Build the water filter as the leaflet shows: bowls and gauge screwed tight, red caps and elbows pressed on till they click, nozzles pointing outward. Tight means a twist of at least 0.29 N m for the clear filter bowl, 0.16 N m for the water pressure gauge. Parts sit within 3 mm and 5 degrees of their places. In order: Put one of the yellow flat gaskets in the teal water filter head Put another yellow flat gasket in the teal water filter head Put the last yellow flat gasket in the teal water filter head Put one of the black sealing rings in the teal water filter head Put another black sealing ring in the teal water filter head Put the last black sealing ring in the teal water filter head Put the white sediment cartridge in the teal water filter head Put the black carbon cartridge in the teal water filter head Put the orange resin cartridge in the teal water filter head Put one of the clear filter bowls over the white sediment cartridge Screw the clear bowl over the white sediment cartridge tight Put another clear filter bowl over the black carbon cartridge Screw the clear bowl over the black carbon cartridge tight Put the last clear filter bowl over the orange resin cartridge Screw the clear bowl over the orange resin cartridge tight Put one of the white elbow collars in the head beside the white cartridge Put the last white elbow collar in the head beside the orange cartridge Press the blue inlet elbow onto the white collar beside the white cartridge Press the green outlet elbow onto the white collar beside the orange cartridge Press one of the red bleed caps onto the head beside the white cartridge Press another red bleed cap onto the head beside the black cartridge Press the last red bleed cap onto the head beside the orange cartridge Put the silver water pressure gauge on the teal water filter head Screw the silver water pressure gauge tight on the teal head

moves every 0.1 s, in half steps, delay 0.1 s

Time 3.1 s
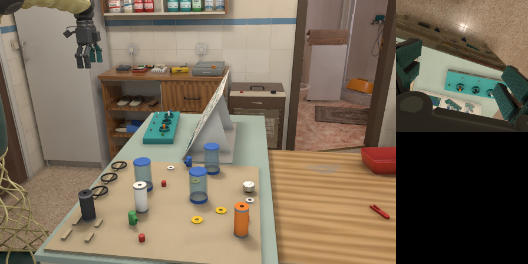C523 R392567598500600500511500599112e379498479

hold
B504500505
B513500519
R503502502 B525501537
B535502551
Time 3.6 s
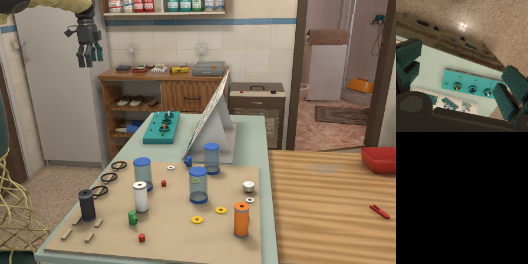C523 R394566604501600501505499600112e389498485

R506504506 B541502559
B542502560
B539502556
B533501546
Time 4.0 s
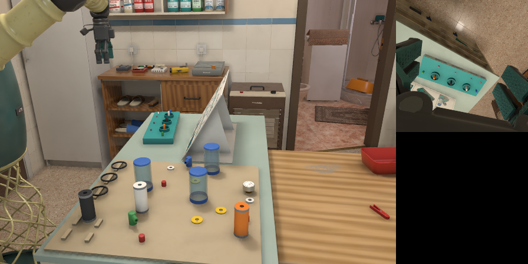C523 R401567627500600500487500599112e416498509

B522501531
hold
R494494494
R494494494
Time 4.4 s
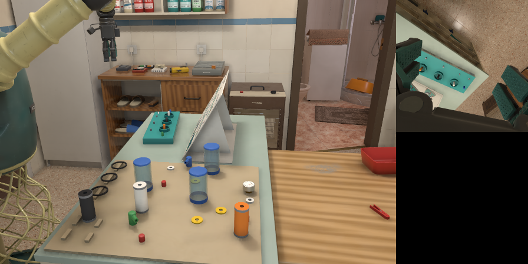C523 R402566634500600500482500598112e424498517

hold
hold
hold
hold
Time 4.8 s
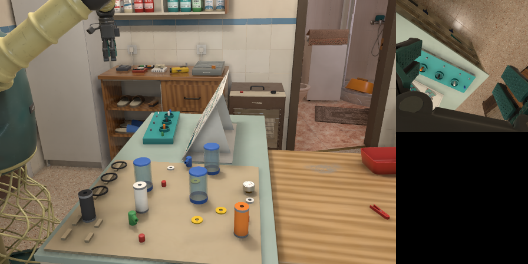C523 R403567634500600500482500598112e424498516

hold
hold
hold
R505486492500504500460
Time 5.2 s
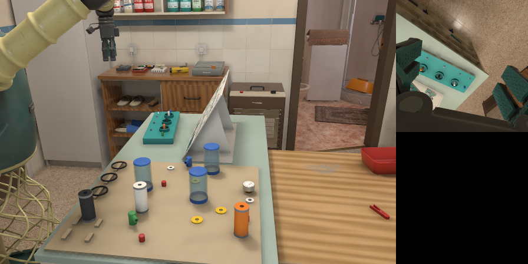C523 R403567634500600500482500598112e424498516

R513476480500508500460
R529480459500516500460
R544492438500524500467
R560502417500532500500
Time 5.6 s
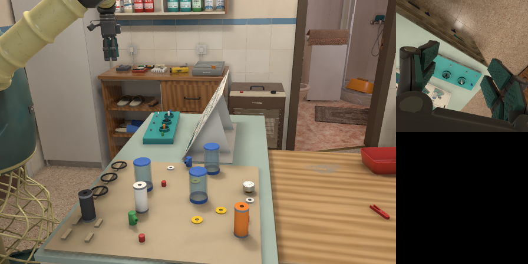C523 R409563626500600501494499600069e424497507

R567512405497536501500
R571516400497540501500
R572520401500540500500
R572522401500540500500
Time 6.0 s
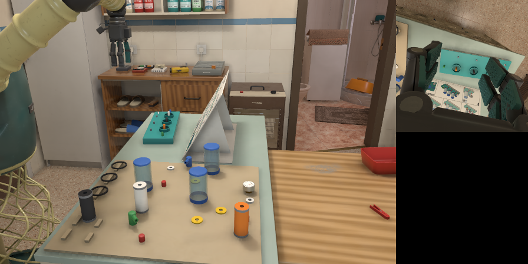C523 R424567605500600501523499597069e423499485

R571526400498540499500
R572528401498540499500
R571528403498538499500
R571530400498538499500
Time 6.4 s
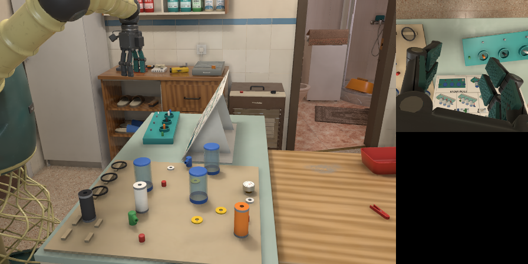C523 R440573583500600501550500586069e421504465

R569534402498540499500
R571536403498540499500
R570536405498538499500
R569538406498538499500
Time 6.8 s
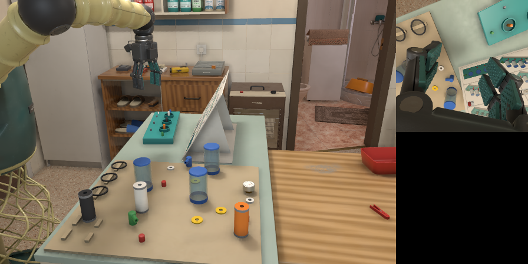C523 R455581561500600500574500568069e417510448

R570542405498538499500
R569544406500538500500
R569546406498538499500
R569548406498538499500
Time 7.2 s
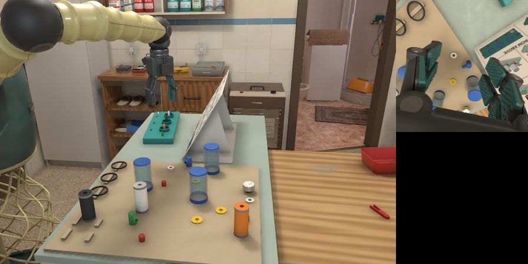C523 R472592537499600500591501540069e413517436

R568552408498538499500
R566556411498536499500
R565562413499534497500
R560570420499532497500
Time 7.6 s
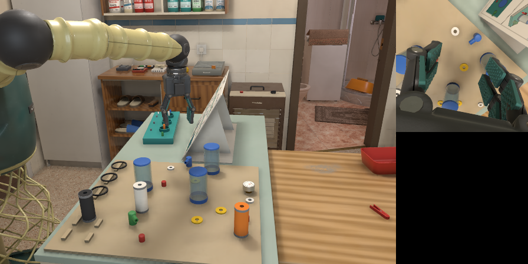C523 R485603520499600501598501518069e411525428

R554578426498530499500
R546590439498526499500
R534598458499518497500
R517596480499510497500
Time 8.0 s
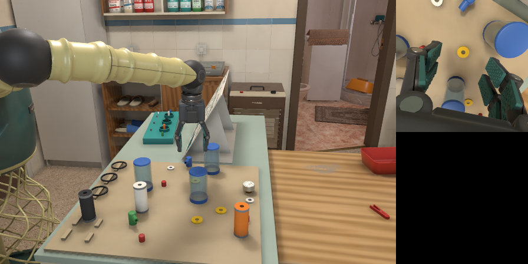C523 R495625505499600500600501497069e412533425

R505582496
R500562504
R498542503
R499522502
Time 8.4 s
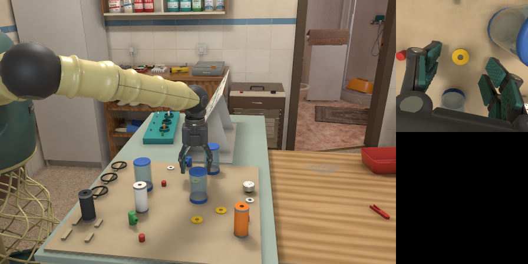C523 R495638505500600500600500497069e415538426

hold
hold
hold
hold
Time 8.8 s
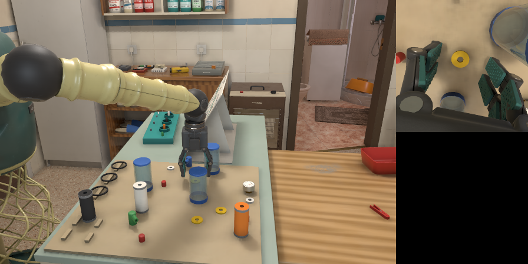C523 R495638505500600500600500497069e415539426

R499498502
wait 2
R499500502500500500482
R497504501
R497508501
R498510499
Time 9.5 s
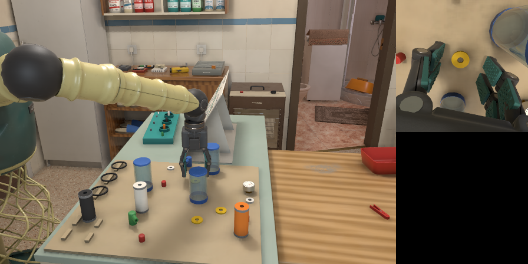C523 R495639505500600500600500497051e416539426

R498510499
R498508499
R497508501
R497510501
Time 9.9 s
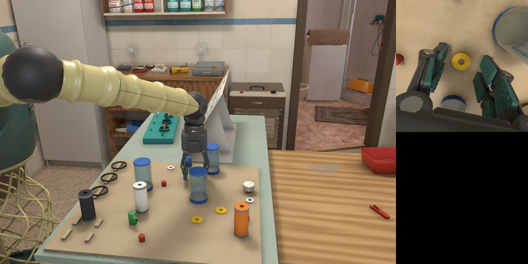C523 R495641505500600500600500497051e416540426

R497510501
R500510500
R500510500
R499510502
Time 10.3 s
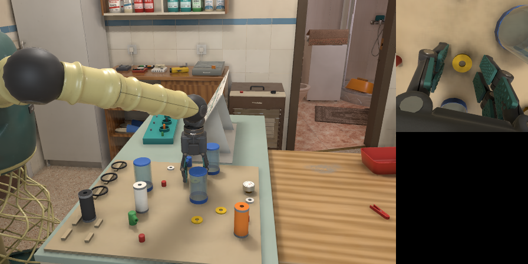C523 R495643505500600500600500497051e416541426

R499510502
R499508502
R500508500
R500500500
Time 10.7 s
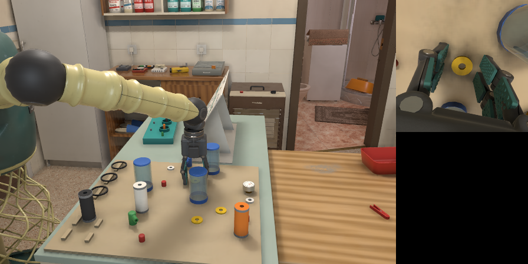C523 R495645505500600500600500497051e417541426

hold
hold
hold
hold
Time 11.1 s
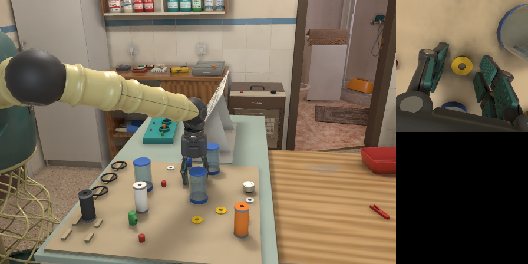C523 R495645505500600500600500497051e417541426

hold
R499500502500500500490
R499500502500500500490
R499500502500500500472
hold
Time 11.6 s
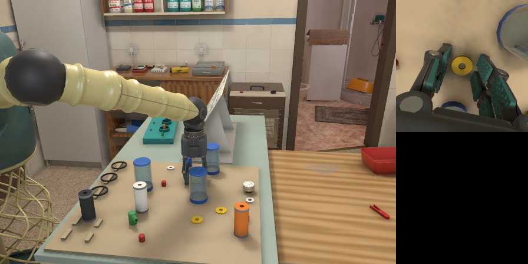C523 R495644505500600500600500497029e416541426

hold
hold
R500496500
R499480502500500500494
R493460507
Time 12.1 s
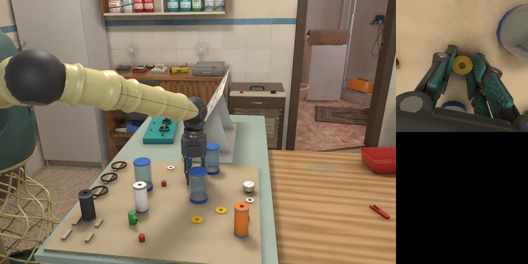C523 R495642505500600500600500497027e416540426

R480444520
R465438537
R446438558
R433446576499502502500
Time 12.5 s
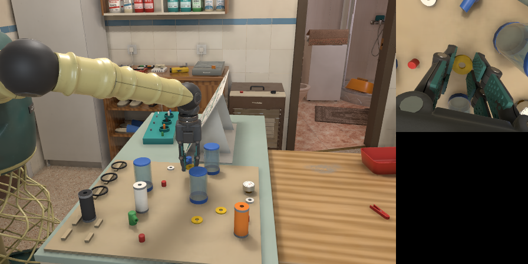C523 R487630513501600500600499497027e414534426

R427456589
R427464596
R429472600
R433478602
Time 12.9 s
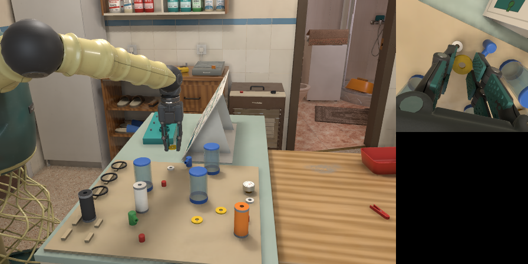C523 R472622533501600500600499496027e416526434

R437482607502502501500
R444486611e534476574
R450490615e537480583
R456492617e538482593
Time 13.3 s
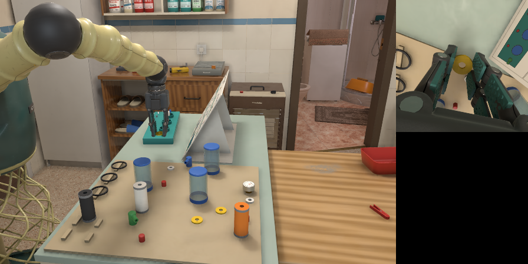C523 R460619556501600500600499495027e423519450

R463494618
R469496620500502500500
R477498623
R483500624
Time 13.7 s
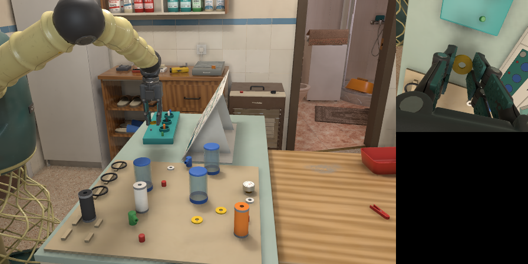C523 R453618582500600499600500494027e431515474

R490502624
R499504625503502499500
R506506625
R512508623
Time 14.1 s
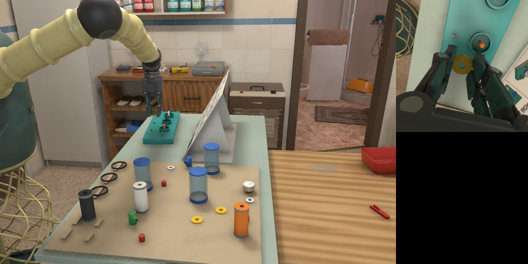C523 R452619609500600499600500493027e435517500

R517508622
R522510623501502498500
R527512617
R530514609
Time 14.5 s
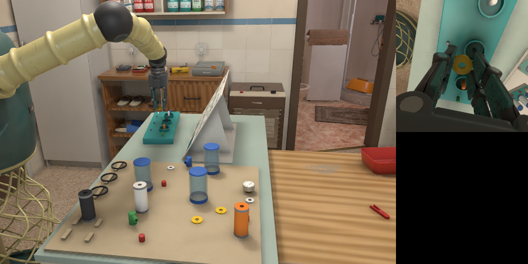C523 R457621639499600499600501492027e437524525

R531516593
R527516574
R520516551
R514516530
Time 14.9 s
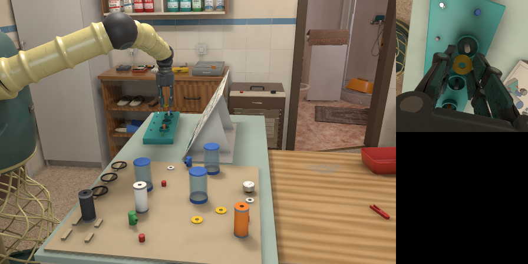C523 R461624653500600499600500492027e436531541

R509514513
R505512503
R503508499
R501504498
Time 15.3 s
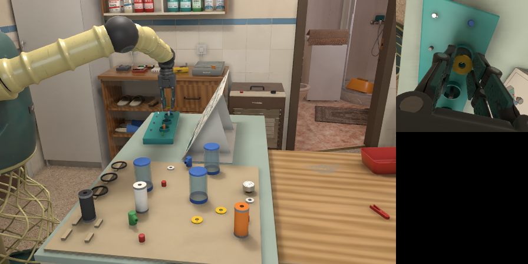C523 R462627654500600500600500492027e436533543

hold
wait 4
R499500497
hold
R500500500
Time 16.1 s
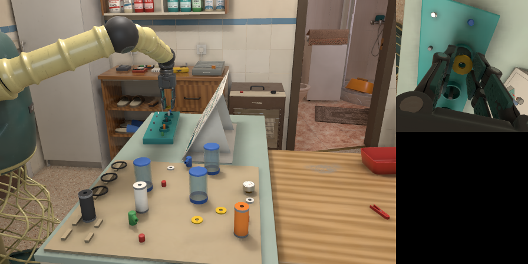C523 R462627654500600500600500492027e436533543

hold
hold
R498504499
R499508497
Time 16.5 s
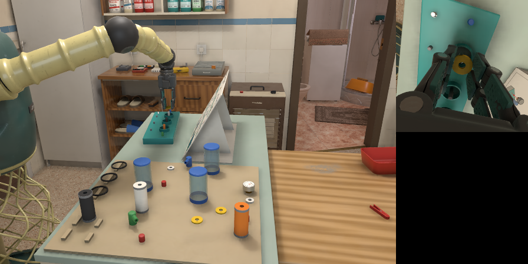C523 R462627654500600500600500492027e436533543

R499510497
R498510499
R498512499
R498512499
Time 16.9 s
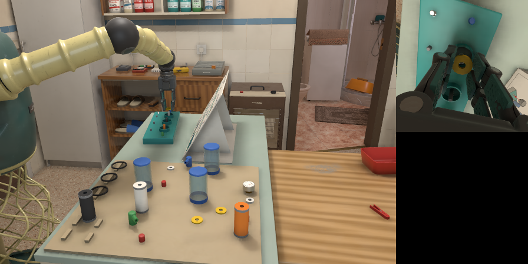C523 R462630654500600500600500492027e436535543

R500510500
R499506502
R499506502
R500506500
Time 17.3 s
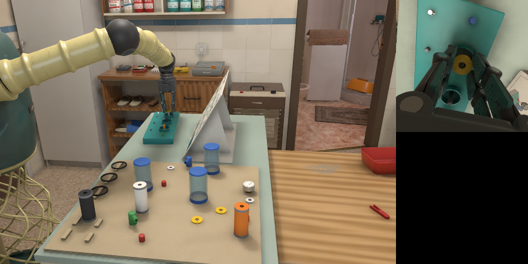C523 R462632654500600500600500492027e437536543

R500508500
R500500500
hold
hold
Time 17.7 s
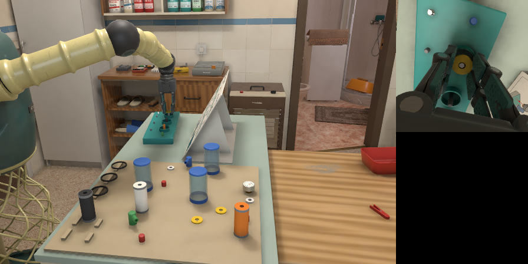C523 R462632654500600500600500492027e437536543

hold
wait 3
R500500500
R500502500
R500504500
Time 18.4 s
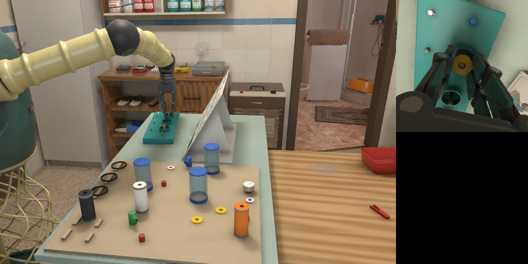C523 R462632654500600500600500492027e437536543

R500504500
R500504500
R500506500
R500508500
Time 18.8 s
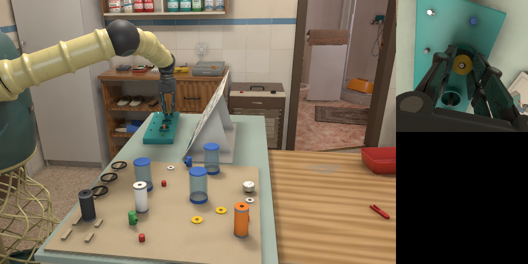C523 R462633653500600500600500492027e437536543

R500510500
R500510500
R499508502
hold
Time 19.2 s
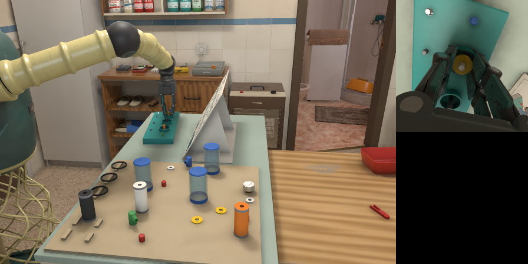C523 R462635653500600500600500492027e437537543

R500500500
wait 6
R500500500500500500540
R500500500500500500540
R500500500500500500540
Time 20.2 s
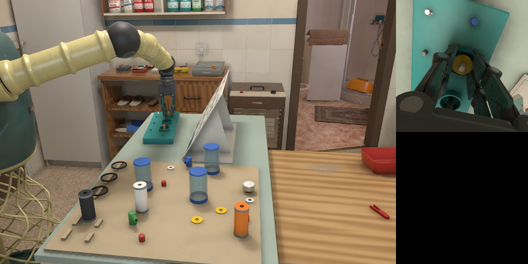C523 R462635654500600500600500492032e437538543

R500500500500500500529
hold
hold
R500488500
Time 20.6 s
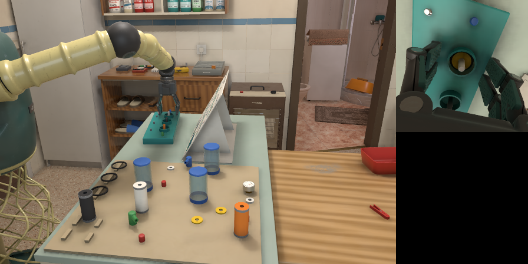C523 R462635654500600500600500492070e437538543

R498472499
R500456486500496500500
R504448460500494500500
R511444431500492500500
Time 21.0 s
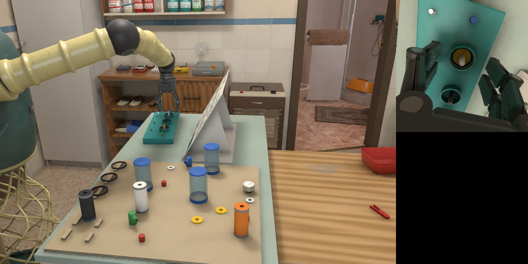C523 R462628651500600500600500494070e437533538

R514444407500490500500
R515450391499486502500
R516454385499486502500
R520460382499486502500
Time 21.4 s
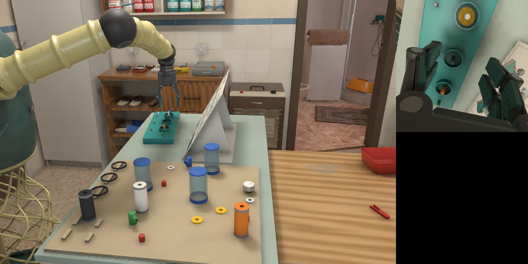C523 R465617631501600500600499503070e438524515

R521462381499486502500
R522466379499484502500
R524468380499484502500
R525470379499484502500
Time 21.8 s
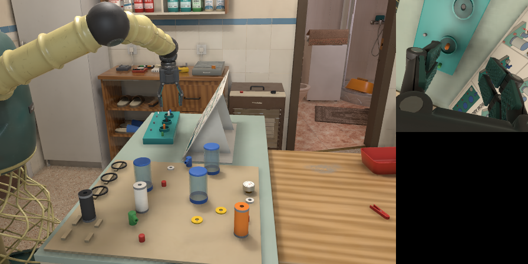C523 R470609605501600501599499514070e436521490

R527472380499486502500
R528474378497486501500
R530478379497484501500
R531480380497484501500
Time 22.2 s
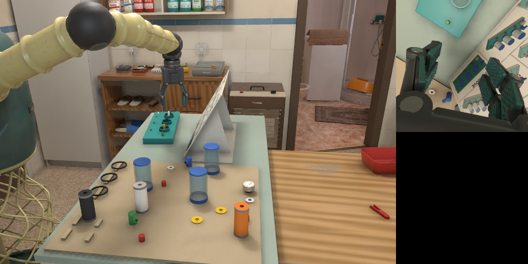C523 R476603578500600501597499525070e431521466

R532482378500486500500
R532484378500486500500
R535486378497484501500
R536488380497484501500
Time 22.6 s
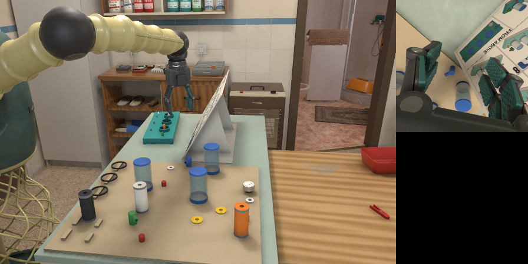C523 R483599552501600501593499536070e423524446

R537490382497484501500
R540494381497484501500
R541496379500486500500
R541502384500486500500
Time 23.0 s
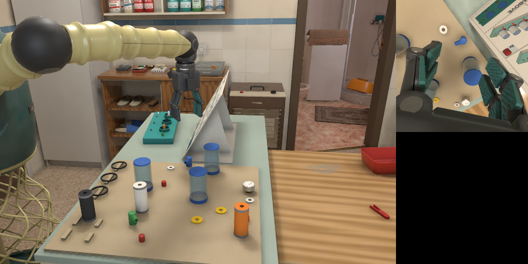C523 R492597522500600501588499548070e415529430

R542504382498484499500
R542510385498484499500
R545516384497486501500
R546524387497486501500
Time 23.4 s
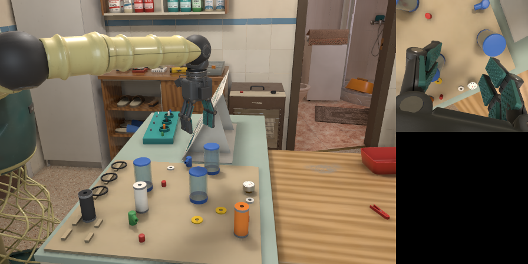C523 R500599500500600501582499557070e409534420

R546532390498486499500
R544544393498486499500
R542560401498486499500
R536578417498488499500e501544487
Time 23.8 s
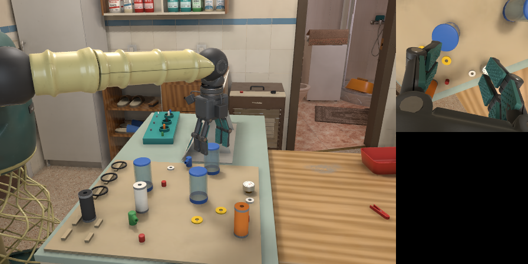C523 R510607475500600501576500566070e407541415

R530592438498492499500
R519596462498496499500
R510590485499498497500
R501574498
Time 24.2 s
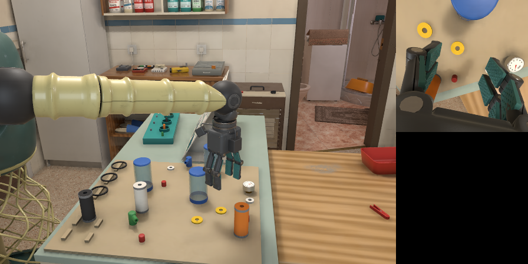C523 R516629463499600501572500570070e408549414

R499554502
R498532503
hold
hold
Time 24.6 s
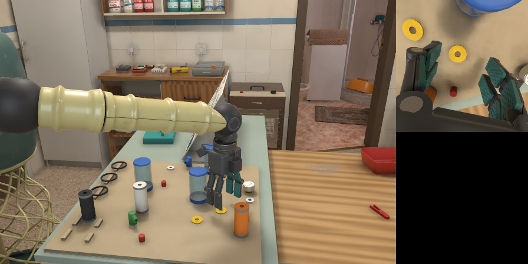C523 R516638463500600500572500570070e409552415

hold
hold
hold
R500498504
hold
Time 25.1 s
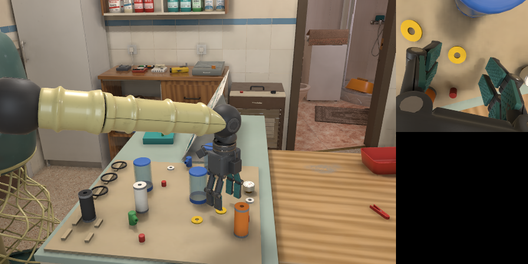C523 R516638463500600500572500570070e409552415

hold
hold
R499500502500500500482
R496502500
R494506498
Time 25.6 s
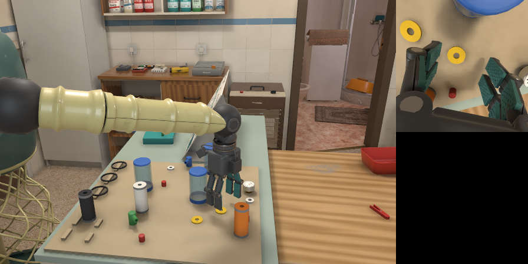C523 R515638463500600500572500570056e409552414

R493506496
R495506497
R495508497
R494508498
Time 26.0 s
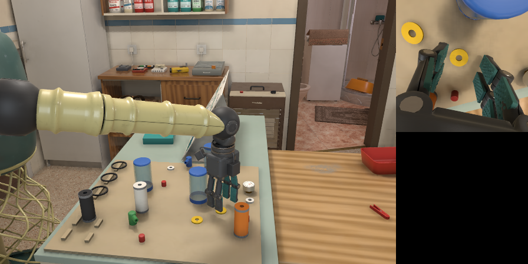C523 R514639462500600500572500570052e408553414

R496508500
R497508498
R498508499
R497510501
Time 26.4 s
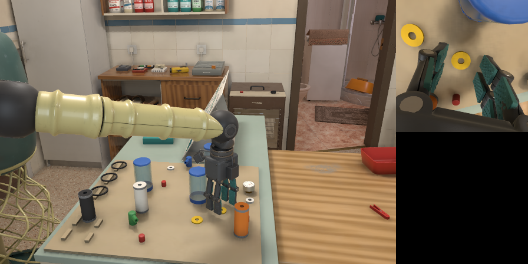C523 R514642462500600500572500570052e408554413

R497510501
R499510502
R499508502
R499510502
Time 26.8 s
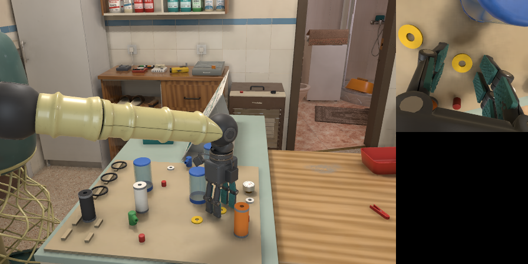C523 R513644462500600500572500570052e408554413

R499510502
R499508502
R499498502
hold
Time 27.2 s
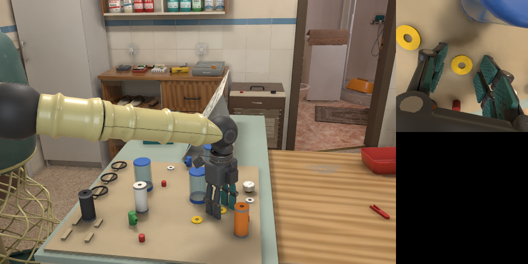C523 R513645462500600500572500570052e408554413

hold
hold
hold
hold
R500500500500500500472
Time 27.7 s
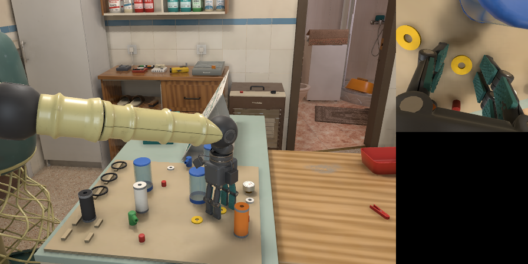C523 R513645462500600500572500570052e408554413

hold
hold
hold
R499500502500500500491
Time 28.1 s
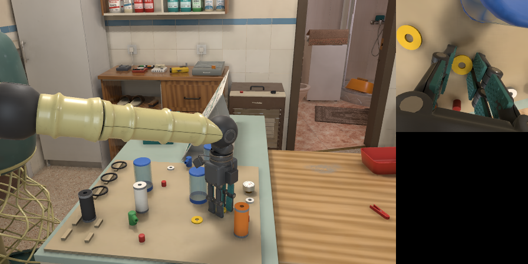C523 R513644462500600500572500570029e408554413

R499502502500500500490
R499490502500500500490
R499472502
R500448500
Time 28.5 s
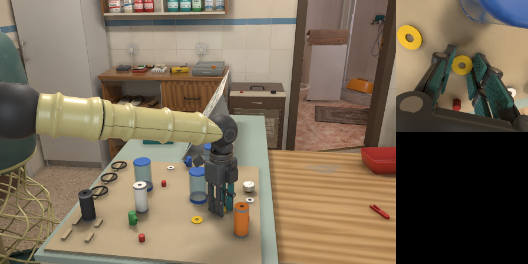C523 R513642462500600500572500570029e408554413

R499424502
R500402504
R500386504
R487394527
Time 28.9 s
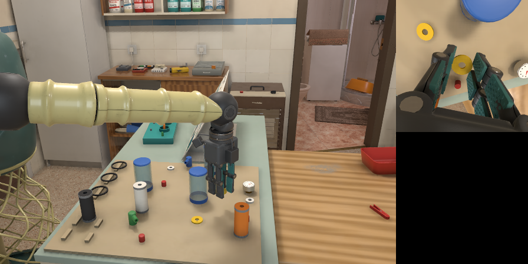C523 R513622462501600501572499570029e405547412

R466420568
R450452601
R446472615499502502500
R447486618
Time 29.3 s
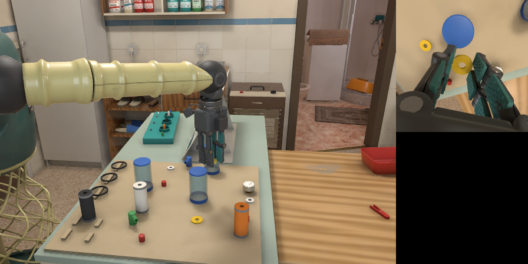C523 R503610484501600499573500569029e405540414

R447494620e522488526
R446498622502502501500
R449500622
R450502623502502501500
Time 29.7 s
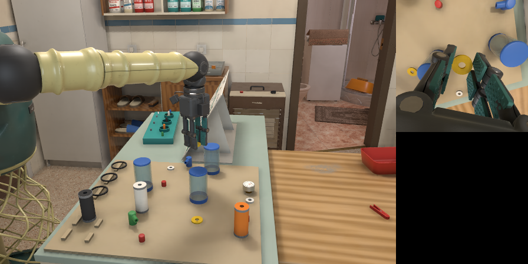C523 R493609506501600500573500568029e410536421

R453504622
R455506623
R456506626500502500500
R457508627
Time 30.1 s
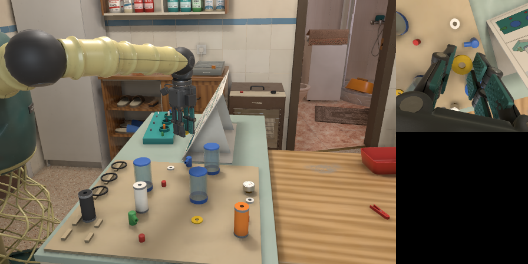C523 R484610533500600499574500567029e419531434

R461510625502502501500
R461510625e545492583
R464512624e542494586
R466514625500502500500e541494595
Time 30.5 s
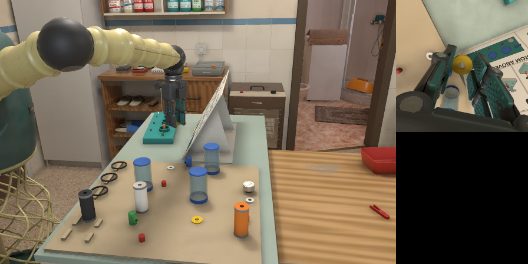C523 R475612560500600500575500566029e428528453

R467514626
R469514627503502499500
R471516624503502499500
R472518622
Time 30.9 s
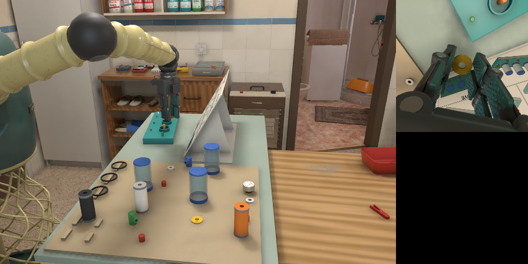C523 R468616590500600499576501565029e436527476

R476520624501502498500
R477522625
R479524622
R482526610503502499500
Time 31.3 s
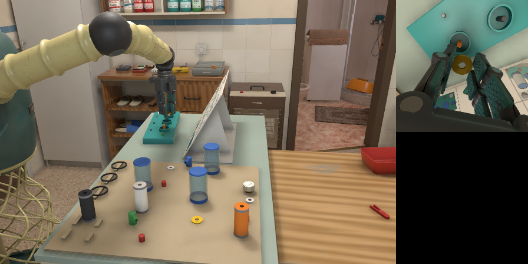C523 R463620614500600499577501564029e440529502

R485528595
R491528570
R494528546
R498524522
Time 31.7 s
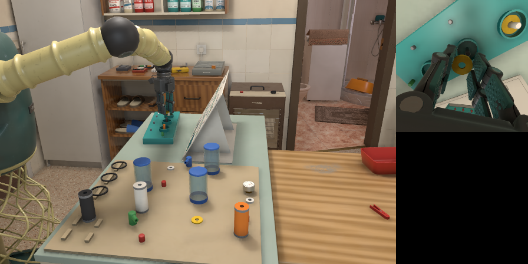C523 R461627631500600500577500564029e441533517

R499516509
R502508501
R500506500
hold
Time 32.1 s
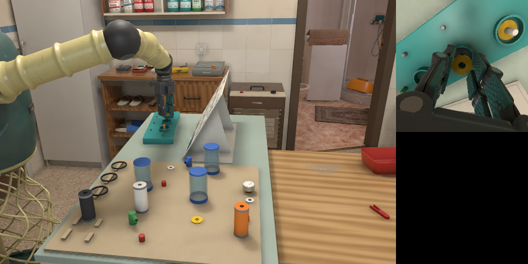C523 R461629631500600500577500564029e441535518

hold
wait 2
R501500498
R499502497
R499502497
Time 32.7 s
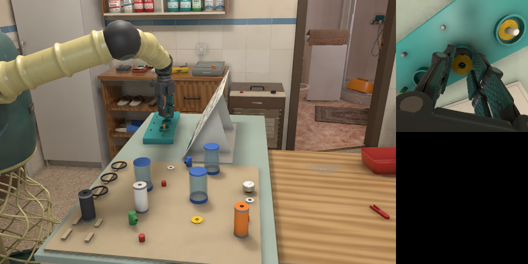C523 R461629631500600500577500564029e442535518

hold
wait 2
R499502502
R501506503
R502508504
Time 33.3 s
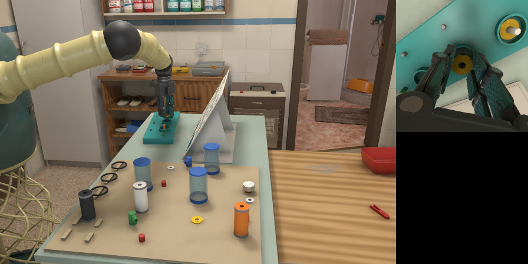C523 R461630631500600500577500564029e442535518

R502508501
R500506500
R500506500
R500506500
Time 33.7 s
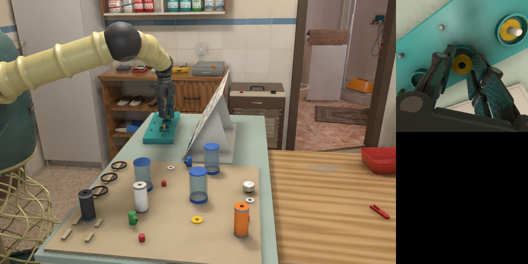C523 R461631631500600500577500564029e442536519

R500510500
R500510500
R500510500
R500510500
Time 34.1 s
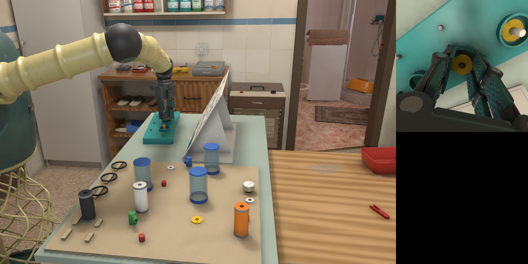C523 R461634631500600500577500564029e442537519

R500508500
R499506502
hold
hold
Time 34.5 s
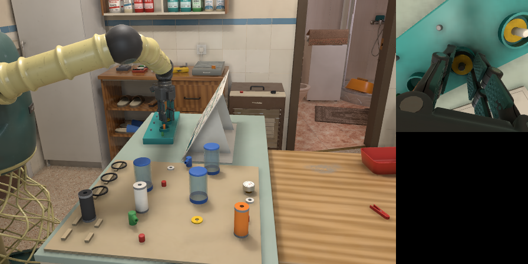C523 R461635631500600500577500564029e442538519

R500500500
hold
R500500500500500500540
R500500500500500500540
R500500500500500500536
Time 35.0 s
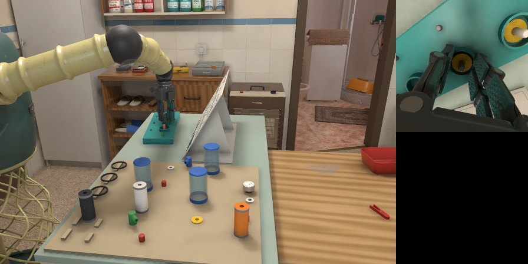C523 R461635631500600500577500564055e442538519

hold
hold
hold
R498492499
R498474499
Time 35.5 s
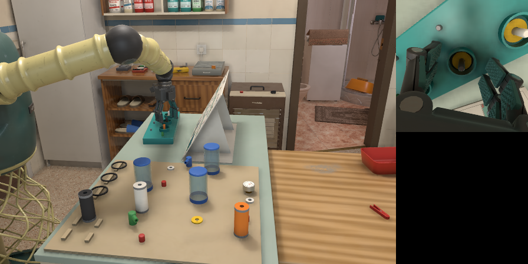C523 R461635631500600500577500564069e442538519

R502458489
R506450464500502500500
R513450435500504500500
R519454407500506500500
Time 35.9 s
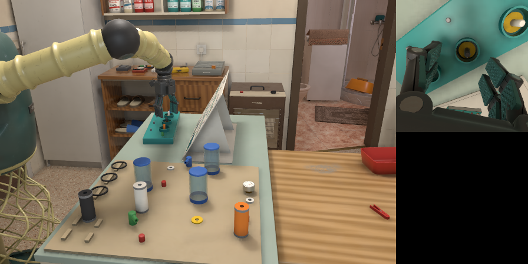C523 R463625623501600501578499562069e441532510

R521462392499508502500
R521468385499508502500
R521472381499508502500
R523474377497508501500
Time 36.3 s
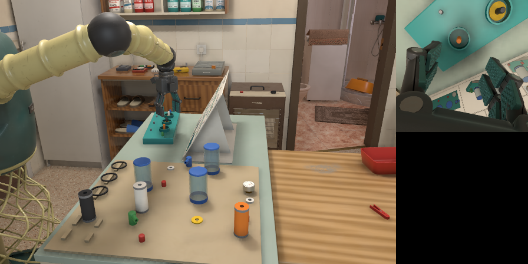C523 R467618599500600501582499558069e438527487

R524476380497508501500
R523480382499508502500
R522482379499508502500
R523484377499508502500
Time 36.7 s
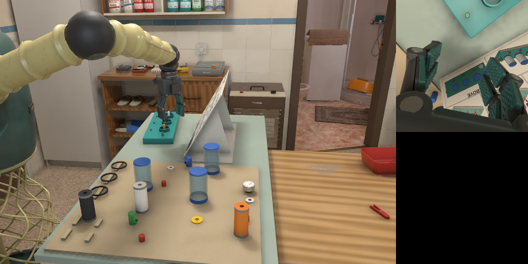C523 R472613573500600501585500553069e432526463

R524484380498508499500
R524486380498508499500
R524488380497506501500
R525488379499508502500
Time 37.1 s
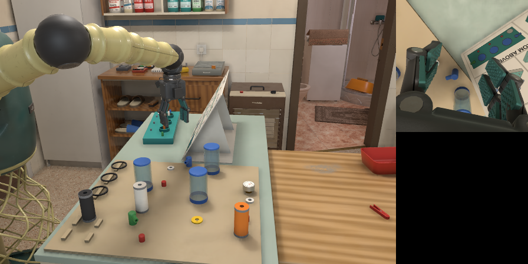C523 R478609543500600501588499548069e422527442

R524492380499508502500
R522492379498508499500
R522494379498508499500
R525496379497508501500e451528428
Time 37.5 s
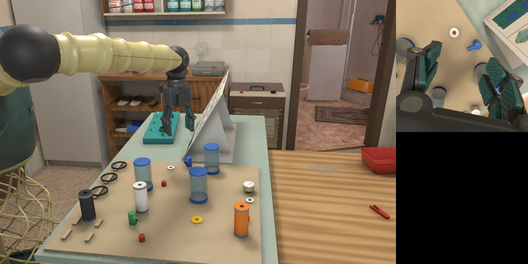C523 R483608519500600501590499543069e411531424

R525496379497508501500
R524500380497508501500
R524500380498508499500
R524504380498508499500
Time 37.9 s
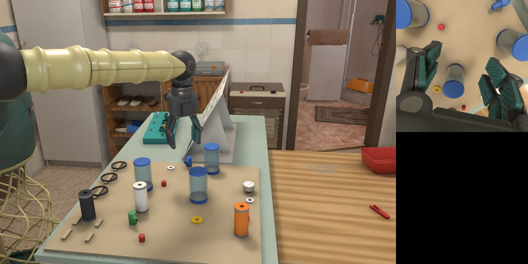C523 R488608493500600501593500537069e401537411

R524508380498508499500
R524512380497508501500
R524520380497508501500
R524530385498506499500
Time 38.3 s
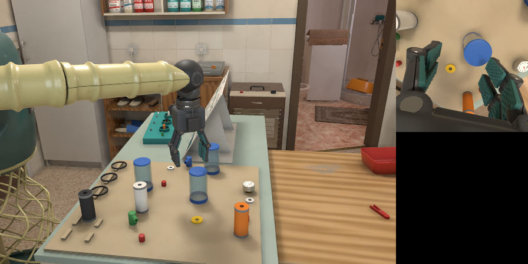C523 R494612463500600500595500531069e392543402

R520552406498506499500
R513580439
R507594471498502499500e502534494
R503592492e508534498
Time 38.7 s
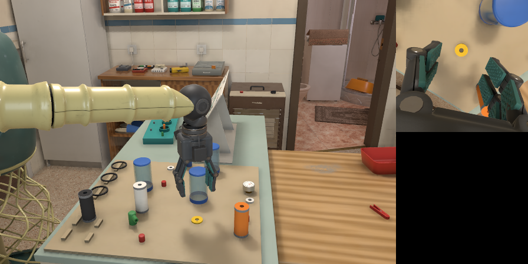C523 R496627451500600500596500529069e390549399

R501572503e511524502
R498552503e510512504
R499534502500500500500
R499514502
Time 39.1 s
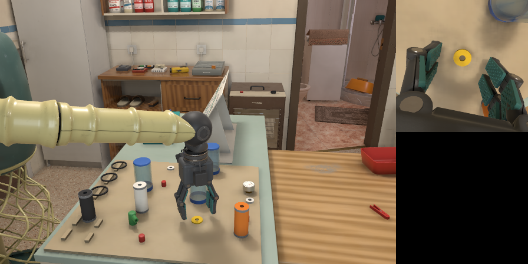C523 R496640451500600500596500529069e392553400

hold
hold
hold
hold
hold
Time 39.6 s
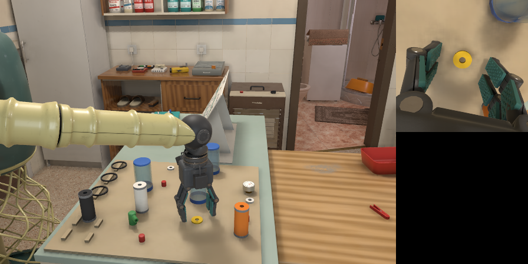C523 R496640451500600500596500529069e392553400

R500498504
hold
hold
hold
R500500500500500500482
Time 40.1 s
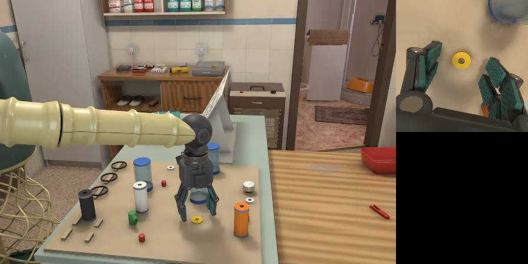C523 R496640451500600500596500529069e392553400

R498506499
R498510499
R499510502
R499510502
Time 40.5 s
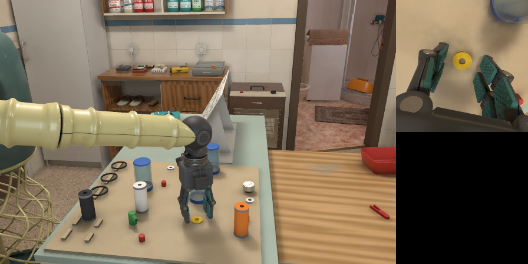C523 R496642451500600500596500529051e392553400

R499510502
R500510500
R500510500
R499510502
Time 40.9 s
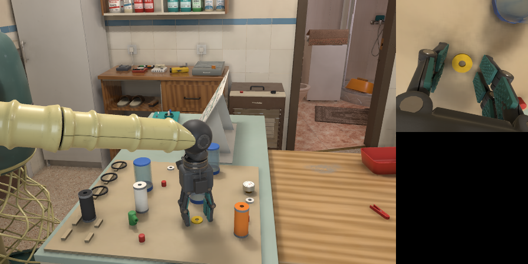C523 R496644451500600500596500529051e392554400

R499510502
R499498502
hold
hold
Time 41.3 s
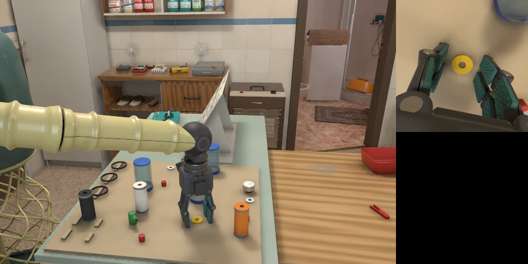C523 R496645451500600500596500529051e393554400

hold
hold
hold
R499498502500500500472
hold
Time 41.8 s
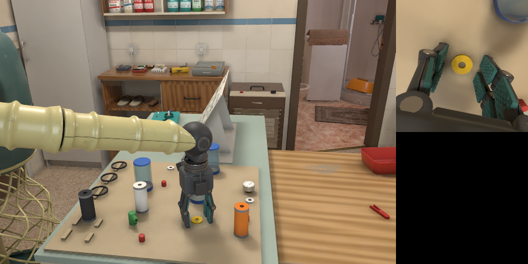C523 R496645451500600500596500529045e392554400

hold
hold
R499500502500500500494
hold
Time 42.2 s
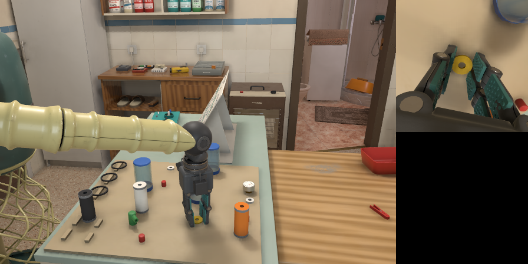C523 R496645451500600500596500529027e392554400

R499498502
R500482500
R500460500
R499436502
R498418503
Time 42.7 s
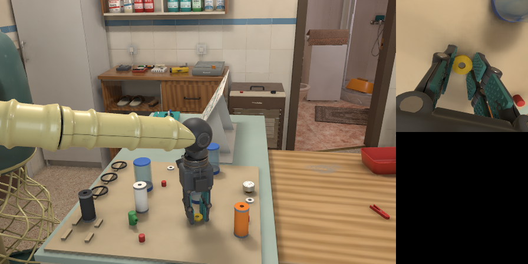C523 R496639451500600500596500529027e391552399

R498398511
R495392523
R488406556
R480428591
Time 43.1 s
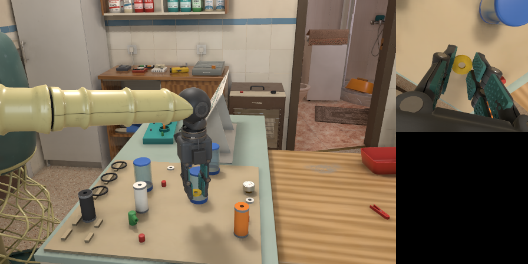C523 R495618454501600501596499529027e389546400

R475452614
R472470622500498500500e533472533
R471484624e537478535
R471492624502498501500
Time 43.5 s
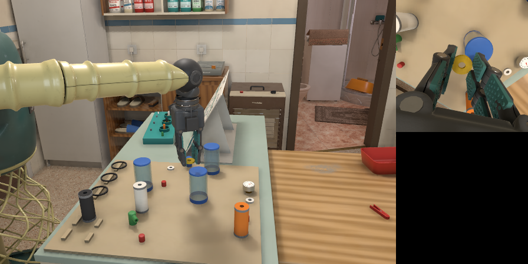C523 R490608479501600499596499529027e396539407

R472496627
R472500627
R470504625500498500500
R471508624
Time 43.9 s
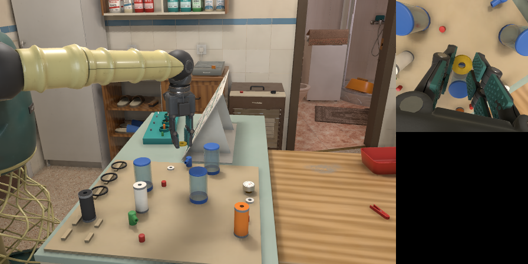C523 R484608505500600499595500530027e406532418

R472510627
R473512625e552486571
R471514624502498501500
R471516624
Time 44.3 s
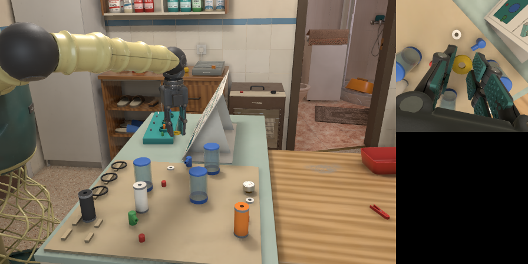C523 R478610532500600499595500531027e418528435

R471518624
R473518625503498499500
R473520625
R472522622
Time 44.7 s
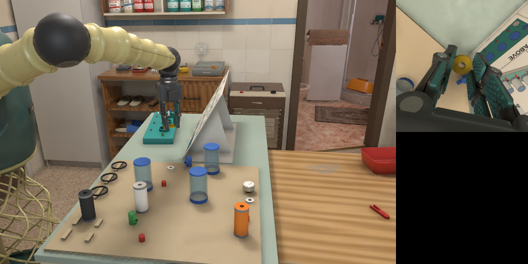C523 R471614559500600499595500532027e428525456

R473524620
R472526622
R474528619501498498500
R476528613
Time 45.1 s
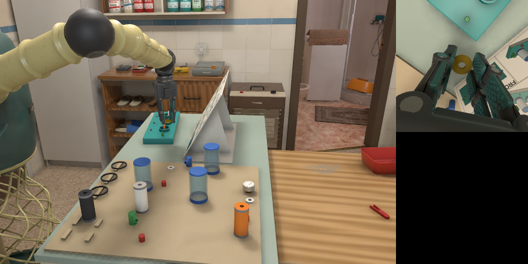C523 R465620589500600499594500533027e436525479

R478528598
R482528581
R487524558
R491522537502498501500
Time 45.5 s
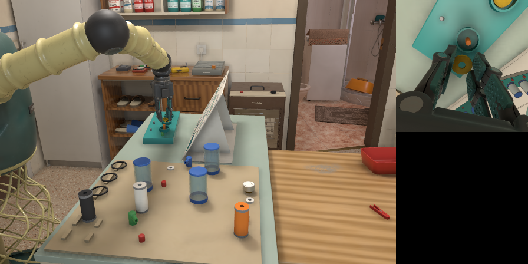C523 R461625605500600499594500533027e439527496

R498516518
R500512504
R500508500
R500506500
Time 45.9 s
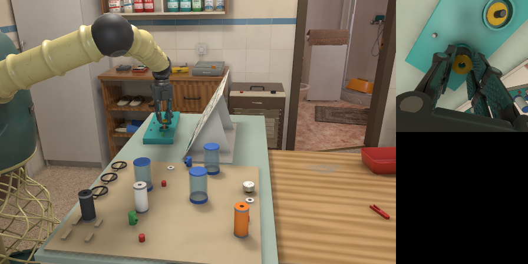C523 R460628609500600500594500534027e440529498

R500504500
hold
hold
hold
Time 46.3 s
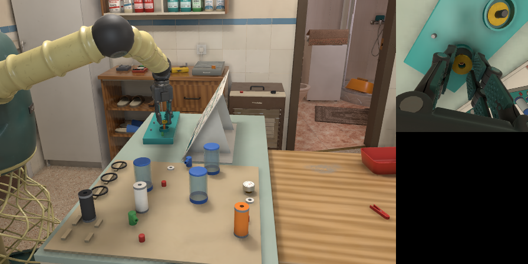C523 R460629609500600500594500534027e440529498

hold
hold
hold
R498500499
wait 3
R500502500
R502506501
R502510501
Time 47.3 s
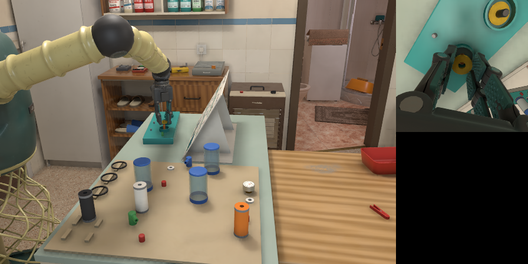C523 R460630609500600500594500534027e440530498

R500508500
R500506500
R500506500
R500506500
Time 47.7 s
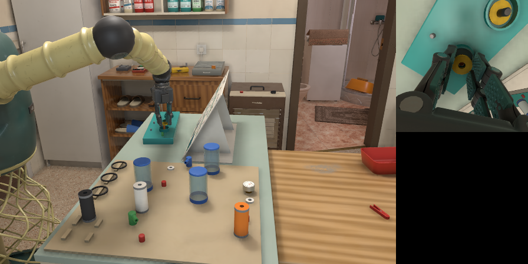C523 R461632609500600500594500534027e441531499

R500506500
R500500500
hold
hold
hold
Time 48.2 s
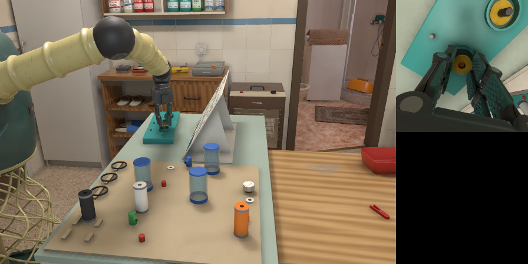C523 R460632609500600500594500534027e441531498

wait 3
R500500500
hold
R500502500
R500504500
R500506500
R500506500
R500498500
hold
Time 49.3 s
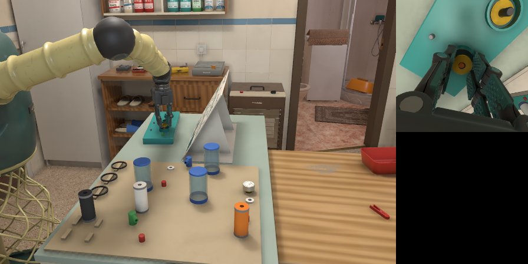C523 R460633608500600500594500534027e441531499

hold
hold
hold
hold
R500488500
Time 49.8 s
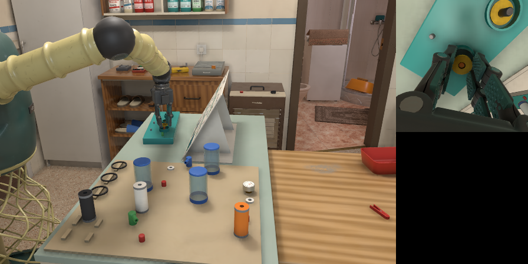C523 R460632608500600500594500534027e441531499

R500478500
R500482500
hold
hold
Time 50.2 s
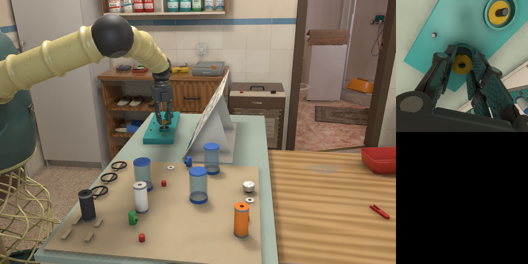C523 R461629608500600500594500534027e440529498

hold
hold
R499502502
R499508502
R499510502
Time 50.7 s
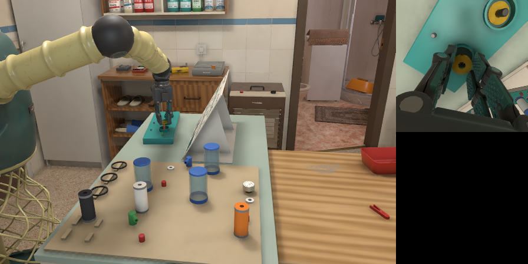C523 R461630609500600500594500534027e440530498

R499508502
R498506499
R498506499
R500506500
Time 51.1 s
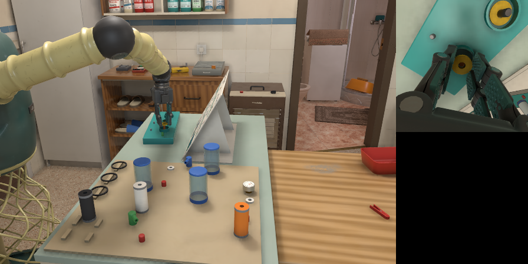C523 R460632609500600500594500534027e441531499

R499508502
R499510502
R500512500
R500510500
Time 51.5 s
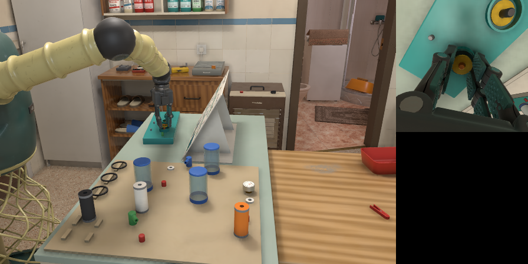C523 R460634609500600500594500534027e441532499

R500508500
R499506502
hold
R500500500
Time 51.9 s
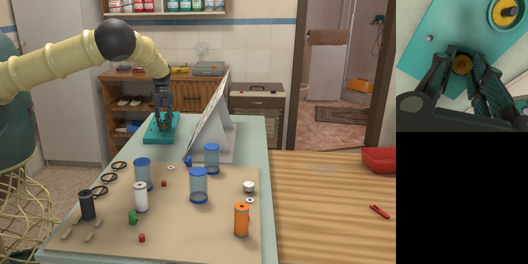C523 R460635609500600500594500534027e441532499

hold
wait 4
R499500502500500500540
R499500502500500500540
R499500502500500500540
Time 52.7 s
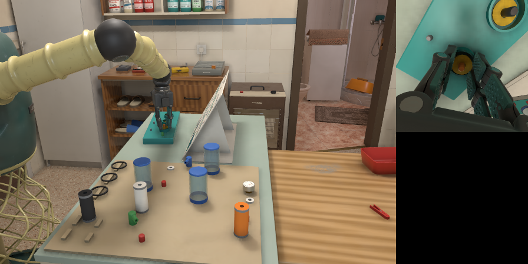C523 R460635609500600500594500534039e441532499

R500500500500500500525
hold
hold
hold
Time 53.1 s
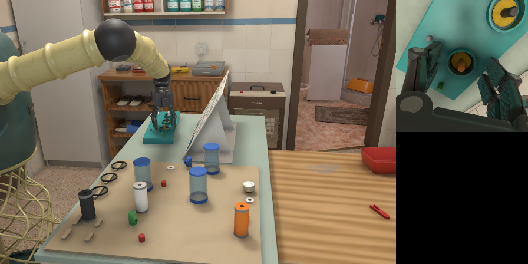C523 R460635609500600500594500534070e441533499

hold
R498496499
R498482499
R498466496
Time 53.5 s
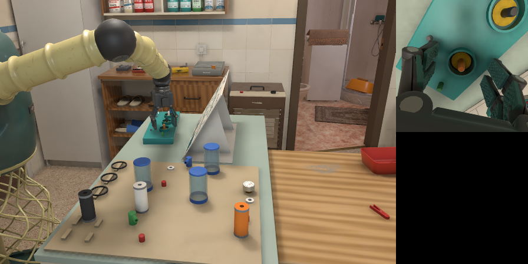C523 R460635609500600500594500534076e441532499

R487458475500506500500
R475460446500514500500
R463472417500520500500
R455484400500524500500
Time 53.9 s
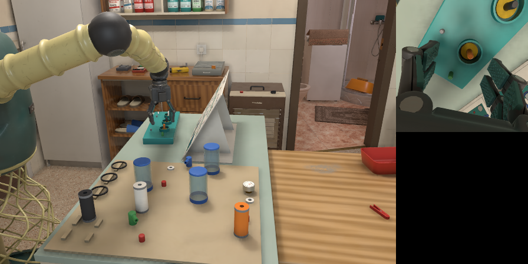C523 R457627601500600500596500527076e437525487

R450492392500526500500
R449498390499528502500
R449504387499528502500
R449508387499528502500
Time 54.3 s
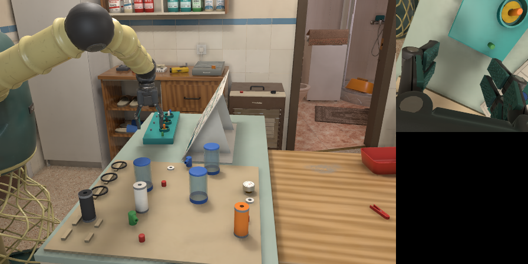C523 R446625577501600501600499508076e430520465

R449510387499528502500
R448514389499526502500
R450518392499526502500e448514398
R451520398498526503500e448522403
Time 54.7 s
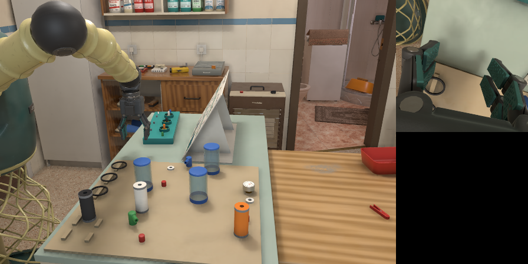C523 R435628553501600501599499488076e419521441

R460522410497522501500e453522418
R467524429497518501500
R478526453497512501500
R488526474499506502500
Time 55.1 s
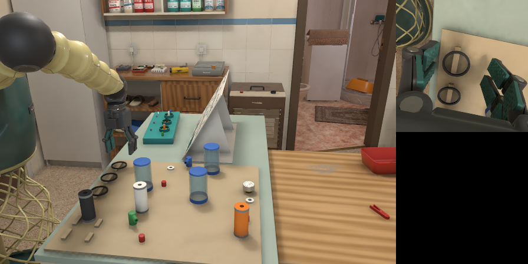C523 R427633535500600501596500472076e410525426

R495516490
hold
hold
hold
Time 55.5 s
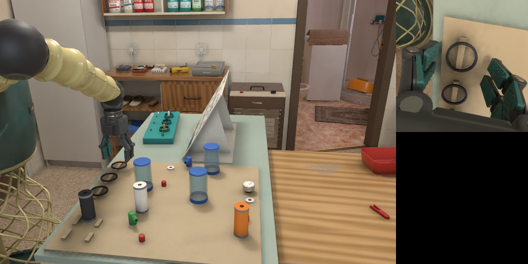C523 R426636533500600501596500471076e410527425

hold
R500516500
R499530502
R499534502
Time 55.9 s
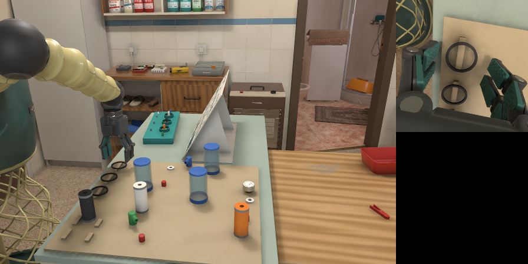C523 R426639533500600501596500471076e411528426

R500530500
R498518499
hold
R499500502
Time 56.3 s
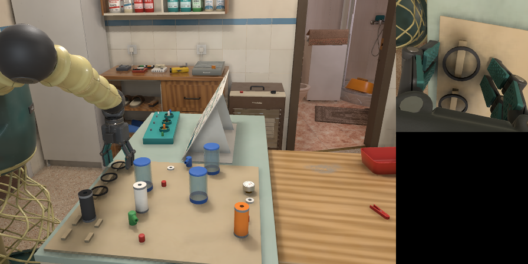C523 R426643533500600500596500471076e413530427

hold
hold
hold
R500500500500500500474
hold
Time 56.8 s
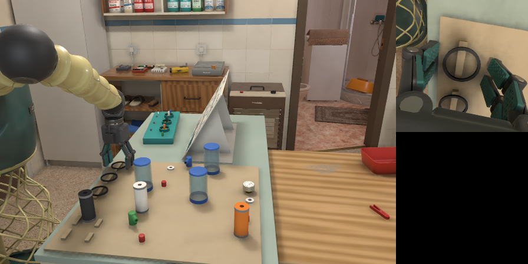C523 R426643533500600501596500471076e413530427

hold
R499498502
hold
hold
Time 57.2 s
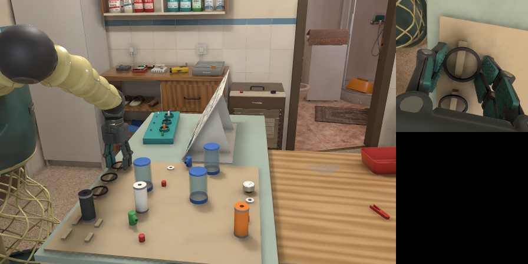C523 R426643533500600501596500471054e413529427

R501492503500500500493
R502476508500500500504
R506462525498502499500
R516458550498506499500
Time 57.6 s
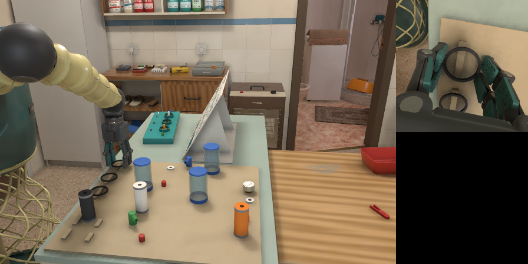C523 R426639535500600500596500470054e413527429

R523460579500508500500e538470571
R529462599500512500500e547472589
R533466609500512500500
R535468617500512500500
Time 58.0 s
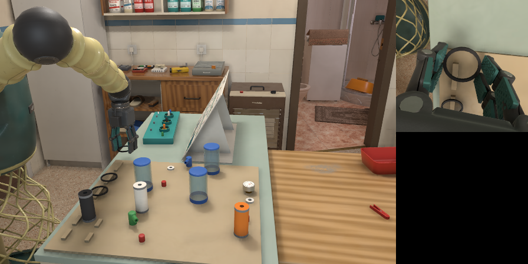C523 R431631552500600500593500464054e422520448

R535472620502514501500
R537476621503514499500
R538478619501514498500
R537480621501514498500
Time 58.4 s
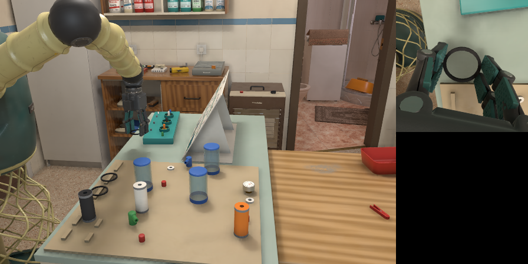C523 R439625578500600500589500455054e430515473

R536484622501514498500
R536486622501514498500
R539488622503514499500
R538492619503514499500
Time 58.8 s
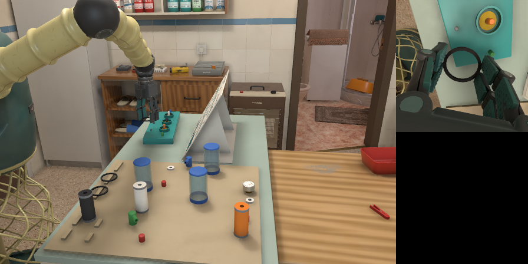C523 R447621604499600499584500446054e435516499

R538498619501514498500
R539502622501514498500
R537508621502512497500
R537516616502512497500
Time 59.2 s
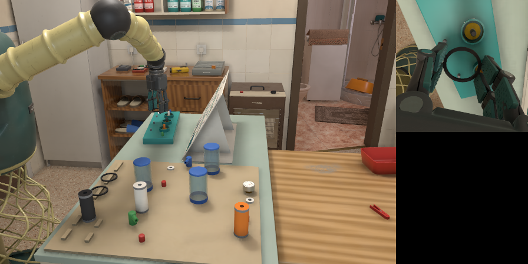C523 R455621631499600499578501437054e436522523

R533526601501512498500
R527536581501510498500
R520542555502506497500
R511540528502504497500
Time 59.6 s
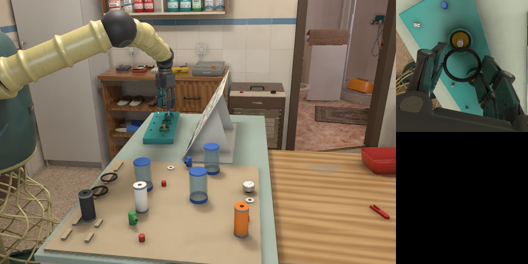C523 R461627651499600499573500431054e435531542

R505532510
R504522500
R503512499
R500508500
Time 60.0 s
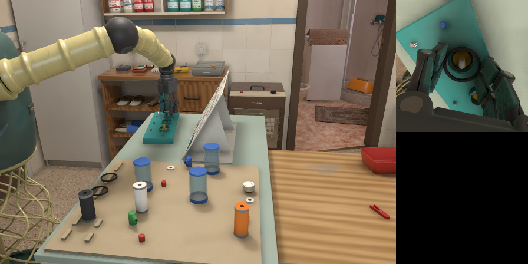C523 R462633654500600500572500430054e436534544

R498506499
hold
R500502500
hold
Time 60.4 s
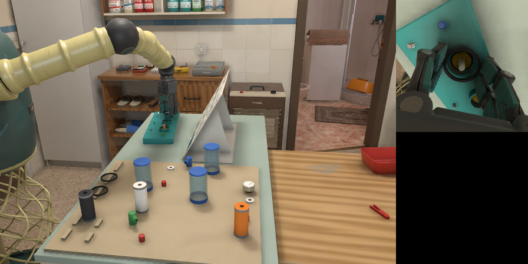C523 R462634654500600500572500431054e436535544

hold
hold
R500502500
R499506497
R499510497
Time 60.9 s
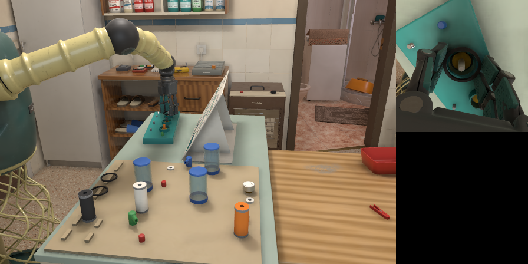C523 R462635654500600500572500431054e436535544

R498508499
R498506499
R500500500
hold
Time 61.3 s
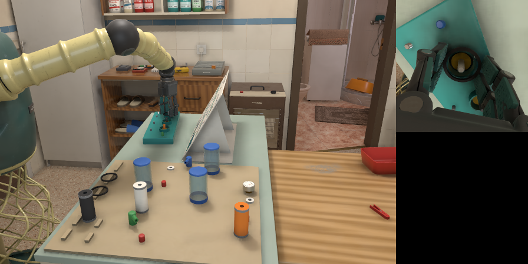C523 R462636653500600501572500430054e436536544

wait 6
R498502499
R498504499
R500500500
hold
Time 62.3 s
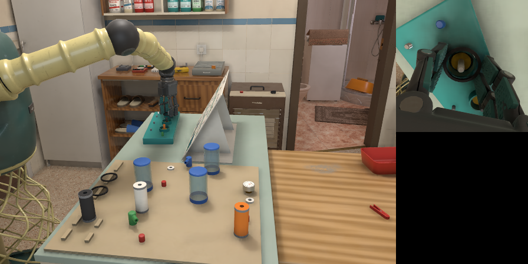C523 R462636653500600501572500430054e436536544

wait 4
R498498499
R498488499
R500476500
R499472502499500502500
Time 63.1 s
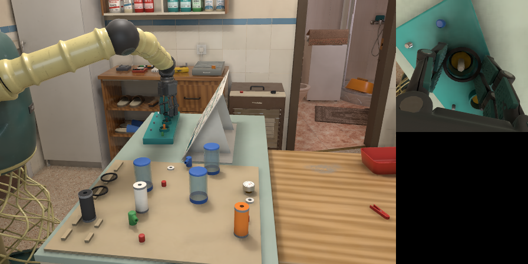C523 R462634653500600500572500431054e436534543

R499476502
R500486500
hold
hold
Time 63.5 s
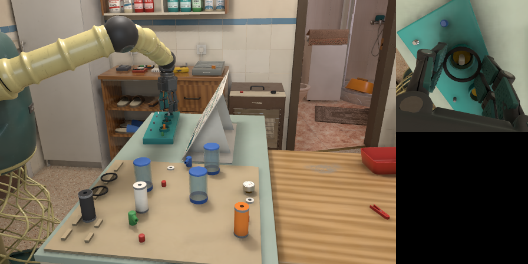C523 R462630653499600500572500431054e436533543

hold
R500502500
R500506500
R500510500
R499512502
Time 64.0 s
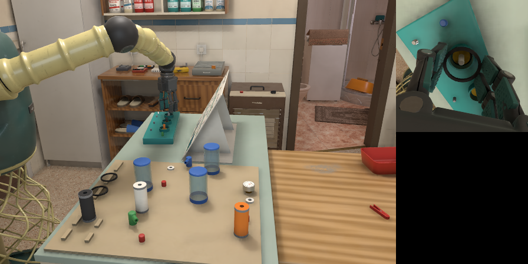C523 R462631653499600500572500431054e436534543

R499512502
R500510500
R500510500
R500510500
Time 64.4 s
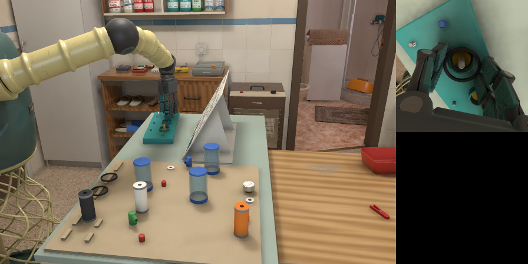C523 R462634653500600500572500431054e436535544

R499510502
R499508502
R498508499
R498506499
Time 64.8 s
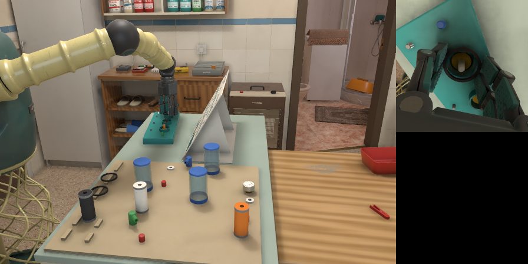C523 R462636653499600500572500431054e436536544

R500506500
R500506500
R500508500
R500508500
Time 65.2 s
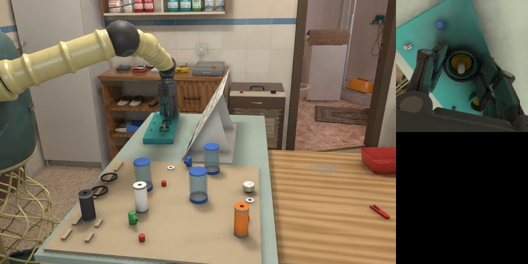C523 R462637653499600500572500431054e437537544

R500508500
R500508500
R500506500
hold
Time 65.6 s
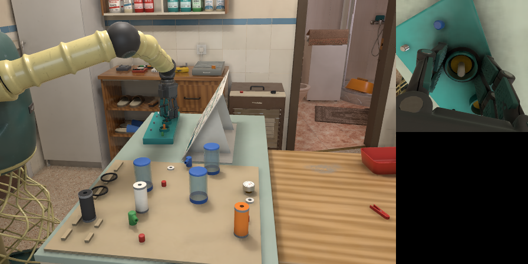C523 R462639653500600500572500430054e437538545

R500500500
hold
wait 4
R500500500500500500522
hold
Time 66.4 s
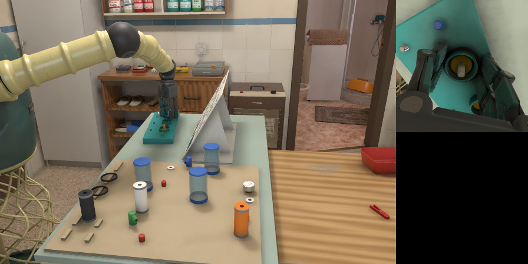C523 R462639653500600500572500431057e437538545

hold
hold
R499490502
R499472502
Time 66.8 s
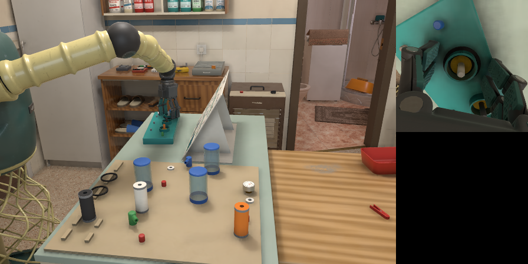C523 R462638653500600500572500431076e437537545

R497452493
R492438479500498500500
R486440451500494500500
R477452417500490500500
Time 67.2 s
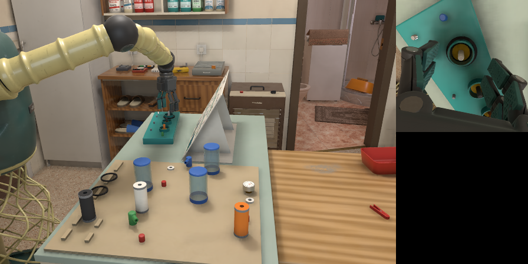C523 R461627648500600500573500432076e436529538

R470466391500488500500
R466478381499488502500
R466486381499486502500
R465492380499486502500
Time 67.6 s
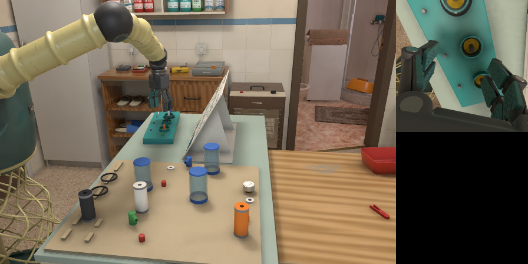C523 R454621624501600501580500439076e436520513

R465496376498486503500
R465498376498486503500
R464500378499486502500
R465502380497486501500
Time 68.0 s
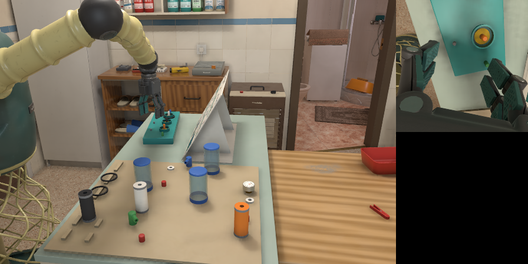C523 R446621598501600501585500448076e434516488

R466504379497486501500
R466504379499486502500
R465508376499486502500
R464510378499486502500
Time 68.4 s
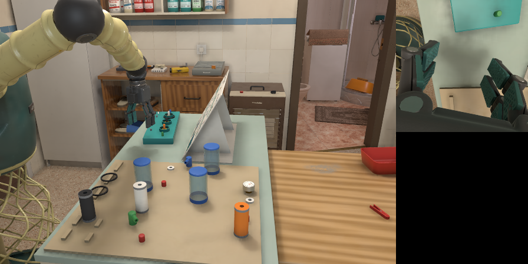C523 R439622571501600501590500457076e427515462

R463510379496486502500
R465512380496486502500
R466514379499486502500
R466516379499486502500
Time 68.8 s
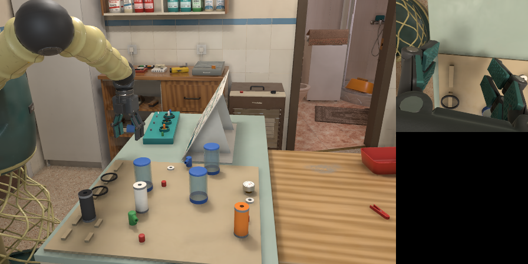C523 R431624545500600501595500467076e415520436

R465520380497486501500e427550380
R466524386497488501500e423558387
R470526398499488502500
R474526415499490502500
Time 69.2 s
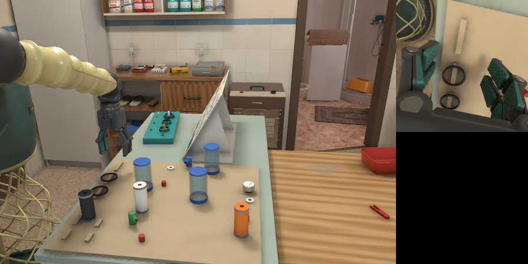C523 R424629521500600501597500477076e397531411

R480528438497494501500
R490530463497496501500
R496526483
R497512493
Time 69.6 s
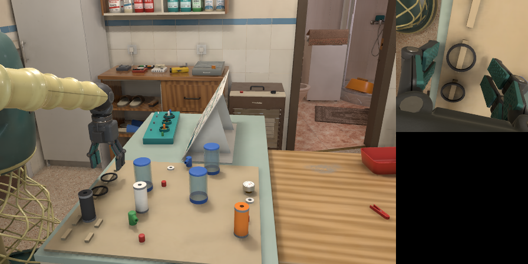C523 R422635511500600500598501480076e390539402

R498502499498500499500
hold
hold
hold
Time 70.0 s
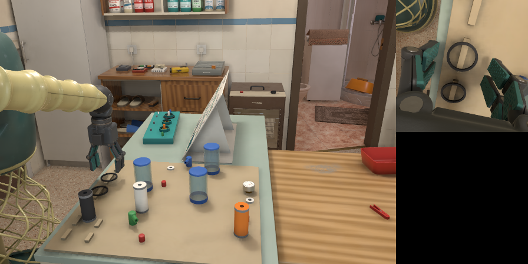C523 R421635511500600500598500480076e390538402

R500516500
R501532498
R500536500
R500532500
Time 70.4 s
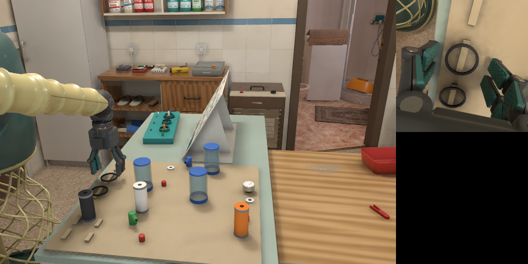C523 R422641511500600499598500480076e392540403

R500520500
hold
hold
hold
hold
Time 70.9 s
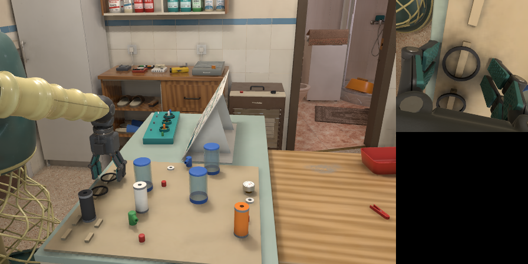C523 R422643511500600500598500480076e393541404

R499500502500500500474
hold
hold
hold
R500498500500500500494
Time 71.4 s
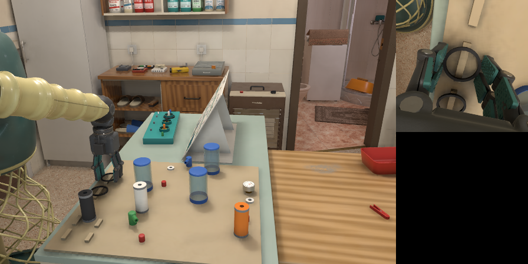C523 R422643511500600500598500480054e393541404

hold
R499496502
R500484507
R505468515500502500500
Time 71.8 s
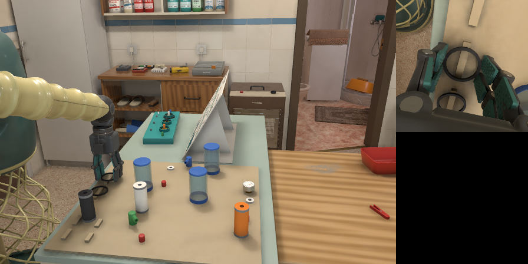C523 R422642511500600500598500480053e393540404

R511460538500508500500
R520458565500514500500e550458556
R530460590500516500500
R535464605500520500500
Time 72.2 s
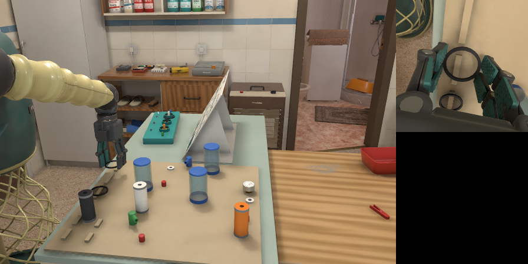C523 R426633524500600500596500472053e403531415

R537466613500522500500
R536470618503522499500
R538474619503524499500e564468612
R540476620501524498500e560474614
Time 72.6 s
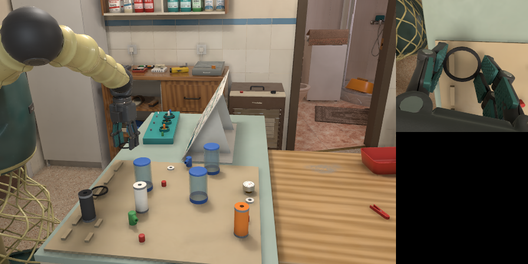C523 R435626552500600499588500453053e418520441

R540480620501524498500e552478616
R540482620503524499500e544480618
R540484620503524499500e539486615
R540486620501524498500
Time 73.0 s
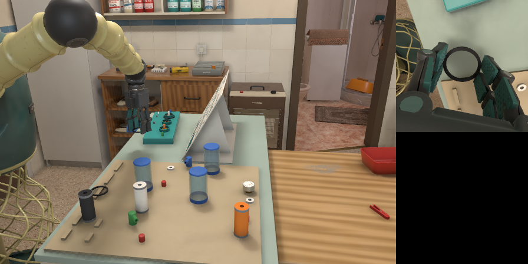C523 R442622575499600499580500440053e429516467

R540492620501522498500
R541494621501524498500
R541498621501524498500
R541504618501524498500
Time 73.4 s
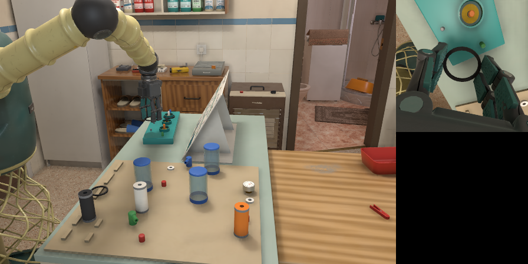C523 R451621602499600499568500427053e434516493

R539514617501522498500
R540520613502522497500
R533532594502518497500
R525538568502514497500
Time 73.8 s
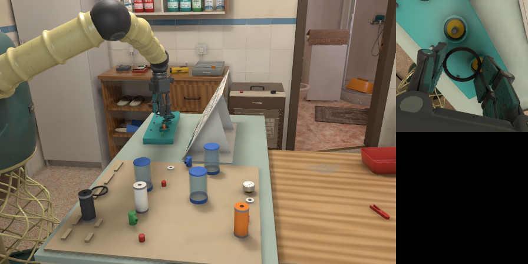C523 R458625625499600499556499417053e437521517

R516540541503510499500
R510536518
R505528503
R503516499
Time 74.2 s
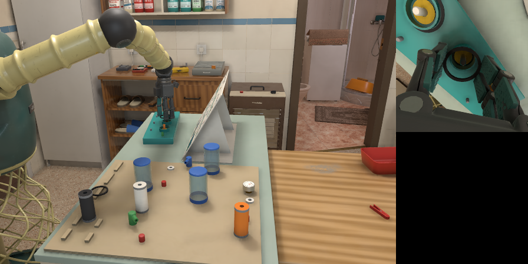C523 R461633631499600500552500415053e438527524

R501508498
R500508500
R500506500
hold
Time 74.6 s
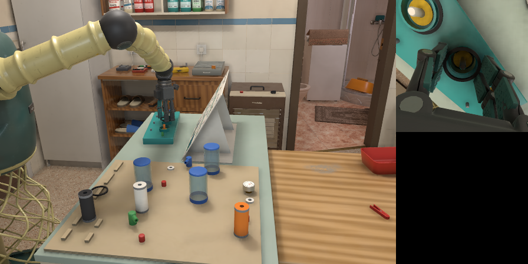C523 R461634631500600500552500415053e438528524

hold
R500502500
R501506498
R501508498
R501508498
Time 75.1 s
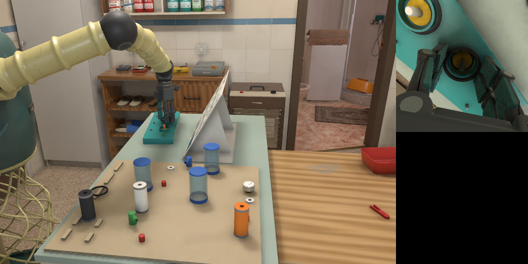C523 R461636631500600500552500415053e439528524

R500508500
R500500500
hold
hold
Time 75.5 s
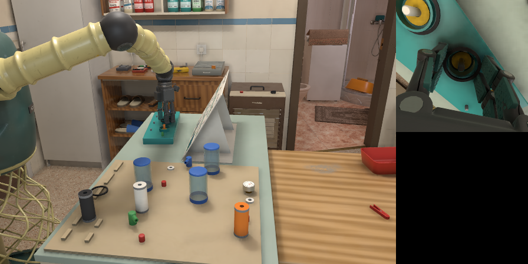C523 R461636631500600500552500415053e439529524

hold
hold
hold
hold
hold
R499502502
hold
R500500500
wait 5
R499498502
R499488502
R498476499
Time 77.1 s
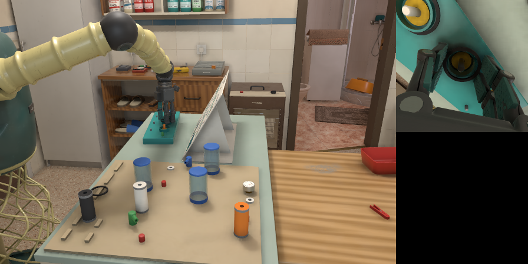C523 R461636631500600500552500415053e439528524

R498472499
R500476500
R502486501
R500494500
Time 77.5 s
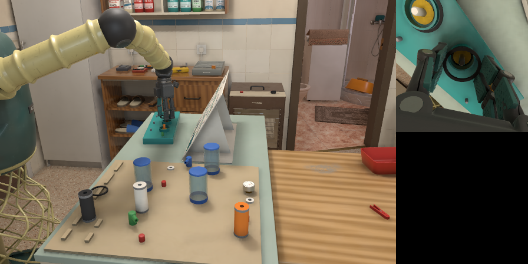C523 R461630631500600500552500415053e438526523

hold
hold
hold
R501504503
R501510503
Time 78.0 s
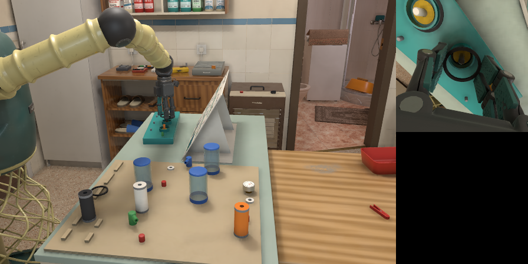C523 R461630631500600500552500415053e438526523

R500512500
R500510500
R500510500
R500512500
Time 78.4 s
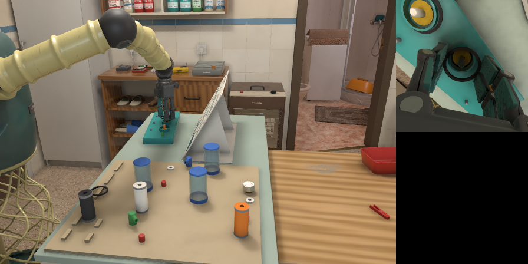C523 R461632631500600500552500415053e438527523

R499512502
R499512502
R498510499
R498508499
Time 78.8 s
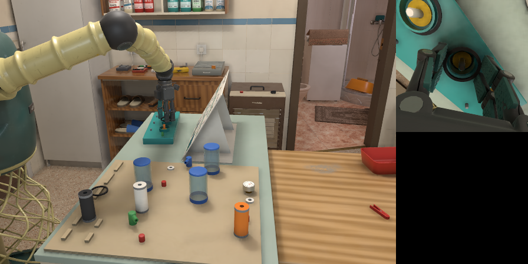C523 R461635631500600500552500415053e439528524

R500506500
R500506500
R500508500
R499510502
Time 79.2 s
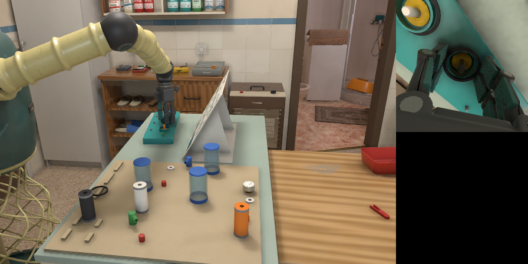C523 R461637631500600500552500415053e439529524

R499510502
R500510500
hold
hold
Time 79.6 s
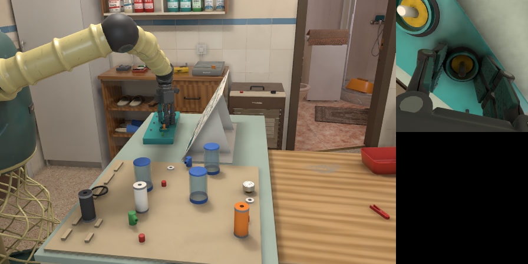C523 R461639631500600500552500415053e439530525

hold
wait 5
R500500500500500500522
hold
hold
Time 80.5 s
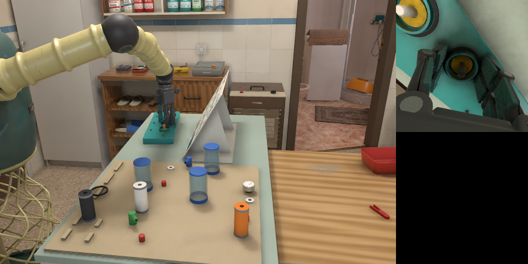C523 R461639631500600500552500415060e439530525

hold
R499494502
R499478502
R498458496
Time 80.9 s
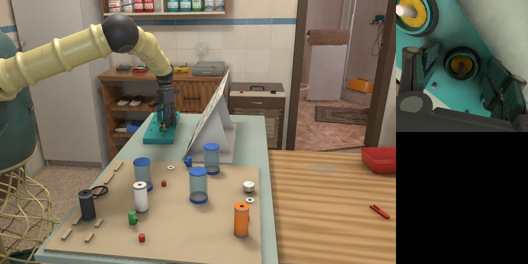C523 R461637631500600500552500415075e439529524

R495442482500496500500
R489438462500492500500
R480448428500488500500
R469464400500482500500
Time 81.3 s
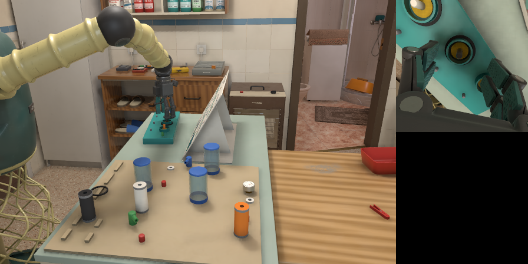C523 R459626625500600500556500417075e437521514

R465476383499480502500
R465484380499478502500
R465490380499478502500
R463494379499478502500
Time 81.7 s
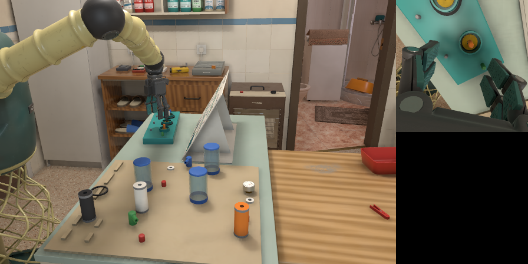C523 R452621600501600501568500427075e434516488

R464498378497478501500
R464500378497478501500
R463502379498478503500
R465502380499478502500
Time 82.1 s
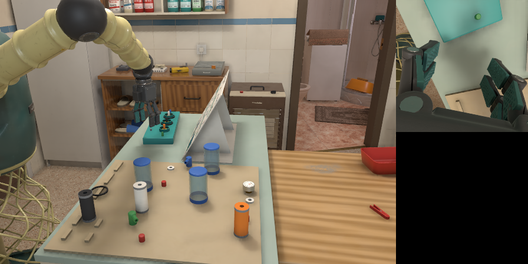C523 R444621574501600501579500439075e426515462

R463504379499478502500
R464508378497478501500
R465508380497478501500e439532380
R464510382499478502500e431540381
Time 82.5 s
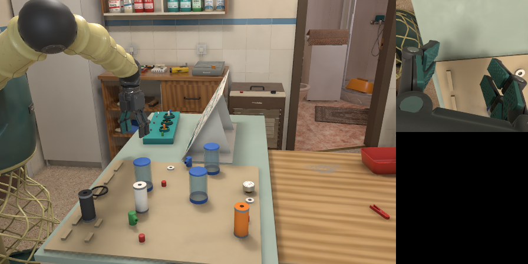C523 R437622548501600501588500453075e414520435

R463512379499480502500e422546380
R463514379497480501500e415552384
R465516383497478501500e407562389
R468518387497478501500e403572396
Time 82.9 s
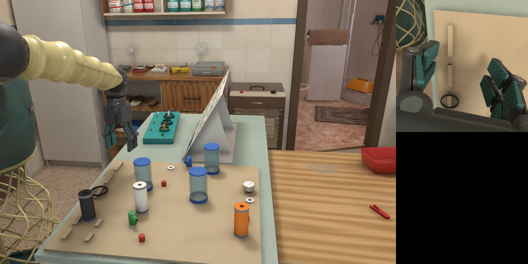C523 R429624522501600501595500467075e395532408

R469520392497480501500
R469522400497482501500
R473526412497486501500
R476528426497488501500
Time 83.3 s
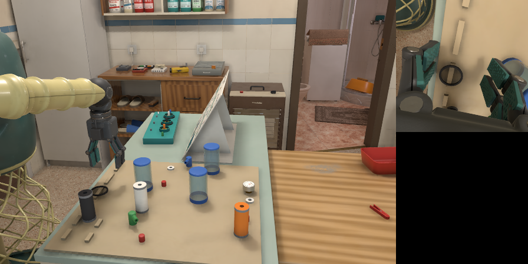C523 R422629499501600501598499482075e373550389

R486530448497490501500
R492530471
R496520488497498501500
hold
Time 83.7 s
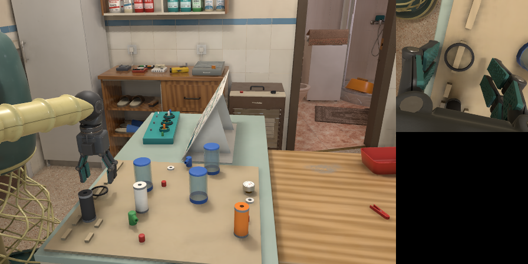C523 R419635489500600501599500487075e364560384

hold
hold
R499516502
R497532501
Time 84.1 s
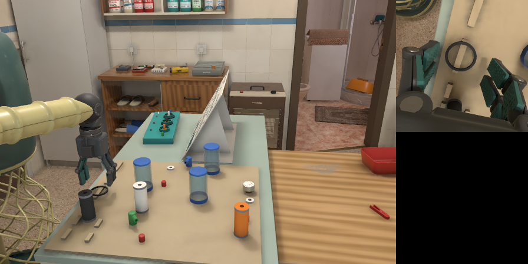C523 R419636489500600500599500488075e364560384

R496536500
R497530501
R499518502
hold
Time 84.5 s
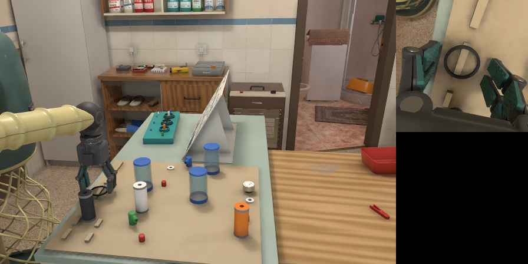C523 R419643489500600500599500488075e366560384

hold
hold
hold
R499500502500500500474
hold
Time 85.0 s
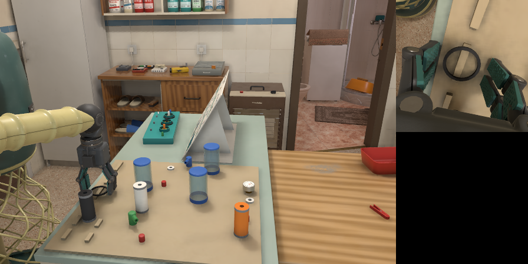C523 R419643489500600500599500488075e365560384

hold
R500500500
R502498501
R501484506
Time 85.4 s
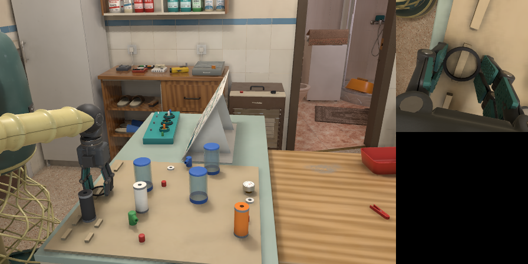C523 R419643489500600500599500488054e365560384

R505466515500502500494
R511458538500506500500
R520460562499512502500
R530464583499514502500e597416564
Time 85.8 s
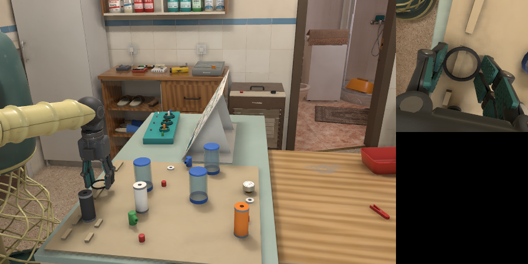C523 R420636494500600500599500484053e375550390

R533466594502516501500
R534468600503518499500
R537470606503520499500
R539474615500520500500
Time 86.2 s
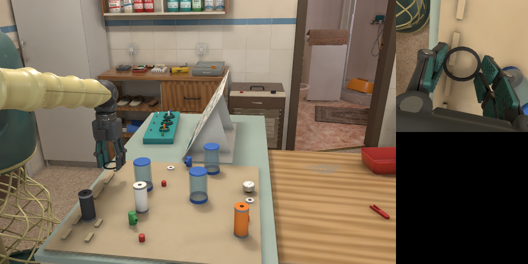C523 R428629515500600499596500472053e396532409

R543474619500520500500
R543478619503520499500e578456611
R541480618503522499500e571468609
R542484617501522498500
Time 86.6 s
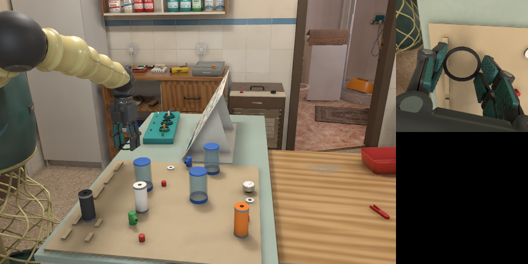C523 R437624540499600499591500458053e415521435

R544486621501520498500
R543488622503520499500
R541492621503522499500
R543496619501522498500
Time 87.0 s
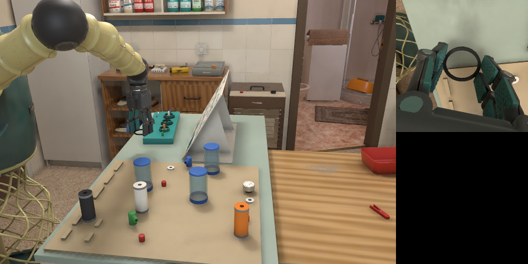C523 R446621567499600499583500444053e427516462

R543502619501522498500
R543508619502520497500
R542516617502520497500
R537526602501518498500
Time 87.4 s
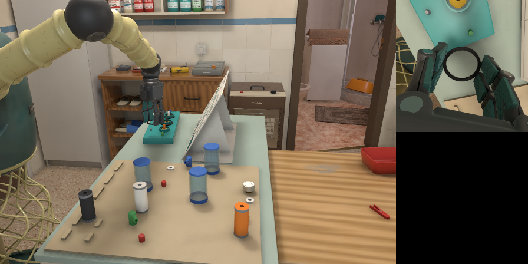C523 R454622592499600499573500431053e434517488

R529536580501514498500
R521540553503510499500
R512538526503506499500
R506530509
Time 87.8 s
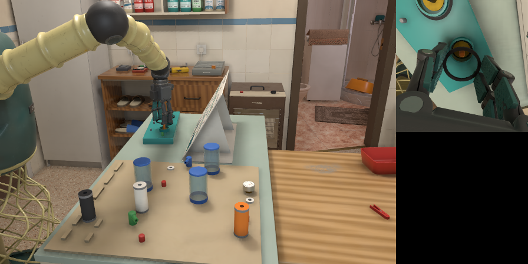C523 R460630608499600499566500425053e438523502

R502518501
R501510498
R501508498
R500506500
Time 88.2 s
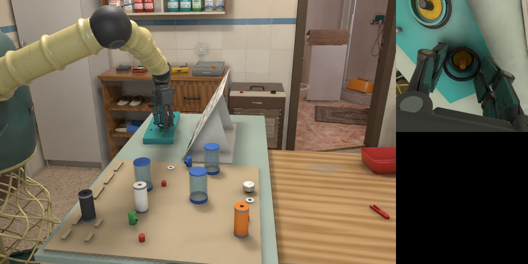C523 R460634609499600500566500424053e438524503

R500504500
hold
hold
R500500500
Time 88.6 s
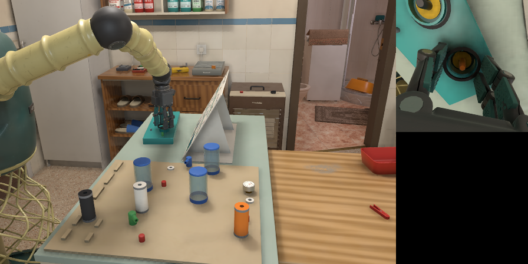C523 R460634609500600500566500424053e439524503

R500504500
R501508498
R501508498
R500508500
R499508502
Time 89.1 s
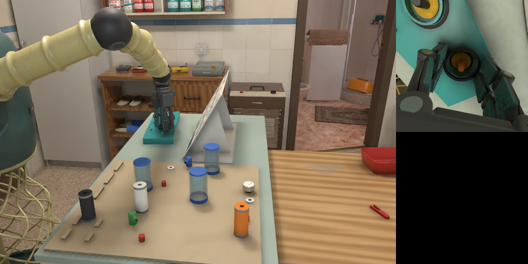C523 R461636608500600500566500425053e439525503

R500500500
hold
hold
hold
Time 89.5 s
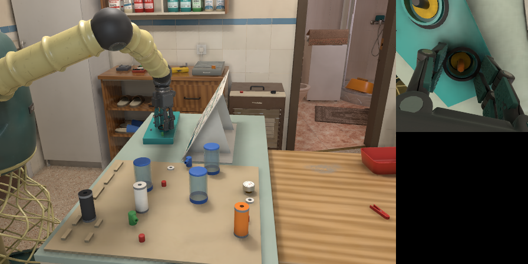C523 R461636608500600500566500424053e439525503

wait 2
R499500502
hold
R497502501
R498504499
R500506500
R500500500
hold
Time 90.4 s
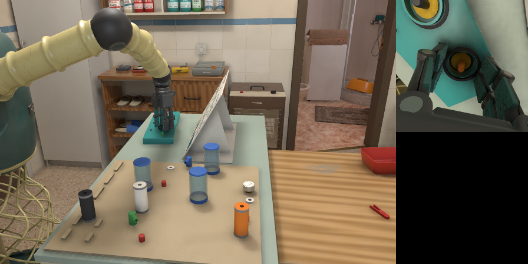C523 R461636608499600500566501424053e439525503

hold
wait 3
R499488502
R499476502500498500500
R498470499
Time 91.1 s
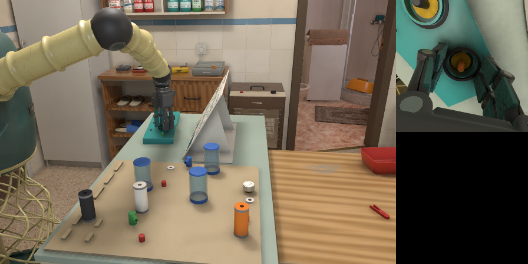C523 R460634608500600500566500425053e438524502

R498474499
R500484500
hold
hold
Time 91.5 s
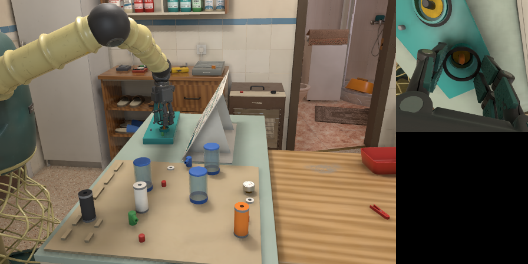C523 R460630608500600500566500425053e438522502

hold
R500504500
R501508503500498500500
R501512503
R499512502
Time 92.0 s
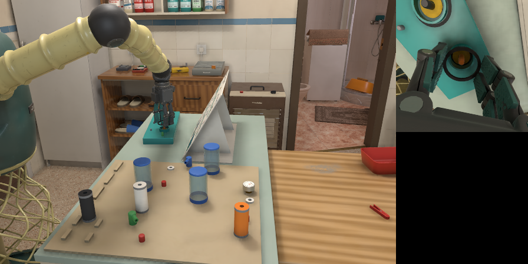C523 R460631609499600500567500426053e438523502

R500510500
R500510500
R500510500
R500510500
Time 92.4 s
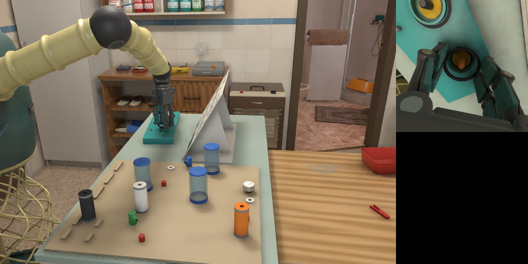C523 R460634609499600500567500426053e439524503

R500510500
R500508500
R499506502
R499506502
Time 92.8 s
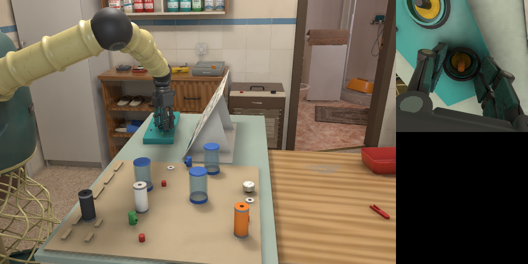C523 R461636609500600500567500426053e439525503

R500508500
R500510500
R500512500501500498500
R500512500
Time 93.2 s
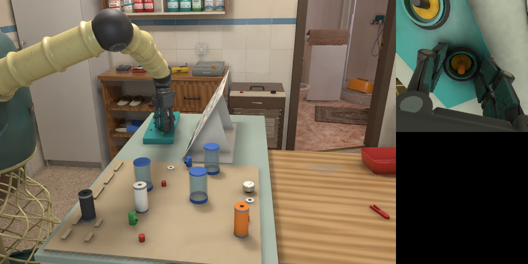C523 R461637609500600500567500426053e439526504

hold
hold
hold
R499498502500500500518
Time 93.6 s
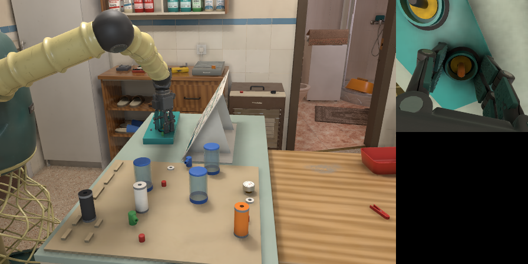C523 R461639609500600500567500426053e439527504

hold
hold
hold
R498500499
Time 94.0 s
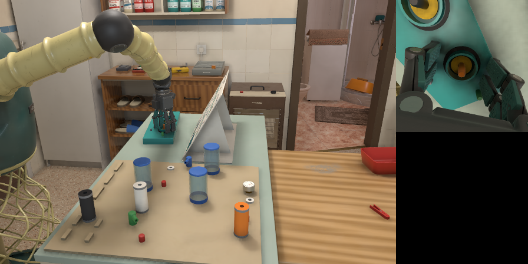C523 R460639609500600500567500426071e439527504

hold
R500490500
R500474500500498500500
R500458493
R500446478
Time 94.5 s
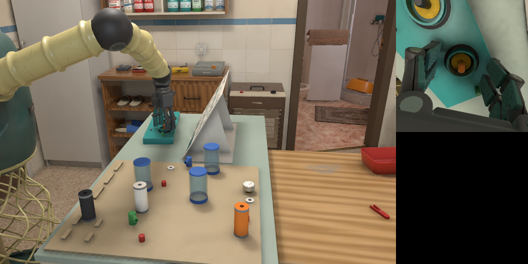C523 R460634608500600501568500426071e438524502

R499444450
R499452416500498500500
R498462395
R498470385499498502500
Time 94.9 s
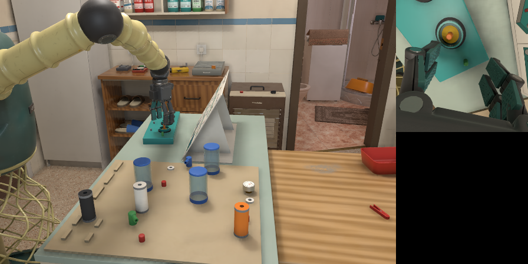C523 R460623592501600501568500427071e434518485

R497474382
R497478382497498501500
R498478380
R498480380499498502500
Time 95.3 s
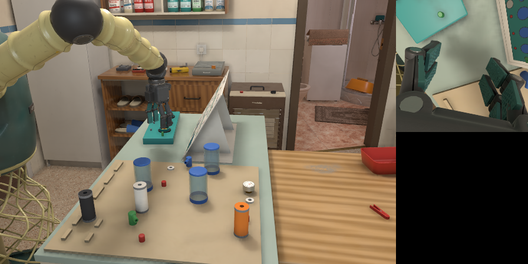C523 R460618566501600501569500428071e426515460

R498484380499498502500
R497486377
R498486380497498501500
R498486380e439526395
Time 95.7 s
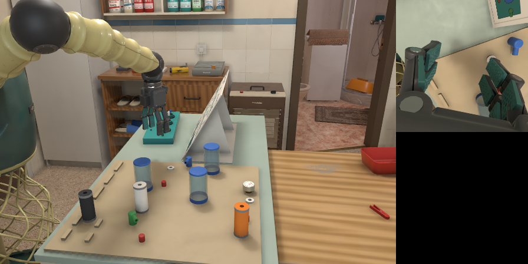C523 R459614537500600501571500429071e413518436

R498488380499498502500
R497490377499498502500
R497492377497498501500
R498492380498498499500
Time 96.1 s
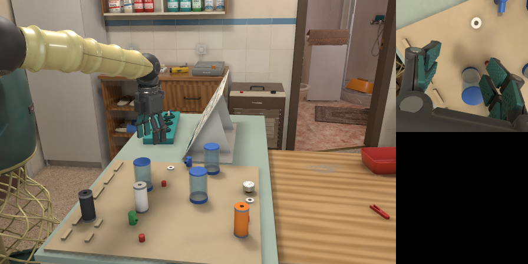C523 R459612514500600501571501430071e398525414

R498494380498498499500
R497496377497498501500
R500500381
R500504384497498501500e430568439
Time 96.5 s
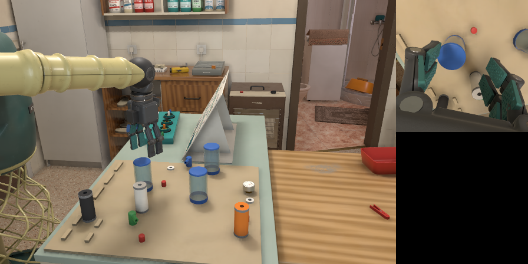C523 R458612487500600501572501431071e381537396

R500508396
R498512411
R499518435
R500524462497498501500
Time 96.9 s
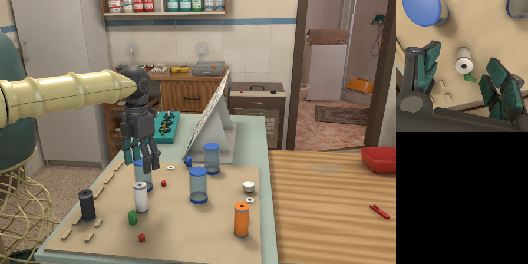C523 R458614468500600501573501432071e369550387

R502520482
hold
hold
hold
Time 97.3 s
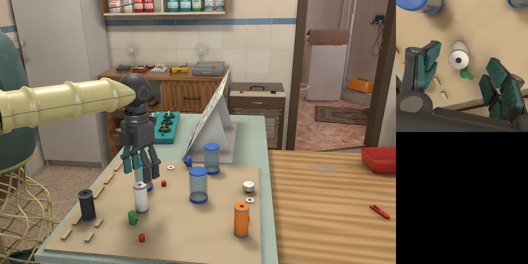C523 R458617466500600500574500432071e368552387

hold
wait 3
R493514500
R488532500
R490546501
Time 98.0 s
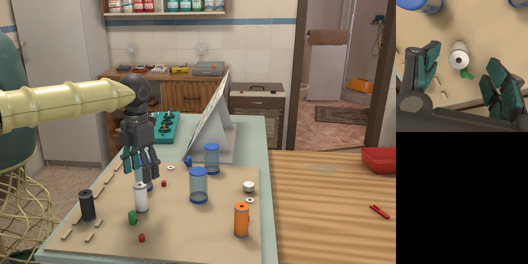C523 R457619466500600500574500432071e367553386

R494552501
R497548501
R497536501
R499520502
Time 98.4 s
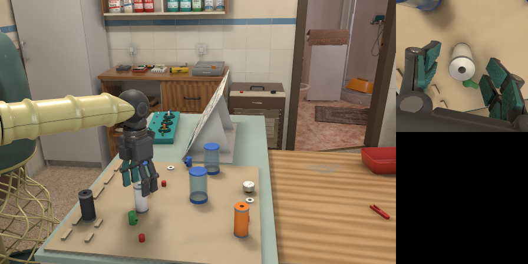C523 R456630465500600500574500432071e368555386

hold
hold
hold
hold
R500498500500500500460
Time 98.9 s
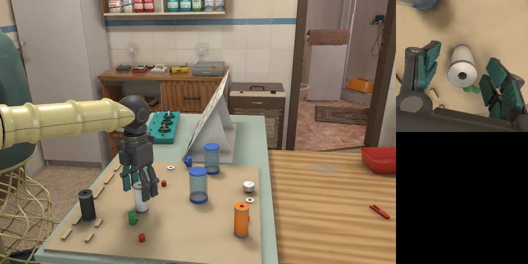C523 R456631466500600500574500432071e368555386

R500498500500500500460
R499498502500500500460
R499500502500500500478
R499500502
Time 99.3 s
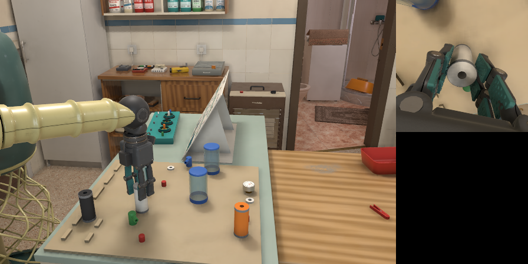C523 R456631465500600500574500432033e368555386

hold
R499496502500500500494
R500482500
R499462502
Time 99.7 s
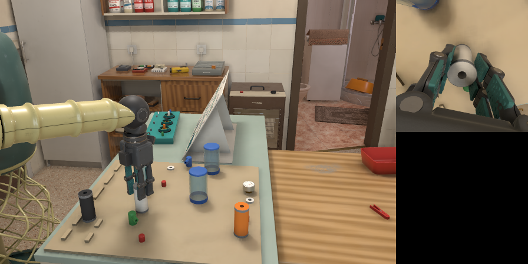C523 R456630465500600500574500432032e367555386

R500438504
R500422512500498500500
R501410532500494500500
R502404553499490502500
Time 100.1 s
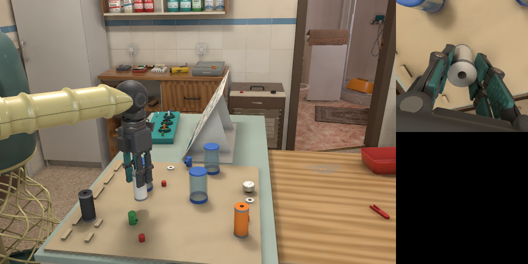C523 R456617467501600501574500433032e368550387

R502410579499488502500
R502424598499484502500e555426547
R503442611500482500500
R504456616500480500500
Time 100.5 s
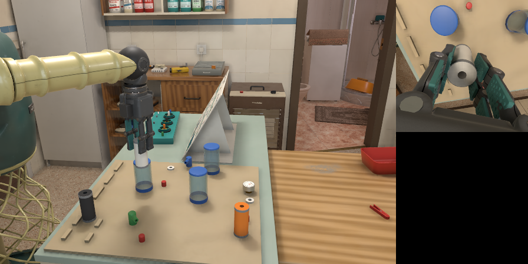C523 R456598485500600499581500442032e379534397

R503468618502480501500
R502474624502480501500
R503482625503480499500
R503488625503480499500
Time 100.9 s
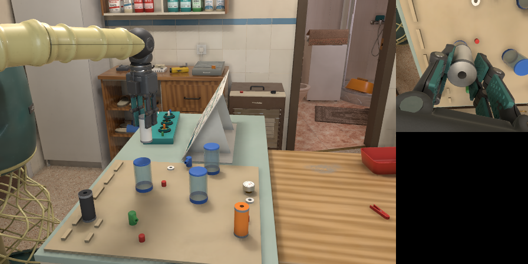C523 R457591511500600499589500454032e394518414

R504492624503480499500
R504496624502478501500e567468592
R505500626503478499500e566476597
R505506626501480498500e563478599
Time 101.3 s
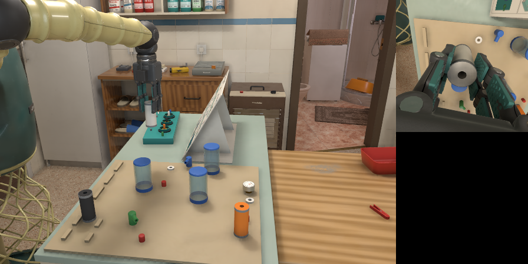C523 R458590538499600499595500469032e408510435

R503508625501480498500
R503508625503478499500
R503512625503478499500
R504514624502480501500
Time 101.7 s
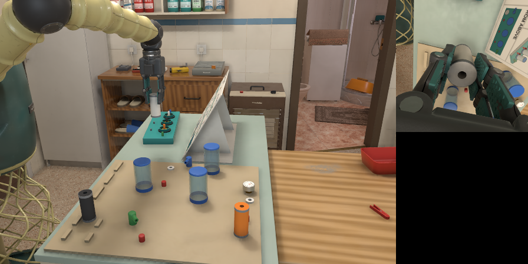C523 R459591565500600499599500484032e420507459

R506516625502480501500
R506518625501480498500
R503522625501480498500
R503522623503478499500
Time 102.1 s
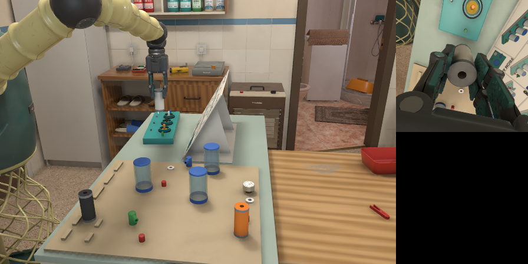C523 R460595595500600499600500501032e429508484

R504524624503478499500
R505526622503480499500
R504530624501480498500
R504532624502480497500
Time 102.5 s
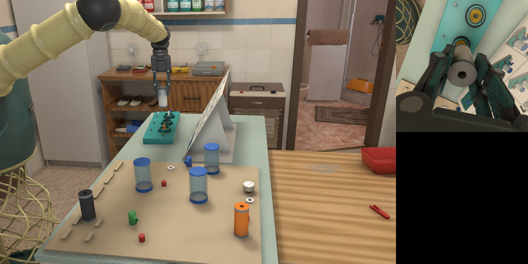C523 R460600619499600499599501515032e434514509

R505536619504480498500
R506536610503482499500
R505536593501484498500
R504534576501486498500
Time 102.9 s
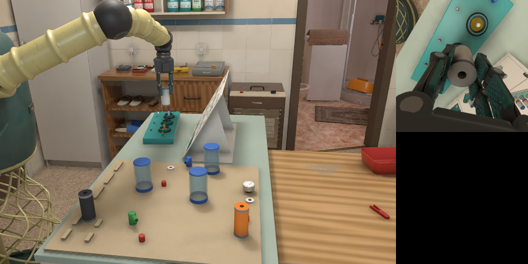C523 R461607643499600499596501529032e435524532

R503532552
R504530531501496498500
R503522514
R502514504
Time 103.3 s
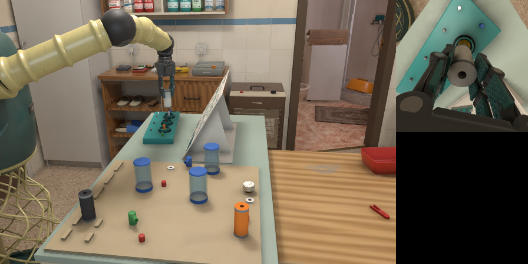C523 R461613654500600499594500535032e435529540

R501508498
hold
R500502500
hold
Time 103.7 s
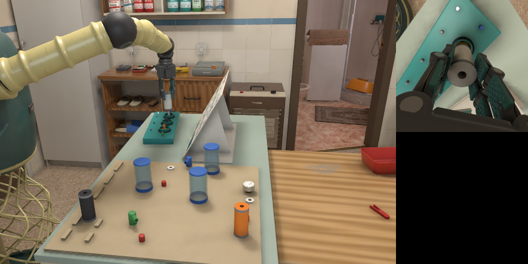C523 R461615654500600500594500535032e435529540

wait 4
R501500498
hold
hold
hold
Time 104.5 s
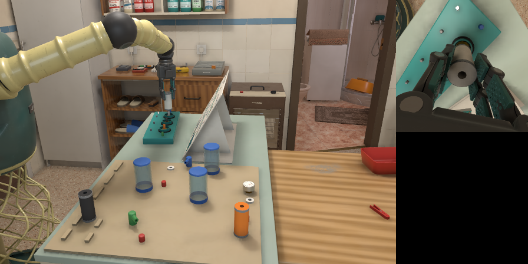C523 R462615653500600500594500535032e435530540

R499502502
R499506502
R500508500
R500508500
R500506500
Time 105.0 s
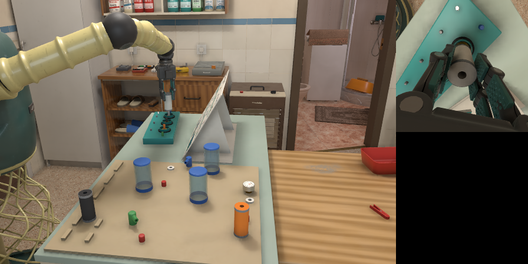C523 R462617654500600500594500535032e436530540

R500506500
R500506500
R499506502
R497506501
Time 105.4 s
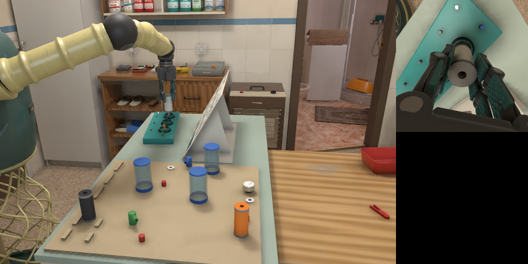C523 R462618654500600500594500535032e436531540

R498508499
R500510500
R500512500
R500512500
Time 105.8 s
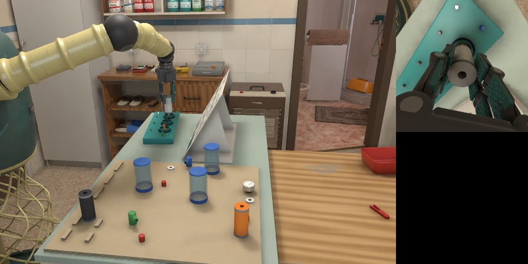C523 R462620654500600500594500535032e436532541

R498510499
R498510499
R500510500
R500510500
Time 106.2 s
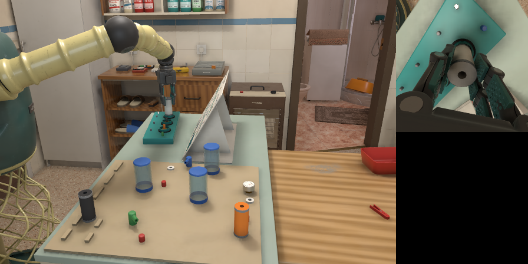C523 R462623653500600500594500535032e437533541

R499510502
R499510502
R500508500
R500500500
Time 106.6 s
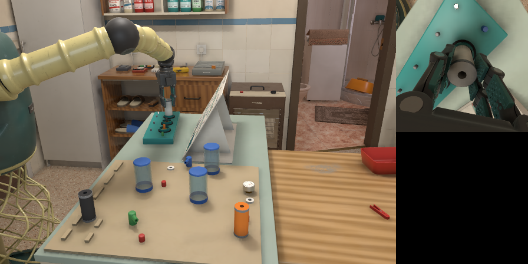C523 R462624654500600500594500535032e437534541

hold
hold
hold
hold
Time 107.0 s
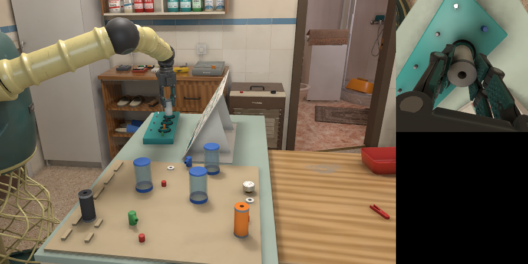C523 R462624654500600500594500535032e437534541

hold
R500500500500500500539
hold
hold
hold
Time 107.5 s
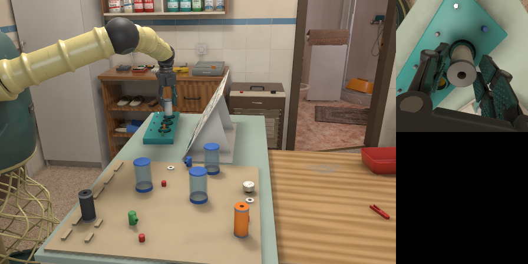C523 R462624654500600500594500535071e437534541

R500492500
R500476500
R499458494500502500500
R494442480500504500500
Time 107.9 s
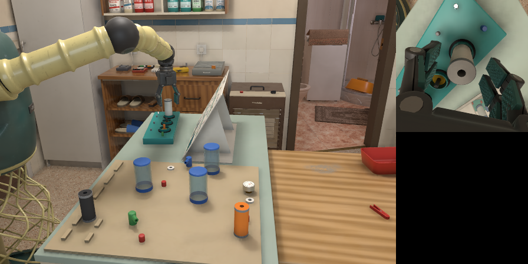C523 R462621654500600500594500534072e436532540

R490440456500508500500
R484452421500516500500
R477466395500520500500
R475476382499522502500
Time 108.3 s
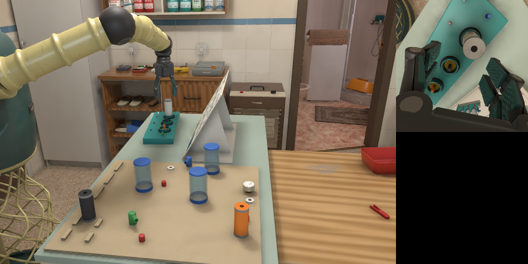C523 R458609638501600500597499524072e436521524

R475484380499522502500
R474488377499522502500
R474490377499524502500
R474492377499524502500
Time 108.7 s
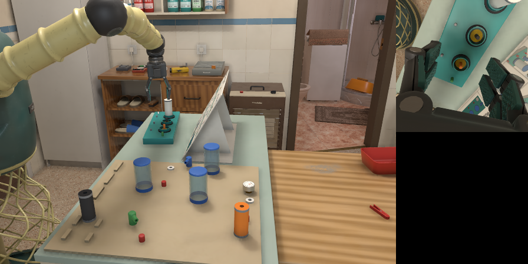C523 R453606615501600500600499510072e433513498

R474494377499524502500
R474496377498522503500
R473496379498522503500
R474498377499524502500
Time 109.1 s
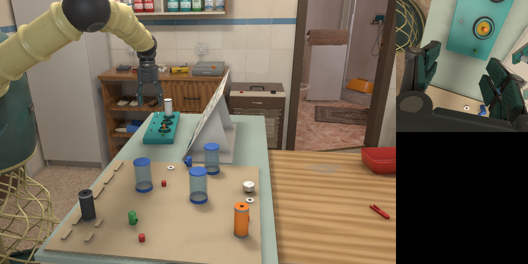C523 R447605585500600501600500490071e427509473

R474498377497524501500
R473500379497524501500
R473502379499524502500
R474502377499522502500
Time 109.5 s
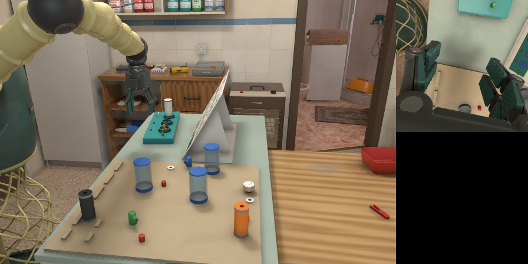C523 R442605562501600501597499475071e416509447

R474504377497522501500
R473504379497524501500
R473504379497524501500
R474506377497524501500
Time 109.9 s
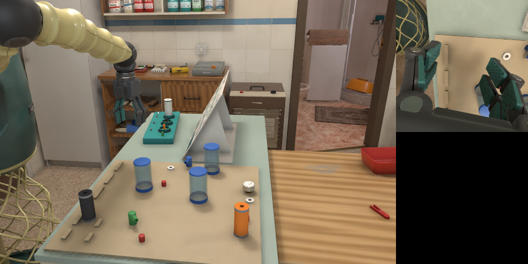C523 R436606536501600501591500459072e400515422

R474506377499524502500
R474508377499522502500
R474508381497522501500
R475510387497522501500
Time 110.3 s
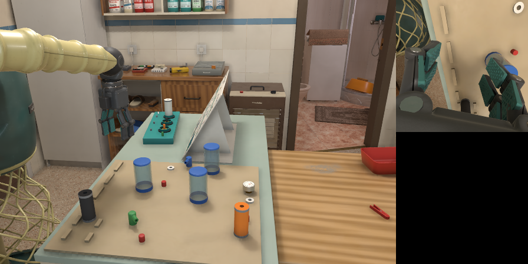C523 R431607509500600501583500444071e379530398

R478510393497522501500e410610421
R479510399497520501500
R481512400497518501500
R480512404496518502500
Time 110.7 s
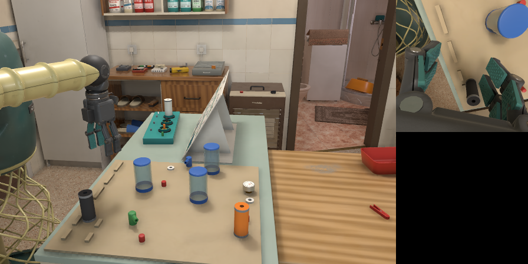C523 R426609486501600502573501432071e359557382

R479514406496518502500
R481518410497518501500e423626479
R483522415497516501500e428608490
R484524424494514501500
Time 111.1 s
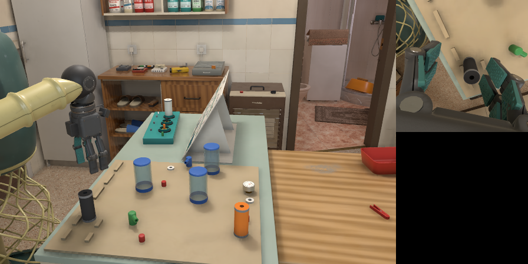C523 R422613466500600502564501423071e342585377

R489524450496510500500
R494524472497506501500e471526501
R498514489
hold
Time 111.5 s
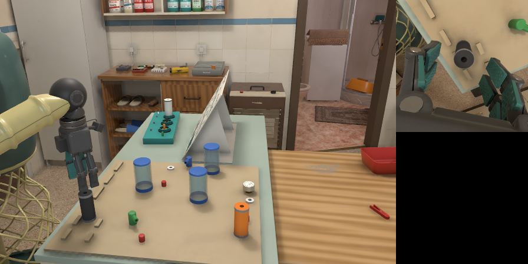C523 R419618456500600501559500419071e334593378

R500500500
hold
R500502500
R502516501
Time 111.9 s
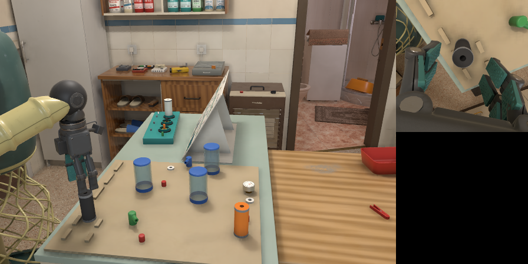C523 R419618456500600500559500419071e334593377

R502530501
R502542501
R500548500
R499542502
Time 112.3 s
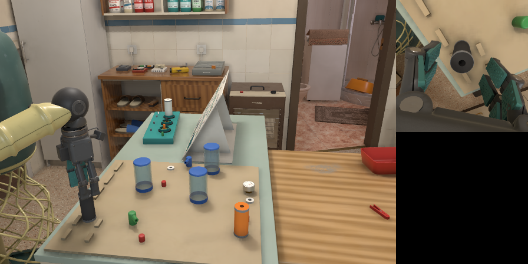C523 R420627456500600500559500419071e333595378

R499530502
R499516502
hold
hold
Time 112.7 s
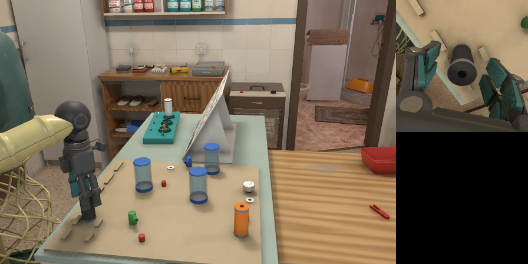C523 R420631456500600500559500419072e332595378

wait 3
R501498503
hold
hold
R499500502500500500460
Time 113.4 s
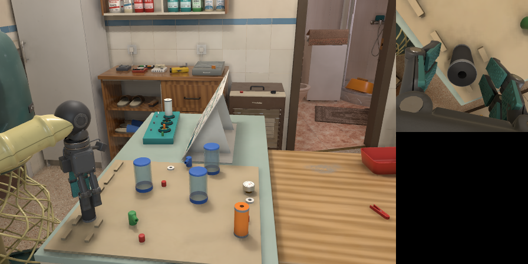C523 R420631456500600500559500419072e332595378

R499500502500500500460
R499500502500500500460
hold
hold
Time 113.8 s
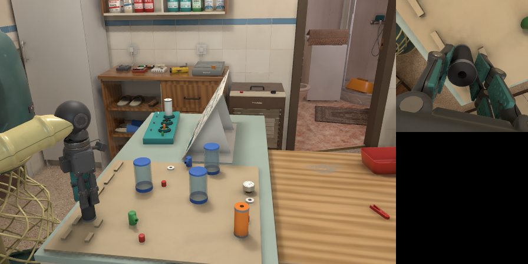C523 R420631456500600500559500419033e332595378

hold
R500498500500500500494
R499488502
R501470503
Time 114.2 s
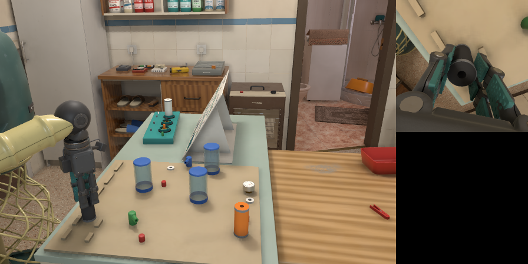C523 R420630456500600500559500419032e332595378

R504454519
R508446543500502500500
R515448566
R521456587500504500500
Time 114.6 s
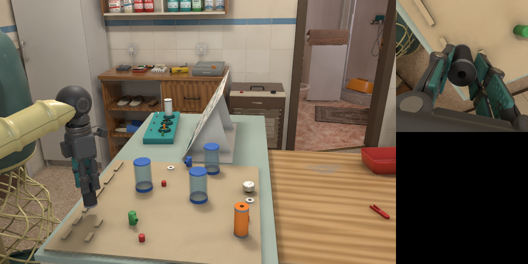C523 R422620464501600500558499419032e342583377

R523464598500506500500
R523470602502504501500
R523476602502504501500
R524480603503504499500e595384556
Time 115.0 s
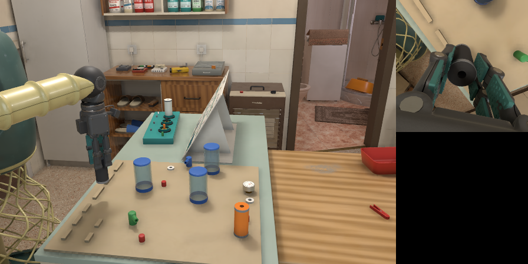C523 R427613486500600499555499417032e364553385

R523480605503504499500e593396566
R525482610503506499500
R527484614503506499500
R529486618503504499500
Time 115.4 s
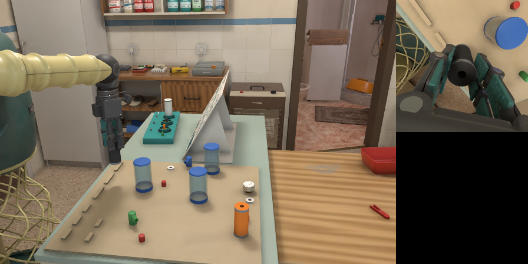C523 R432610509500600499552499415032e385530402

R527488621503504499500
R529490623503506499500e588442608
R529492623503506499500e583452612
R530494624503506499500e577458618
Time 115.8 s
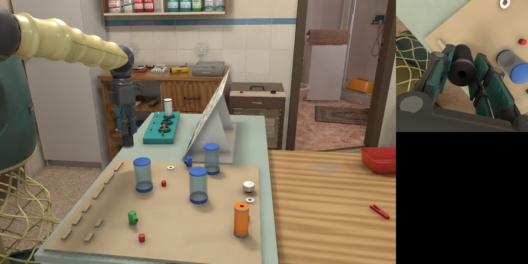C523 R438607535500600499549499413032e404515426

R529494625503506499500e570466618
R529494623501506498500e562474618
R530496624501504498500
R530498624503504499500
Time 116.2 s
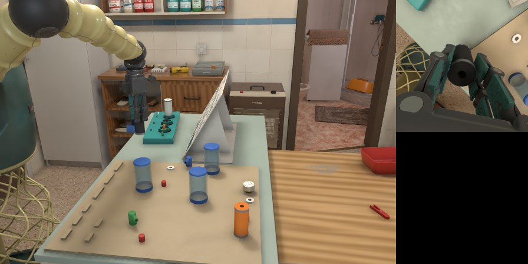C523 R446606565500600499545499411032e418508453

R529500625503506499500
R529500625501506498500
R530502624501506498500
R530504624503506499500
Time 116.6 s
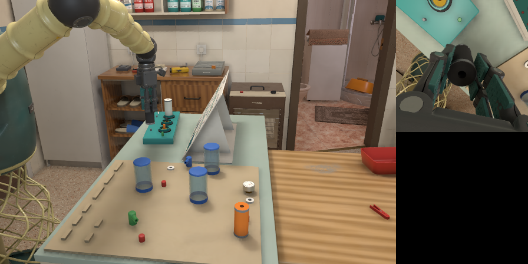C523 R451606589500600499541499409032e427507480

R530506624503506499500
R531510619501504498500
R529512618501504498500
R527514607501504498500
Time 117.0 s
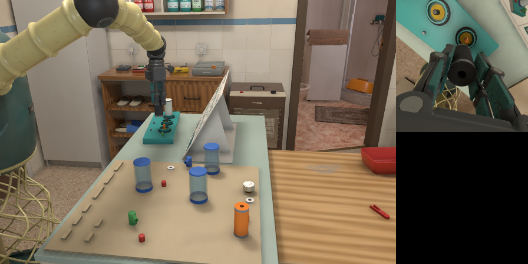C523 R457608615499600499538499407032e432511505

R521518589502504497500
R516520565504504498500
R511522542
R509518523
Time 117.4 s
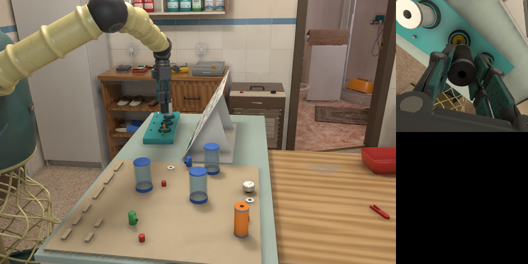C523 R461613630500600500535500406032e434516520

R504514509
R502510501
R499506497
hold
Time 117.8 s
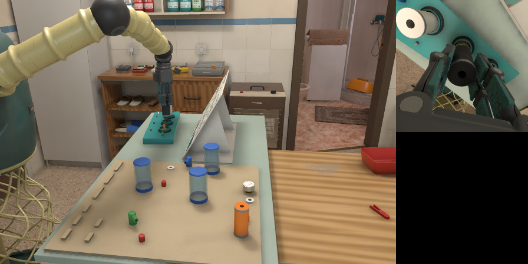C523 R461615631500600500535500406032e434517521

R500500500
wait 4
R500500500
R500504500
R498508499
R498510499
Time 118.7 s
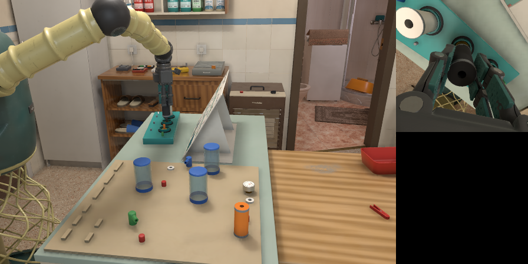C523 R461616631500600500535500406032e435518521

R500508500
R500506500
R499504502
R499506502
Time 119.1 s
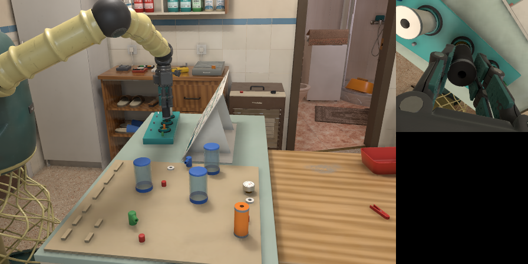C523 R461618631500600500535500406032e435518521

R500510500
R500512500
R500510500
R498510499
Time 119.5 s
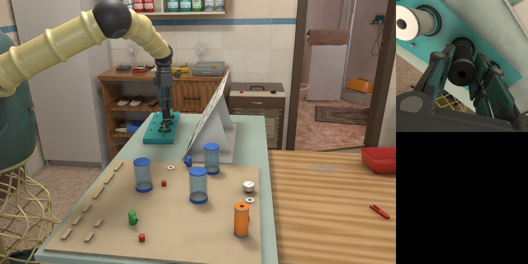C523 R461620631500600500535500406032e435520522

R498510499
R500512500
R499510502
R499510502
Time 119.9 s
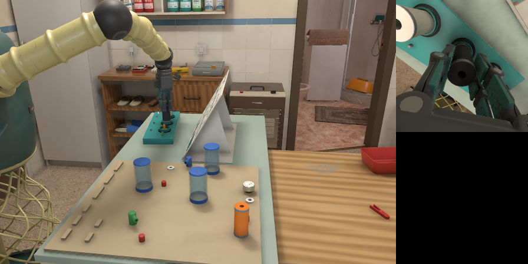C523 R461623631500600500535500406032e436521522

R500510500
R500510500
R500500500
hold
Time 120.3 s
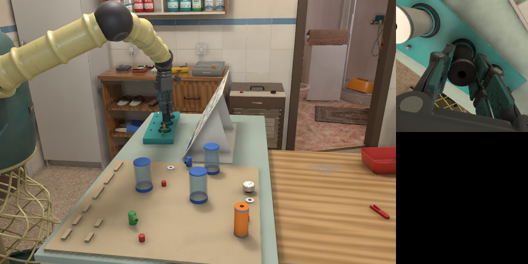C523 R461624631500600500535500406032e436521523

hold
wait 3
R500500500500500500539
hold
hold
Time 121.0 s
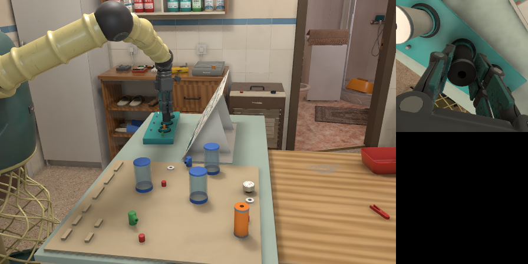C523 R461624631500600500535500406040e436521522

hold
hold
R499488502
R499470502
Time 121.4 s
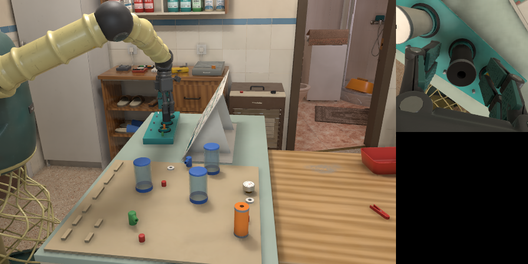C523 R461623631500600500535500406071e436521522

R501450491
R503436476
R510434447
R515446413
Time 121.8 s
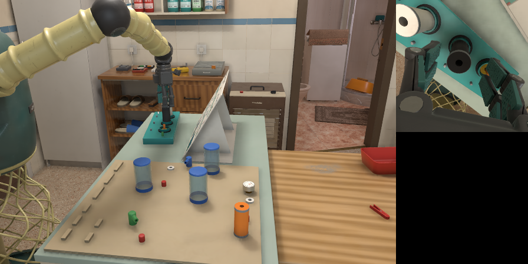C523 R462612628500600501535500406071e434514515

R520460390
R524472380499502502500
R528480378
R527486380
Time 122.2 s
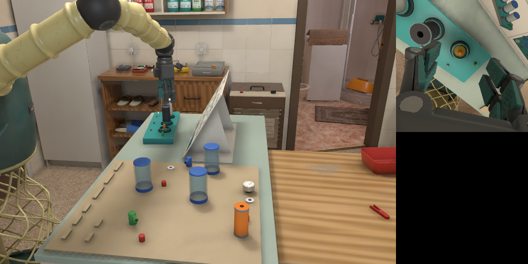C523 R466604604500600501535501406071e431510491

R528488378
R531490377
R531494377
R532496378
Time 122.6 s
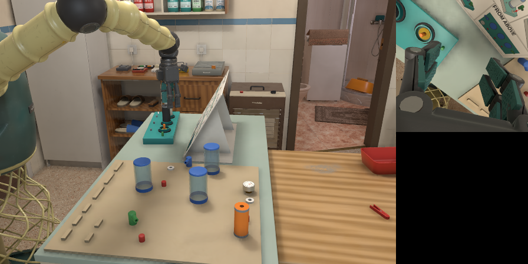C523 R473602577500600501535501406071e426511468

R535498378498502499500
R535498378
R537500379
R537500382
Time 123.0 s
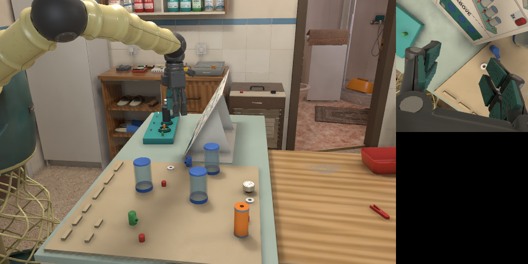C523 R480601550500600501534501406071e419514448

R538502380
R540502381
R542504382e469532433
R542504382
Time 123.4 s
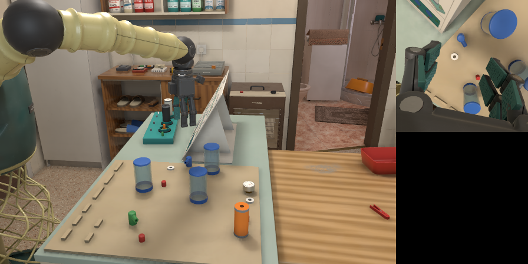C523 R489602524500600501534501406071e412520432

R544506383
R544506383
R544508386498502499500
R547508385
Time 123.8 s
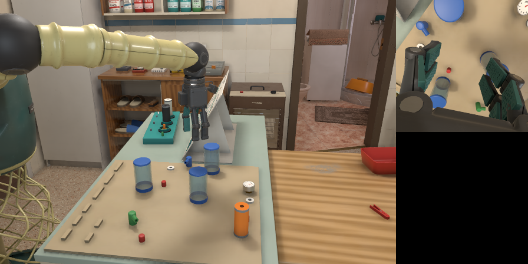C523 R500604495500600501533501406071e406526421

R549508386
R551510386
R550514387
R552516388
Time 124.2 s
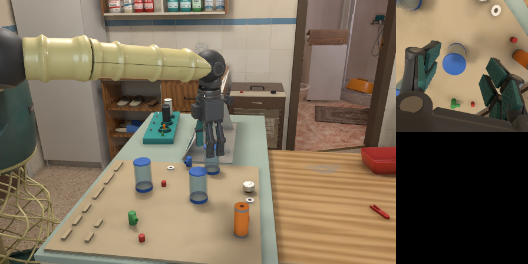C523 R509606473500600501533501406071e404532416

R554516390498502499500
R550518395
R546520406
R539522423
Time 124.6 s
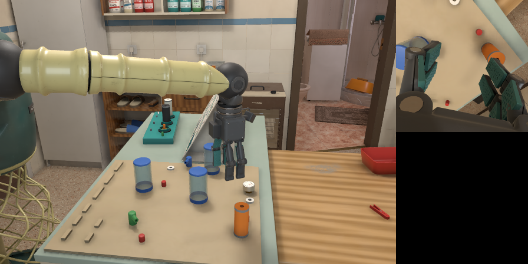C523 R521611446500600501532501405071e406537416

R530524446
R520526468
R510518488
hold
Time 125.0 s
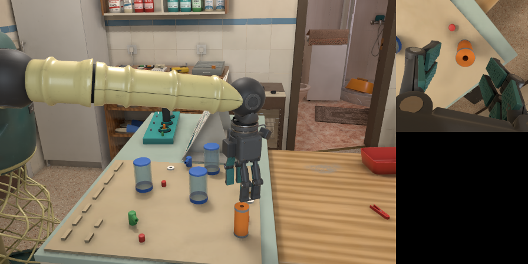C523 R525616437500600501532501405071e408540417

hold
hold
hold
hold
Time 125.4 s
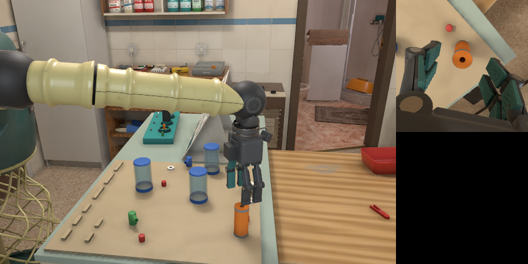C523 R526616437500600500532500405071e408540417

R497516498
R493534496
R493550496
R497556498
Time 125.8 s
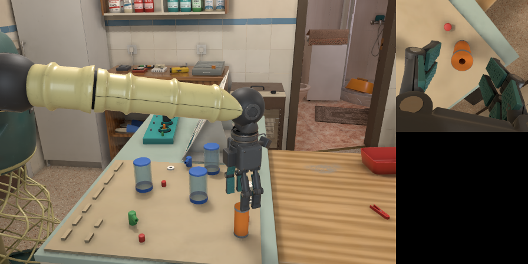C523 R525623436500600500532500405071e408542416

R500550500
R499536502
R499520502
hold
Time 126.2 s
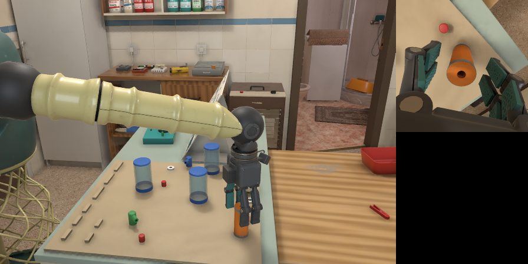C523 R525632436500600500532500405071e410546417

hold
hold
hold
R499498502500500500460
R499498502500500500460
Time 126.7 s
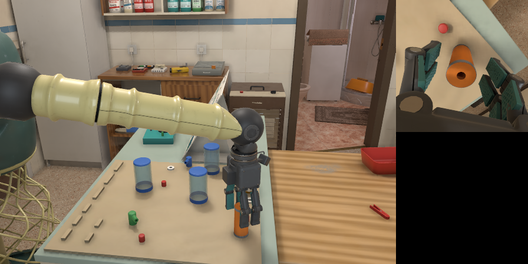C523 R525631436500600500532500405071e410546417

R499498502500500500460
R499498502500500500473
hold
hold
R499494502500500500494
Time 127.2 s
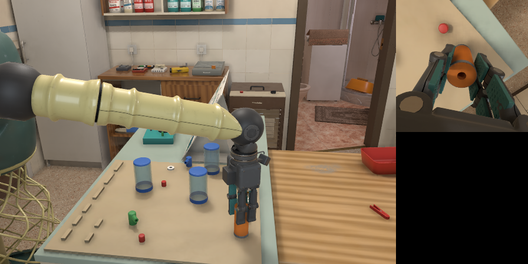C523 R525631436500600500532500405033e410546417

R499480502
R499460502
R496436507
R492422516
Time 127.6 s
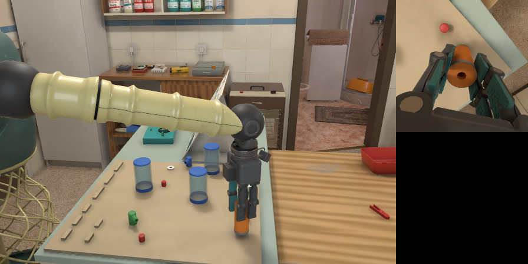C523 R525626436500600500532500405033e408543416

R484414544
R474416571
R464428593e486466500
R458444606e492470505
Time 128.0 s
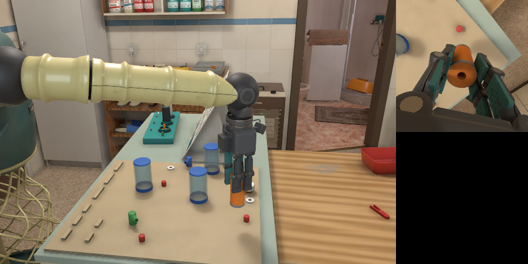C523 R521608447501600500532500405032e405535416

R457460612e498472511
R458470615e503476514
R455478619
R455482619500502500500
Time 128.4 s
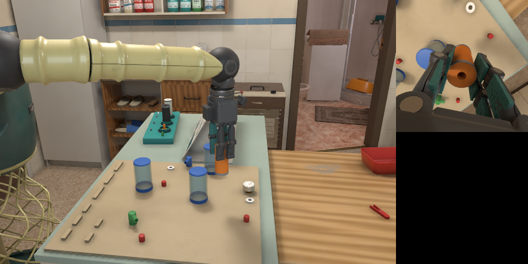C523 R512600471501600500532500405032e405529418

R453488622
R453492622
R454496620
R455498619
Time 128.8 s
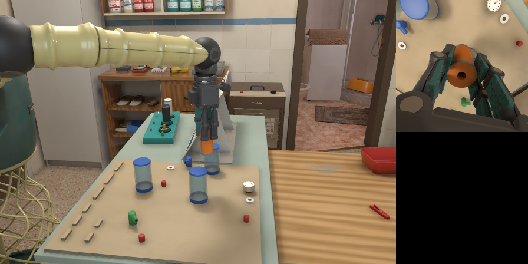C523 R502598497501600499532499405032e408523426

R454502620
R454504620
R455506619
R455506619
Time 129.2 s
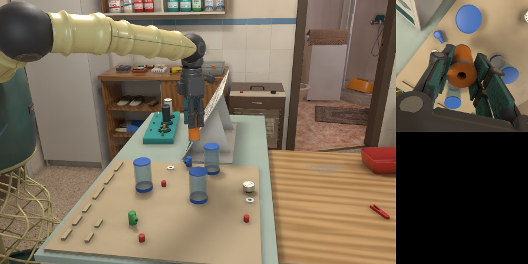C523 R492599523501600499532499405032e414517437

R455508619502502501500
R455510619e534488569
R455512619
R455516619
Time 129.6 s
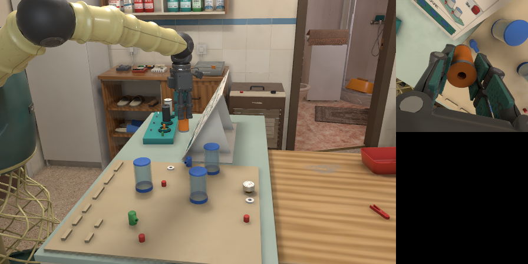C523 R483600548500600499531499405032e421513453

R455516619
R455516619
R456518617
R458522615
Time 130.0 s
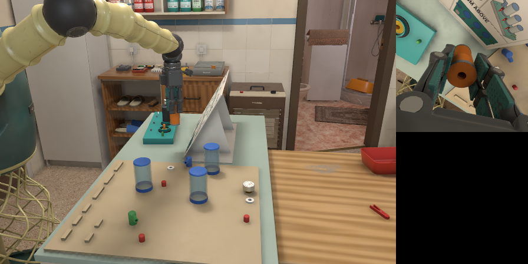C523 R473604574500600499531499405032e427510472

R457522612
R459522609
R464524593
R471524576
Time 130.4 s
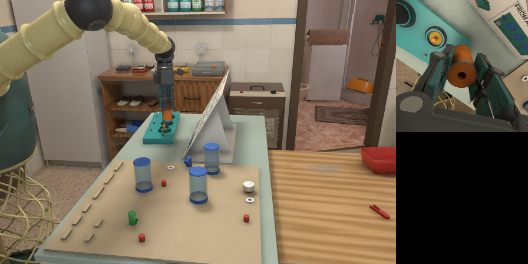C523 R464609598500600499531499405032e431510493

R480520554
R487518535
R494516517
R497512505
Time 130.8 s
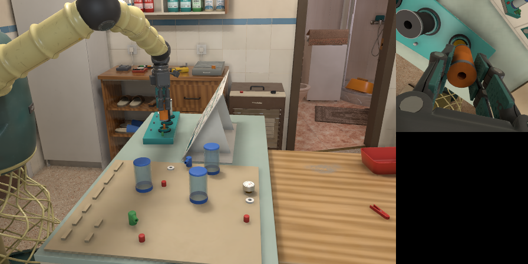C523 R460614609500600500531500405032e433512501

R500508500
hold
R500500500
hold
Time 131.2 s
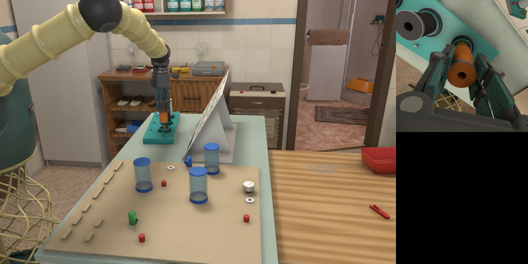C523 R460615609500600500531500405032e433512501

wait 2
R500500500
R500504500
R498508499
R498510499
R498510499
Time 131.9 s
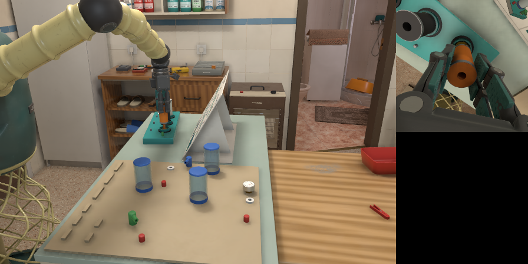C523 R460617608500600500531500405032e433513501

R500510500
R500508500
R500508500
R498510499
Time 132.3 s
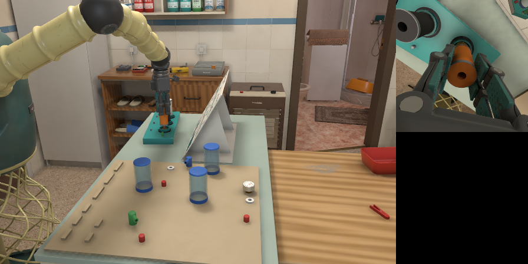C523 R460619608500600500531500405032e434514501

R498510499
R500510500
R500512500
R500512500
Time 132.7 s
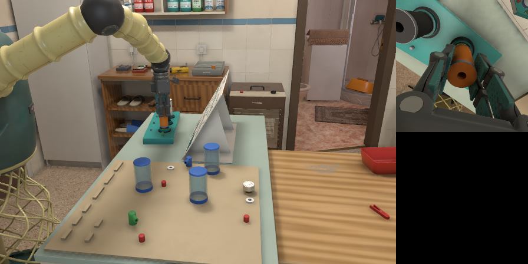C523 R460621608500600500531500405032e434515502

R498510499
R498510499
R500510500
R500510500
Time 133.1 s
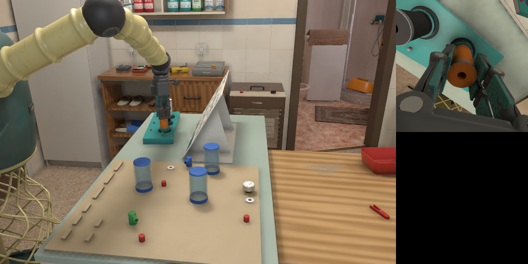C523 R460624608500600500531500405032e435516502

R500510500
R497508501
R500498500
R500498500
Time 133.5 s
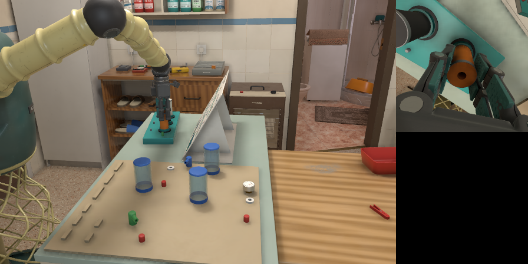C523 R460625608501600500531500405032e435517502

hold
hold
hold
hold
R498500499500500500540
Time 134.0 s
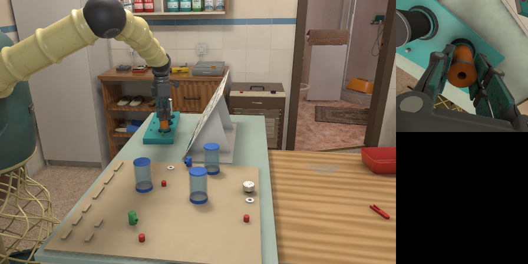C523 R460625608500600500531500405032e435517502

R498500499500500500540
R499500502500500500537
hold
hold
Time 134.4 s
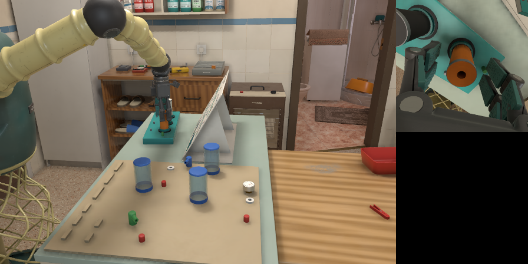C523 R460625608500600500531500405076e435517502

hold
R498492499
R500476500
R499458494500498500500
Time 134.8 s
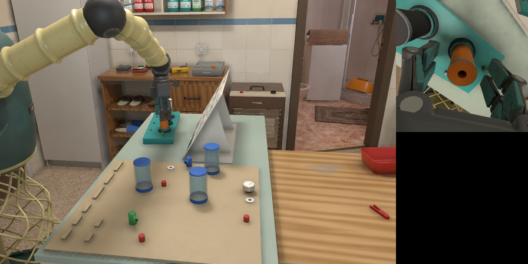C523 R460623608500600500531500405076e435516502

R495442485500494500500
R492436464499486502500
R488434433499476502500
R484440407500466500500
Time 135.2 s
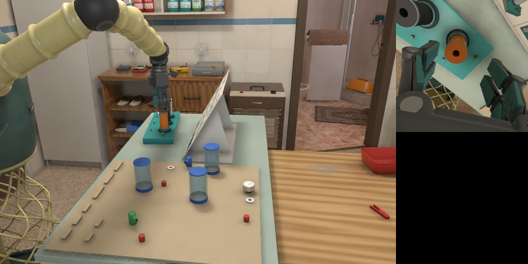C523 R458608598500600500544500410076e431510491

R486446392500460500500
R494450387499456502500
R503452388499454502500
R511456389499452502500
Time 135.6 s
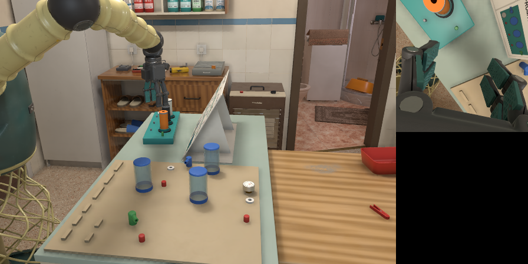C523 R457598577500600501568500426076e424509465

R523458386497448501500
R536464390497446501500
R551468397499446502500
R565474401499444502500
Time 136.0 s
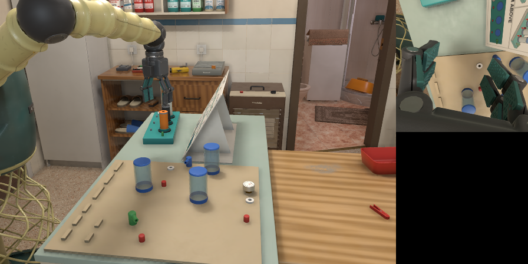C523 R464590553500600501591500458076e417514444

R578480407497444501500
R590488415497444501500
R600498428498446499500e507540481
R605512439498450499500
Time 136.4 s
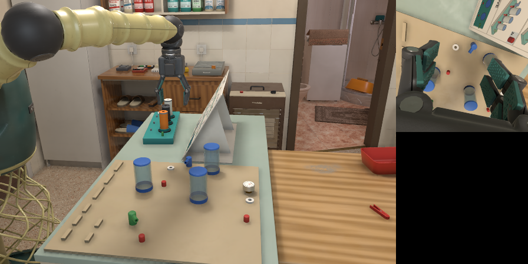C523 R483587534500600501600500499076e415522435

R610528447498454499500
R605544458498458499500
R590564470498464499500
R571578478499474497500
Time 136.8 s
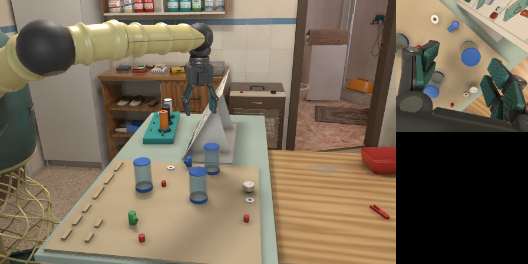C523 R504596524499600500595501530076e421530439

R542580489499486497500
R519572496499494497500
R507556500
R500536500
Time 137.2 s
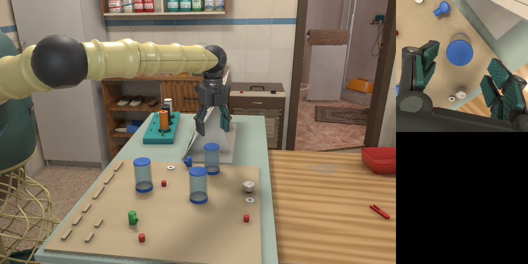C523 R511611523500600500593500536076e425537440

R499518502
R499504502
hold
R499498502500498500500
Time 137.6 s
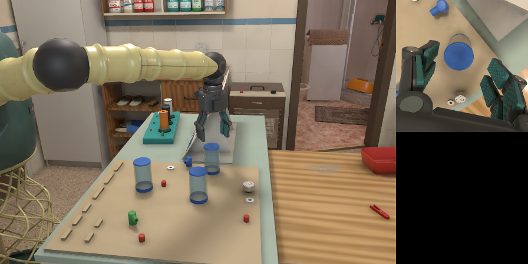C523 R510613523500600500593500536076e425538440

hold
hold
R497516498
R494536494
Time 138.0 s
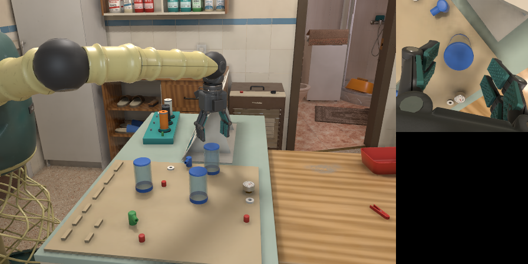C523 R510614523500600500593500537076e425538440

R494554494
R497560498
R497554501
R499538502
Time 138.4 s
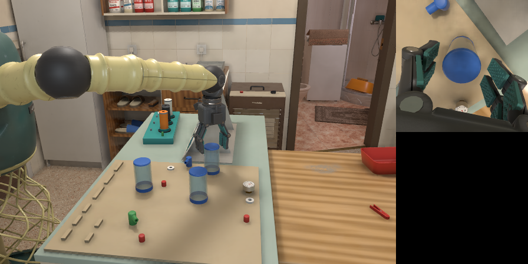C523 R510626522500600500593500537076e426543439

R499520502
R499506502
hold
hold
R500498500500500500472
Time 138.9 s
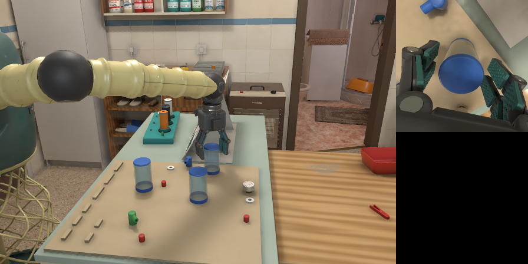C523 R510629522500600500593500537076e426544440

hold
hold
hold
R499498502
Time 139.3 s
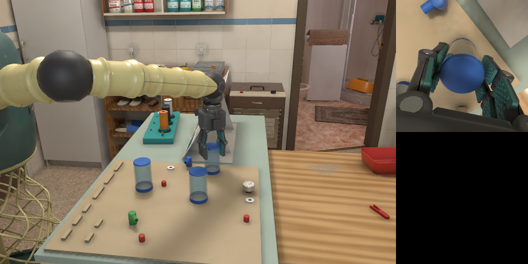C523 R510629522500600500593500537052e426544440

R499482502500500500494
R499460502
R499434502
R499414502e490474496
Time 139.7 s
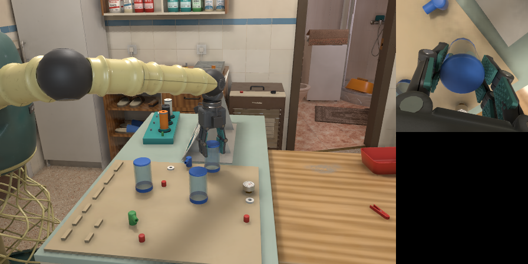C523 R510623522500600500593500537052e425541439

R499394502
R496382502499498502500
R484378514500494500500
R464386527498488499500
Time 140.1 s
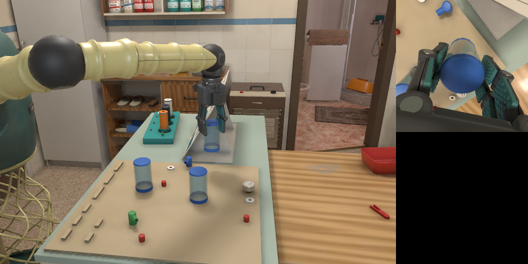C523 R509600522500600500592500538052e422532439

R440404545497478501500
R423426562499470502500
R414448576499464502500
R411462583501460503500
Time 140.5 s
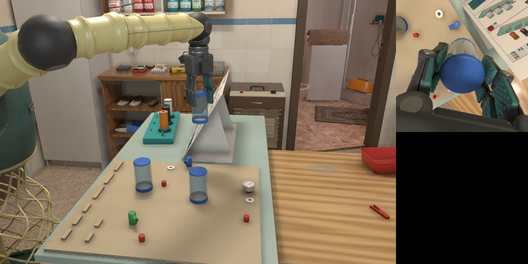C523 R495581533501600500584499554052e419523440

R412474591501458503500
R414482597502458501500
R420490603502456501500e520488546
R426498609501454503500e528492560
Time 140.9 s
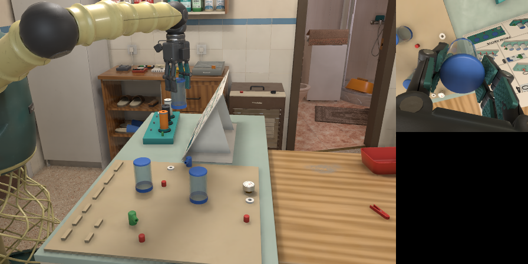C523 R475575555501600500560500580052e421519448

R434504615499454502500e532492573
R442506617500454500500
R448510619502454501500
R456516621502454501500
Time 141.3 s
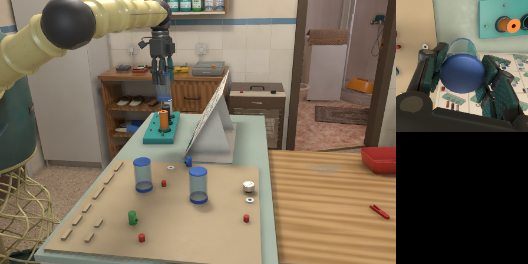C523 R462576580500600499529500596052e428517465

R468520624502454501500
R476520627502454501500
R483524627502456501500
R491526627501458498500
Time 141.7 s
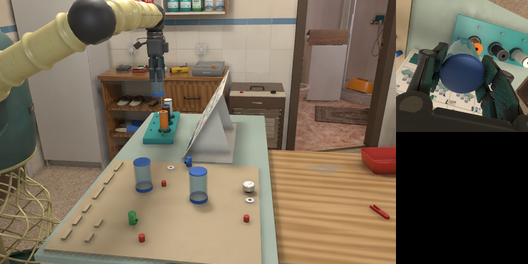C523 R457580604499600499499501600052e435519489

R501530626501458498500
R508532626503458499500
R513534622503460499500
R517536615501464498500
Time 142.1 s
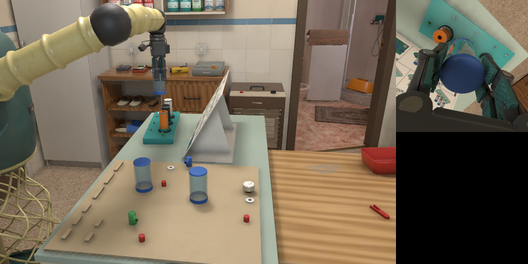C523 R457586631499600500468500595052e439526516

R518536599501470498500
R516536579501476498500
R513534554504484498500
R511528531504490498500
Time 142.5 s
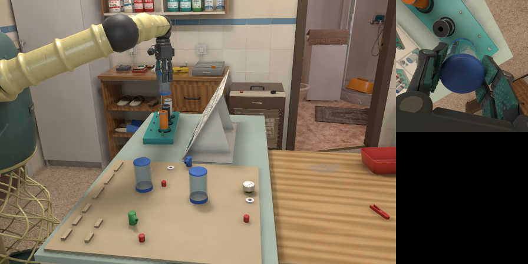C523 R460594650499600499449501586052e438533534

R506520513
R502514504500498500500
R500508500
R501506498
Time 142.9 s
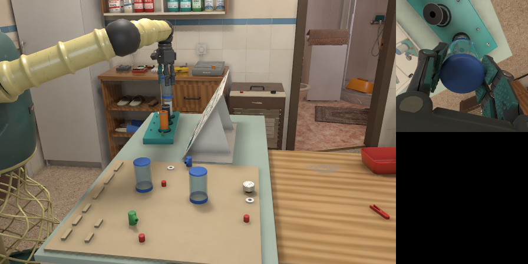C523 R461598653500600500446500584052e439535536

hold
hold
hold
R499514502
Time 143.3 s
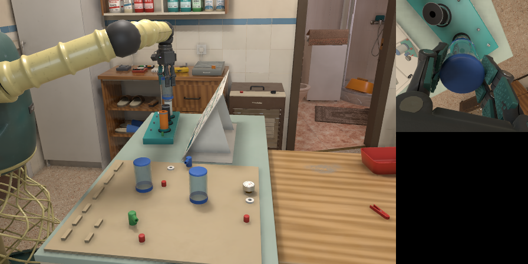C523 R462599653500600500446500584052e439536536

R501530503
R502548501
R500560500
R498564499
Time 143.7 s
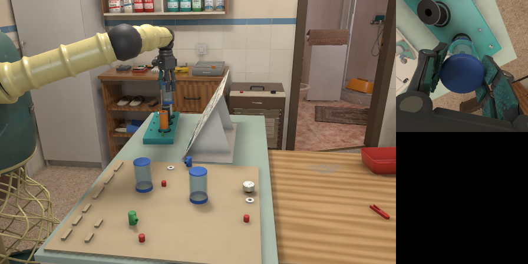C523 R462609653500600500446500584052e440541536

R498560499
R500548500
R500532500
R500516500
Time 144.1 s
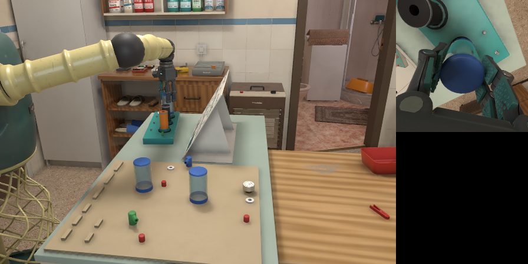C523 R462620653500600500446500584052e441546536

hold
hold
R498500499500542500500
R498502499500586500500
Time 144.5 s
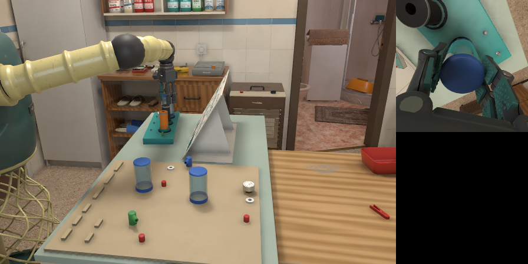C523 R462620653500600500456500590052e441545537

R498502499500602500500
R497502501500604500500
R497502501500604500500
R497502501500602500500
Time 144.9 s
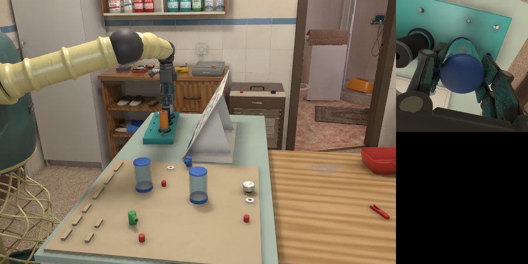C523 R462620653500600500532500595052e440541537

R497502501498602499500
R499502502498602499500
R499502502500604500500
R499504502500606500500e487468513
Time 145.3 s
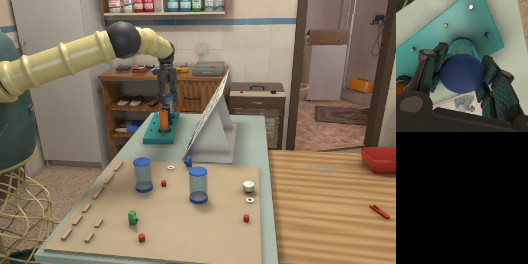C523 R462620653500600500593500536052e438536539

R499504502498606499500
R499504502498608499500
R500504500498608499500
R500504500500606500500
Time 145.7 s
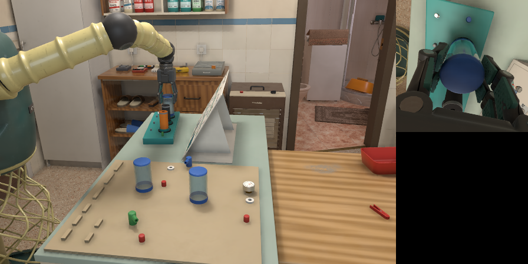C523 R462620653500600500594500466052e435529541

R500504500498606499500
R500504500498608499500e476462523
R500506500498608499500
R500506500498610499500
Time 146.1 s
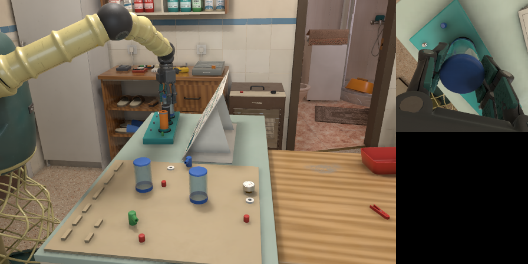C523 R462620653500600501541501409052e430521545

R501506498498612499500
R501506498498612499500e468460532
R501506498498612499500
R501506498497612501500
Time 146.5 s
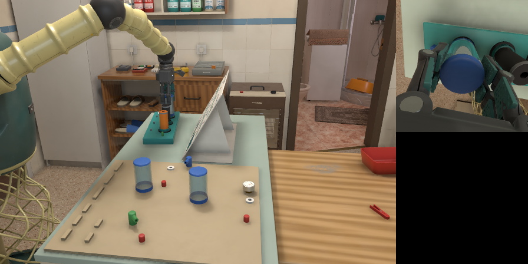C523 R462620654500600501459501409052e424513551

R502506497497614501500
R502508497496614500500e458466544
R502508497496610500500e453466548
R502506497497576498500e467478533
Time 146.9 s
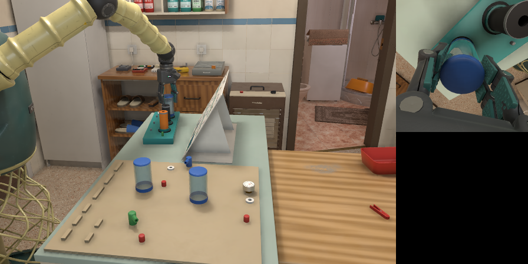C523 R462620654500600501403500477052e416506558

R502506497498530499500
hold
hold
R500500500500500500500
hold
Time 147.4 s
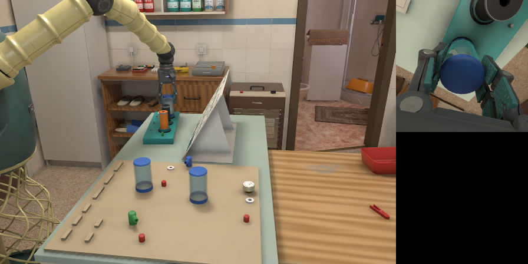C523 R462620654500600501401500484052e414505560

hold
hold
R500500500500500500500
hold
hold
hold
R500500500500500500514
R500500500500500500512
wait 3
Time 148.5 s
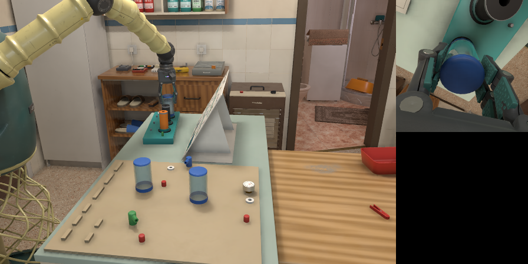C523 R462620654500600501401500484052e414505560

hold
hold
hold
R498500499500494500500
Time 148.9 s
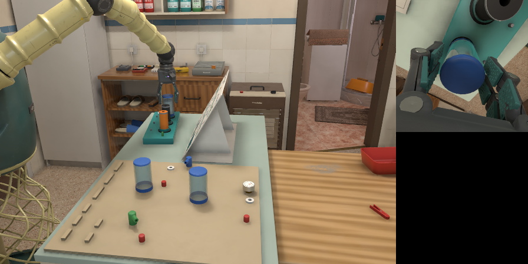C523 R462620654500600501401500484064e414505560

R498502499497456501500e545538462
R501504498497414501500e571566436
R507506497502394501500
R501502498502388501500
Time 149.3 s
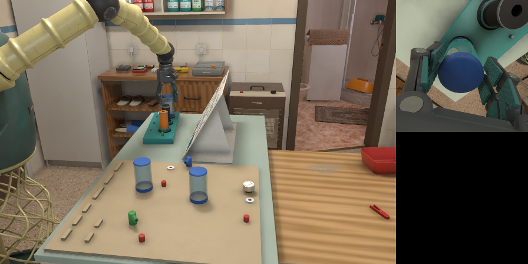C523 R462621653500600499417500444064e425515551

R496498502500388500500
R497500501500390500500e526534478
R503502499502398501500e516520486
R501500498502404501500
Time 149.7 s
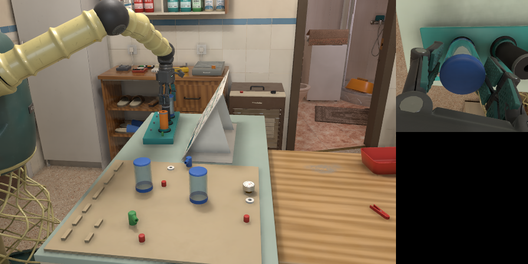C523 R462621653500600500485500401064e430521546

R497498501500404500500
R499500502500400500500
R500500500500396500500
R500500500500394500500
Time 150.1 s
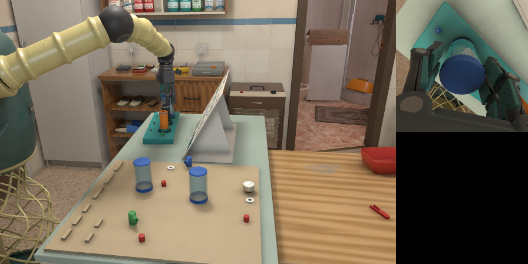C523 R462621653500600500565500424064e434528542

R499498502500394500500
R499500502500394500500
R500502500500396500500
R500500500499394502500
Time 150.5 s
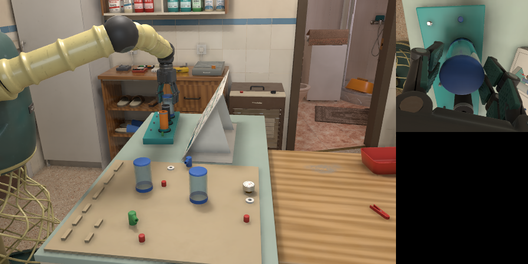C523 R462621654501600500599499483064e438535539

R499498502499394502500e508524495
R500498500500396500500
R500500500502396501500
R498500499500394500500
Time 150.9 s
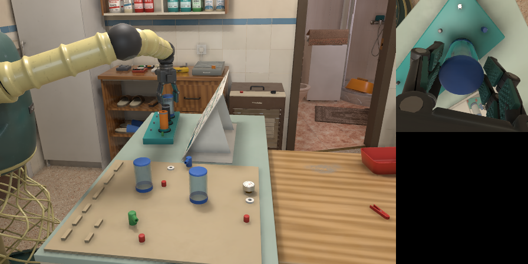C523 R462621653500600500575500566064e440541538

R499500502500394500500
R499500502500396500500
R500500500500398500500
R500500500500400500500
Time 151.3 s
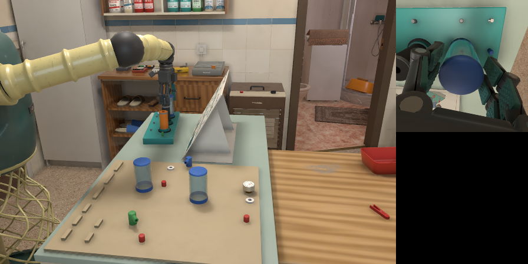C523 R462621653500600500505500600064e441546536

R500500500500400500500
R500500500500422500500
R500498500500462500500
hold
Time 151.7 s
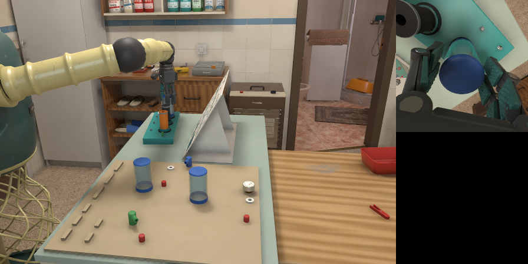C523 R462621653500600500453500588064e442549536

hold
hold
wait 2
R498502499
hold
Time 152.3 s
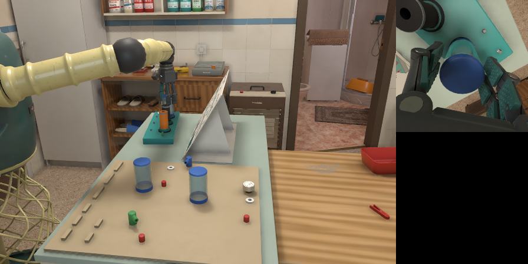C523 R462621653500600500453500588064e442549536

hold
hold
R500498500500500500486
hold
hold
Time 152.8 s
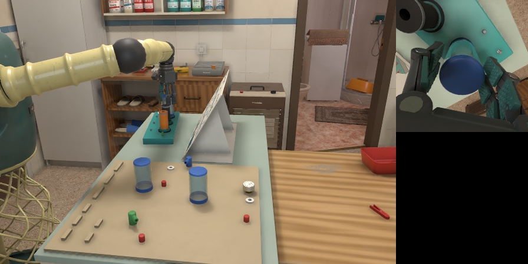C523 R462621653500600500453500588053e442549536

hold
R500500500500522500500
R500500500500564500495
R500502500500594500500
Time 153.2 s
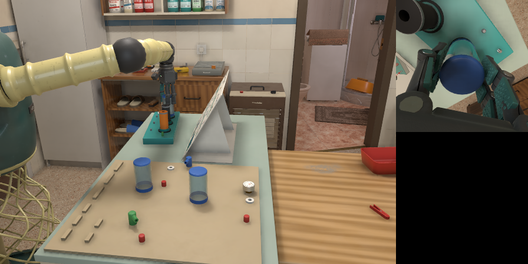C523 R462621653500600500464500593053e442548536

R500502500500602500500
R500502500500602500500
R500502500500602500500
R500502500498602499500
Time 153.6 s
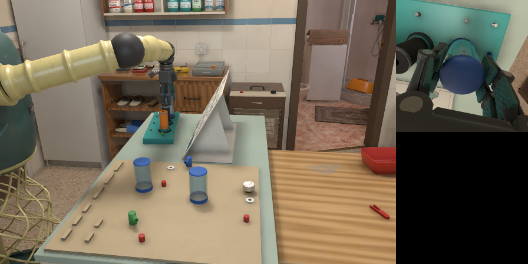C523 R462621653500600500539500592053e441544537

R500502500498602499500
R500502500500602500500e490470508
R500502500500602500500
R498502499498602499500
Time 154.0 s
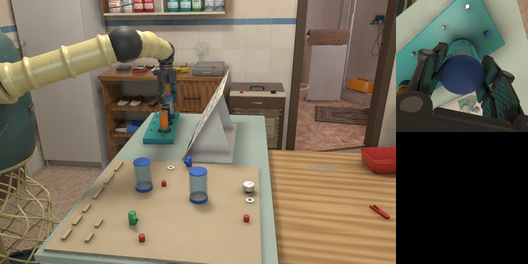C523 R462621653500600501592500539053e439538538

R498504499498604499500
R500504500500604500500
R499504497500606500500
R499504497500606500500
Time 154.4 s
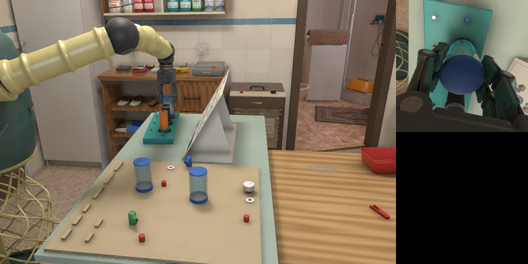C523 R462621653500600500593500462053e436532540

R499504497497606501500
R499504497497606501500
R499504497498608499500e477460521
R499504497498608499500
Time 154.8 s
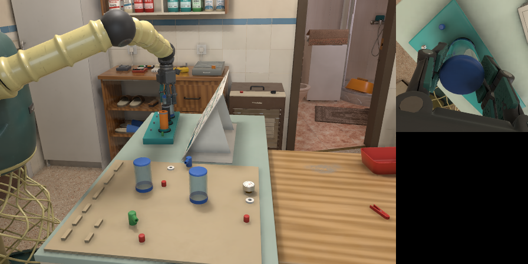C523 R462621653500600501537501407053e432525543

R499504497498608499500
R499506497497608501500
R499506497497612501500
R499506497496612500500
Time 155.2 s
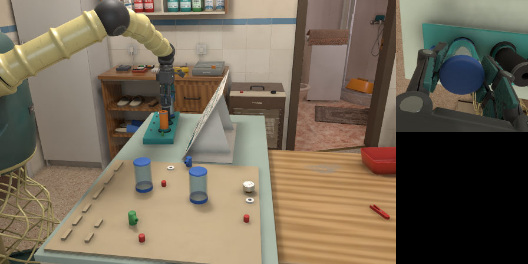C523 R462621654500600501457501410053e427517548

R499506497496612500500e463460540
R499506497496612500500
R500506496497602501500
R500506496497562501500
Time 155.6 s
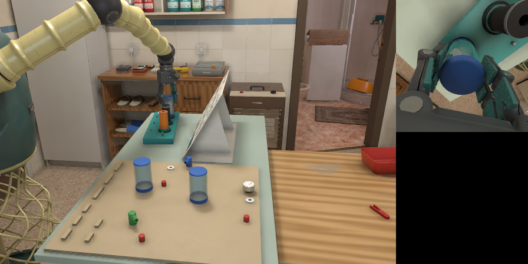C523 R462621654500600501404500472053e420509555

hold
hold
R500500500500500500500
hold
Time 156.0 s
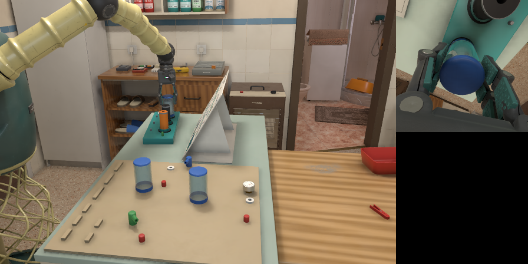C523 R462621654500600501401500490053e419508556

hold
hold
hold
R500500500500500500500
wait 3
R500500500500500500514
R500500500500500500511
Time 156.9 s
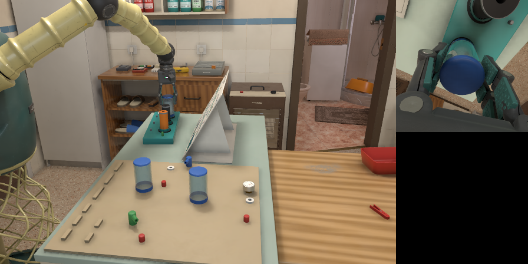C523 R462621654500600501400500490056e419508556

hold
hold
R498500499498484499500e511510490
R498502499497442501500
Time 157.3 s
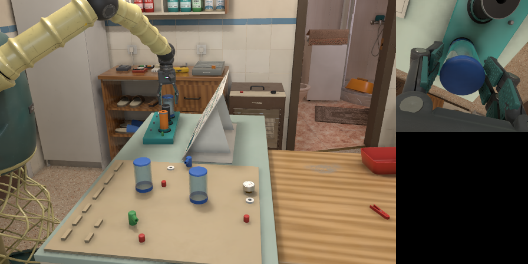C523 R462621654500600501401500489064e420509555

R502504497499406502500
R504504498502392501500
R500502500502390501500
R497500501500390500500
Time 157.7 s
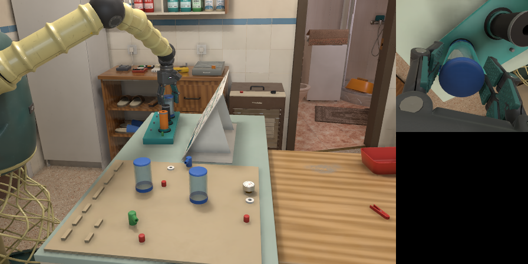C523 R462622653500600500431500428064e428518548

R499498502500388500500
R499500502500390500500
R500500500500390500500
R500500500500392500500
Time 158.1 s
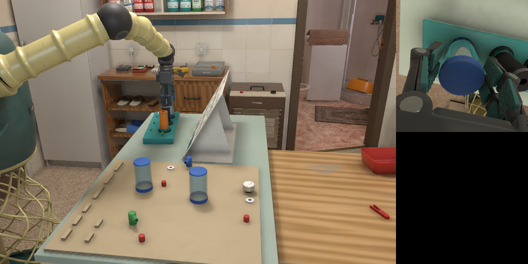C523 R462622653500600500507500400064e433526543

R500500500502394501500
R498500499500396500500
R500500500500396500500e511524490
R499500502500394500500
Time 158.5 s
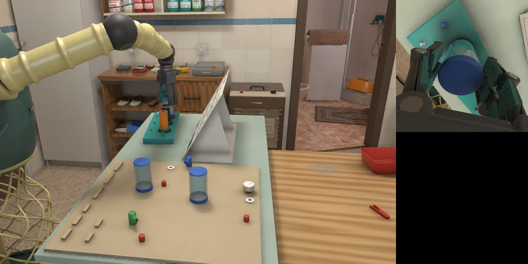C523 R462622653500600500577500436064e436533540

R499500502500396500500
R500498500500396500500
R500500500499396502500
R498500499499394502500
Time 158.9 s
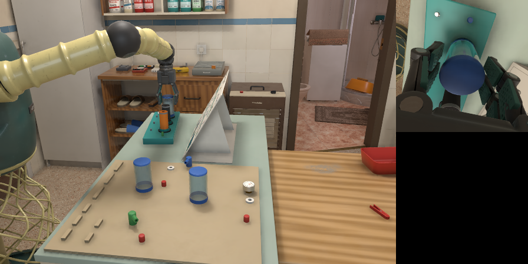C523 R462622653500600500598500519064e439539538

R499500502500394500500
R500498500500396500500
R499500502500396500500
R499500502500394500500
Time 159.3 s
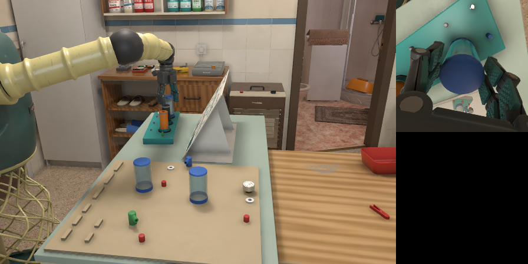C523 R462622653500600500562500578064e441545537

R500500500500396500500
R498500499500396500500
R500500500500398500500
R500498500500416500500
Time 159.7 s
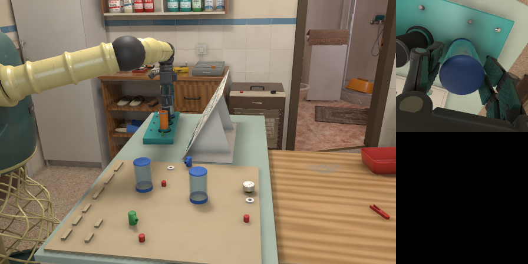C523 R462622653500600500479500598064e442549536

R500500500500456500500
R500500500500486500500
hold
hold
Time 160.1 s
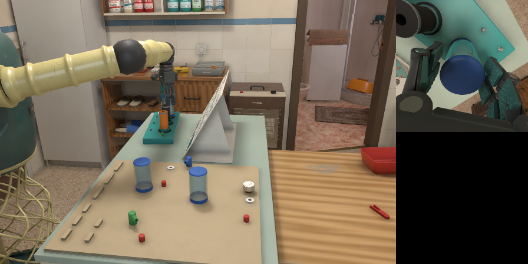C523 R462622653500600500459500591064e442550536

R497500501500502500486
hold
R500500500
hold
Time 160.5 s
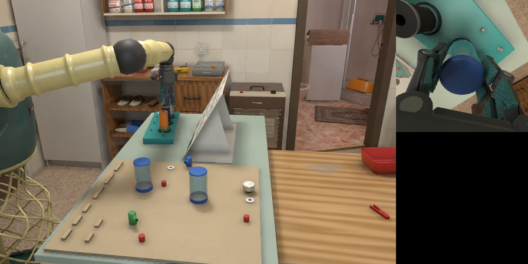C523 R462622653500600500460500592053e442550536

R500500500500516500500e494476506
R500500500500556500495e488452511
R500500500498590499500
R500502500498604499500
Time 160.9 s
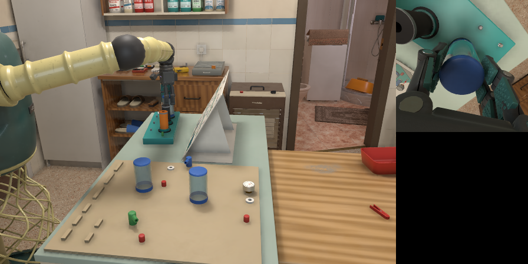C523 R462622653500600501486499599052e440543537

R500502500500606500500
R501502498499604502500e489470510
R501502498499604502500
R498502499498604499500
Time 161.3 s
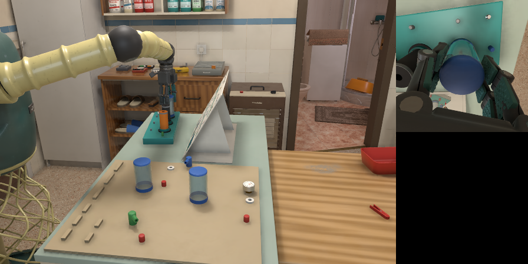C523 R462622653500600501568500573052e438537539

R498502499498604499500
R499502497498604499500
R499502497498604499500
R498502499500604500500
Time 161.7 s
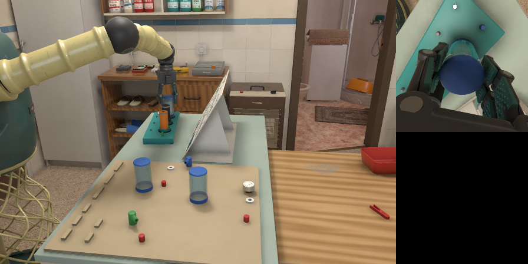C523 R462622653500600500599500513052e436531541

R500502500500604500500
R501502498498606499500e480464520
R501502498498608499500
R501502498498604499500
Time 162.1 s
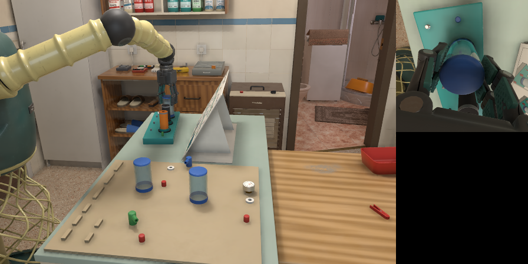C523 R462622653500600501579501439052e432524544

R501502498498598499500e486478515
R501502498498596499500
R501502498498602499500
R499502497497606498500
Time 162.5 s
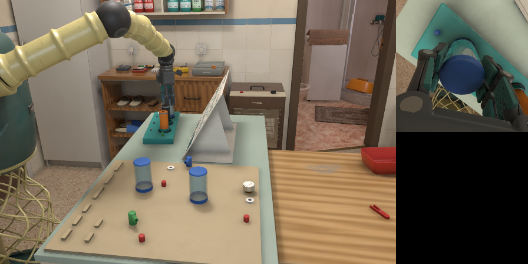C523 R462622654500600501516501401052e429519547

R499504497496610500500
R499504497497608501500e466464535
R500504496497610501500
R500502496498610499500
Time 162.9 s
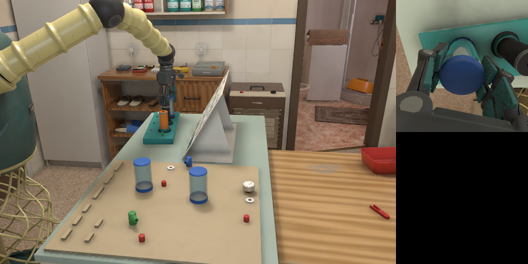C523 R462622654500600501430500428052e422511553

R500502496497608498500
R500502496497592498500
R499502497498550499500
hold
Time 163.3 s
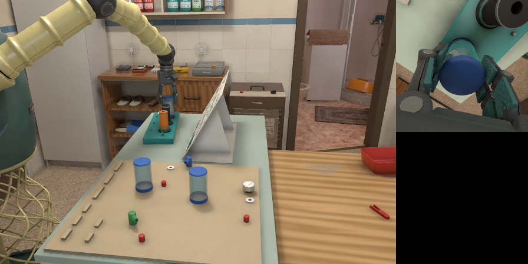C523 R462622654500600501402500481052e416506559

hold
R500500500500500500500
hold
hold
hold
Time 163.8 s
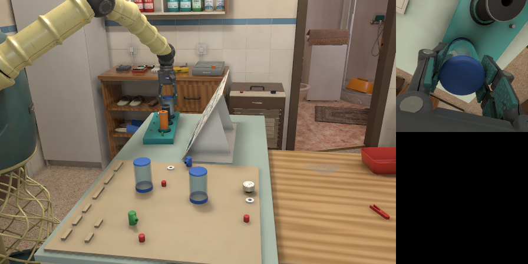C523 R462622654500600501401500484052e415506559

R500500500500500500515
R500500500500500500512
hold
hold
R500498500500498500500
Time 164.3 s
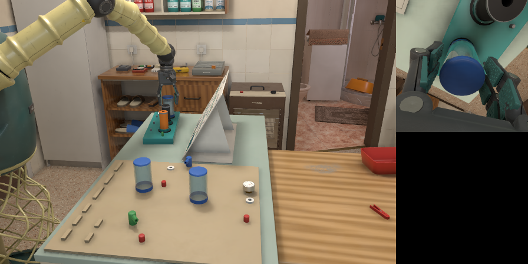C523 R462622654500600501401500484064e415506559

R498500499498470499500
R499502497498428499500e544538461
R499502497500400500500
R504502498502392501500
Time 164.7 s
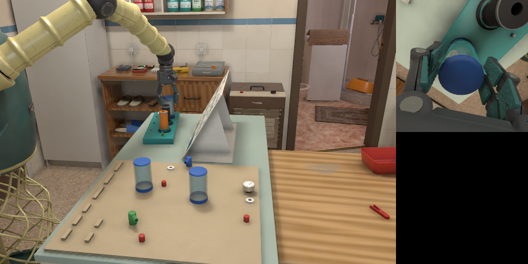C523 R461622653500600500413500450064e422512553

R499500502499390502500
R498500503500388500500
R499500502502394501500
R501500498502402501500e517520485
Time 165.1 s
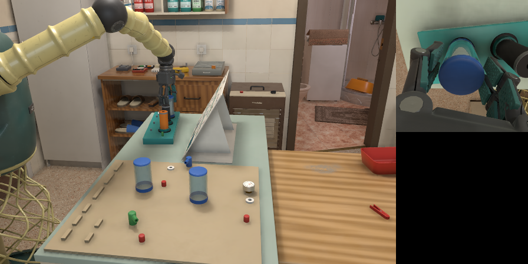C523 R462622653500600500488500401064e430521546

R500500500500406500500
R496498502500404500500
R499500502500398500500
R503500499500394500500e517532485
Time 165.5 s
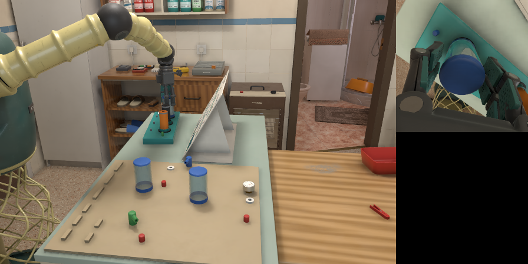C523 R462622654500600500550500413064e433526543

R500500500500394500500
R497498501500392500500
R498500499500394500500
R500502500499394502500
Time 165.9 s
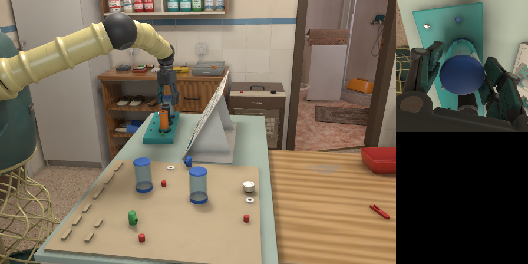C523 R462622653501600500597500476064e437533540

R499500502499394502500
R499500502500394500500e510524492
R500500500500394500500
R500500500500396500500
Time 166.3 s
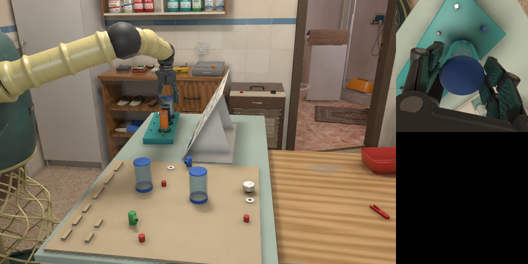C523 R462622653500600500585500553064e439539538

R500500500502396501500
R500498500500398500500
R497500501500400500500
R499500502500408500500
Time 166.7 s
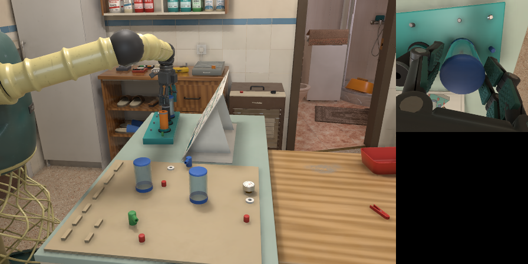C523 R462622653500600500523500597064e441545537

R500500500500444500500
hold
hold
R500500500500502500483
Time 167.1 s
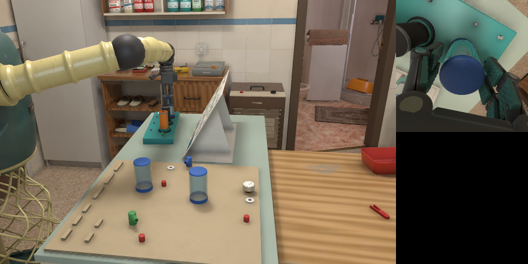C523 R462622653500600500489500599064e441546536

R500500500
hold
hold
hold
R500500500498526499492e488464511
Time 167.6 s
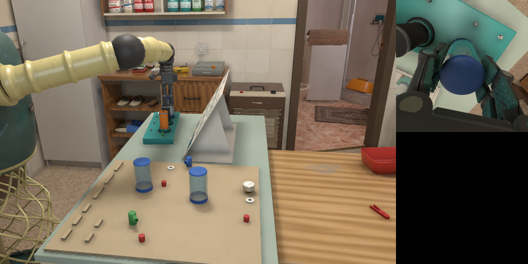C523 R462622653500600500490500599052e441546536

R500500500498570499500e482446517
R500500500500598500500
R500500500500606500500e487464513
R500502500498606499500
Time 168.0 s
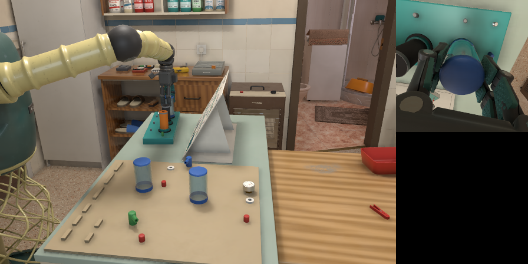C523 R462622653500600501551500586051e438537539

R498502499498604499500
R498502499498604499500
R498502499497606501504
R498502499497604501500
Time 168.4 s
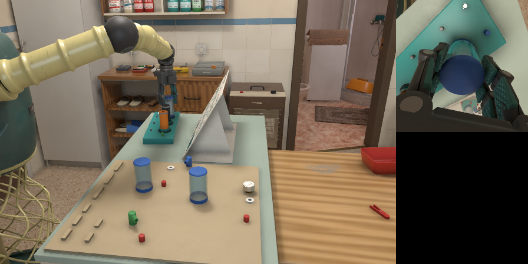C523 R462622653500600501594500534051e435531541

R498502499497604501500e481464519
R499502497497604501500
R499502497497598501500
R499502497497594501500
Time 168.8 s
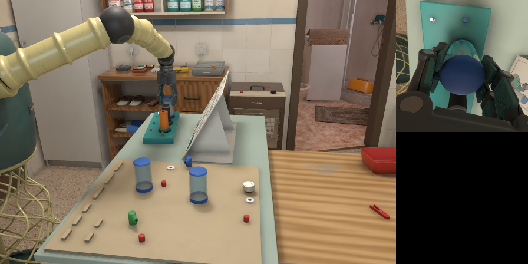C523 R462622653500600501590500457052e432524544

R499502497497596501500e486482515
R499504497497604501500
R499504497497610501500
R499504497497610501500
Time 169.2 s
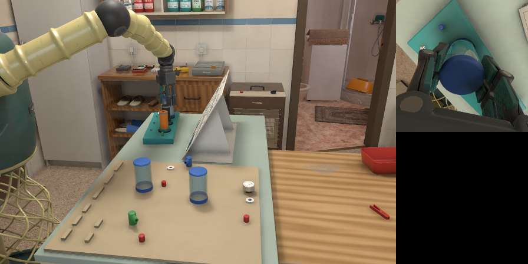C523 R462622653500600501537501407052e428518548

R499504497497592501500e473470528
R499504497498570499500
R499504497498546499500
R499504497497530501500
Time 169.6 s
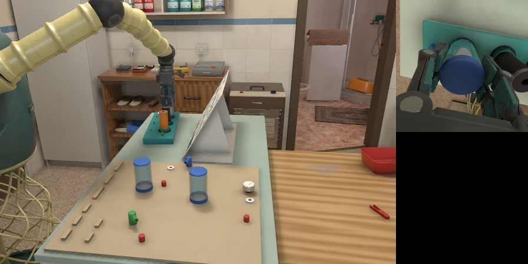C523 R462622654500600501472501404052e423513552

R499504497497522501500
R499504497497520501500
R499504497497518501500e498500503
R499504497497518501500
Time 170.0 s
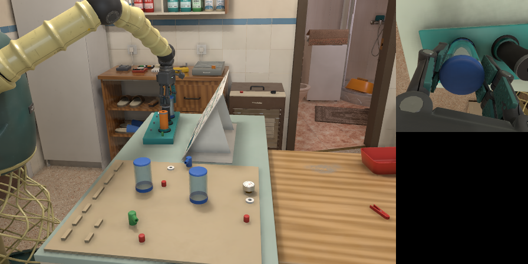C523 R462622654500600501459501409052e422512553

R499504497497520501500
R499504497497520501500
R499504497497514501500
hold
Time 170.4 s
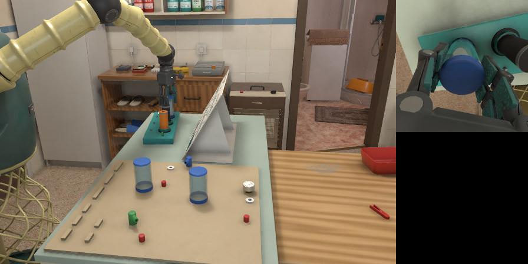C523 R462622654500600501447501415052e421511554

hold
R500500500500500500500
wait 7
R500500500500500500524
hold
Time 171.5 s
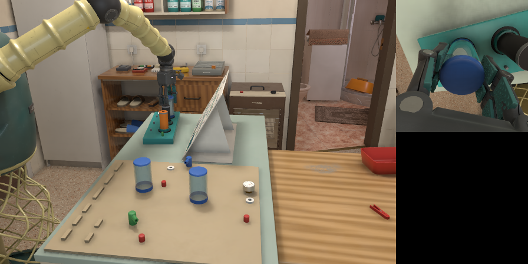C523 R462622654500600501446501416054e421511554

hold
hold
hold
R498486499e505502492
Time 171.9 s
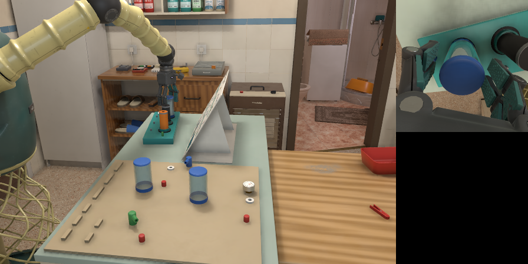C523 R462622654500600501446501416076e421511554

R499468497e512502477
R502446494498498499500e508492472
R500430486497494501500e497474472
R497430456499486502500
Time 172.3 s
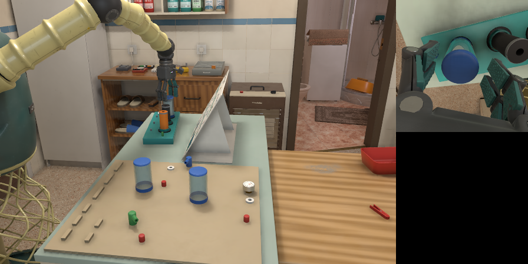C523 R462612652500600500448500415076e422508548

R495440419500474500500
R496454391502466501500
R494468380501462503500
R493478377499460502500
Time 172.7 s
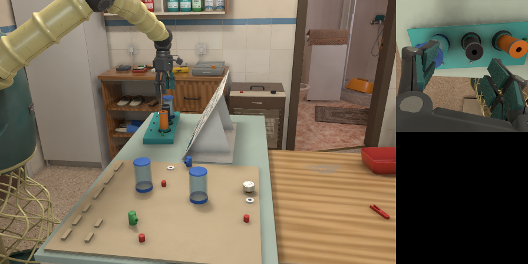C523 R461601631500600501469501405076e423499526

R493486377497458501500
R494490375499458502500
R495494374499460502500
R493498373499460502500e483490385
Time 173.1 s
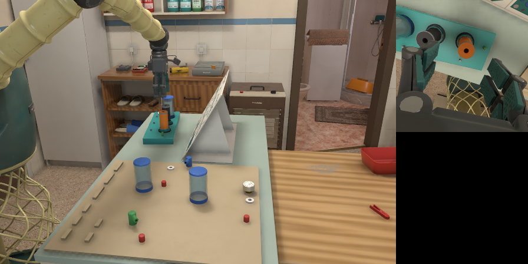C523 R459599604501600501499501400076e423497498

R492500374499458502500e476490388
R491500376497458501500
R494504375497458501500
R495508374499460502500
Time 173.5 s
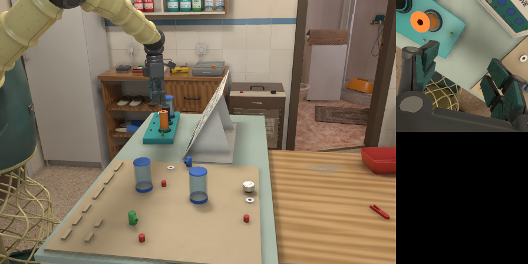C523 R458599577501600500531500405076e418497472

R495508374499460502500
R492508374499460502500
R492510374497458501500
R494514375497458501500
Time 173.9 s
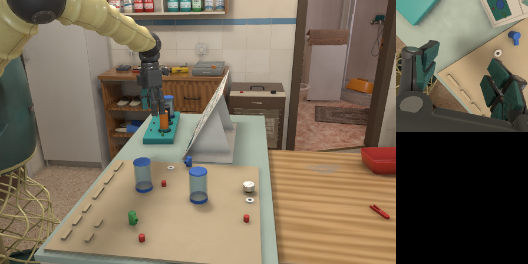C523 R457601549501600501558500419076e411504445

R494516375499460502500
R493516377499460502500
R494518375497460501500
R494522380497460501500
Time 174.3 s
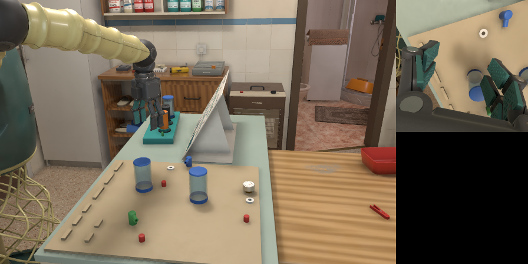C523 R455604522500600501580500440076e399516420

R495526385497462501500
R494528397497466501500
R494530416497474501500e457560442
R498530444497482501500
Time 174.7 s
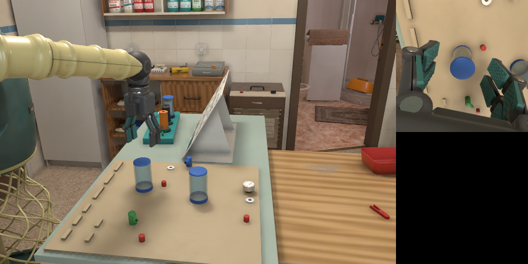C523 R454611498500600501593500463076e386530403

R499530468499488502500
R500522488
hold
R500500500498500499500
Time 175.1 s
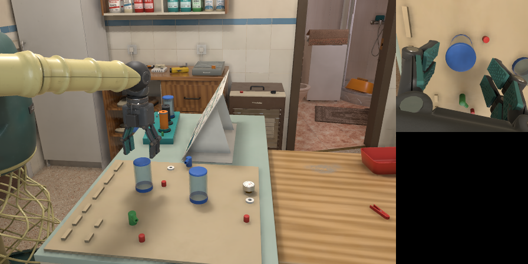C523 R454615496500600500594501466076e385533400

hold
hold
R497512501
R496530502
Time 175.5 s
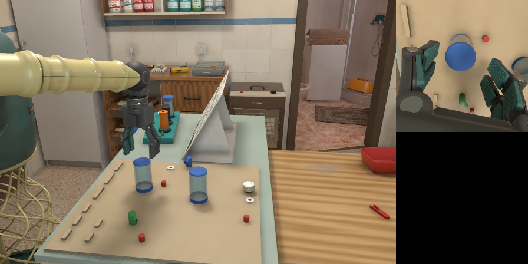C523 R454615495500600500594500466076e385534400

R497546501
R497552501
R499550502
R499538502
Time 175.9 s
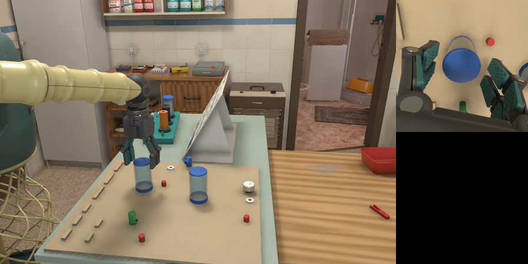C523 R454626495500600500594500466076e387536401

R499522502
hold
hold
hold
hold
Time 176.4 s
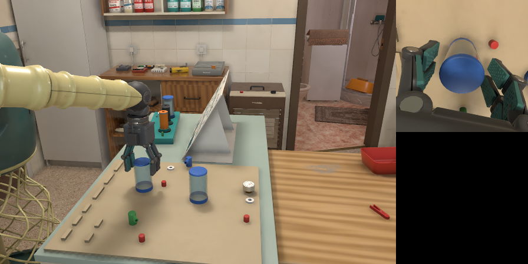C523 R454629495500600500594500466076e388537401

hold
hold
hold
R501498503500500500472
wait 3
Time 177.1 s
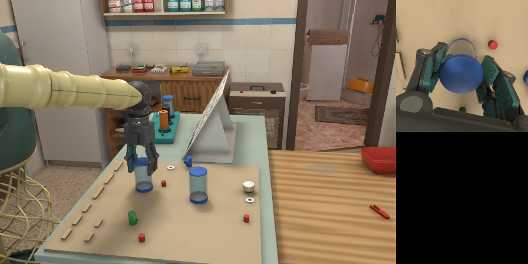C523 R454629496500600500594500466052e388537401

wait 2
R499494502500500500494
R499476502
R500458512500494500500
R501448536500482500500
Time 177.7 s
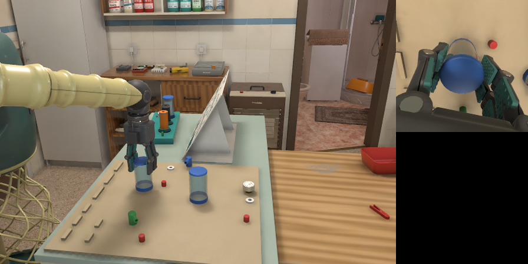C523 R454626496500600500594500467052e387535401

R502446563499470502500
R505446589499456502500
R504450605500446500500
R505456615501442498500
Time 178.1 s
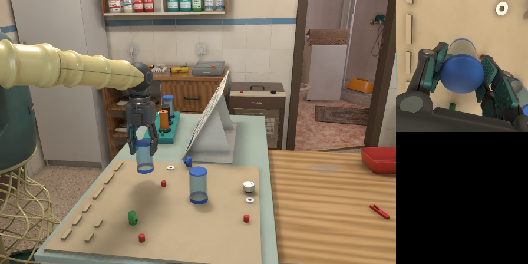C523 R454614511500600500600500493052e397524414

R506460617502440501500e563464583
R508464619502440501500e564472586
R506468620502440501500
R505470622503438499500
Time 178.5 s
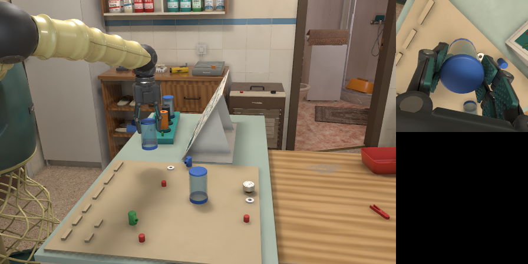C523 R456606536499600499593501537052e411516433

R505472622501438498500
R506476620501438498500
R508476621502436501500
R507478623502438501500
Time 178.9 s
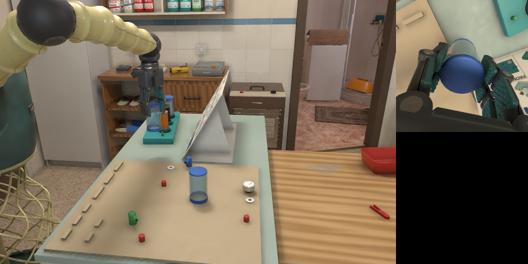C523 R457600563500600499566501576052e422513455

R507480623503438499500
R507482623503436499500
R507484623501438498500
R507488623501438498500
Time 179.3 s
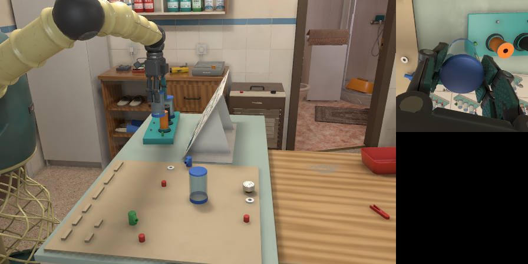C523 R458595590499600500523500597052e431514479

R507490623500438500500
R506492620502438501500
R507498611503442499500
R506506594501452498500
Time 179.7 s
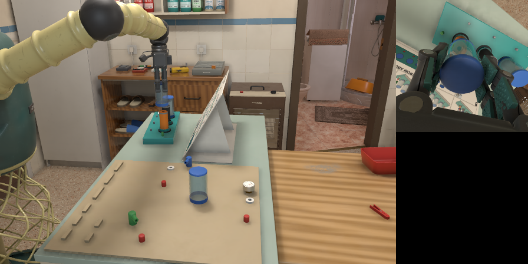C523 R460593616499600499477500597052e437520503

R505510574501462498500
R504516550501474498500
R504520527501486498500
R502516508
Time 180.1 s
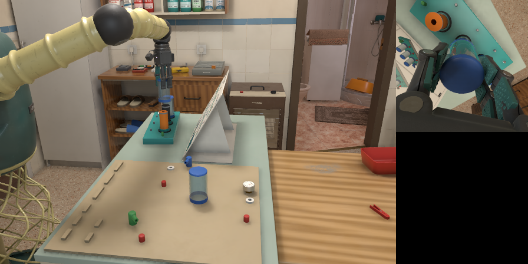C523 R460596631500600499453501588052e438525515

R502510501
R500506500
R500504500
hold
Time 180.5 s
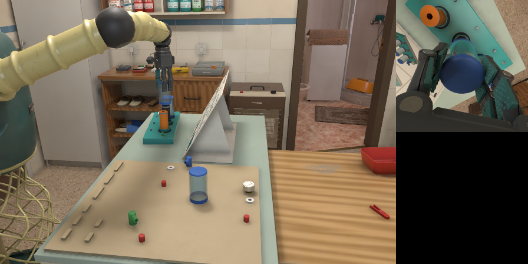C523 R461599631500600500452500588052e439525515

hold
hold
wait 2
R499500497
hold
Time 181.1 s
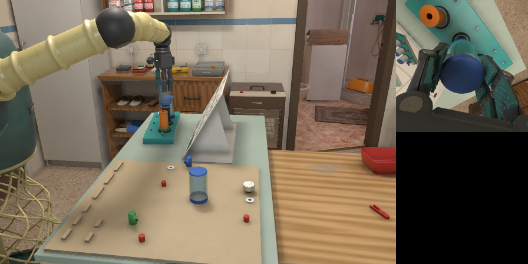C523 R461599631500600499452500588052e439525515

hold
hold
R502514501
R502530501
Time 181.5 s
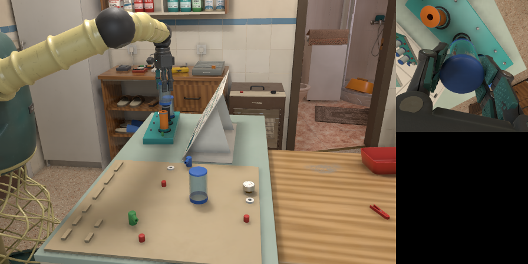C523 R461599631500600500452500588052e439526514

R502548501
R500560500
R498562499
R498560499
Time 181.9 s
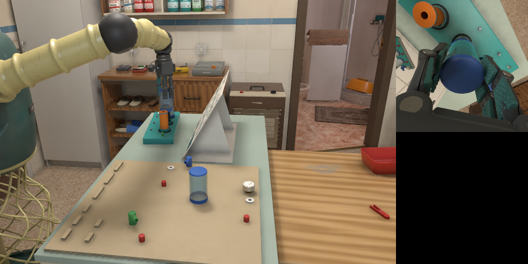C523 R461610631500600499452501588052e441532515

R499548502
R499534502
R498518499
hold
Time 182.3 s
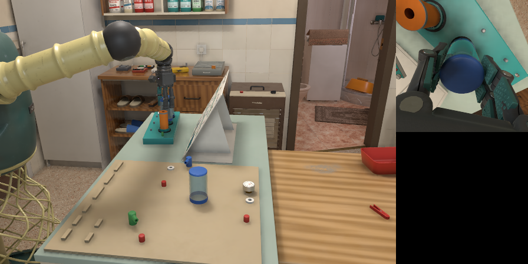C523 R461620631500600499452501588052e442536516

R500500500
hold
R500500500500506500500
R500500500500542500500
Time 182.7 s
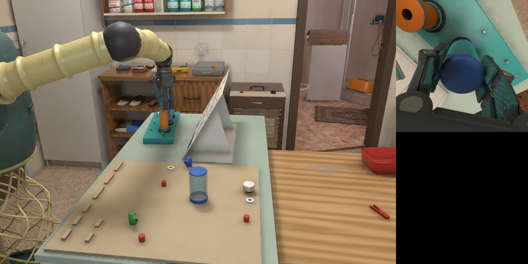C523 R461620631500600500454500589052e442536516

R500500500500582500500
R500500500500602500500
R500500500501606498500e485462512
R500500500501606498500
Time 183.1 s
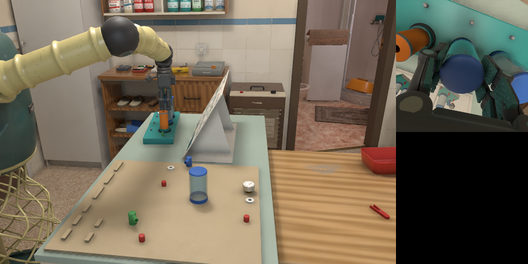C523 R461620631500600500521500598052e440530518

R500500500500606500500
R500500500498608499500
R500500500498606499500
R500500500498608499500e479456522
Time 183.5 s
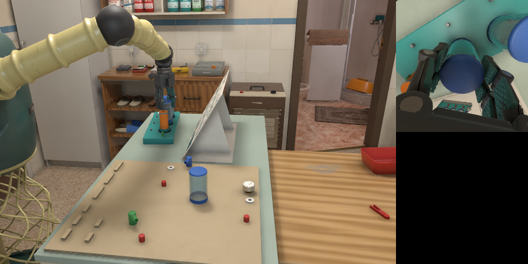C523 R461620631500600501585500553052e437523520

R500500500498608499500
R500500500498608499500
R501500498498610499500
R501500498498612499500e470454536
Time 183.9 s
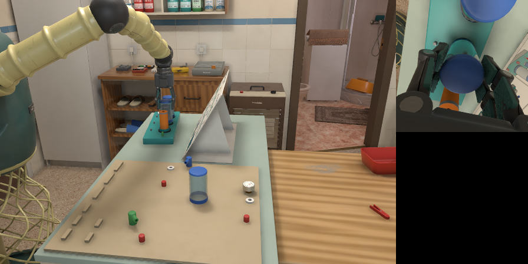C523 R461620631500600501596500474052e432514525

R501500498498612499500
R501500498497612501500
R501500498497614501500e460454544
R501500498498614499500
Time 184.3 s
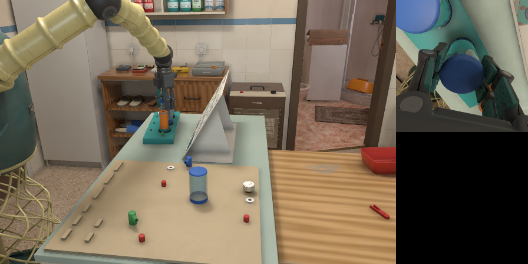C523 R461620631500600501544501410052e425504533

R501500498498612499500
R501500498498610499500e455458552
R501500498498612499500
R501500498497614498500
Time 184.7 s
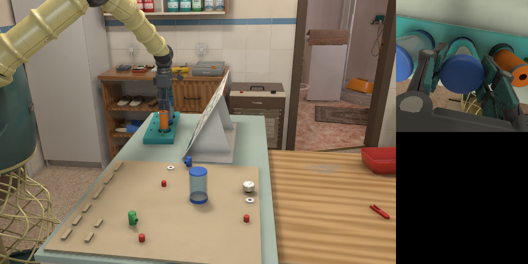C523 R461620631500600501462501408052e416495542

R500500496497612498500e443468563
R500500496496610500500
R502500497496606500500
R502500497496590500500
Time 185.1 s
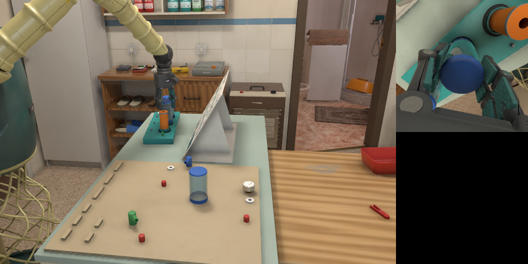C523 R461620631500600502406501466052e405489554

R502500497496550500500
hold
hold
R500500500500500500500
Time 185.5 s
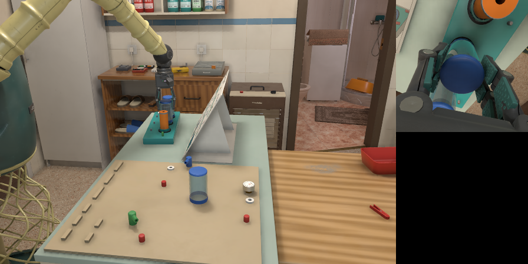C523 R461620631500600501401501488052e401488558

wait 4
R500500500500500500500
hold
hold
hold
R500500500500500500514
R500500500500500500512
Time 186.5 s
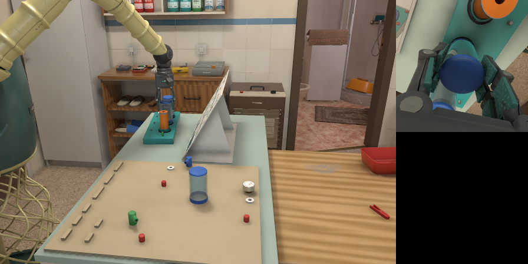C523 R461620631500600501401501489055e401488558

hold
hold
R498500499499484502500e519508481
R498500499499444502500e566530430
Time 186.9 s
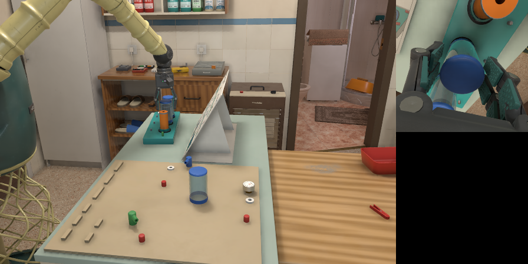C523 R461620631500600500401500484064e403489556

R501500498499410502500e605558387
R504500498500396500500e604572388
R503500499502394501500
R498500503502392501500
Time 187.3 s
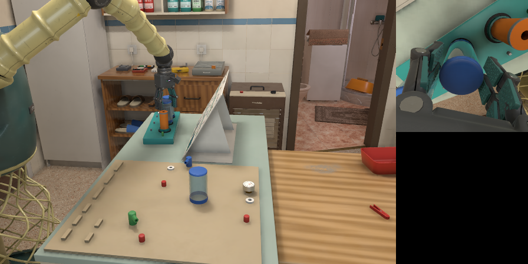C523 R461620631500600500446500416064e422501535

R497500505502390501500
R500502500500390500500
R501502498500390500500
R497500501502392501500e527540472
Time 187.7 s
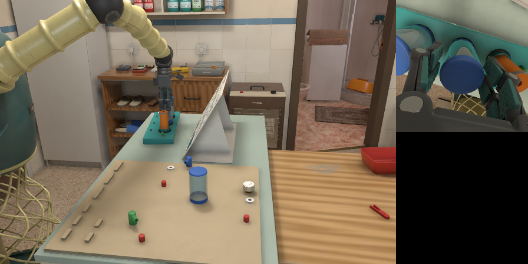C523 R461620631500600500516500401064e430512527

R497500501502392501500
R499500502500390500500
R500500500500390500500
R499500502500394500500
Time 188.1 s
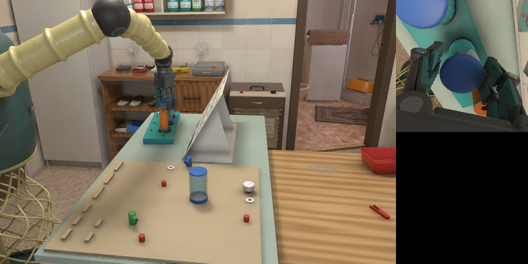C523 R461620631500600500583500445064e436520522

R499500502500396500500
R500500500499396502500
R500502500499394502500
R500502500500394500500
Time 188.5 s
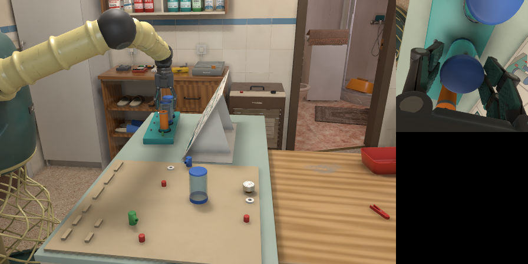C523 R461620631500600500598500521064e439529518

R497500501500396500500
R499498502502398501500
R499500502500396500500
R500502500500396500500
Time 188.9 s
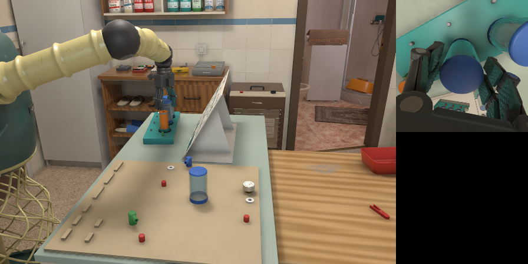C523 R461620631500600500554500584064e442536516

R500500500500396500500
R500500500500396500500
R500500500500396500500
R499500502500418500500
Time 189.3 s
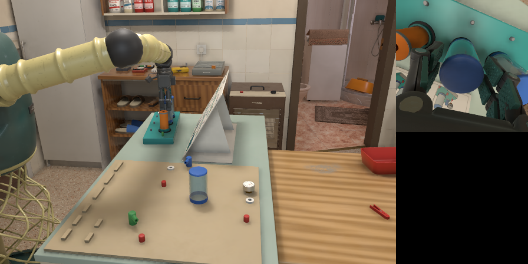C523 R461621631500600500478500598064e444542514

R499500502500462500500
hold
R500500500500500500500
hold
hold
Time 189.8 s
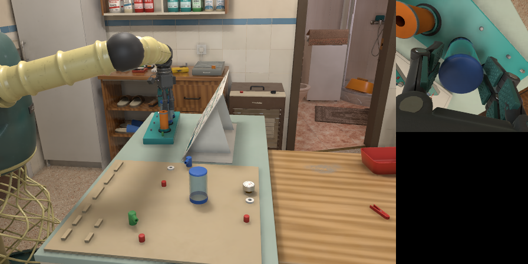C523 R461621631500600500462500592064e444543514

R497500501500500500486
hold
hold
hold
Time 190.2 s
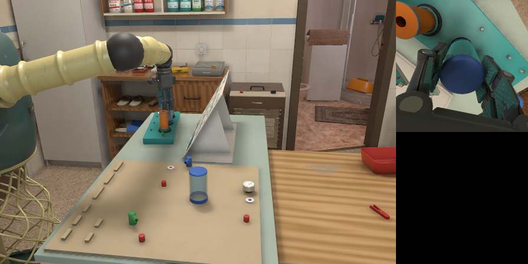C523 R461621631500600500462500593053e444543514

R499500502500524500500
R500500500500566500495
R500500500500594500500
R500500500500604500500
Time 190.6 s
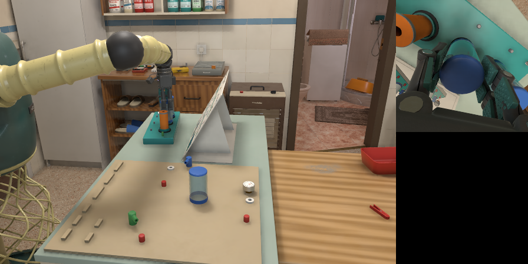C523 R461621631500600500503500600053e443540514

R500500500500606500500
R500500500500606500500
R500500500498606499500e489466514
R500500500498604499500
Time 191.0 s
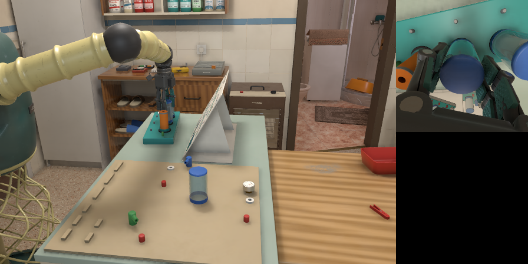C523 R461621631500600501567500574053e441534516

R500500500500604500500
R500500500500604500500
R500500500500604500500
R500502500500606500500e483460520
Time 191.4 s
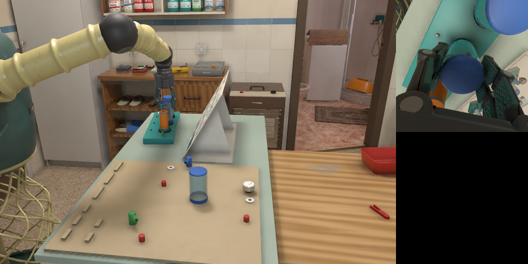C523 R461621631500600500600500505053e439527519

R500502500500606500500
R498502499498606499500
R498502499497606501500
R498502499497608501500
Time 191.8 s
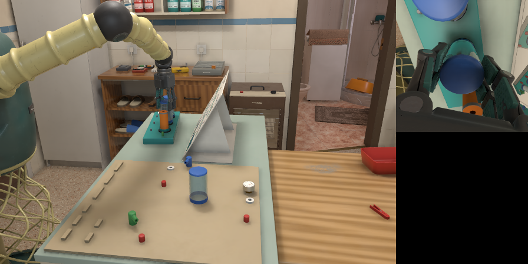C523 R461621631500600501573500432053e435519523

R498502499498610499500
R498502499498610499500
R498502499498610499500e467454536
R498502499497610501500
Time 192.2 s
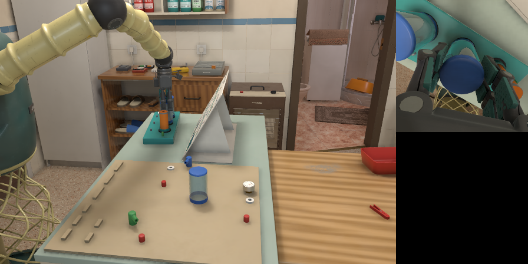C523 R461621631500600501499501400053e429509528

R499502497497612501500
R499502497496616500500
R499502497496616500500e453454555
R499502497497616501500
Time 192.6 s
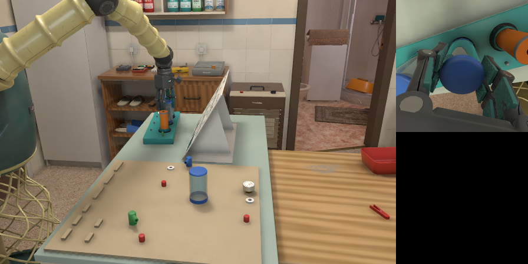C523 R461621631500600501424501435053e420500537

R499502497497616501500
R499502497497606501500
R501502498498566499500
R501502498498524499500
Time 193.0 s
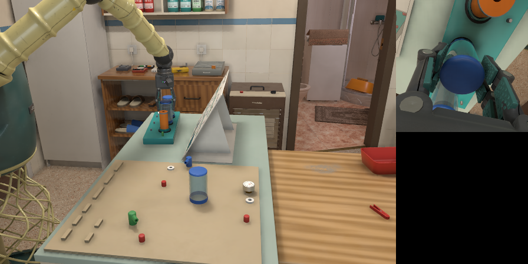C523 R461621631500600501400499509053e412494546

hold
hold
R500500500500500500500
hold
hold
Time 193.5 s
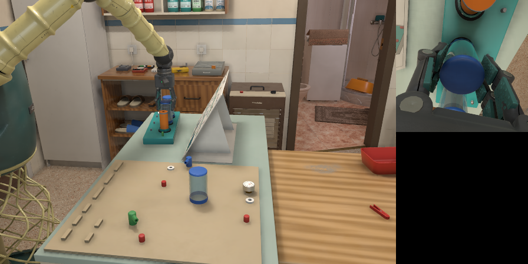C523 R461621631499600501401499514053e412494547

hold
R500500500500500500514
R500500500500500500511
hold
hold
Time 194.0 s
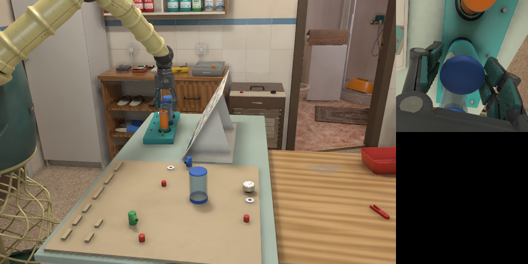C523 R461621631499600501401499514064e412494547

R500500500500496500500
R500500500498460499500
R499500497498414499500
R499500497500390500500
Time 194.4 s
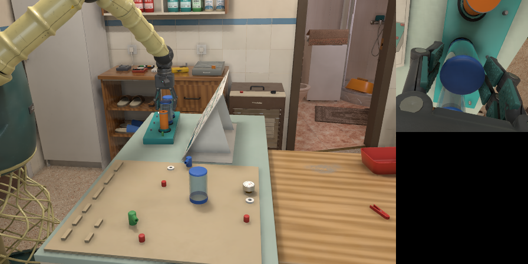C523 R461621631500600500400500492064e416496543

R501502498502388501500
R499500502502386501500e542542456
R498500503500386500500
R499500502500386500500
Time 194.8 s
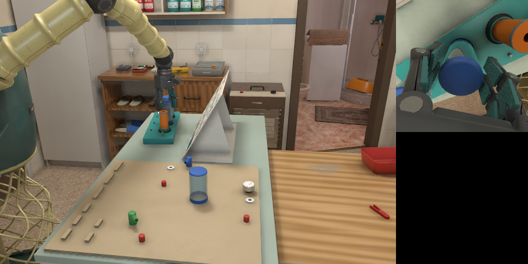C523 R461621631500600500441500419064e425505533

R500500500500386500500
R500500500502388501500
R499500502502390501500
R499500502500390500500e524538477
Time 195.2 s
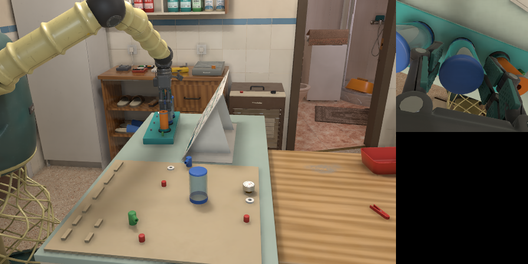C523 R461621631500600500522500402064e433516525

R500500500500392500500
R499500502499392502500
R500500500500392500500
R500500500500394500500
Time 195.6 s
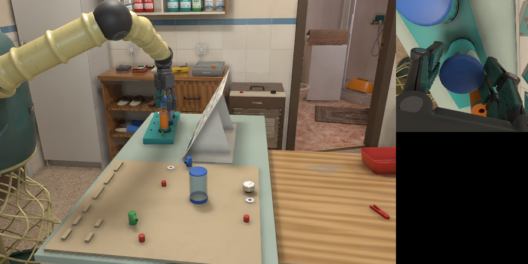C523 R461621631500600500586500450064e437524520

R500500500500394500500
R499500502500394500500
R499500502502396501500
R500500500499396502500
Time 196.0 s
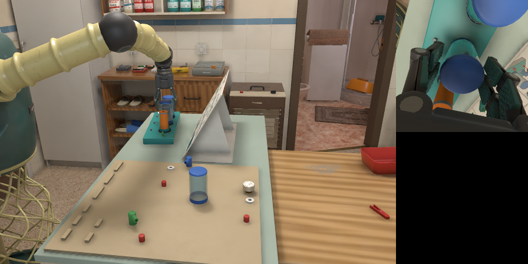C523 R461621631500600500593500537064e441532517

R500500500500396500500
R499500502500396500500
R497500501500398500500
R500500500500396500500
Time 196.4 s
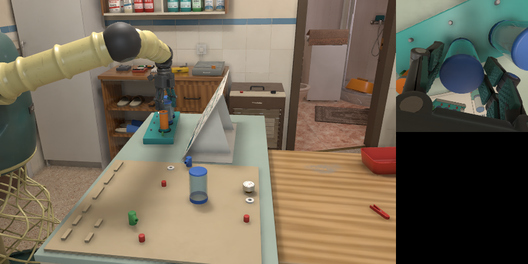C523 R461621631500600500549500587064e443538515

R500500500500396500500
R500500500500396500500
R499498502500418500500
R499500502500462500500
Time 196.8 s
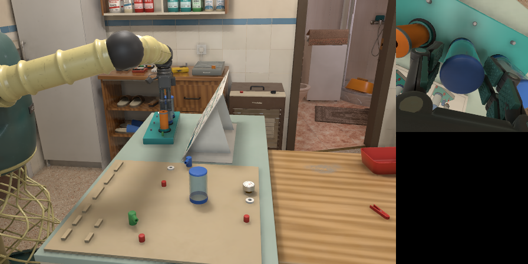C523 R461621631500600500474500597064e444543514

hold
hold
hold
R498500499500500500486
hold
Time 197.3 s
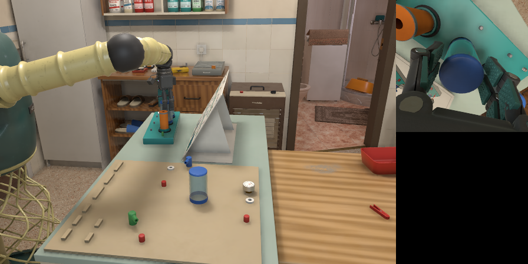C523 R461621631500600500465500594063e444543514

R500500500
R500500500500500500495
R500500500500524500500
R500500500500566500500
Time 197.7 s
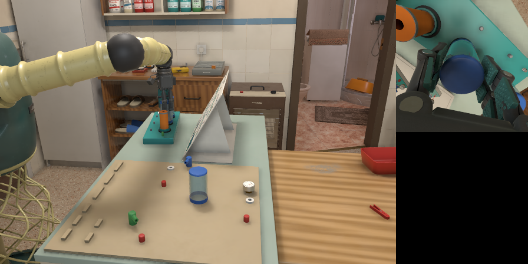C523 R461621631500600500472500596053e444543514

R500500500500596500500
R500500500498604499500
R500500500498606499500
R500500500500606500500
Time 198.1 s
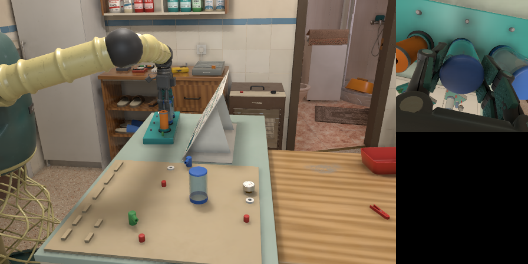C523 R461621631500600500536500593053e443538515

R500500500500604500500
R500500500500606500500
R500500500500606500500
R500502500498604499500e485462516
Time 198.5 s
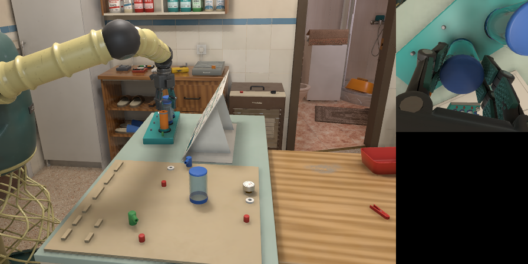C523 R461621631500600501595500530053e441532517

R500502500497604501500
R500502500500604500500
R498502499500606500500
R499502497498606499500
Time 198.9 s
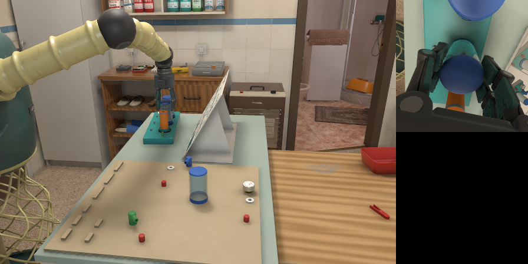C523 R461621631500600501593500462053e437524520

R498502499498604499500
R498502499498606499500
R498502499498610499500e473454531
R498502499497610501500
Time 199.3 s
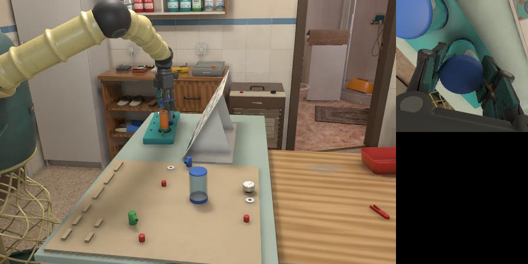C523 R461621631500600501537501407053e433515525

R499502497497612501500
R499502497497610501500
R499502497496610500500
R499502497496610500500e457452549
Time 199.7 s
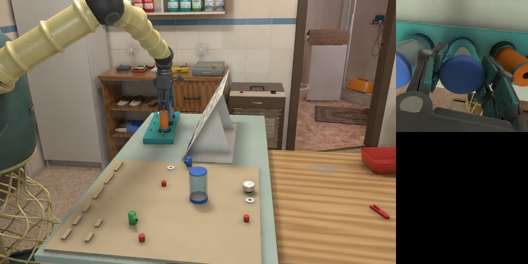C523 R461621631500600501447501415053e427507531

R499502497497612501500
R499502497497610501500
R499502497496606500500
R499502497497574498500
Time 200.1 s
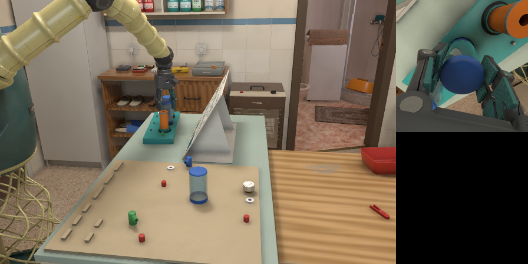C523 R461622631499600501404500472053e417498541

R501502498498530499500
hold
hold
R500500500500500500500
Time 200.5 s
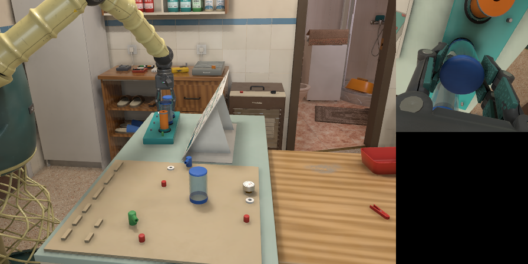C523 R461622631500600500400500495053e416496543

hold
hold
hold
R500500500500500500500
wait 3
R500500500500500500514
R500500500500500500511
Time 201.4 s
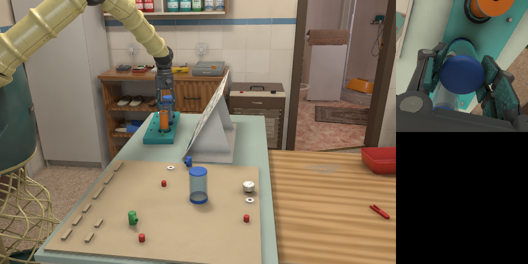C523 R461622631500600500400500496053e416496543

hold
hold
R500500500500494500500
R500500500500454500500
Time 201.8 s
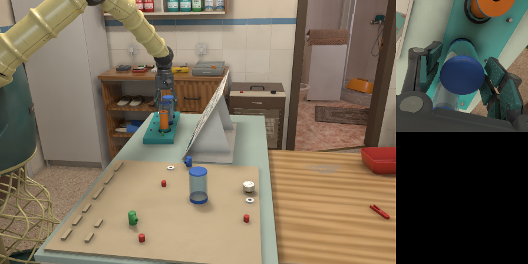C523 R461622631500600500400500495067e416496543

R498500499500412500500
R501502498500392500500
R501502498500388500500
R499500502500388500500e536542461
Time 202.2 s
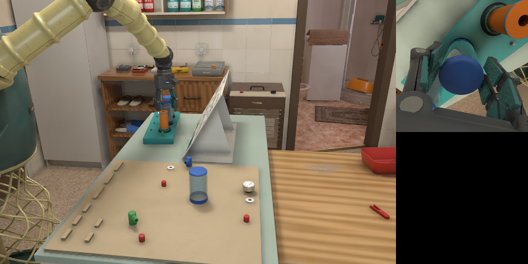C523 R461622631500600500424500436064e424504534

R499498502500386500500
R499500502502388501500
R500500500502388501500
R500500500500390500500
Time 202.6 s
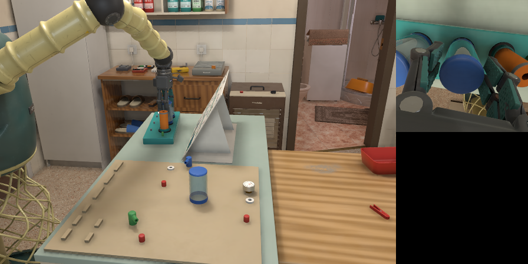C523 R461622631500600500499500400064e432514526

R499500502500392500500e522536481
R499500502500394500500
R499500502500394500500
R500500500499392502500
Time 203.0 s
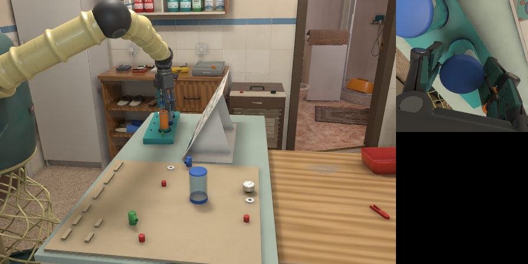C523 R461622631500600500572500431064e436522521

R500500500499392502500
R500500500502392501500
R497500501502392501500
R498500499500394500500
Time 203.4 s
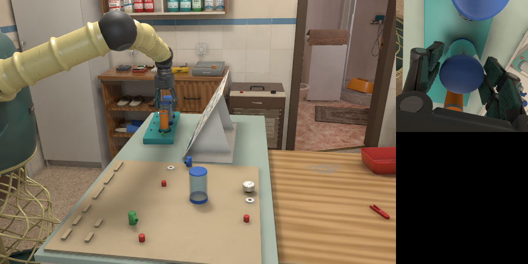C523 R461622631500600500600500505064e440531518

R500500500500396500500
R499502502500398500500
R499500502500398500500
R500500500500398500500
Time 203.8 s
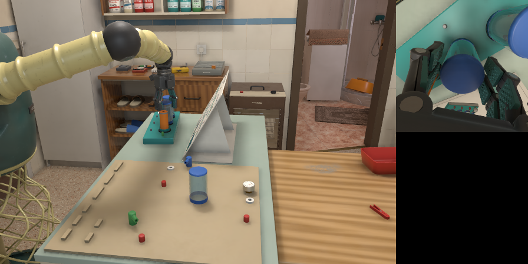C523 R461622631500600500567500574064e442538516

R500498500500398500500
R499500502500402500500
R500500500500436500500
R500500500500476500500
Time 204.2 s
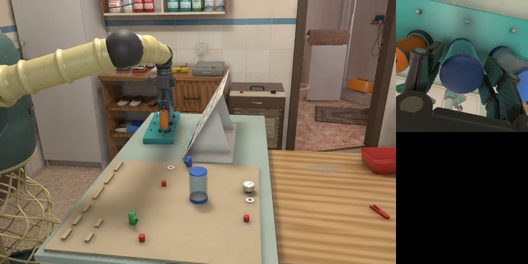C523 R461622631500600500498500600064e444542514

hold
hold
R499500502500502500483
hold
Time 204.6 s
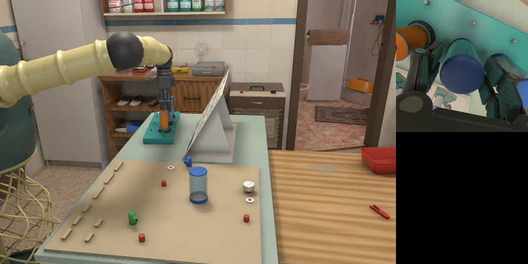C523 R461622631500600500496500600064e444542514

R500500500500500500500
hold
R500500500500504500500
R500500500500540500500
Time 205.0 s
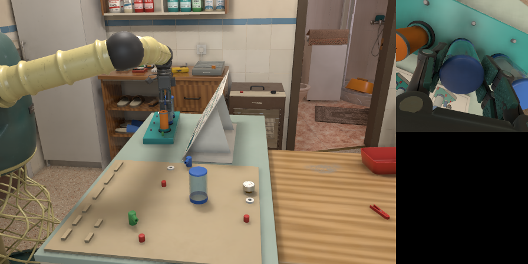C523 R461622631500600500497500600053e444542514

R500500500500580500490
R500500500500600500500
R500500500498604499500
R500500500498604499500
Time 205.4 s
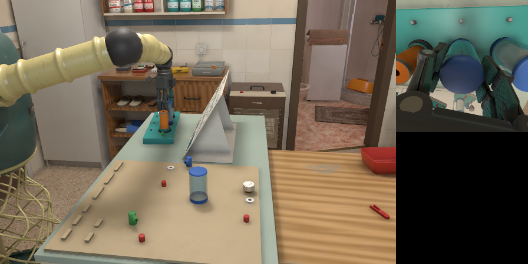C523 R461622631500600500553500585052e442537516

R500500500498604499500
R500500500500604500500
R500502500500604500500
R500502500498604499500
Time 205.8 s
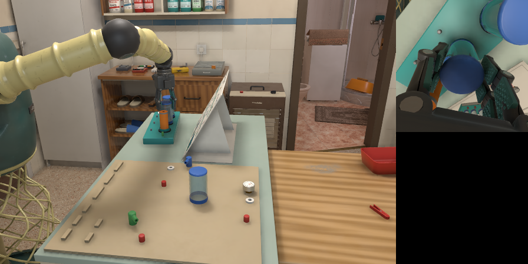C523 R461622631500600500598500522052e440531518

R498502499498604499500e484460518
R498502499498604499500
R499502497498606499500
R499502497498606499500
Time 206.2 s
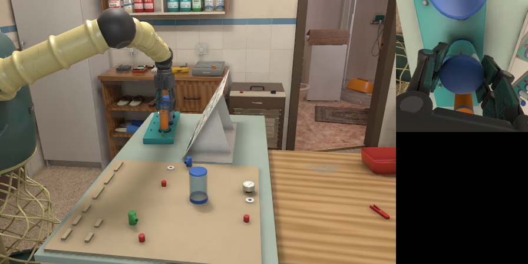C523 R461622631500600501584500446052e437523521

R498502499498604499500
R498502499497604501500
R498502499497602501500e475458529
R498502499498586499500
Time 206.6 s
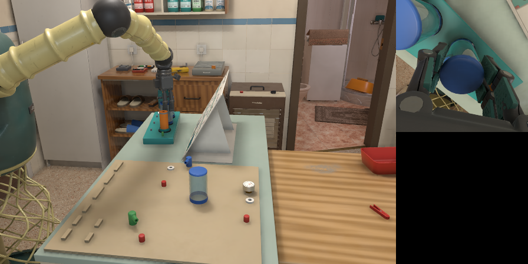C523 R461622631500600501521501402052e433515525

R499502497498564499500
R499502497497542501500
R499502497497526501500
R498502499497520501500
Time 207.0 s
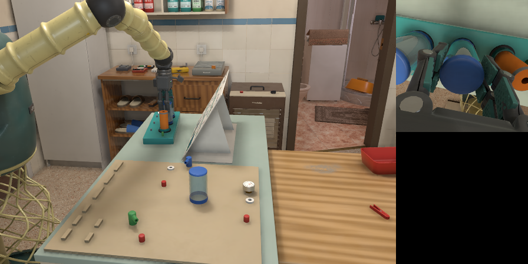C523 R461622631500600501478501402052e430511528

R498502499497520501500
R498502499497520501500
R498502499497520501500
R498502499497522501500
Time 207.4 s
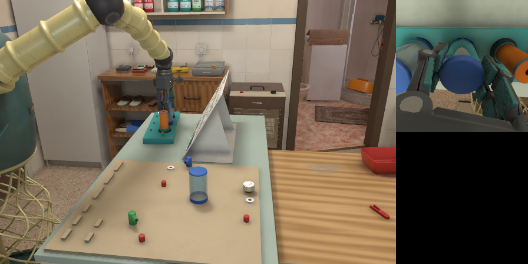C523 R461622631500600501465501406052e429509529

R498502499497522501500
R499502497497516501500
R500500500500496500500
hold
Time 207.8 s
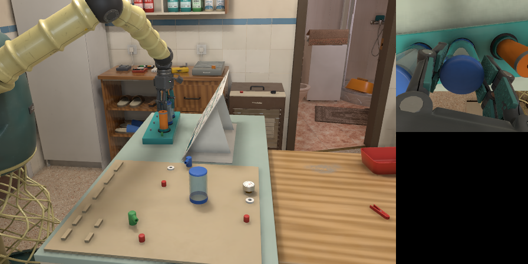C523 R461622631500600500456500410053e428509530

hold
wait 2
R499500502500502500500
R499500502500506500500
R499500502500508500500
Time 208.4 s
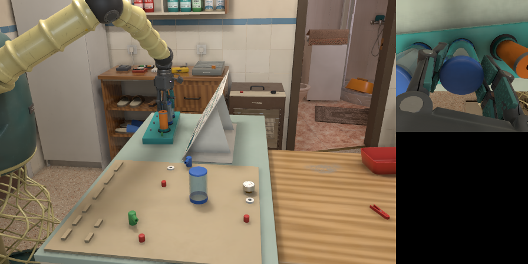C523 R461622631500600500457500410052e428509530

hold
hold
R499500502502506501523
hold
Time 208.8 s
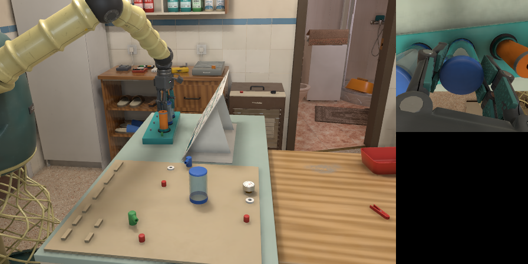C523 R461622631500600500456500410056e428509530

R500500500500504500500
hold
R500496500
R500480500500496500500
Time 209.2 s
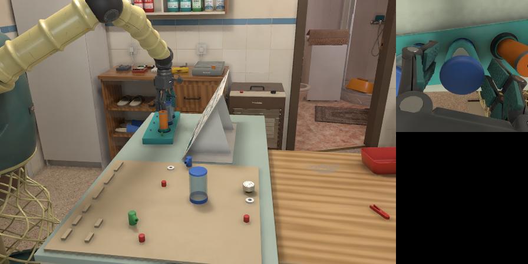C523 R461622631500600500455500411076e428508530

R500462500500492500500
R502442494500494500500
R504430483500492500500
R513430449500482500500
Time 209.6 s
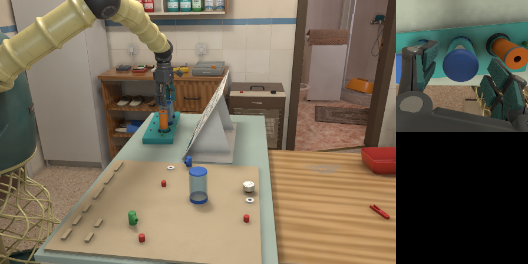C523 R462608628500600501462501408076e426504526

R521444414500470500500
R528460390500464500500
R529472383499460502500
R529482383499458502500
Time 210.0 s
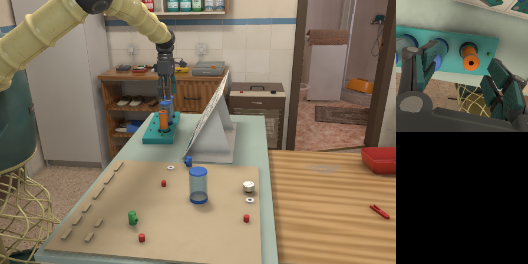C523 R467601608501600501485501401076e426501503

R530488382499458502500
R530494379500458500500
R530496379500458500500
R528498381497460501500
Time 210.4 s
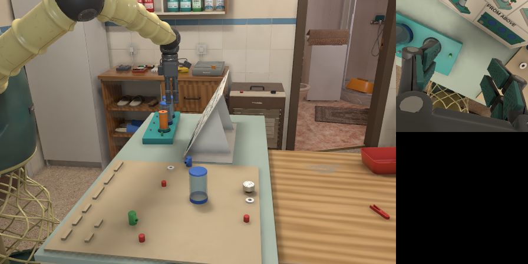C523 R474599581500600502517501401076e425505477

R530500382497460501500
R531502380498458499500
R530504379500458500500
R530506379499458502500
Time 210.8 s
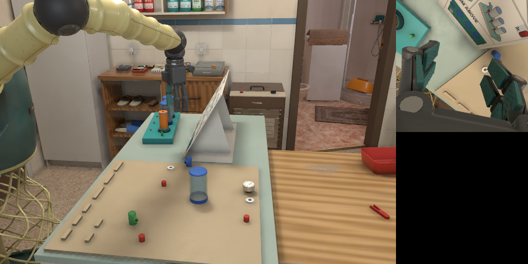C523 R480599555501600501547501412075e421512454

R530508382497458501500
R530510382498460499500
R530512382498460499500
R531514380497458501500
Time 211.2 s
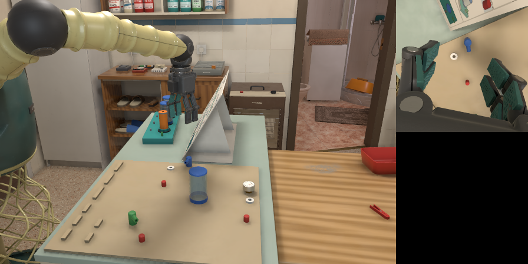C523 R487601528501600501572500431076e414520435

R531514384499458502500
R531516384500460500500
R528518385498460499500
R528522385498460499500
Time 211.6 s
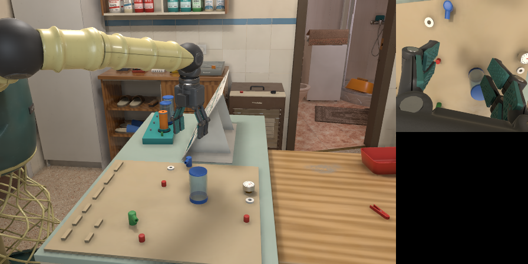C523 R494606499500600501592500460075e407528421

R528524392498462499500
R525526409498468499500
R518528426498474499500
R511528453498484499500
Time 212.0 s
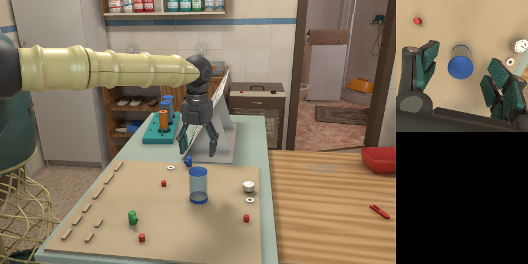C523 R499611482500600501598500480076e402535413

R506526475498492499500
R503516492498496499500
hold
hold
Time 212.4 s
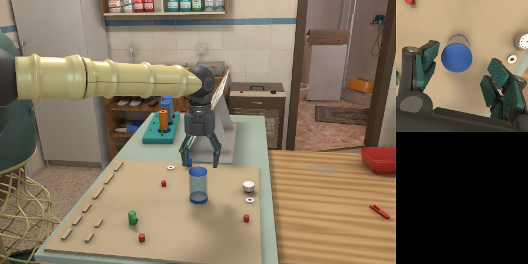C523 R500615478500600500599500484076e401537412

R499498502500500500500
hold
R494506501
R487520501500498500500
R487536499
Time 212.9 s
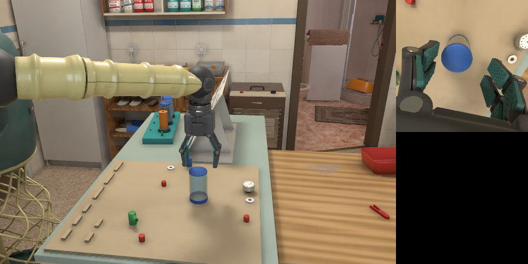C523 R499616478500600501599500484076e401538411

R493550500
R497552501
R499544502
R499526502
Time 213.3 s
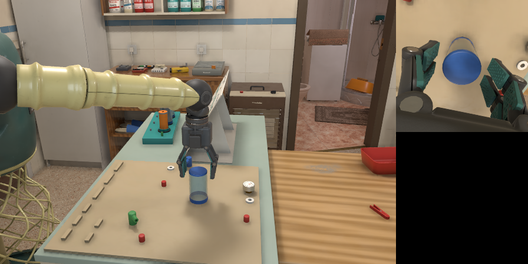C523 R498627478500600500599500485076e402541411

R498510503
hold
hold
hold
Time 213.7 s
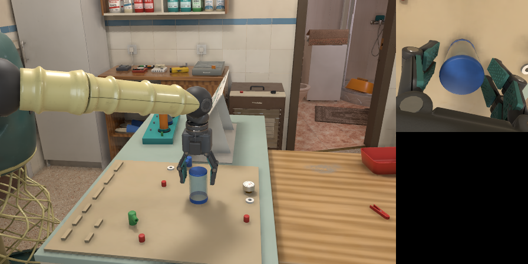C523 R498629478500600501599500485076e402542411

hold
hold
hold
R499498502
hold
hold
R499498502500500500472
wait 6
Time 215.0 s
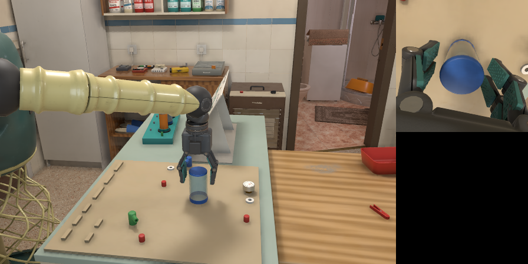C523 R497629478500600501599500485057e402542411

hold
hold
hold
R501490503500498500492
R500474504500496500500
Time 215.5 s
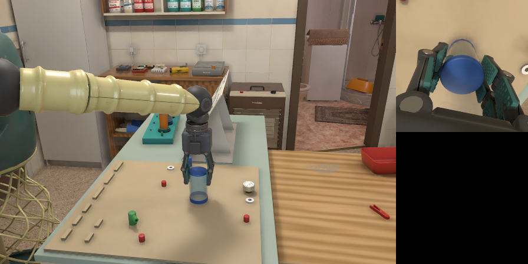C523 R498628478500600501599500486053e402541411

R494460520500490500500
R484452544500478500500e503488507
R477452570498466499500
R473454592497458501500
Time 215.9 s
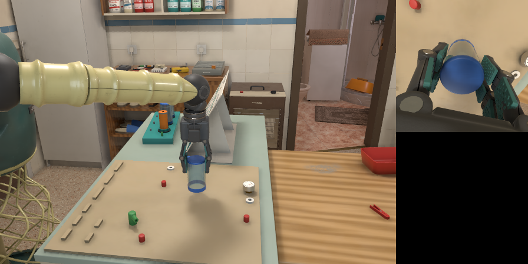C523 R495619487501600501600499501052e403538413

R470456604499452502500
R465460611502448501500
R464462612502446501500
R463466614500446500500
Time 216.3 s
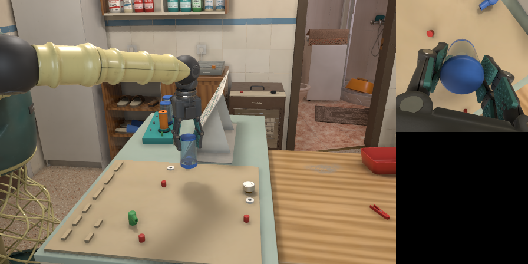C523 R488610510500600500592500539052e409532422

R465468615500446500500
R465470615502446501500
R465470615502446501500
R465472615502444501500e539486565
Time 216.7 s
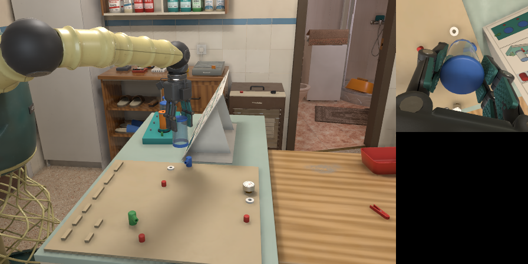C523 R480604535500600500569500572052e417526435

R465472615500444500500e539488570
R465474615500446500500
R465476615502446501500
R465478615502446501500
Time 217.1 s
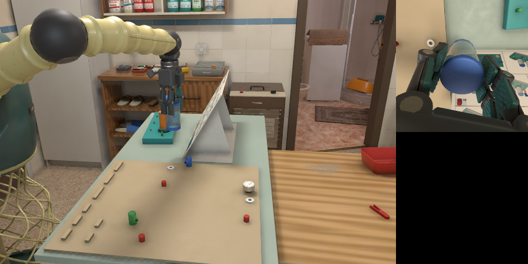C523 R472598560500600500533500594052e425523452

R464480617500444500500
R464482617501444498500
R465486615503446499500
R465488611502448501500
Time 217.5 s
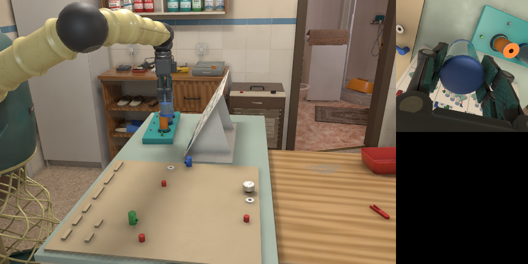C523 R465594586500600500492500600052e432521471

R469494601500452500500
R474502585500458500500
R479508567503468499500
R488514542503480499500
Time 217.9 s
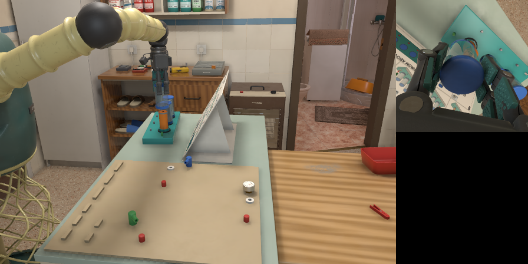C523 R459594605500600500461500592052e436522488

R493518522500490500500
R497516508500496500500
R499510502
R500504500
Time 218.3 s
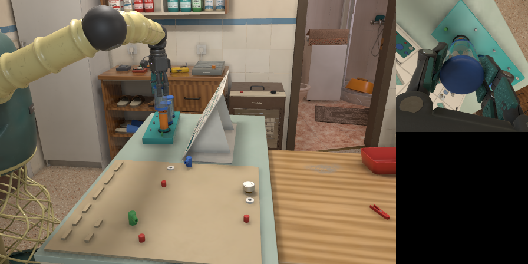C523 R458598608500600500457500590052e437524491

R500502500
hold
hold
hold
hold
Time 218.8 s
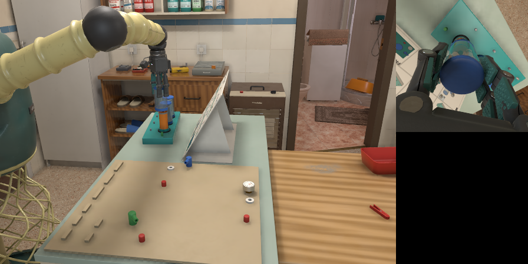C523 R458598608500600500457500590052e437524491

hold
R505512503
R510526504
R508548503
R503564502
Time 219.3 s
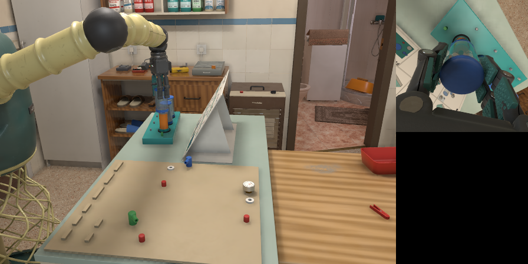C523 R460604608500600500457500590052e439527492

R500568500
R499562502
R497552501
R497538501
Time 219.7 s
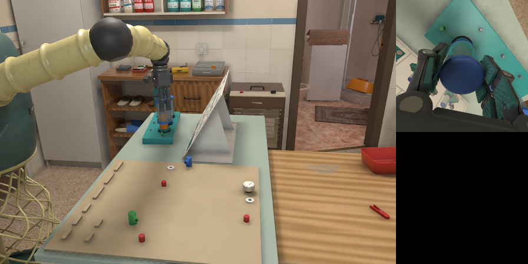C523 R460617608500600500457500590052e441533493

R500518500
R500504500
hold
hold
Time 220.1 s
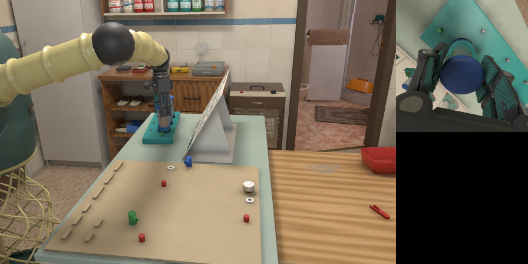C523 R460620608500600500457500590052e441534493

R500502500500542500500
R500502500500584500500
R500502500500602500500
R500502500500606500500
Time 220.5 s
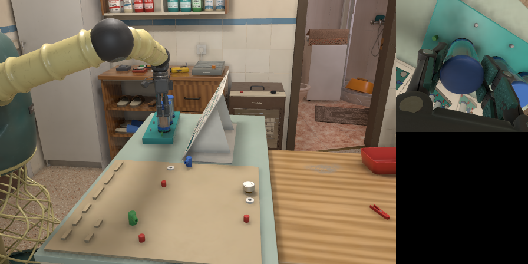C523 R460620608500600500506500600052e440530494

R500502500500606500500
R500502500500606500500
R500502500500606500500
R499502497500606500500
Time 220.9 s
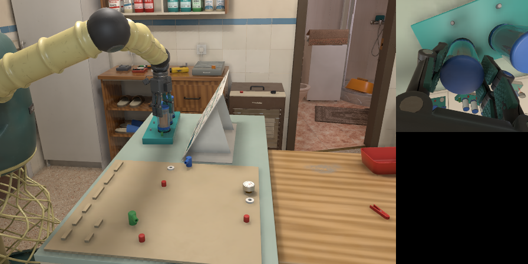C523 R460620609500600501582500557052e438524497

R499502497498606499500
R499502497498608499500
R499502497498608499500
R499502497497606501500
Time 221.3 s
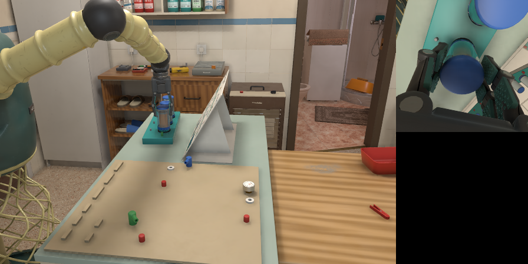C523 R460620609500600501599500490052e434516501

R498502496497606501500e476452530
R498502496497610501500
R498502496497612501500
R498502496497612501500
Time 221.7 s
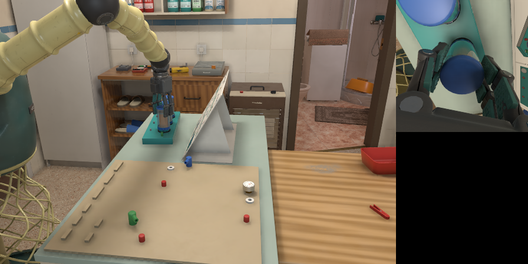C523 R460620609501600501560500420052e429506507

R498502496497612501500
R498502496497612501500e463450547
R498502496499612502500
R498502496497610501500
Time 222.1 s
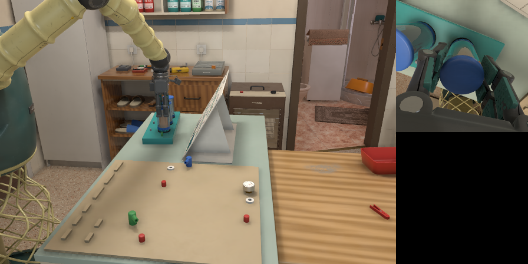C523 R460620609500600501480501402052e422496516

R498502496497610501500e453452563
R497502498497612501500
R497502498496612500500
R497502498496612500500
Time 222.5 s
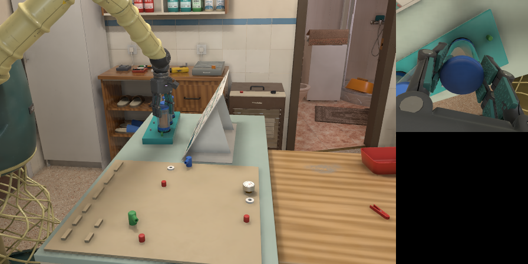C523 R460620609500600501409501459052e412486528

R498502496497596501500
R499502497497552501500
hold
hold
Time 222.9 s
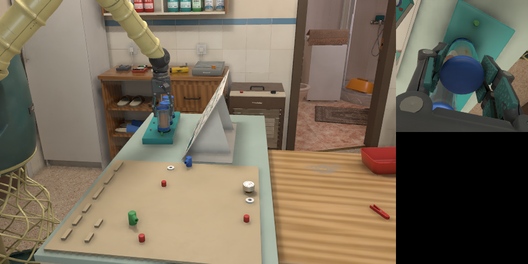C523 R460620609501600501400501491052e406483536

R500500500500500500500
hold
hold
hold
R500500500500500500500
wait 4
R500500500500500500514
R500500500500500500511
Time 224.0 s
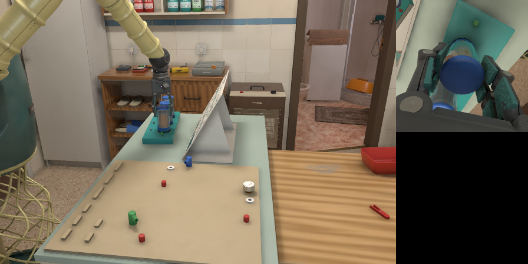C523 R460620609501600501400501492053e406483536

hold
hold
R500500500497478501500
R498500499497432501500
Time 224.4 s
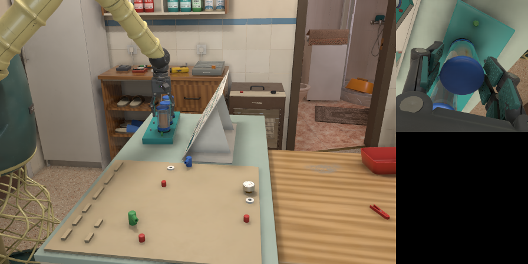C523 R460620608501600501401501490064e407483535

R498502499499400502500
R499502497501390503500
R500502500502388501500e548540440
R499500502500388500500
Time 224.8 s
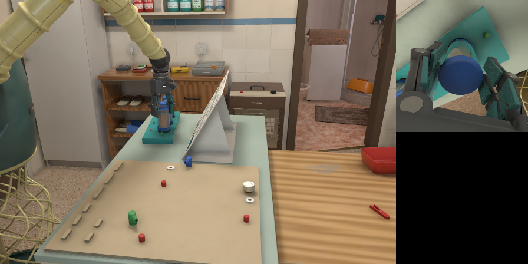C523 R460621608500600500433500426064e417491522

R498500503500390500500
R499500502502390501500
R501502498502390501500
R500500500500388500500e530546460
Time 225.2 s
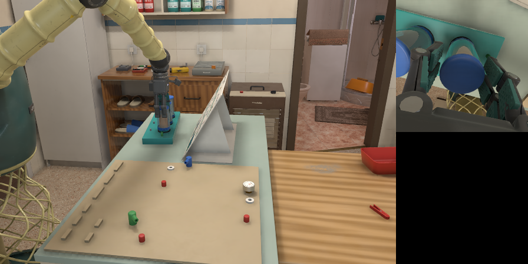C523 R460621608500600500511500401064e426502511

R498500503500388500500
R498500503500388500500
R500502500502390501500
R501500498501394503500e523542475
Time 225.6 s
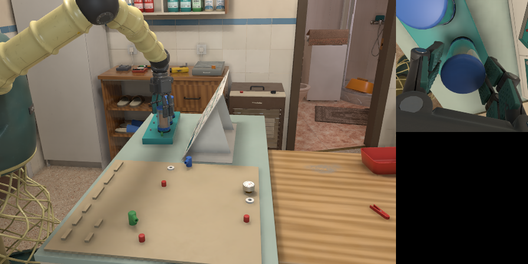C523 R460621608500600500587500451064e432512503

R500500500500394500500
R498500503500394500500
R497502501500394500500
R500500500500394500500
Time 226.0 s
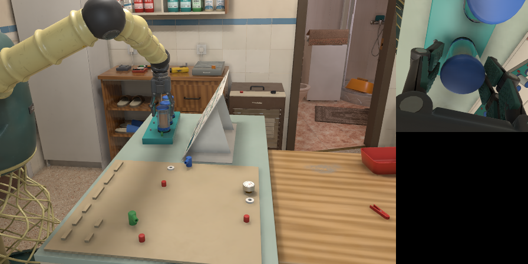C523 R460621608500600500598500518064e437520498

R500500500500394500500
R499500502500394500500
R499500502500394500500
R500500500500394500500
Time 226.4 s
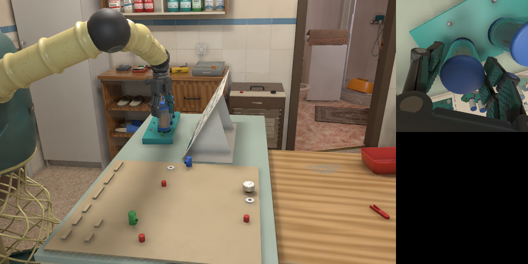C523 R460621608500600500555500583064e440528495

R500500500500394500500
R499500502499396502500
R499500502500398500500
R500500500500430500500
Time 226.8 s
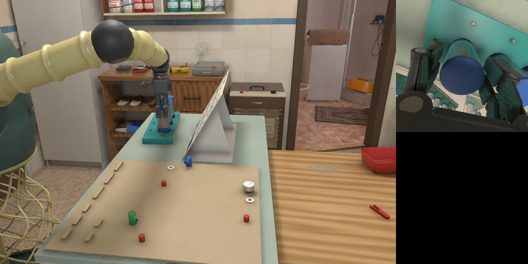C523 R460621608500600500479500598064e442535493

R500500500500470500500
hold
hold
hold
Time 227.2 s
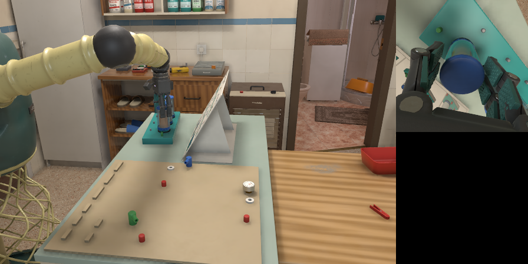C523 R460621608500600500458500591064e442536493

R498500499500500500500
R498500499500500500486
hold
hold
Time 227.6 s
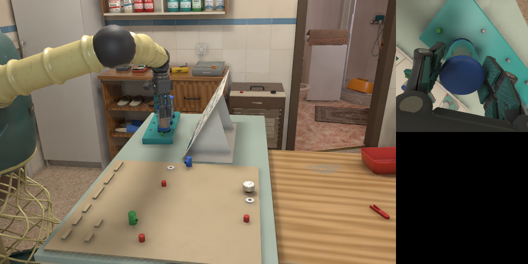C523 R460621608500600500458500591053e442536493

hold
R500500500500512500500
R500500500500552500495
R500500500500588500500
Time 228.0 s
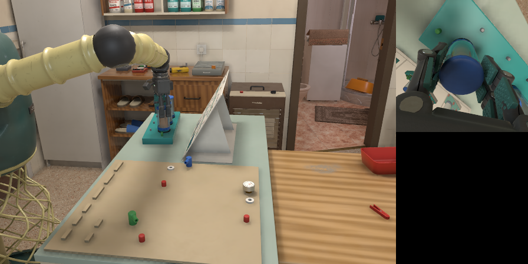C523 R460621608500600500474500596053e441535493

R500500500500602500500
R500500500500606500500
R500500500498606499500
R500500500498606499500
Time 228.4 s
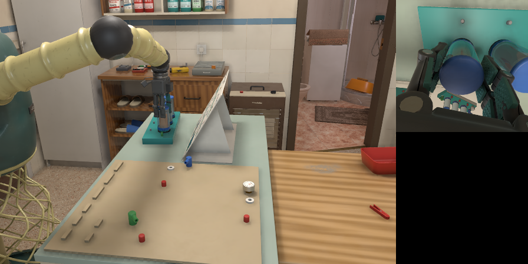C523 R460621608500600500550500587053e440528495

R498502499500604500500
R499502497500604500500
R499502497499604502500e483458520
R499502497497606501500
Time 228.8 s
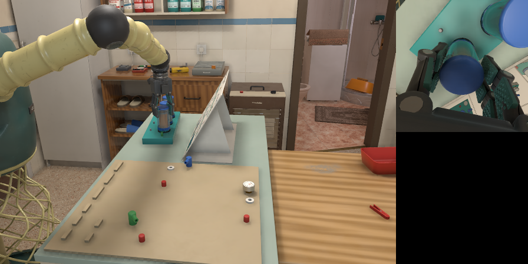C523 R460621609500600501596500526053e437521498

R498502499497606501500
R497502498498608499500
R498502496498608499500
R497502498497608501500
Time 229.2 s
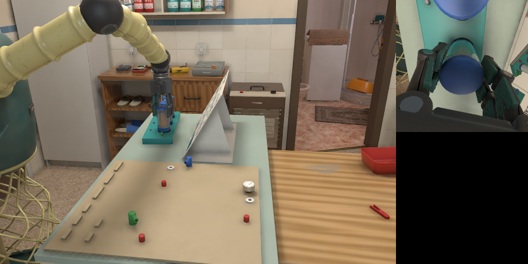C523 R460621609500600501585500448053e432512503

R497502498497610501500
R497502498497614501500
R497502498497614501500
R497502498497616501500e463446550
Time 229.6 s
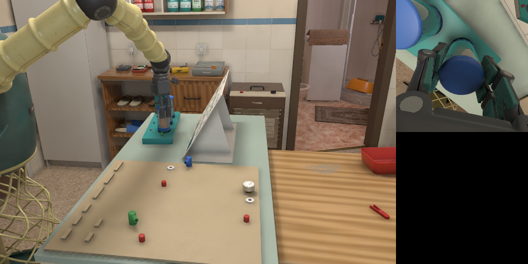C523 R460621609500600501517501401053e427502510

R497502498497614501500
R497502498497614501500
R497502498497616501500
R498502499496616500500e448454571
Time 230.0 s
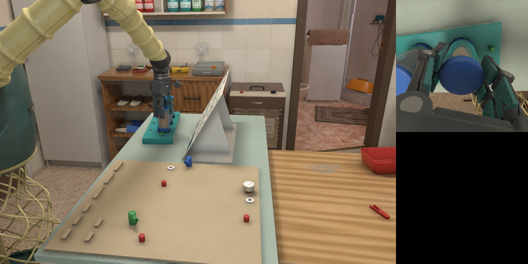C523 R460621608500600502436501423053e418492521

R498502499496616500500
R498502499497616501500
R499502497497608501500
R499502497497568501500
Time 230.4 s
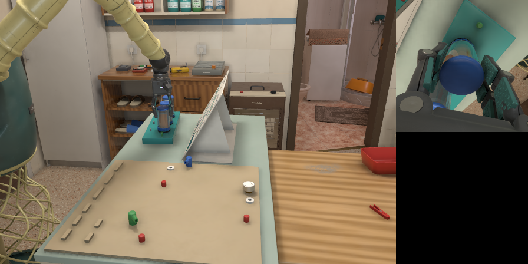C523 R460621609500600501400500498053e408484535

hold
hold
hold
R501500498500500500500
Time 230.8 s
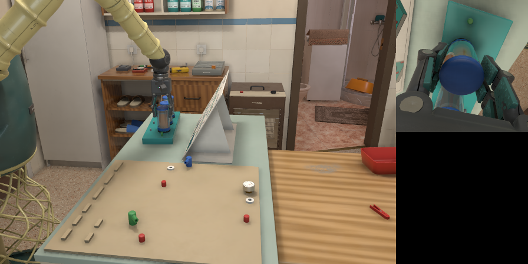C523 R460621609500600500400500509053e406483537

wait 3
R501500498500500500514
R501500498500500500511
hold
R501500498500498500500
hold
hold
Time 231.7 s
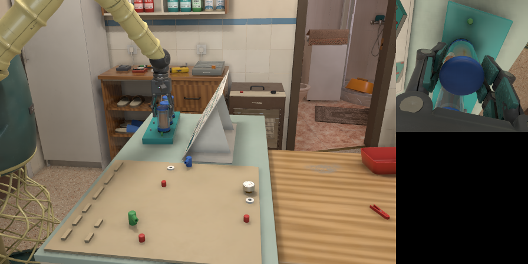C523 R460621608500600500400500508064e406483537

hold
hold
R499500502500482500500
R497502501500440500500
R498502499500404500500
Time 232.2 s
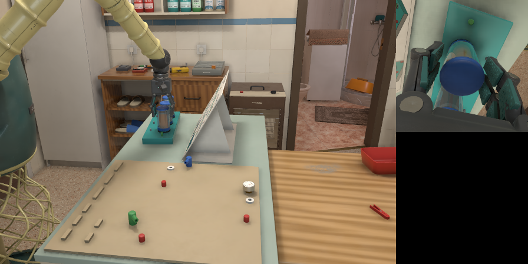C523 R459621609500600500401500488064e409485533

R501502498500388500500
R502500501500388500500e545538441
R499498502500388500500
R499498502502388501500
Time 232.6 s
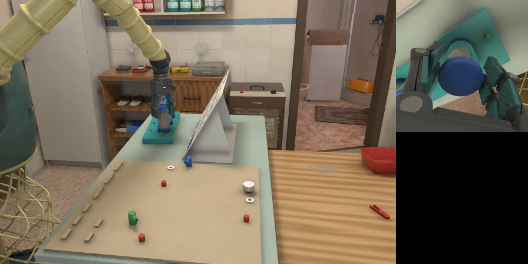C523 R460622608500600500434500425064e419493520

R499500502502388501500e540546448
R500502500502388501500
R499500502500388500500
R499500502500388500500
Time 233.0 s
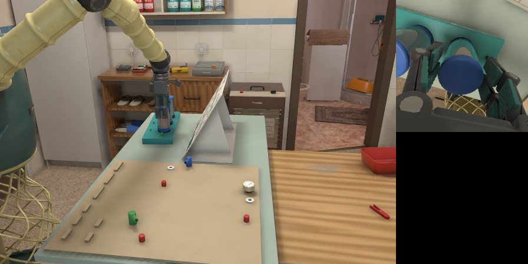C523 R460622608500600500514500401064e428504509

R500500500500388500500
R500502500500390500500e524542473
R499500502500392500500
R499498502502394501500
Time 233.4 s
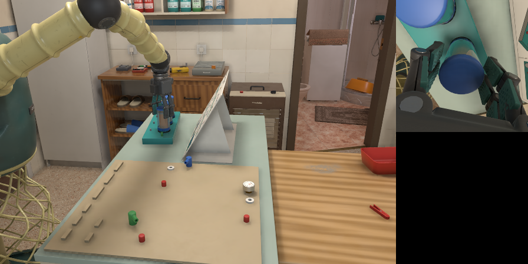C523 R460622608501600500583499444064e433513503

R500500500499394502500
R500502500500394500500
R499500502500392500500
R497500501500394500500
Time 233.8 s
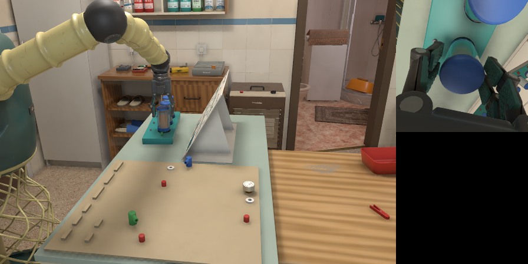C523 R460622608500600500598500521064e437523498

R500500500500394500500
R500500500500394500500
R499500502500396500500
R499500502500396500500
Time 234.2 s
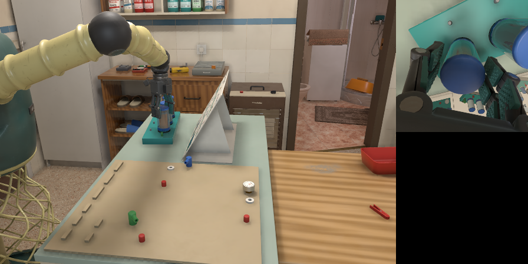C523 R460621608500600500553500585064e440530495

R500500500499396502500
R500500500500398500500
R499500502500422500500
R499500502500464500500
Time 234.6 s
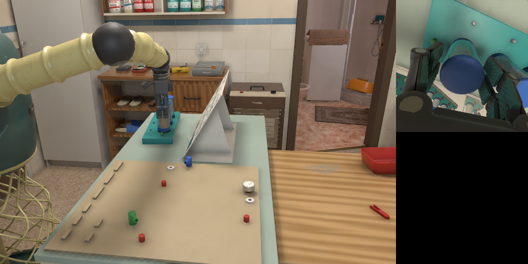C523 R460622608500600500480500598064e442536493

R499498502500492500500
hold
hold
R500500500
hold
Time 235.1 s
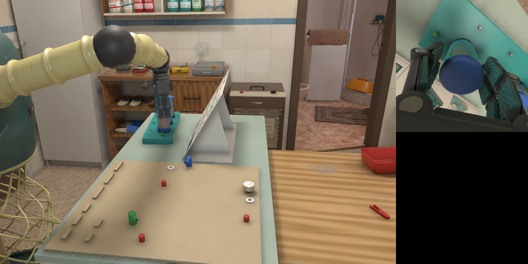C523 R460621608500600500471500596064e442536493

R500502500
hold
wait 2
R500500500500500500486
hold
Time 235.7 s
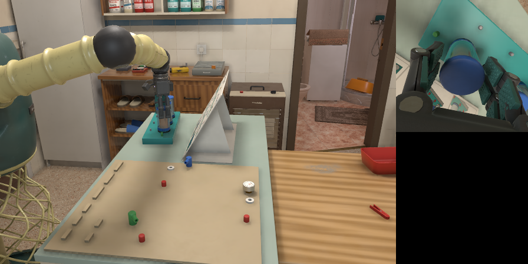C523 R460622608500600500471500596064e442536493

hold
hold
R500500500500522500500
R500500500500564500497
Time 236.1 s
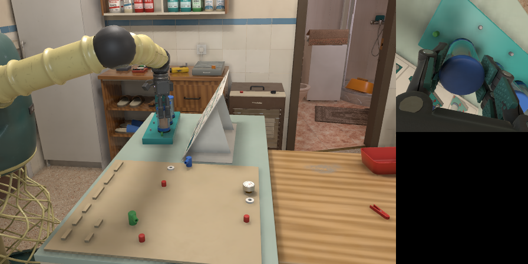C523 R460622608500600500477500597052e442536493

R500500500500594500500
R498500499498602499500
R498500499498606499500
R498500499500606500500
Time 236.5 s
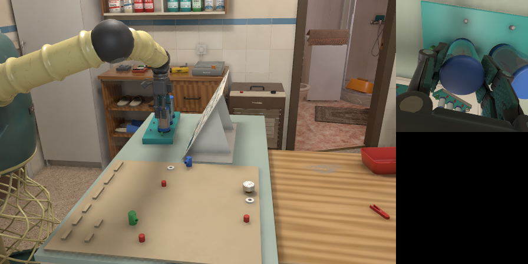C523 R460622608500600500540500592052e440530495

R498500499500606500500
R498500499500606500500
R498500499500606500500e485460519
R498502499499606502500
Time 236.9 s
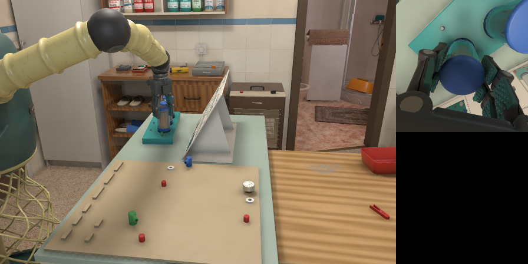C523 R460622608500600501594499534052e437522498

R498502499497606501500
R498502499498606499500
R498502499498608499500
R498502499498608499500
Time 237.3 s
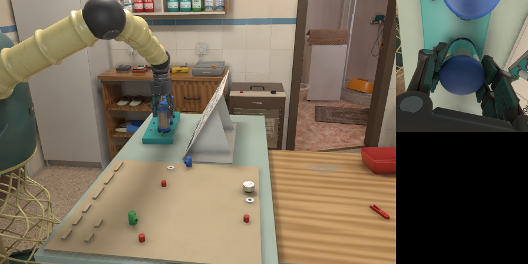C523 R460622608500600501590500456052e434514502

R499502497498610499500e474452533
R499502497498612499500
R499502497497612501500
R499502497497612501500e465450544
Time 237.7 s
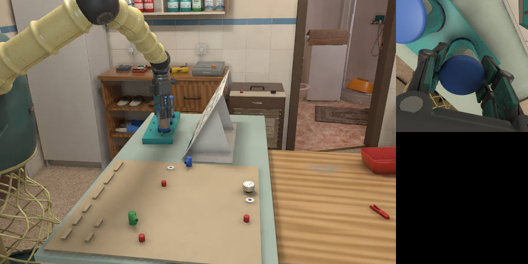C523 R460622608500600501528501404052e428504509

R499502497497612501500
R499502497498610499500
R499502497497612498500
R499502497496612500500e453450567
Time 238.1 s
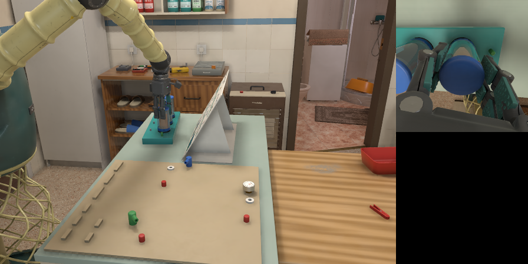C523 R460622609500600501438501421052e420494519

R499502497497612501500
R499502497497612501500
R500502496497610501500
R500502496496574500500
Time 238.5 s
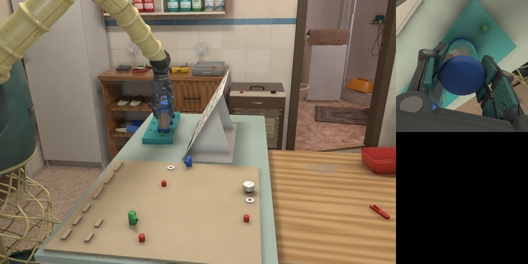C523 R460622609500600501401500483052e410486532

R500502496496530500500
hold
hold
R501500498500500500500
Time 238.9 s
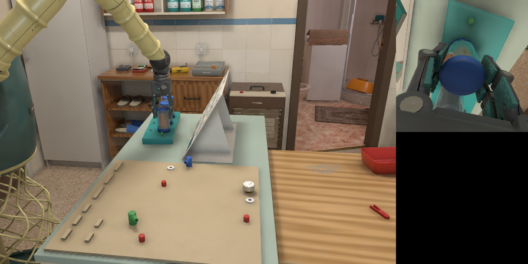C523 R460622609500600500400500507052e408485535

hold
hold
hold
R500500500500500500500
hold
hold
hold
R500500500500500500500
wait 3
R500500500500500500512
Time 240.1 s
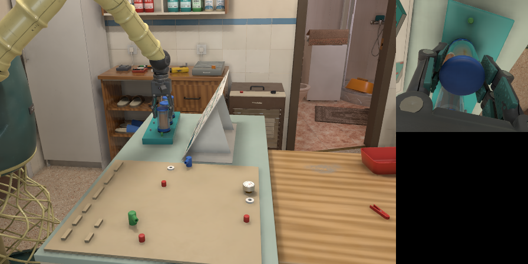C523 R460622609500600501400500508052e408485535

hold
hold
hold
R499500502500498500500
R498500499500464500500
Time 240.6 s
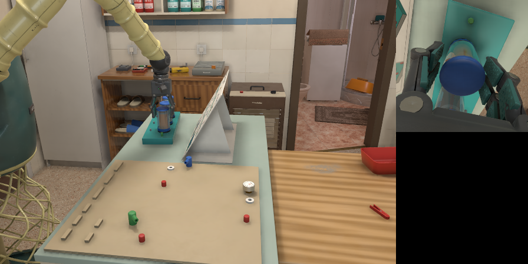C523 R460622609500600501400500508064e408485535

R499500497500420500500
R500500496500396500500
R501502498500386500500
R499500502500386500500e545542444
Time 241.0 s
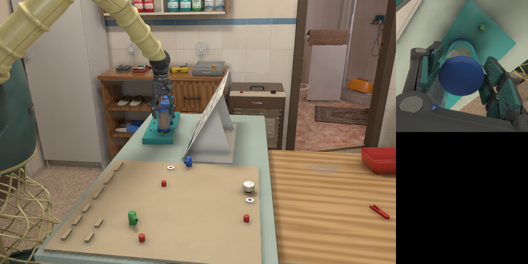C523 R460622608500600500413500450064e417491523

R498500503500386500500
R499500502500386500500
R500500500502386501500
R500500500502386501500e532548457
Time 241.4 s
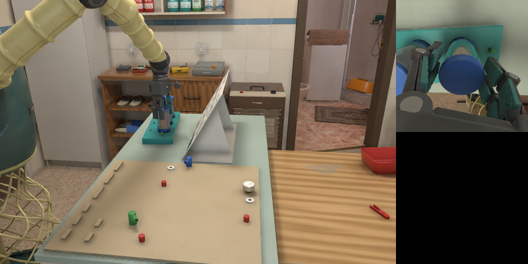C523 R460622608500600500482500402064e426502511

R500500500500388500500
R499498502500388500500
R499500502500390500500
R500502500500392500500
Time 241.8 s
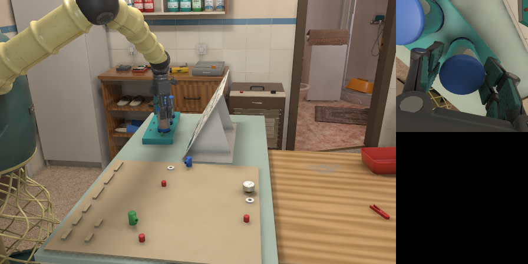C523 R460622608500600500562500422064e432512504

R499500502500392500500
R499500502500392500500
R500500500499392502500
R500500500499392502500
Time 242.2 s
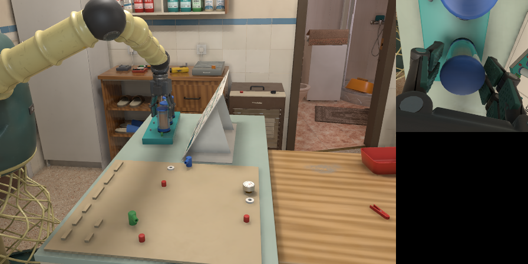C523 R460622608501600500600499492064e437521499

R499500502500394500500
R499500502500396500500
R499500502500396500500
R500502500500398500500
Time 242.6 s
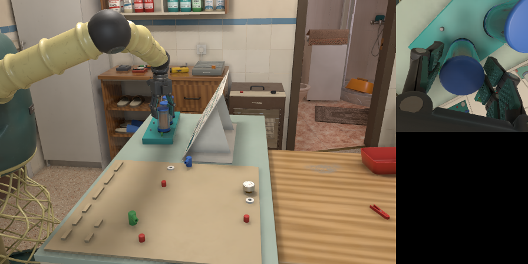C523 R460622608500600500575500566064e440529496

R500500500500398500500
R497500501499398502500
R499498502500428500500
R500500500500470500500
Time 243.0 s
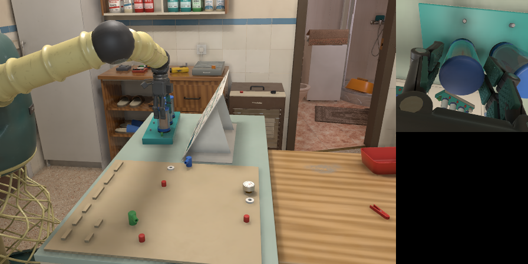C523 R460622608500600500510500599064e441535494

hold
hold
R499500502500500500483
hold
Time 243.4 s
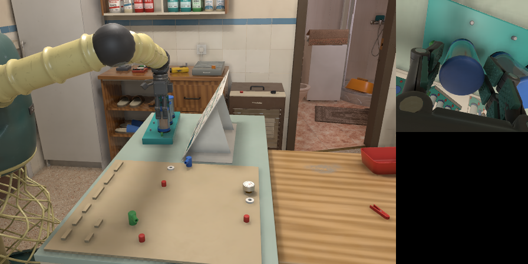C523 R460622608500600500504500600064e441535494

hold
hold
R500498500500502500500
R500500500500532500492
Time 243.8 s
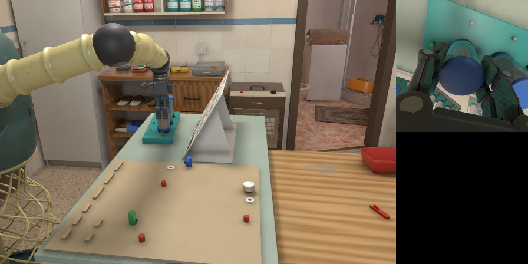C523 R460622608500600500507500600052e441535494

R500500500500574500500
R500500500500596500500
R500500500500602500500
R500500500500604500500
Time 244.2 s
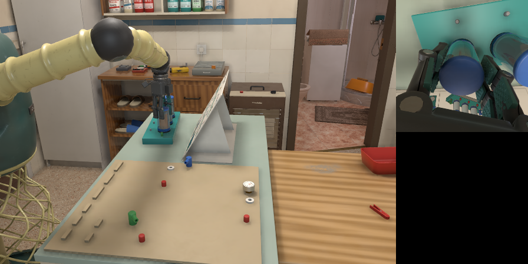C523 R460622608500600500563500577052e440530495

R500500500500604500500
R498500499498604499500e487460517
R498502499498602499500
R498502499498604499500
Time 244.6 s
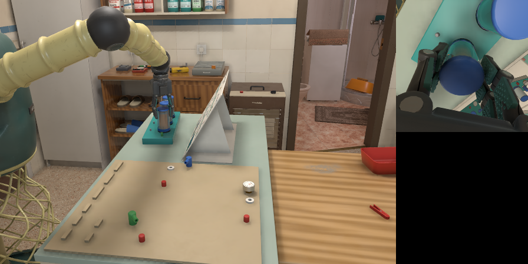C523 R460622608500600501599500510052e437522498

R498502499497604501500
R498502499497602501500
R498502499497604501500e478456527
R497502498499604502500
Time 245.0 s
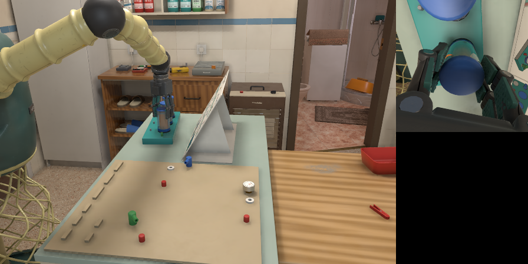C523 R460623608500600501571500430052e434514503

R497502498497604501500
R498502499497602501500
R498502499498602499500
R498502499498588499500
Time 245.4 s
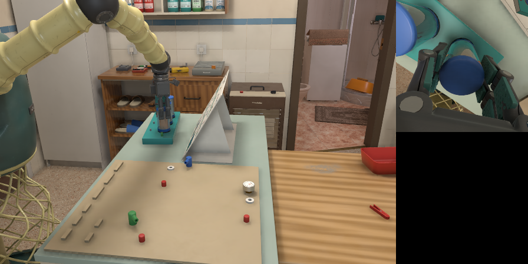C523 R460623608500600501503501400051e428505509

R498502499498568499500e478468531
R498502499497546501500
R498502499497528501500
R498502499497522501500
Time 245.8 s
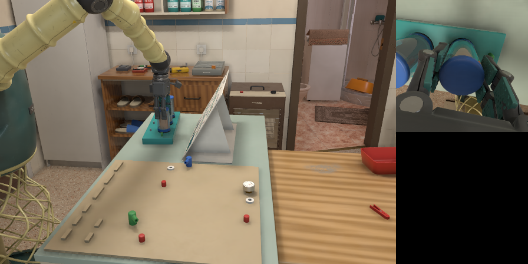C523 R460623608500600501473501404051e425500513

R498502499497520501500
R498502499497518501500
R498502499497518501500
R498502499497520501500
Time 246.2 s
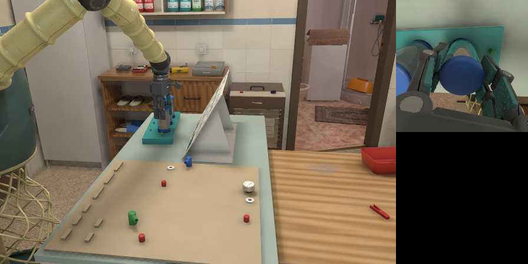C523 R460623608500600501459501409051e424499515

R498502499497520501500
R498502499498514499500
R498502499500508500500
hold
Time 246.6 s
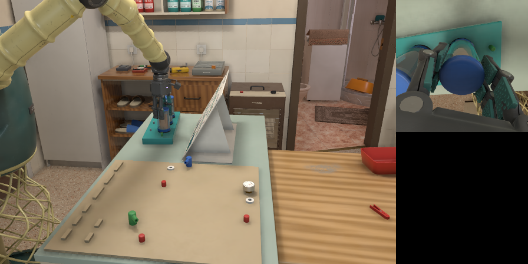C523 R460623608500600500451500413051e423497516

hold
R500500500500500500504
hold
hold
hold
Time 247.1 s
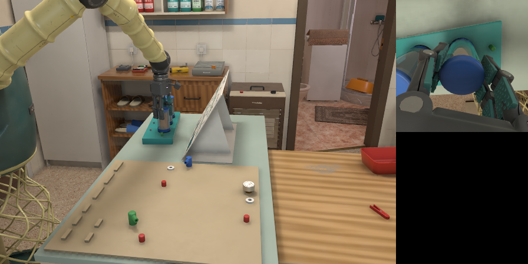C523 R460623608500600500451500413051e423497516

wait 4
R500500500500500500517
hold
hold
hold
R499498502
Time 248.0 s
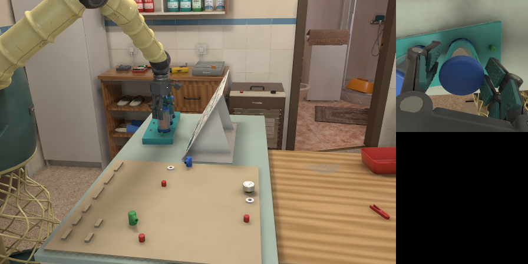C523 R460623608500600500451500413069e423497516

R500486500
R498470499
R499448494500498500500
R500432488500494500500
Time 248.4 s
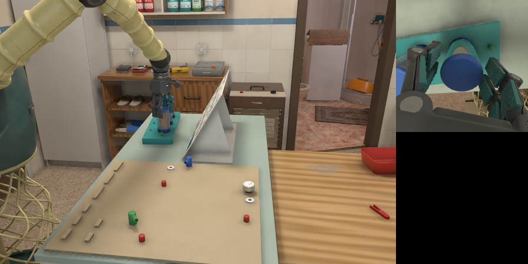C523 R460618608500600501451501413069e421495514

R509438456500486500500
R515458417499476502500
R519484389499468502500
R520502380500464500500
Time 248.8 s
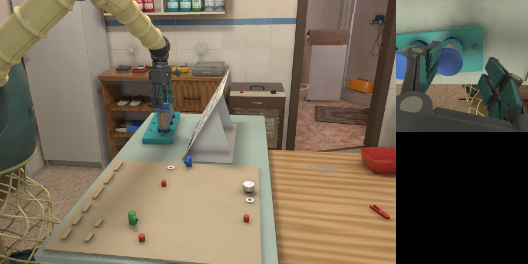C523 R462607592500600500467500406069e419492496

R520516382500464500500
R519524384499466502500
R521532385497466501500
R521538385498466499500
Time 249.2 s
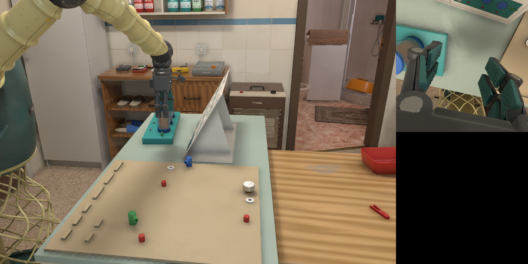C523 R466611569500600501490501401069e419498471

R519542389500466500500
R518548390500468500500
R518554398498470499500
R516560404497472501500
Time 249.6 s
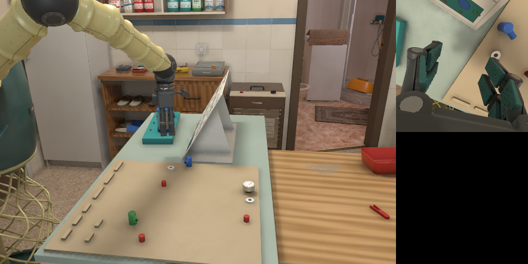C523 R471621545500600501515501401069e417508451

R512558425499476502500
R508558443500482500500
R505550465498490499500
R502540485498496499500
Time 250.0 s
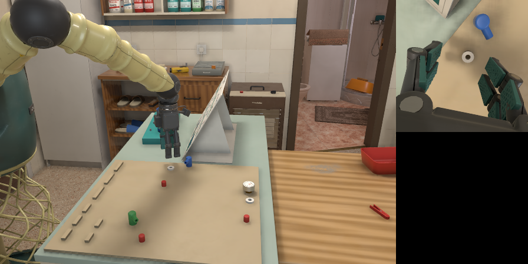C523 R473634529500600501531501405069e417516442

R502522497
R500506500
hold
hold
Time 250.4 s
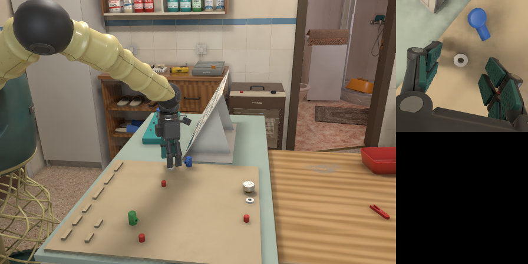C523 R474638528500600500532500405069e417518443

hold
hold
R499502502500500500481
R497506501
R497508501
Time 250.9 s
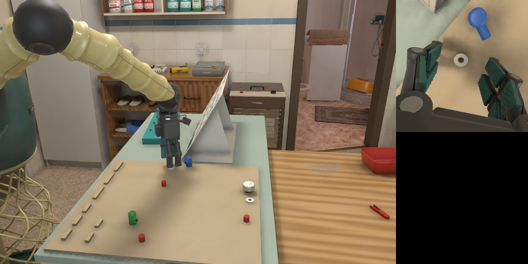C523 R473638528500600500532500405061e418518443

R497510501
R497510501
R497510501
R499510502
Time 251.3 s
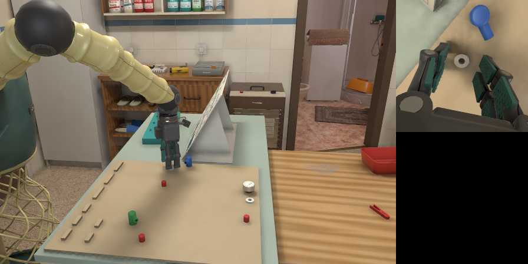C523 R473641528500600500532500405050e418519443

R499512502
R500512500
R500510500
R500508500
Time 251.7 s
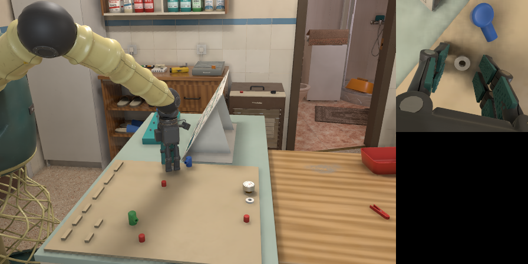C523 R473643528500600500532500405050e419520444

R499510502
R499510502
R500510500
R500500500
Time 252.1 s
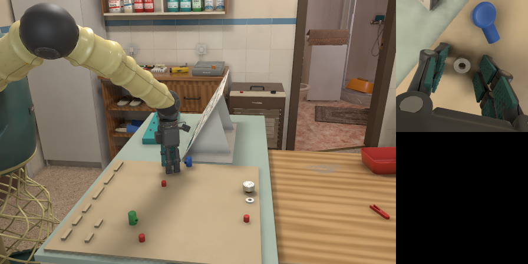C523 R473645528500600500532500405050e420520444

hold
hold
hold
R499500502
hold
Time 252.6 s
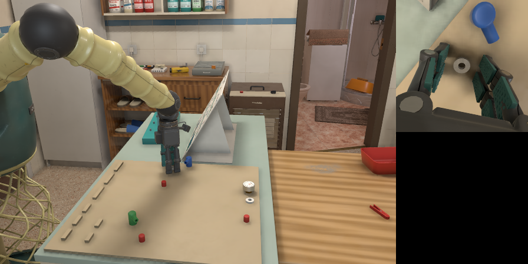C523 R473645528500600500532500405049e420520444

R499500502500500500467
hold
hold
hold
hold
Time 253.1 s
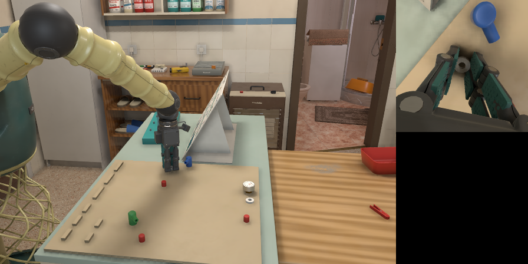C523 R473644528500600500532500405020e420520444

hold
R500492500500498500494
R500476500
R500452504
R498430515500498500500
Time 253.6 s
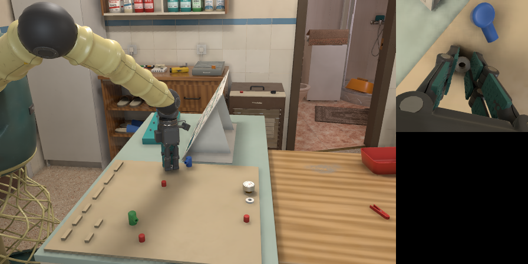C523 R473639529500600500532500405020e418518443

R496420536500492500500
R496418566499486502500
R493424593499482502500
R492434609498480499500
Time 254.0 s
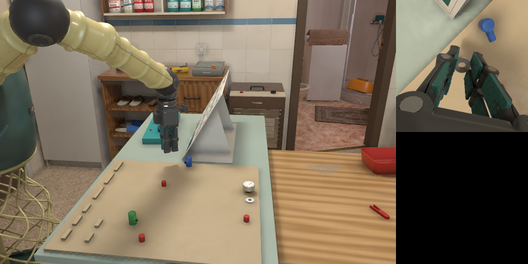C523 R472622542500600500541500409020e417510449

R491444615500476500500
R490454619502476501500
R491462622502476501500
R491466622501476498500
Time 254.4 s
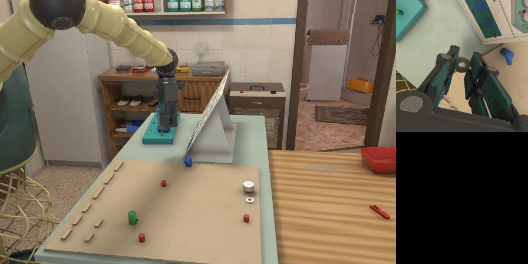C523 R470612564500600500555500416020e423506468

R489470626500474500500
R489474626500474500500
R491478627503474499500
R491482627503474499500
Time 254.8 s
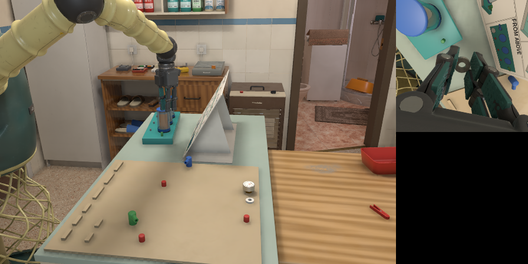C523 R468605595500600499572500430020e428505490

R491484627501476498500
R491488627501476498500
R491492627501474498500
R491496627500474500500
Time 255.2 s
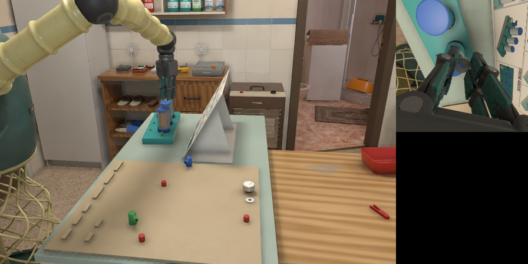C523 R466602619500600500582500443020e431509513

R489498628502474501500
R489502628503474499500
R491510627501474498500
R491518627501474498500e486544619
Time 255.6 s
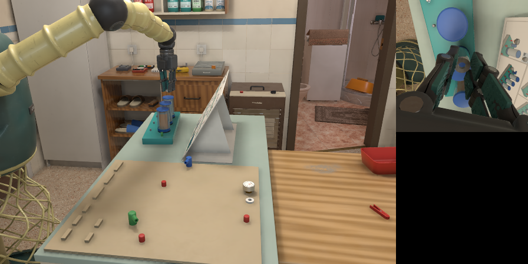C523 R464602647499600499592501460020e431518539

R491540611501478498500
R493568581502484497500
R497588546504490498500
R502590515
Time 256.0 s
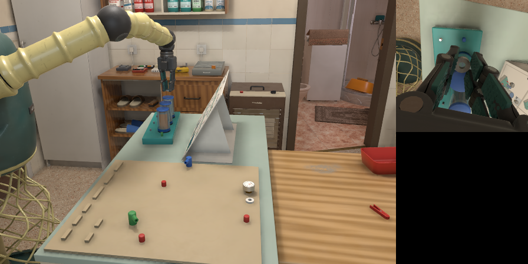C523 R461613668500600499597500474020e429530557

R502578501
R502560497
R501538498
R501522498
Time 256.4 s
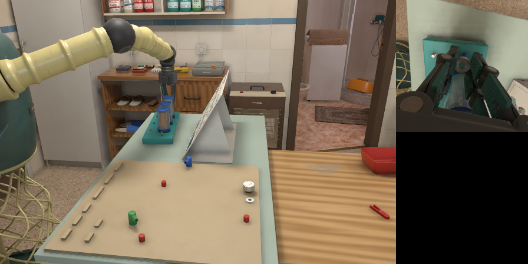C523 R462628669500600500597500475020e431537558

R501514498
R501508498
R498506499
R498504499
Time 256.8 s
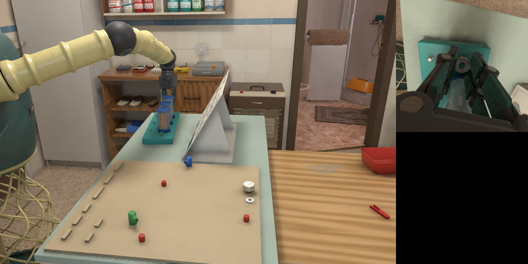C523 R462631669500600500597500475020e431538558

R500502500
hold
R500500500
hold
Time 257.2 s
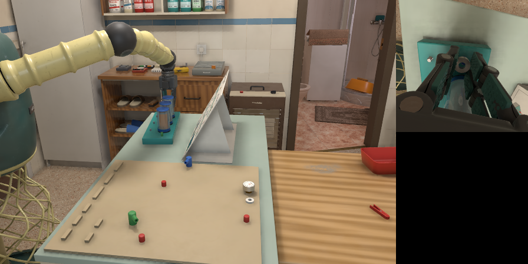C523 R462632669500600500597500475020e431539558

hold
R501502498
R504504498
R506508499
R504508498
R500506500
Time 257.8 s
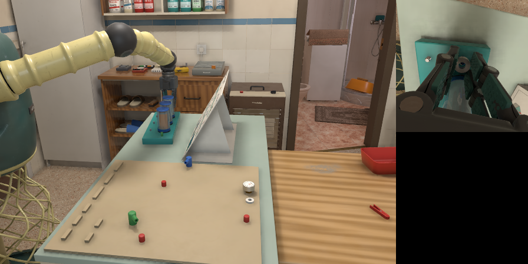C523 R463633669500600500597500475020e432540558

R500504500
R500506500
R500506500
R498506499
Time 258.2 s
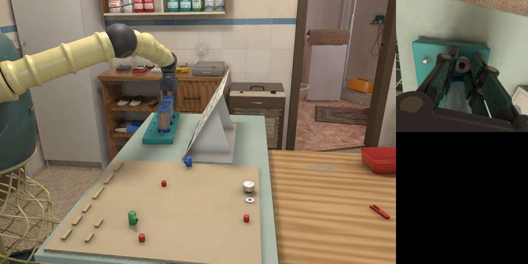C523 R463635669500600500597500475020e432540558

R498508499
R499510502
R499512502
R500512500
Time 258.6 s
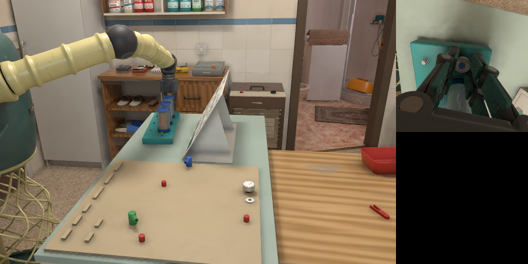C523 R463637669500600500597500475020e432542559

R500510500
R500506500e497498505
R498504499
hold
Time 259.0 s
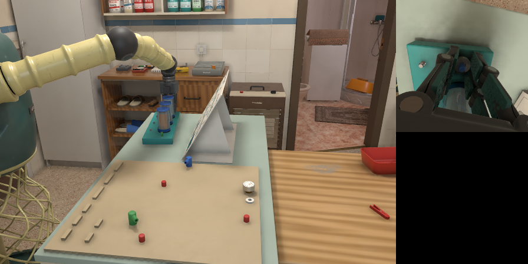C523 R463638669500600500597500475020e432542559

R500500500
hold
R500500500500500500540
R500500500500500500540
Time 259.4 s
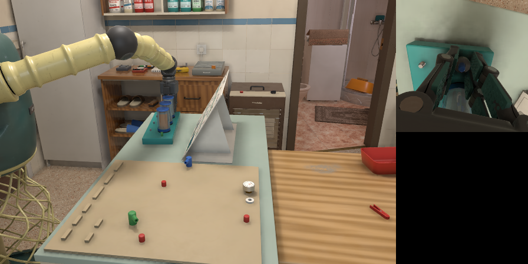C523 R463639669500600500597500475020e432542559

R500500500500500500540
R500500500500500500540
R497500501500500500540
R498500499500500500540
R500500500500500500540
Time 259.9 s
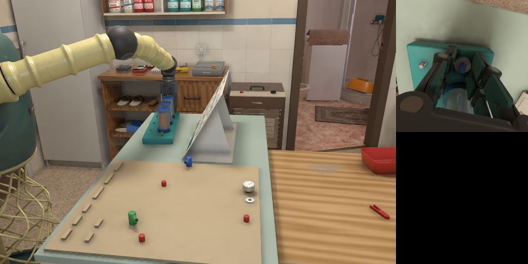C523 R463639669500600500597500475049e432542559

R500500500500500500521
hold
hold
R500496500
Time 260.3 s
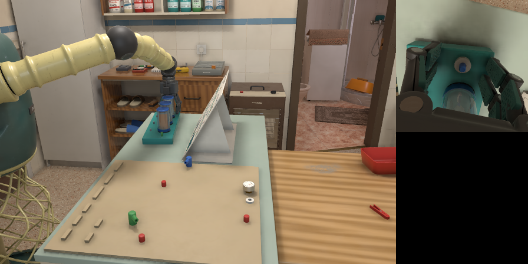C523 R463639669500600500597500475070e432542559

R500482500
R500462500
R500438500
R500418500
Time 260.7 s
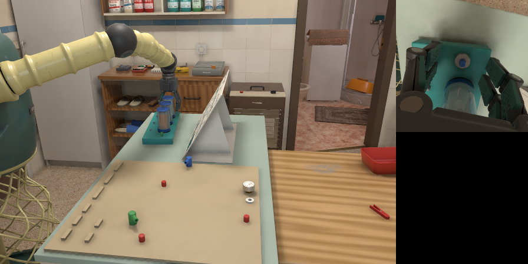C523 R463631669500600500597500475070e431538558

R500398496
R500384488
R499388461
R496404429e500428426
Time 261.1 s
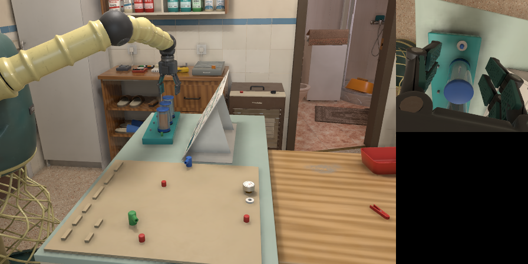C523 R462605663501600501597500475070e429526552

R495424400499498502500e503428402
R496442384
R499458379499498502500
R503468376
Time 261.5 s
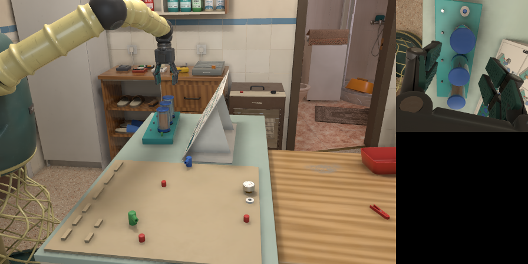C523 R462594642501600501597499476070e430512528

R506478371499498502500
R509484371
R513490368497498501500
R516492370
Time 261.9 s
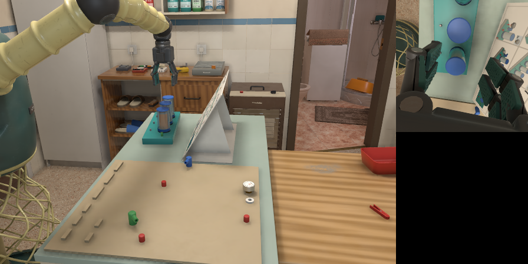C523 R464590614501600501597499478070e430507501

R519496373498498503500
R524500373498498503500
R529504372
R533506374499498502500
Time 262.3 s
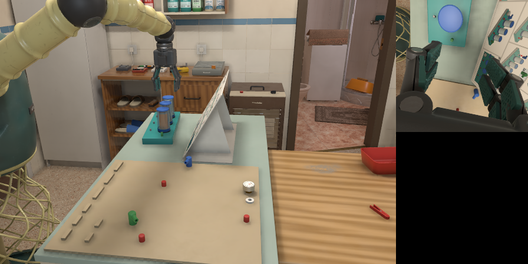C523 R469589586500600501598500479070e427508476

R536510376
R541514377497498501500
R544514379
R546516382498498499500
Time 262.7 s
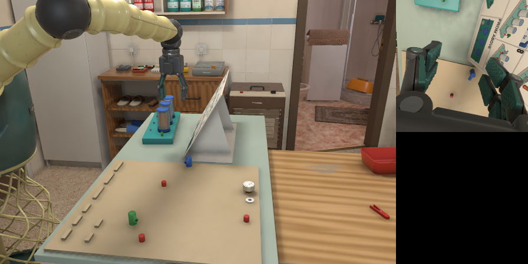C523 R477592559500600500598500480070e422513455

R551518383500498500500
R554522385
R557524387498498499500
R561526392498498499500
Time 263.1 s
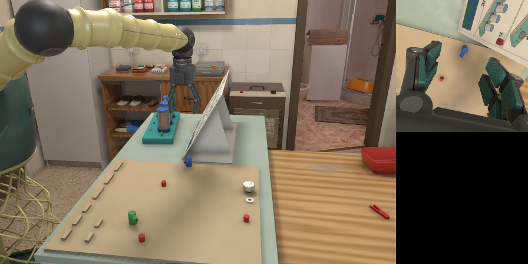C523 R489596534500600501598500482070e417520440

R562528395
R567532395498498499500
R569536399
R571538403498498499500
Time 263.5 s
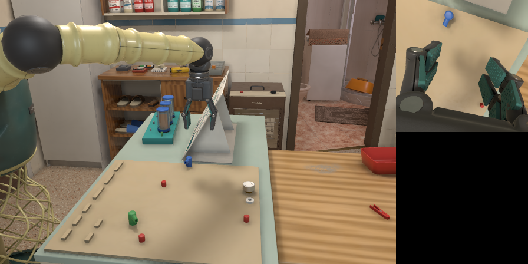C523 R505604508500600501599500483070e415527432

R573542407
R577546409498498499500
R576554413
R576560418
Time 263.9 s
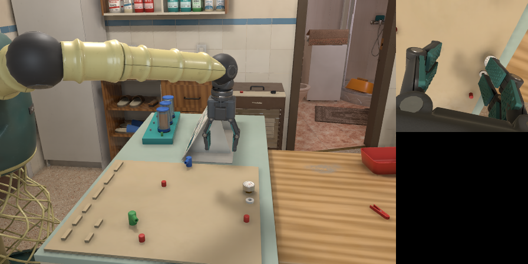C523 R522615488499600501599501485070e418535431

R572568425
R566574433499498497500
R553576451
R535572470
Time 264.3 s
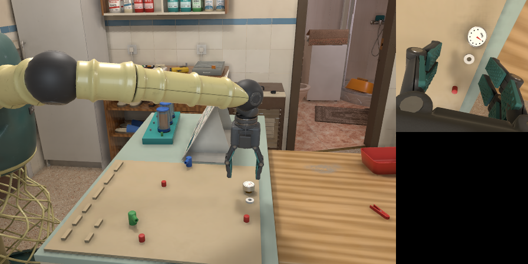C523 R534629475499600501599501485070e424546435

R520560487
R508544495
R502524501
hold
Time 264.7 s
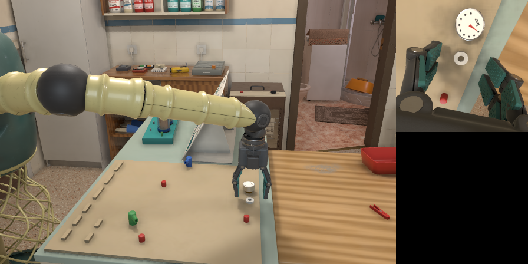C523 R537639473500600500599500485070e426551437

hold
R498498503
hold
hold
hold
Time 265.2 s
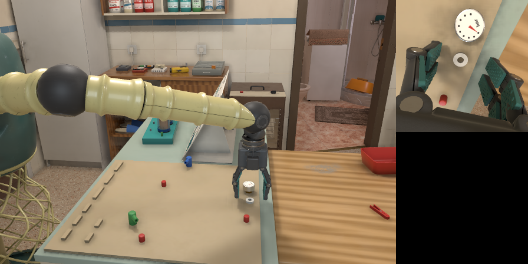C523 R537639473500600500599500485070e426551436

R498498503
hold
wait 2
R500500500500500500480
R498504499
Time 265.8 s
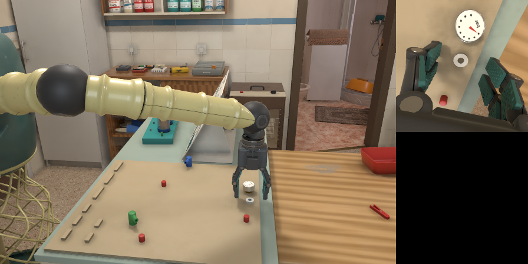C523 R536639473500600500599500485067e426551436

R497508501
R497510501
R497510501
R499510502
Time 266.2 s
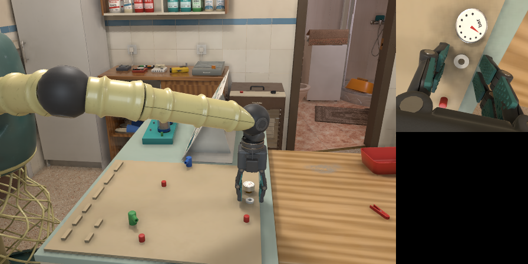C523 R536642473500600500599500485050e426552436

R500508500
R500508500
R499508502
R499508502
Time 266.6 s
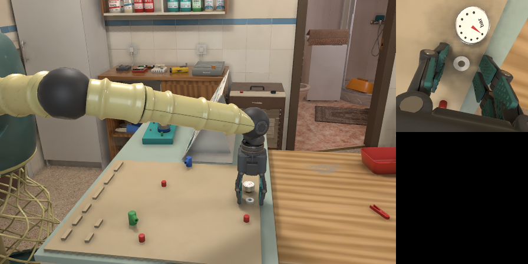C523 R536644473500600500599500485050e426553436

R499510502
R499510502
R499498502
hold
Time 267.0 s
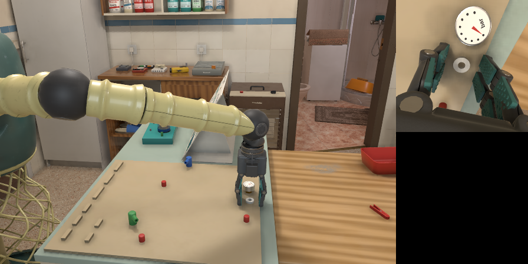C523 R536644473500600500599500485050e427553437

hold
hold
hold
hold
R499498502500500500467
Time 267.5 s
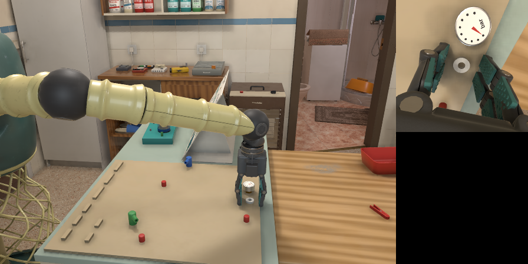C523 R536645473500600500599500485050e427553437

hold
hold
hold
hold
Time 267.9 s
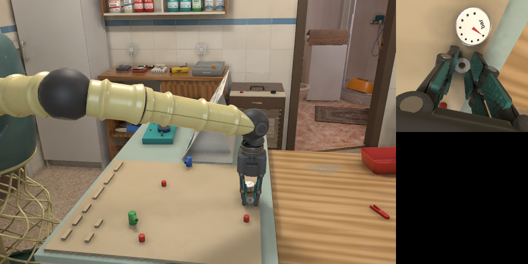C523 R536644473500600500599500485020e427553436

hold
R500496500500500500494
R500480500
R496460502
R489442510
R474436519
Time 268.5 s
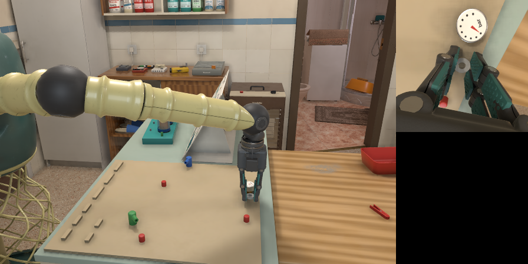C523 R535637474500600500599500485020e425550435

R446444539
R420462558
R408472574499500502500
R406478580
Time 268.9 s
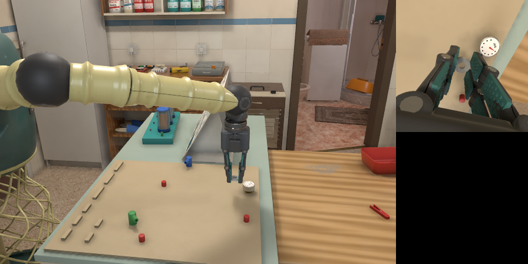C523 R520628485501600500599499485020e418541428

R409482584
R410486585
R413488592
R416490596
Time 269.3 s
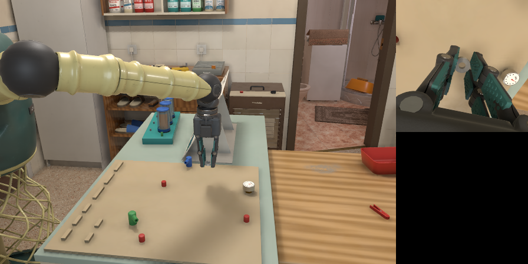C523 R501625504501600499599499485020e414536426

R421490599
R424492601
R429494604
R434496607
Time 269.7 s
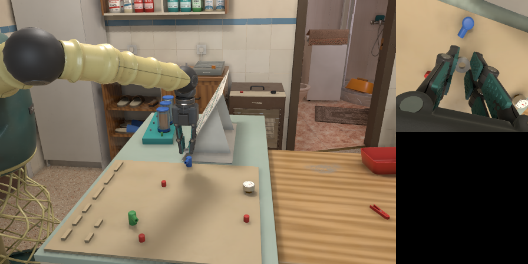C523 R485623525501600500599499485020e417530433

R437498610
R441500612502502501500e532484561
R445502612e536488570
R451504614
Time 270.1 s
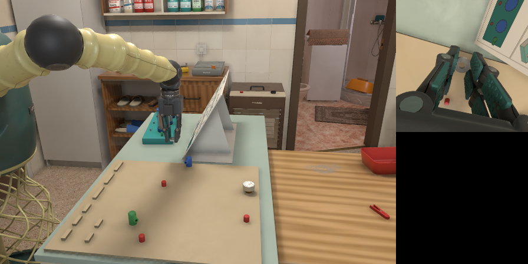C523 R472623549500600500599500484020e424525447

R456504617
R460506619
R465510615
R469512608
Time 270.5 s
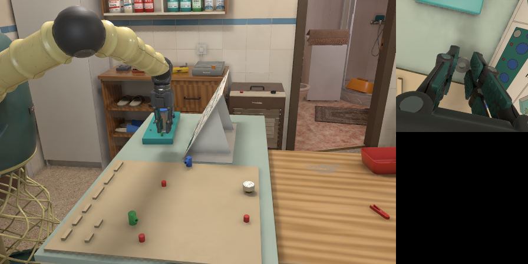C523 R462624577500600500599500485020e431522467

R476516594
R482518576
R490520553
R494522532
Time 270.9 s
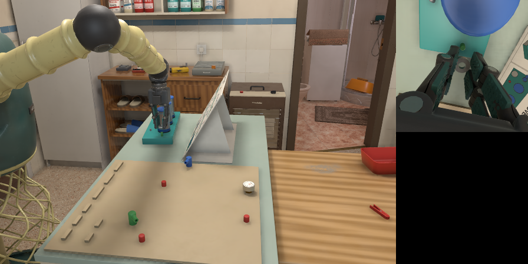C523 R459628591500600500599500485020e436523483

R497518512
R499512502
R500508500
R500508500
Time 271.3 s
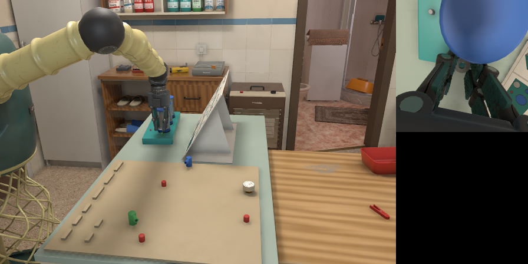C523 R459631593500600500599500484020e437525485

R500506500
hold
R500500500
hold
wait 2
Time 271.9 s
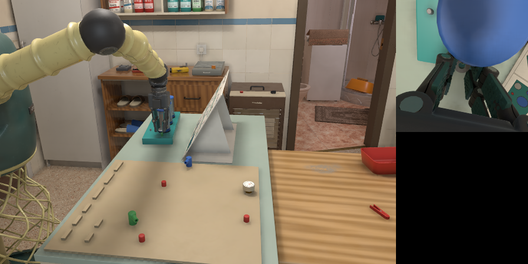C523 R459632593500600500599500485020e437525485

hold
R500500500
R502504501
R502510501
R502510501
R500506500
R500504500
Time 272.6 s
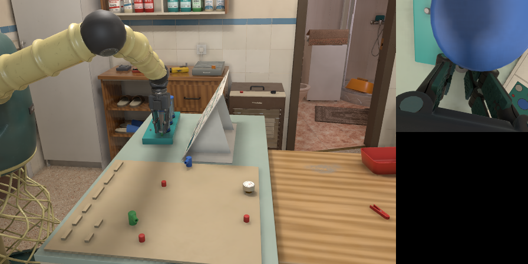C523 R459634593500600500599500485020e438526486

R500506500
R500506500
R499506502
R499508502
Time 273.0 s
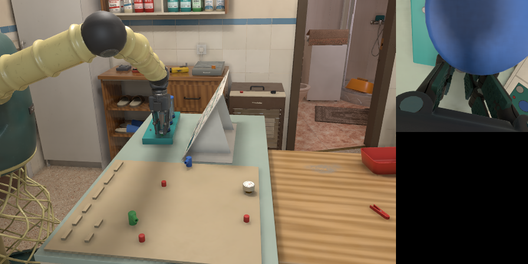C523 R459635593500600500599500485020e438527486

R500510500
R500512500
R498512499
R498510499
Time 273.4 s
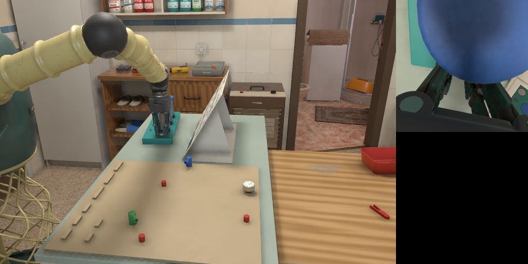C523 R459637593500600500599500485020e438528487

R500508500
hold
R499502502
hold
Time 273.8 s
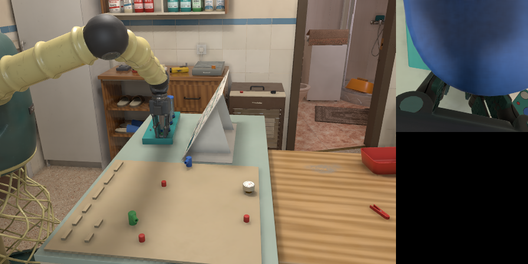C523 R459639593500600500599500485020e439529487

hold
R500500500
hold
hold
R501502498
hold
hold
R500500500
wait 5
R500500500500500500540
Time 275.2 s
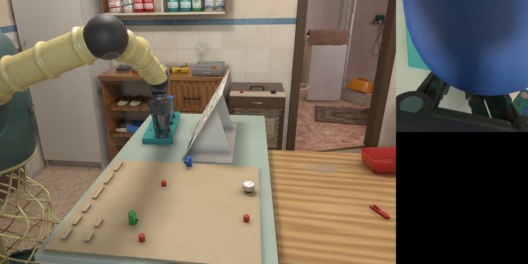C523 R459639593500600500599500485020e439529487

R500500500500500500540
R500500500500500500540
R500500500500500500539
hold
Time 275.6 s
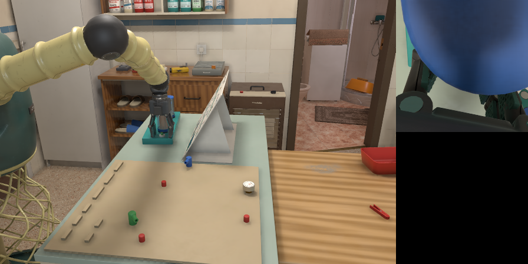C523 R459639592500600500599500485078e439529486

hold
R499496502
R499482502
R498466496
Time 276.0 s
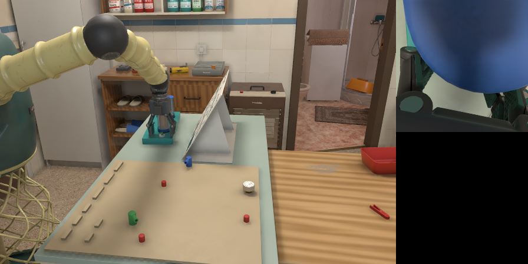C523 R459637593500600500599500485078e438528486

R494454475500502500500
R489452450500506500500
R486456425500510500500
R487464404500512500500
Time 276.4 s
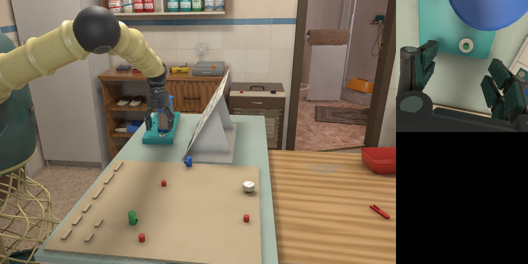C523 R457628583500600501598500481078e433522475

R498470392499514502500
R511476386499514502500
R526482388499516502500
R542486394497516501500
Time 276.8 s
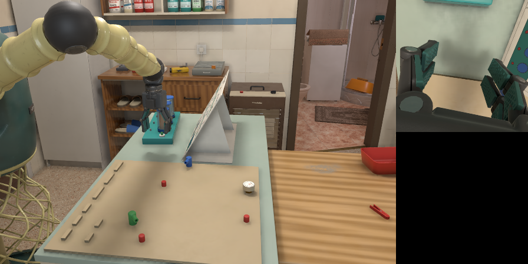C523 R459622559500600501595500470078e424520452

R559492403497516501500
R573498411499516502500
R583506425500516500500
R585512438498514499500
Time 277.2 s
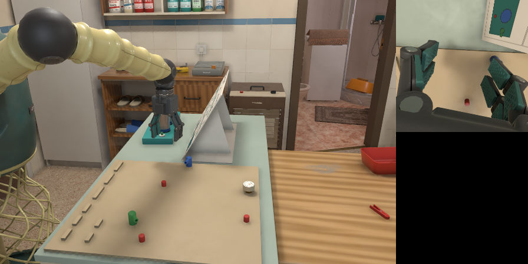C523 R474622539500600501591501459078e419524440

R577518454498510499500
R561524470498508499500
R540528482
R519526493498502499500
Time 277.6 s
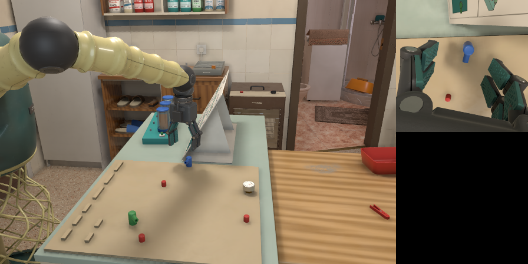C523 R487626531499600501588501453078e421528440

R507516497
R502504501
hold
hold
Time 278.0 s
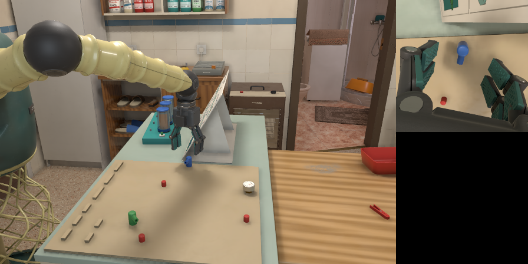C523 R488629531500600500588500453078e422529440

hold
R500502500500500500472
R498512499500492500500
R498526499500486500500
R497542501500488500500
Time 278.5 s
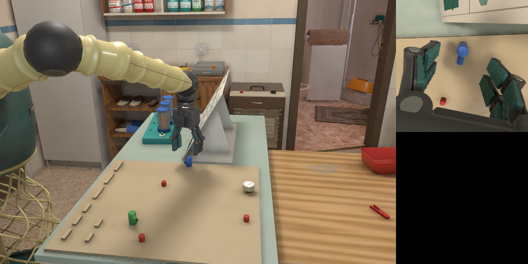C523 R488630531500600500590500457053e422530440

R497550501
R500542500e509522501
R500532500e507520500
R499516502
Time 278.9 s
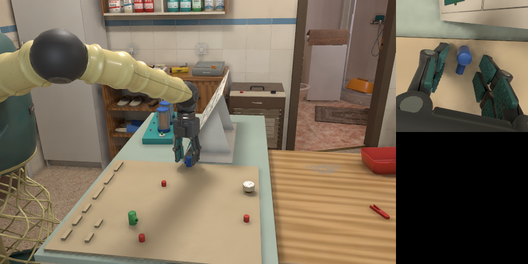C523 R488640530500600500592500460050e424535441

R499504502
hold
hold
R500500500500498500500
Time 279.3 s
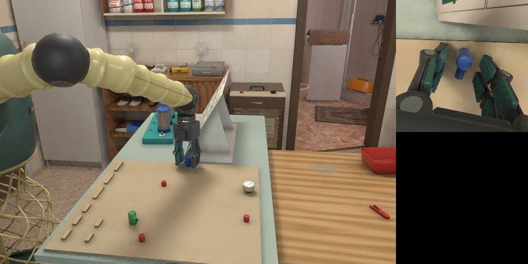C523 R488641531500600500592500460050e425535441

R500500500500498500460
R499500502500500500460
R499498502500500500460
R499498502500500500462
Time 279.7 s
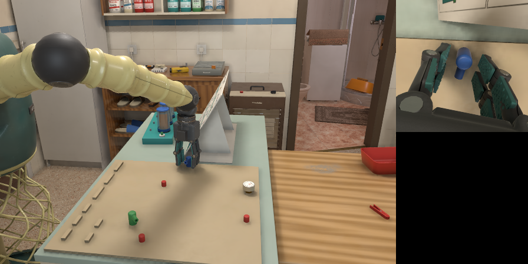C523 R488641531500600500592500461026e425535441

hold
hold
R500496500
R500482500
R499462502498502499500
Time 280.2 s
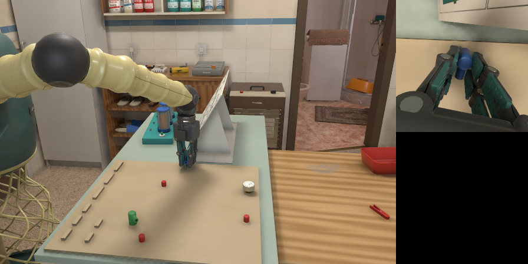C523 R488641530500600500592500461020e424535441

R499440502
R499422502
R498404503500502500500
R495390511500506500500
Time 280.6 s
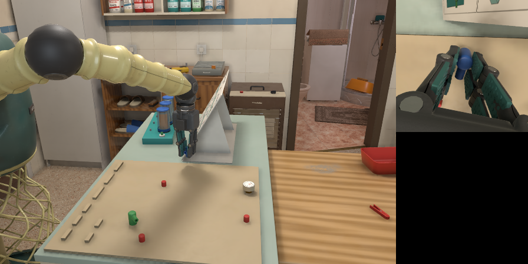C523 R488624531501600500591499459020e420528439

R484396540500522500500
R473410573499540502500
R467434597499554502500
R465452608500562500500
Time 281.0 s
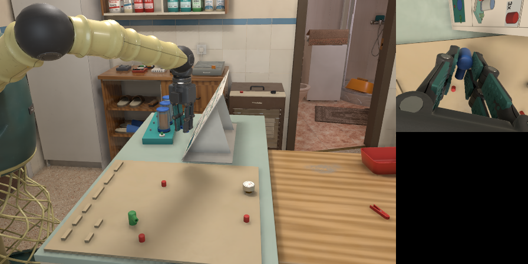C523 R484606541500600500581500441020e419515448

R462464611500564500500
R464472612500566500500
R468480614500566500500
R469486616500566500500
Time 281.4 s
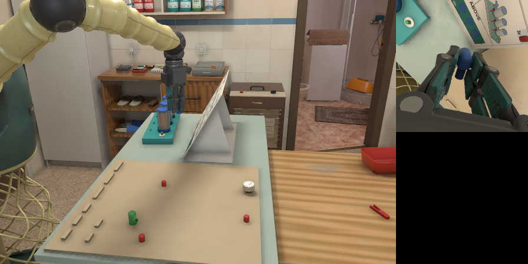C523 R475598569500600499537499407020e422504468

R470488614501566498500
R473492613501566498500
R476494615503566499500
R477498618503566499500
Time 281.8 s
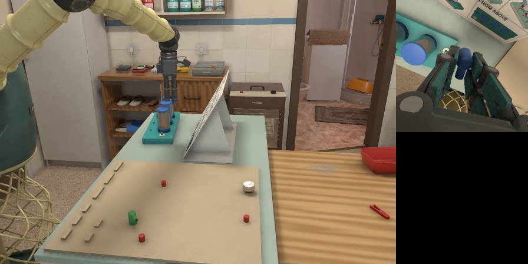C523 R470596591500600499495499400020e422496493

R481500616501566498500
R481502616500566500500
R484504618501566498500
R487508617501566498500
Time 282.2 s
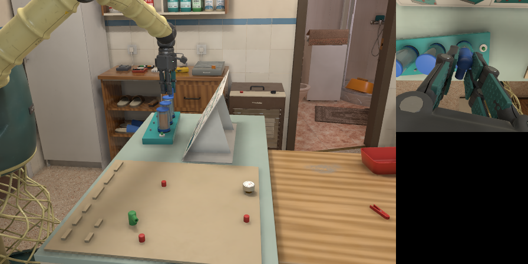C523 R466596616499600499448499415020e419493519

R490508617501566498500
R491510618501566498500
R493514619501566498500e496540604
R496520618501566498500e514564587
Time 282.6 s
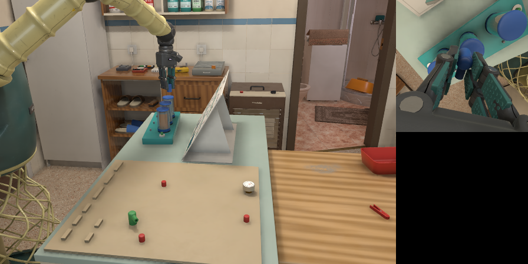C523 R463598642500600499413499451020e415497545

R499528618501566498500e506568594
R500536612501562498500e504574595
R498558589501548498500e506574577
R501580555501532498500e505562555
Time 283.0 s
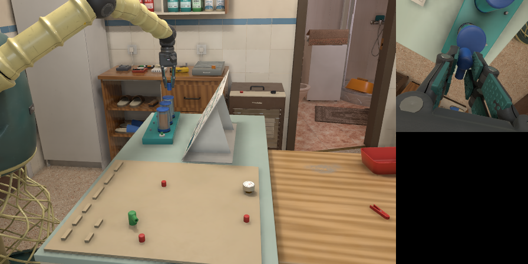C523 R463605667499600499400499495020e417513564

R504586524501516498500
R504578505
R501562498
R499544497
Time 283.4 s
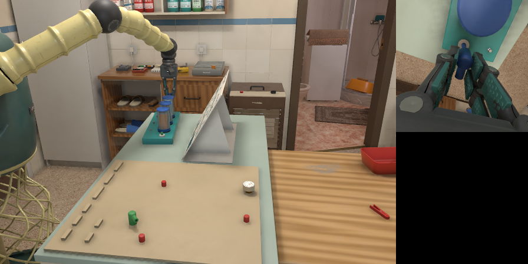C523 R463624672500600499400500506020e418522570

R499526497
R501516498
R501508498
R501506498
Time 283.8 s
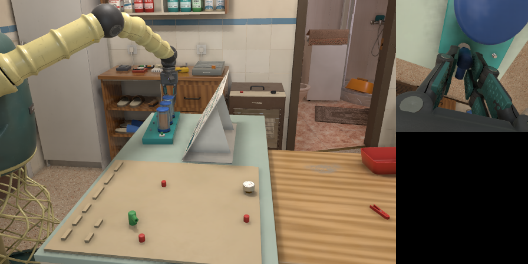C523 R463628672500600500400500506020e419525570

R500504500
R500502500
hold
hold
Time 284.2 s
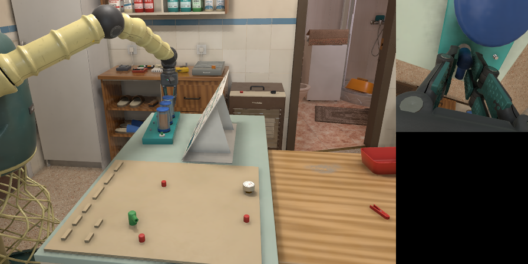C523 R463629672500600499400500506020e419525570

R498500499
R497504501
R496508502
R496510502
R499510502
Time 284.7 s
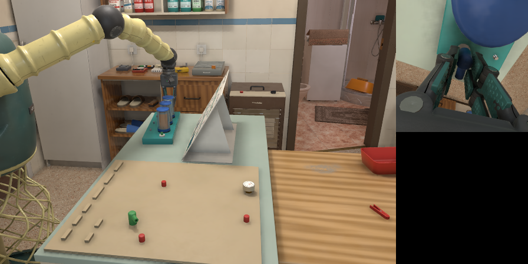C523 R463630672500600499400500506020e419526571

R499510502
R500510500
R497512501
R497512501
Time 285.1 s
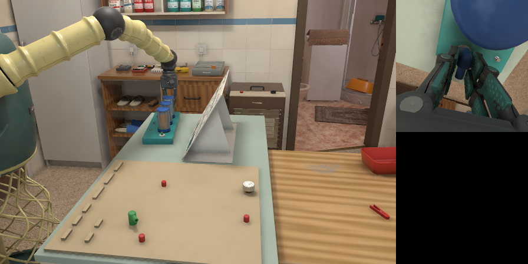C523 R463633672500600499400500506020e420527571

R497510501
R497510501502500501500
R497512501
R497516501
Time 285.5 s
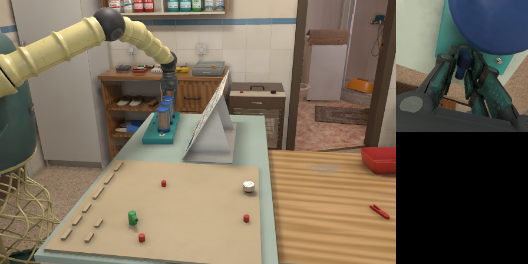C523 R463634672501600500400501506020e420527571

R497520501
R500502500500500500500
R499502502
hold
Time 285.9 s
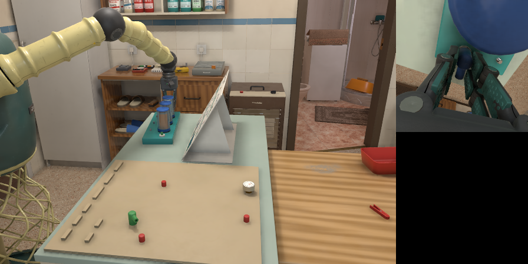C523 R463634672501600500400501506020e420527571

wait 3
R497500501
R497498501
hold
hold
R497498501502498501540
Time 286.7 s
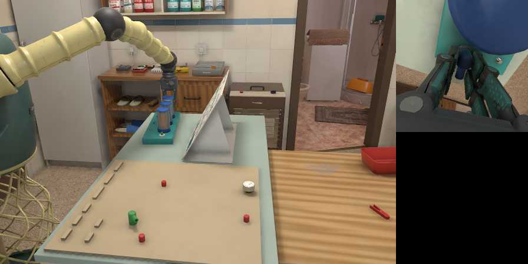C523 R463634672501600500400501506020e420527571

R497498501502498501540
R497498501499500502540
R500500500500500500540
R502500501500500500518
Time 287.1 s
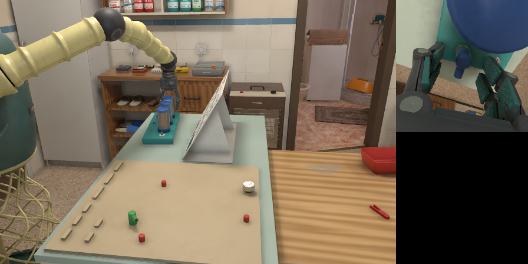C523 R462634672500600500400500505078e420527571

hold
R500488500
R500470500
R498448499
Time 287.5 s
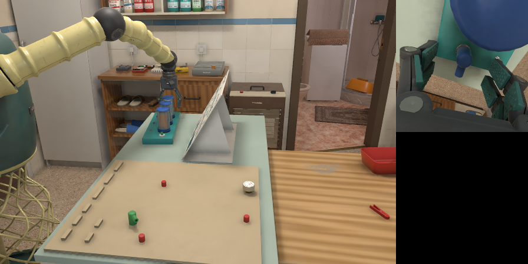C523 R463629672500600500400500505078e420526571

R498428499
R500412488
R500400469500498500500
R496410438500494500500
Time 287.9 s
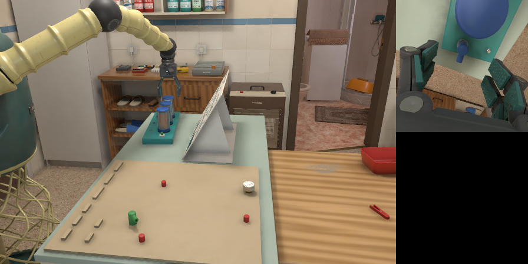C523 R462613669500600500400500505078e418515565

R496434405500492500500
R497458382499490502500
R496474372499490502500
R494486371499490502500
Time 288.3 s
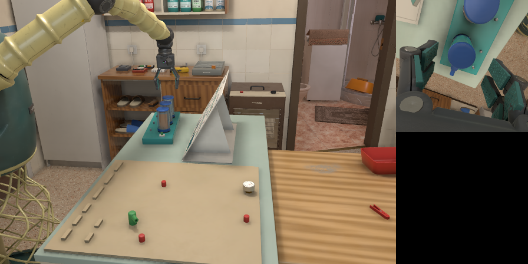C523 R461602646501600501400501498078e419500542

R494492371499490502500
R494496371499490502500
R494498371498490503500
R494502371499490502500
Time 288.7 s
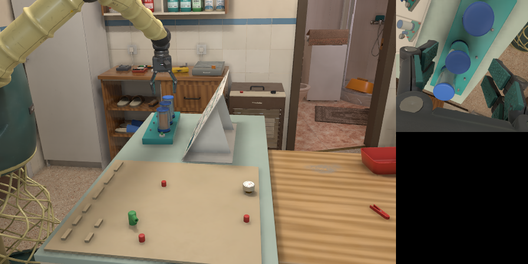C523 R460601615500600501401501489078e419492517

R494504371499490502500
R493508370497490501500
R494508371497490501500
R494510371499490502500
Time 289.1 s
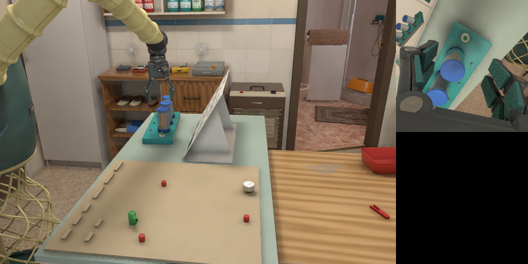C523 R459602587501600501402501482078e416489492

R496512372499490502500
R494514371499488502500
R494514371497488501500
R494514371497490501500
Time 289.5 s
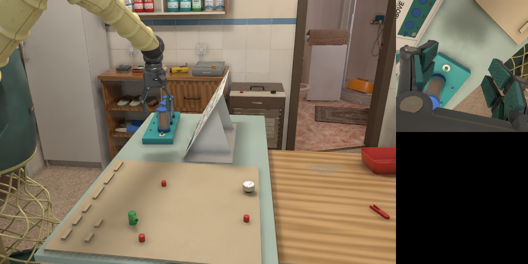C523 R458605562501600501403501474078e410490467

R495514374497490501500
R496518372499490502500
R494520371499490502500
R493520373497490501500
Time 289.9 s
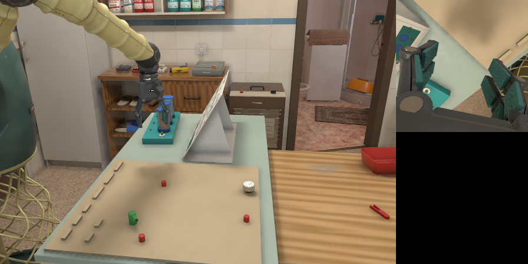C523 R457608535500600501406500467078e401495443

R495520374497490501500
R495522374497490501500e446548395
R495522374497490501500
R494524371498490499500
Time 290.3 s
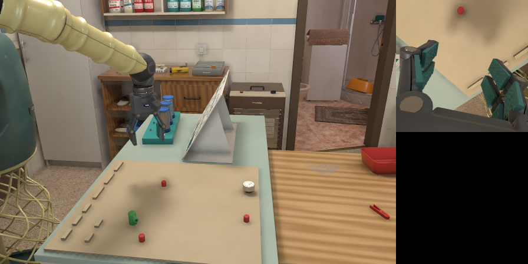C523 R456613504500600501409500459078e389505420

R495524374498490499500
R495526374497490501500
R495528374497490501500
R496532376497490501500e431584423
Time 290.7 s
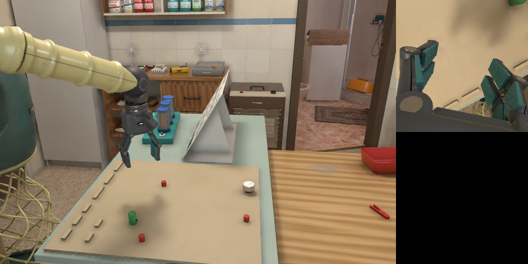C523 R455618480501600501412501453078e373520400

R495534378497490501500
R494534390497492501500
R497532408497494501500
R498532432497496501500
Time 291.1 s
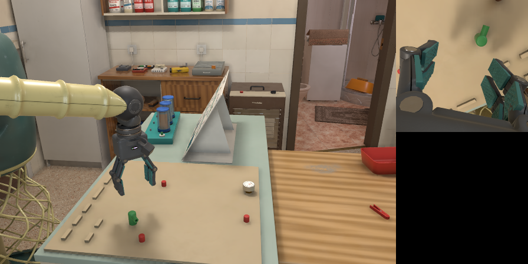C523 R454625456500600502415501447078e359540386

R498532458496496500500
R500524478
R498510492497500501500
hold
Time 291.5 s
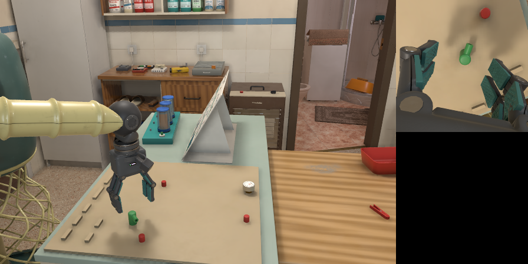C523 R454630450500600501416501446078e356545384

R499500502
hold
R500500500
R497506501
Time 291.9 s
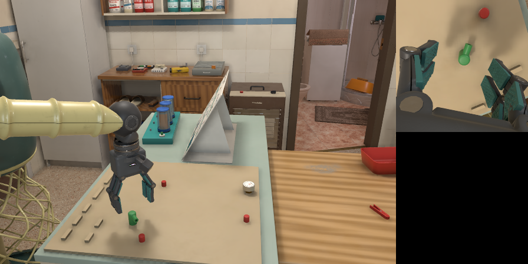C523 R453630450500600500416500446078e357545384

R494516501
R493530500
R494542501e504516498
R497542501e507514500
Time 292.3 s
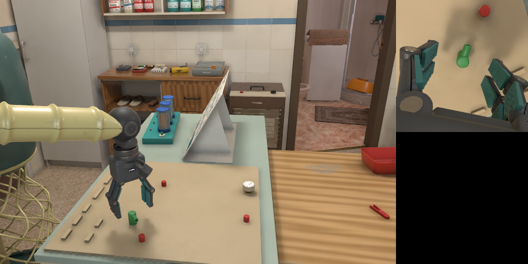C523 R452638450500600500416500446078e357547383

R499534502e507510500
R499520502
hold
hold
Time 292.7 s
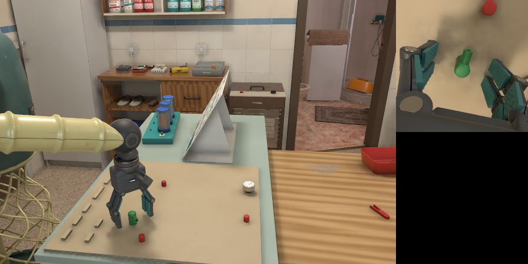C523 R452642450500600500416500446078e358549384

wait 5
R499498502
hold
hold
R499498502500500500460
R499498502500500500460
R499500502500500500460
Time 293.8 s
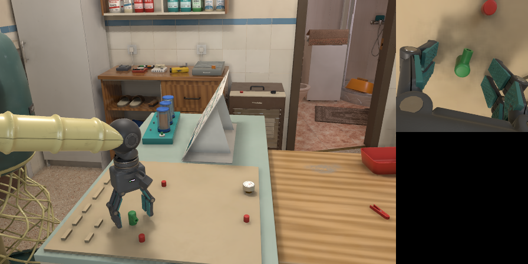C523 R452642450500600500416500446060e358549383

R502500501500500500460
R502498501500500500462
hold
hold
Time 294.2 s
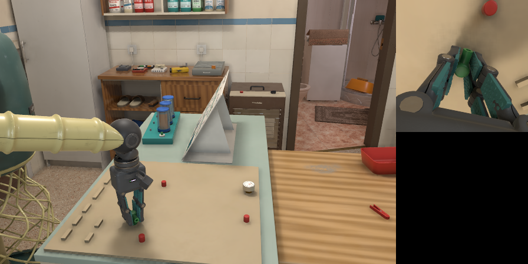C523 R452642450500600500416500446018e358549384

hold
R499496502
R500482504
R500466512
R500458538500504500500
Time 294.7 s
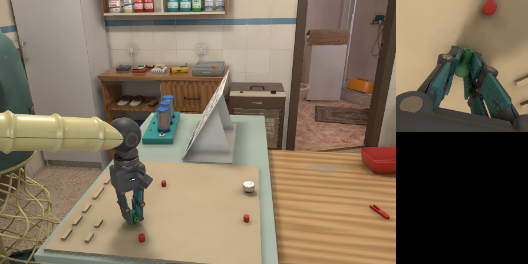C523 R452639450500600500416501446018e358547384

R500460567499508502500
R503466596499510502500
R503470618500512500500
R503472625501516498500
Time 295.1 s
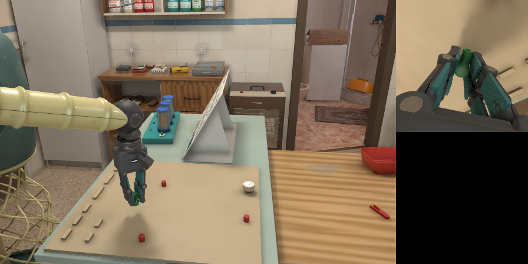C523 R453631466500600499413499451018e371529395

R502474627503516499500
R504478628503516499500
R506484625503516499500
R506486625503516499500e574452589
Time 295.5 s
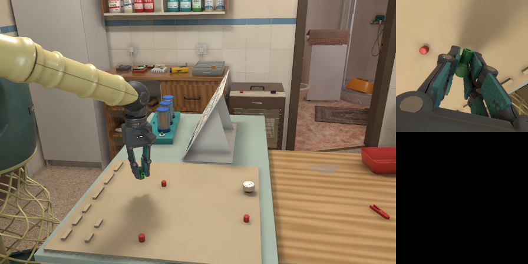C523 R454626497500600499407500464018e388513414

R504484628502516501500
R501486629502516501500
R504488628503514499500
R505490626503516499500
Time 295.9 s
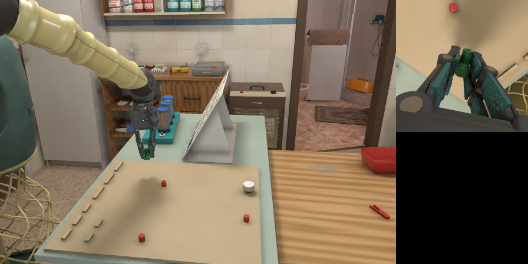C523 R455623521500600499404499473018e403503436

R505490626503516499500
R504494628503516499500
R506494629501516498500e548486611
R507496627500516500500e543492611
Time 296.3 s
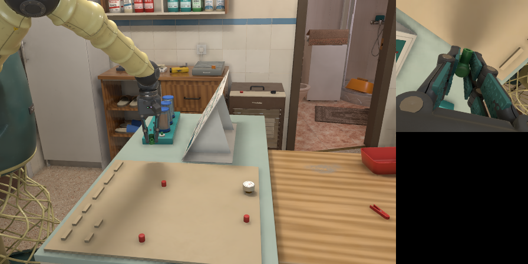C523 R456622548500600499401500485018e414498461

R507500627502516501500
R506502625503516499500
R505504622501514498500
R504510605501512498500
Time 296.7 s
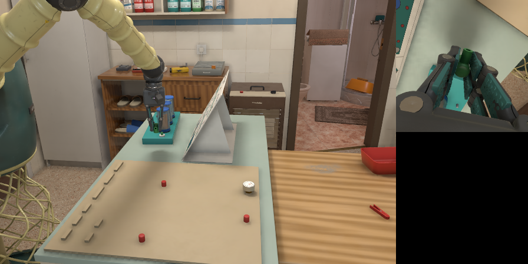C523 R457622576500600499400500496018e422497487

R505514586503512499500
R503520559503508499500e508500566
R502522534501504498500e496488562
R501516517501502498500e494490536
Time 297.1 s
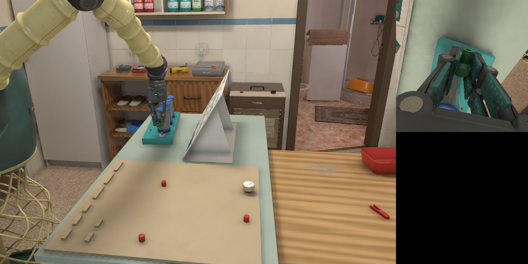C523 R457625592500600500400500503018e423497503

R501512506
R501508498
R502506497
R500504500
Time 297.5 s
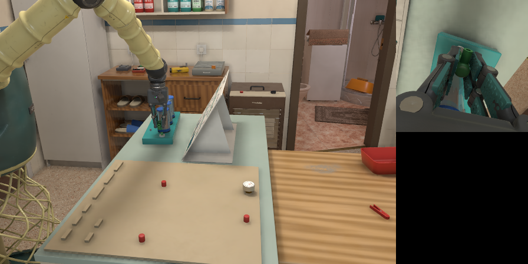C523 R458628593500600500400500503018e423497505

R499504502
hold
hold
hold
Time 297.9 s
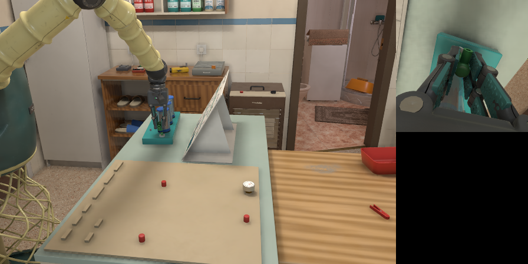C523 R458629594500600500400500503018e424498505

hold
R501500498
R505504496
R507508497500502500500
R506510499
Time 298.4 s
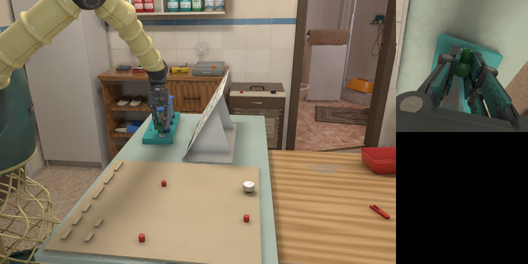C523 R458630593500600500400500504018e424498505

R503510499
R500510500
R499510502
R499512502
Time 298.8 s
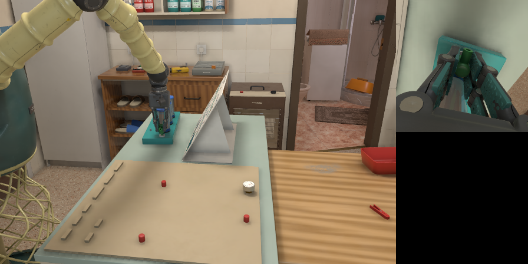C523 R459632593500600500400500504018e425499506

R498514499
R498512499e499498513
R497510501e493490522
R497512501e493490526
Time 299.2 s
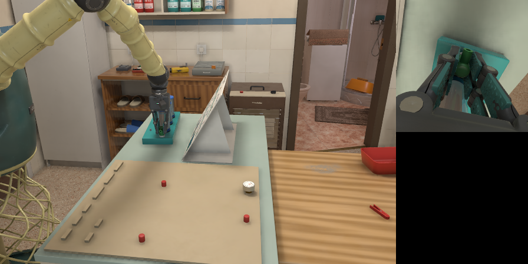C523 R459634593500600500400500504018e424499508

R498516499e497496519
R498520499
R500500500
hold
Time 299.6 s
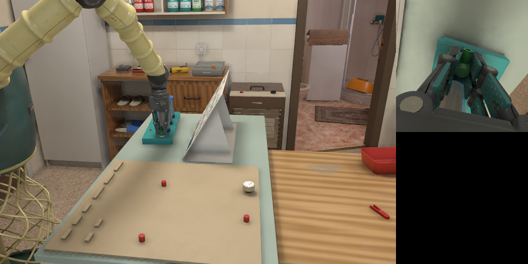C523 R459634593500600500400500504018e423497510

hold
hold
hold
hold
R498500499
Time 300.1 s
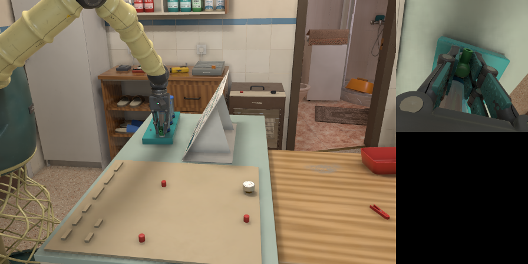C523 R459634593500600500400500504018e423497510

R498498499
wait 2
R498498499500500500540
R498498499500500500540
R498498499499500502540
R499498502499500502532
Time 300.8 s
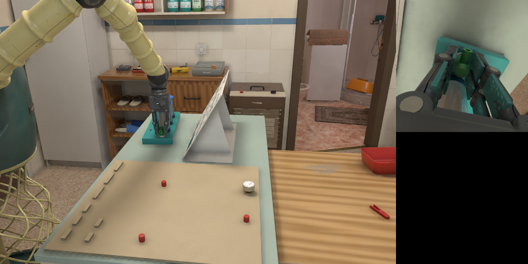C523 R459634593500600500400500504047e423497510

R499500502500500500500
hold
R500490500
R500474500
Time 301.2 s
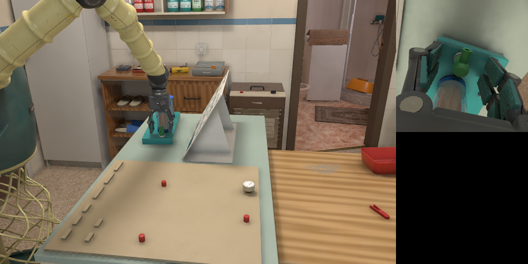C523 R459633593500600500400500504066e423497510

R501460491500494500500
R502454475500482500500
R504460453500466500500
R507474433500450500500
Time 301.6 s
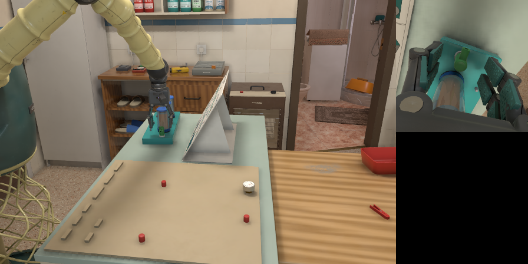C523 R459625589500600500400500495066e421494500

R508488420500440500500
R509494415499436502500
R508496417499436502500
R508500417500436500500
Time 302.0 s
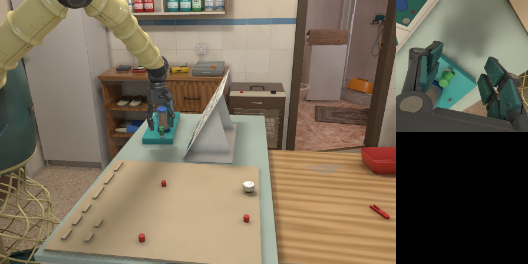C523 R461622572500600500412500452066e421498478

R509502415500436500500
R509502415500436500500
R508504417499436502500
R508506417497436501500
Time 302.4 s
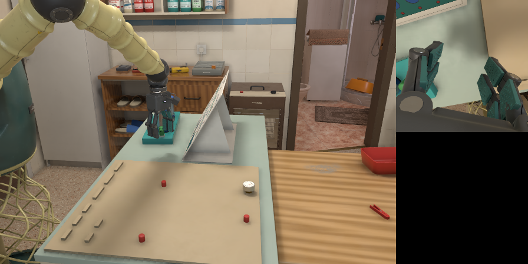C523 R463623553500600501445501416066e418506457

R508508417498436499500
R509508415500436500500
R509510415500436500500
R508512417500436500500
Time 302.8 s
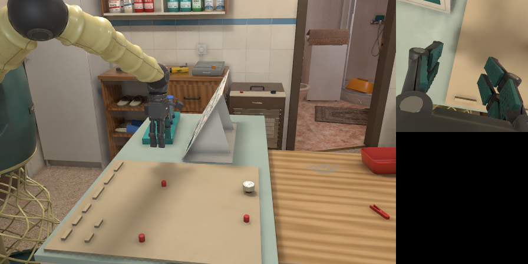C523 R465625535500600501491501400066e413514438

R508512420500436500500
R508512417497436501500
R508514417497438501500e466544434
R508516420500440500500
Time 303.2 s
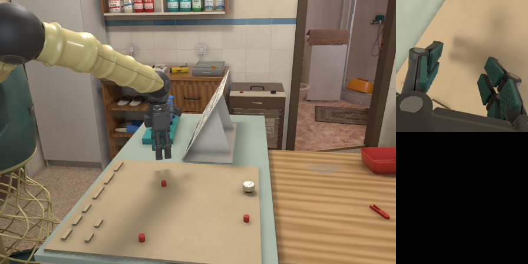C523 R467628514500600500544500410066e405523422

R507520429500446500500
R507518440498452499500
R504520457498464499500
R504522472500476500500
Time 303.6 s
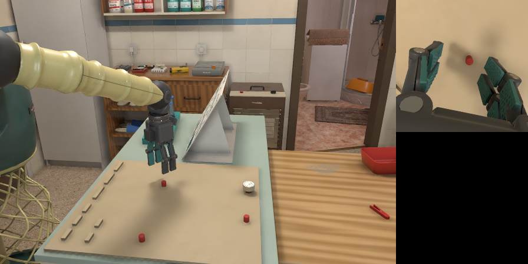C523 R468632501500600500571500429066e399531413

R501518484500488500500
hold
hold
R501498503
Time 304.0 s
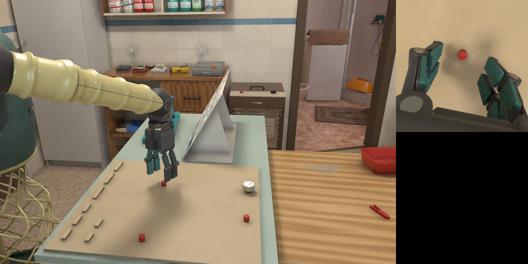C523 R468635498500600500576500435066e398532411

hold
hold
R502516504
R503532507
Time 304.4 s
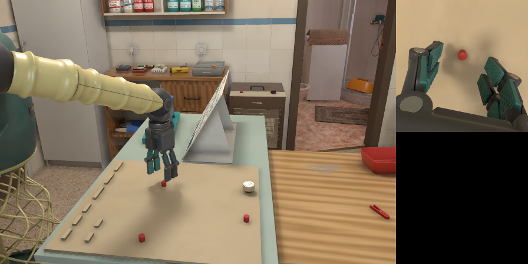C523 R469635498500600500576500435066e399532412

R503538507
R501534503
R499520502
hold
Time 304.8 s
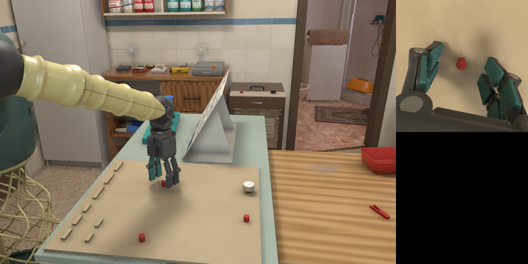C523 R469643499500600500576500435066e402534414

hold
hold
R500500500500500500460
R500500500500500500460
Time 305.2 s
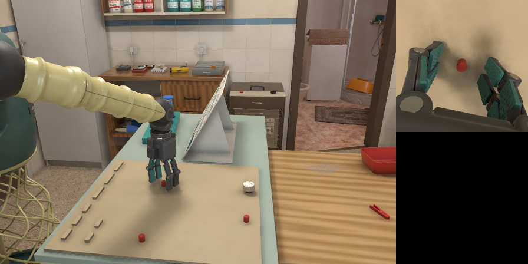C523 R469643499500600500576500435061e402534414

R499500502500500500460
R499498502500500500460
R499498502500500500472
hold
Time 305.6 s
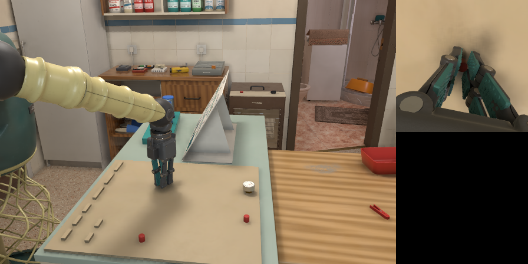C523 R469643499500600500576500435011e402534414

hold
hold
R497490501
R495474504
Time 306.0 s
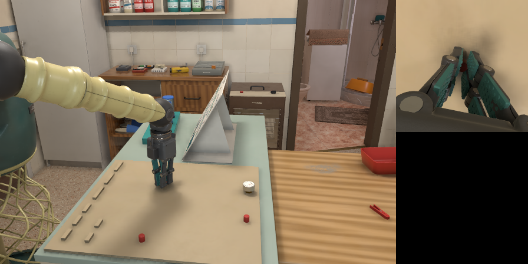C523 R469643499500600500576500435010e402534413

R485462519500492500500
R466460542499482502500
R448462567499472502500
R436466585500464500500
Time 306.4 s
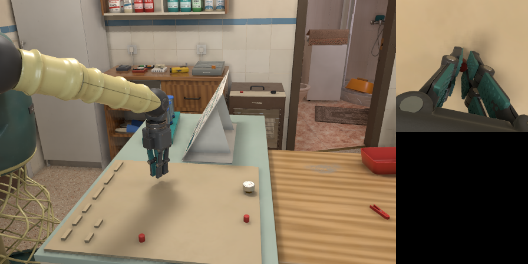C523 R462634508500600500584500445010e402529416

R434470596500460500500
R435472603500456500500e537472554
R437476610501454503500
R441478612501454503500
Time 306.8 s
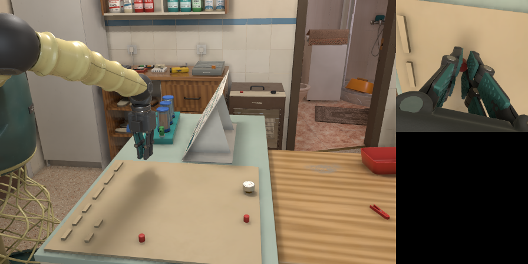C523 R448628530500600499597499475010e409522427

R447480613502454501500
R452480616502452501500
R458482618502452501500
R465484622502450501500
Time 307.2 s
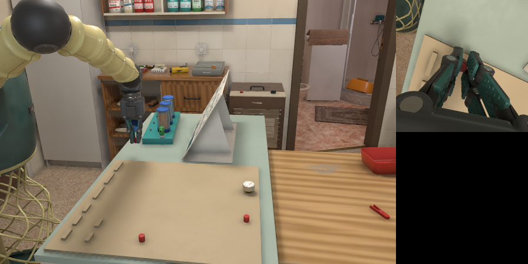C523 R438624554500600499599500510010e420515448

R473484625502450501500
R479484626502450501500e546502607
R485488628502450501500
R494490629502450501500
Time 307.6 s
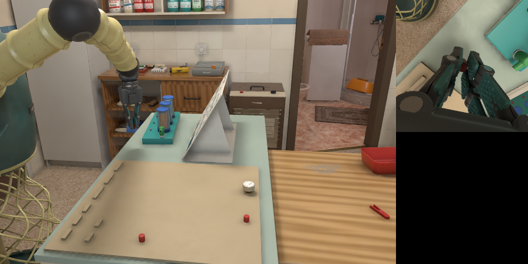C523 R433621581500600499589501546010e429514473

R501492629502452501500
R508494629503452499500
R516494628503450499500
R520496629503452499500
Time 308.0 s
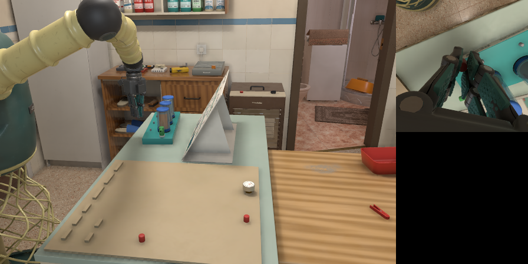C523 R434619613500600499562501578010e436518498

R526500628503452499500
R532504625503454499500
R538508623503456499500
R543514619501458498500
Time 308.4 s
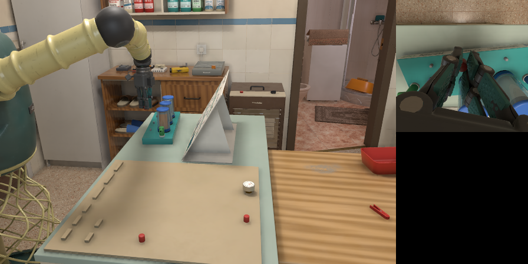C523 R440620636499600499536501593010e438527521

R541524604501462498500
R534534581503470499500
R524540551504480498500
R514542523
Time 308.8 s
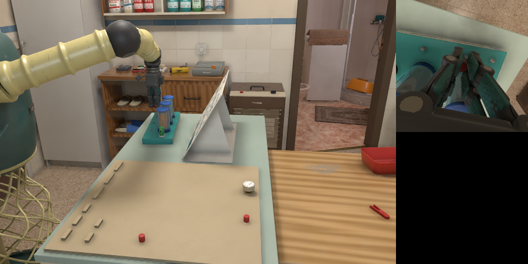C523 R447626654499600499514501599010e439538538

R506534506
R503522499
R501512498500500500500
R501508498
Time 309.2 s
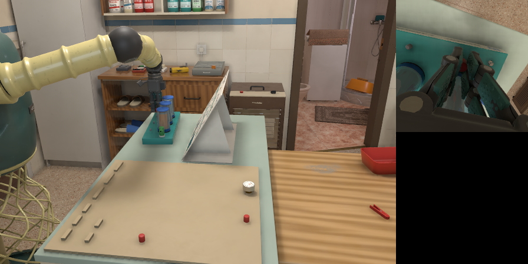C523 R447632654500600500513500599010e439541539

R500506500
R500504500
hold
hold
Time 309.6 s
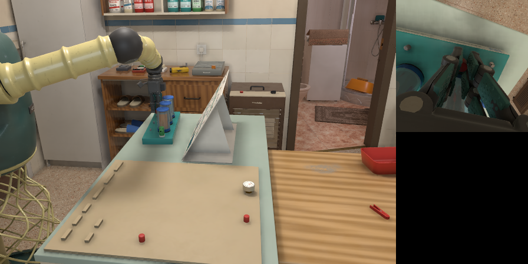C523 R447633654500600500513500599010e439542540

R500500500
hold
R500502500
R501502498
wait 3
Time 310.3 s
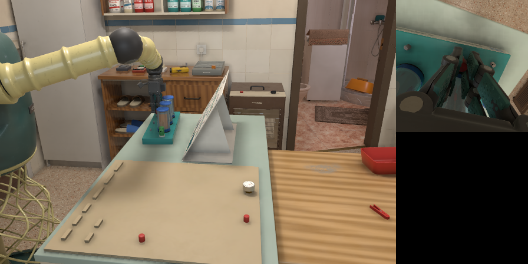C523 R448633654500600500513500599010e439542539

R498502499
R496506500
R496510500
R498510499
R498510499
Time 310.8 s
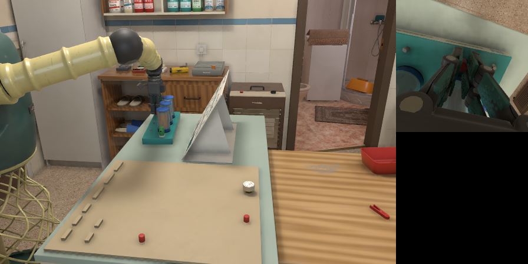C523 R447635654500600500513500599010e439543539

R498512499
R500512500
R500512500
R500510500
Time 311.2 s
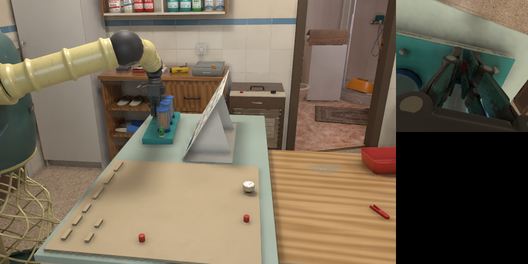C523 R447637654500600500513500599010e440544540

R500512500
R500514500
R500520500
R502502501
hold
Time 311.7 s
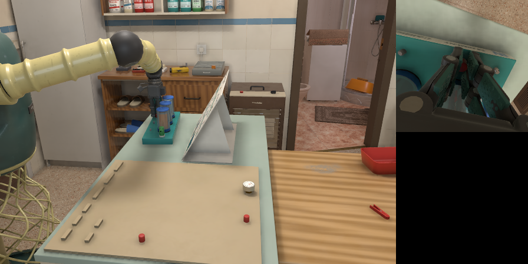C523 R447638654500600500513500599010e440544540

R500502500
hold
hold
hold
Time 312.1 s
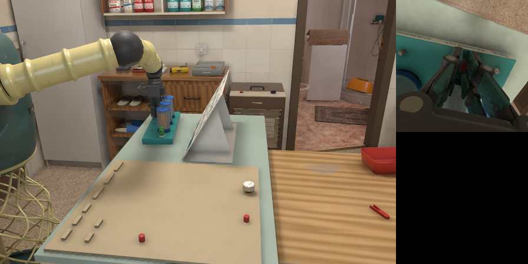C523 R447638654500600500513500599010e440544540

R500500500
R500498500
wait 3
R500498500500500500540
R500498500500500500540
R500498500500500500540
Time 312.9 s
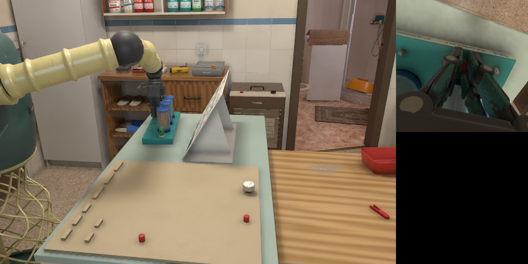C523 R447637654500600500513500599015e440544540

R500498500500500500540
R499500502500500500517
hold
R498498499
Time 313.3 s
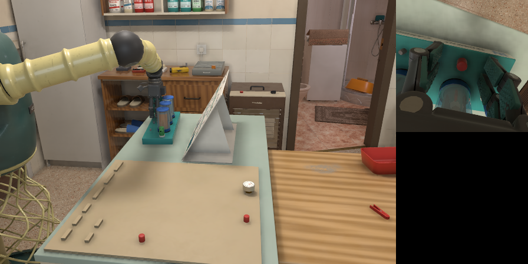C523 R447637654500600500513500599065e440544540

R500480500
R500462500
R500440500
R498422499
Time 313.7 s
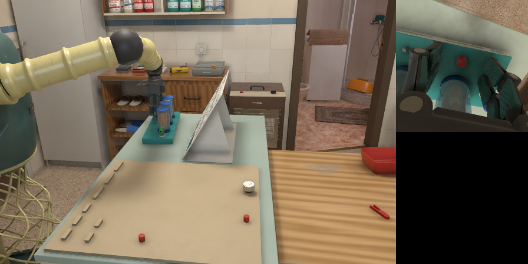C523 R447632654500600500513500599065e439540538

R500400500
R500392493
R505408458500502500500
R512436418500504500500
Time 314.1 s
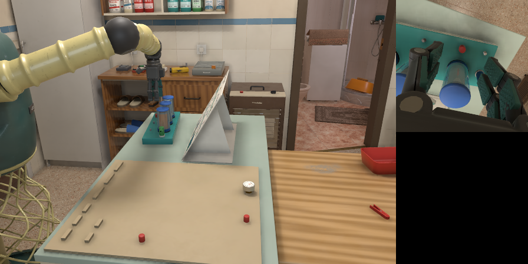C523 R447610653500600500513500599065e437529532

R519464389500506500500
R521484378500508500500
R521498378499508502500
R523502377499506502500
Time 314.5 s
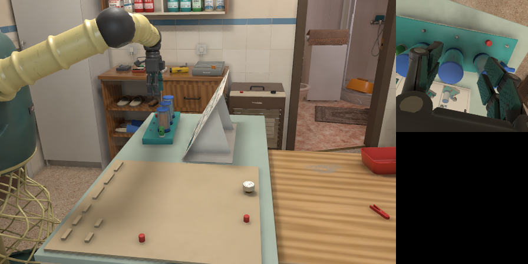C523 R451603629501600501518499598065e438525508

R526504377497506501500e493492389
R527508375497508501500
R528510378499508502500
R532510378499508502500
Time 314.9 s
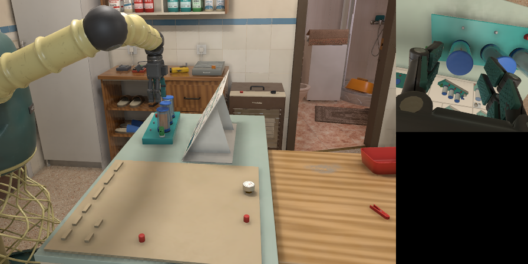C523 R456604602501600501523499597065e436524482

R535510378497508501500
R534512379497506501500
R536514380499506502500
R539514383499508502500
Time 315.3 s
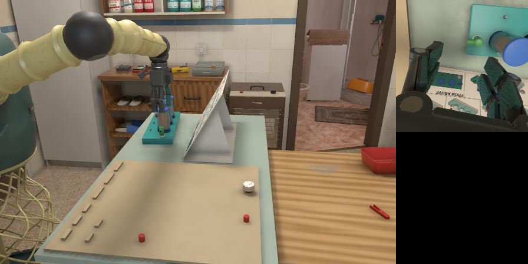C523 R464606576500600501528499596065e431527459

R542514382498508499500
R542514385498506499500
R544514386498506499500
R547516385500508500500
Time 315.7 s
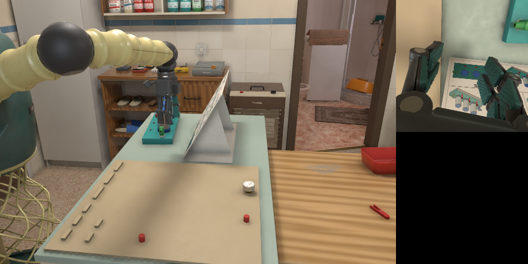C523 R473610550500600501533499594065e423532440

R549516389499508502500
R549516389497508501500e470530443
R553516391498506499500
R554518392498506499500
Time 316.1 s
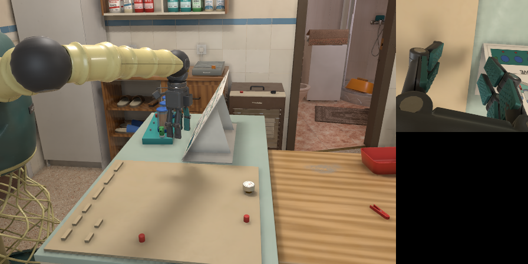C523 R484613525500600501539500592065e415538426

R555520391498508499500
R557522392498508499500
R559520396498506499500
R561520397498506499500
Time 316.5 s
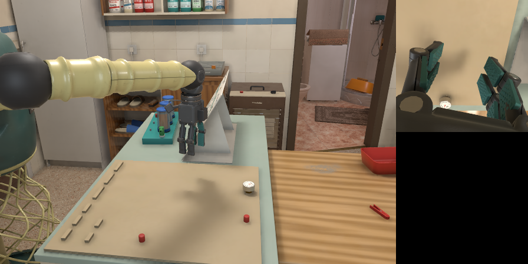C523 R496618501500600501543499590065e410543418

R564522396498508499500
R564524399498508499500
R566524400498506499500e500528493
R568526401498506499500e507528500
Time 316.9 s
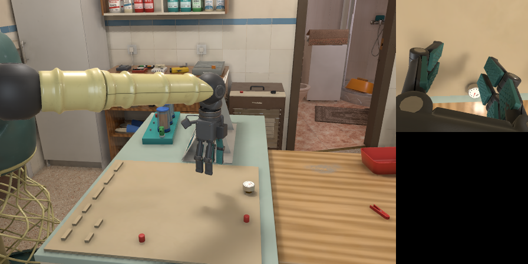C523 R510623478499600501548500588065e409548416

R567528403498506499500e514520509
R564530410499506497500
R557530425499506497500
R548528440498506499500
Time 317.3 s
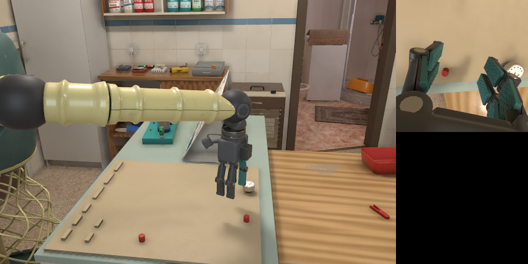C523 R524629457499600501552499585065e413553418

R534528462
R519524481
R508514495
hold
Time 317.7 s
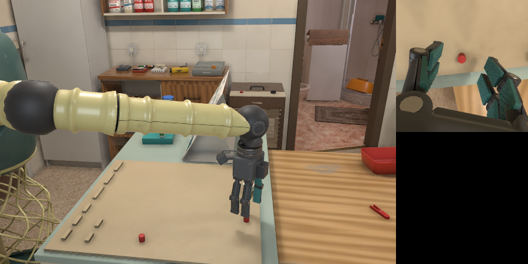C523 R530635449499600501554500584065e416556421

hold
hold
hold
hold
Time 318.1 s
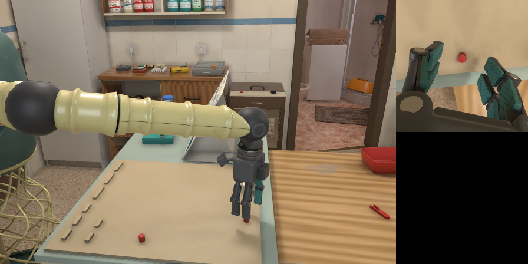C523 R530635449499600500554500584065e416555421

hold
R498496503
hold
R499498502
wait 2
R499514502
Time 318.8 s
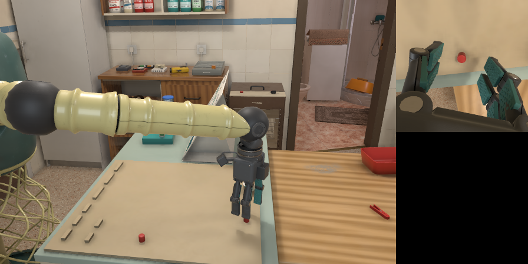C523 R530635450499600500554500584065e416555421

R499530502
R500538500
R500534500
R499516502
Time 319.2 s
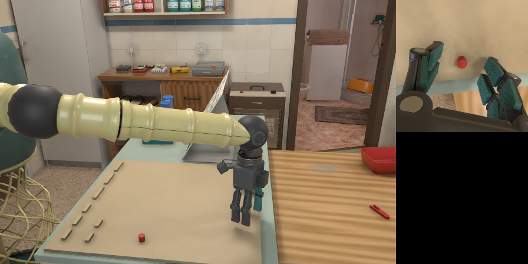C523 R530643449499600500554500584065e417558422

R498502503
hold
hold
R500500500500500500460
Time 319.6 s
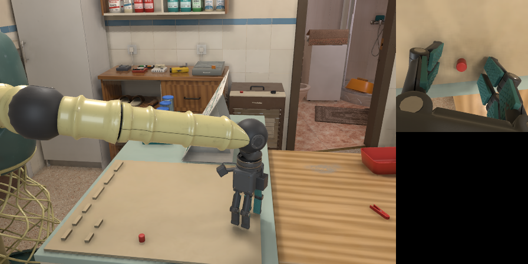C523 R530643450499600500554500584065e417558422

R500500500500500500460
R499498502498500499460
R498498503498500499460
R499498502
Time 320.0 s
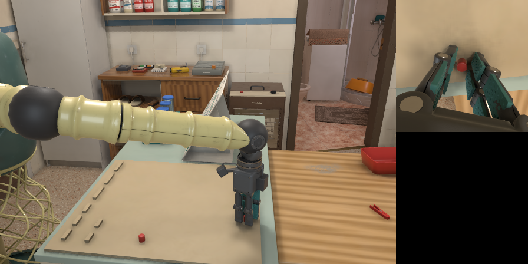C523 R530643450500600500554500584011e417558422

hold
R499496502
R497480505
R494464510
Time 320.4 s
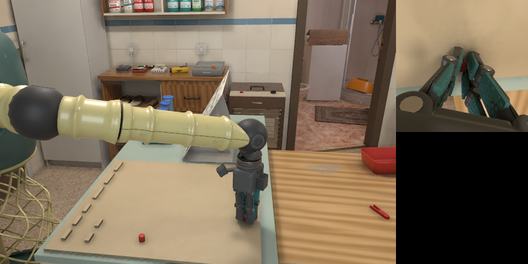C523 R530641450500600500554500584010e416558421

R481456530500498500500
R463456555500494500500
R449458577500492500500
R442458591502492501500
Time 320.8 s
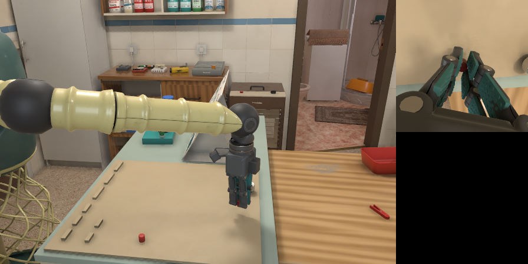C523 R523633460501600500551500586010e413552418

R438460601502492501500
R436464604501492503500
R437466607501492503500
R439466608501492503500
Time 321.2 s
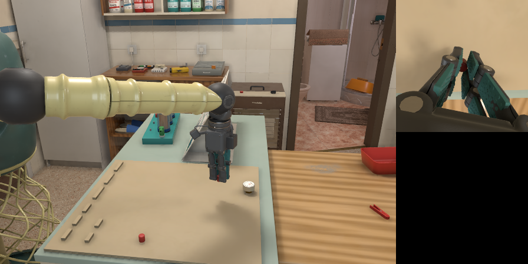C523 R508624485501600500545500589010e411547418

R437468610502490501500e508482514
R437470610502490501500e513484520
R440472609501492503500e517482525
R442474610501492503500
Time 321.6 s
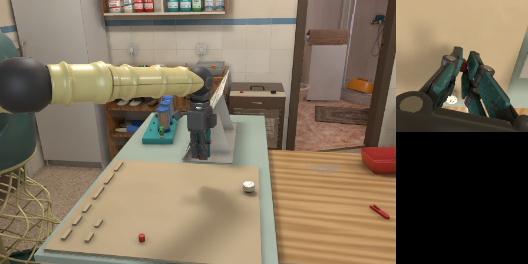C523 R497618506501600500539500592010e413542422

R443474613502490501500
R443474613502490501500
R445476612502492501500
R447478613502492501500
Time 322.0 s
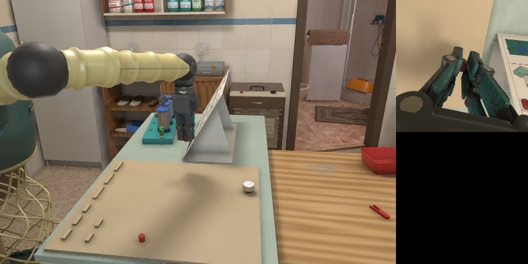C523 R485613530500600500533500594010e419536431

R448478616502490501500
R448478616500490500500
R449480614500492500500e535480575
R450482615502492501500
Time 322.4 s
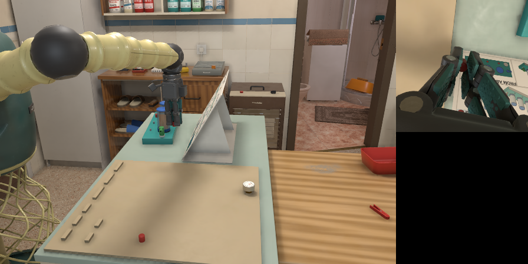C523 R472608558501600500526500597010e426530446

R452484616502490501500
R453484615502490501500
R454486618500492500500
R456488617500492500500
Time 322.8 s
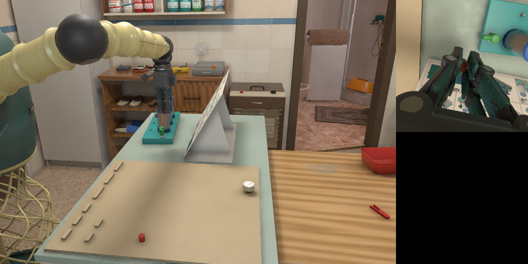C523 R463605580500600500520500598010e433525466

R456490617502490501500
R458494618502490501500
R458498618500492500500
R460500619501492498500
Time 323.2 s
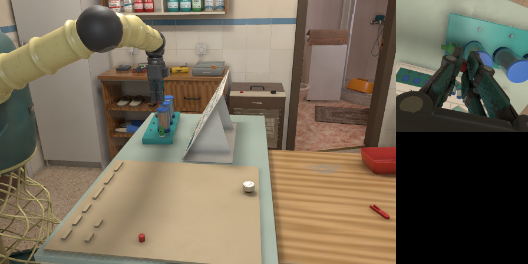C523 R454603605500600499513501599010e437523490

R462510620503490499500
R465524611503492499500
R475554581503494499500
R485582550
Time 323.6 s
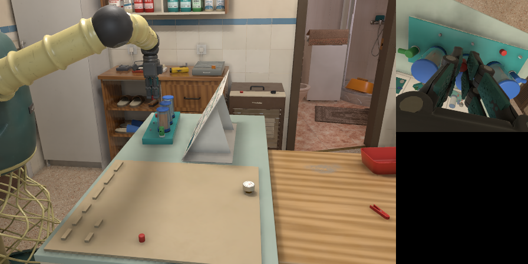C523 R447610629500600500507500600010e439526512

R493590522502498501500
R500582504
R501564498501500498500
R501544498
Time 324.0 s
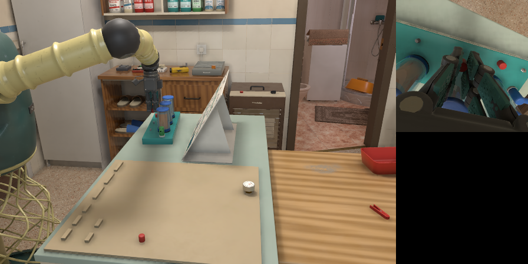C523 R446627632500600500506500600010e442535517

R501528498
R500518500
R500508500
R498504499
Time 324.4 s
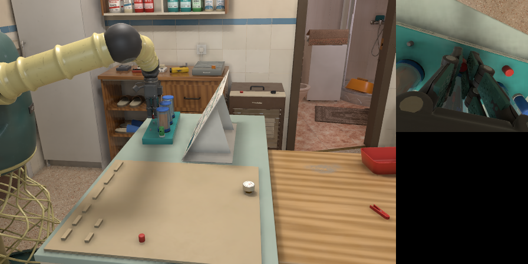C523 R446632632500600500506500600010e442537517

R498504499
R500504500
hold
hold
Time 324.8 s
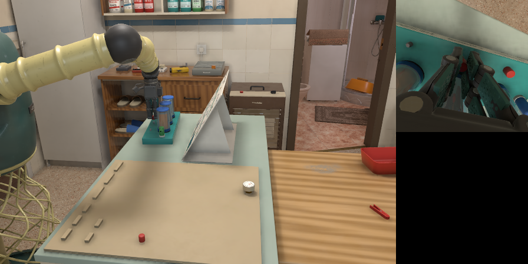C523 R446632631500600500506500600010e442537517

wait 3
R500500500
hold
hold
R500502500
R500508500
R500510500
R500510500
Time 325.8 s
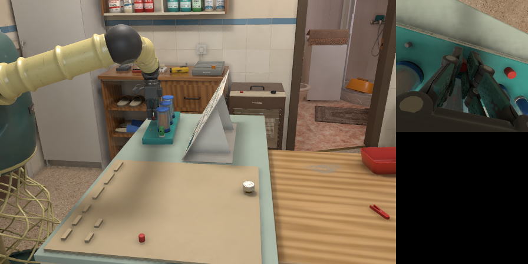C523 R446634631500600500506500600010e442538517

R500510500
R498512499
R498512499
R500510500
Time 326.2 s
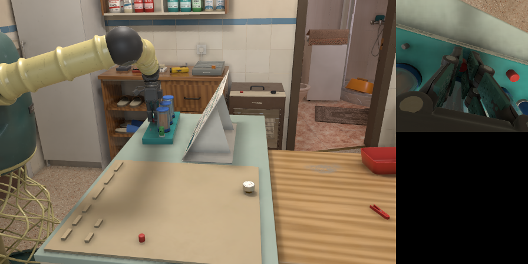C523 R446636631500600500506500600010e443539518

R500510500
R500512500
R500512500
R500512500
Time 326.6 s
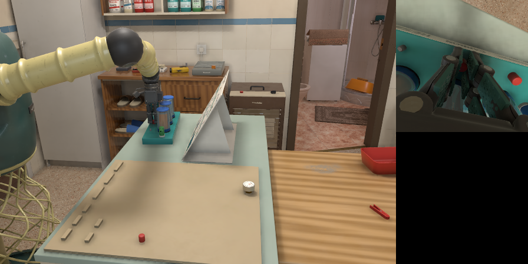C523 R446638631500600500506500600010e443540518

R500516500
R500522500
R502502501
hold
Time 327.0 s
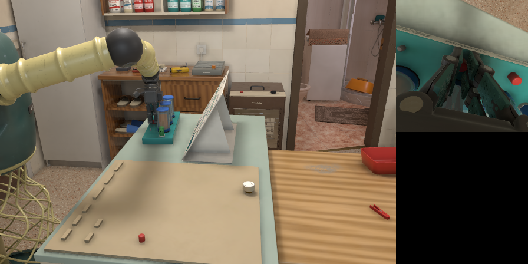C523 R446638631500600500506500600010e443540518

hold
R500502500
hold
hold
R500500500
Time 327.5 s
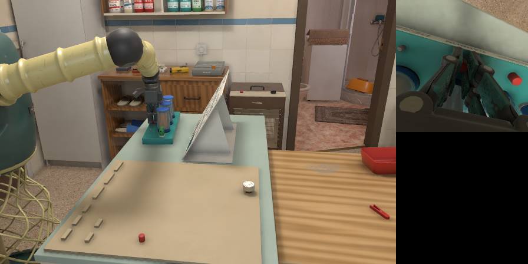C523 R446638631500600500506500600010e443540518

R500498500
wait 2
R500498500500500500540
R500498500500500500540
R500498500498500499540
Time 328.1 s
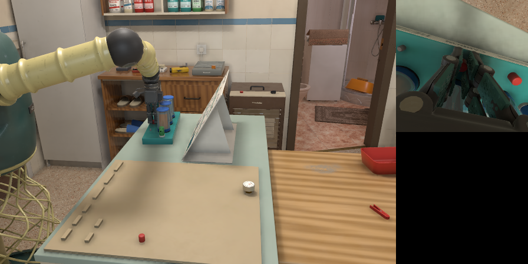C523 R446637631500600500506500600034e443540518

R500498500498500499540
R500500500500500500519
hold
hold
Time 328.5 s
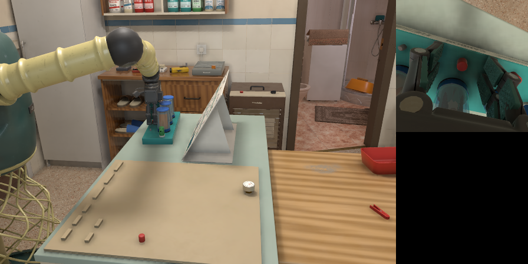C523 R446637631500600500506500600066e443540518

hold
R497490501
R498474499
R491460485
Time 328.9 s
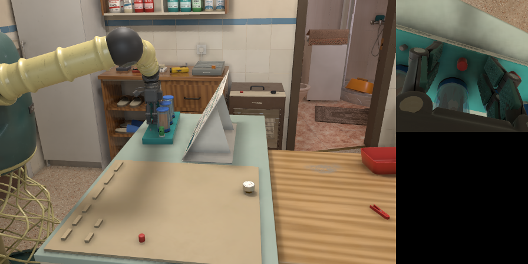C523 R446635631500600500506500600066e443539518

R477454462500502500500
R461456438500504500500
R452462415500506500500
R447470400499508502500
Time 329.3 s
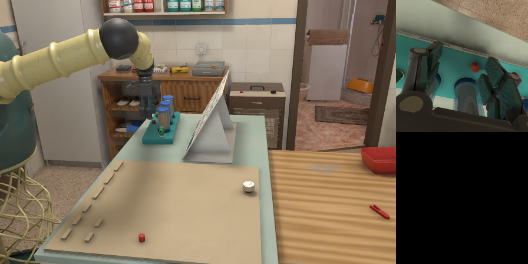C523 R439626619501600501509499600066e441531504

R446478392499508502500
R448482389499508502500
R450486385497508501500
R454490386497508501500
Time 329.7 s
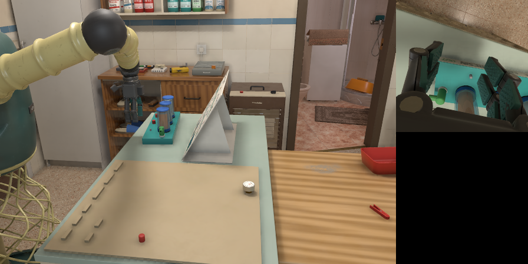C523 R426622592501600501516499599066e436524482

R458492383499510502500
R464492382498510503500
R470494379498508503500
R475496380499508502500e447514374
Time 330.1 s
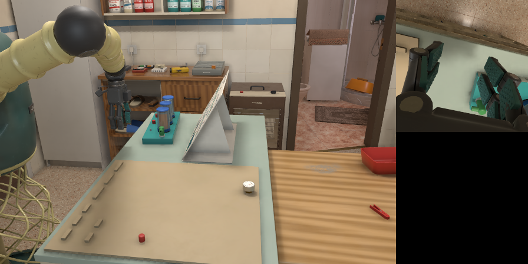C523 R420620569500600501522499598066e427523456

R480498378497510501500e441520373
R486500377497510501500e432526372
R490500378497510501500e422532370
R496502376497510501500
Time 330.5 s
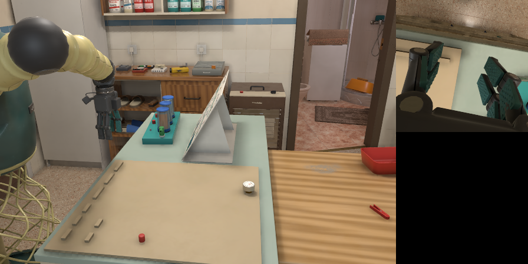C523 R416620543501600501529499596066e412529427

R503502376499510502500
R512504377499510502500
R516506378497510501500
R522506379496510500500
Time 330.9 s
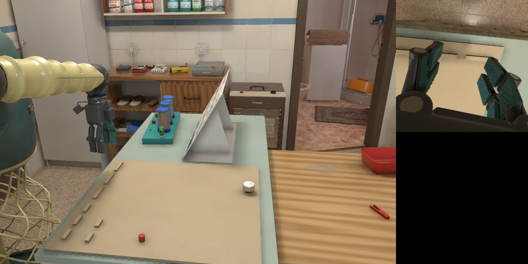C523 R419621512500600501537499593066e389542401

R527506382497508501500e395582419
R535508382498508499500
R542510382498510499500
R547510385496510500500
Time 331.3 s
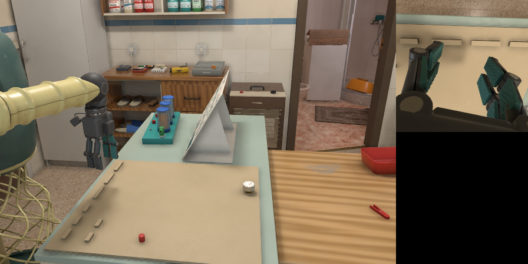C523 R425622490500600502542498591066e366559385

R550510387496510500500
R556510389497510501500
R560512391498508499500
R563516393498508499500
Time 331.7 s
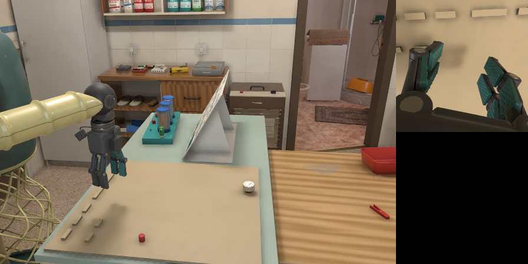C523 R437625466500600501548499588066e353570380

R567516395496508500500
R569516399496508500500
R572518406498508499500
R565522416498508499500
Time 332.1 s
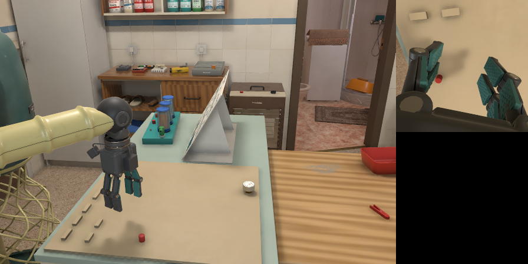C523 R451629444499600501553499585066e351573379

R558522428497506498500
R543522447497504498500
R528524468
R514518485498502499500
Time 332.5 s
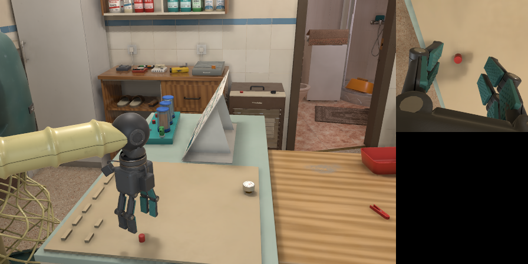C523 R461634432500600501556500583066e353571380

R505508496
hold
hold
hold
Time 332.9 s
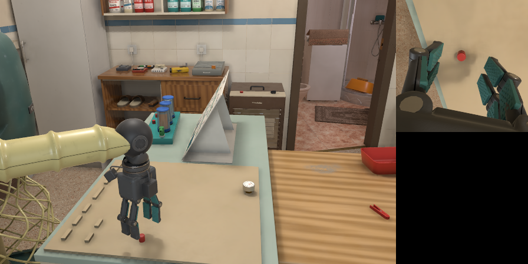C523 R461635431500600500556500583066e354571380

hold
hold
R501498503
hold
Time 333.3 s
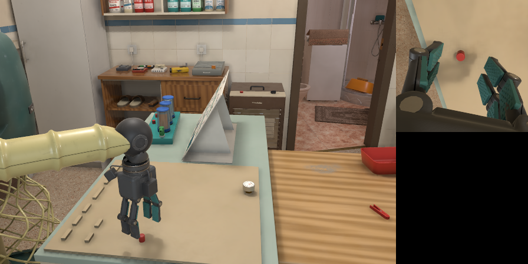C523 R462635432500600500556500583066e354571380

hold
hold
R495516497
R490532496
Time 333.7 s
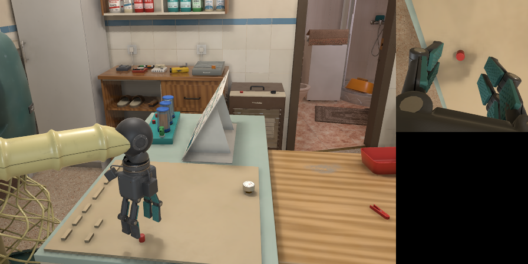C523 R461636431500600500556500583066e353571380

R492538497
R497534501
R499520502
hold
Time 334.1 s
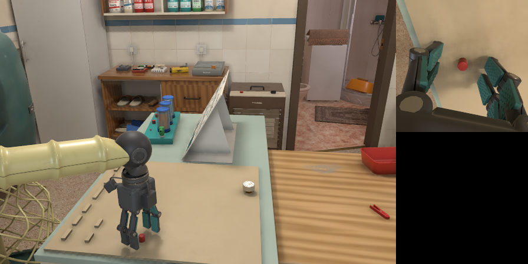C523 R460644431500600500556500583066e353572380

R499498502
hold
R501498503500500500460
R499500502500500500460
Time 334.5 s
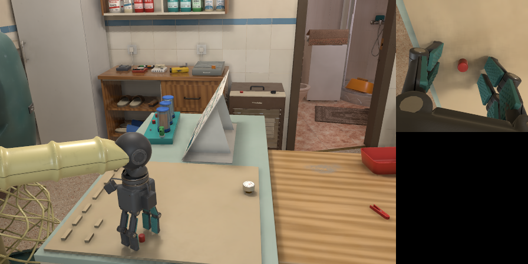C523 R461643431500600500556500583061e353572380

R499500502500500500460
R499498502500500500460
hold
hold
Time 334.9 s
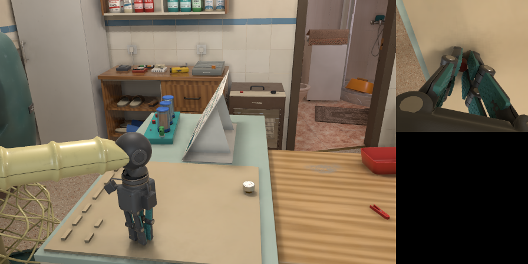C523 R460643431500600500556500583010e353572380

R499496502
R498482503
R494466510
R477462535500498500500
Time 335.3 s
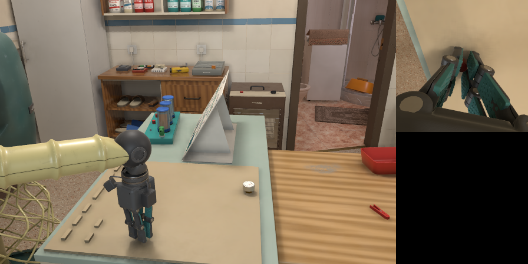C523 R460640432500600500556500583010e352572379

R461466561500494500500
R448470585500492500500
R442474603500492500500
R440476613499490502500
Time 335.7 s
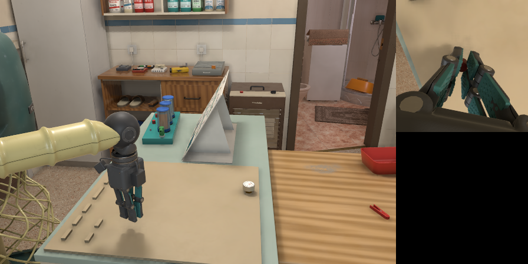C523 R450634448501600500552500585010e352572379

R442480617501490503500
R445484619502490501500
R450486620502490501500
R454486620502490501500e569452530
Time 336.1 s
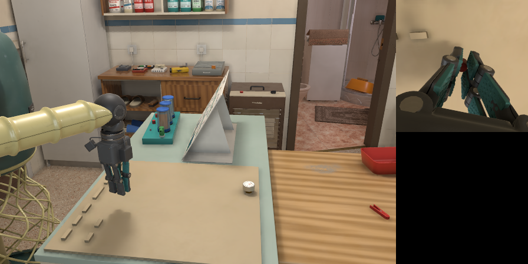C523 R438629474501600499546500589010e361564382

R460490619503490502500
R465492622503490502500
R470488625502490501500
R475490629502490501500
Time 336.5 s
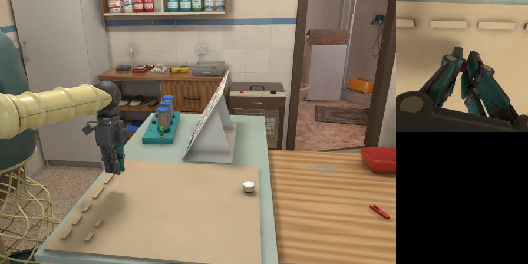C523 R431627500501600499539500592010e381550393

R479492629502488501500e610436589
R487492629502488501500
R493494631502490501500
R499494632503490499500
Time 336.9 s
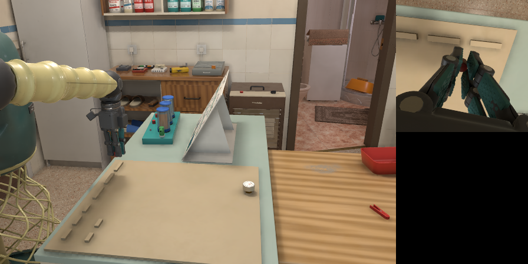C523 R427625531500600499531501595010e405535415

R502496631503490499500e591466617
R508496629502490501500e585476623
R514498630503490502500e576476627
R522500630503490499500e566482627
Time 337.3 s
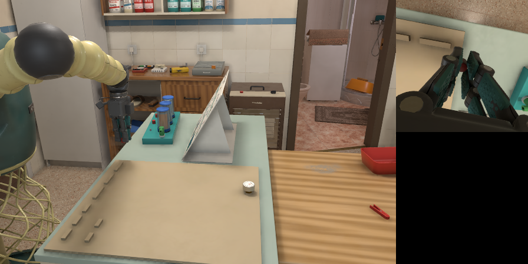C523 R430625559500600499524501597010e423528443

R524502629503490499500
R530502628503490499500
R534504626503490499500
R538506623501490498500
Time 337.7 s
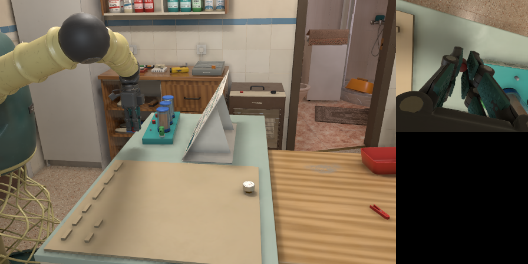C523 R435625582500600499517501599010e434527470

R538510619501490498500
R536512604503492499500
R535516584503494499500
R527520558
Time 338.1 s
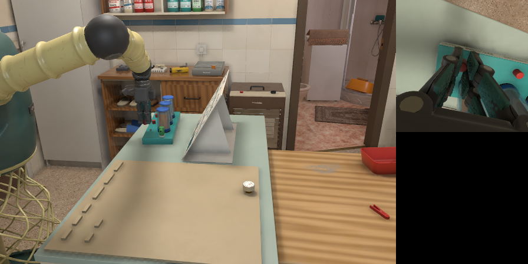C523 R443627604499600499511501599010e440530491

R515522536501496498500
R507518519
R503512507
R500510500
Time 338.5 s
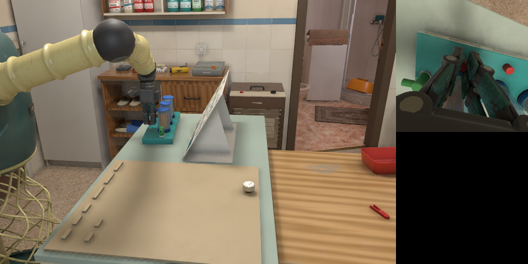C523 R445631609500600500510500600010e441533497

R500508500
R499506502
R499504502
hold
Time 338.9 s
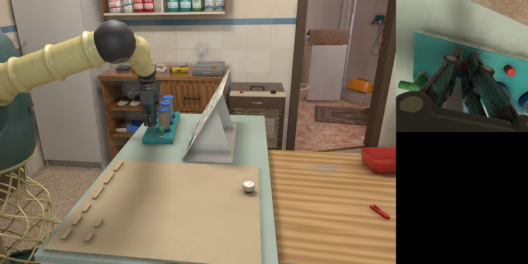C523 R445633609500600500510500600010e441533497

hold
R500500500
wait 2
R499500497
hold
R500500500
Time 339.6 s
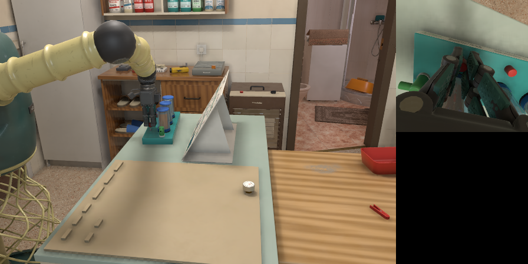C523 R445633609500600500510500600010e441533496

hold
hold
R499502502
R499506502
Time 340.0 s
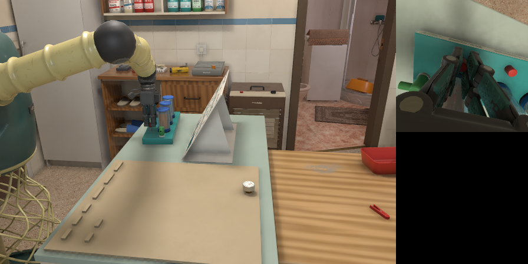C523 R445633609500600500510500600010e441534497

R499510502
R500510500
R498510499
R498510499
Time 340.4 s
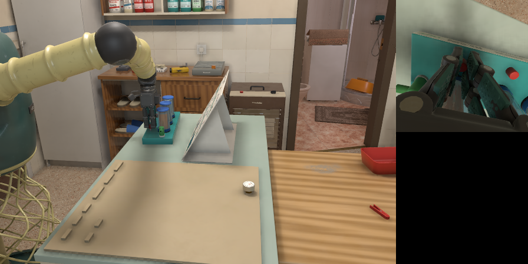C523 R445635609500600500510500600010e442535497

R499510502
R501510503
R500510500
R500510500
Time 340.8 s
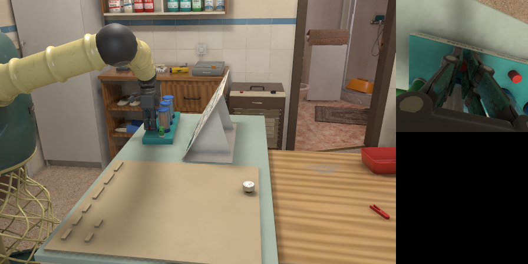C523 R445637609500600500510500600010e442536498

R500512500
R500516500
R499518502
R502500501
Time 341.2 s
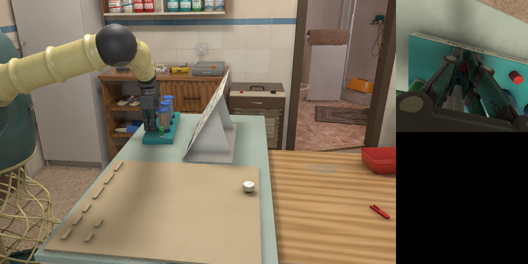C523 R445638609501600500510500600010e442536498

hold
hold
hold
hold
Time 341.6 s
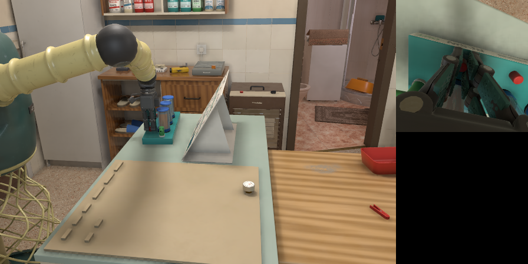C523 R445638609500600500510500600010e442536498

hold
R499500502
R499498502
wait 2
R499498502502500501540
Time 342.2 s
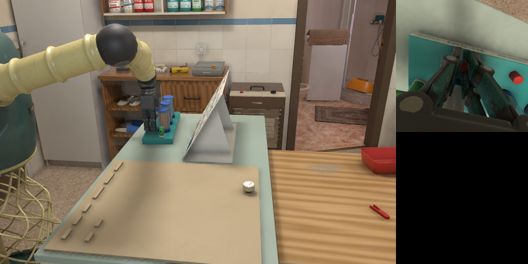C523 R445638609500600499510501600010e442536498

R499498502502500501540
R500498500500500500540
R500500500500500500540
R500500500500500500522
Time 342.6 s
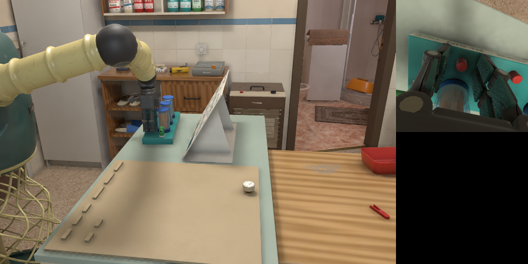C523 R445637609500600500510500600057e442536498

hold
hold
hold
R499490502
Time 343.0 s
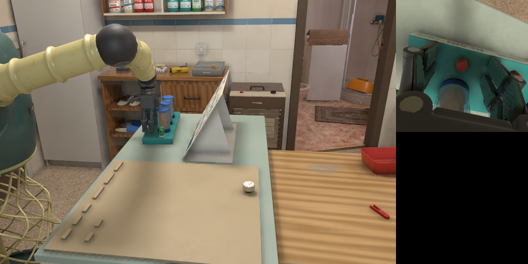C523 R445637609500600500510500600074e442536498

R500472500
R500448500
R500426500
R499408497
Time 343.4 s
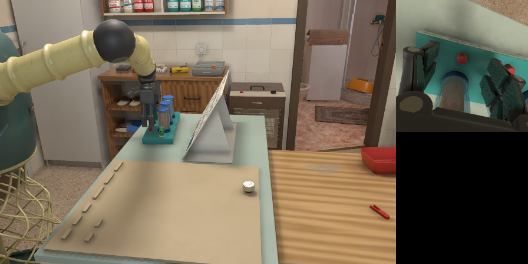C523 R445627609500600500510500600074e440530496

R504392490
R510396466500502500500
R523412430500506500500
R534438398499506502500
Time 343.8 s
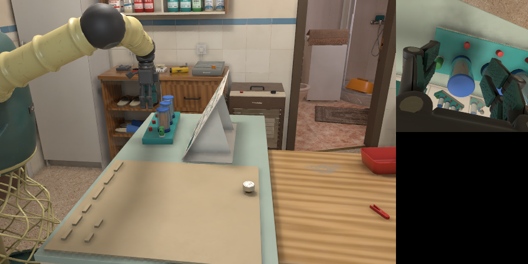C523 R447605601501600500511500599074e435520485

R541460386499508502500
R545478384497508501500
R551486383498508499500
R555492383500508500500
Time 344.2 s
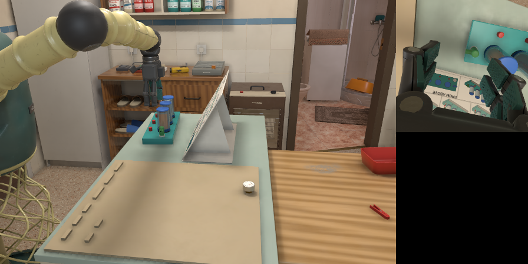C523 R457599576501600500517500599074e429520461

R559500386499508502500
R565506387497508501500
R567508391498508499500
R569510395498508499500
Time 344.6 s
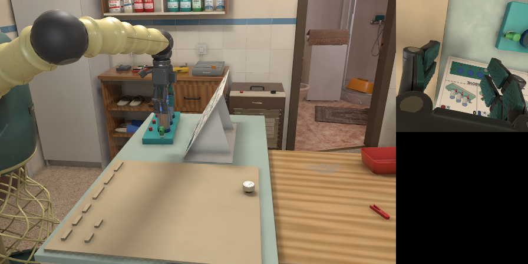C523 R471599552500600501523499597074e422525443

R573514397498510499500
R578518400498510499500
R581522402498508499500e488532464
R583524406498508499500e494532472
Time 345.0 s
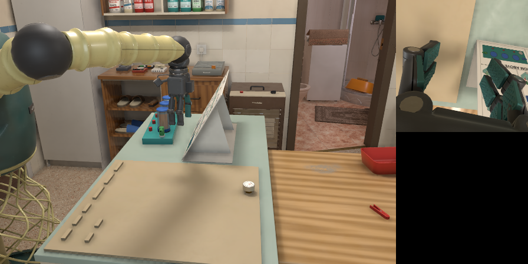C523 R487603529500600501529500596074e418531432

R586526410498508499500e499528483
R590528415498508499500e504528490
R592534419498508499500e508530498
R593536421498508499500e515524510
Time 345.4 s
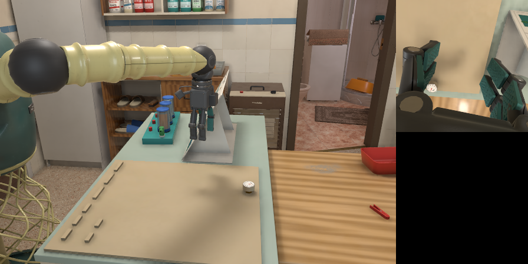C523 R506609510499600501535500594074e418538430

R594540423498508499500e521524518
R594544430499508497500e525528523
R593552436498508496500e531538529
R584556447498506496500e532540532
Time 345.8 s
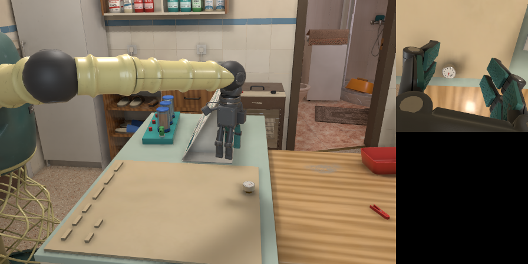C523 R526619494499600500540500591074e424545435

R568558460499504497500e529536533
R545554474
R524544489
R508530498
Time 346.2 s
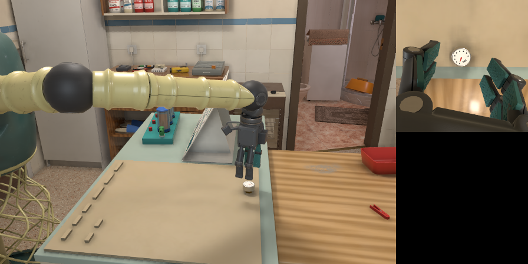C523 R537631487499600500542500591074e429552440

R502514501
R501504503498502499500
hold
hold
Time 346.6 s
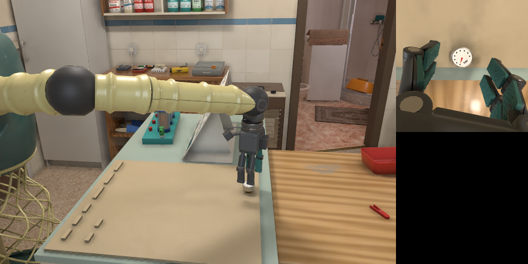C523 R537632487500600500543500590074e429552441

R496516502
R496536502
R498544503
R499538502
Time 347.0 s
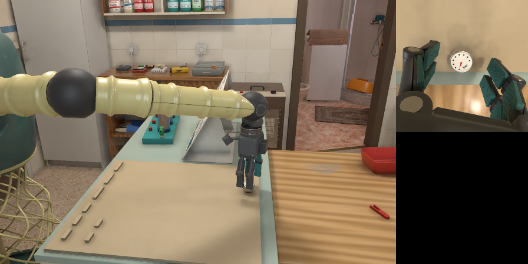C523 R537640487500600500543500590074e430555441

R497520501
R497506501
hold
hold
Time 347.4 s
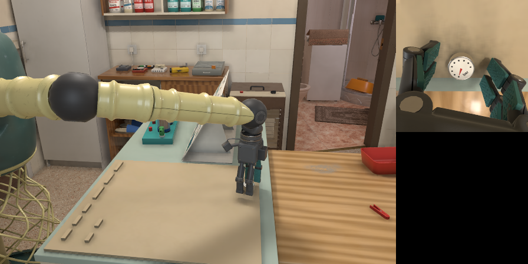C523 R537642487500600500543500590074e430556441

hold
hold
R499496502
hold
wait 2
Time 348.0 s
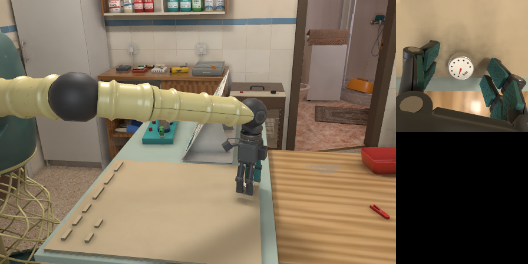C523 R537641487500600500543500590074e430556441

R500498500500500500460
R499498502500500500460
R499498502500500500460
R499498502500500500460
R500498500500500500490
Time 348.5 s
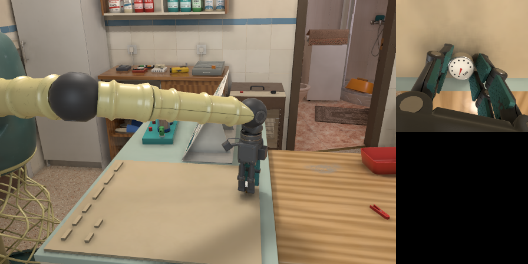C523 R537641487500600500543500590035e430556441

R499498502500500500490
R499490502500500500490
R496472502
R482458510
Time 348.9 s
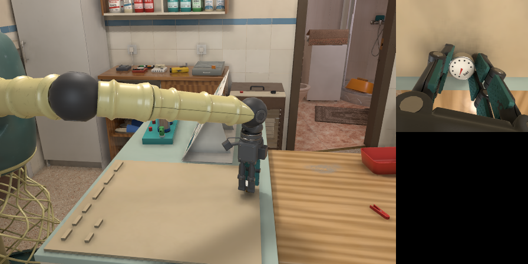C523 R537639487500600500543500590035e429555441

R457452523500498500500
R431450537500496500500
R413452551500496500500
R403456559501496503500
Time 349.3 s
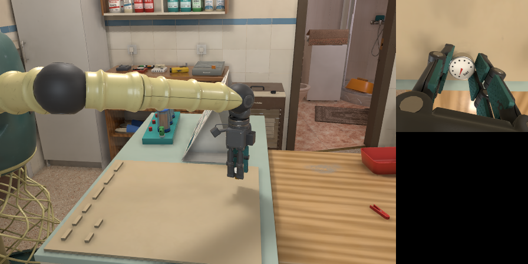C523 R524629495501600500541500591035e423547433

R399460566501494503500
R398462570501494503500
R399464573501494503500
R403466578501494503500
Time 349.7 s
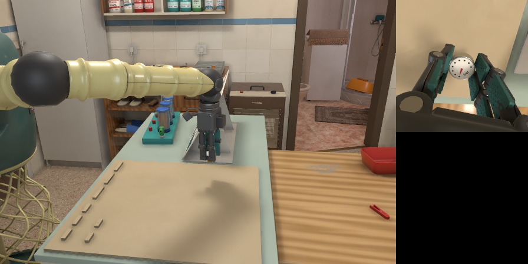C523 R499620511501600500537500593035e417541427

R405470582501494503500
R409470587501494503500
R412472591501494503500
R415472593502494501500e513478527
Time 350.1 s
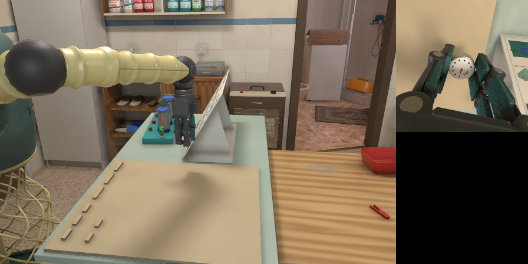C523 R482614527501600499533500594035e417535430

R417474597502494501500e520480536
R423476603501494503500
R428478606501494503500
R434478607502492501500
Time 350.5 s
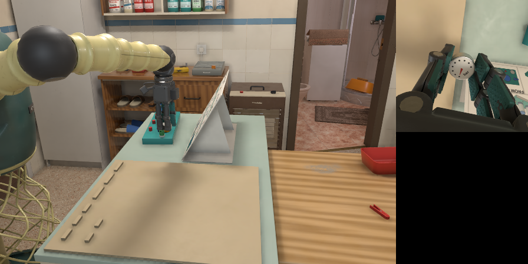C523 R466609549500600500529500596035e422529440

R437480610500492500500
R444480614500494500500
R451482618502494501500
R455484619502494501500
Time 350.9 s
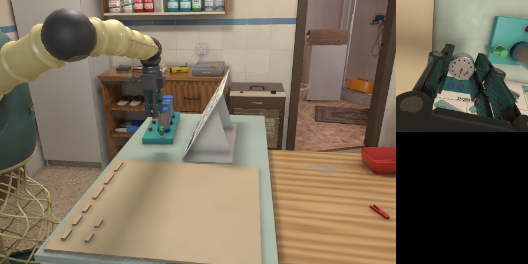C523 R454605573500600499524500597035e428522459

R462486620502494501500
R467488623502494501500
R474492626500494500500
R480492625500494500500
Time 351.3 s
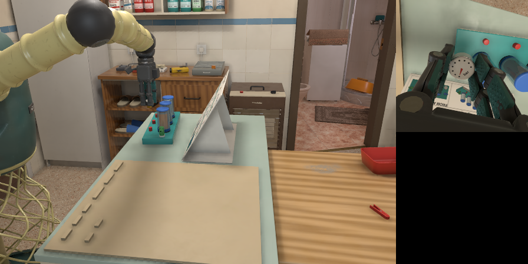C523 R446602603500600499519501598035e434518484

R484494625503494499500
R489498626503494499500
R493502626503494499500
R499506628501494498500
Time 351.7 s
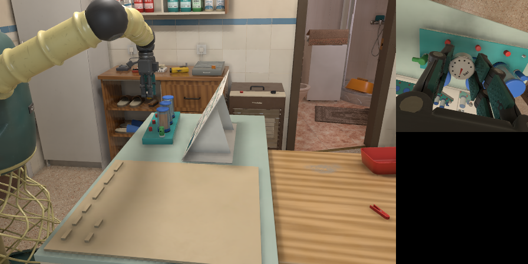C523 R444602627499600499516501599035e436519510

R505510626501494498500
R509516624503494499500
R513524622503494499500
R515540614501494498500
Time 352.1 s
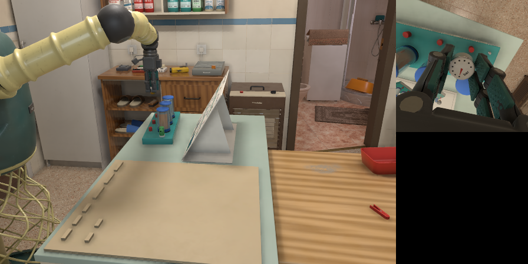C523 R445605654499600499511501599035e435526537

R514562597
R510576566502498497500
R506582528
R503572502
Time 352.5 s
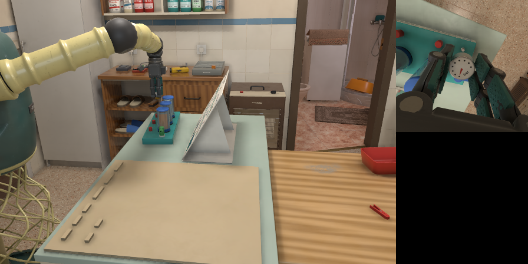C523 R447620669500600499509501600035e434538552

R502554497
R501536498
R500520500
R500510500
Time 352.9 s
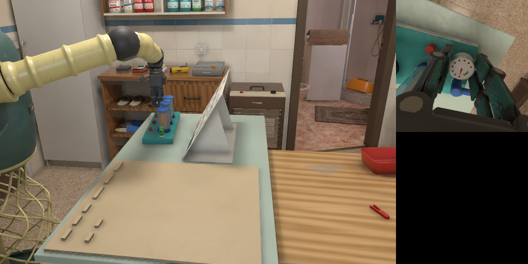C523 R448629668500600500509500600035e435542553

R498508499
R500506500
R500504500
hold
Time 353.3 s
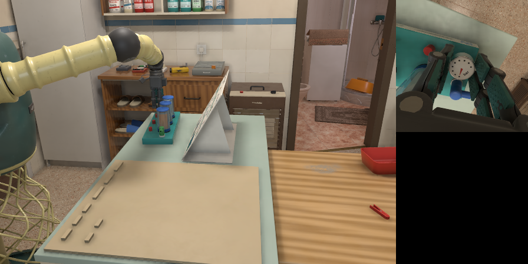C523 R448631668500600500509500600035e435543553

hold
R500500500
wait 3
R498500499
R498504499
R498508499
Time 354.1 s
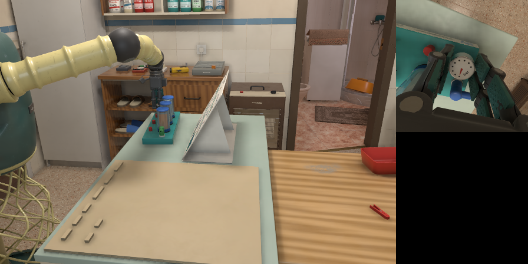C523 R448631668500600500509500600035e435543553

R500508500
R500506500
R500506500
R498506499
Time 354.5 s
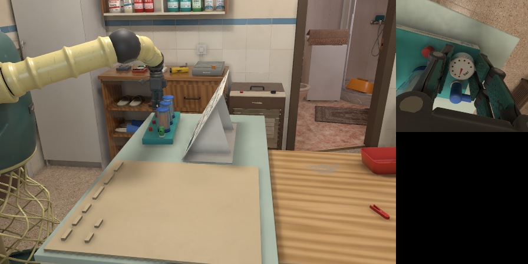C523 R448633668500600500509500600035e435544553

R500506500
R500506500
R500506500
R500508500
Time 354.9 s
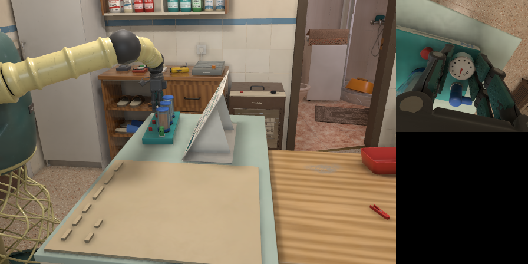C523 R448634668500600500509500600035e435545553

R500500500
hold
hold
hold
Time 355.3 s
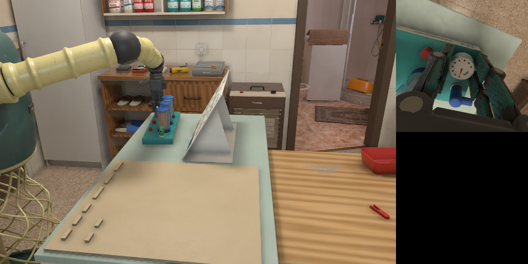C523 R448634668500600500509500600035e435545553

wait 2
R500500500500544500500
R500500500500590500500
R500500500500606500500
R500500500500604500500
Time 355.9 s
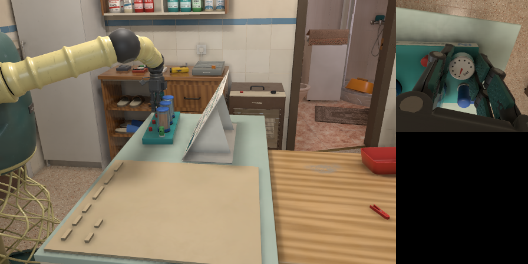C523 R448634668500600500558500581035e434542554

R500500500501606498500e486466510
R498500499501606498500
R498500499498606499500
R499500497498608499500e479464518
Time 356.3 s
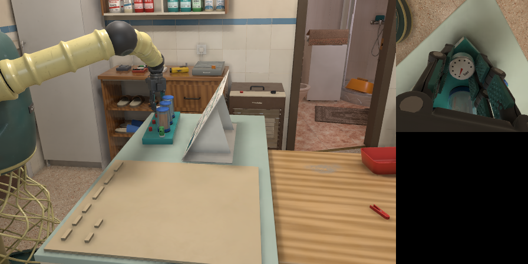C523 R448634668500600500597500525035e431535557

R499500497498606499500
R499500497498604499500
R499500497498606499500
R499500497498608499500e472460525
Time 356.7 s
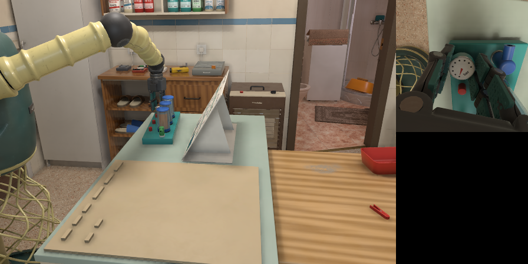C523 R448634668500600501585501448035e427528560

R499500497498606499500
R499500497498606499500
R499500497498606499500e465464532
R499500497497606501500
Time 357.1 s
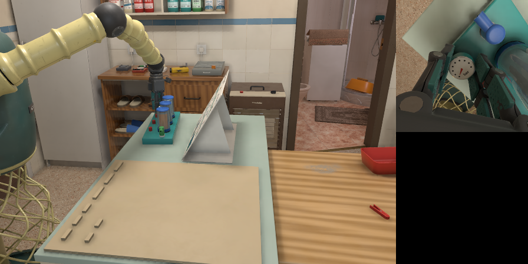C523 R448634668500600501521501402035e421520565

R499500497497606501500
R499500497497606498500e456466539
R499500497496608500500
R500500496496606500500
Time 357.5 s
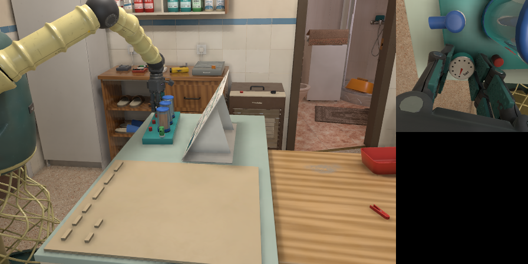C523 R448634668500600501436501423035e413513572

R502500497497598501500e473486523
R502500497497592501500e491498511
R501500498497566501500e502504501
R501500498497530501500
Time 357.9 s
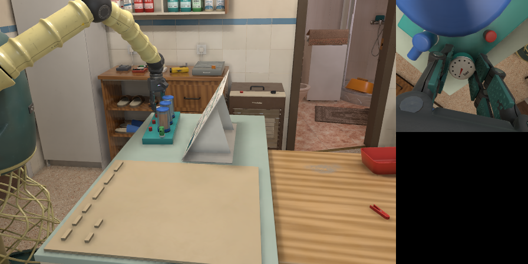C523 R447634668500600501404501473035e409511575

hold
hold
R502500497499500502514
R502500497499500502511
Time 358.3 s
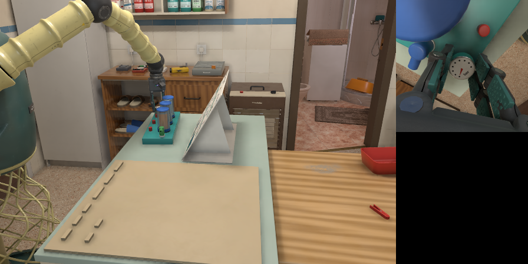C523 R447634668500600501402500480035e409512575

hold
hold
R497500501500488500500e514508490
R494500501500448500500e558542454
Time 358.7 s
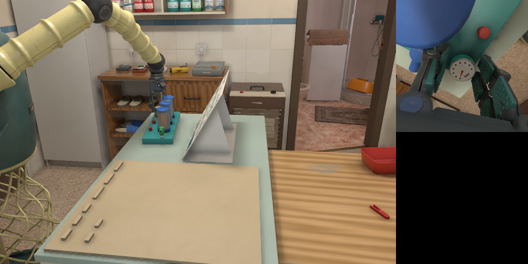C523 R448634668500600500403500477046e411512574

R497500501500408500500e588576428
R506500499500392500500
R504500500500390500500
R495498504500390500500
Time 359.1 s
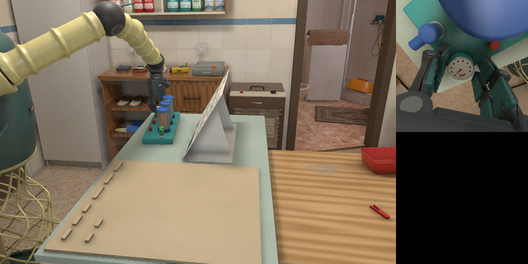C523 R448634668500600500435500424046e424525562

R496500502502388501500
R501502498502390501500
R501500498500390500500
R496500502500392500500
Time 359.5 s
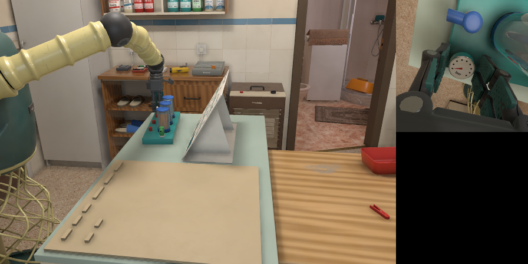C523 R448634668500600500514500401046e430534557

R499500502500396500500
R503500499500396500500
R500500500499394502500
R497500501499396502500
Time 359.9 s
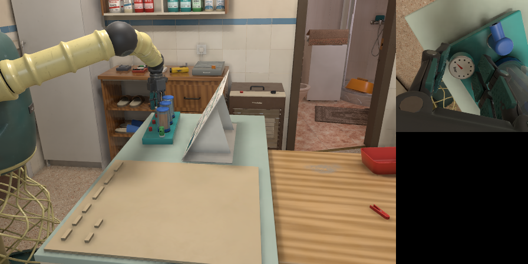C523 R448634668500600500586500449046e434541555

R499502502502396501500
R500500500502394501500
R500500500500396500500
R500500500500398500500e501504498
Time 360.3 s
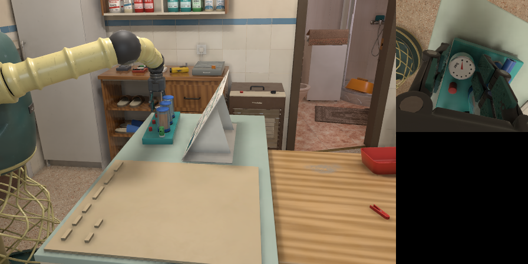C523 R448634668500600500597500525046e436547552

R497500501500402500500
R497498501500402500500
R500500500500400500500
R503500499500396500500
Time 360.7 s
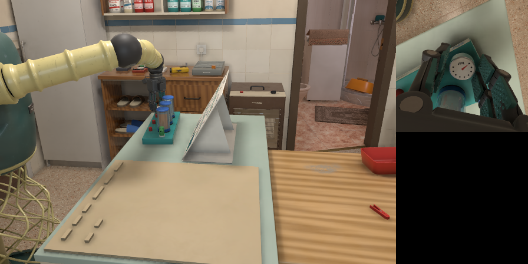C523 R447634668500600500561500579046e437550552

R500500500500396500500
R500500500500396500500
R500500500500396500500
R500500500500396500500
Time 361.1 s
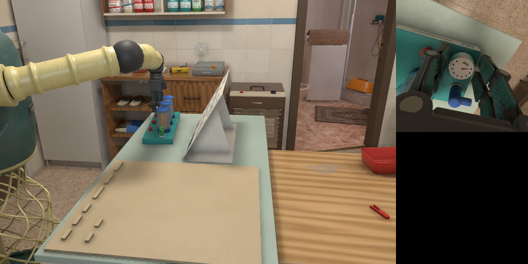C523 R448634668500600500487500599046e438554551

R497500501500394500500
R499500502500402500500
R500500500500440500500e504520498
R500500500500480500500
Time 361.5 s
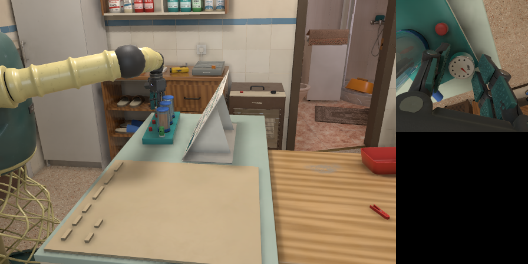C523 R448634668500600500424500565046e439558550

R500500500500496500500
hold
hold
R498500499500502500487
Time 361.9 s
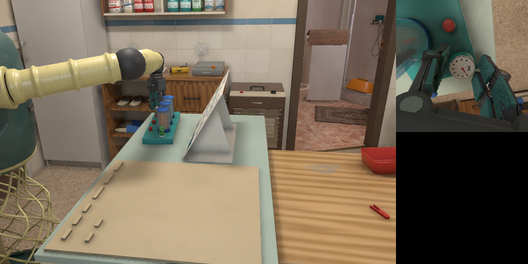C523 R448634668500600500422500562046e439559550

hold
R500500500500500500500
hold
R499500502500506500500
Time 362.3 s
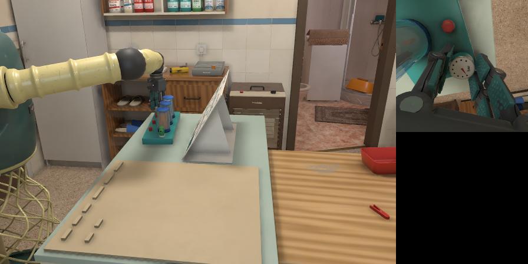C523 R448635668500600500422500563035e439559550

R499500502500542500496
R499500502500580500500
R500500500500598500500
R500500500500602500500
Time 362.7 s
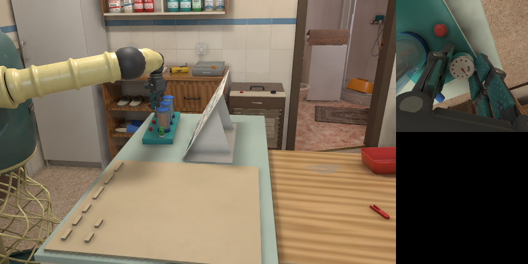C523 R448635668500600500453500588035e439557550

R500500500498602499500
R500500500498600499500
R500500500500600500500
R500500500500602500500
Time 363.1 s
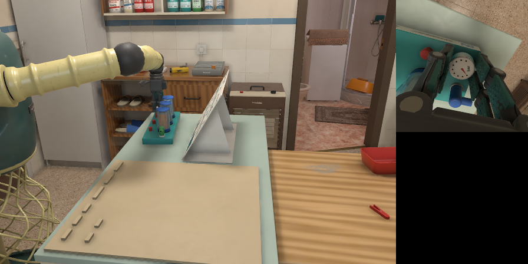C523 R448635668500600500536500593035e438553551

R500500500500600500500
R500500500500602500500
R500500500500602500500
R500500500498602499500
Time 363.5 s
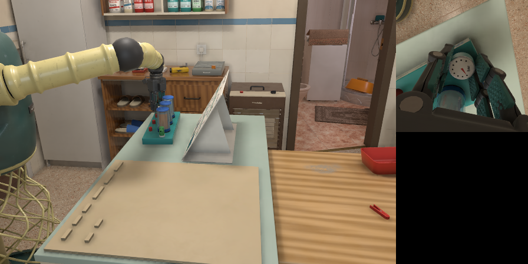C523 R448635668500600500586500550035e437549552

R500500500498602499500
R500502500500602500500
R500502500500604500500
R498502499500606500500
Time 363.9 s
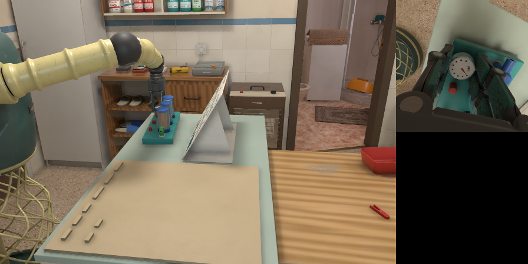C523 R448635668500600500597500476035e435545553

R498502499498608499500
R498502499498606499500
R498502499500606500500
R498502499500606500500
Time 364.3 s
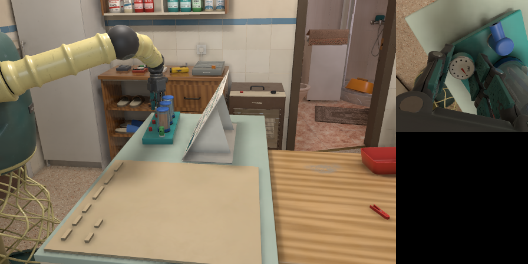C523 R448635668500600500550500414035e433539555

R498502499498606499500e481464519
R498502499498606499500
R498502499498606499500
R501502498497608501500
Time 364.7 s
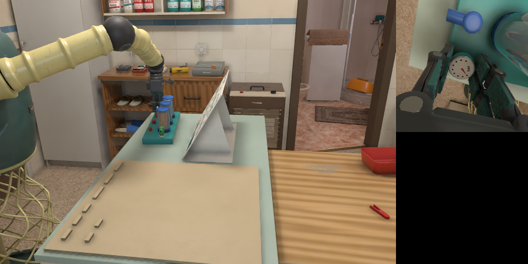C523 R448635668500600501463501407035e429531558

R501502498499608502500
R499502497498612499500e469460526
R499502497498612499500
R501502498498594499500
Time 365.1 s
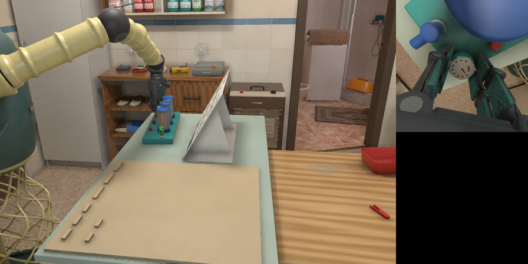C523 R448635668500600501411500455035e423524563

R501502498498550499500
R501502498498516499500
hold
hold
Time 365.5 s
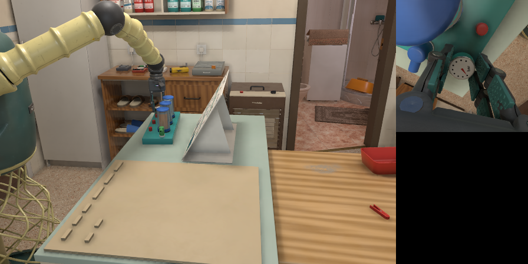C523 R448635668500600501401500487035e421522565

R500500500500500500500
hold
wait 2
R500500500500498500515
R500500500500498500510
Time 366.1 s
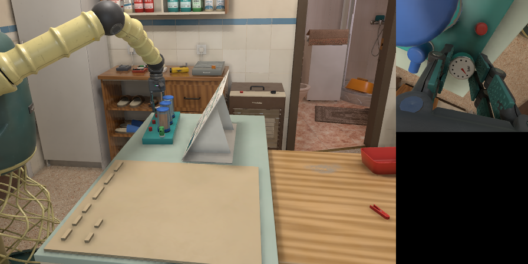C523 R448635668500600501401500487035e421522565

R500500500500500500500
hold
R500500500500490500500
R500500500498452499500
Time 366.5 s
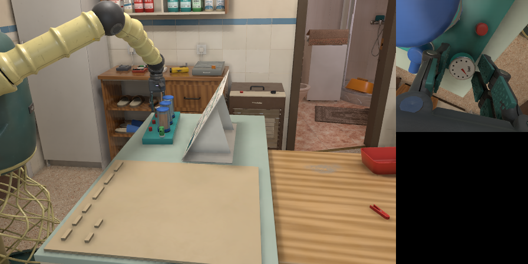C523 R448635668500600501401500486045e422522565

R499502497500414500500
R500502500500396500500
R500500500500392500500
R499498502500390500500
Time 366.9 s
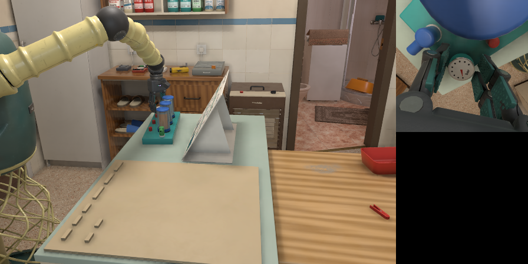C523 R448635668500600500429500430045e427529560

R500500500500392500500
R498502499499394502500
R500500500500394500500
R500498500502394501500
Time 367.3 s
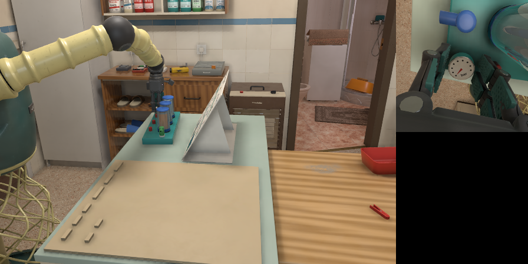C523 R448635668500600500512500401045e432537556

R497500501500392500500e512526489
R499500502500394500500
R499500502500394500500
R500500500500394500500
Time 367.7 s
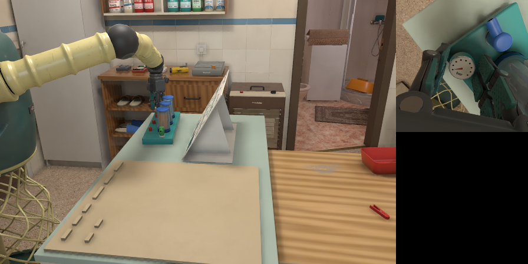C523 R448635668500600500573500432045e434543554

R501500498500394500500
R500500500499396502500
R499500502500398500500
R499500502502398501500
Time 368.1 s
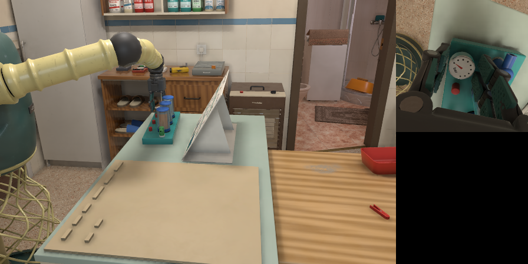C523 R448635668500600500600500505045e436549552

R500500500500398500500
R500498500500398500500
R500500500500400500500
R500500500500400500500
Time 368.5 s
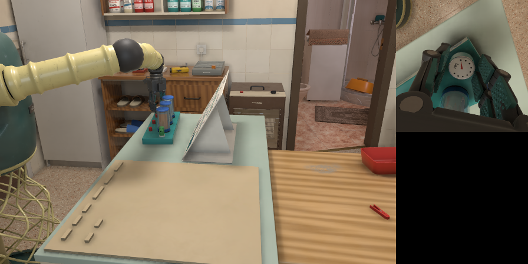C523 R448635668500600500568500573045e438553551

R498500499500398500500
R497500501500398500500
R499500502500398500500
R500500500500400500500
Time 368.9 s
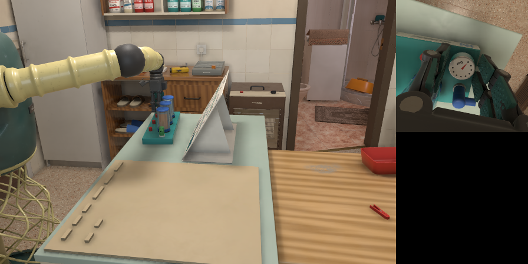C523 R448635668500600500498500600045e439557550

R500500500500400500500
R500500500500398500500
R500500500500412500500
R500500500500450500500
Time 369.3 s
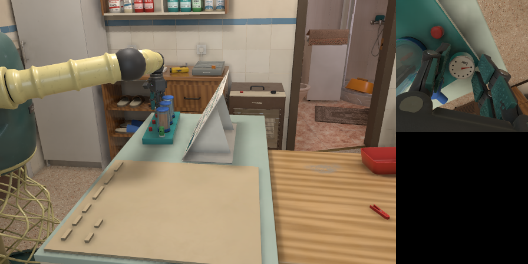C523 R448635668500600500426500567045e439560550

R500498500500484500500
hold
hold
R497500501500500500487
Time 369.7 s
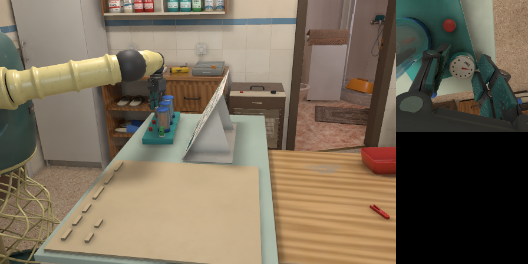C523 R448635668500600500421500561045e439560550

hold
R500500500
hold
R500500500500514500500
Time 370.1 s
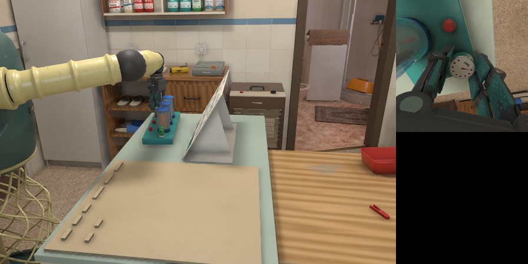C523 R448635668500600500421500561035e439560550

R500500500500552500496
R500500500498584499500
R500500500498598499500
R500500500500602500500
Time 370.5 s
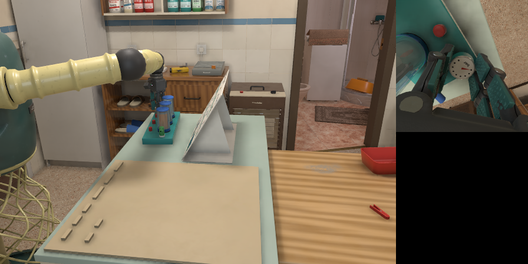C523 R448635668500600500455500589035e439558550

R500500500500602500500
R500500500498600499500
R500500500498602499500
R500502500500602500500
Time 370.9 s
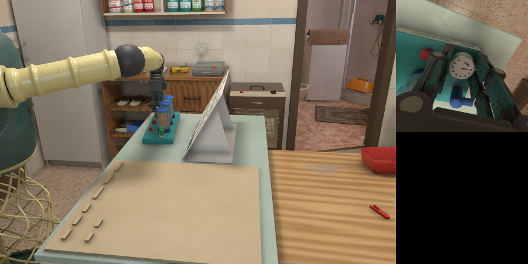C523 R448635668500600500529500596035e438555551

R500502500500600500500
R500502500498600499500
R500502500498600499500
R500502500500602500500
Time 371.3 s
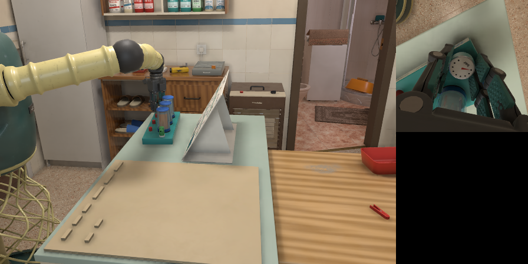C523 R448635668500600500587500549035e437551552

R500502500500604500500
R500502500500606500500e490468508
R500502500498606499500
R500502500498606499500
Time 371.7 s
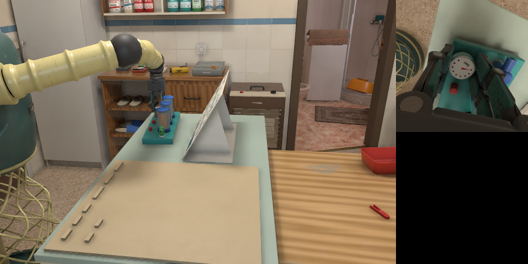C523 R448635668500600500596501473035e435545553

R500502500498606499500
R500502500498606499500
R500502500498606499500
R501502498498606499500
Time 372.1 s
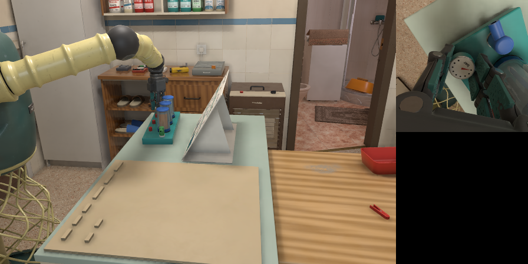C523 R448635668499600500548500412035e433539555

R501504498498606499500
R501504498498606499500
R501504498498606499500
R501504498498606499500
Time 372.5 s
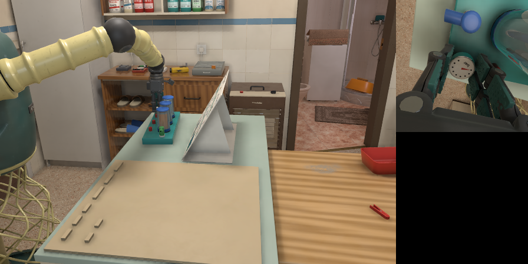C523 R448635668499600501461500408035e430533558

R501504498498606499500
R501504498497608498500
R501504498497588498500
R501504498498548499500
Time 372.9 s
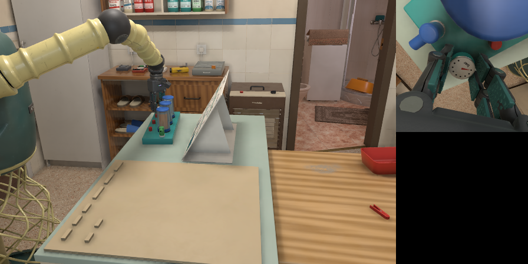C523 R448635668500600500411500454035e425526562

hold
hold
R500500500500500500500
hold
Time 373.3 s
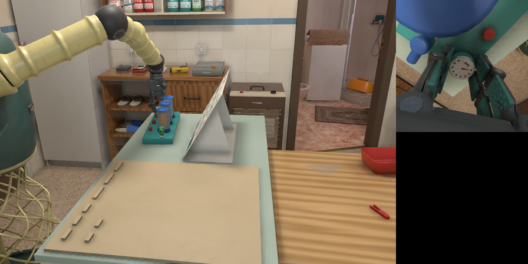C523 R448635668500600500406500466035e424525562

hold
hold
R500500500500500500500
hold
hold
hold
hold
R500500500500500500515
R500500500500500500511
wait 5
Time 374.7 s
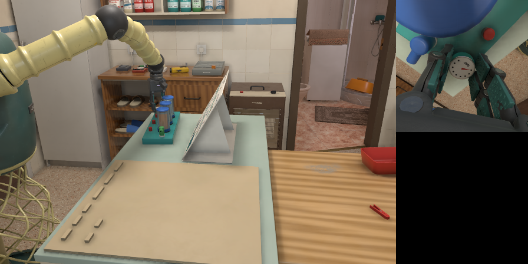C523 R448635668500600500406500466046e424525563

hold
R498500499500476500500e519526486
R498502499500434500500e533548474
R501504498500406500500
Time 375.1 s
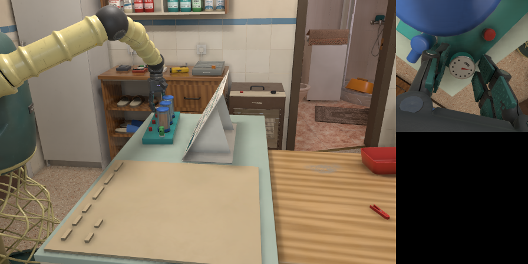C523 R447635668500600500411500454046e428530560

R503502499500398500500
R499500502500396500500
R499500502500396500500
R500500500500396500500
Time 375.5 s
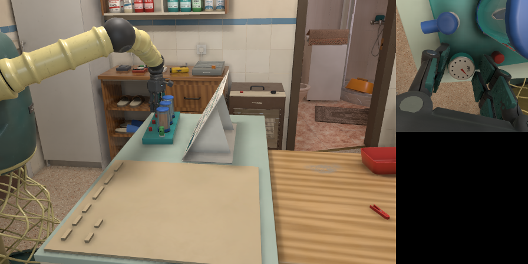C523 R448635668500600500478500402046e432538556

R498500499500394500500
R499498502500394500500
R500500500500396500500
R500500500500396500500
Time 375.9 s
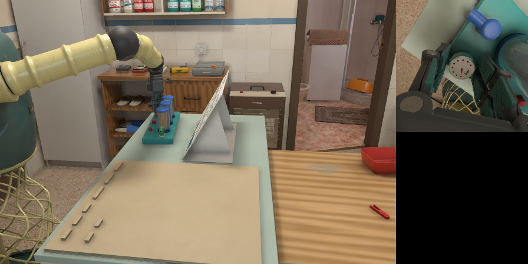C523 R448635668500600500546500411046e435544554

R500500500500394500500
R499500502500394500500
R498500499499396502500
R500500500499396502500
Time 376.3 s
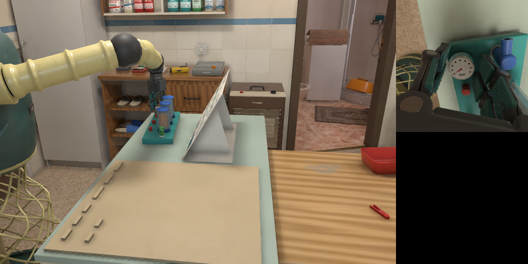C523 R448635668500600500596500471046e437549552

R500498500502394501500
R500500500502396501500
R500500500500398500500
R500500500500400500500
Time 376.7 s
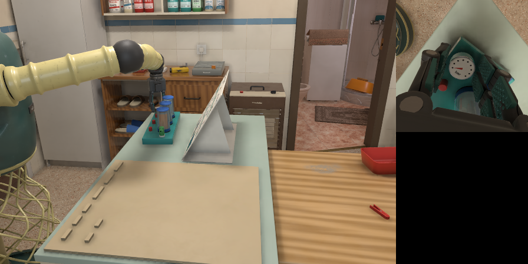C523 R448635668500600500588500547046e438554551

R499500502500400500500
R499500502500400500500
R500500500500400500500
R498500499500400500500
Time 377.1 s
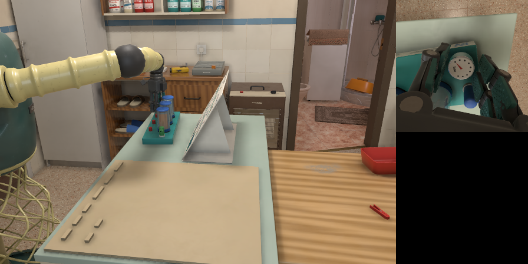C523 R448635668500600500522500597046e439558550

R498498499500400500500
R499500502500398500500
R500500500500400500500
R500500500500400500500
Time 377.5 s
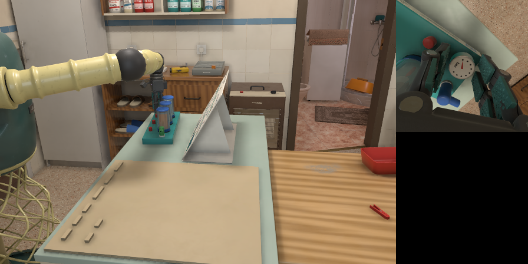C523 R448635668500600500458500591046e439560550

R500498500500422500500
R499500502500462500500
hold
hold
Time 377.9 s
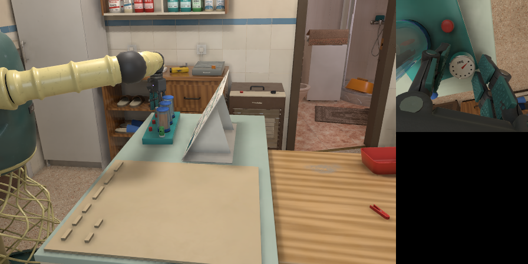C523 R448635668500600500422500563046e439561550

hold
hold
R498500499500500500487
hold
hold
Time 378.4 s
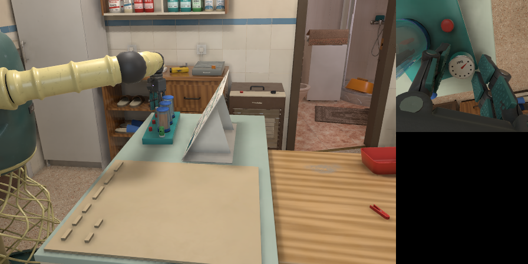C523 R448635668500600500422500563036e439561550

R500498500500500500496
hold
hold
R500498500500506500500
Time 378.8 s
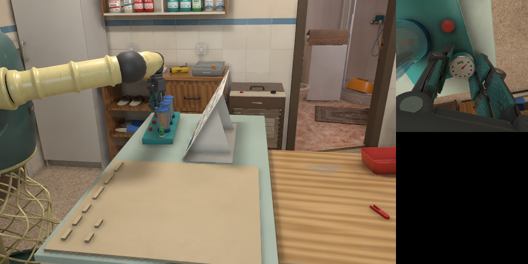C523 R448635668500600500423500564035e439561550

R500498500500542500500
R500500500500580500500
R500500500500596500500
R500500500500598500500
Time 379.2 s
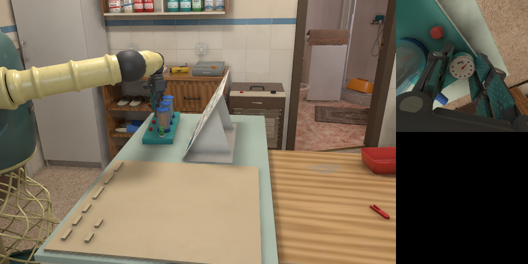C523 R448635668500600500461500592035e439560550

R500500500500602500500
R500500500500604500500
R500500500498604499500
R500500500498604499500
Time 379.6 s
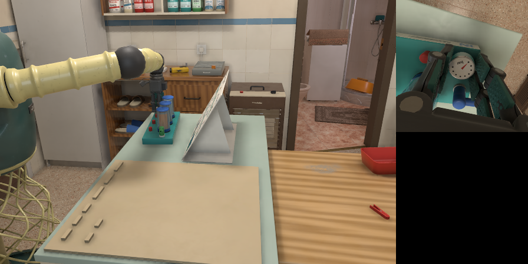C523 R448635668500600500537500593035e439556550

R500500500500604500500
R500500500500606500500
R500500500498604499500
R500500500498604499500
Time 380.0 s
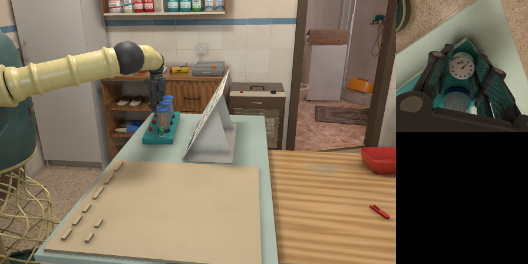C523 R448635668500600500592500539035e438553551

R500500500500604500500
R500500500500604500500
R500500500500604500500
R500500500498606499500
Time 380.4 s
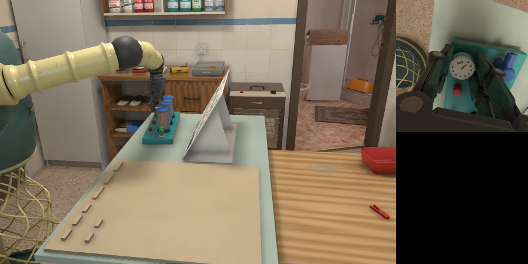C523 R448635668500600500593500462035e436548552

R500500500498604499500
R500500500500604500500
R500500500499606497500
R500500500498606499500
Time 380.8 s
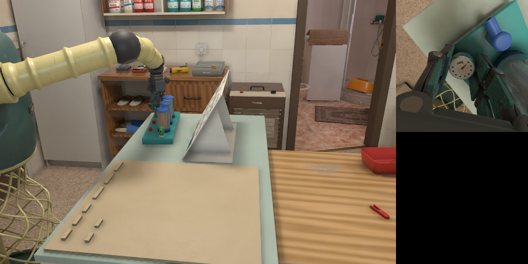C523 R448635668500600500529500404035e434543554

R500500500498604499500
R501502498498604499500
R501502498498606499500
R501502498498606499500
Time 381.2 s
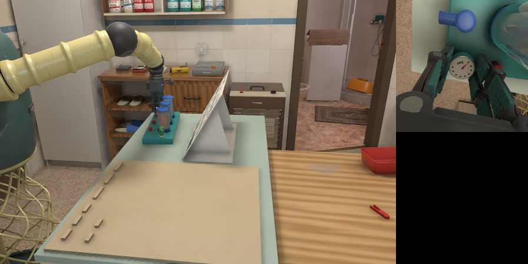C523 R448635668500600500461500408035e432537556

R501502498498606499500
R501502498498608499500
R501502498498584499500
R501502498498540499500
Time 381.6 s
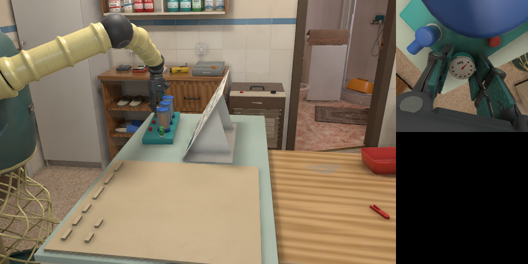C523 R447635668500600501409500458035e428531559

hold
hold
R500500500500500500500
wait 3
R500500500500500500515
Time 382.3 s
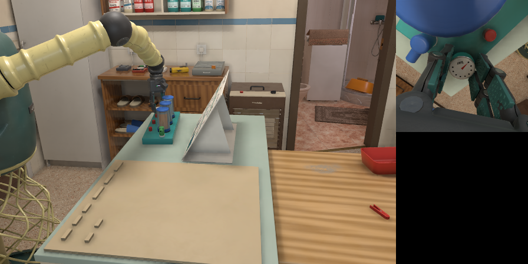C523 R447635668500600500407500463035e428530560

R500500500500500500510
hold
hold
R500500500500496500500
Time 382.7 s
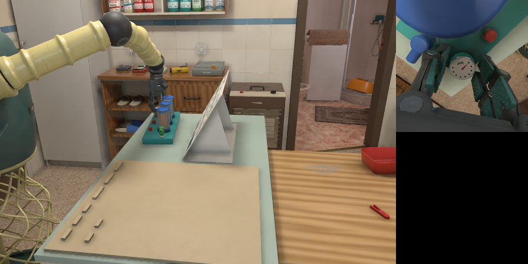C523 R448635668500600500407500463046e428530560

R500500500500462500500
R499500497500420500500
R499500497500398500500
R500500500500392500500
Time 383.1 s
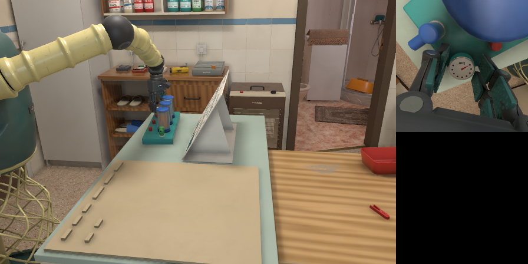C523 R448635668500600500436500423045e431535557

R499500502500392500500
R499500502500394500500
R500500500500396500500
R500500500500398500500
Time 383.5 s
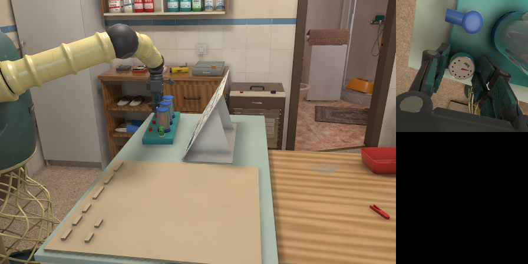C523 R448635668500600500511500401045e434542555

R500500500500396500500
R500500500500396500500
R499500502502398501500
R500500500500396500500
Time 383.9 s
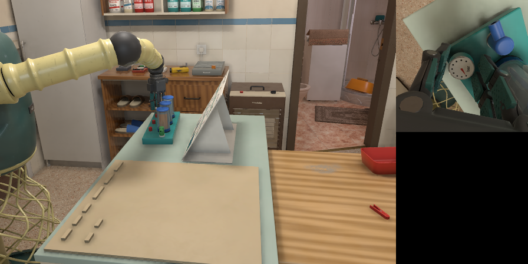C523 R448635668500600500578500437045e436547553

R498500499500396500500
R500500500500398500500
R500498500500396500500
R500500500500396500500
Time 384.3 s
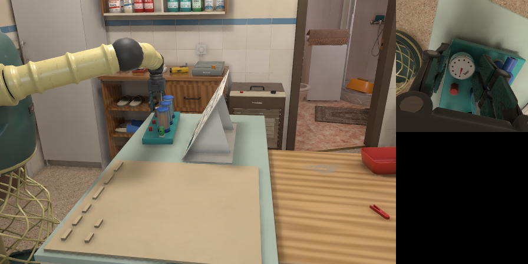C523 R448635668500600500599500511045e438552551

R499500502500398500500
R500500500500396500500
R500500500500396500500
R499500502500398500500
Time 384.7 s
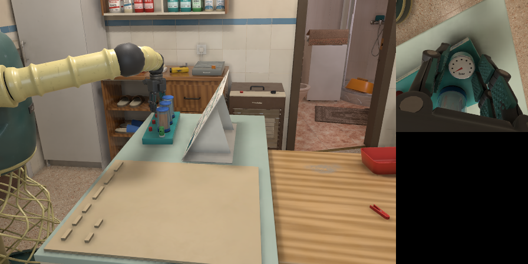C523 R448635668500600500555500583045e439556550

R499500502500398500500
R498500499500396500500
R498500499500396500500
R500500500500398500500
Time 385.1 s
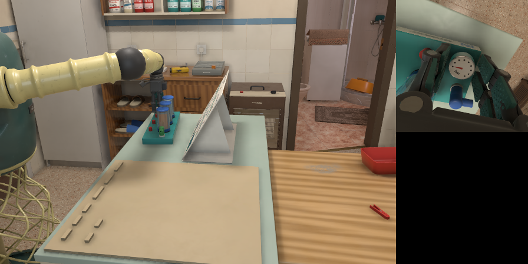C523 R448635668500600500490500600045e439559550

R500500500500398500500
R500498500500396500500
R500498500500422500500
R500500500500466500500
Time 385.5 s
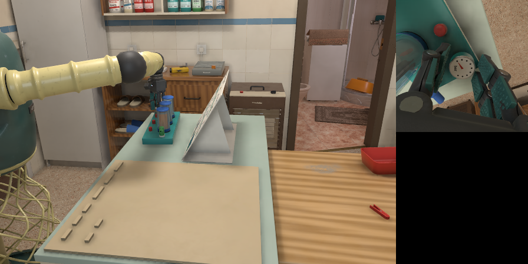C523 R448635668500600500426500568045e439561549

hold
hold
R500500500498500499485
hold
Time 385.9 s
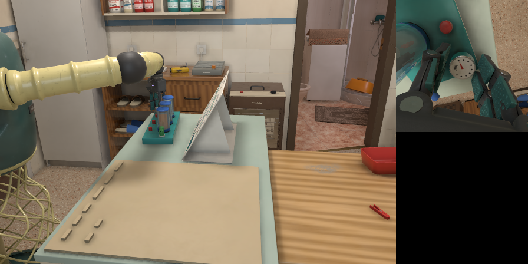C523 R448635668500600500426500567045e439562549

hold
hold
R500500500500502500492
R500500500500528500500
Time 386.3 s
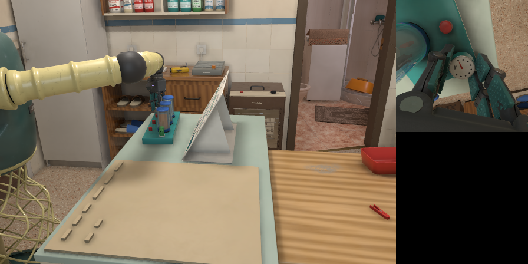C523 R448635668500600500426500567035e439561550

R500500500500568500500
R500500500500592500500
R500500500500600500500
R500500500500600500500
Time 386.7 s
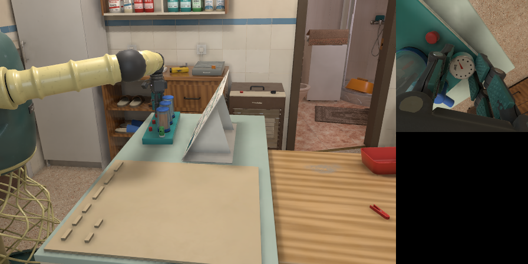C523 R448635668500600500488500599035e439559550

R500500500501600498500
R500500500501600498500
R500500500500602500500
R500500500500602500500
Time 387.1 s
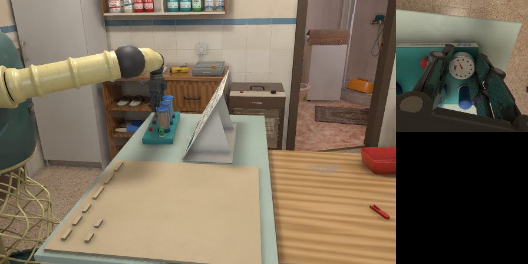C523 R448635668500600500552500586035e438556550

R500500500500602500500
R500500500500600500500
R500500500500600500500
R500500500498600499500
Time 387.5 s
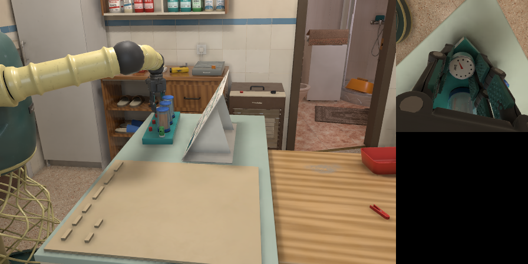C523 R448635668500600500599500517035e438553551

R500502500498602499500
R500502500500602500500
R500502500500602500500
R500502500498604499500
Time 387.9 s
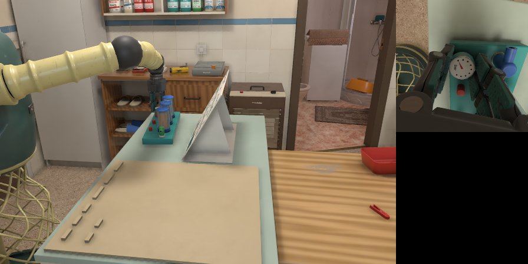C523 R448635668500600500588500452035e436548552

R500502500498606499500
R500502500500606500500
R500502500498606499500
R500502500498606499500
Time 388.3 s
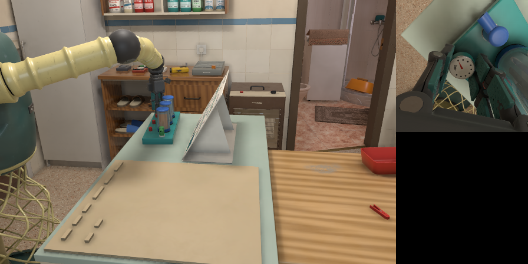C523 R448635668500600500526500403035e434543554

R500502500498606499500
R500502500498604499500
R501502498498586499500
R501502498498562499500
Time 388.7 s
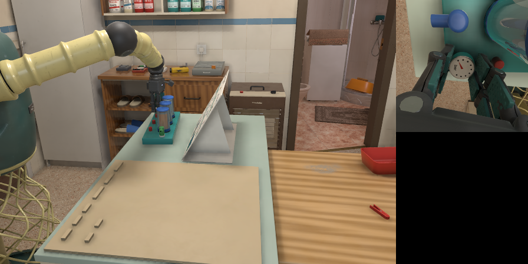C523 R448635668500600501454500411035e432537556

R501502498498542499500
R501502498498530499500
R501502498500522500500
R501502498500520500500
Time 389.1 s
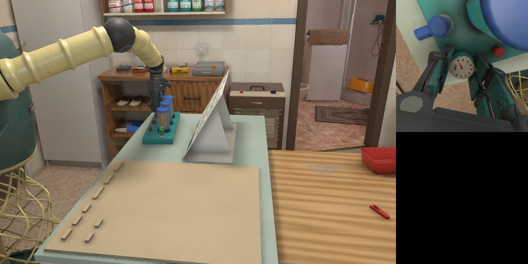C523 R448635668500600501434500425035e431535557

R501502498498516499500
R501502498498510499500
R501502498500508500500
R501502498499508502500
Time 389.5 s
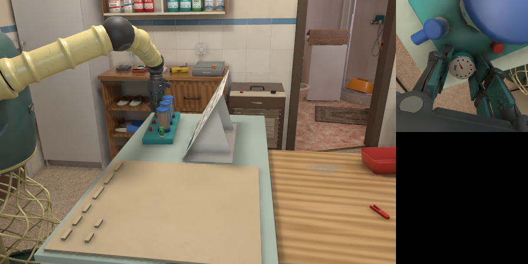C523 R448635668500600500428500431035e430534558

R501502498499508502500
R501502498500508500500
R501502498498510499500
R501502498498510499500
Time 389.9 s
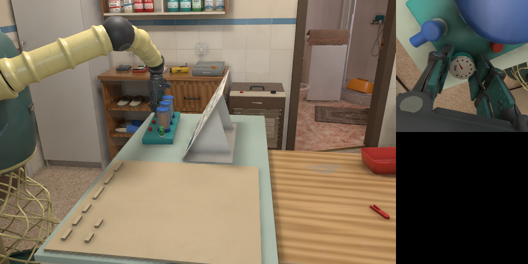C523 R448635668500600500425500434035e430534558

R501502498500508500500
R501502498500508500500
R501502498500510500500
R498502499500508500500
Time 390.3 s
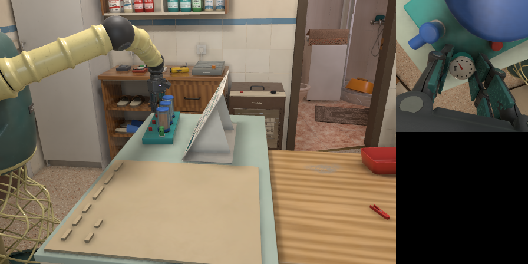C523 R448635668500600500421500438035e430533558

R498502499500506500500
hold
hold
R500500500500500500500
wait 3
R500500500500500500517
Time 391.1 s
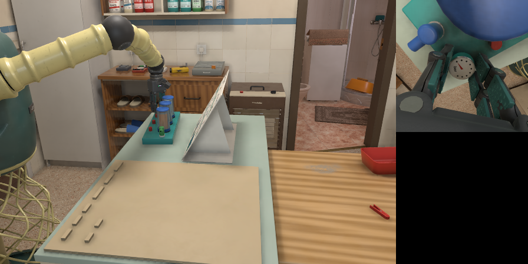C523 R448635668500600501420500440035e430533558

hold
hold
hold
R500494500
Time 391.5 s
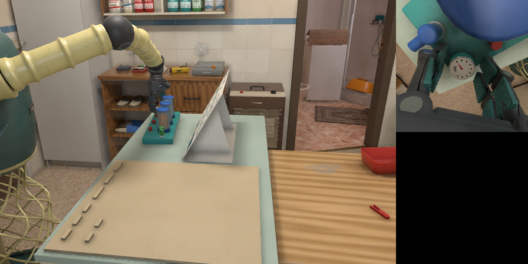C523 R448635668500600501420500440052e430533558

R500478500
R498458499
R499436497498496499500
R504416498498488499500
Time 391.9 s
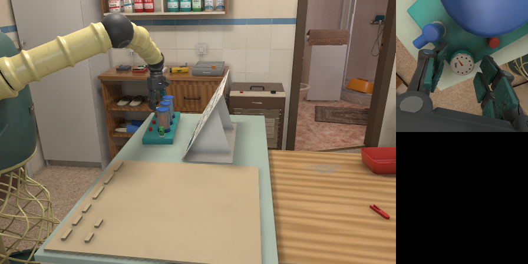C523 R448627668500600500421500439052e429529556

R510400495499468502500
R515396491499450502500
R517408487500440500500
R520422487500436500500
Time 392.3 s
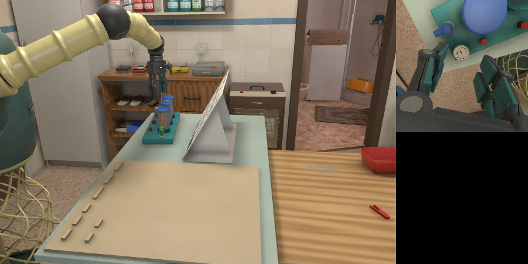C523 R450608666500600500440500420052e428522551

R520438487500434500500
R520448487499432502500
R520460487499434502500
R519468488500440500500
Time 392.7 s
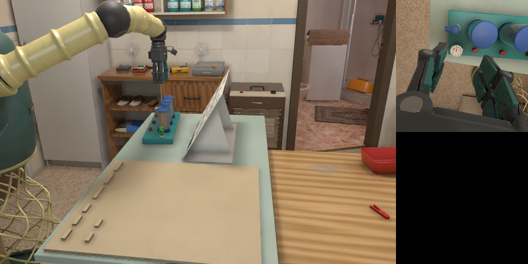C523 R454595663500600500486500401052e430522546

R516480489500448500500
R511494490500458500500
R506510494500472500500
R504516498500484500500
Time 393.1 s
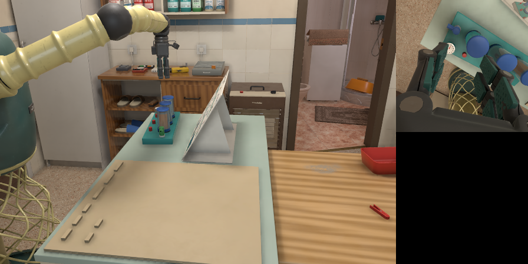C523 R458591661500600500522500402052e432524544

R503510499500492500500
R500502500
hold
hold
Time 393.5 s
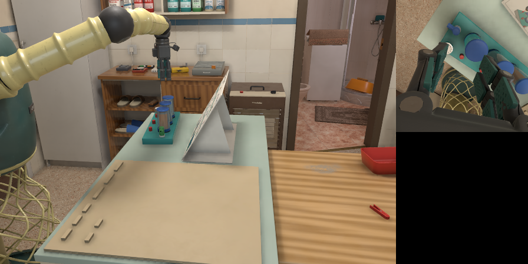C523 R458593661500600500528500404052e432525544

hold
hold
hold
hold
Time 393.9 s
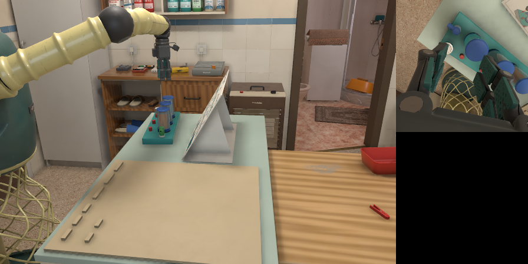C523 R458593661500600500527500404052e432525544

hold
hold
hold
hold
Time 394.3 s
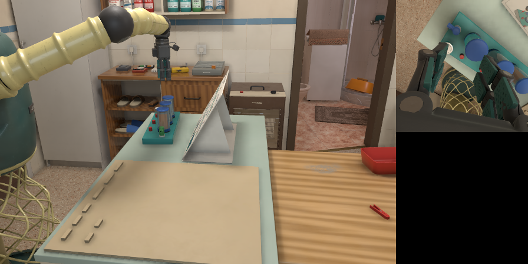C523 R458593661500600500527500404052e432525544

done
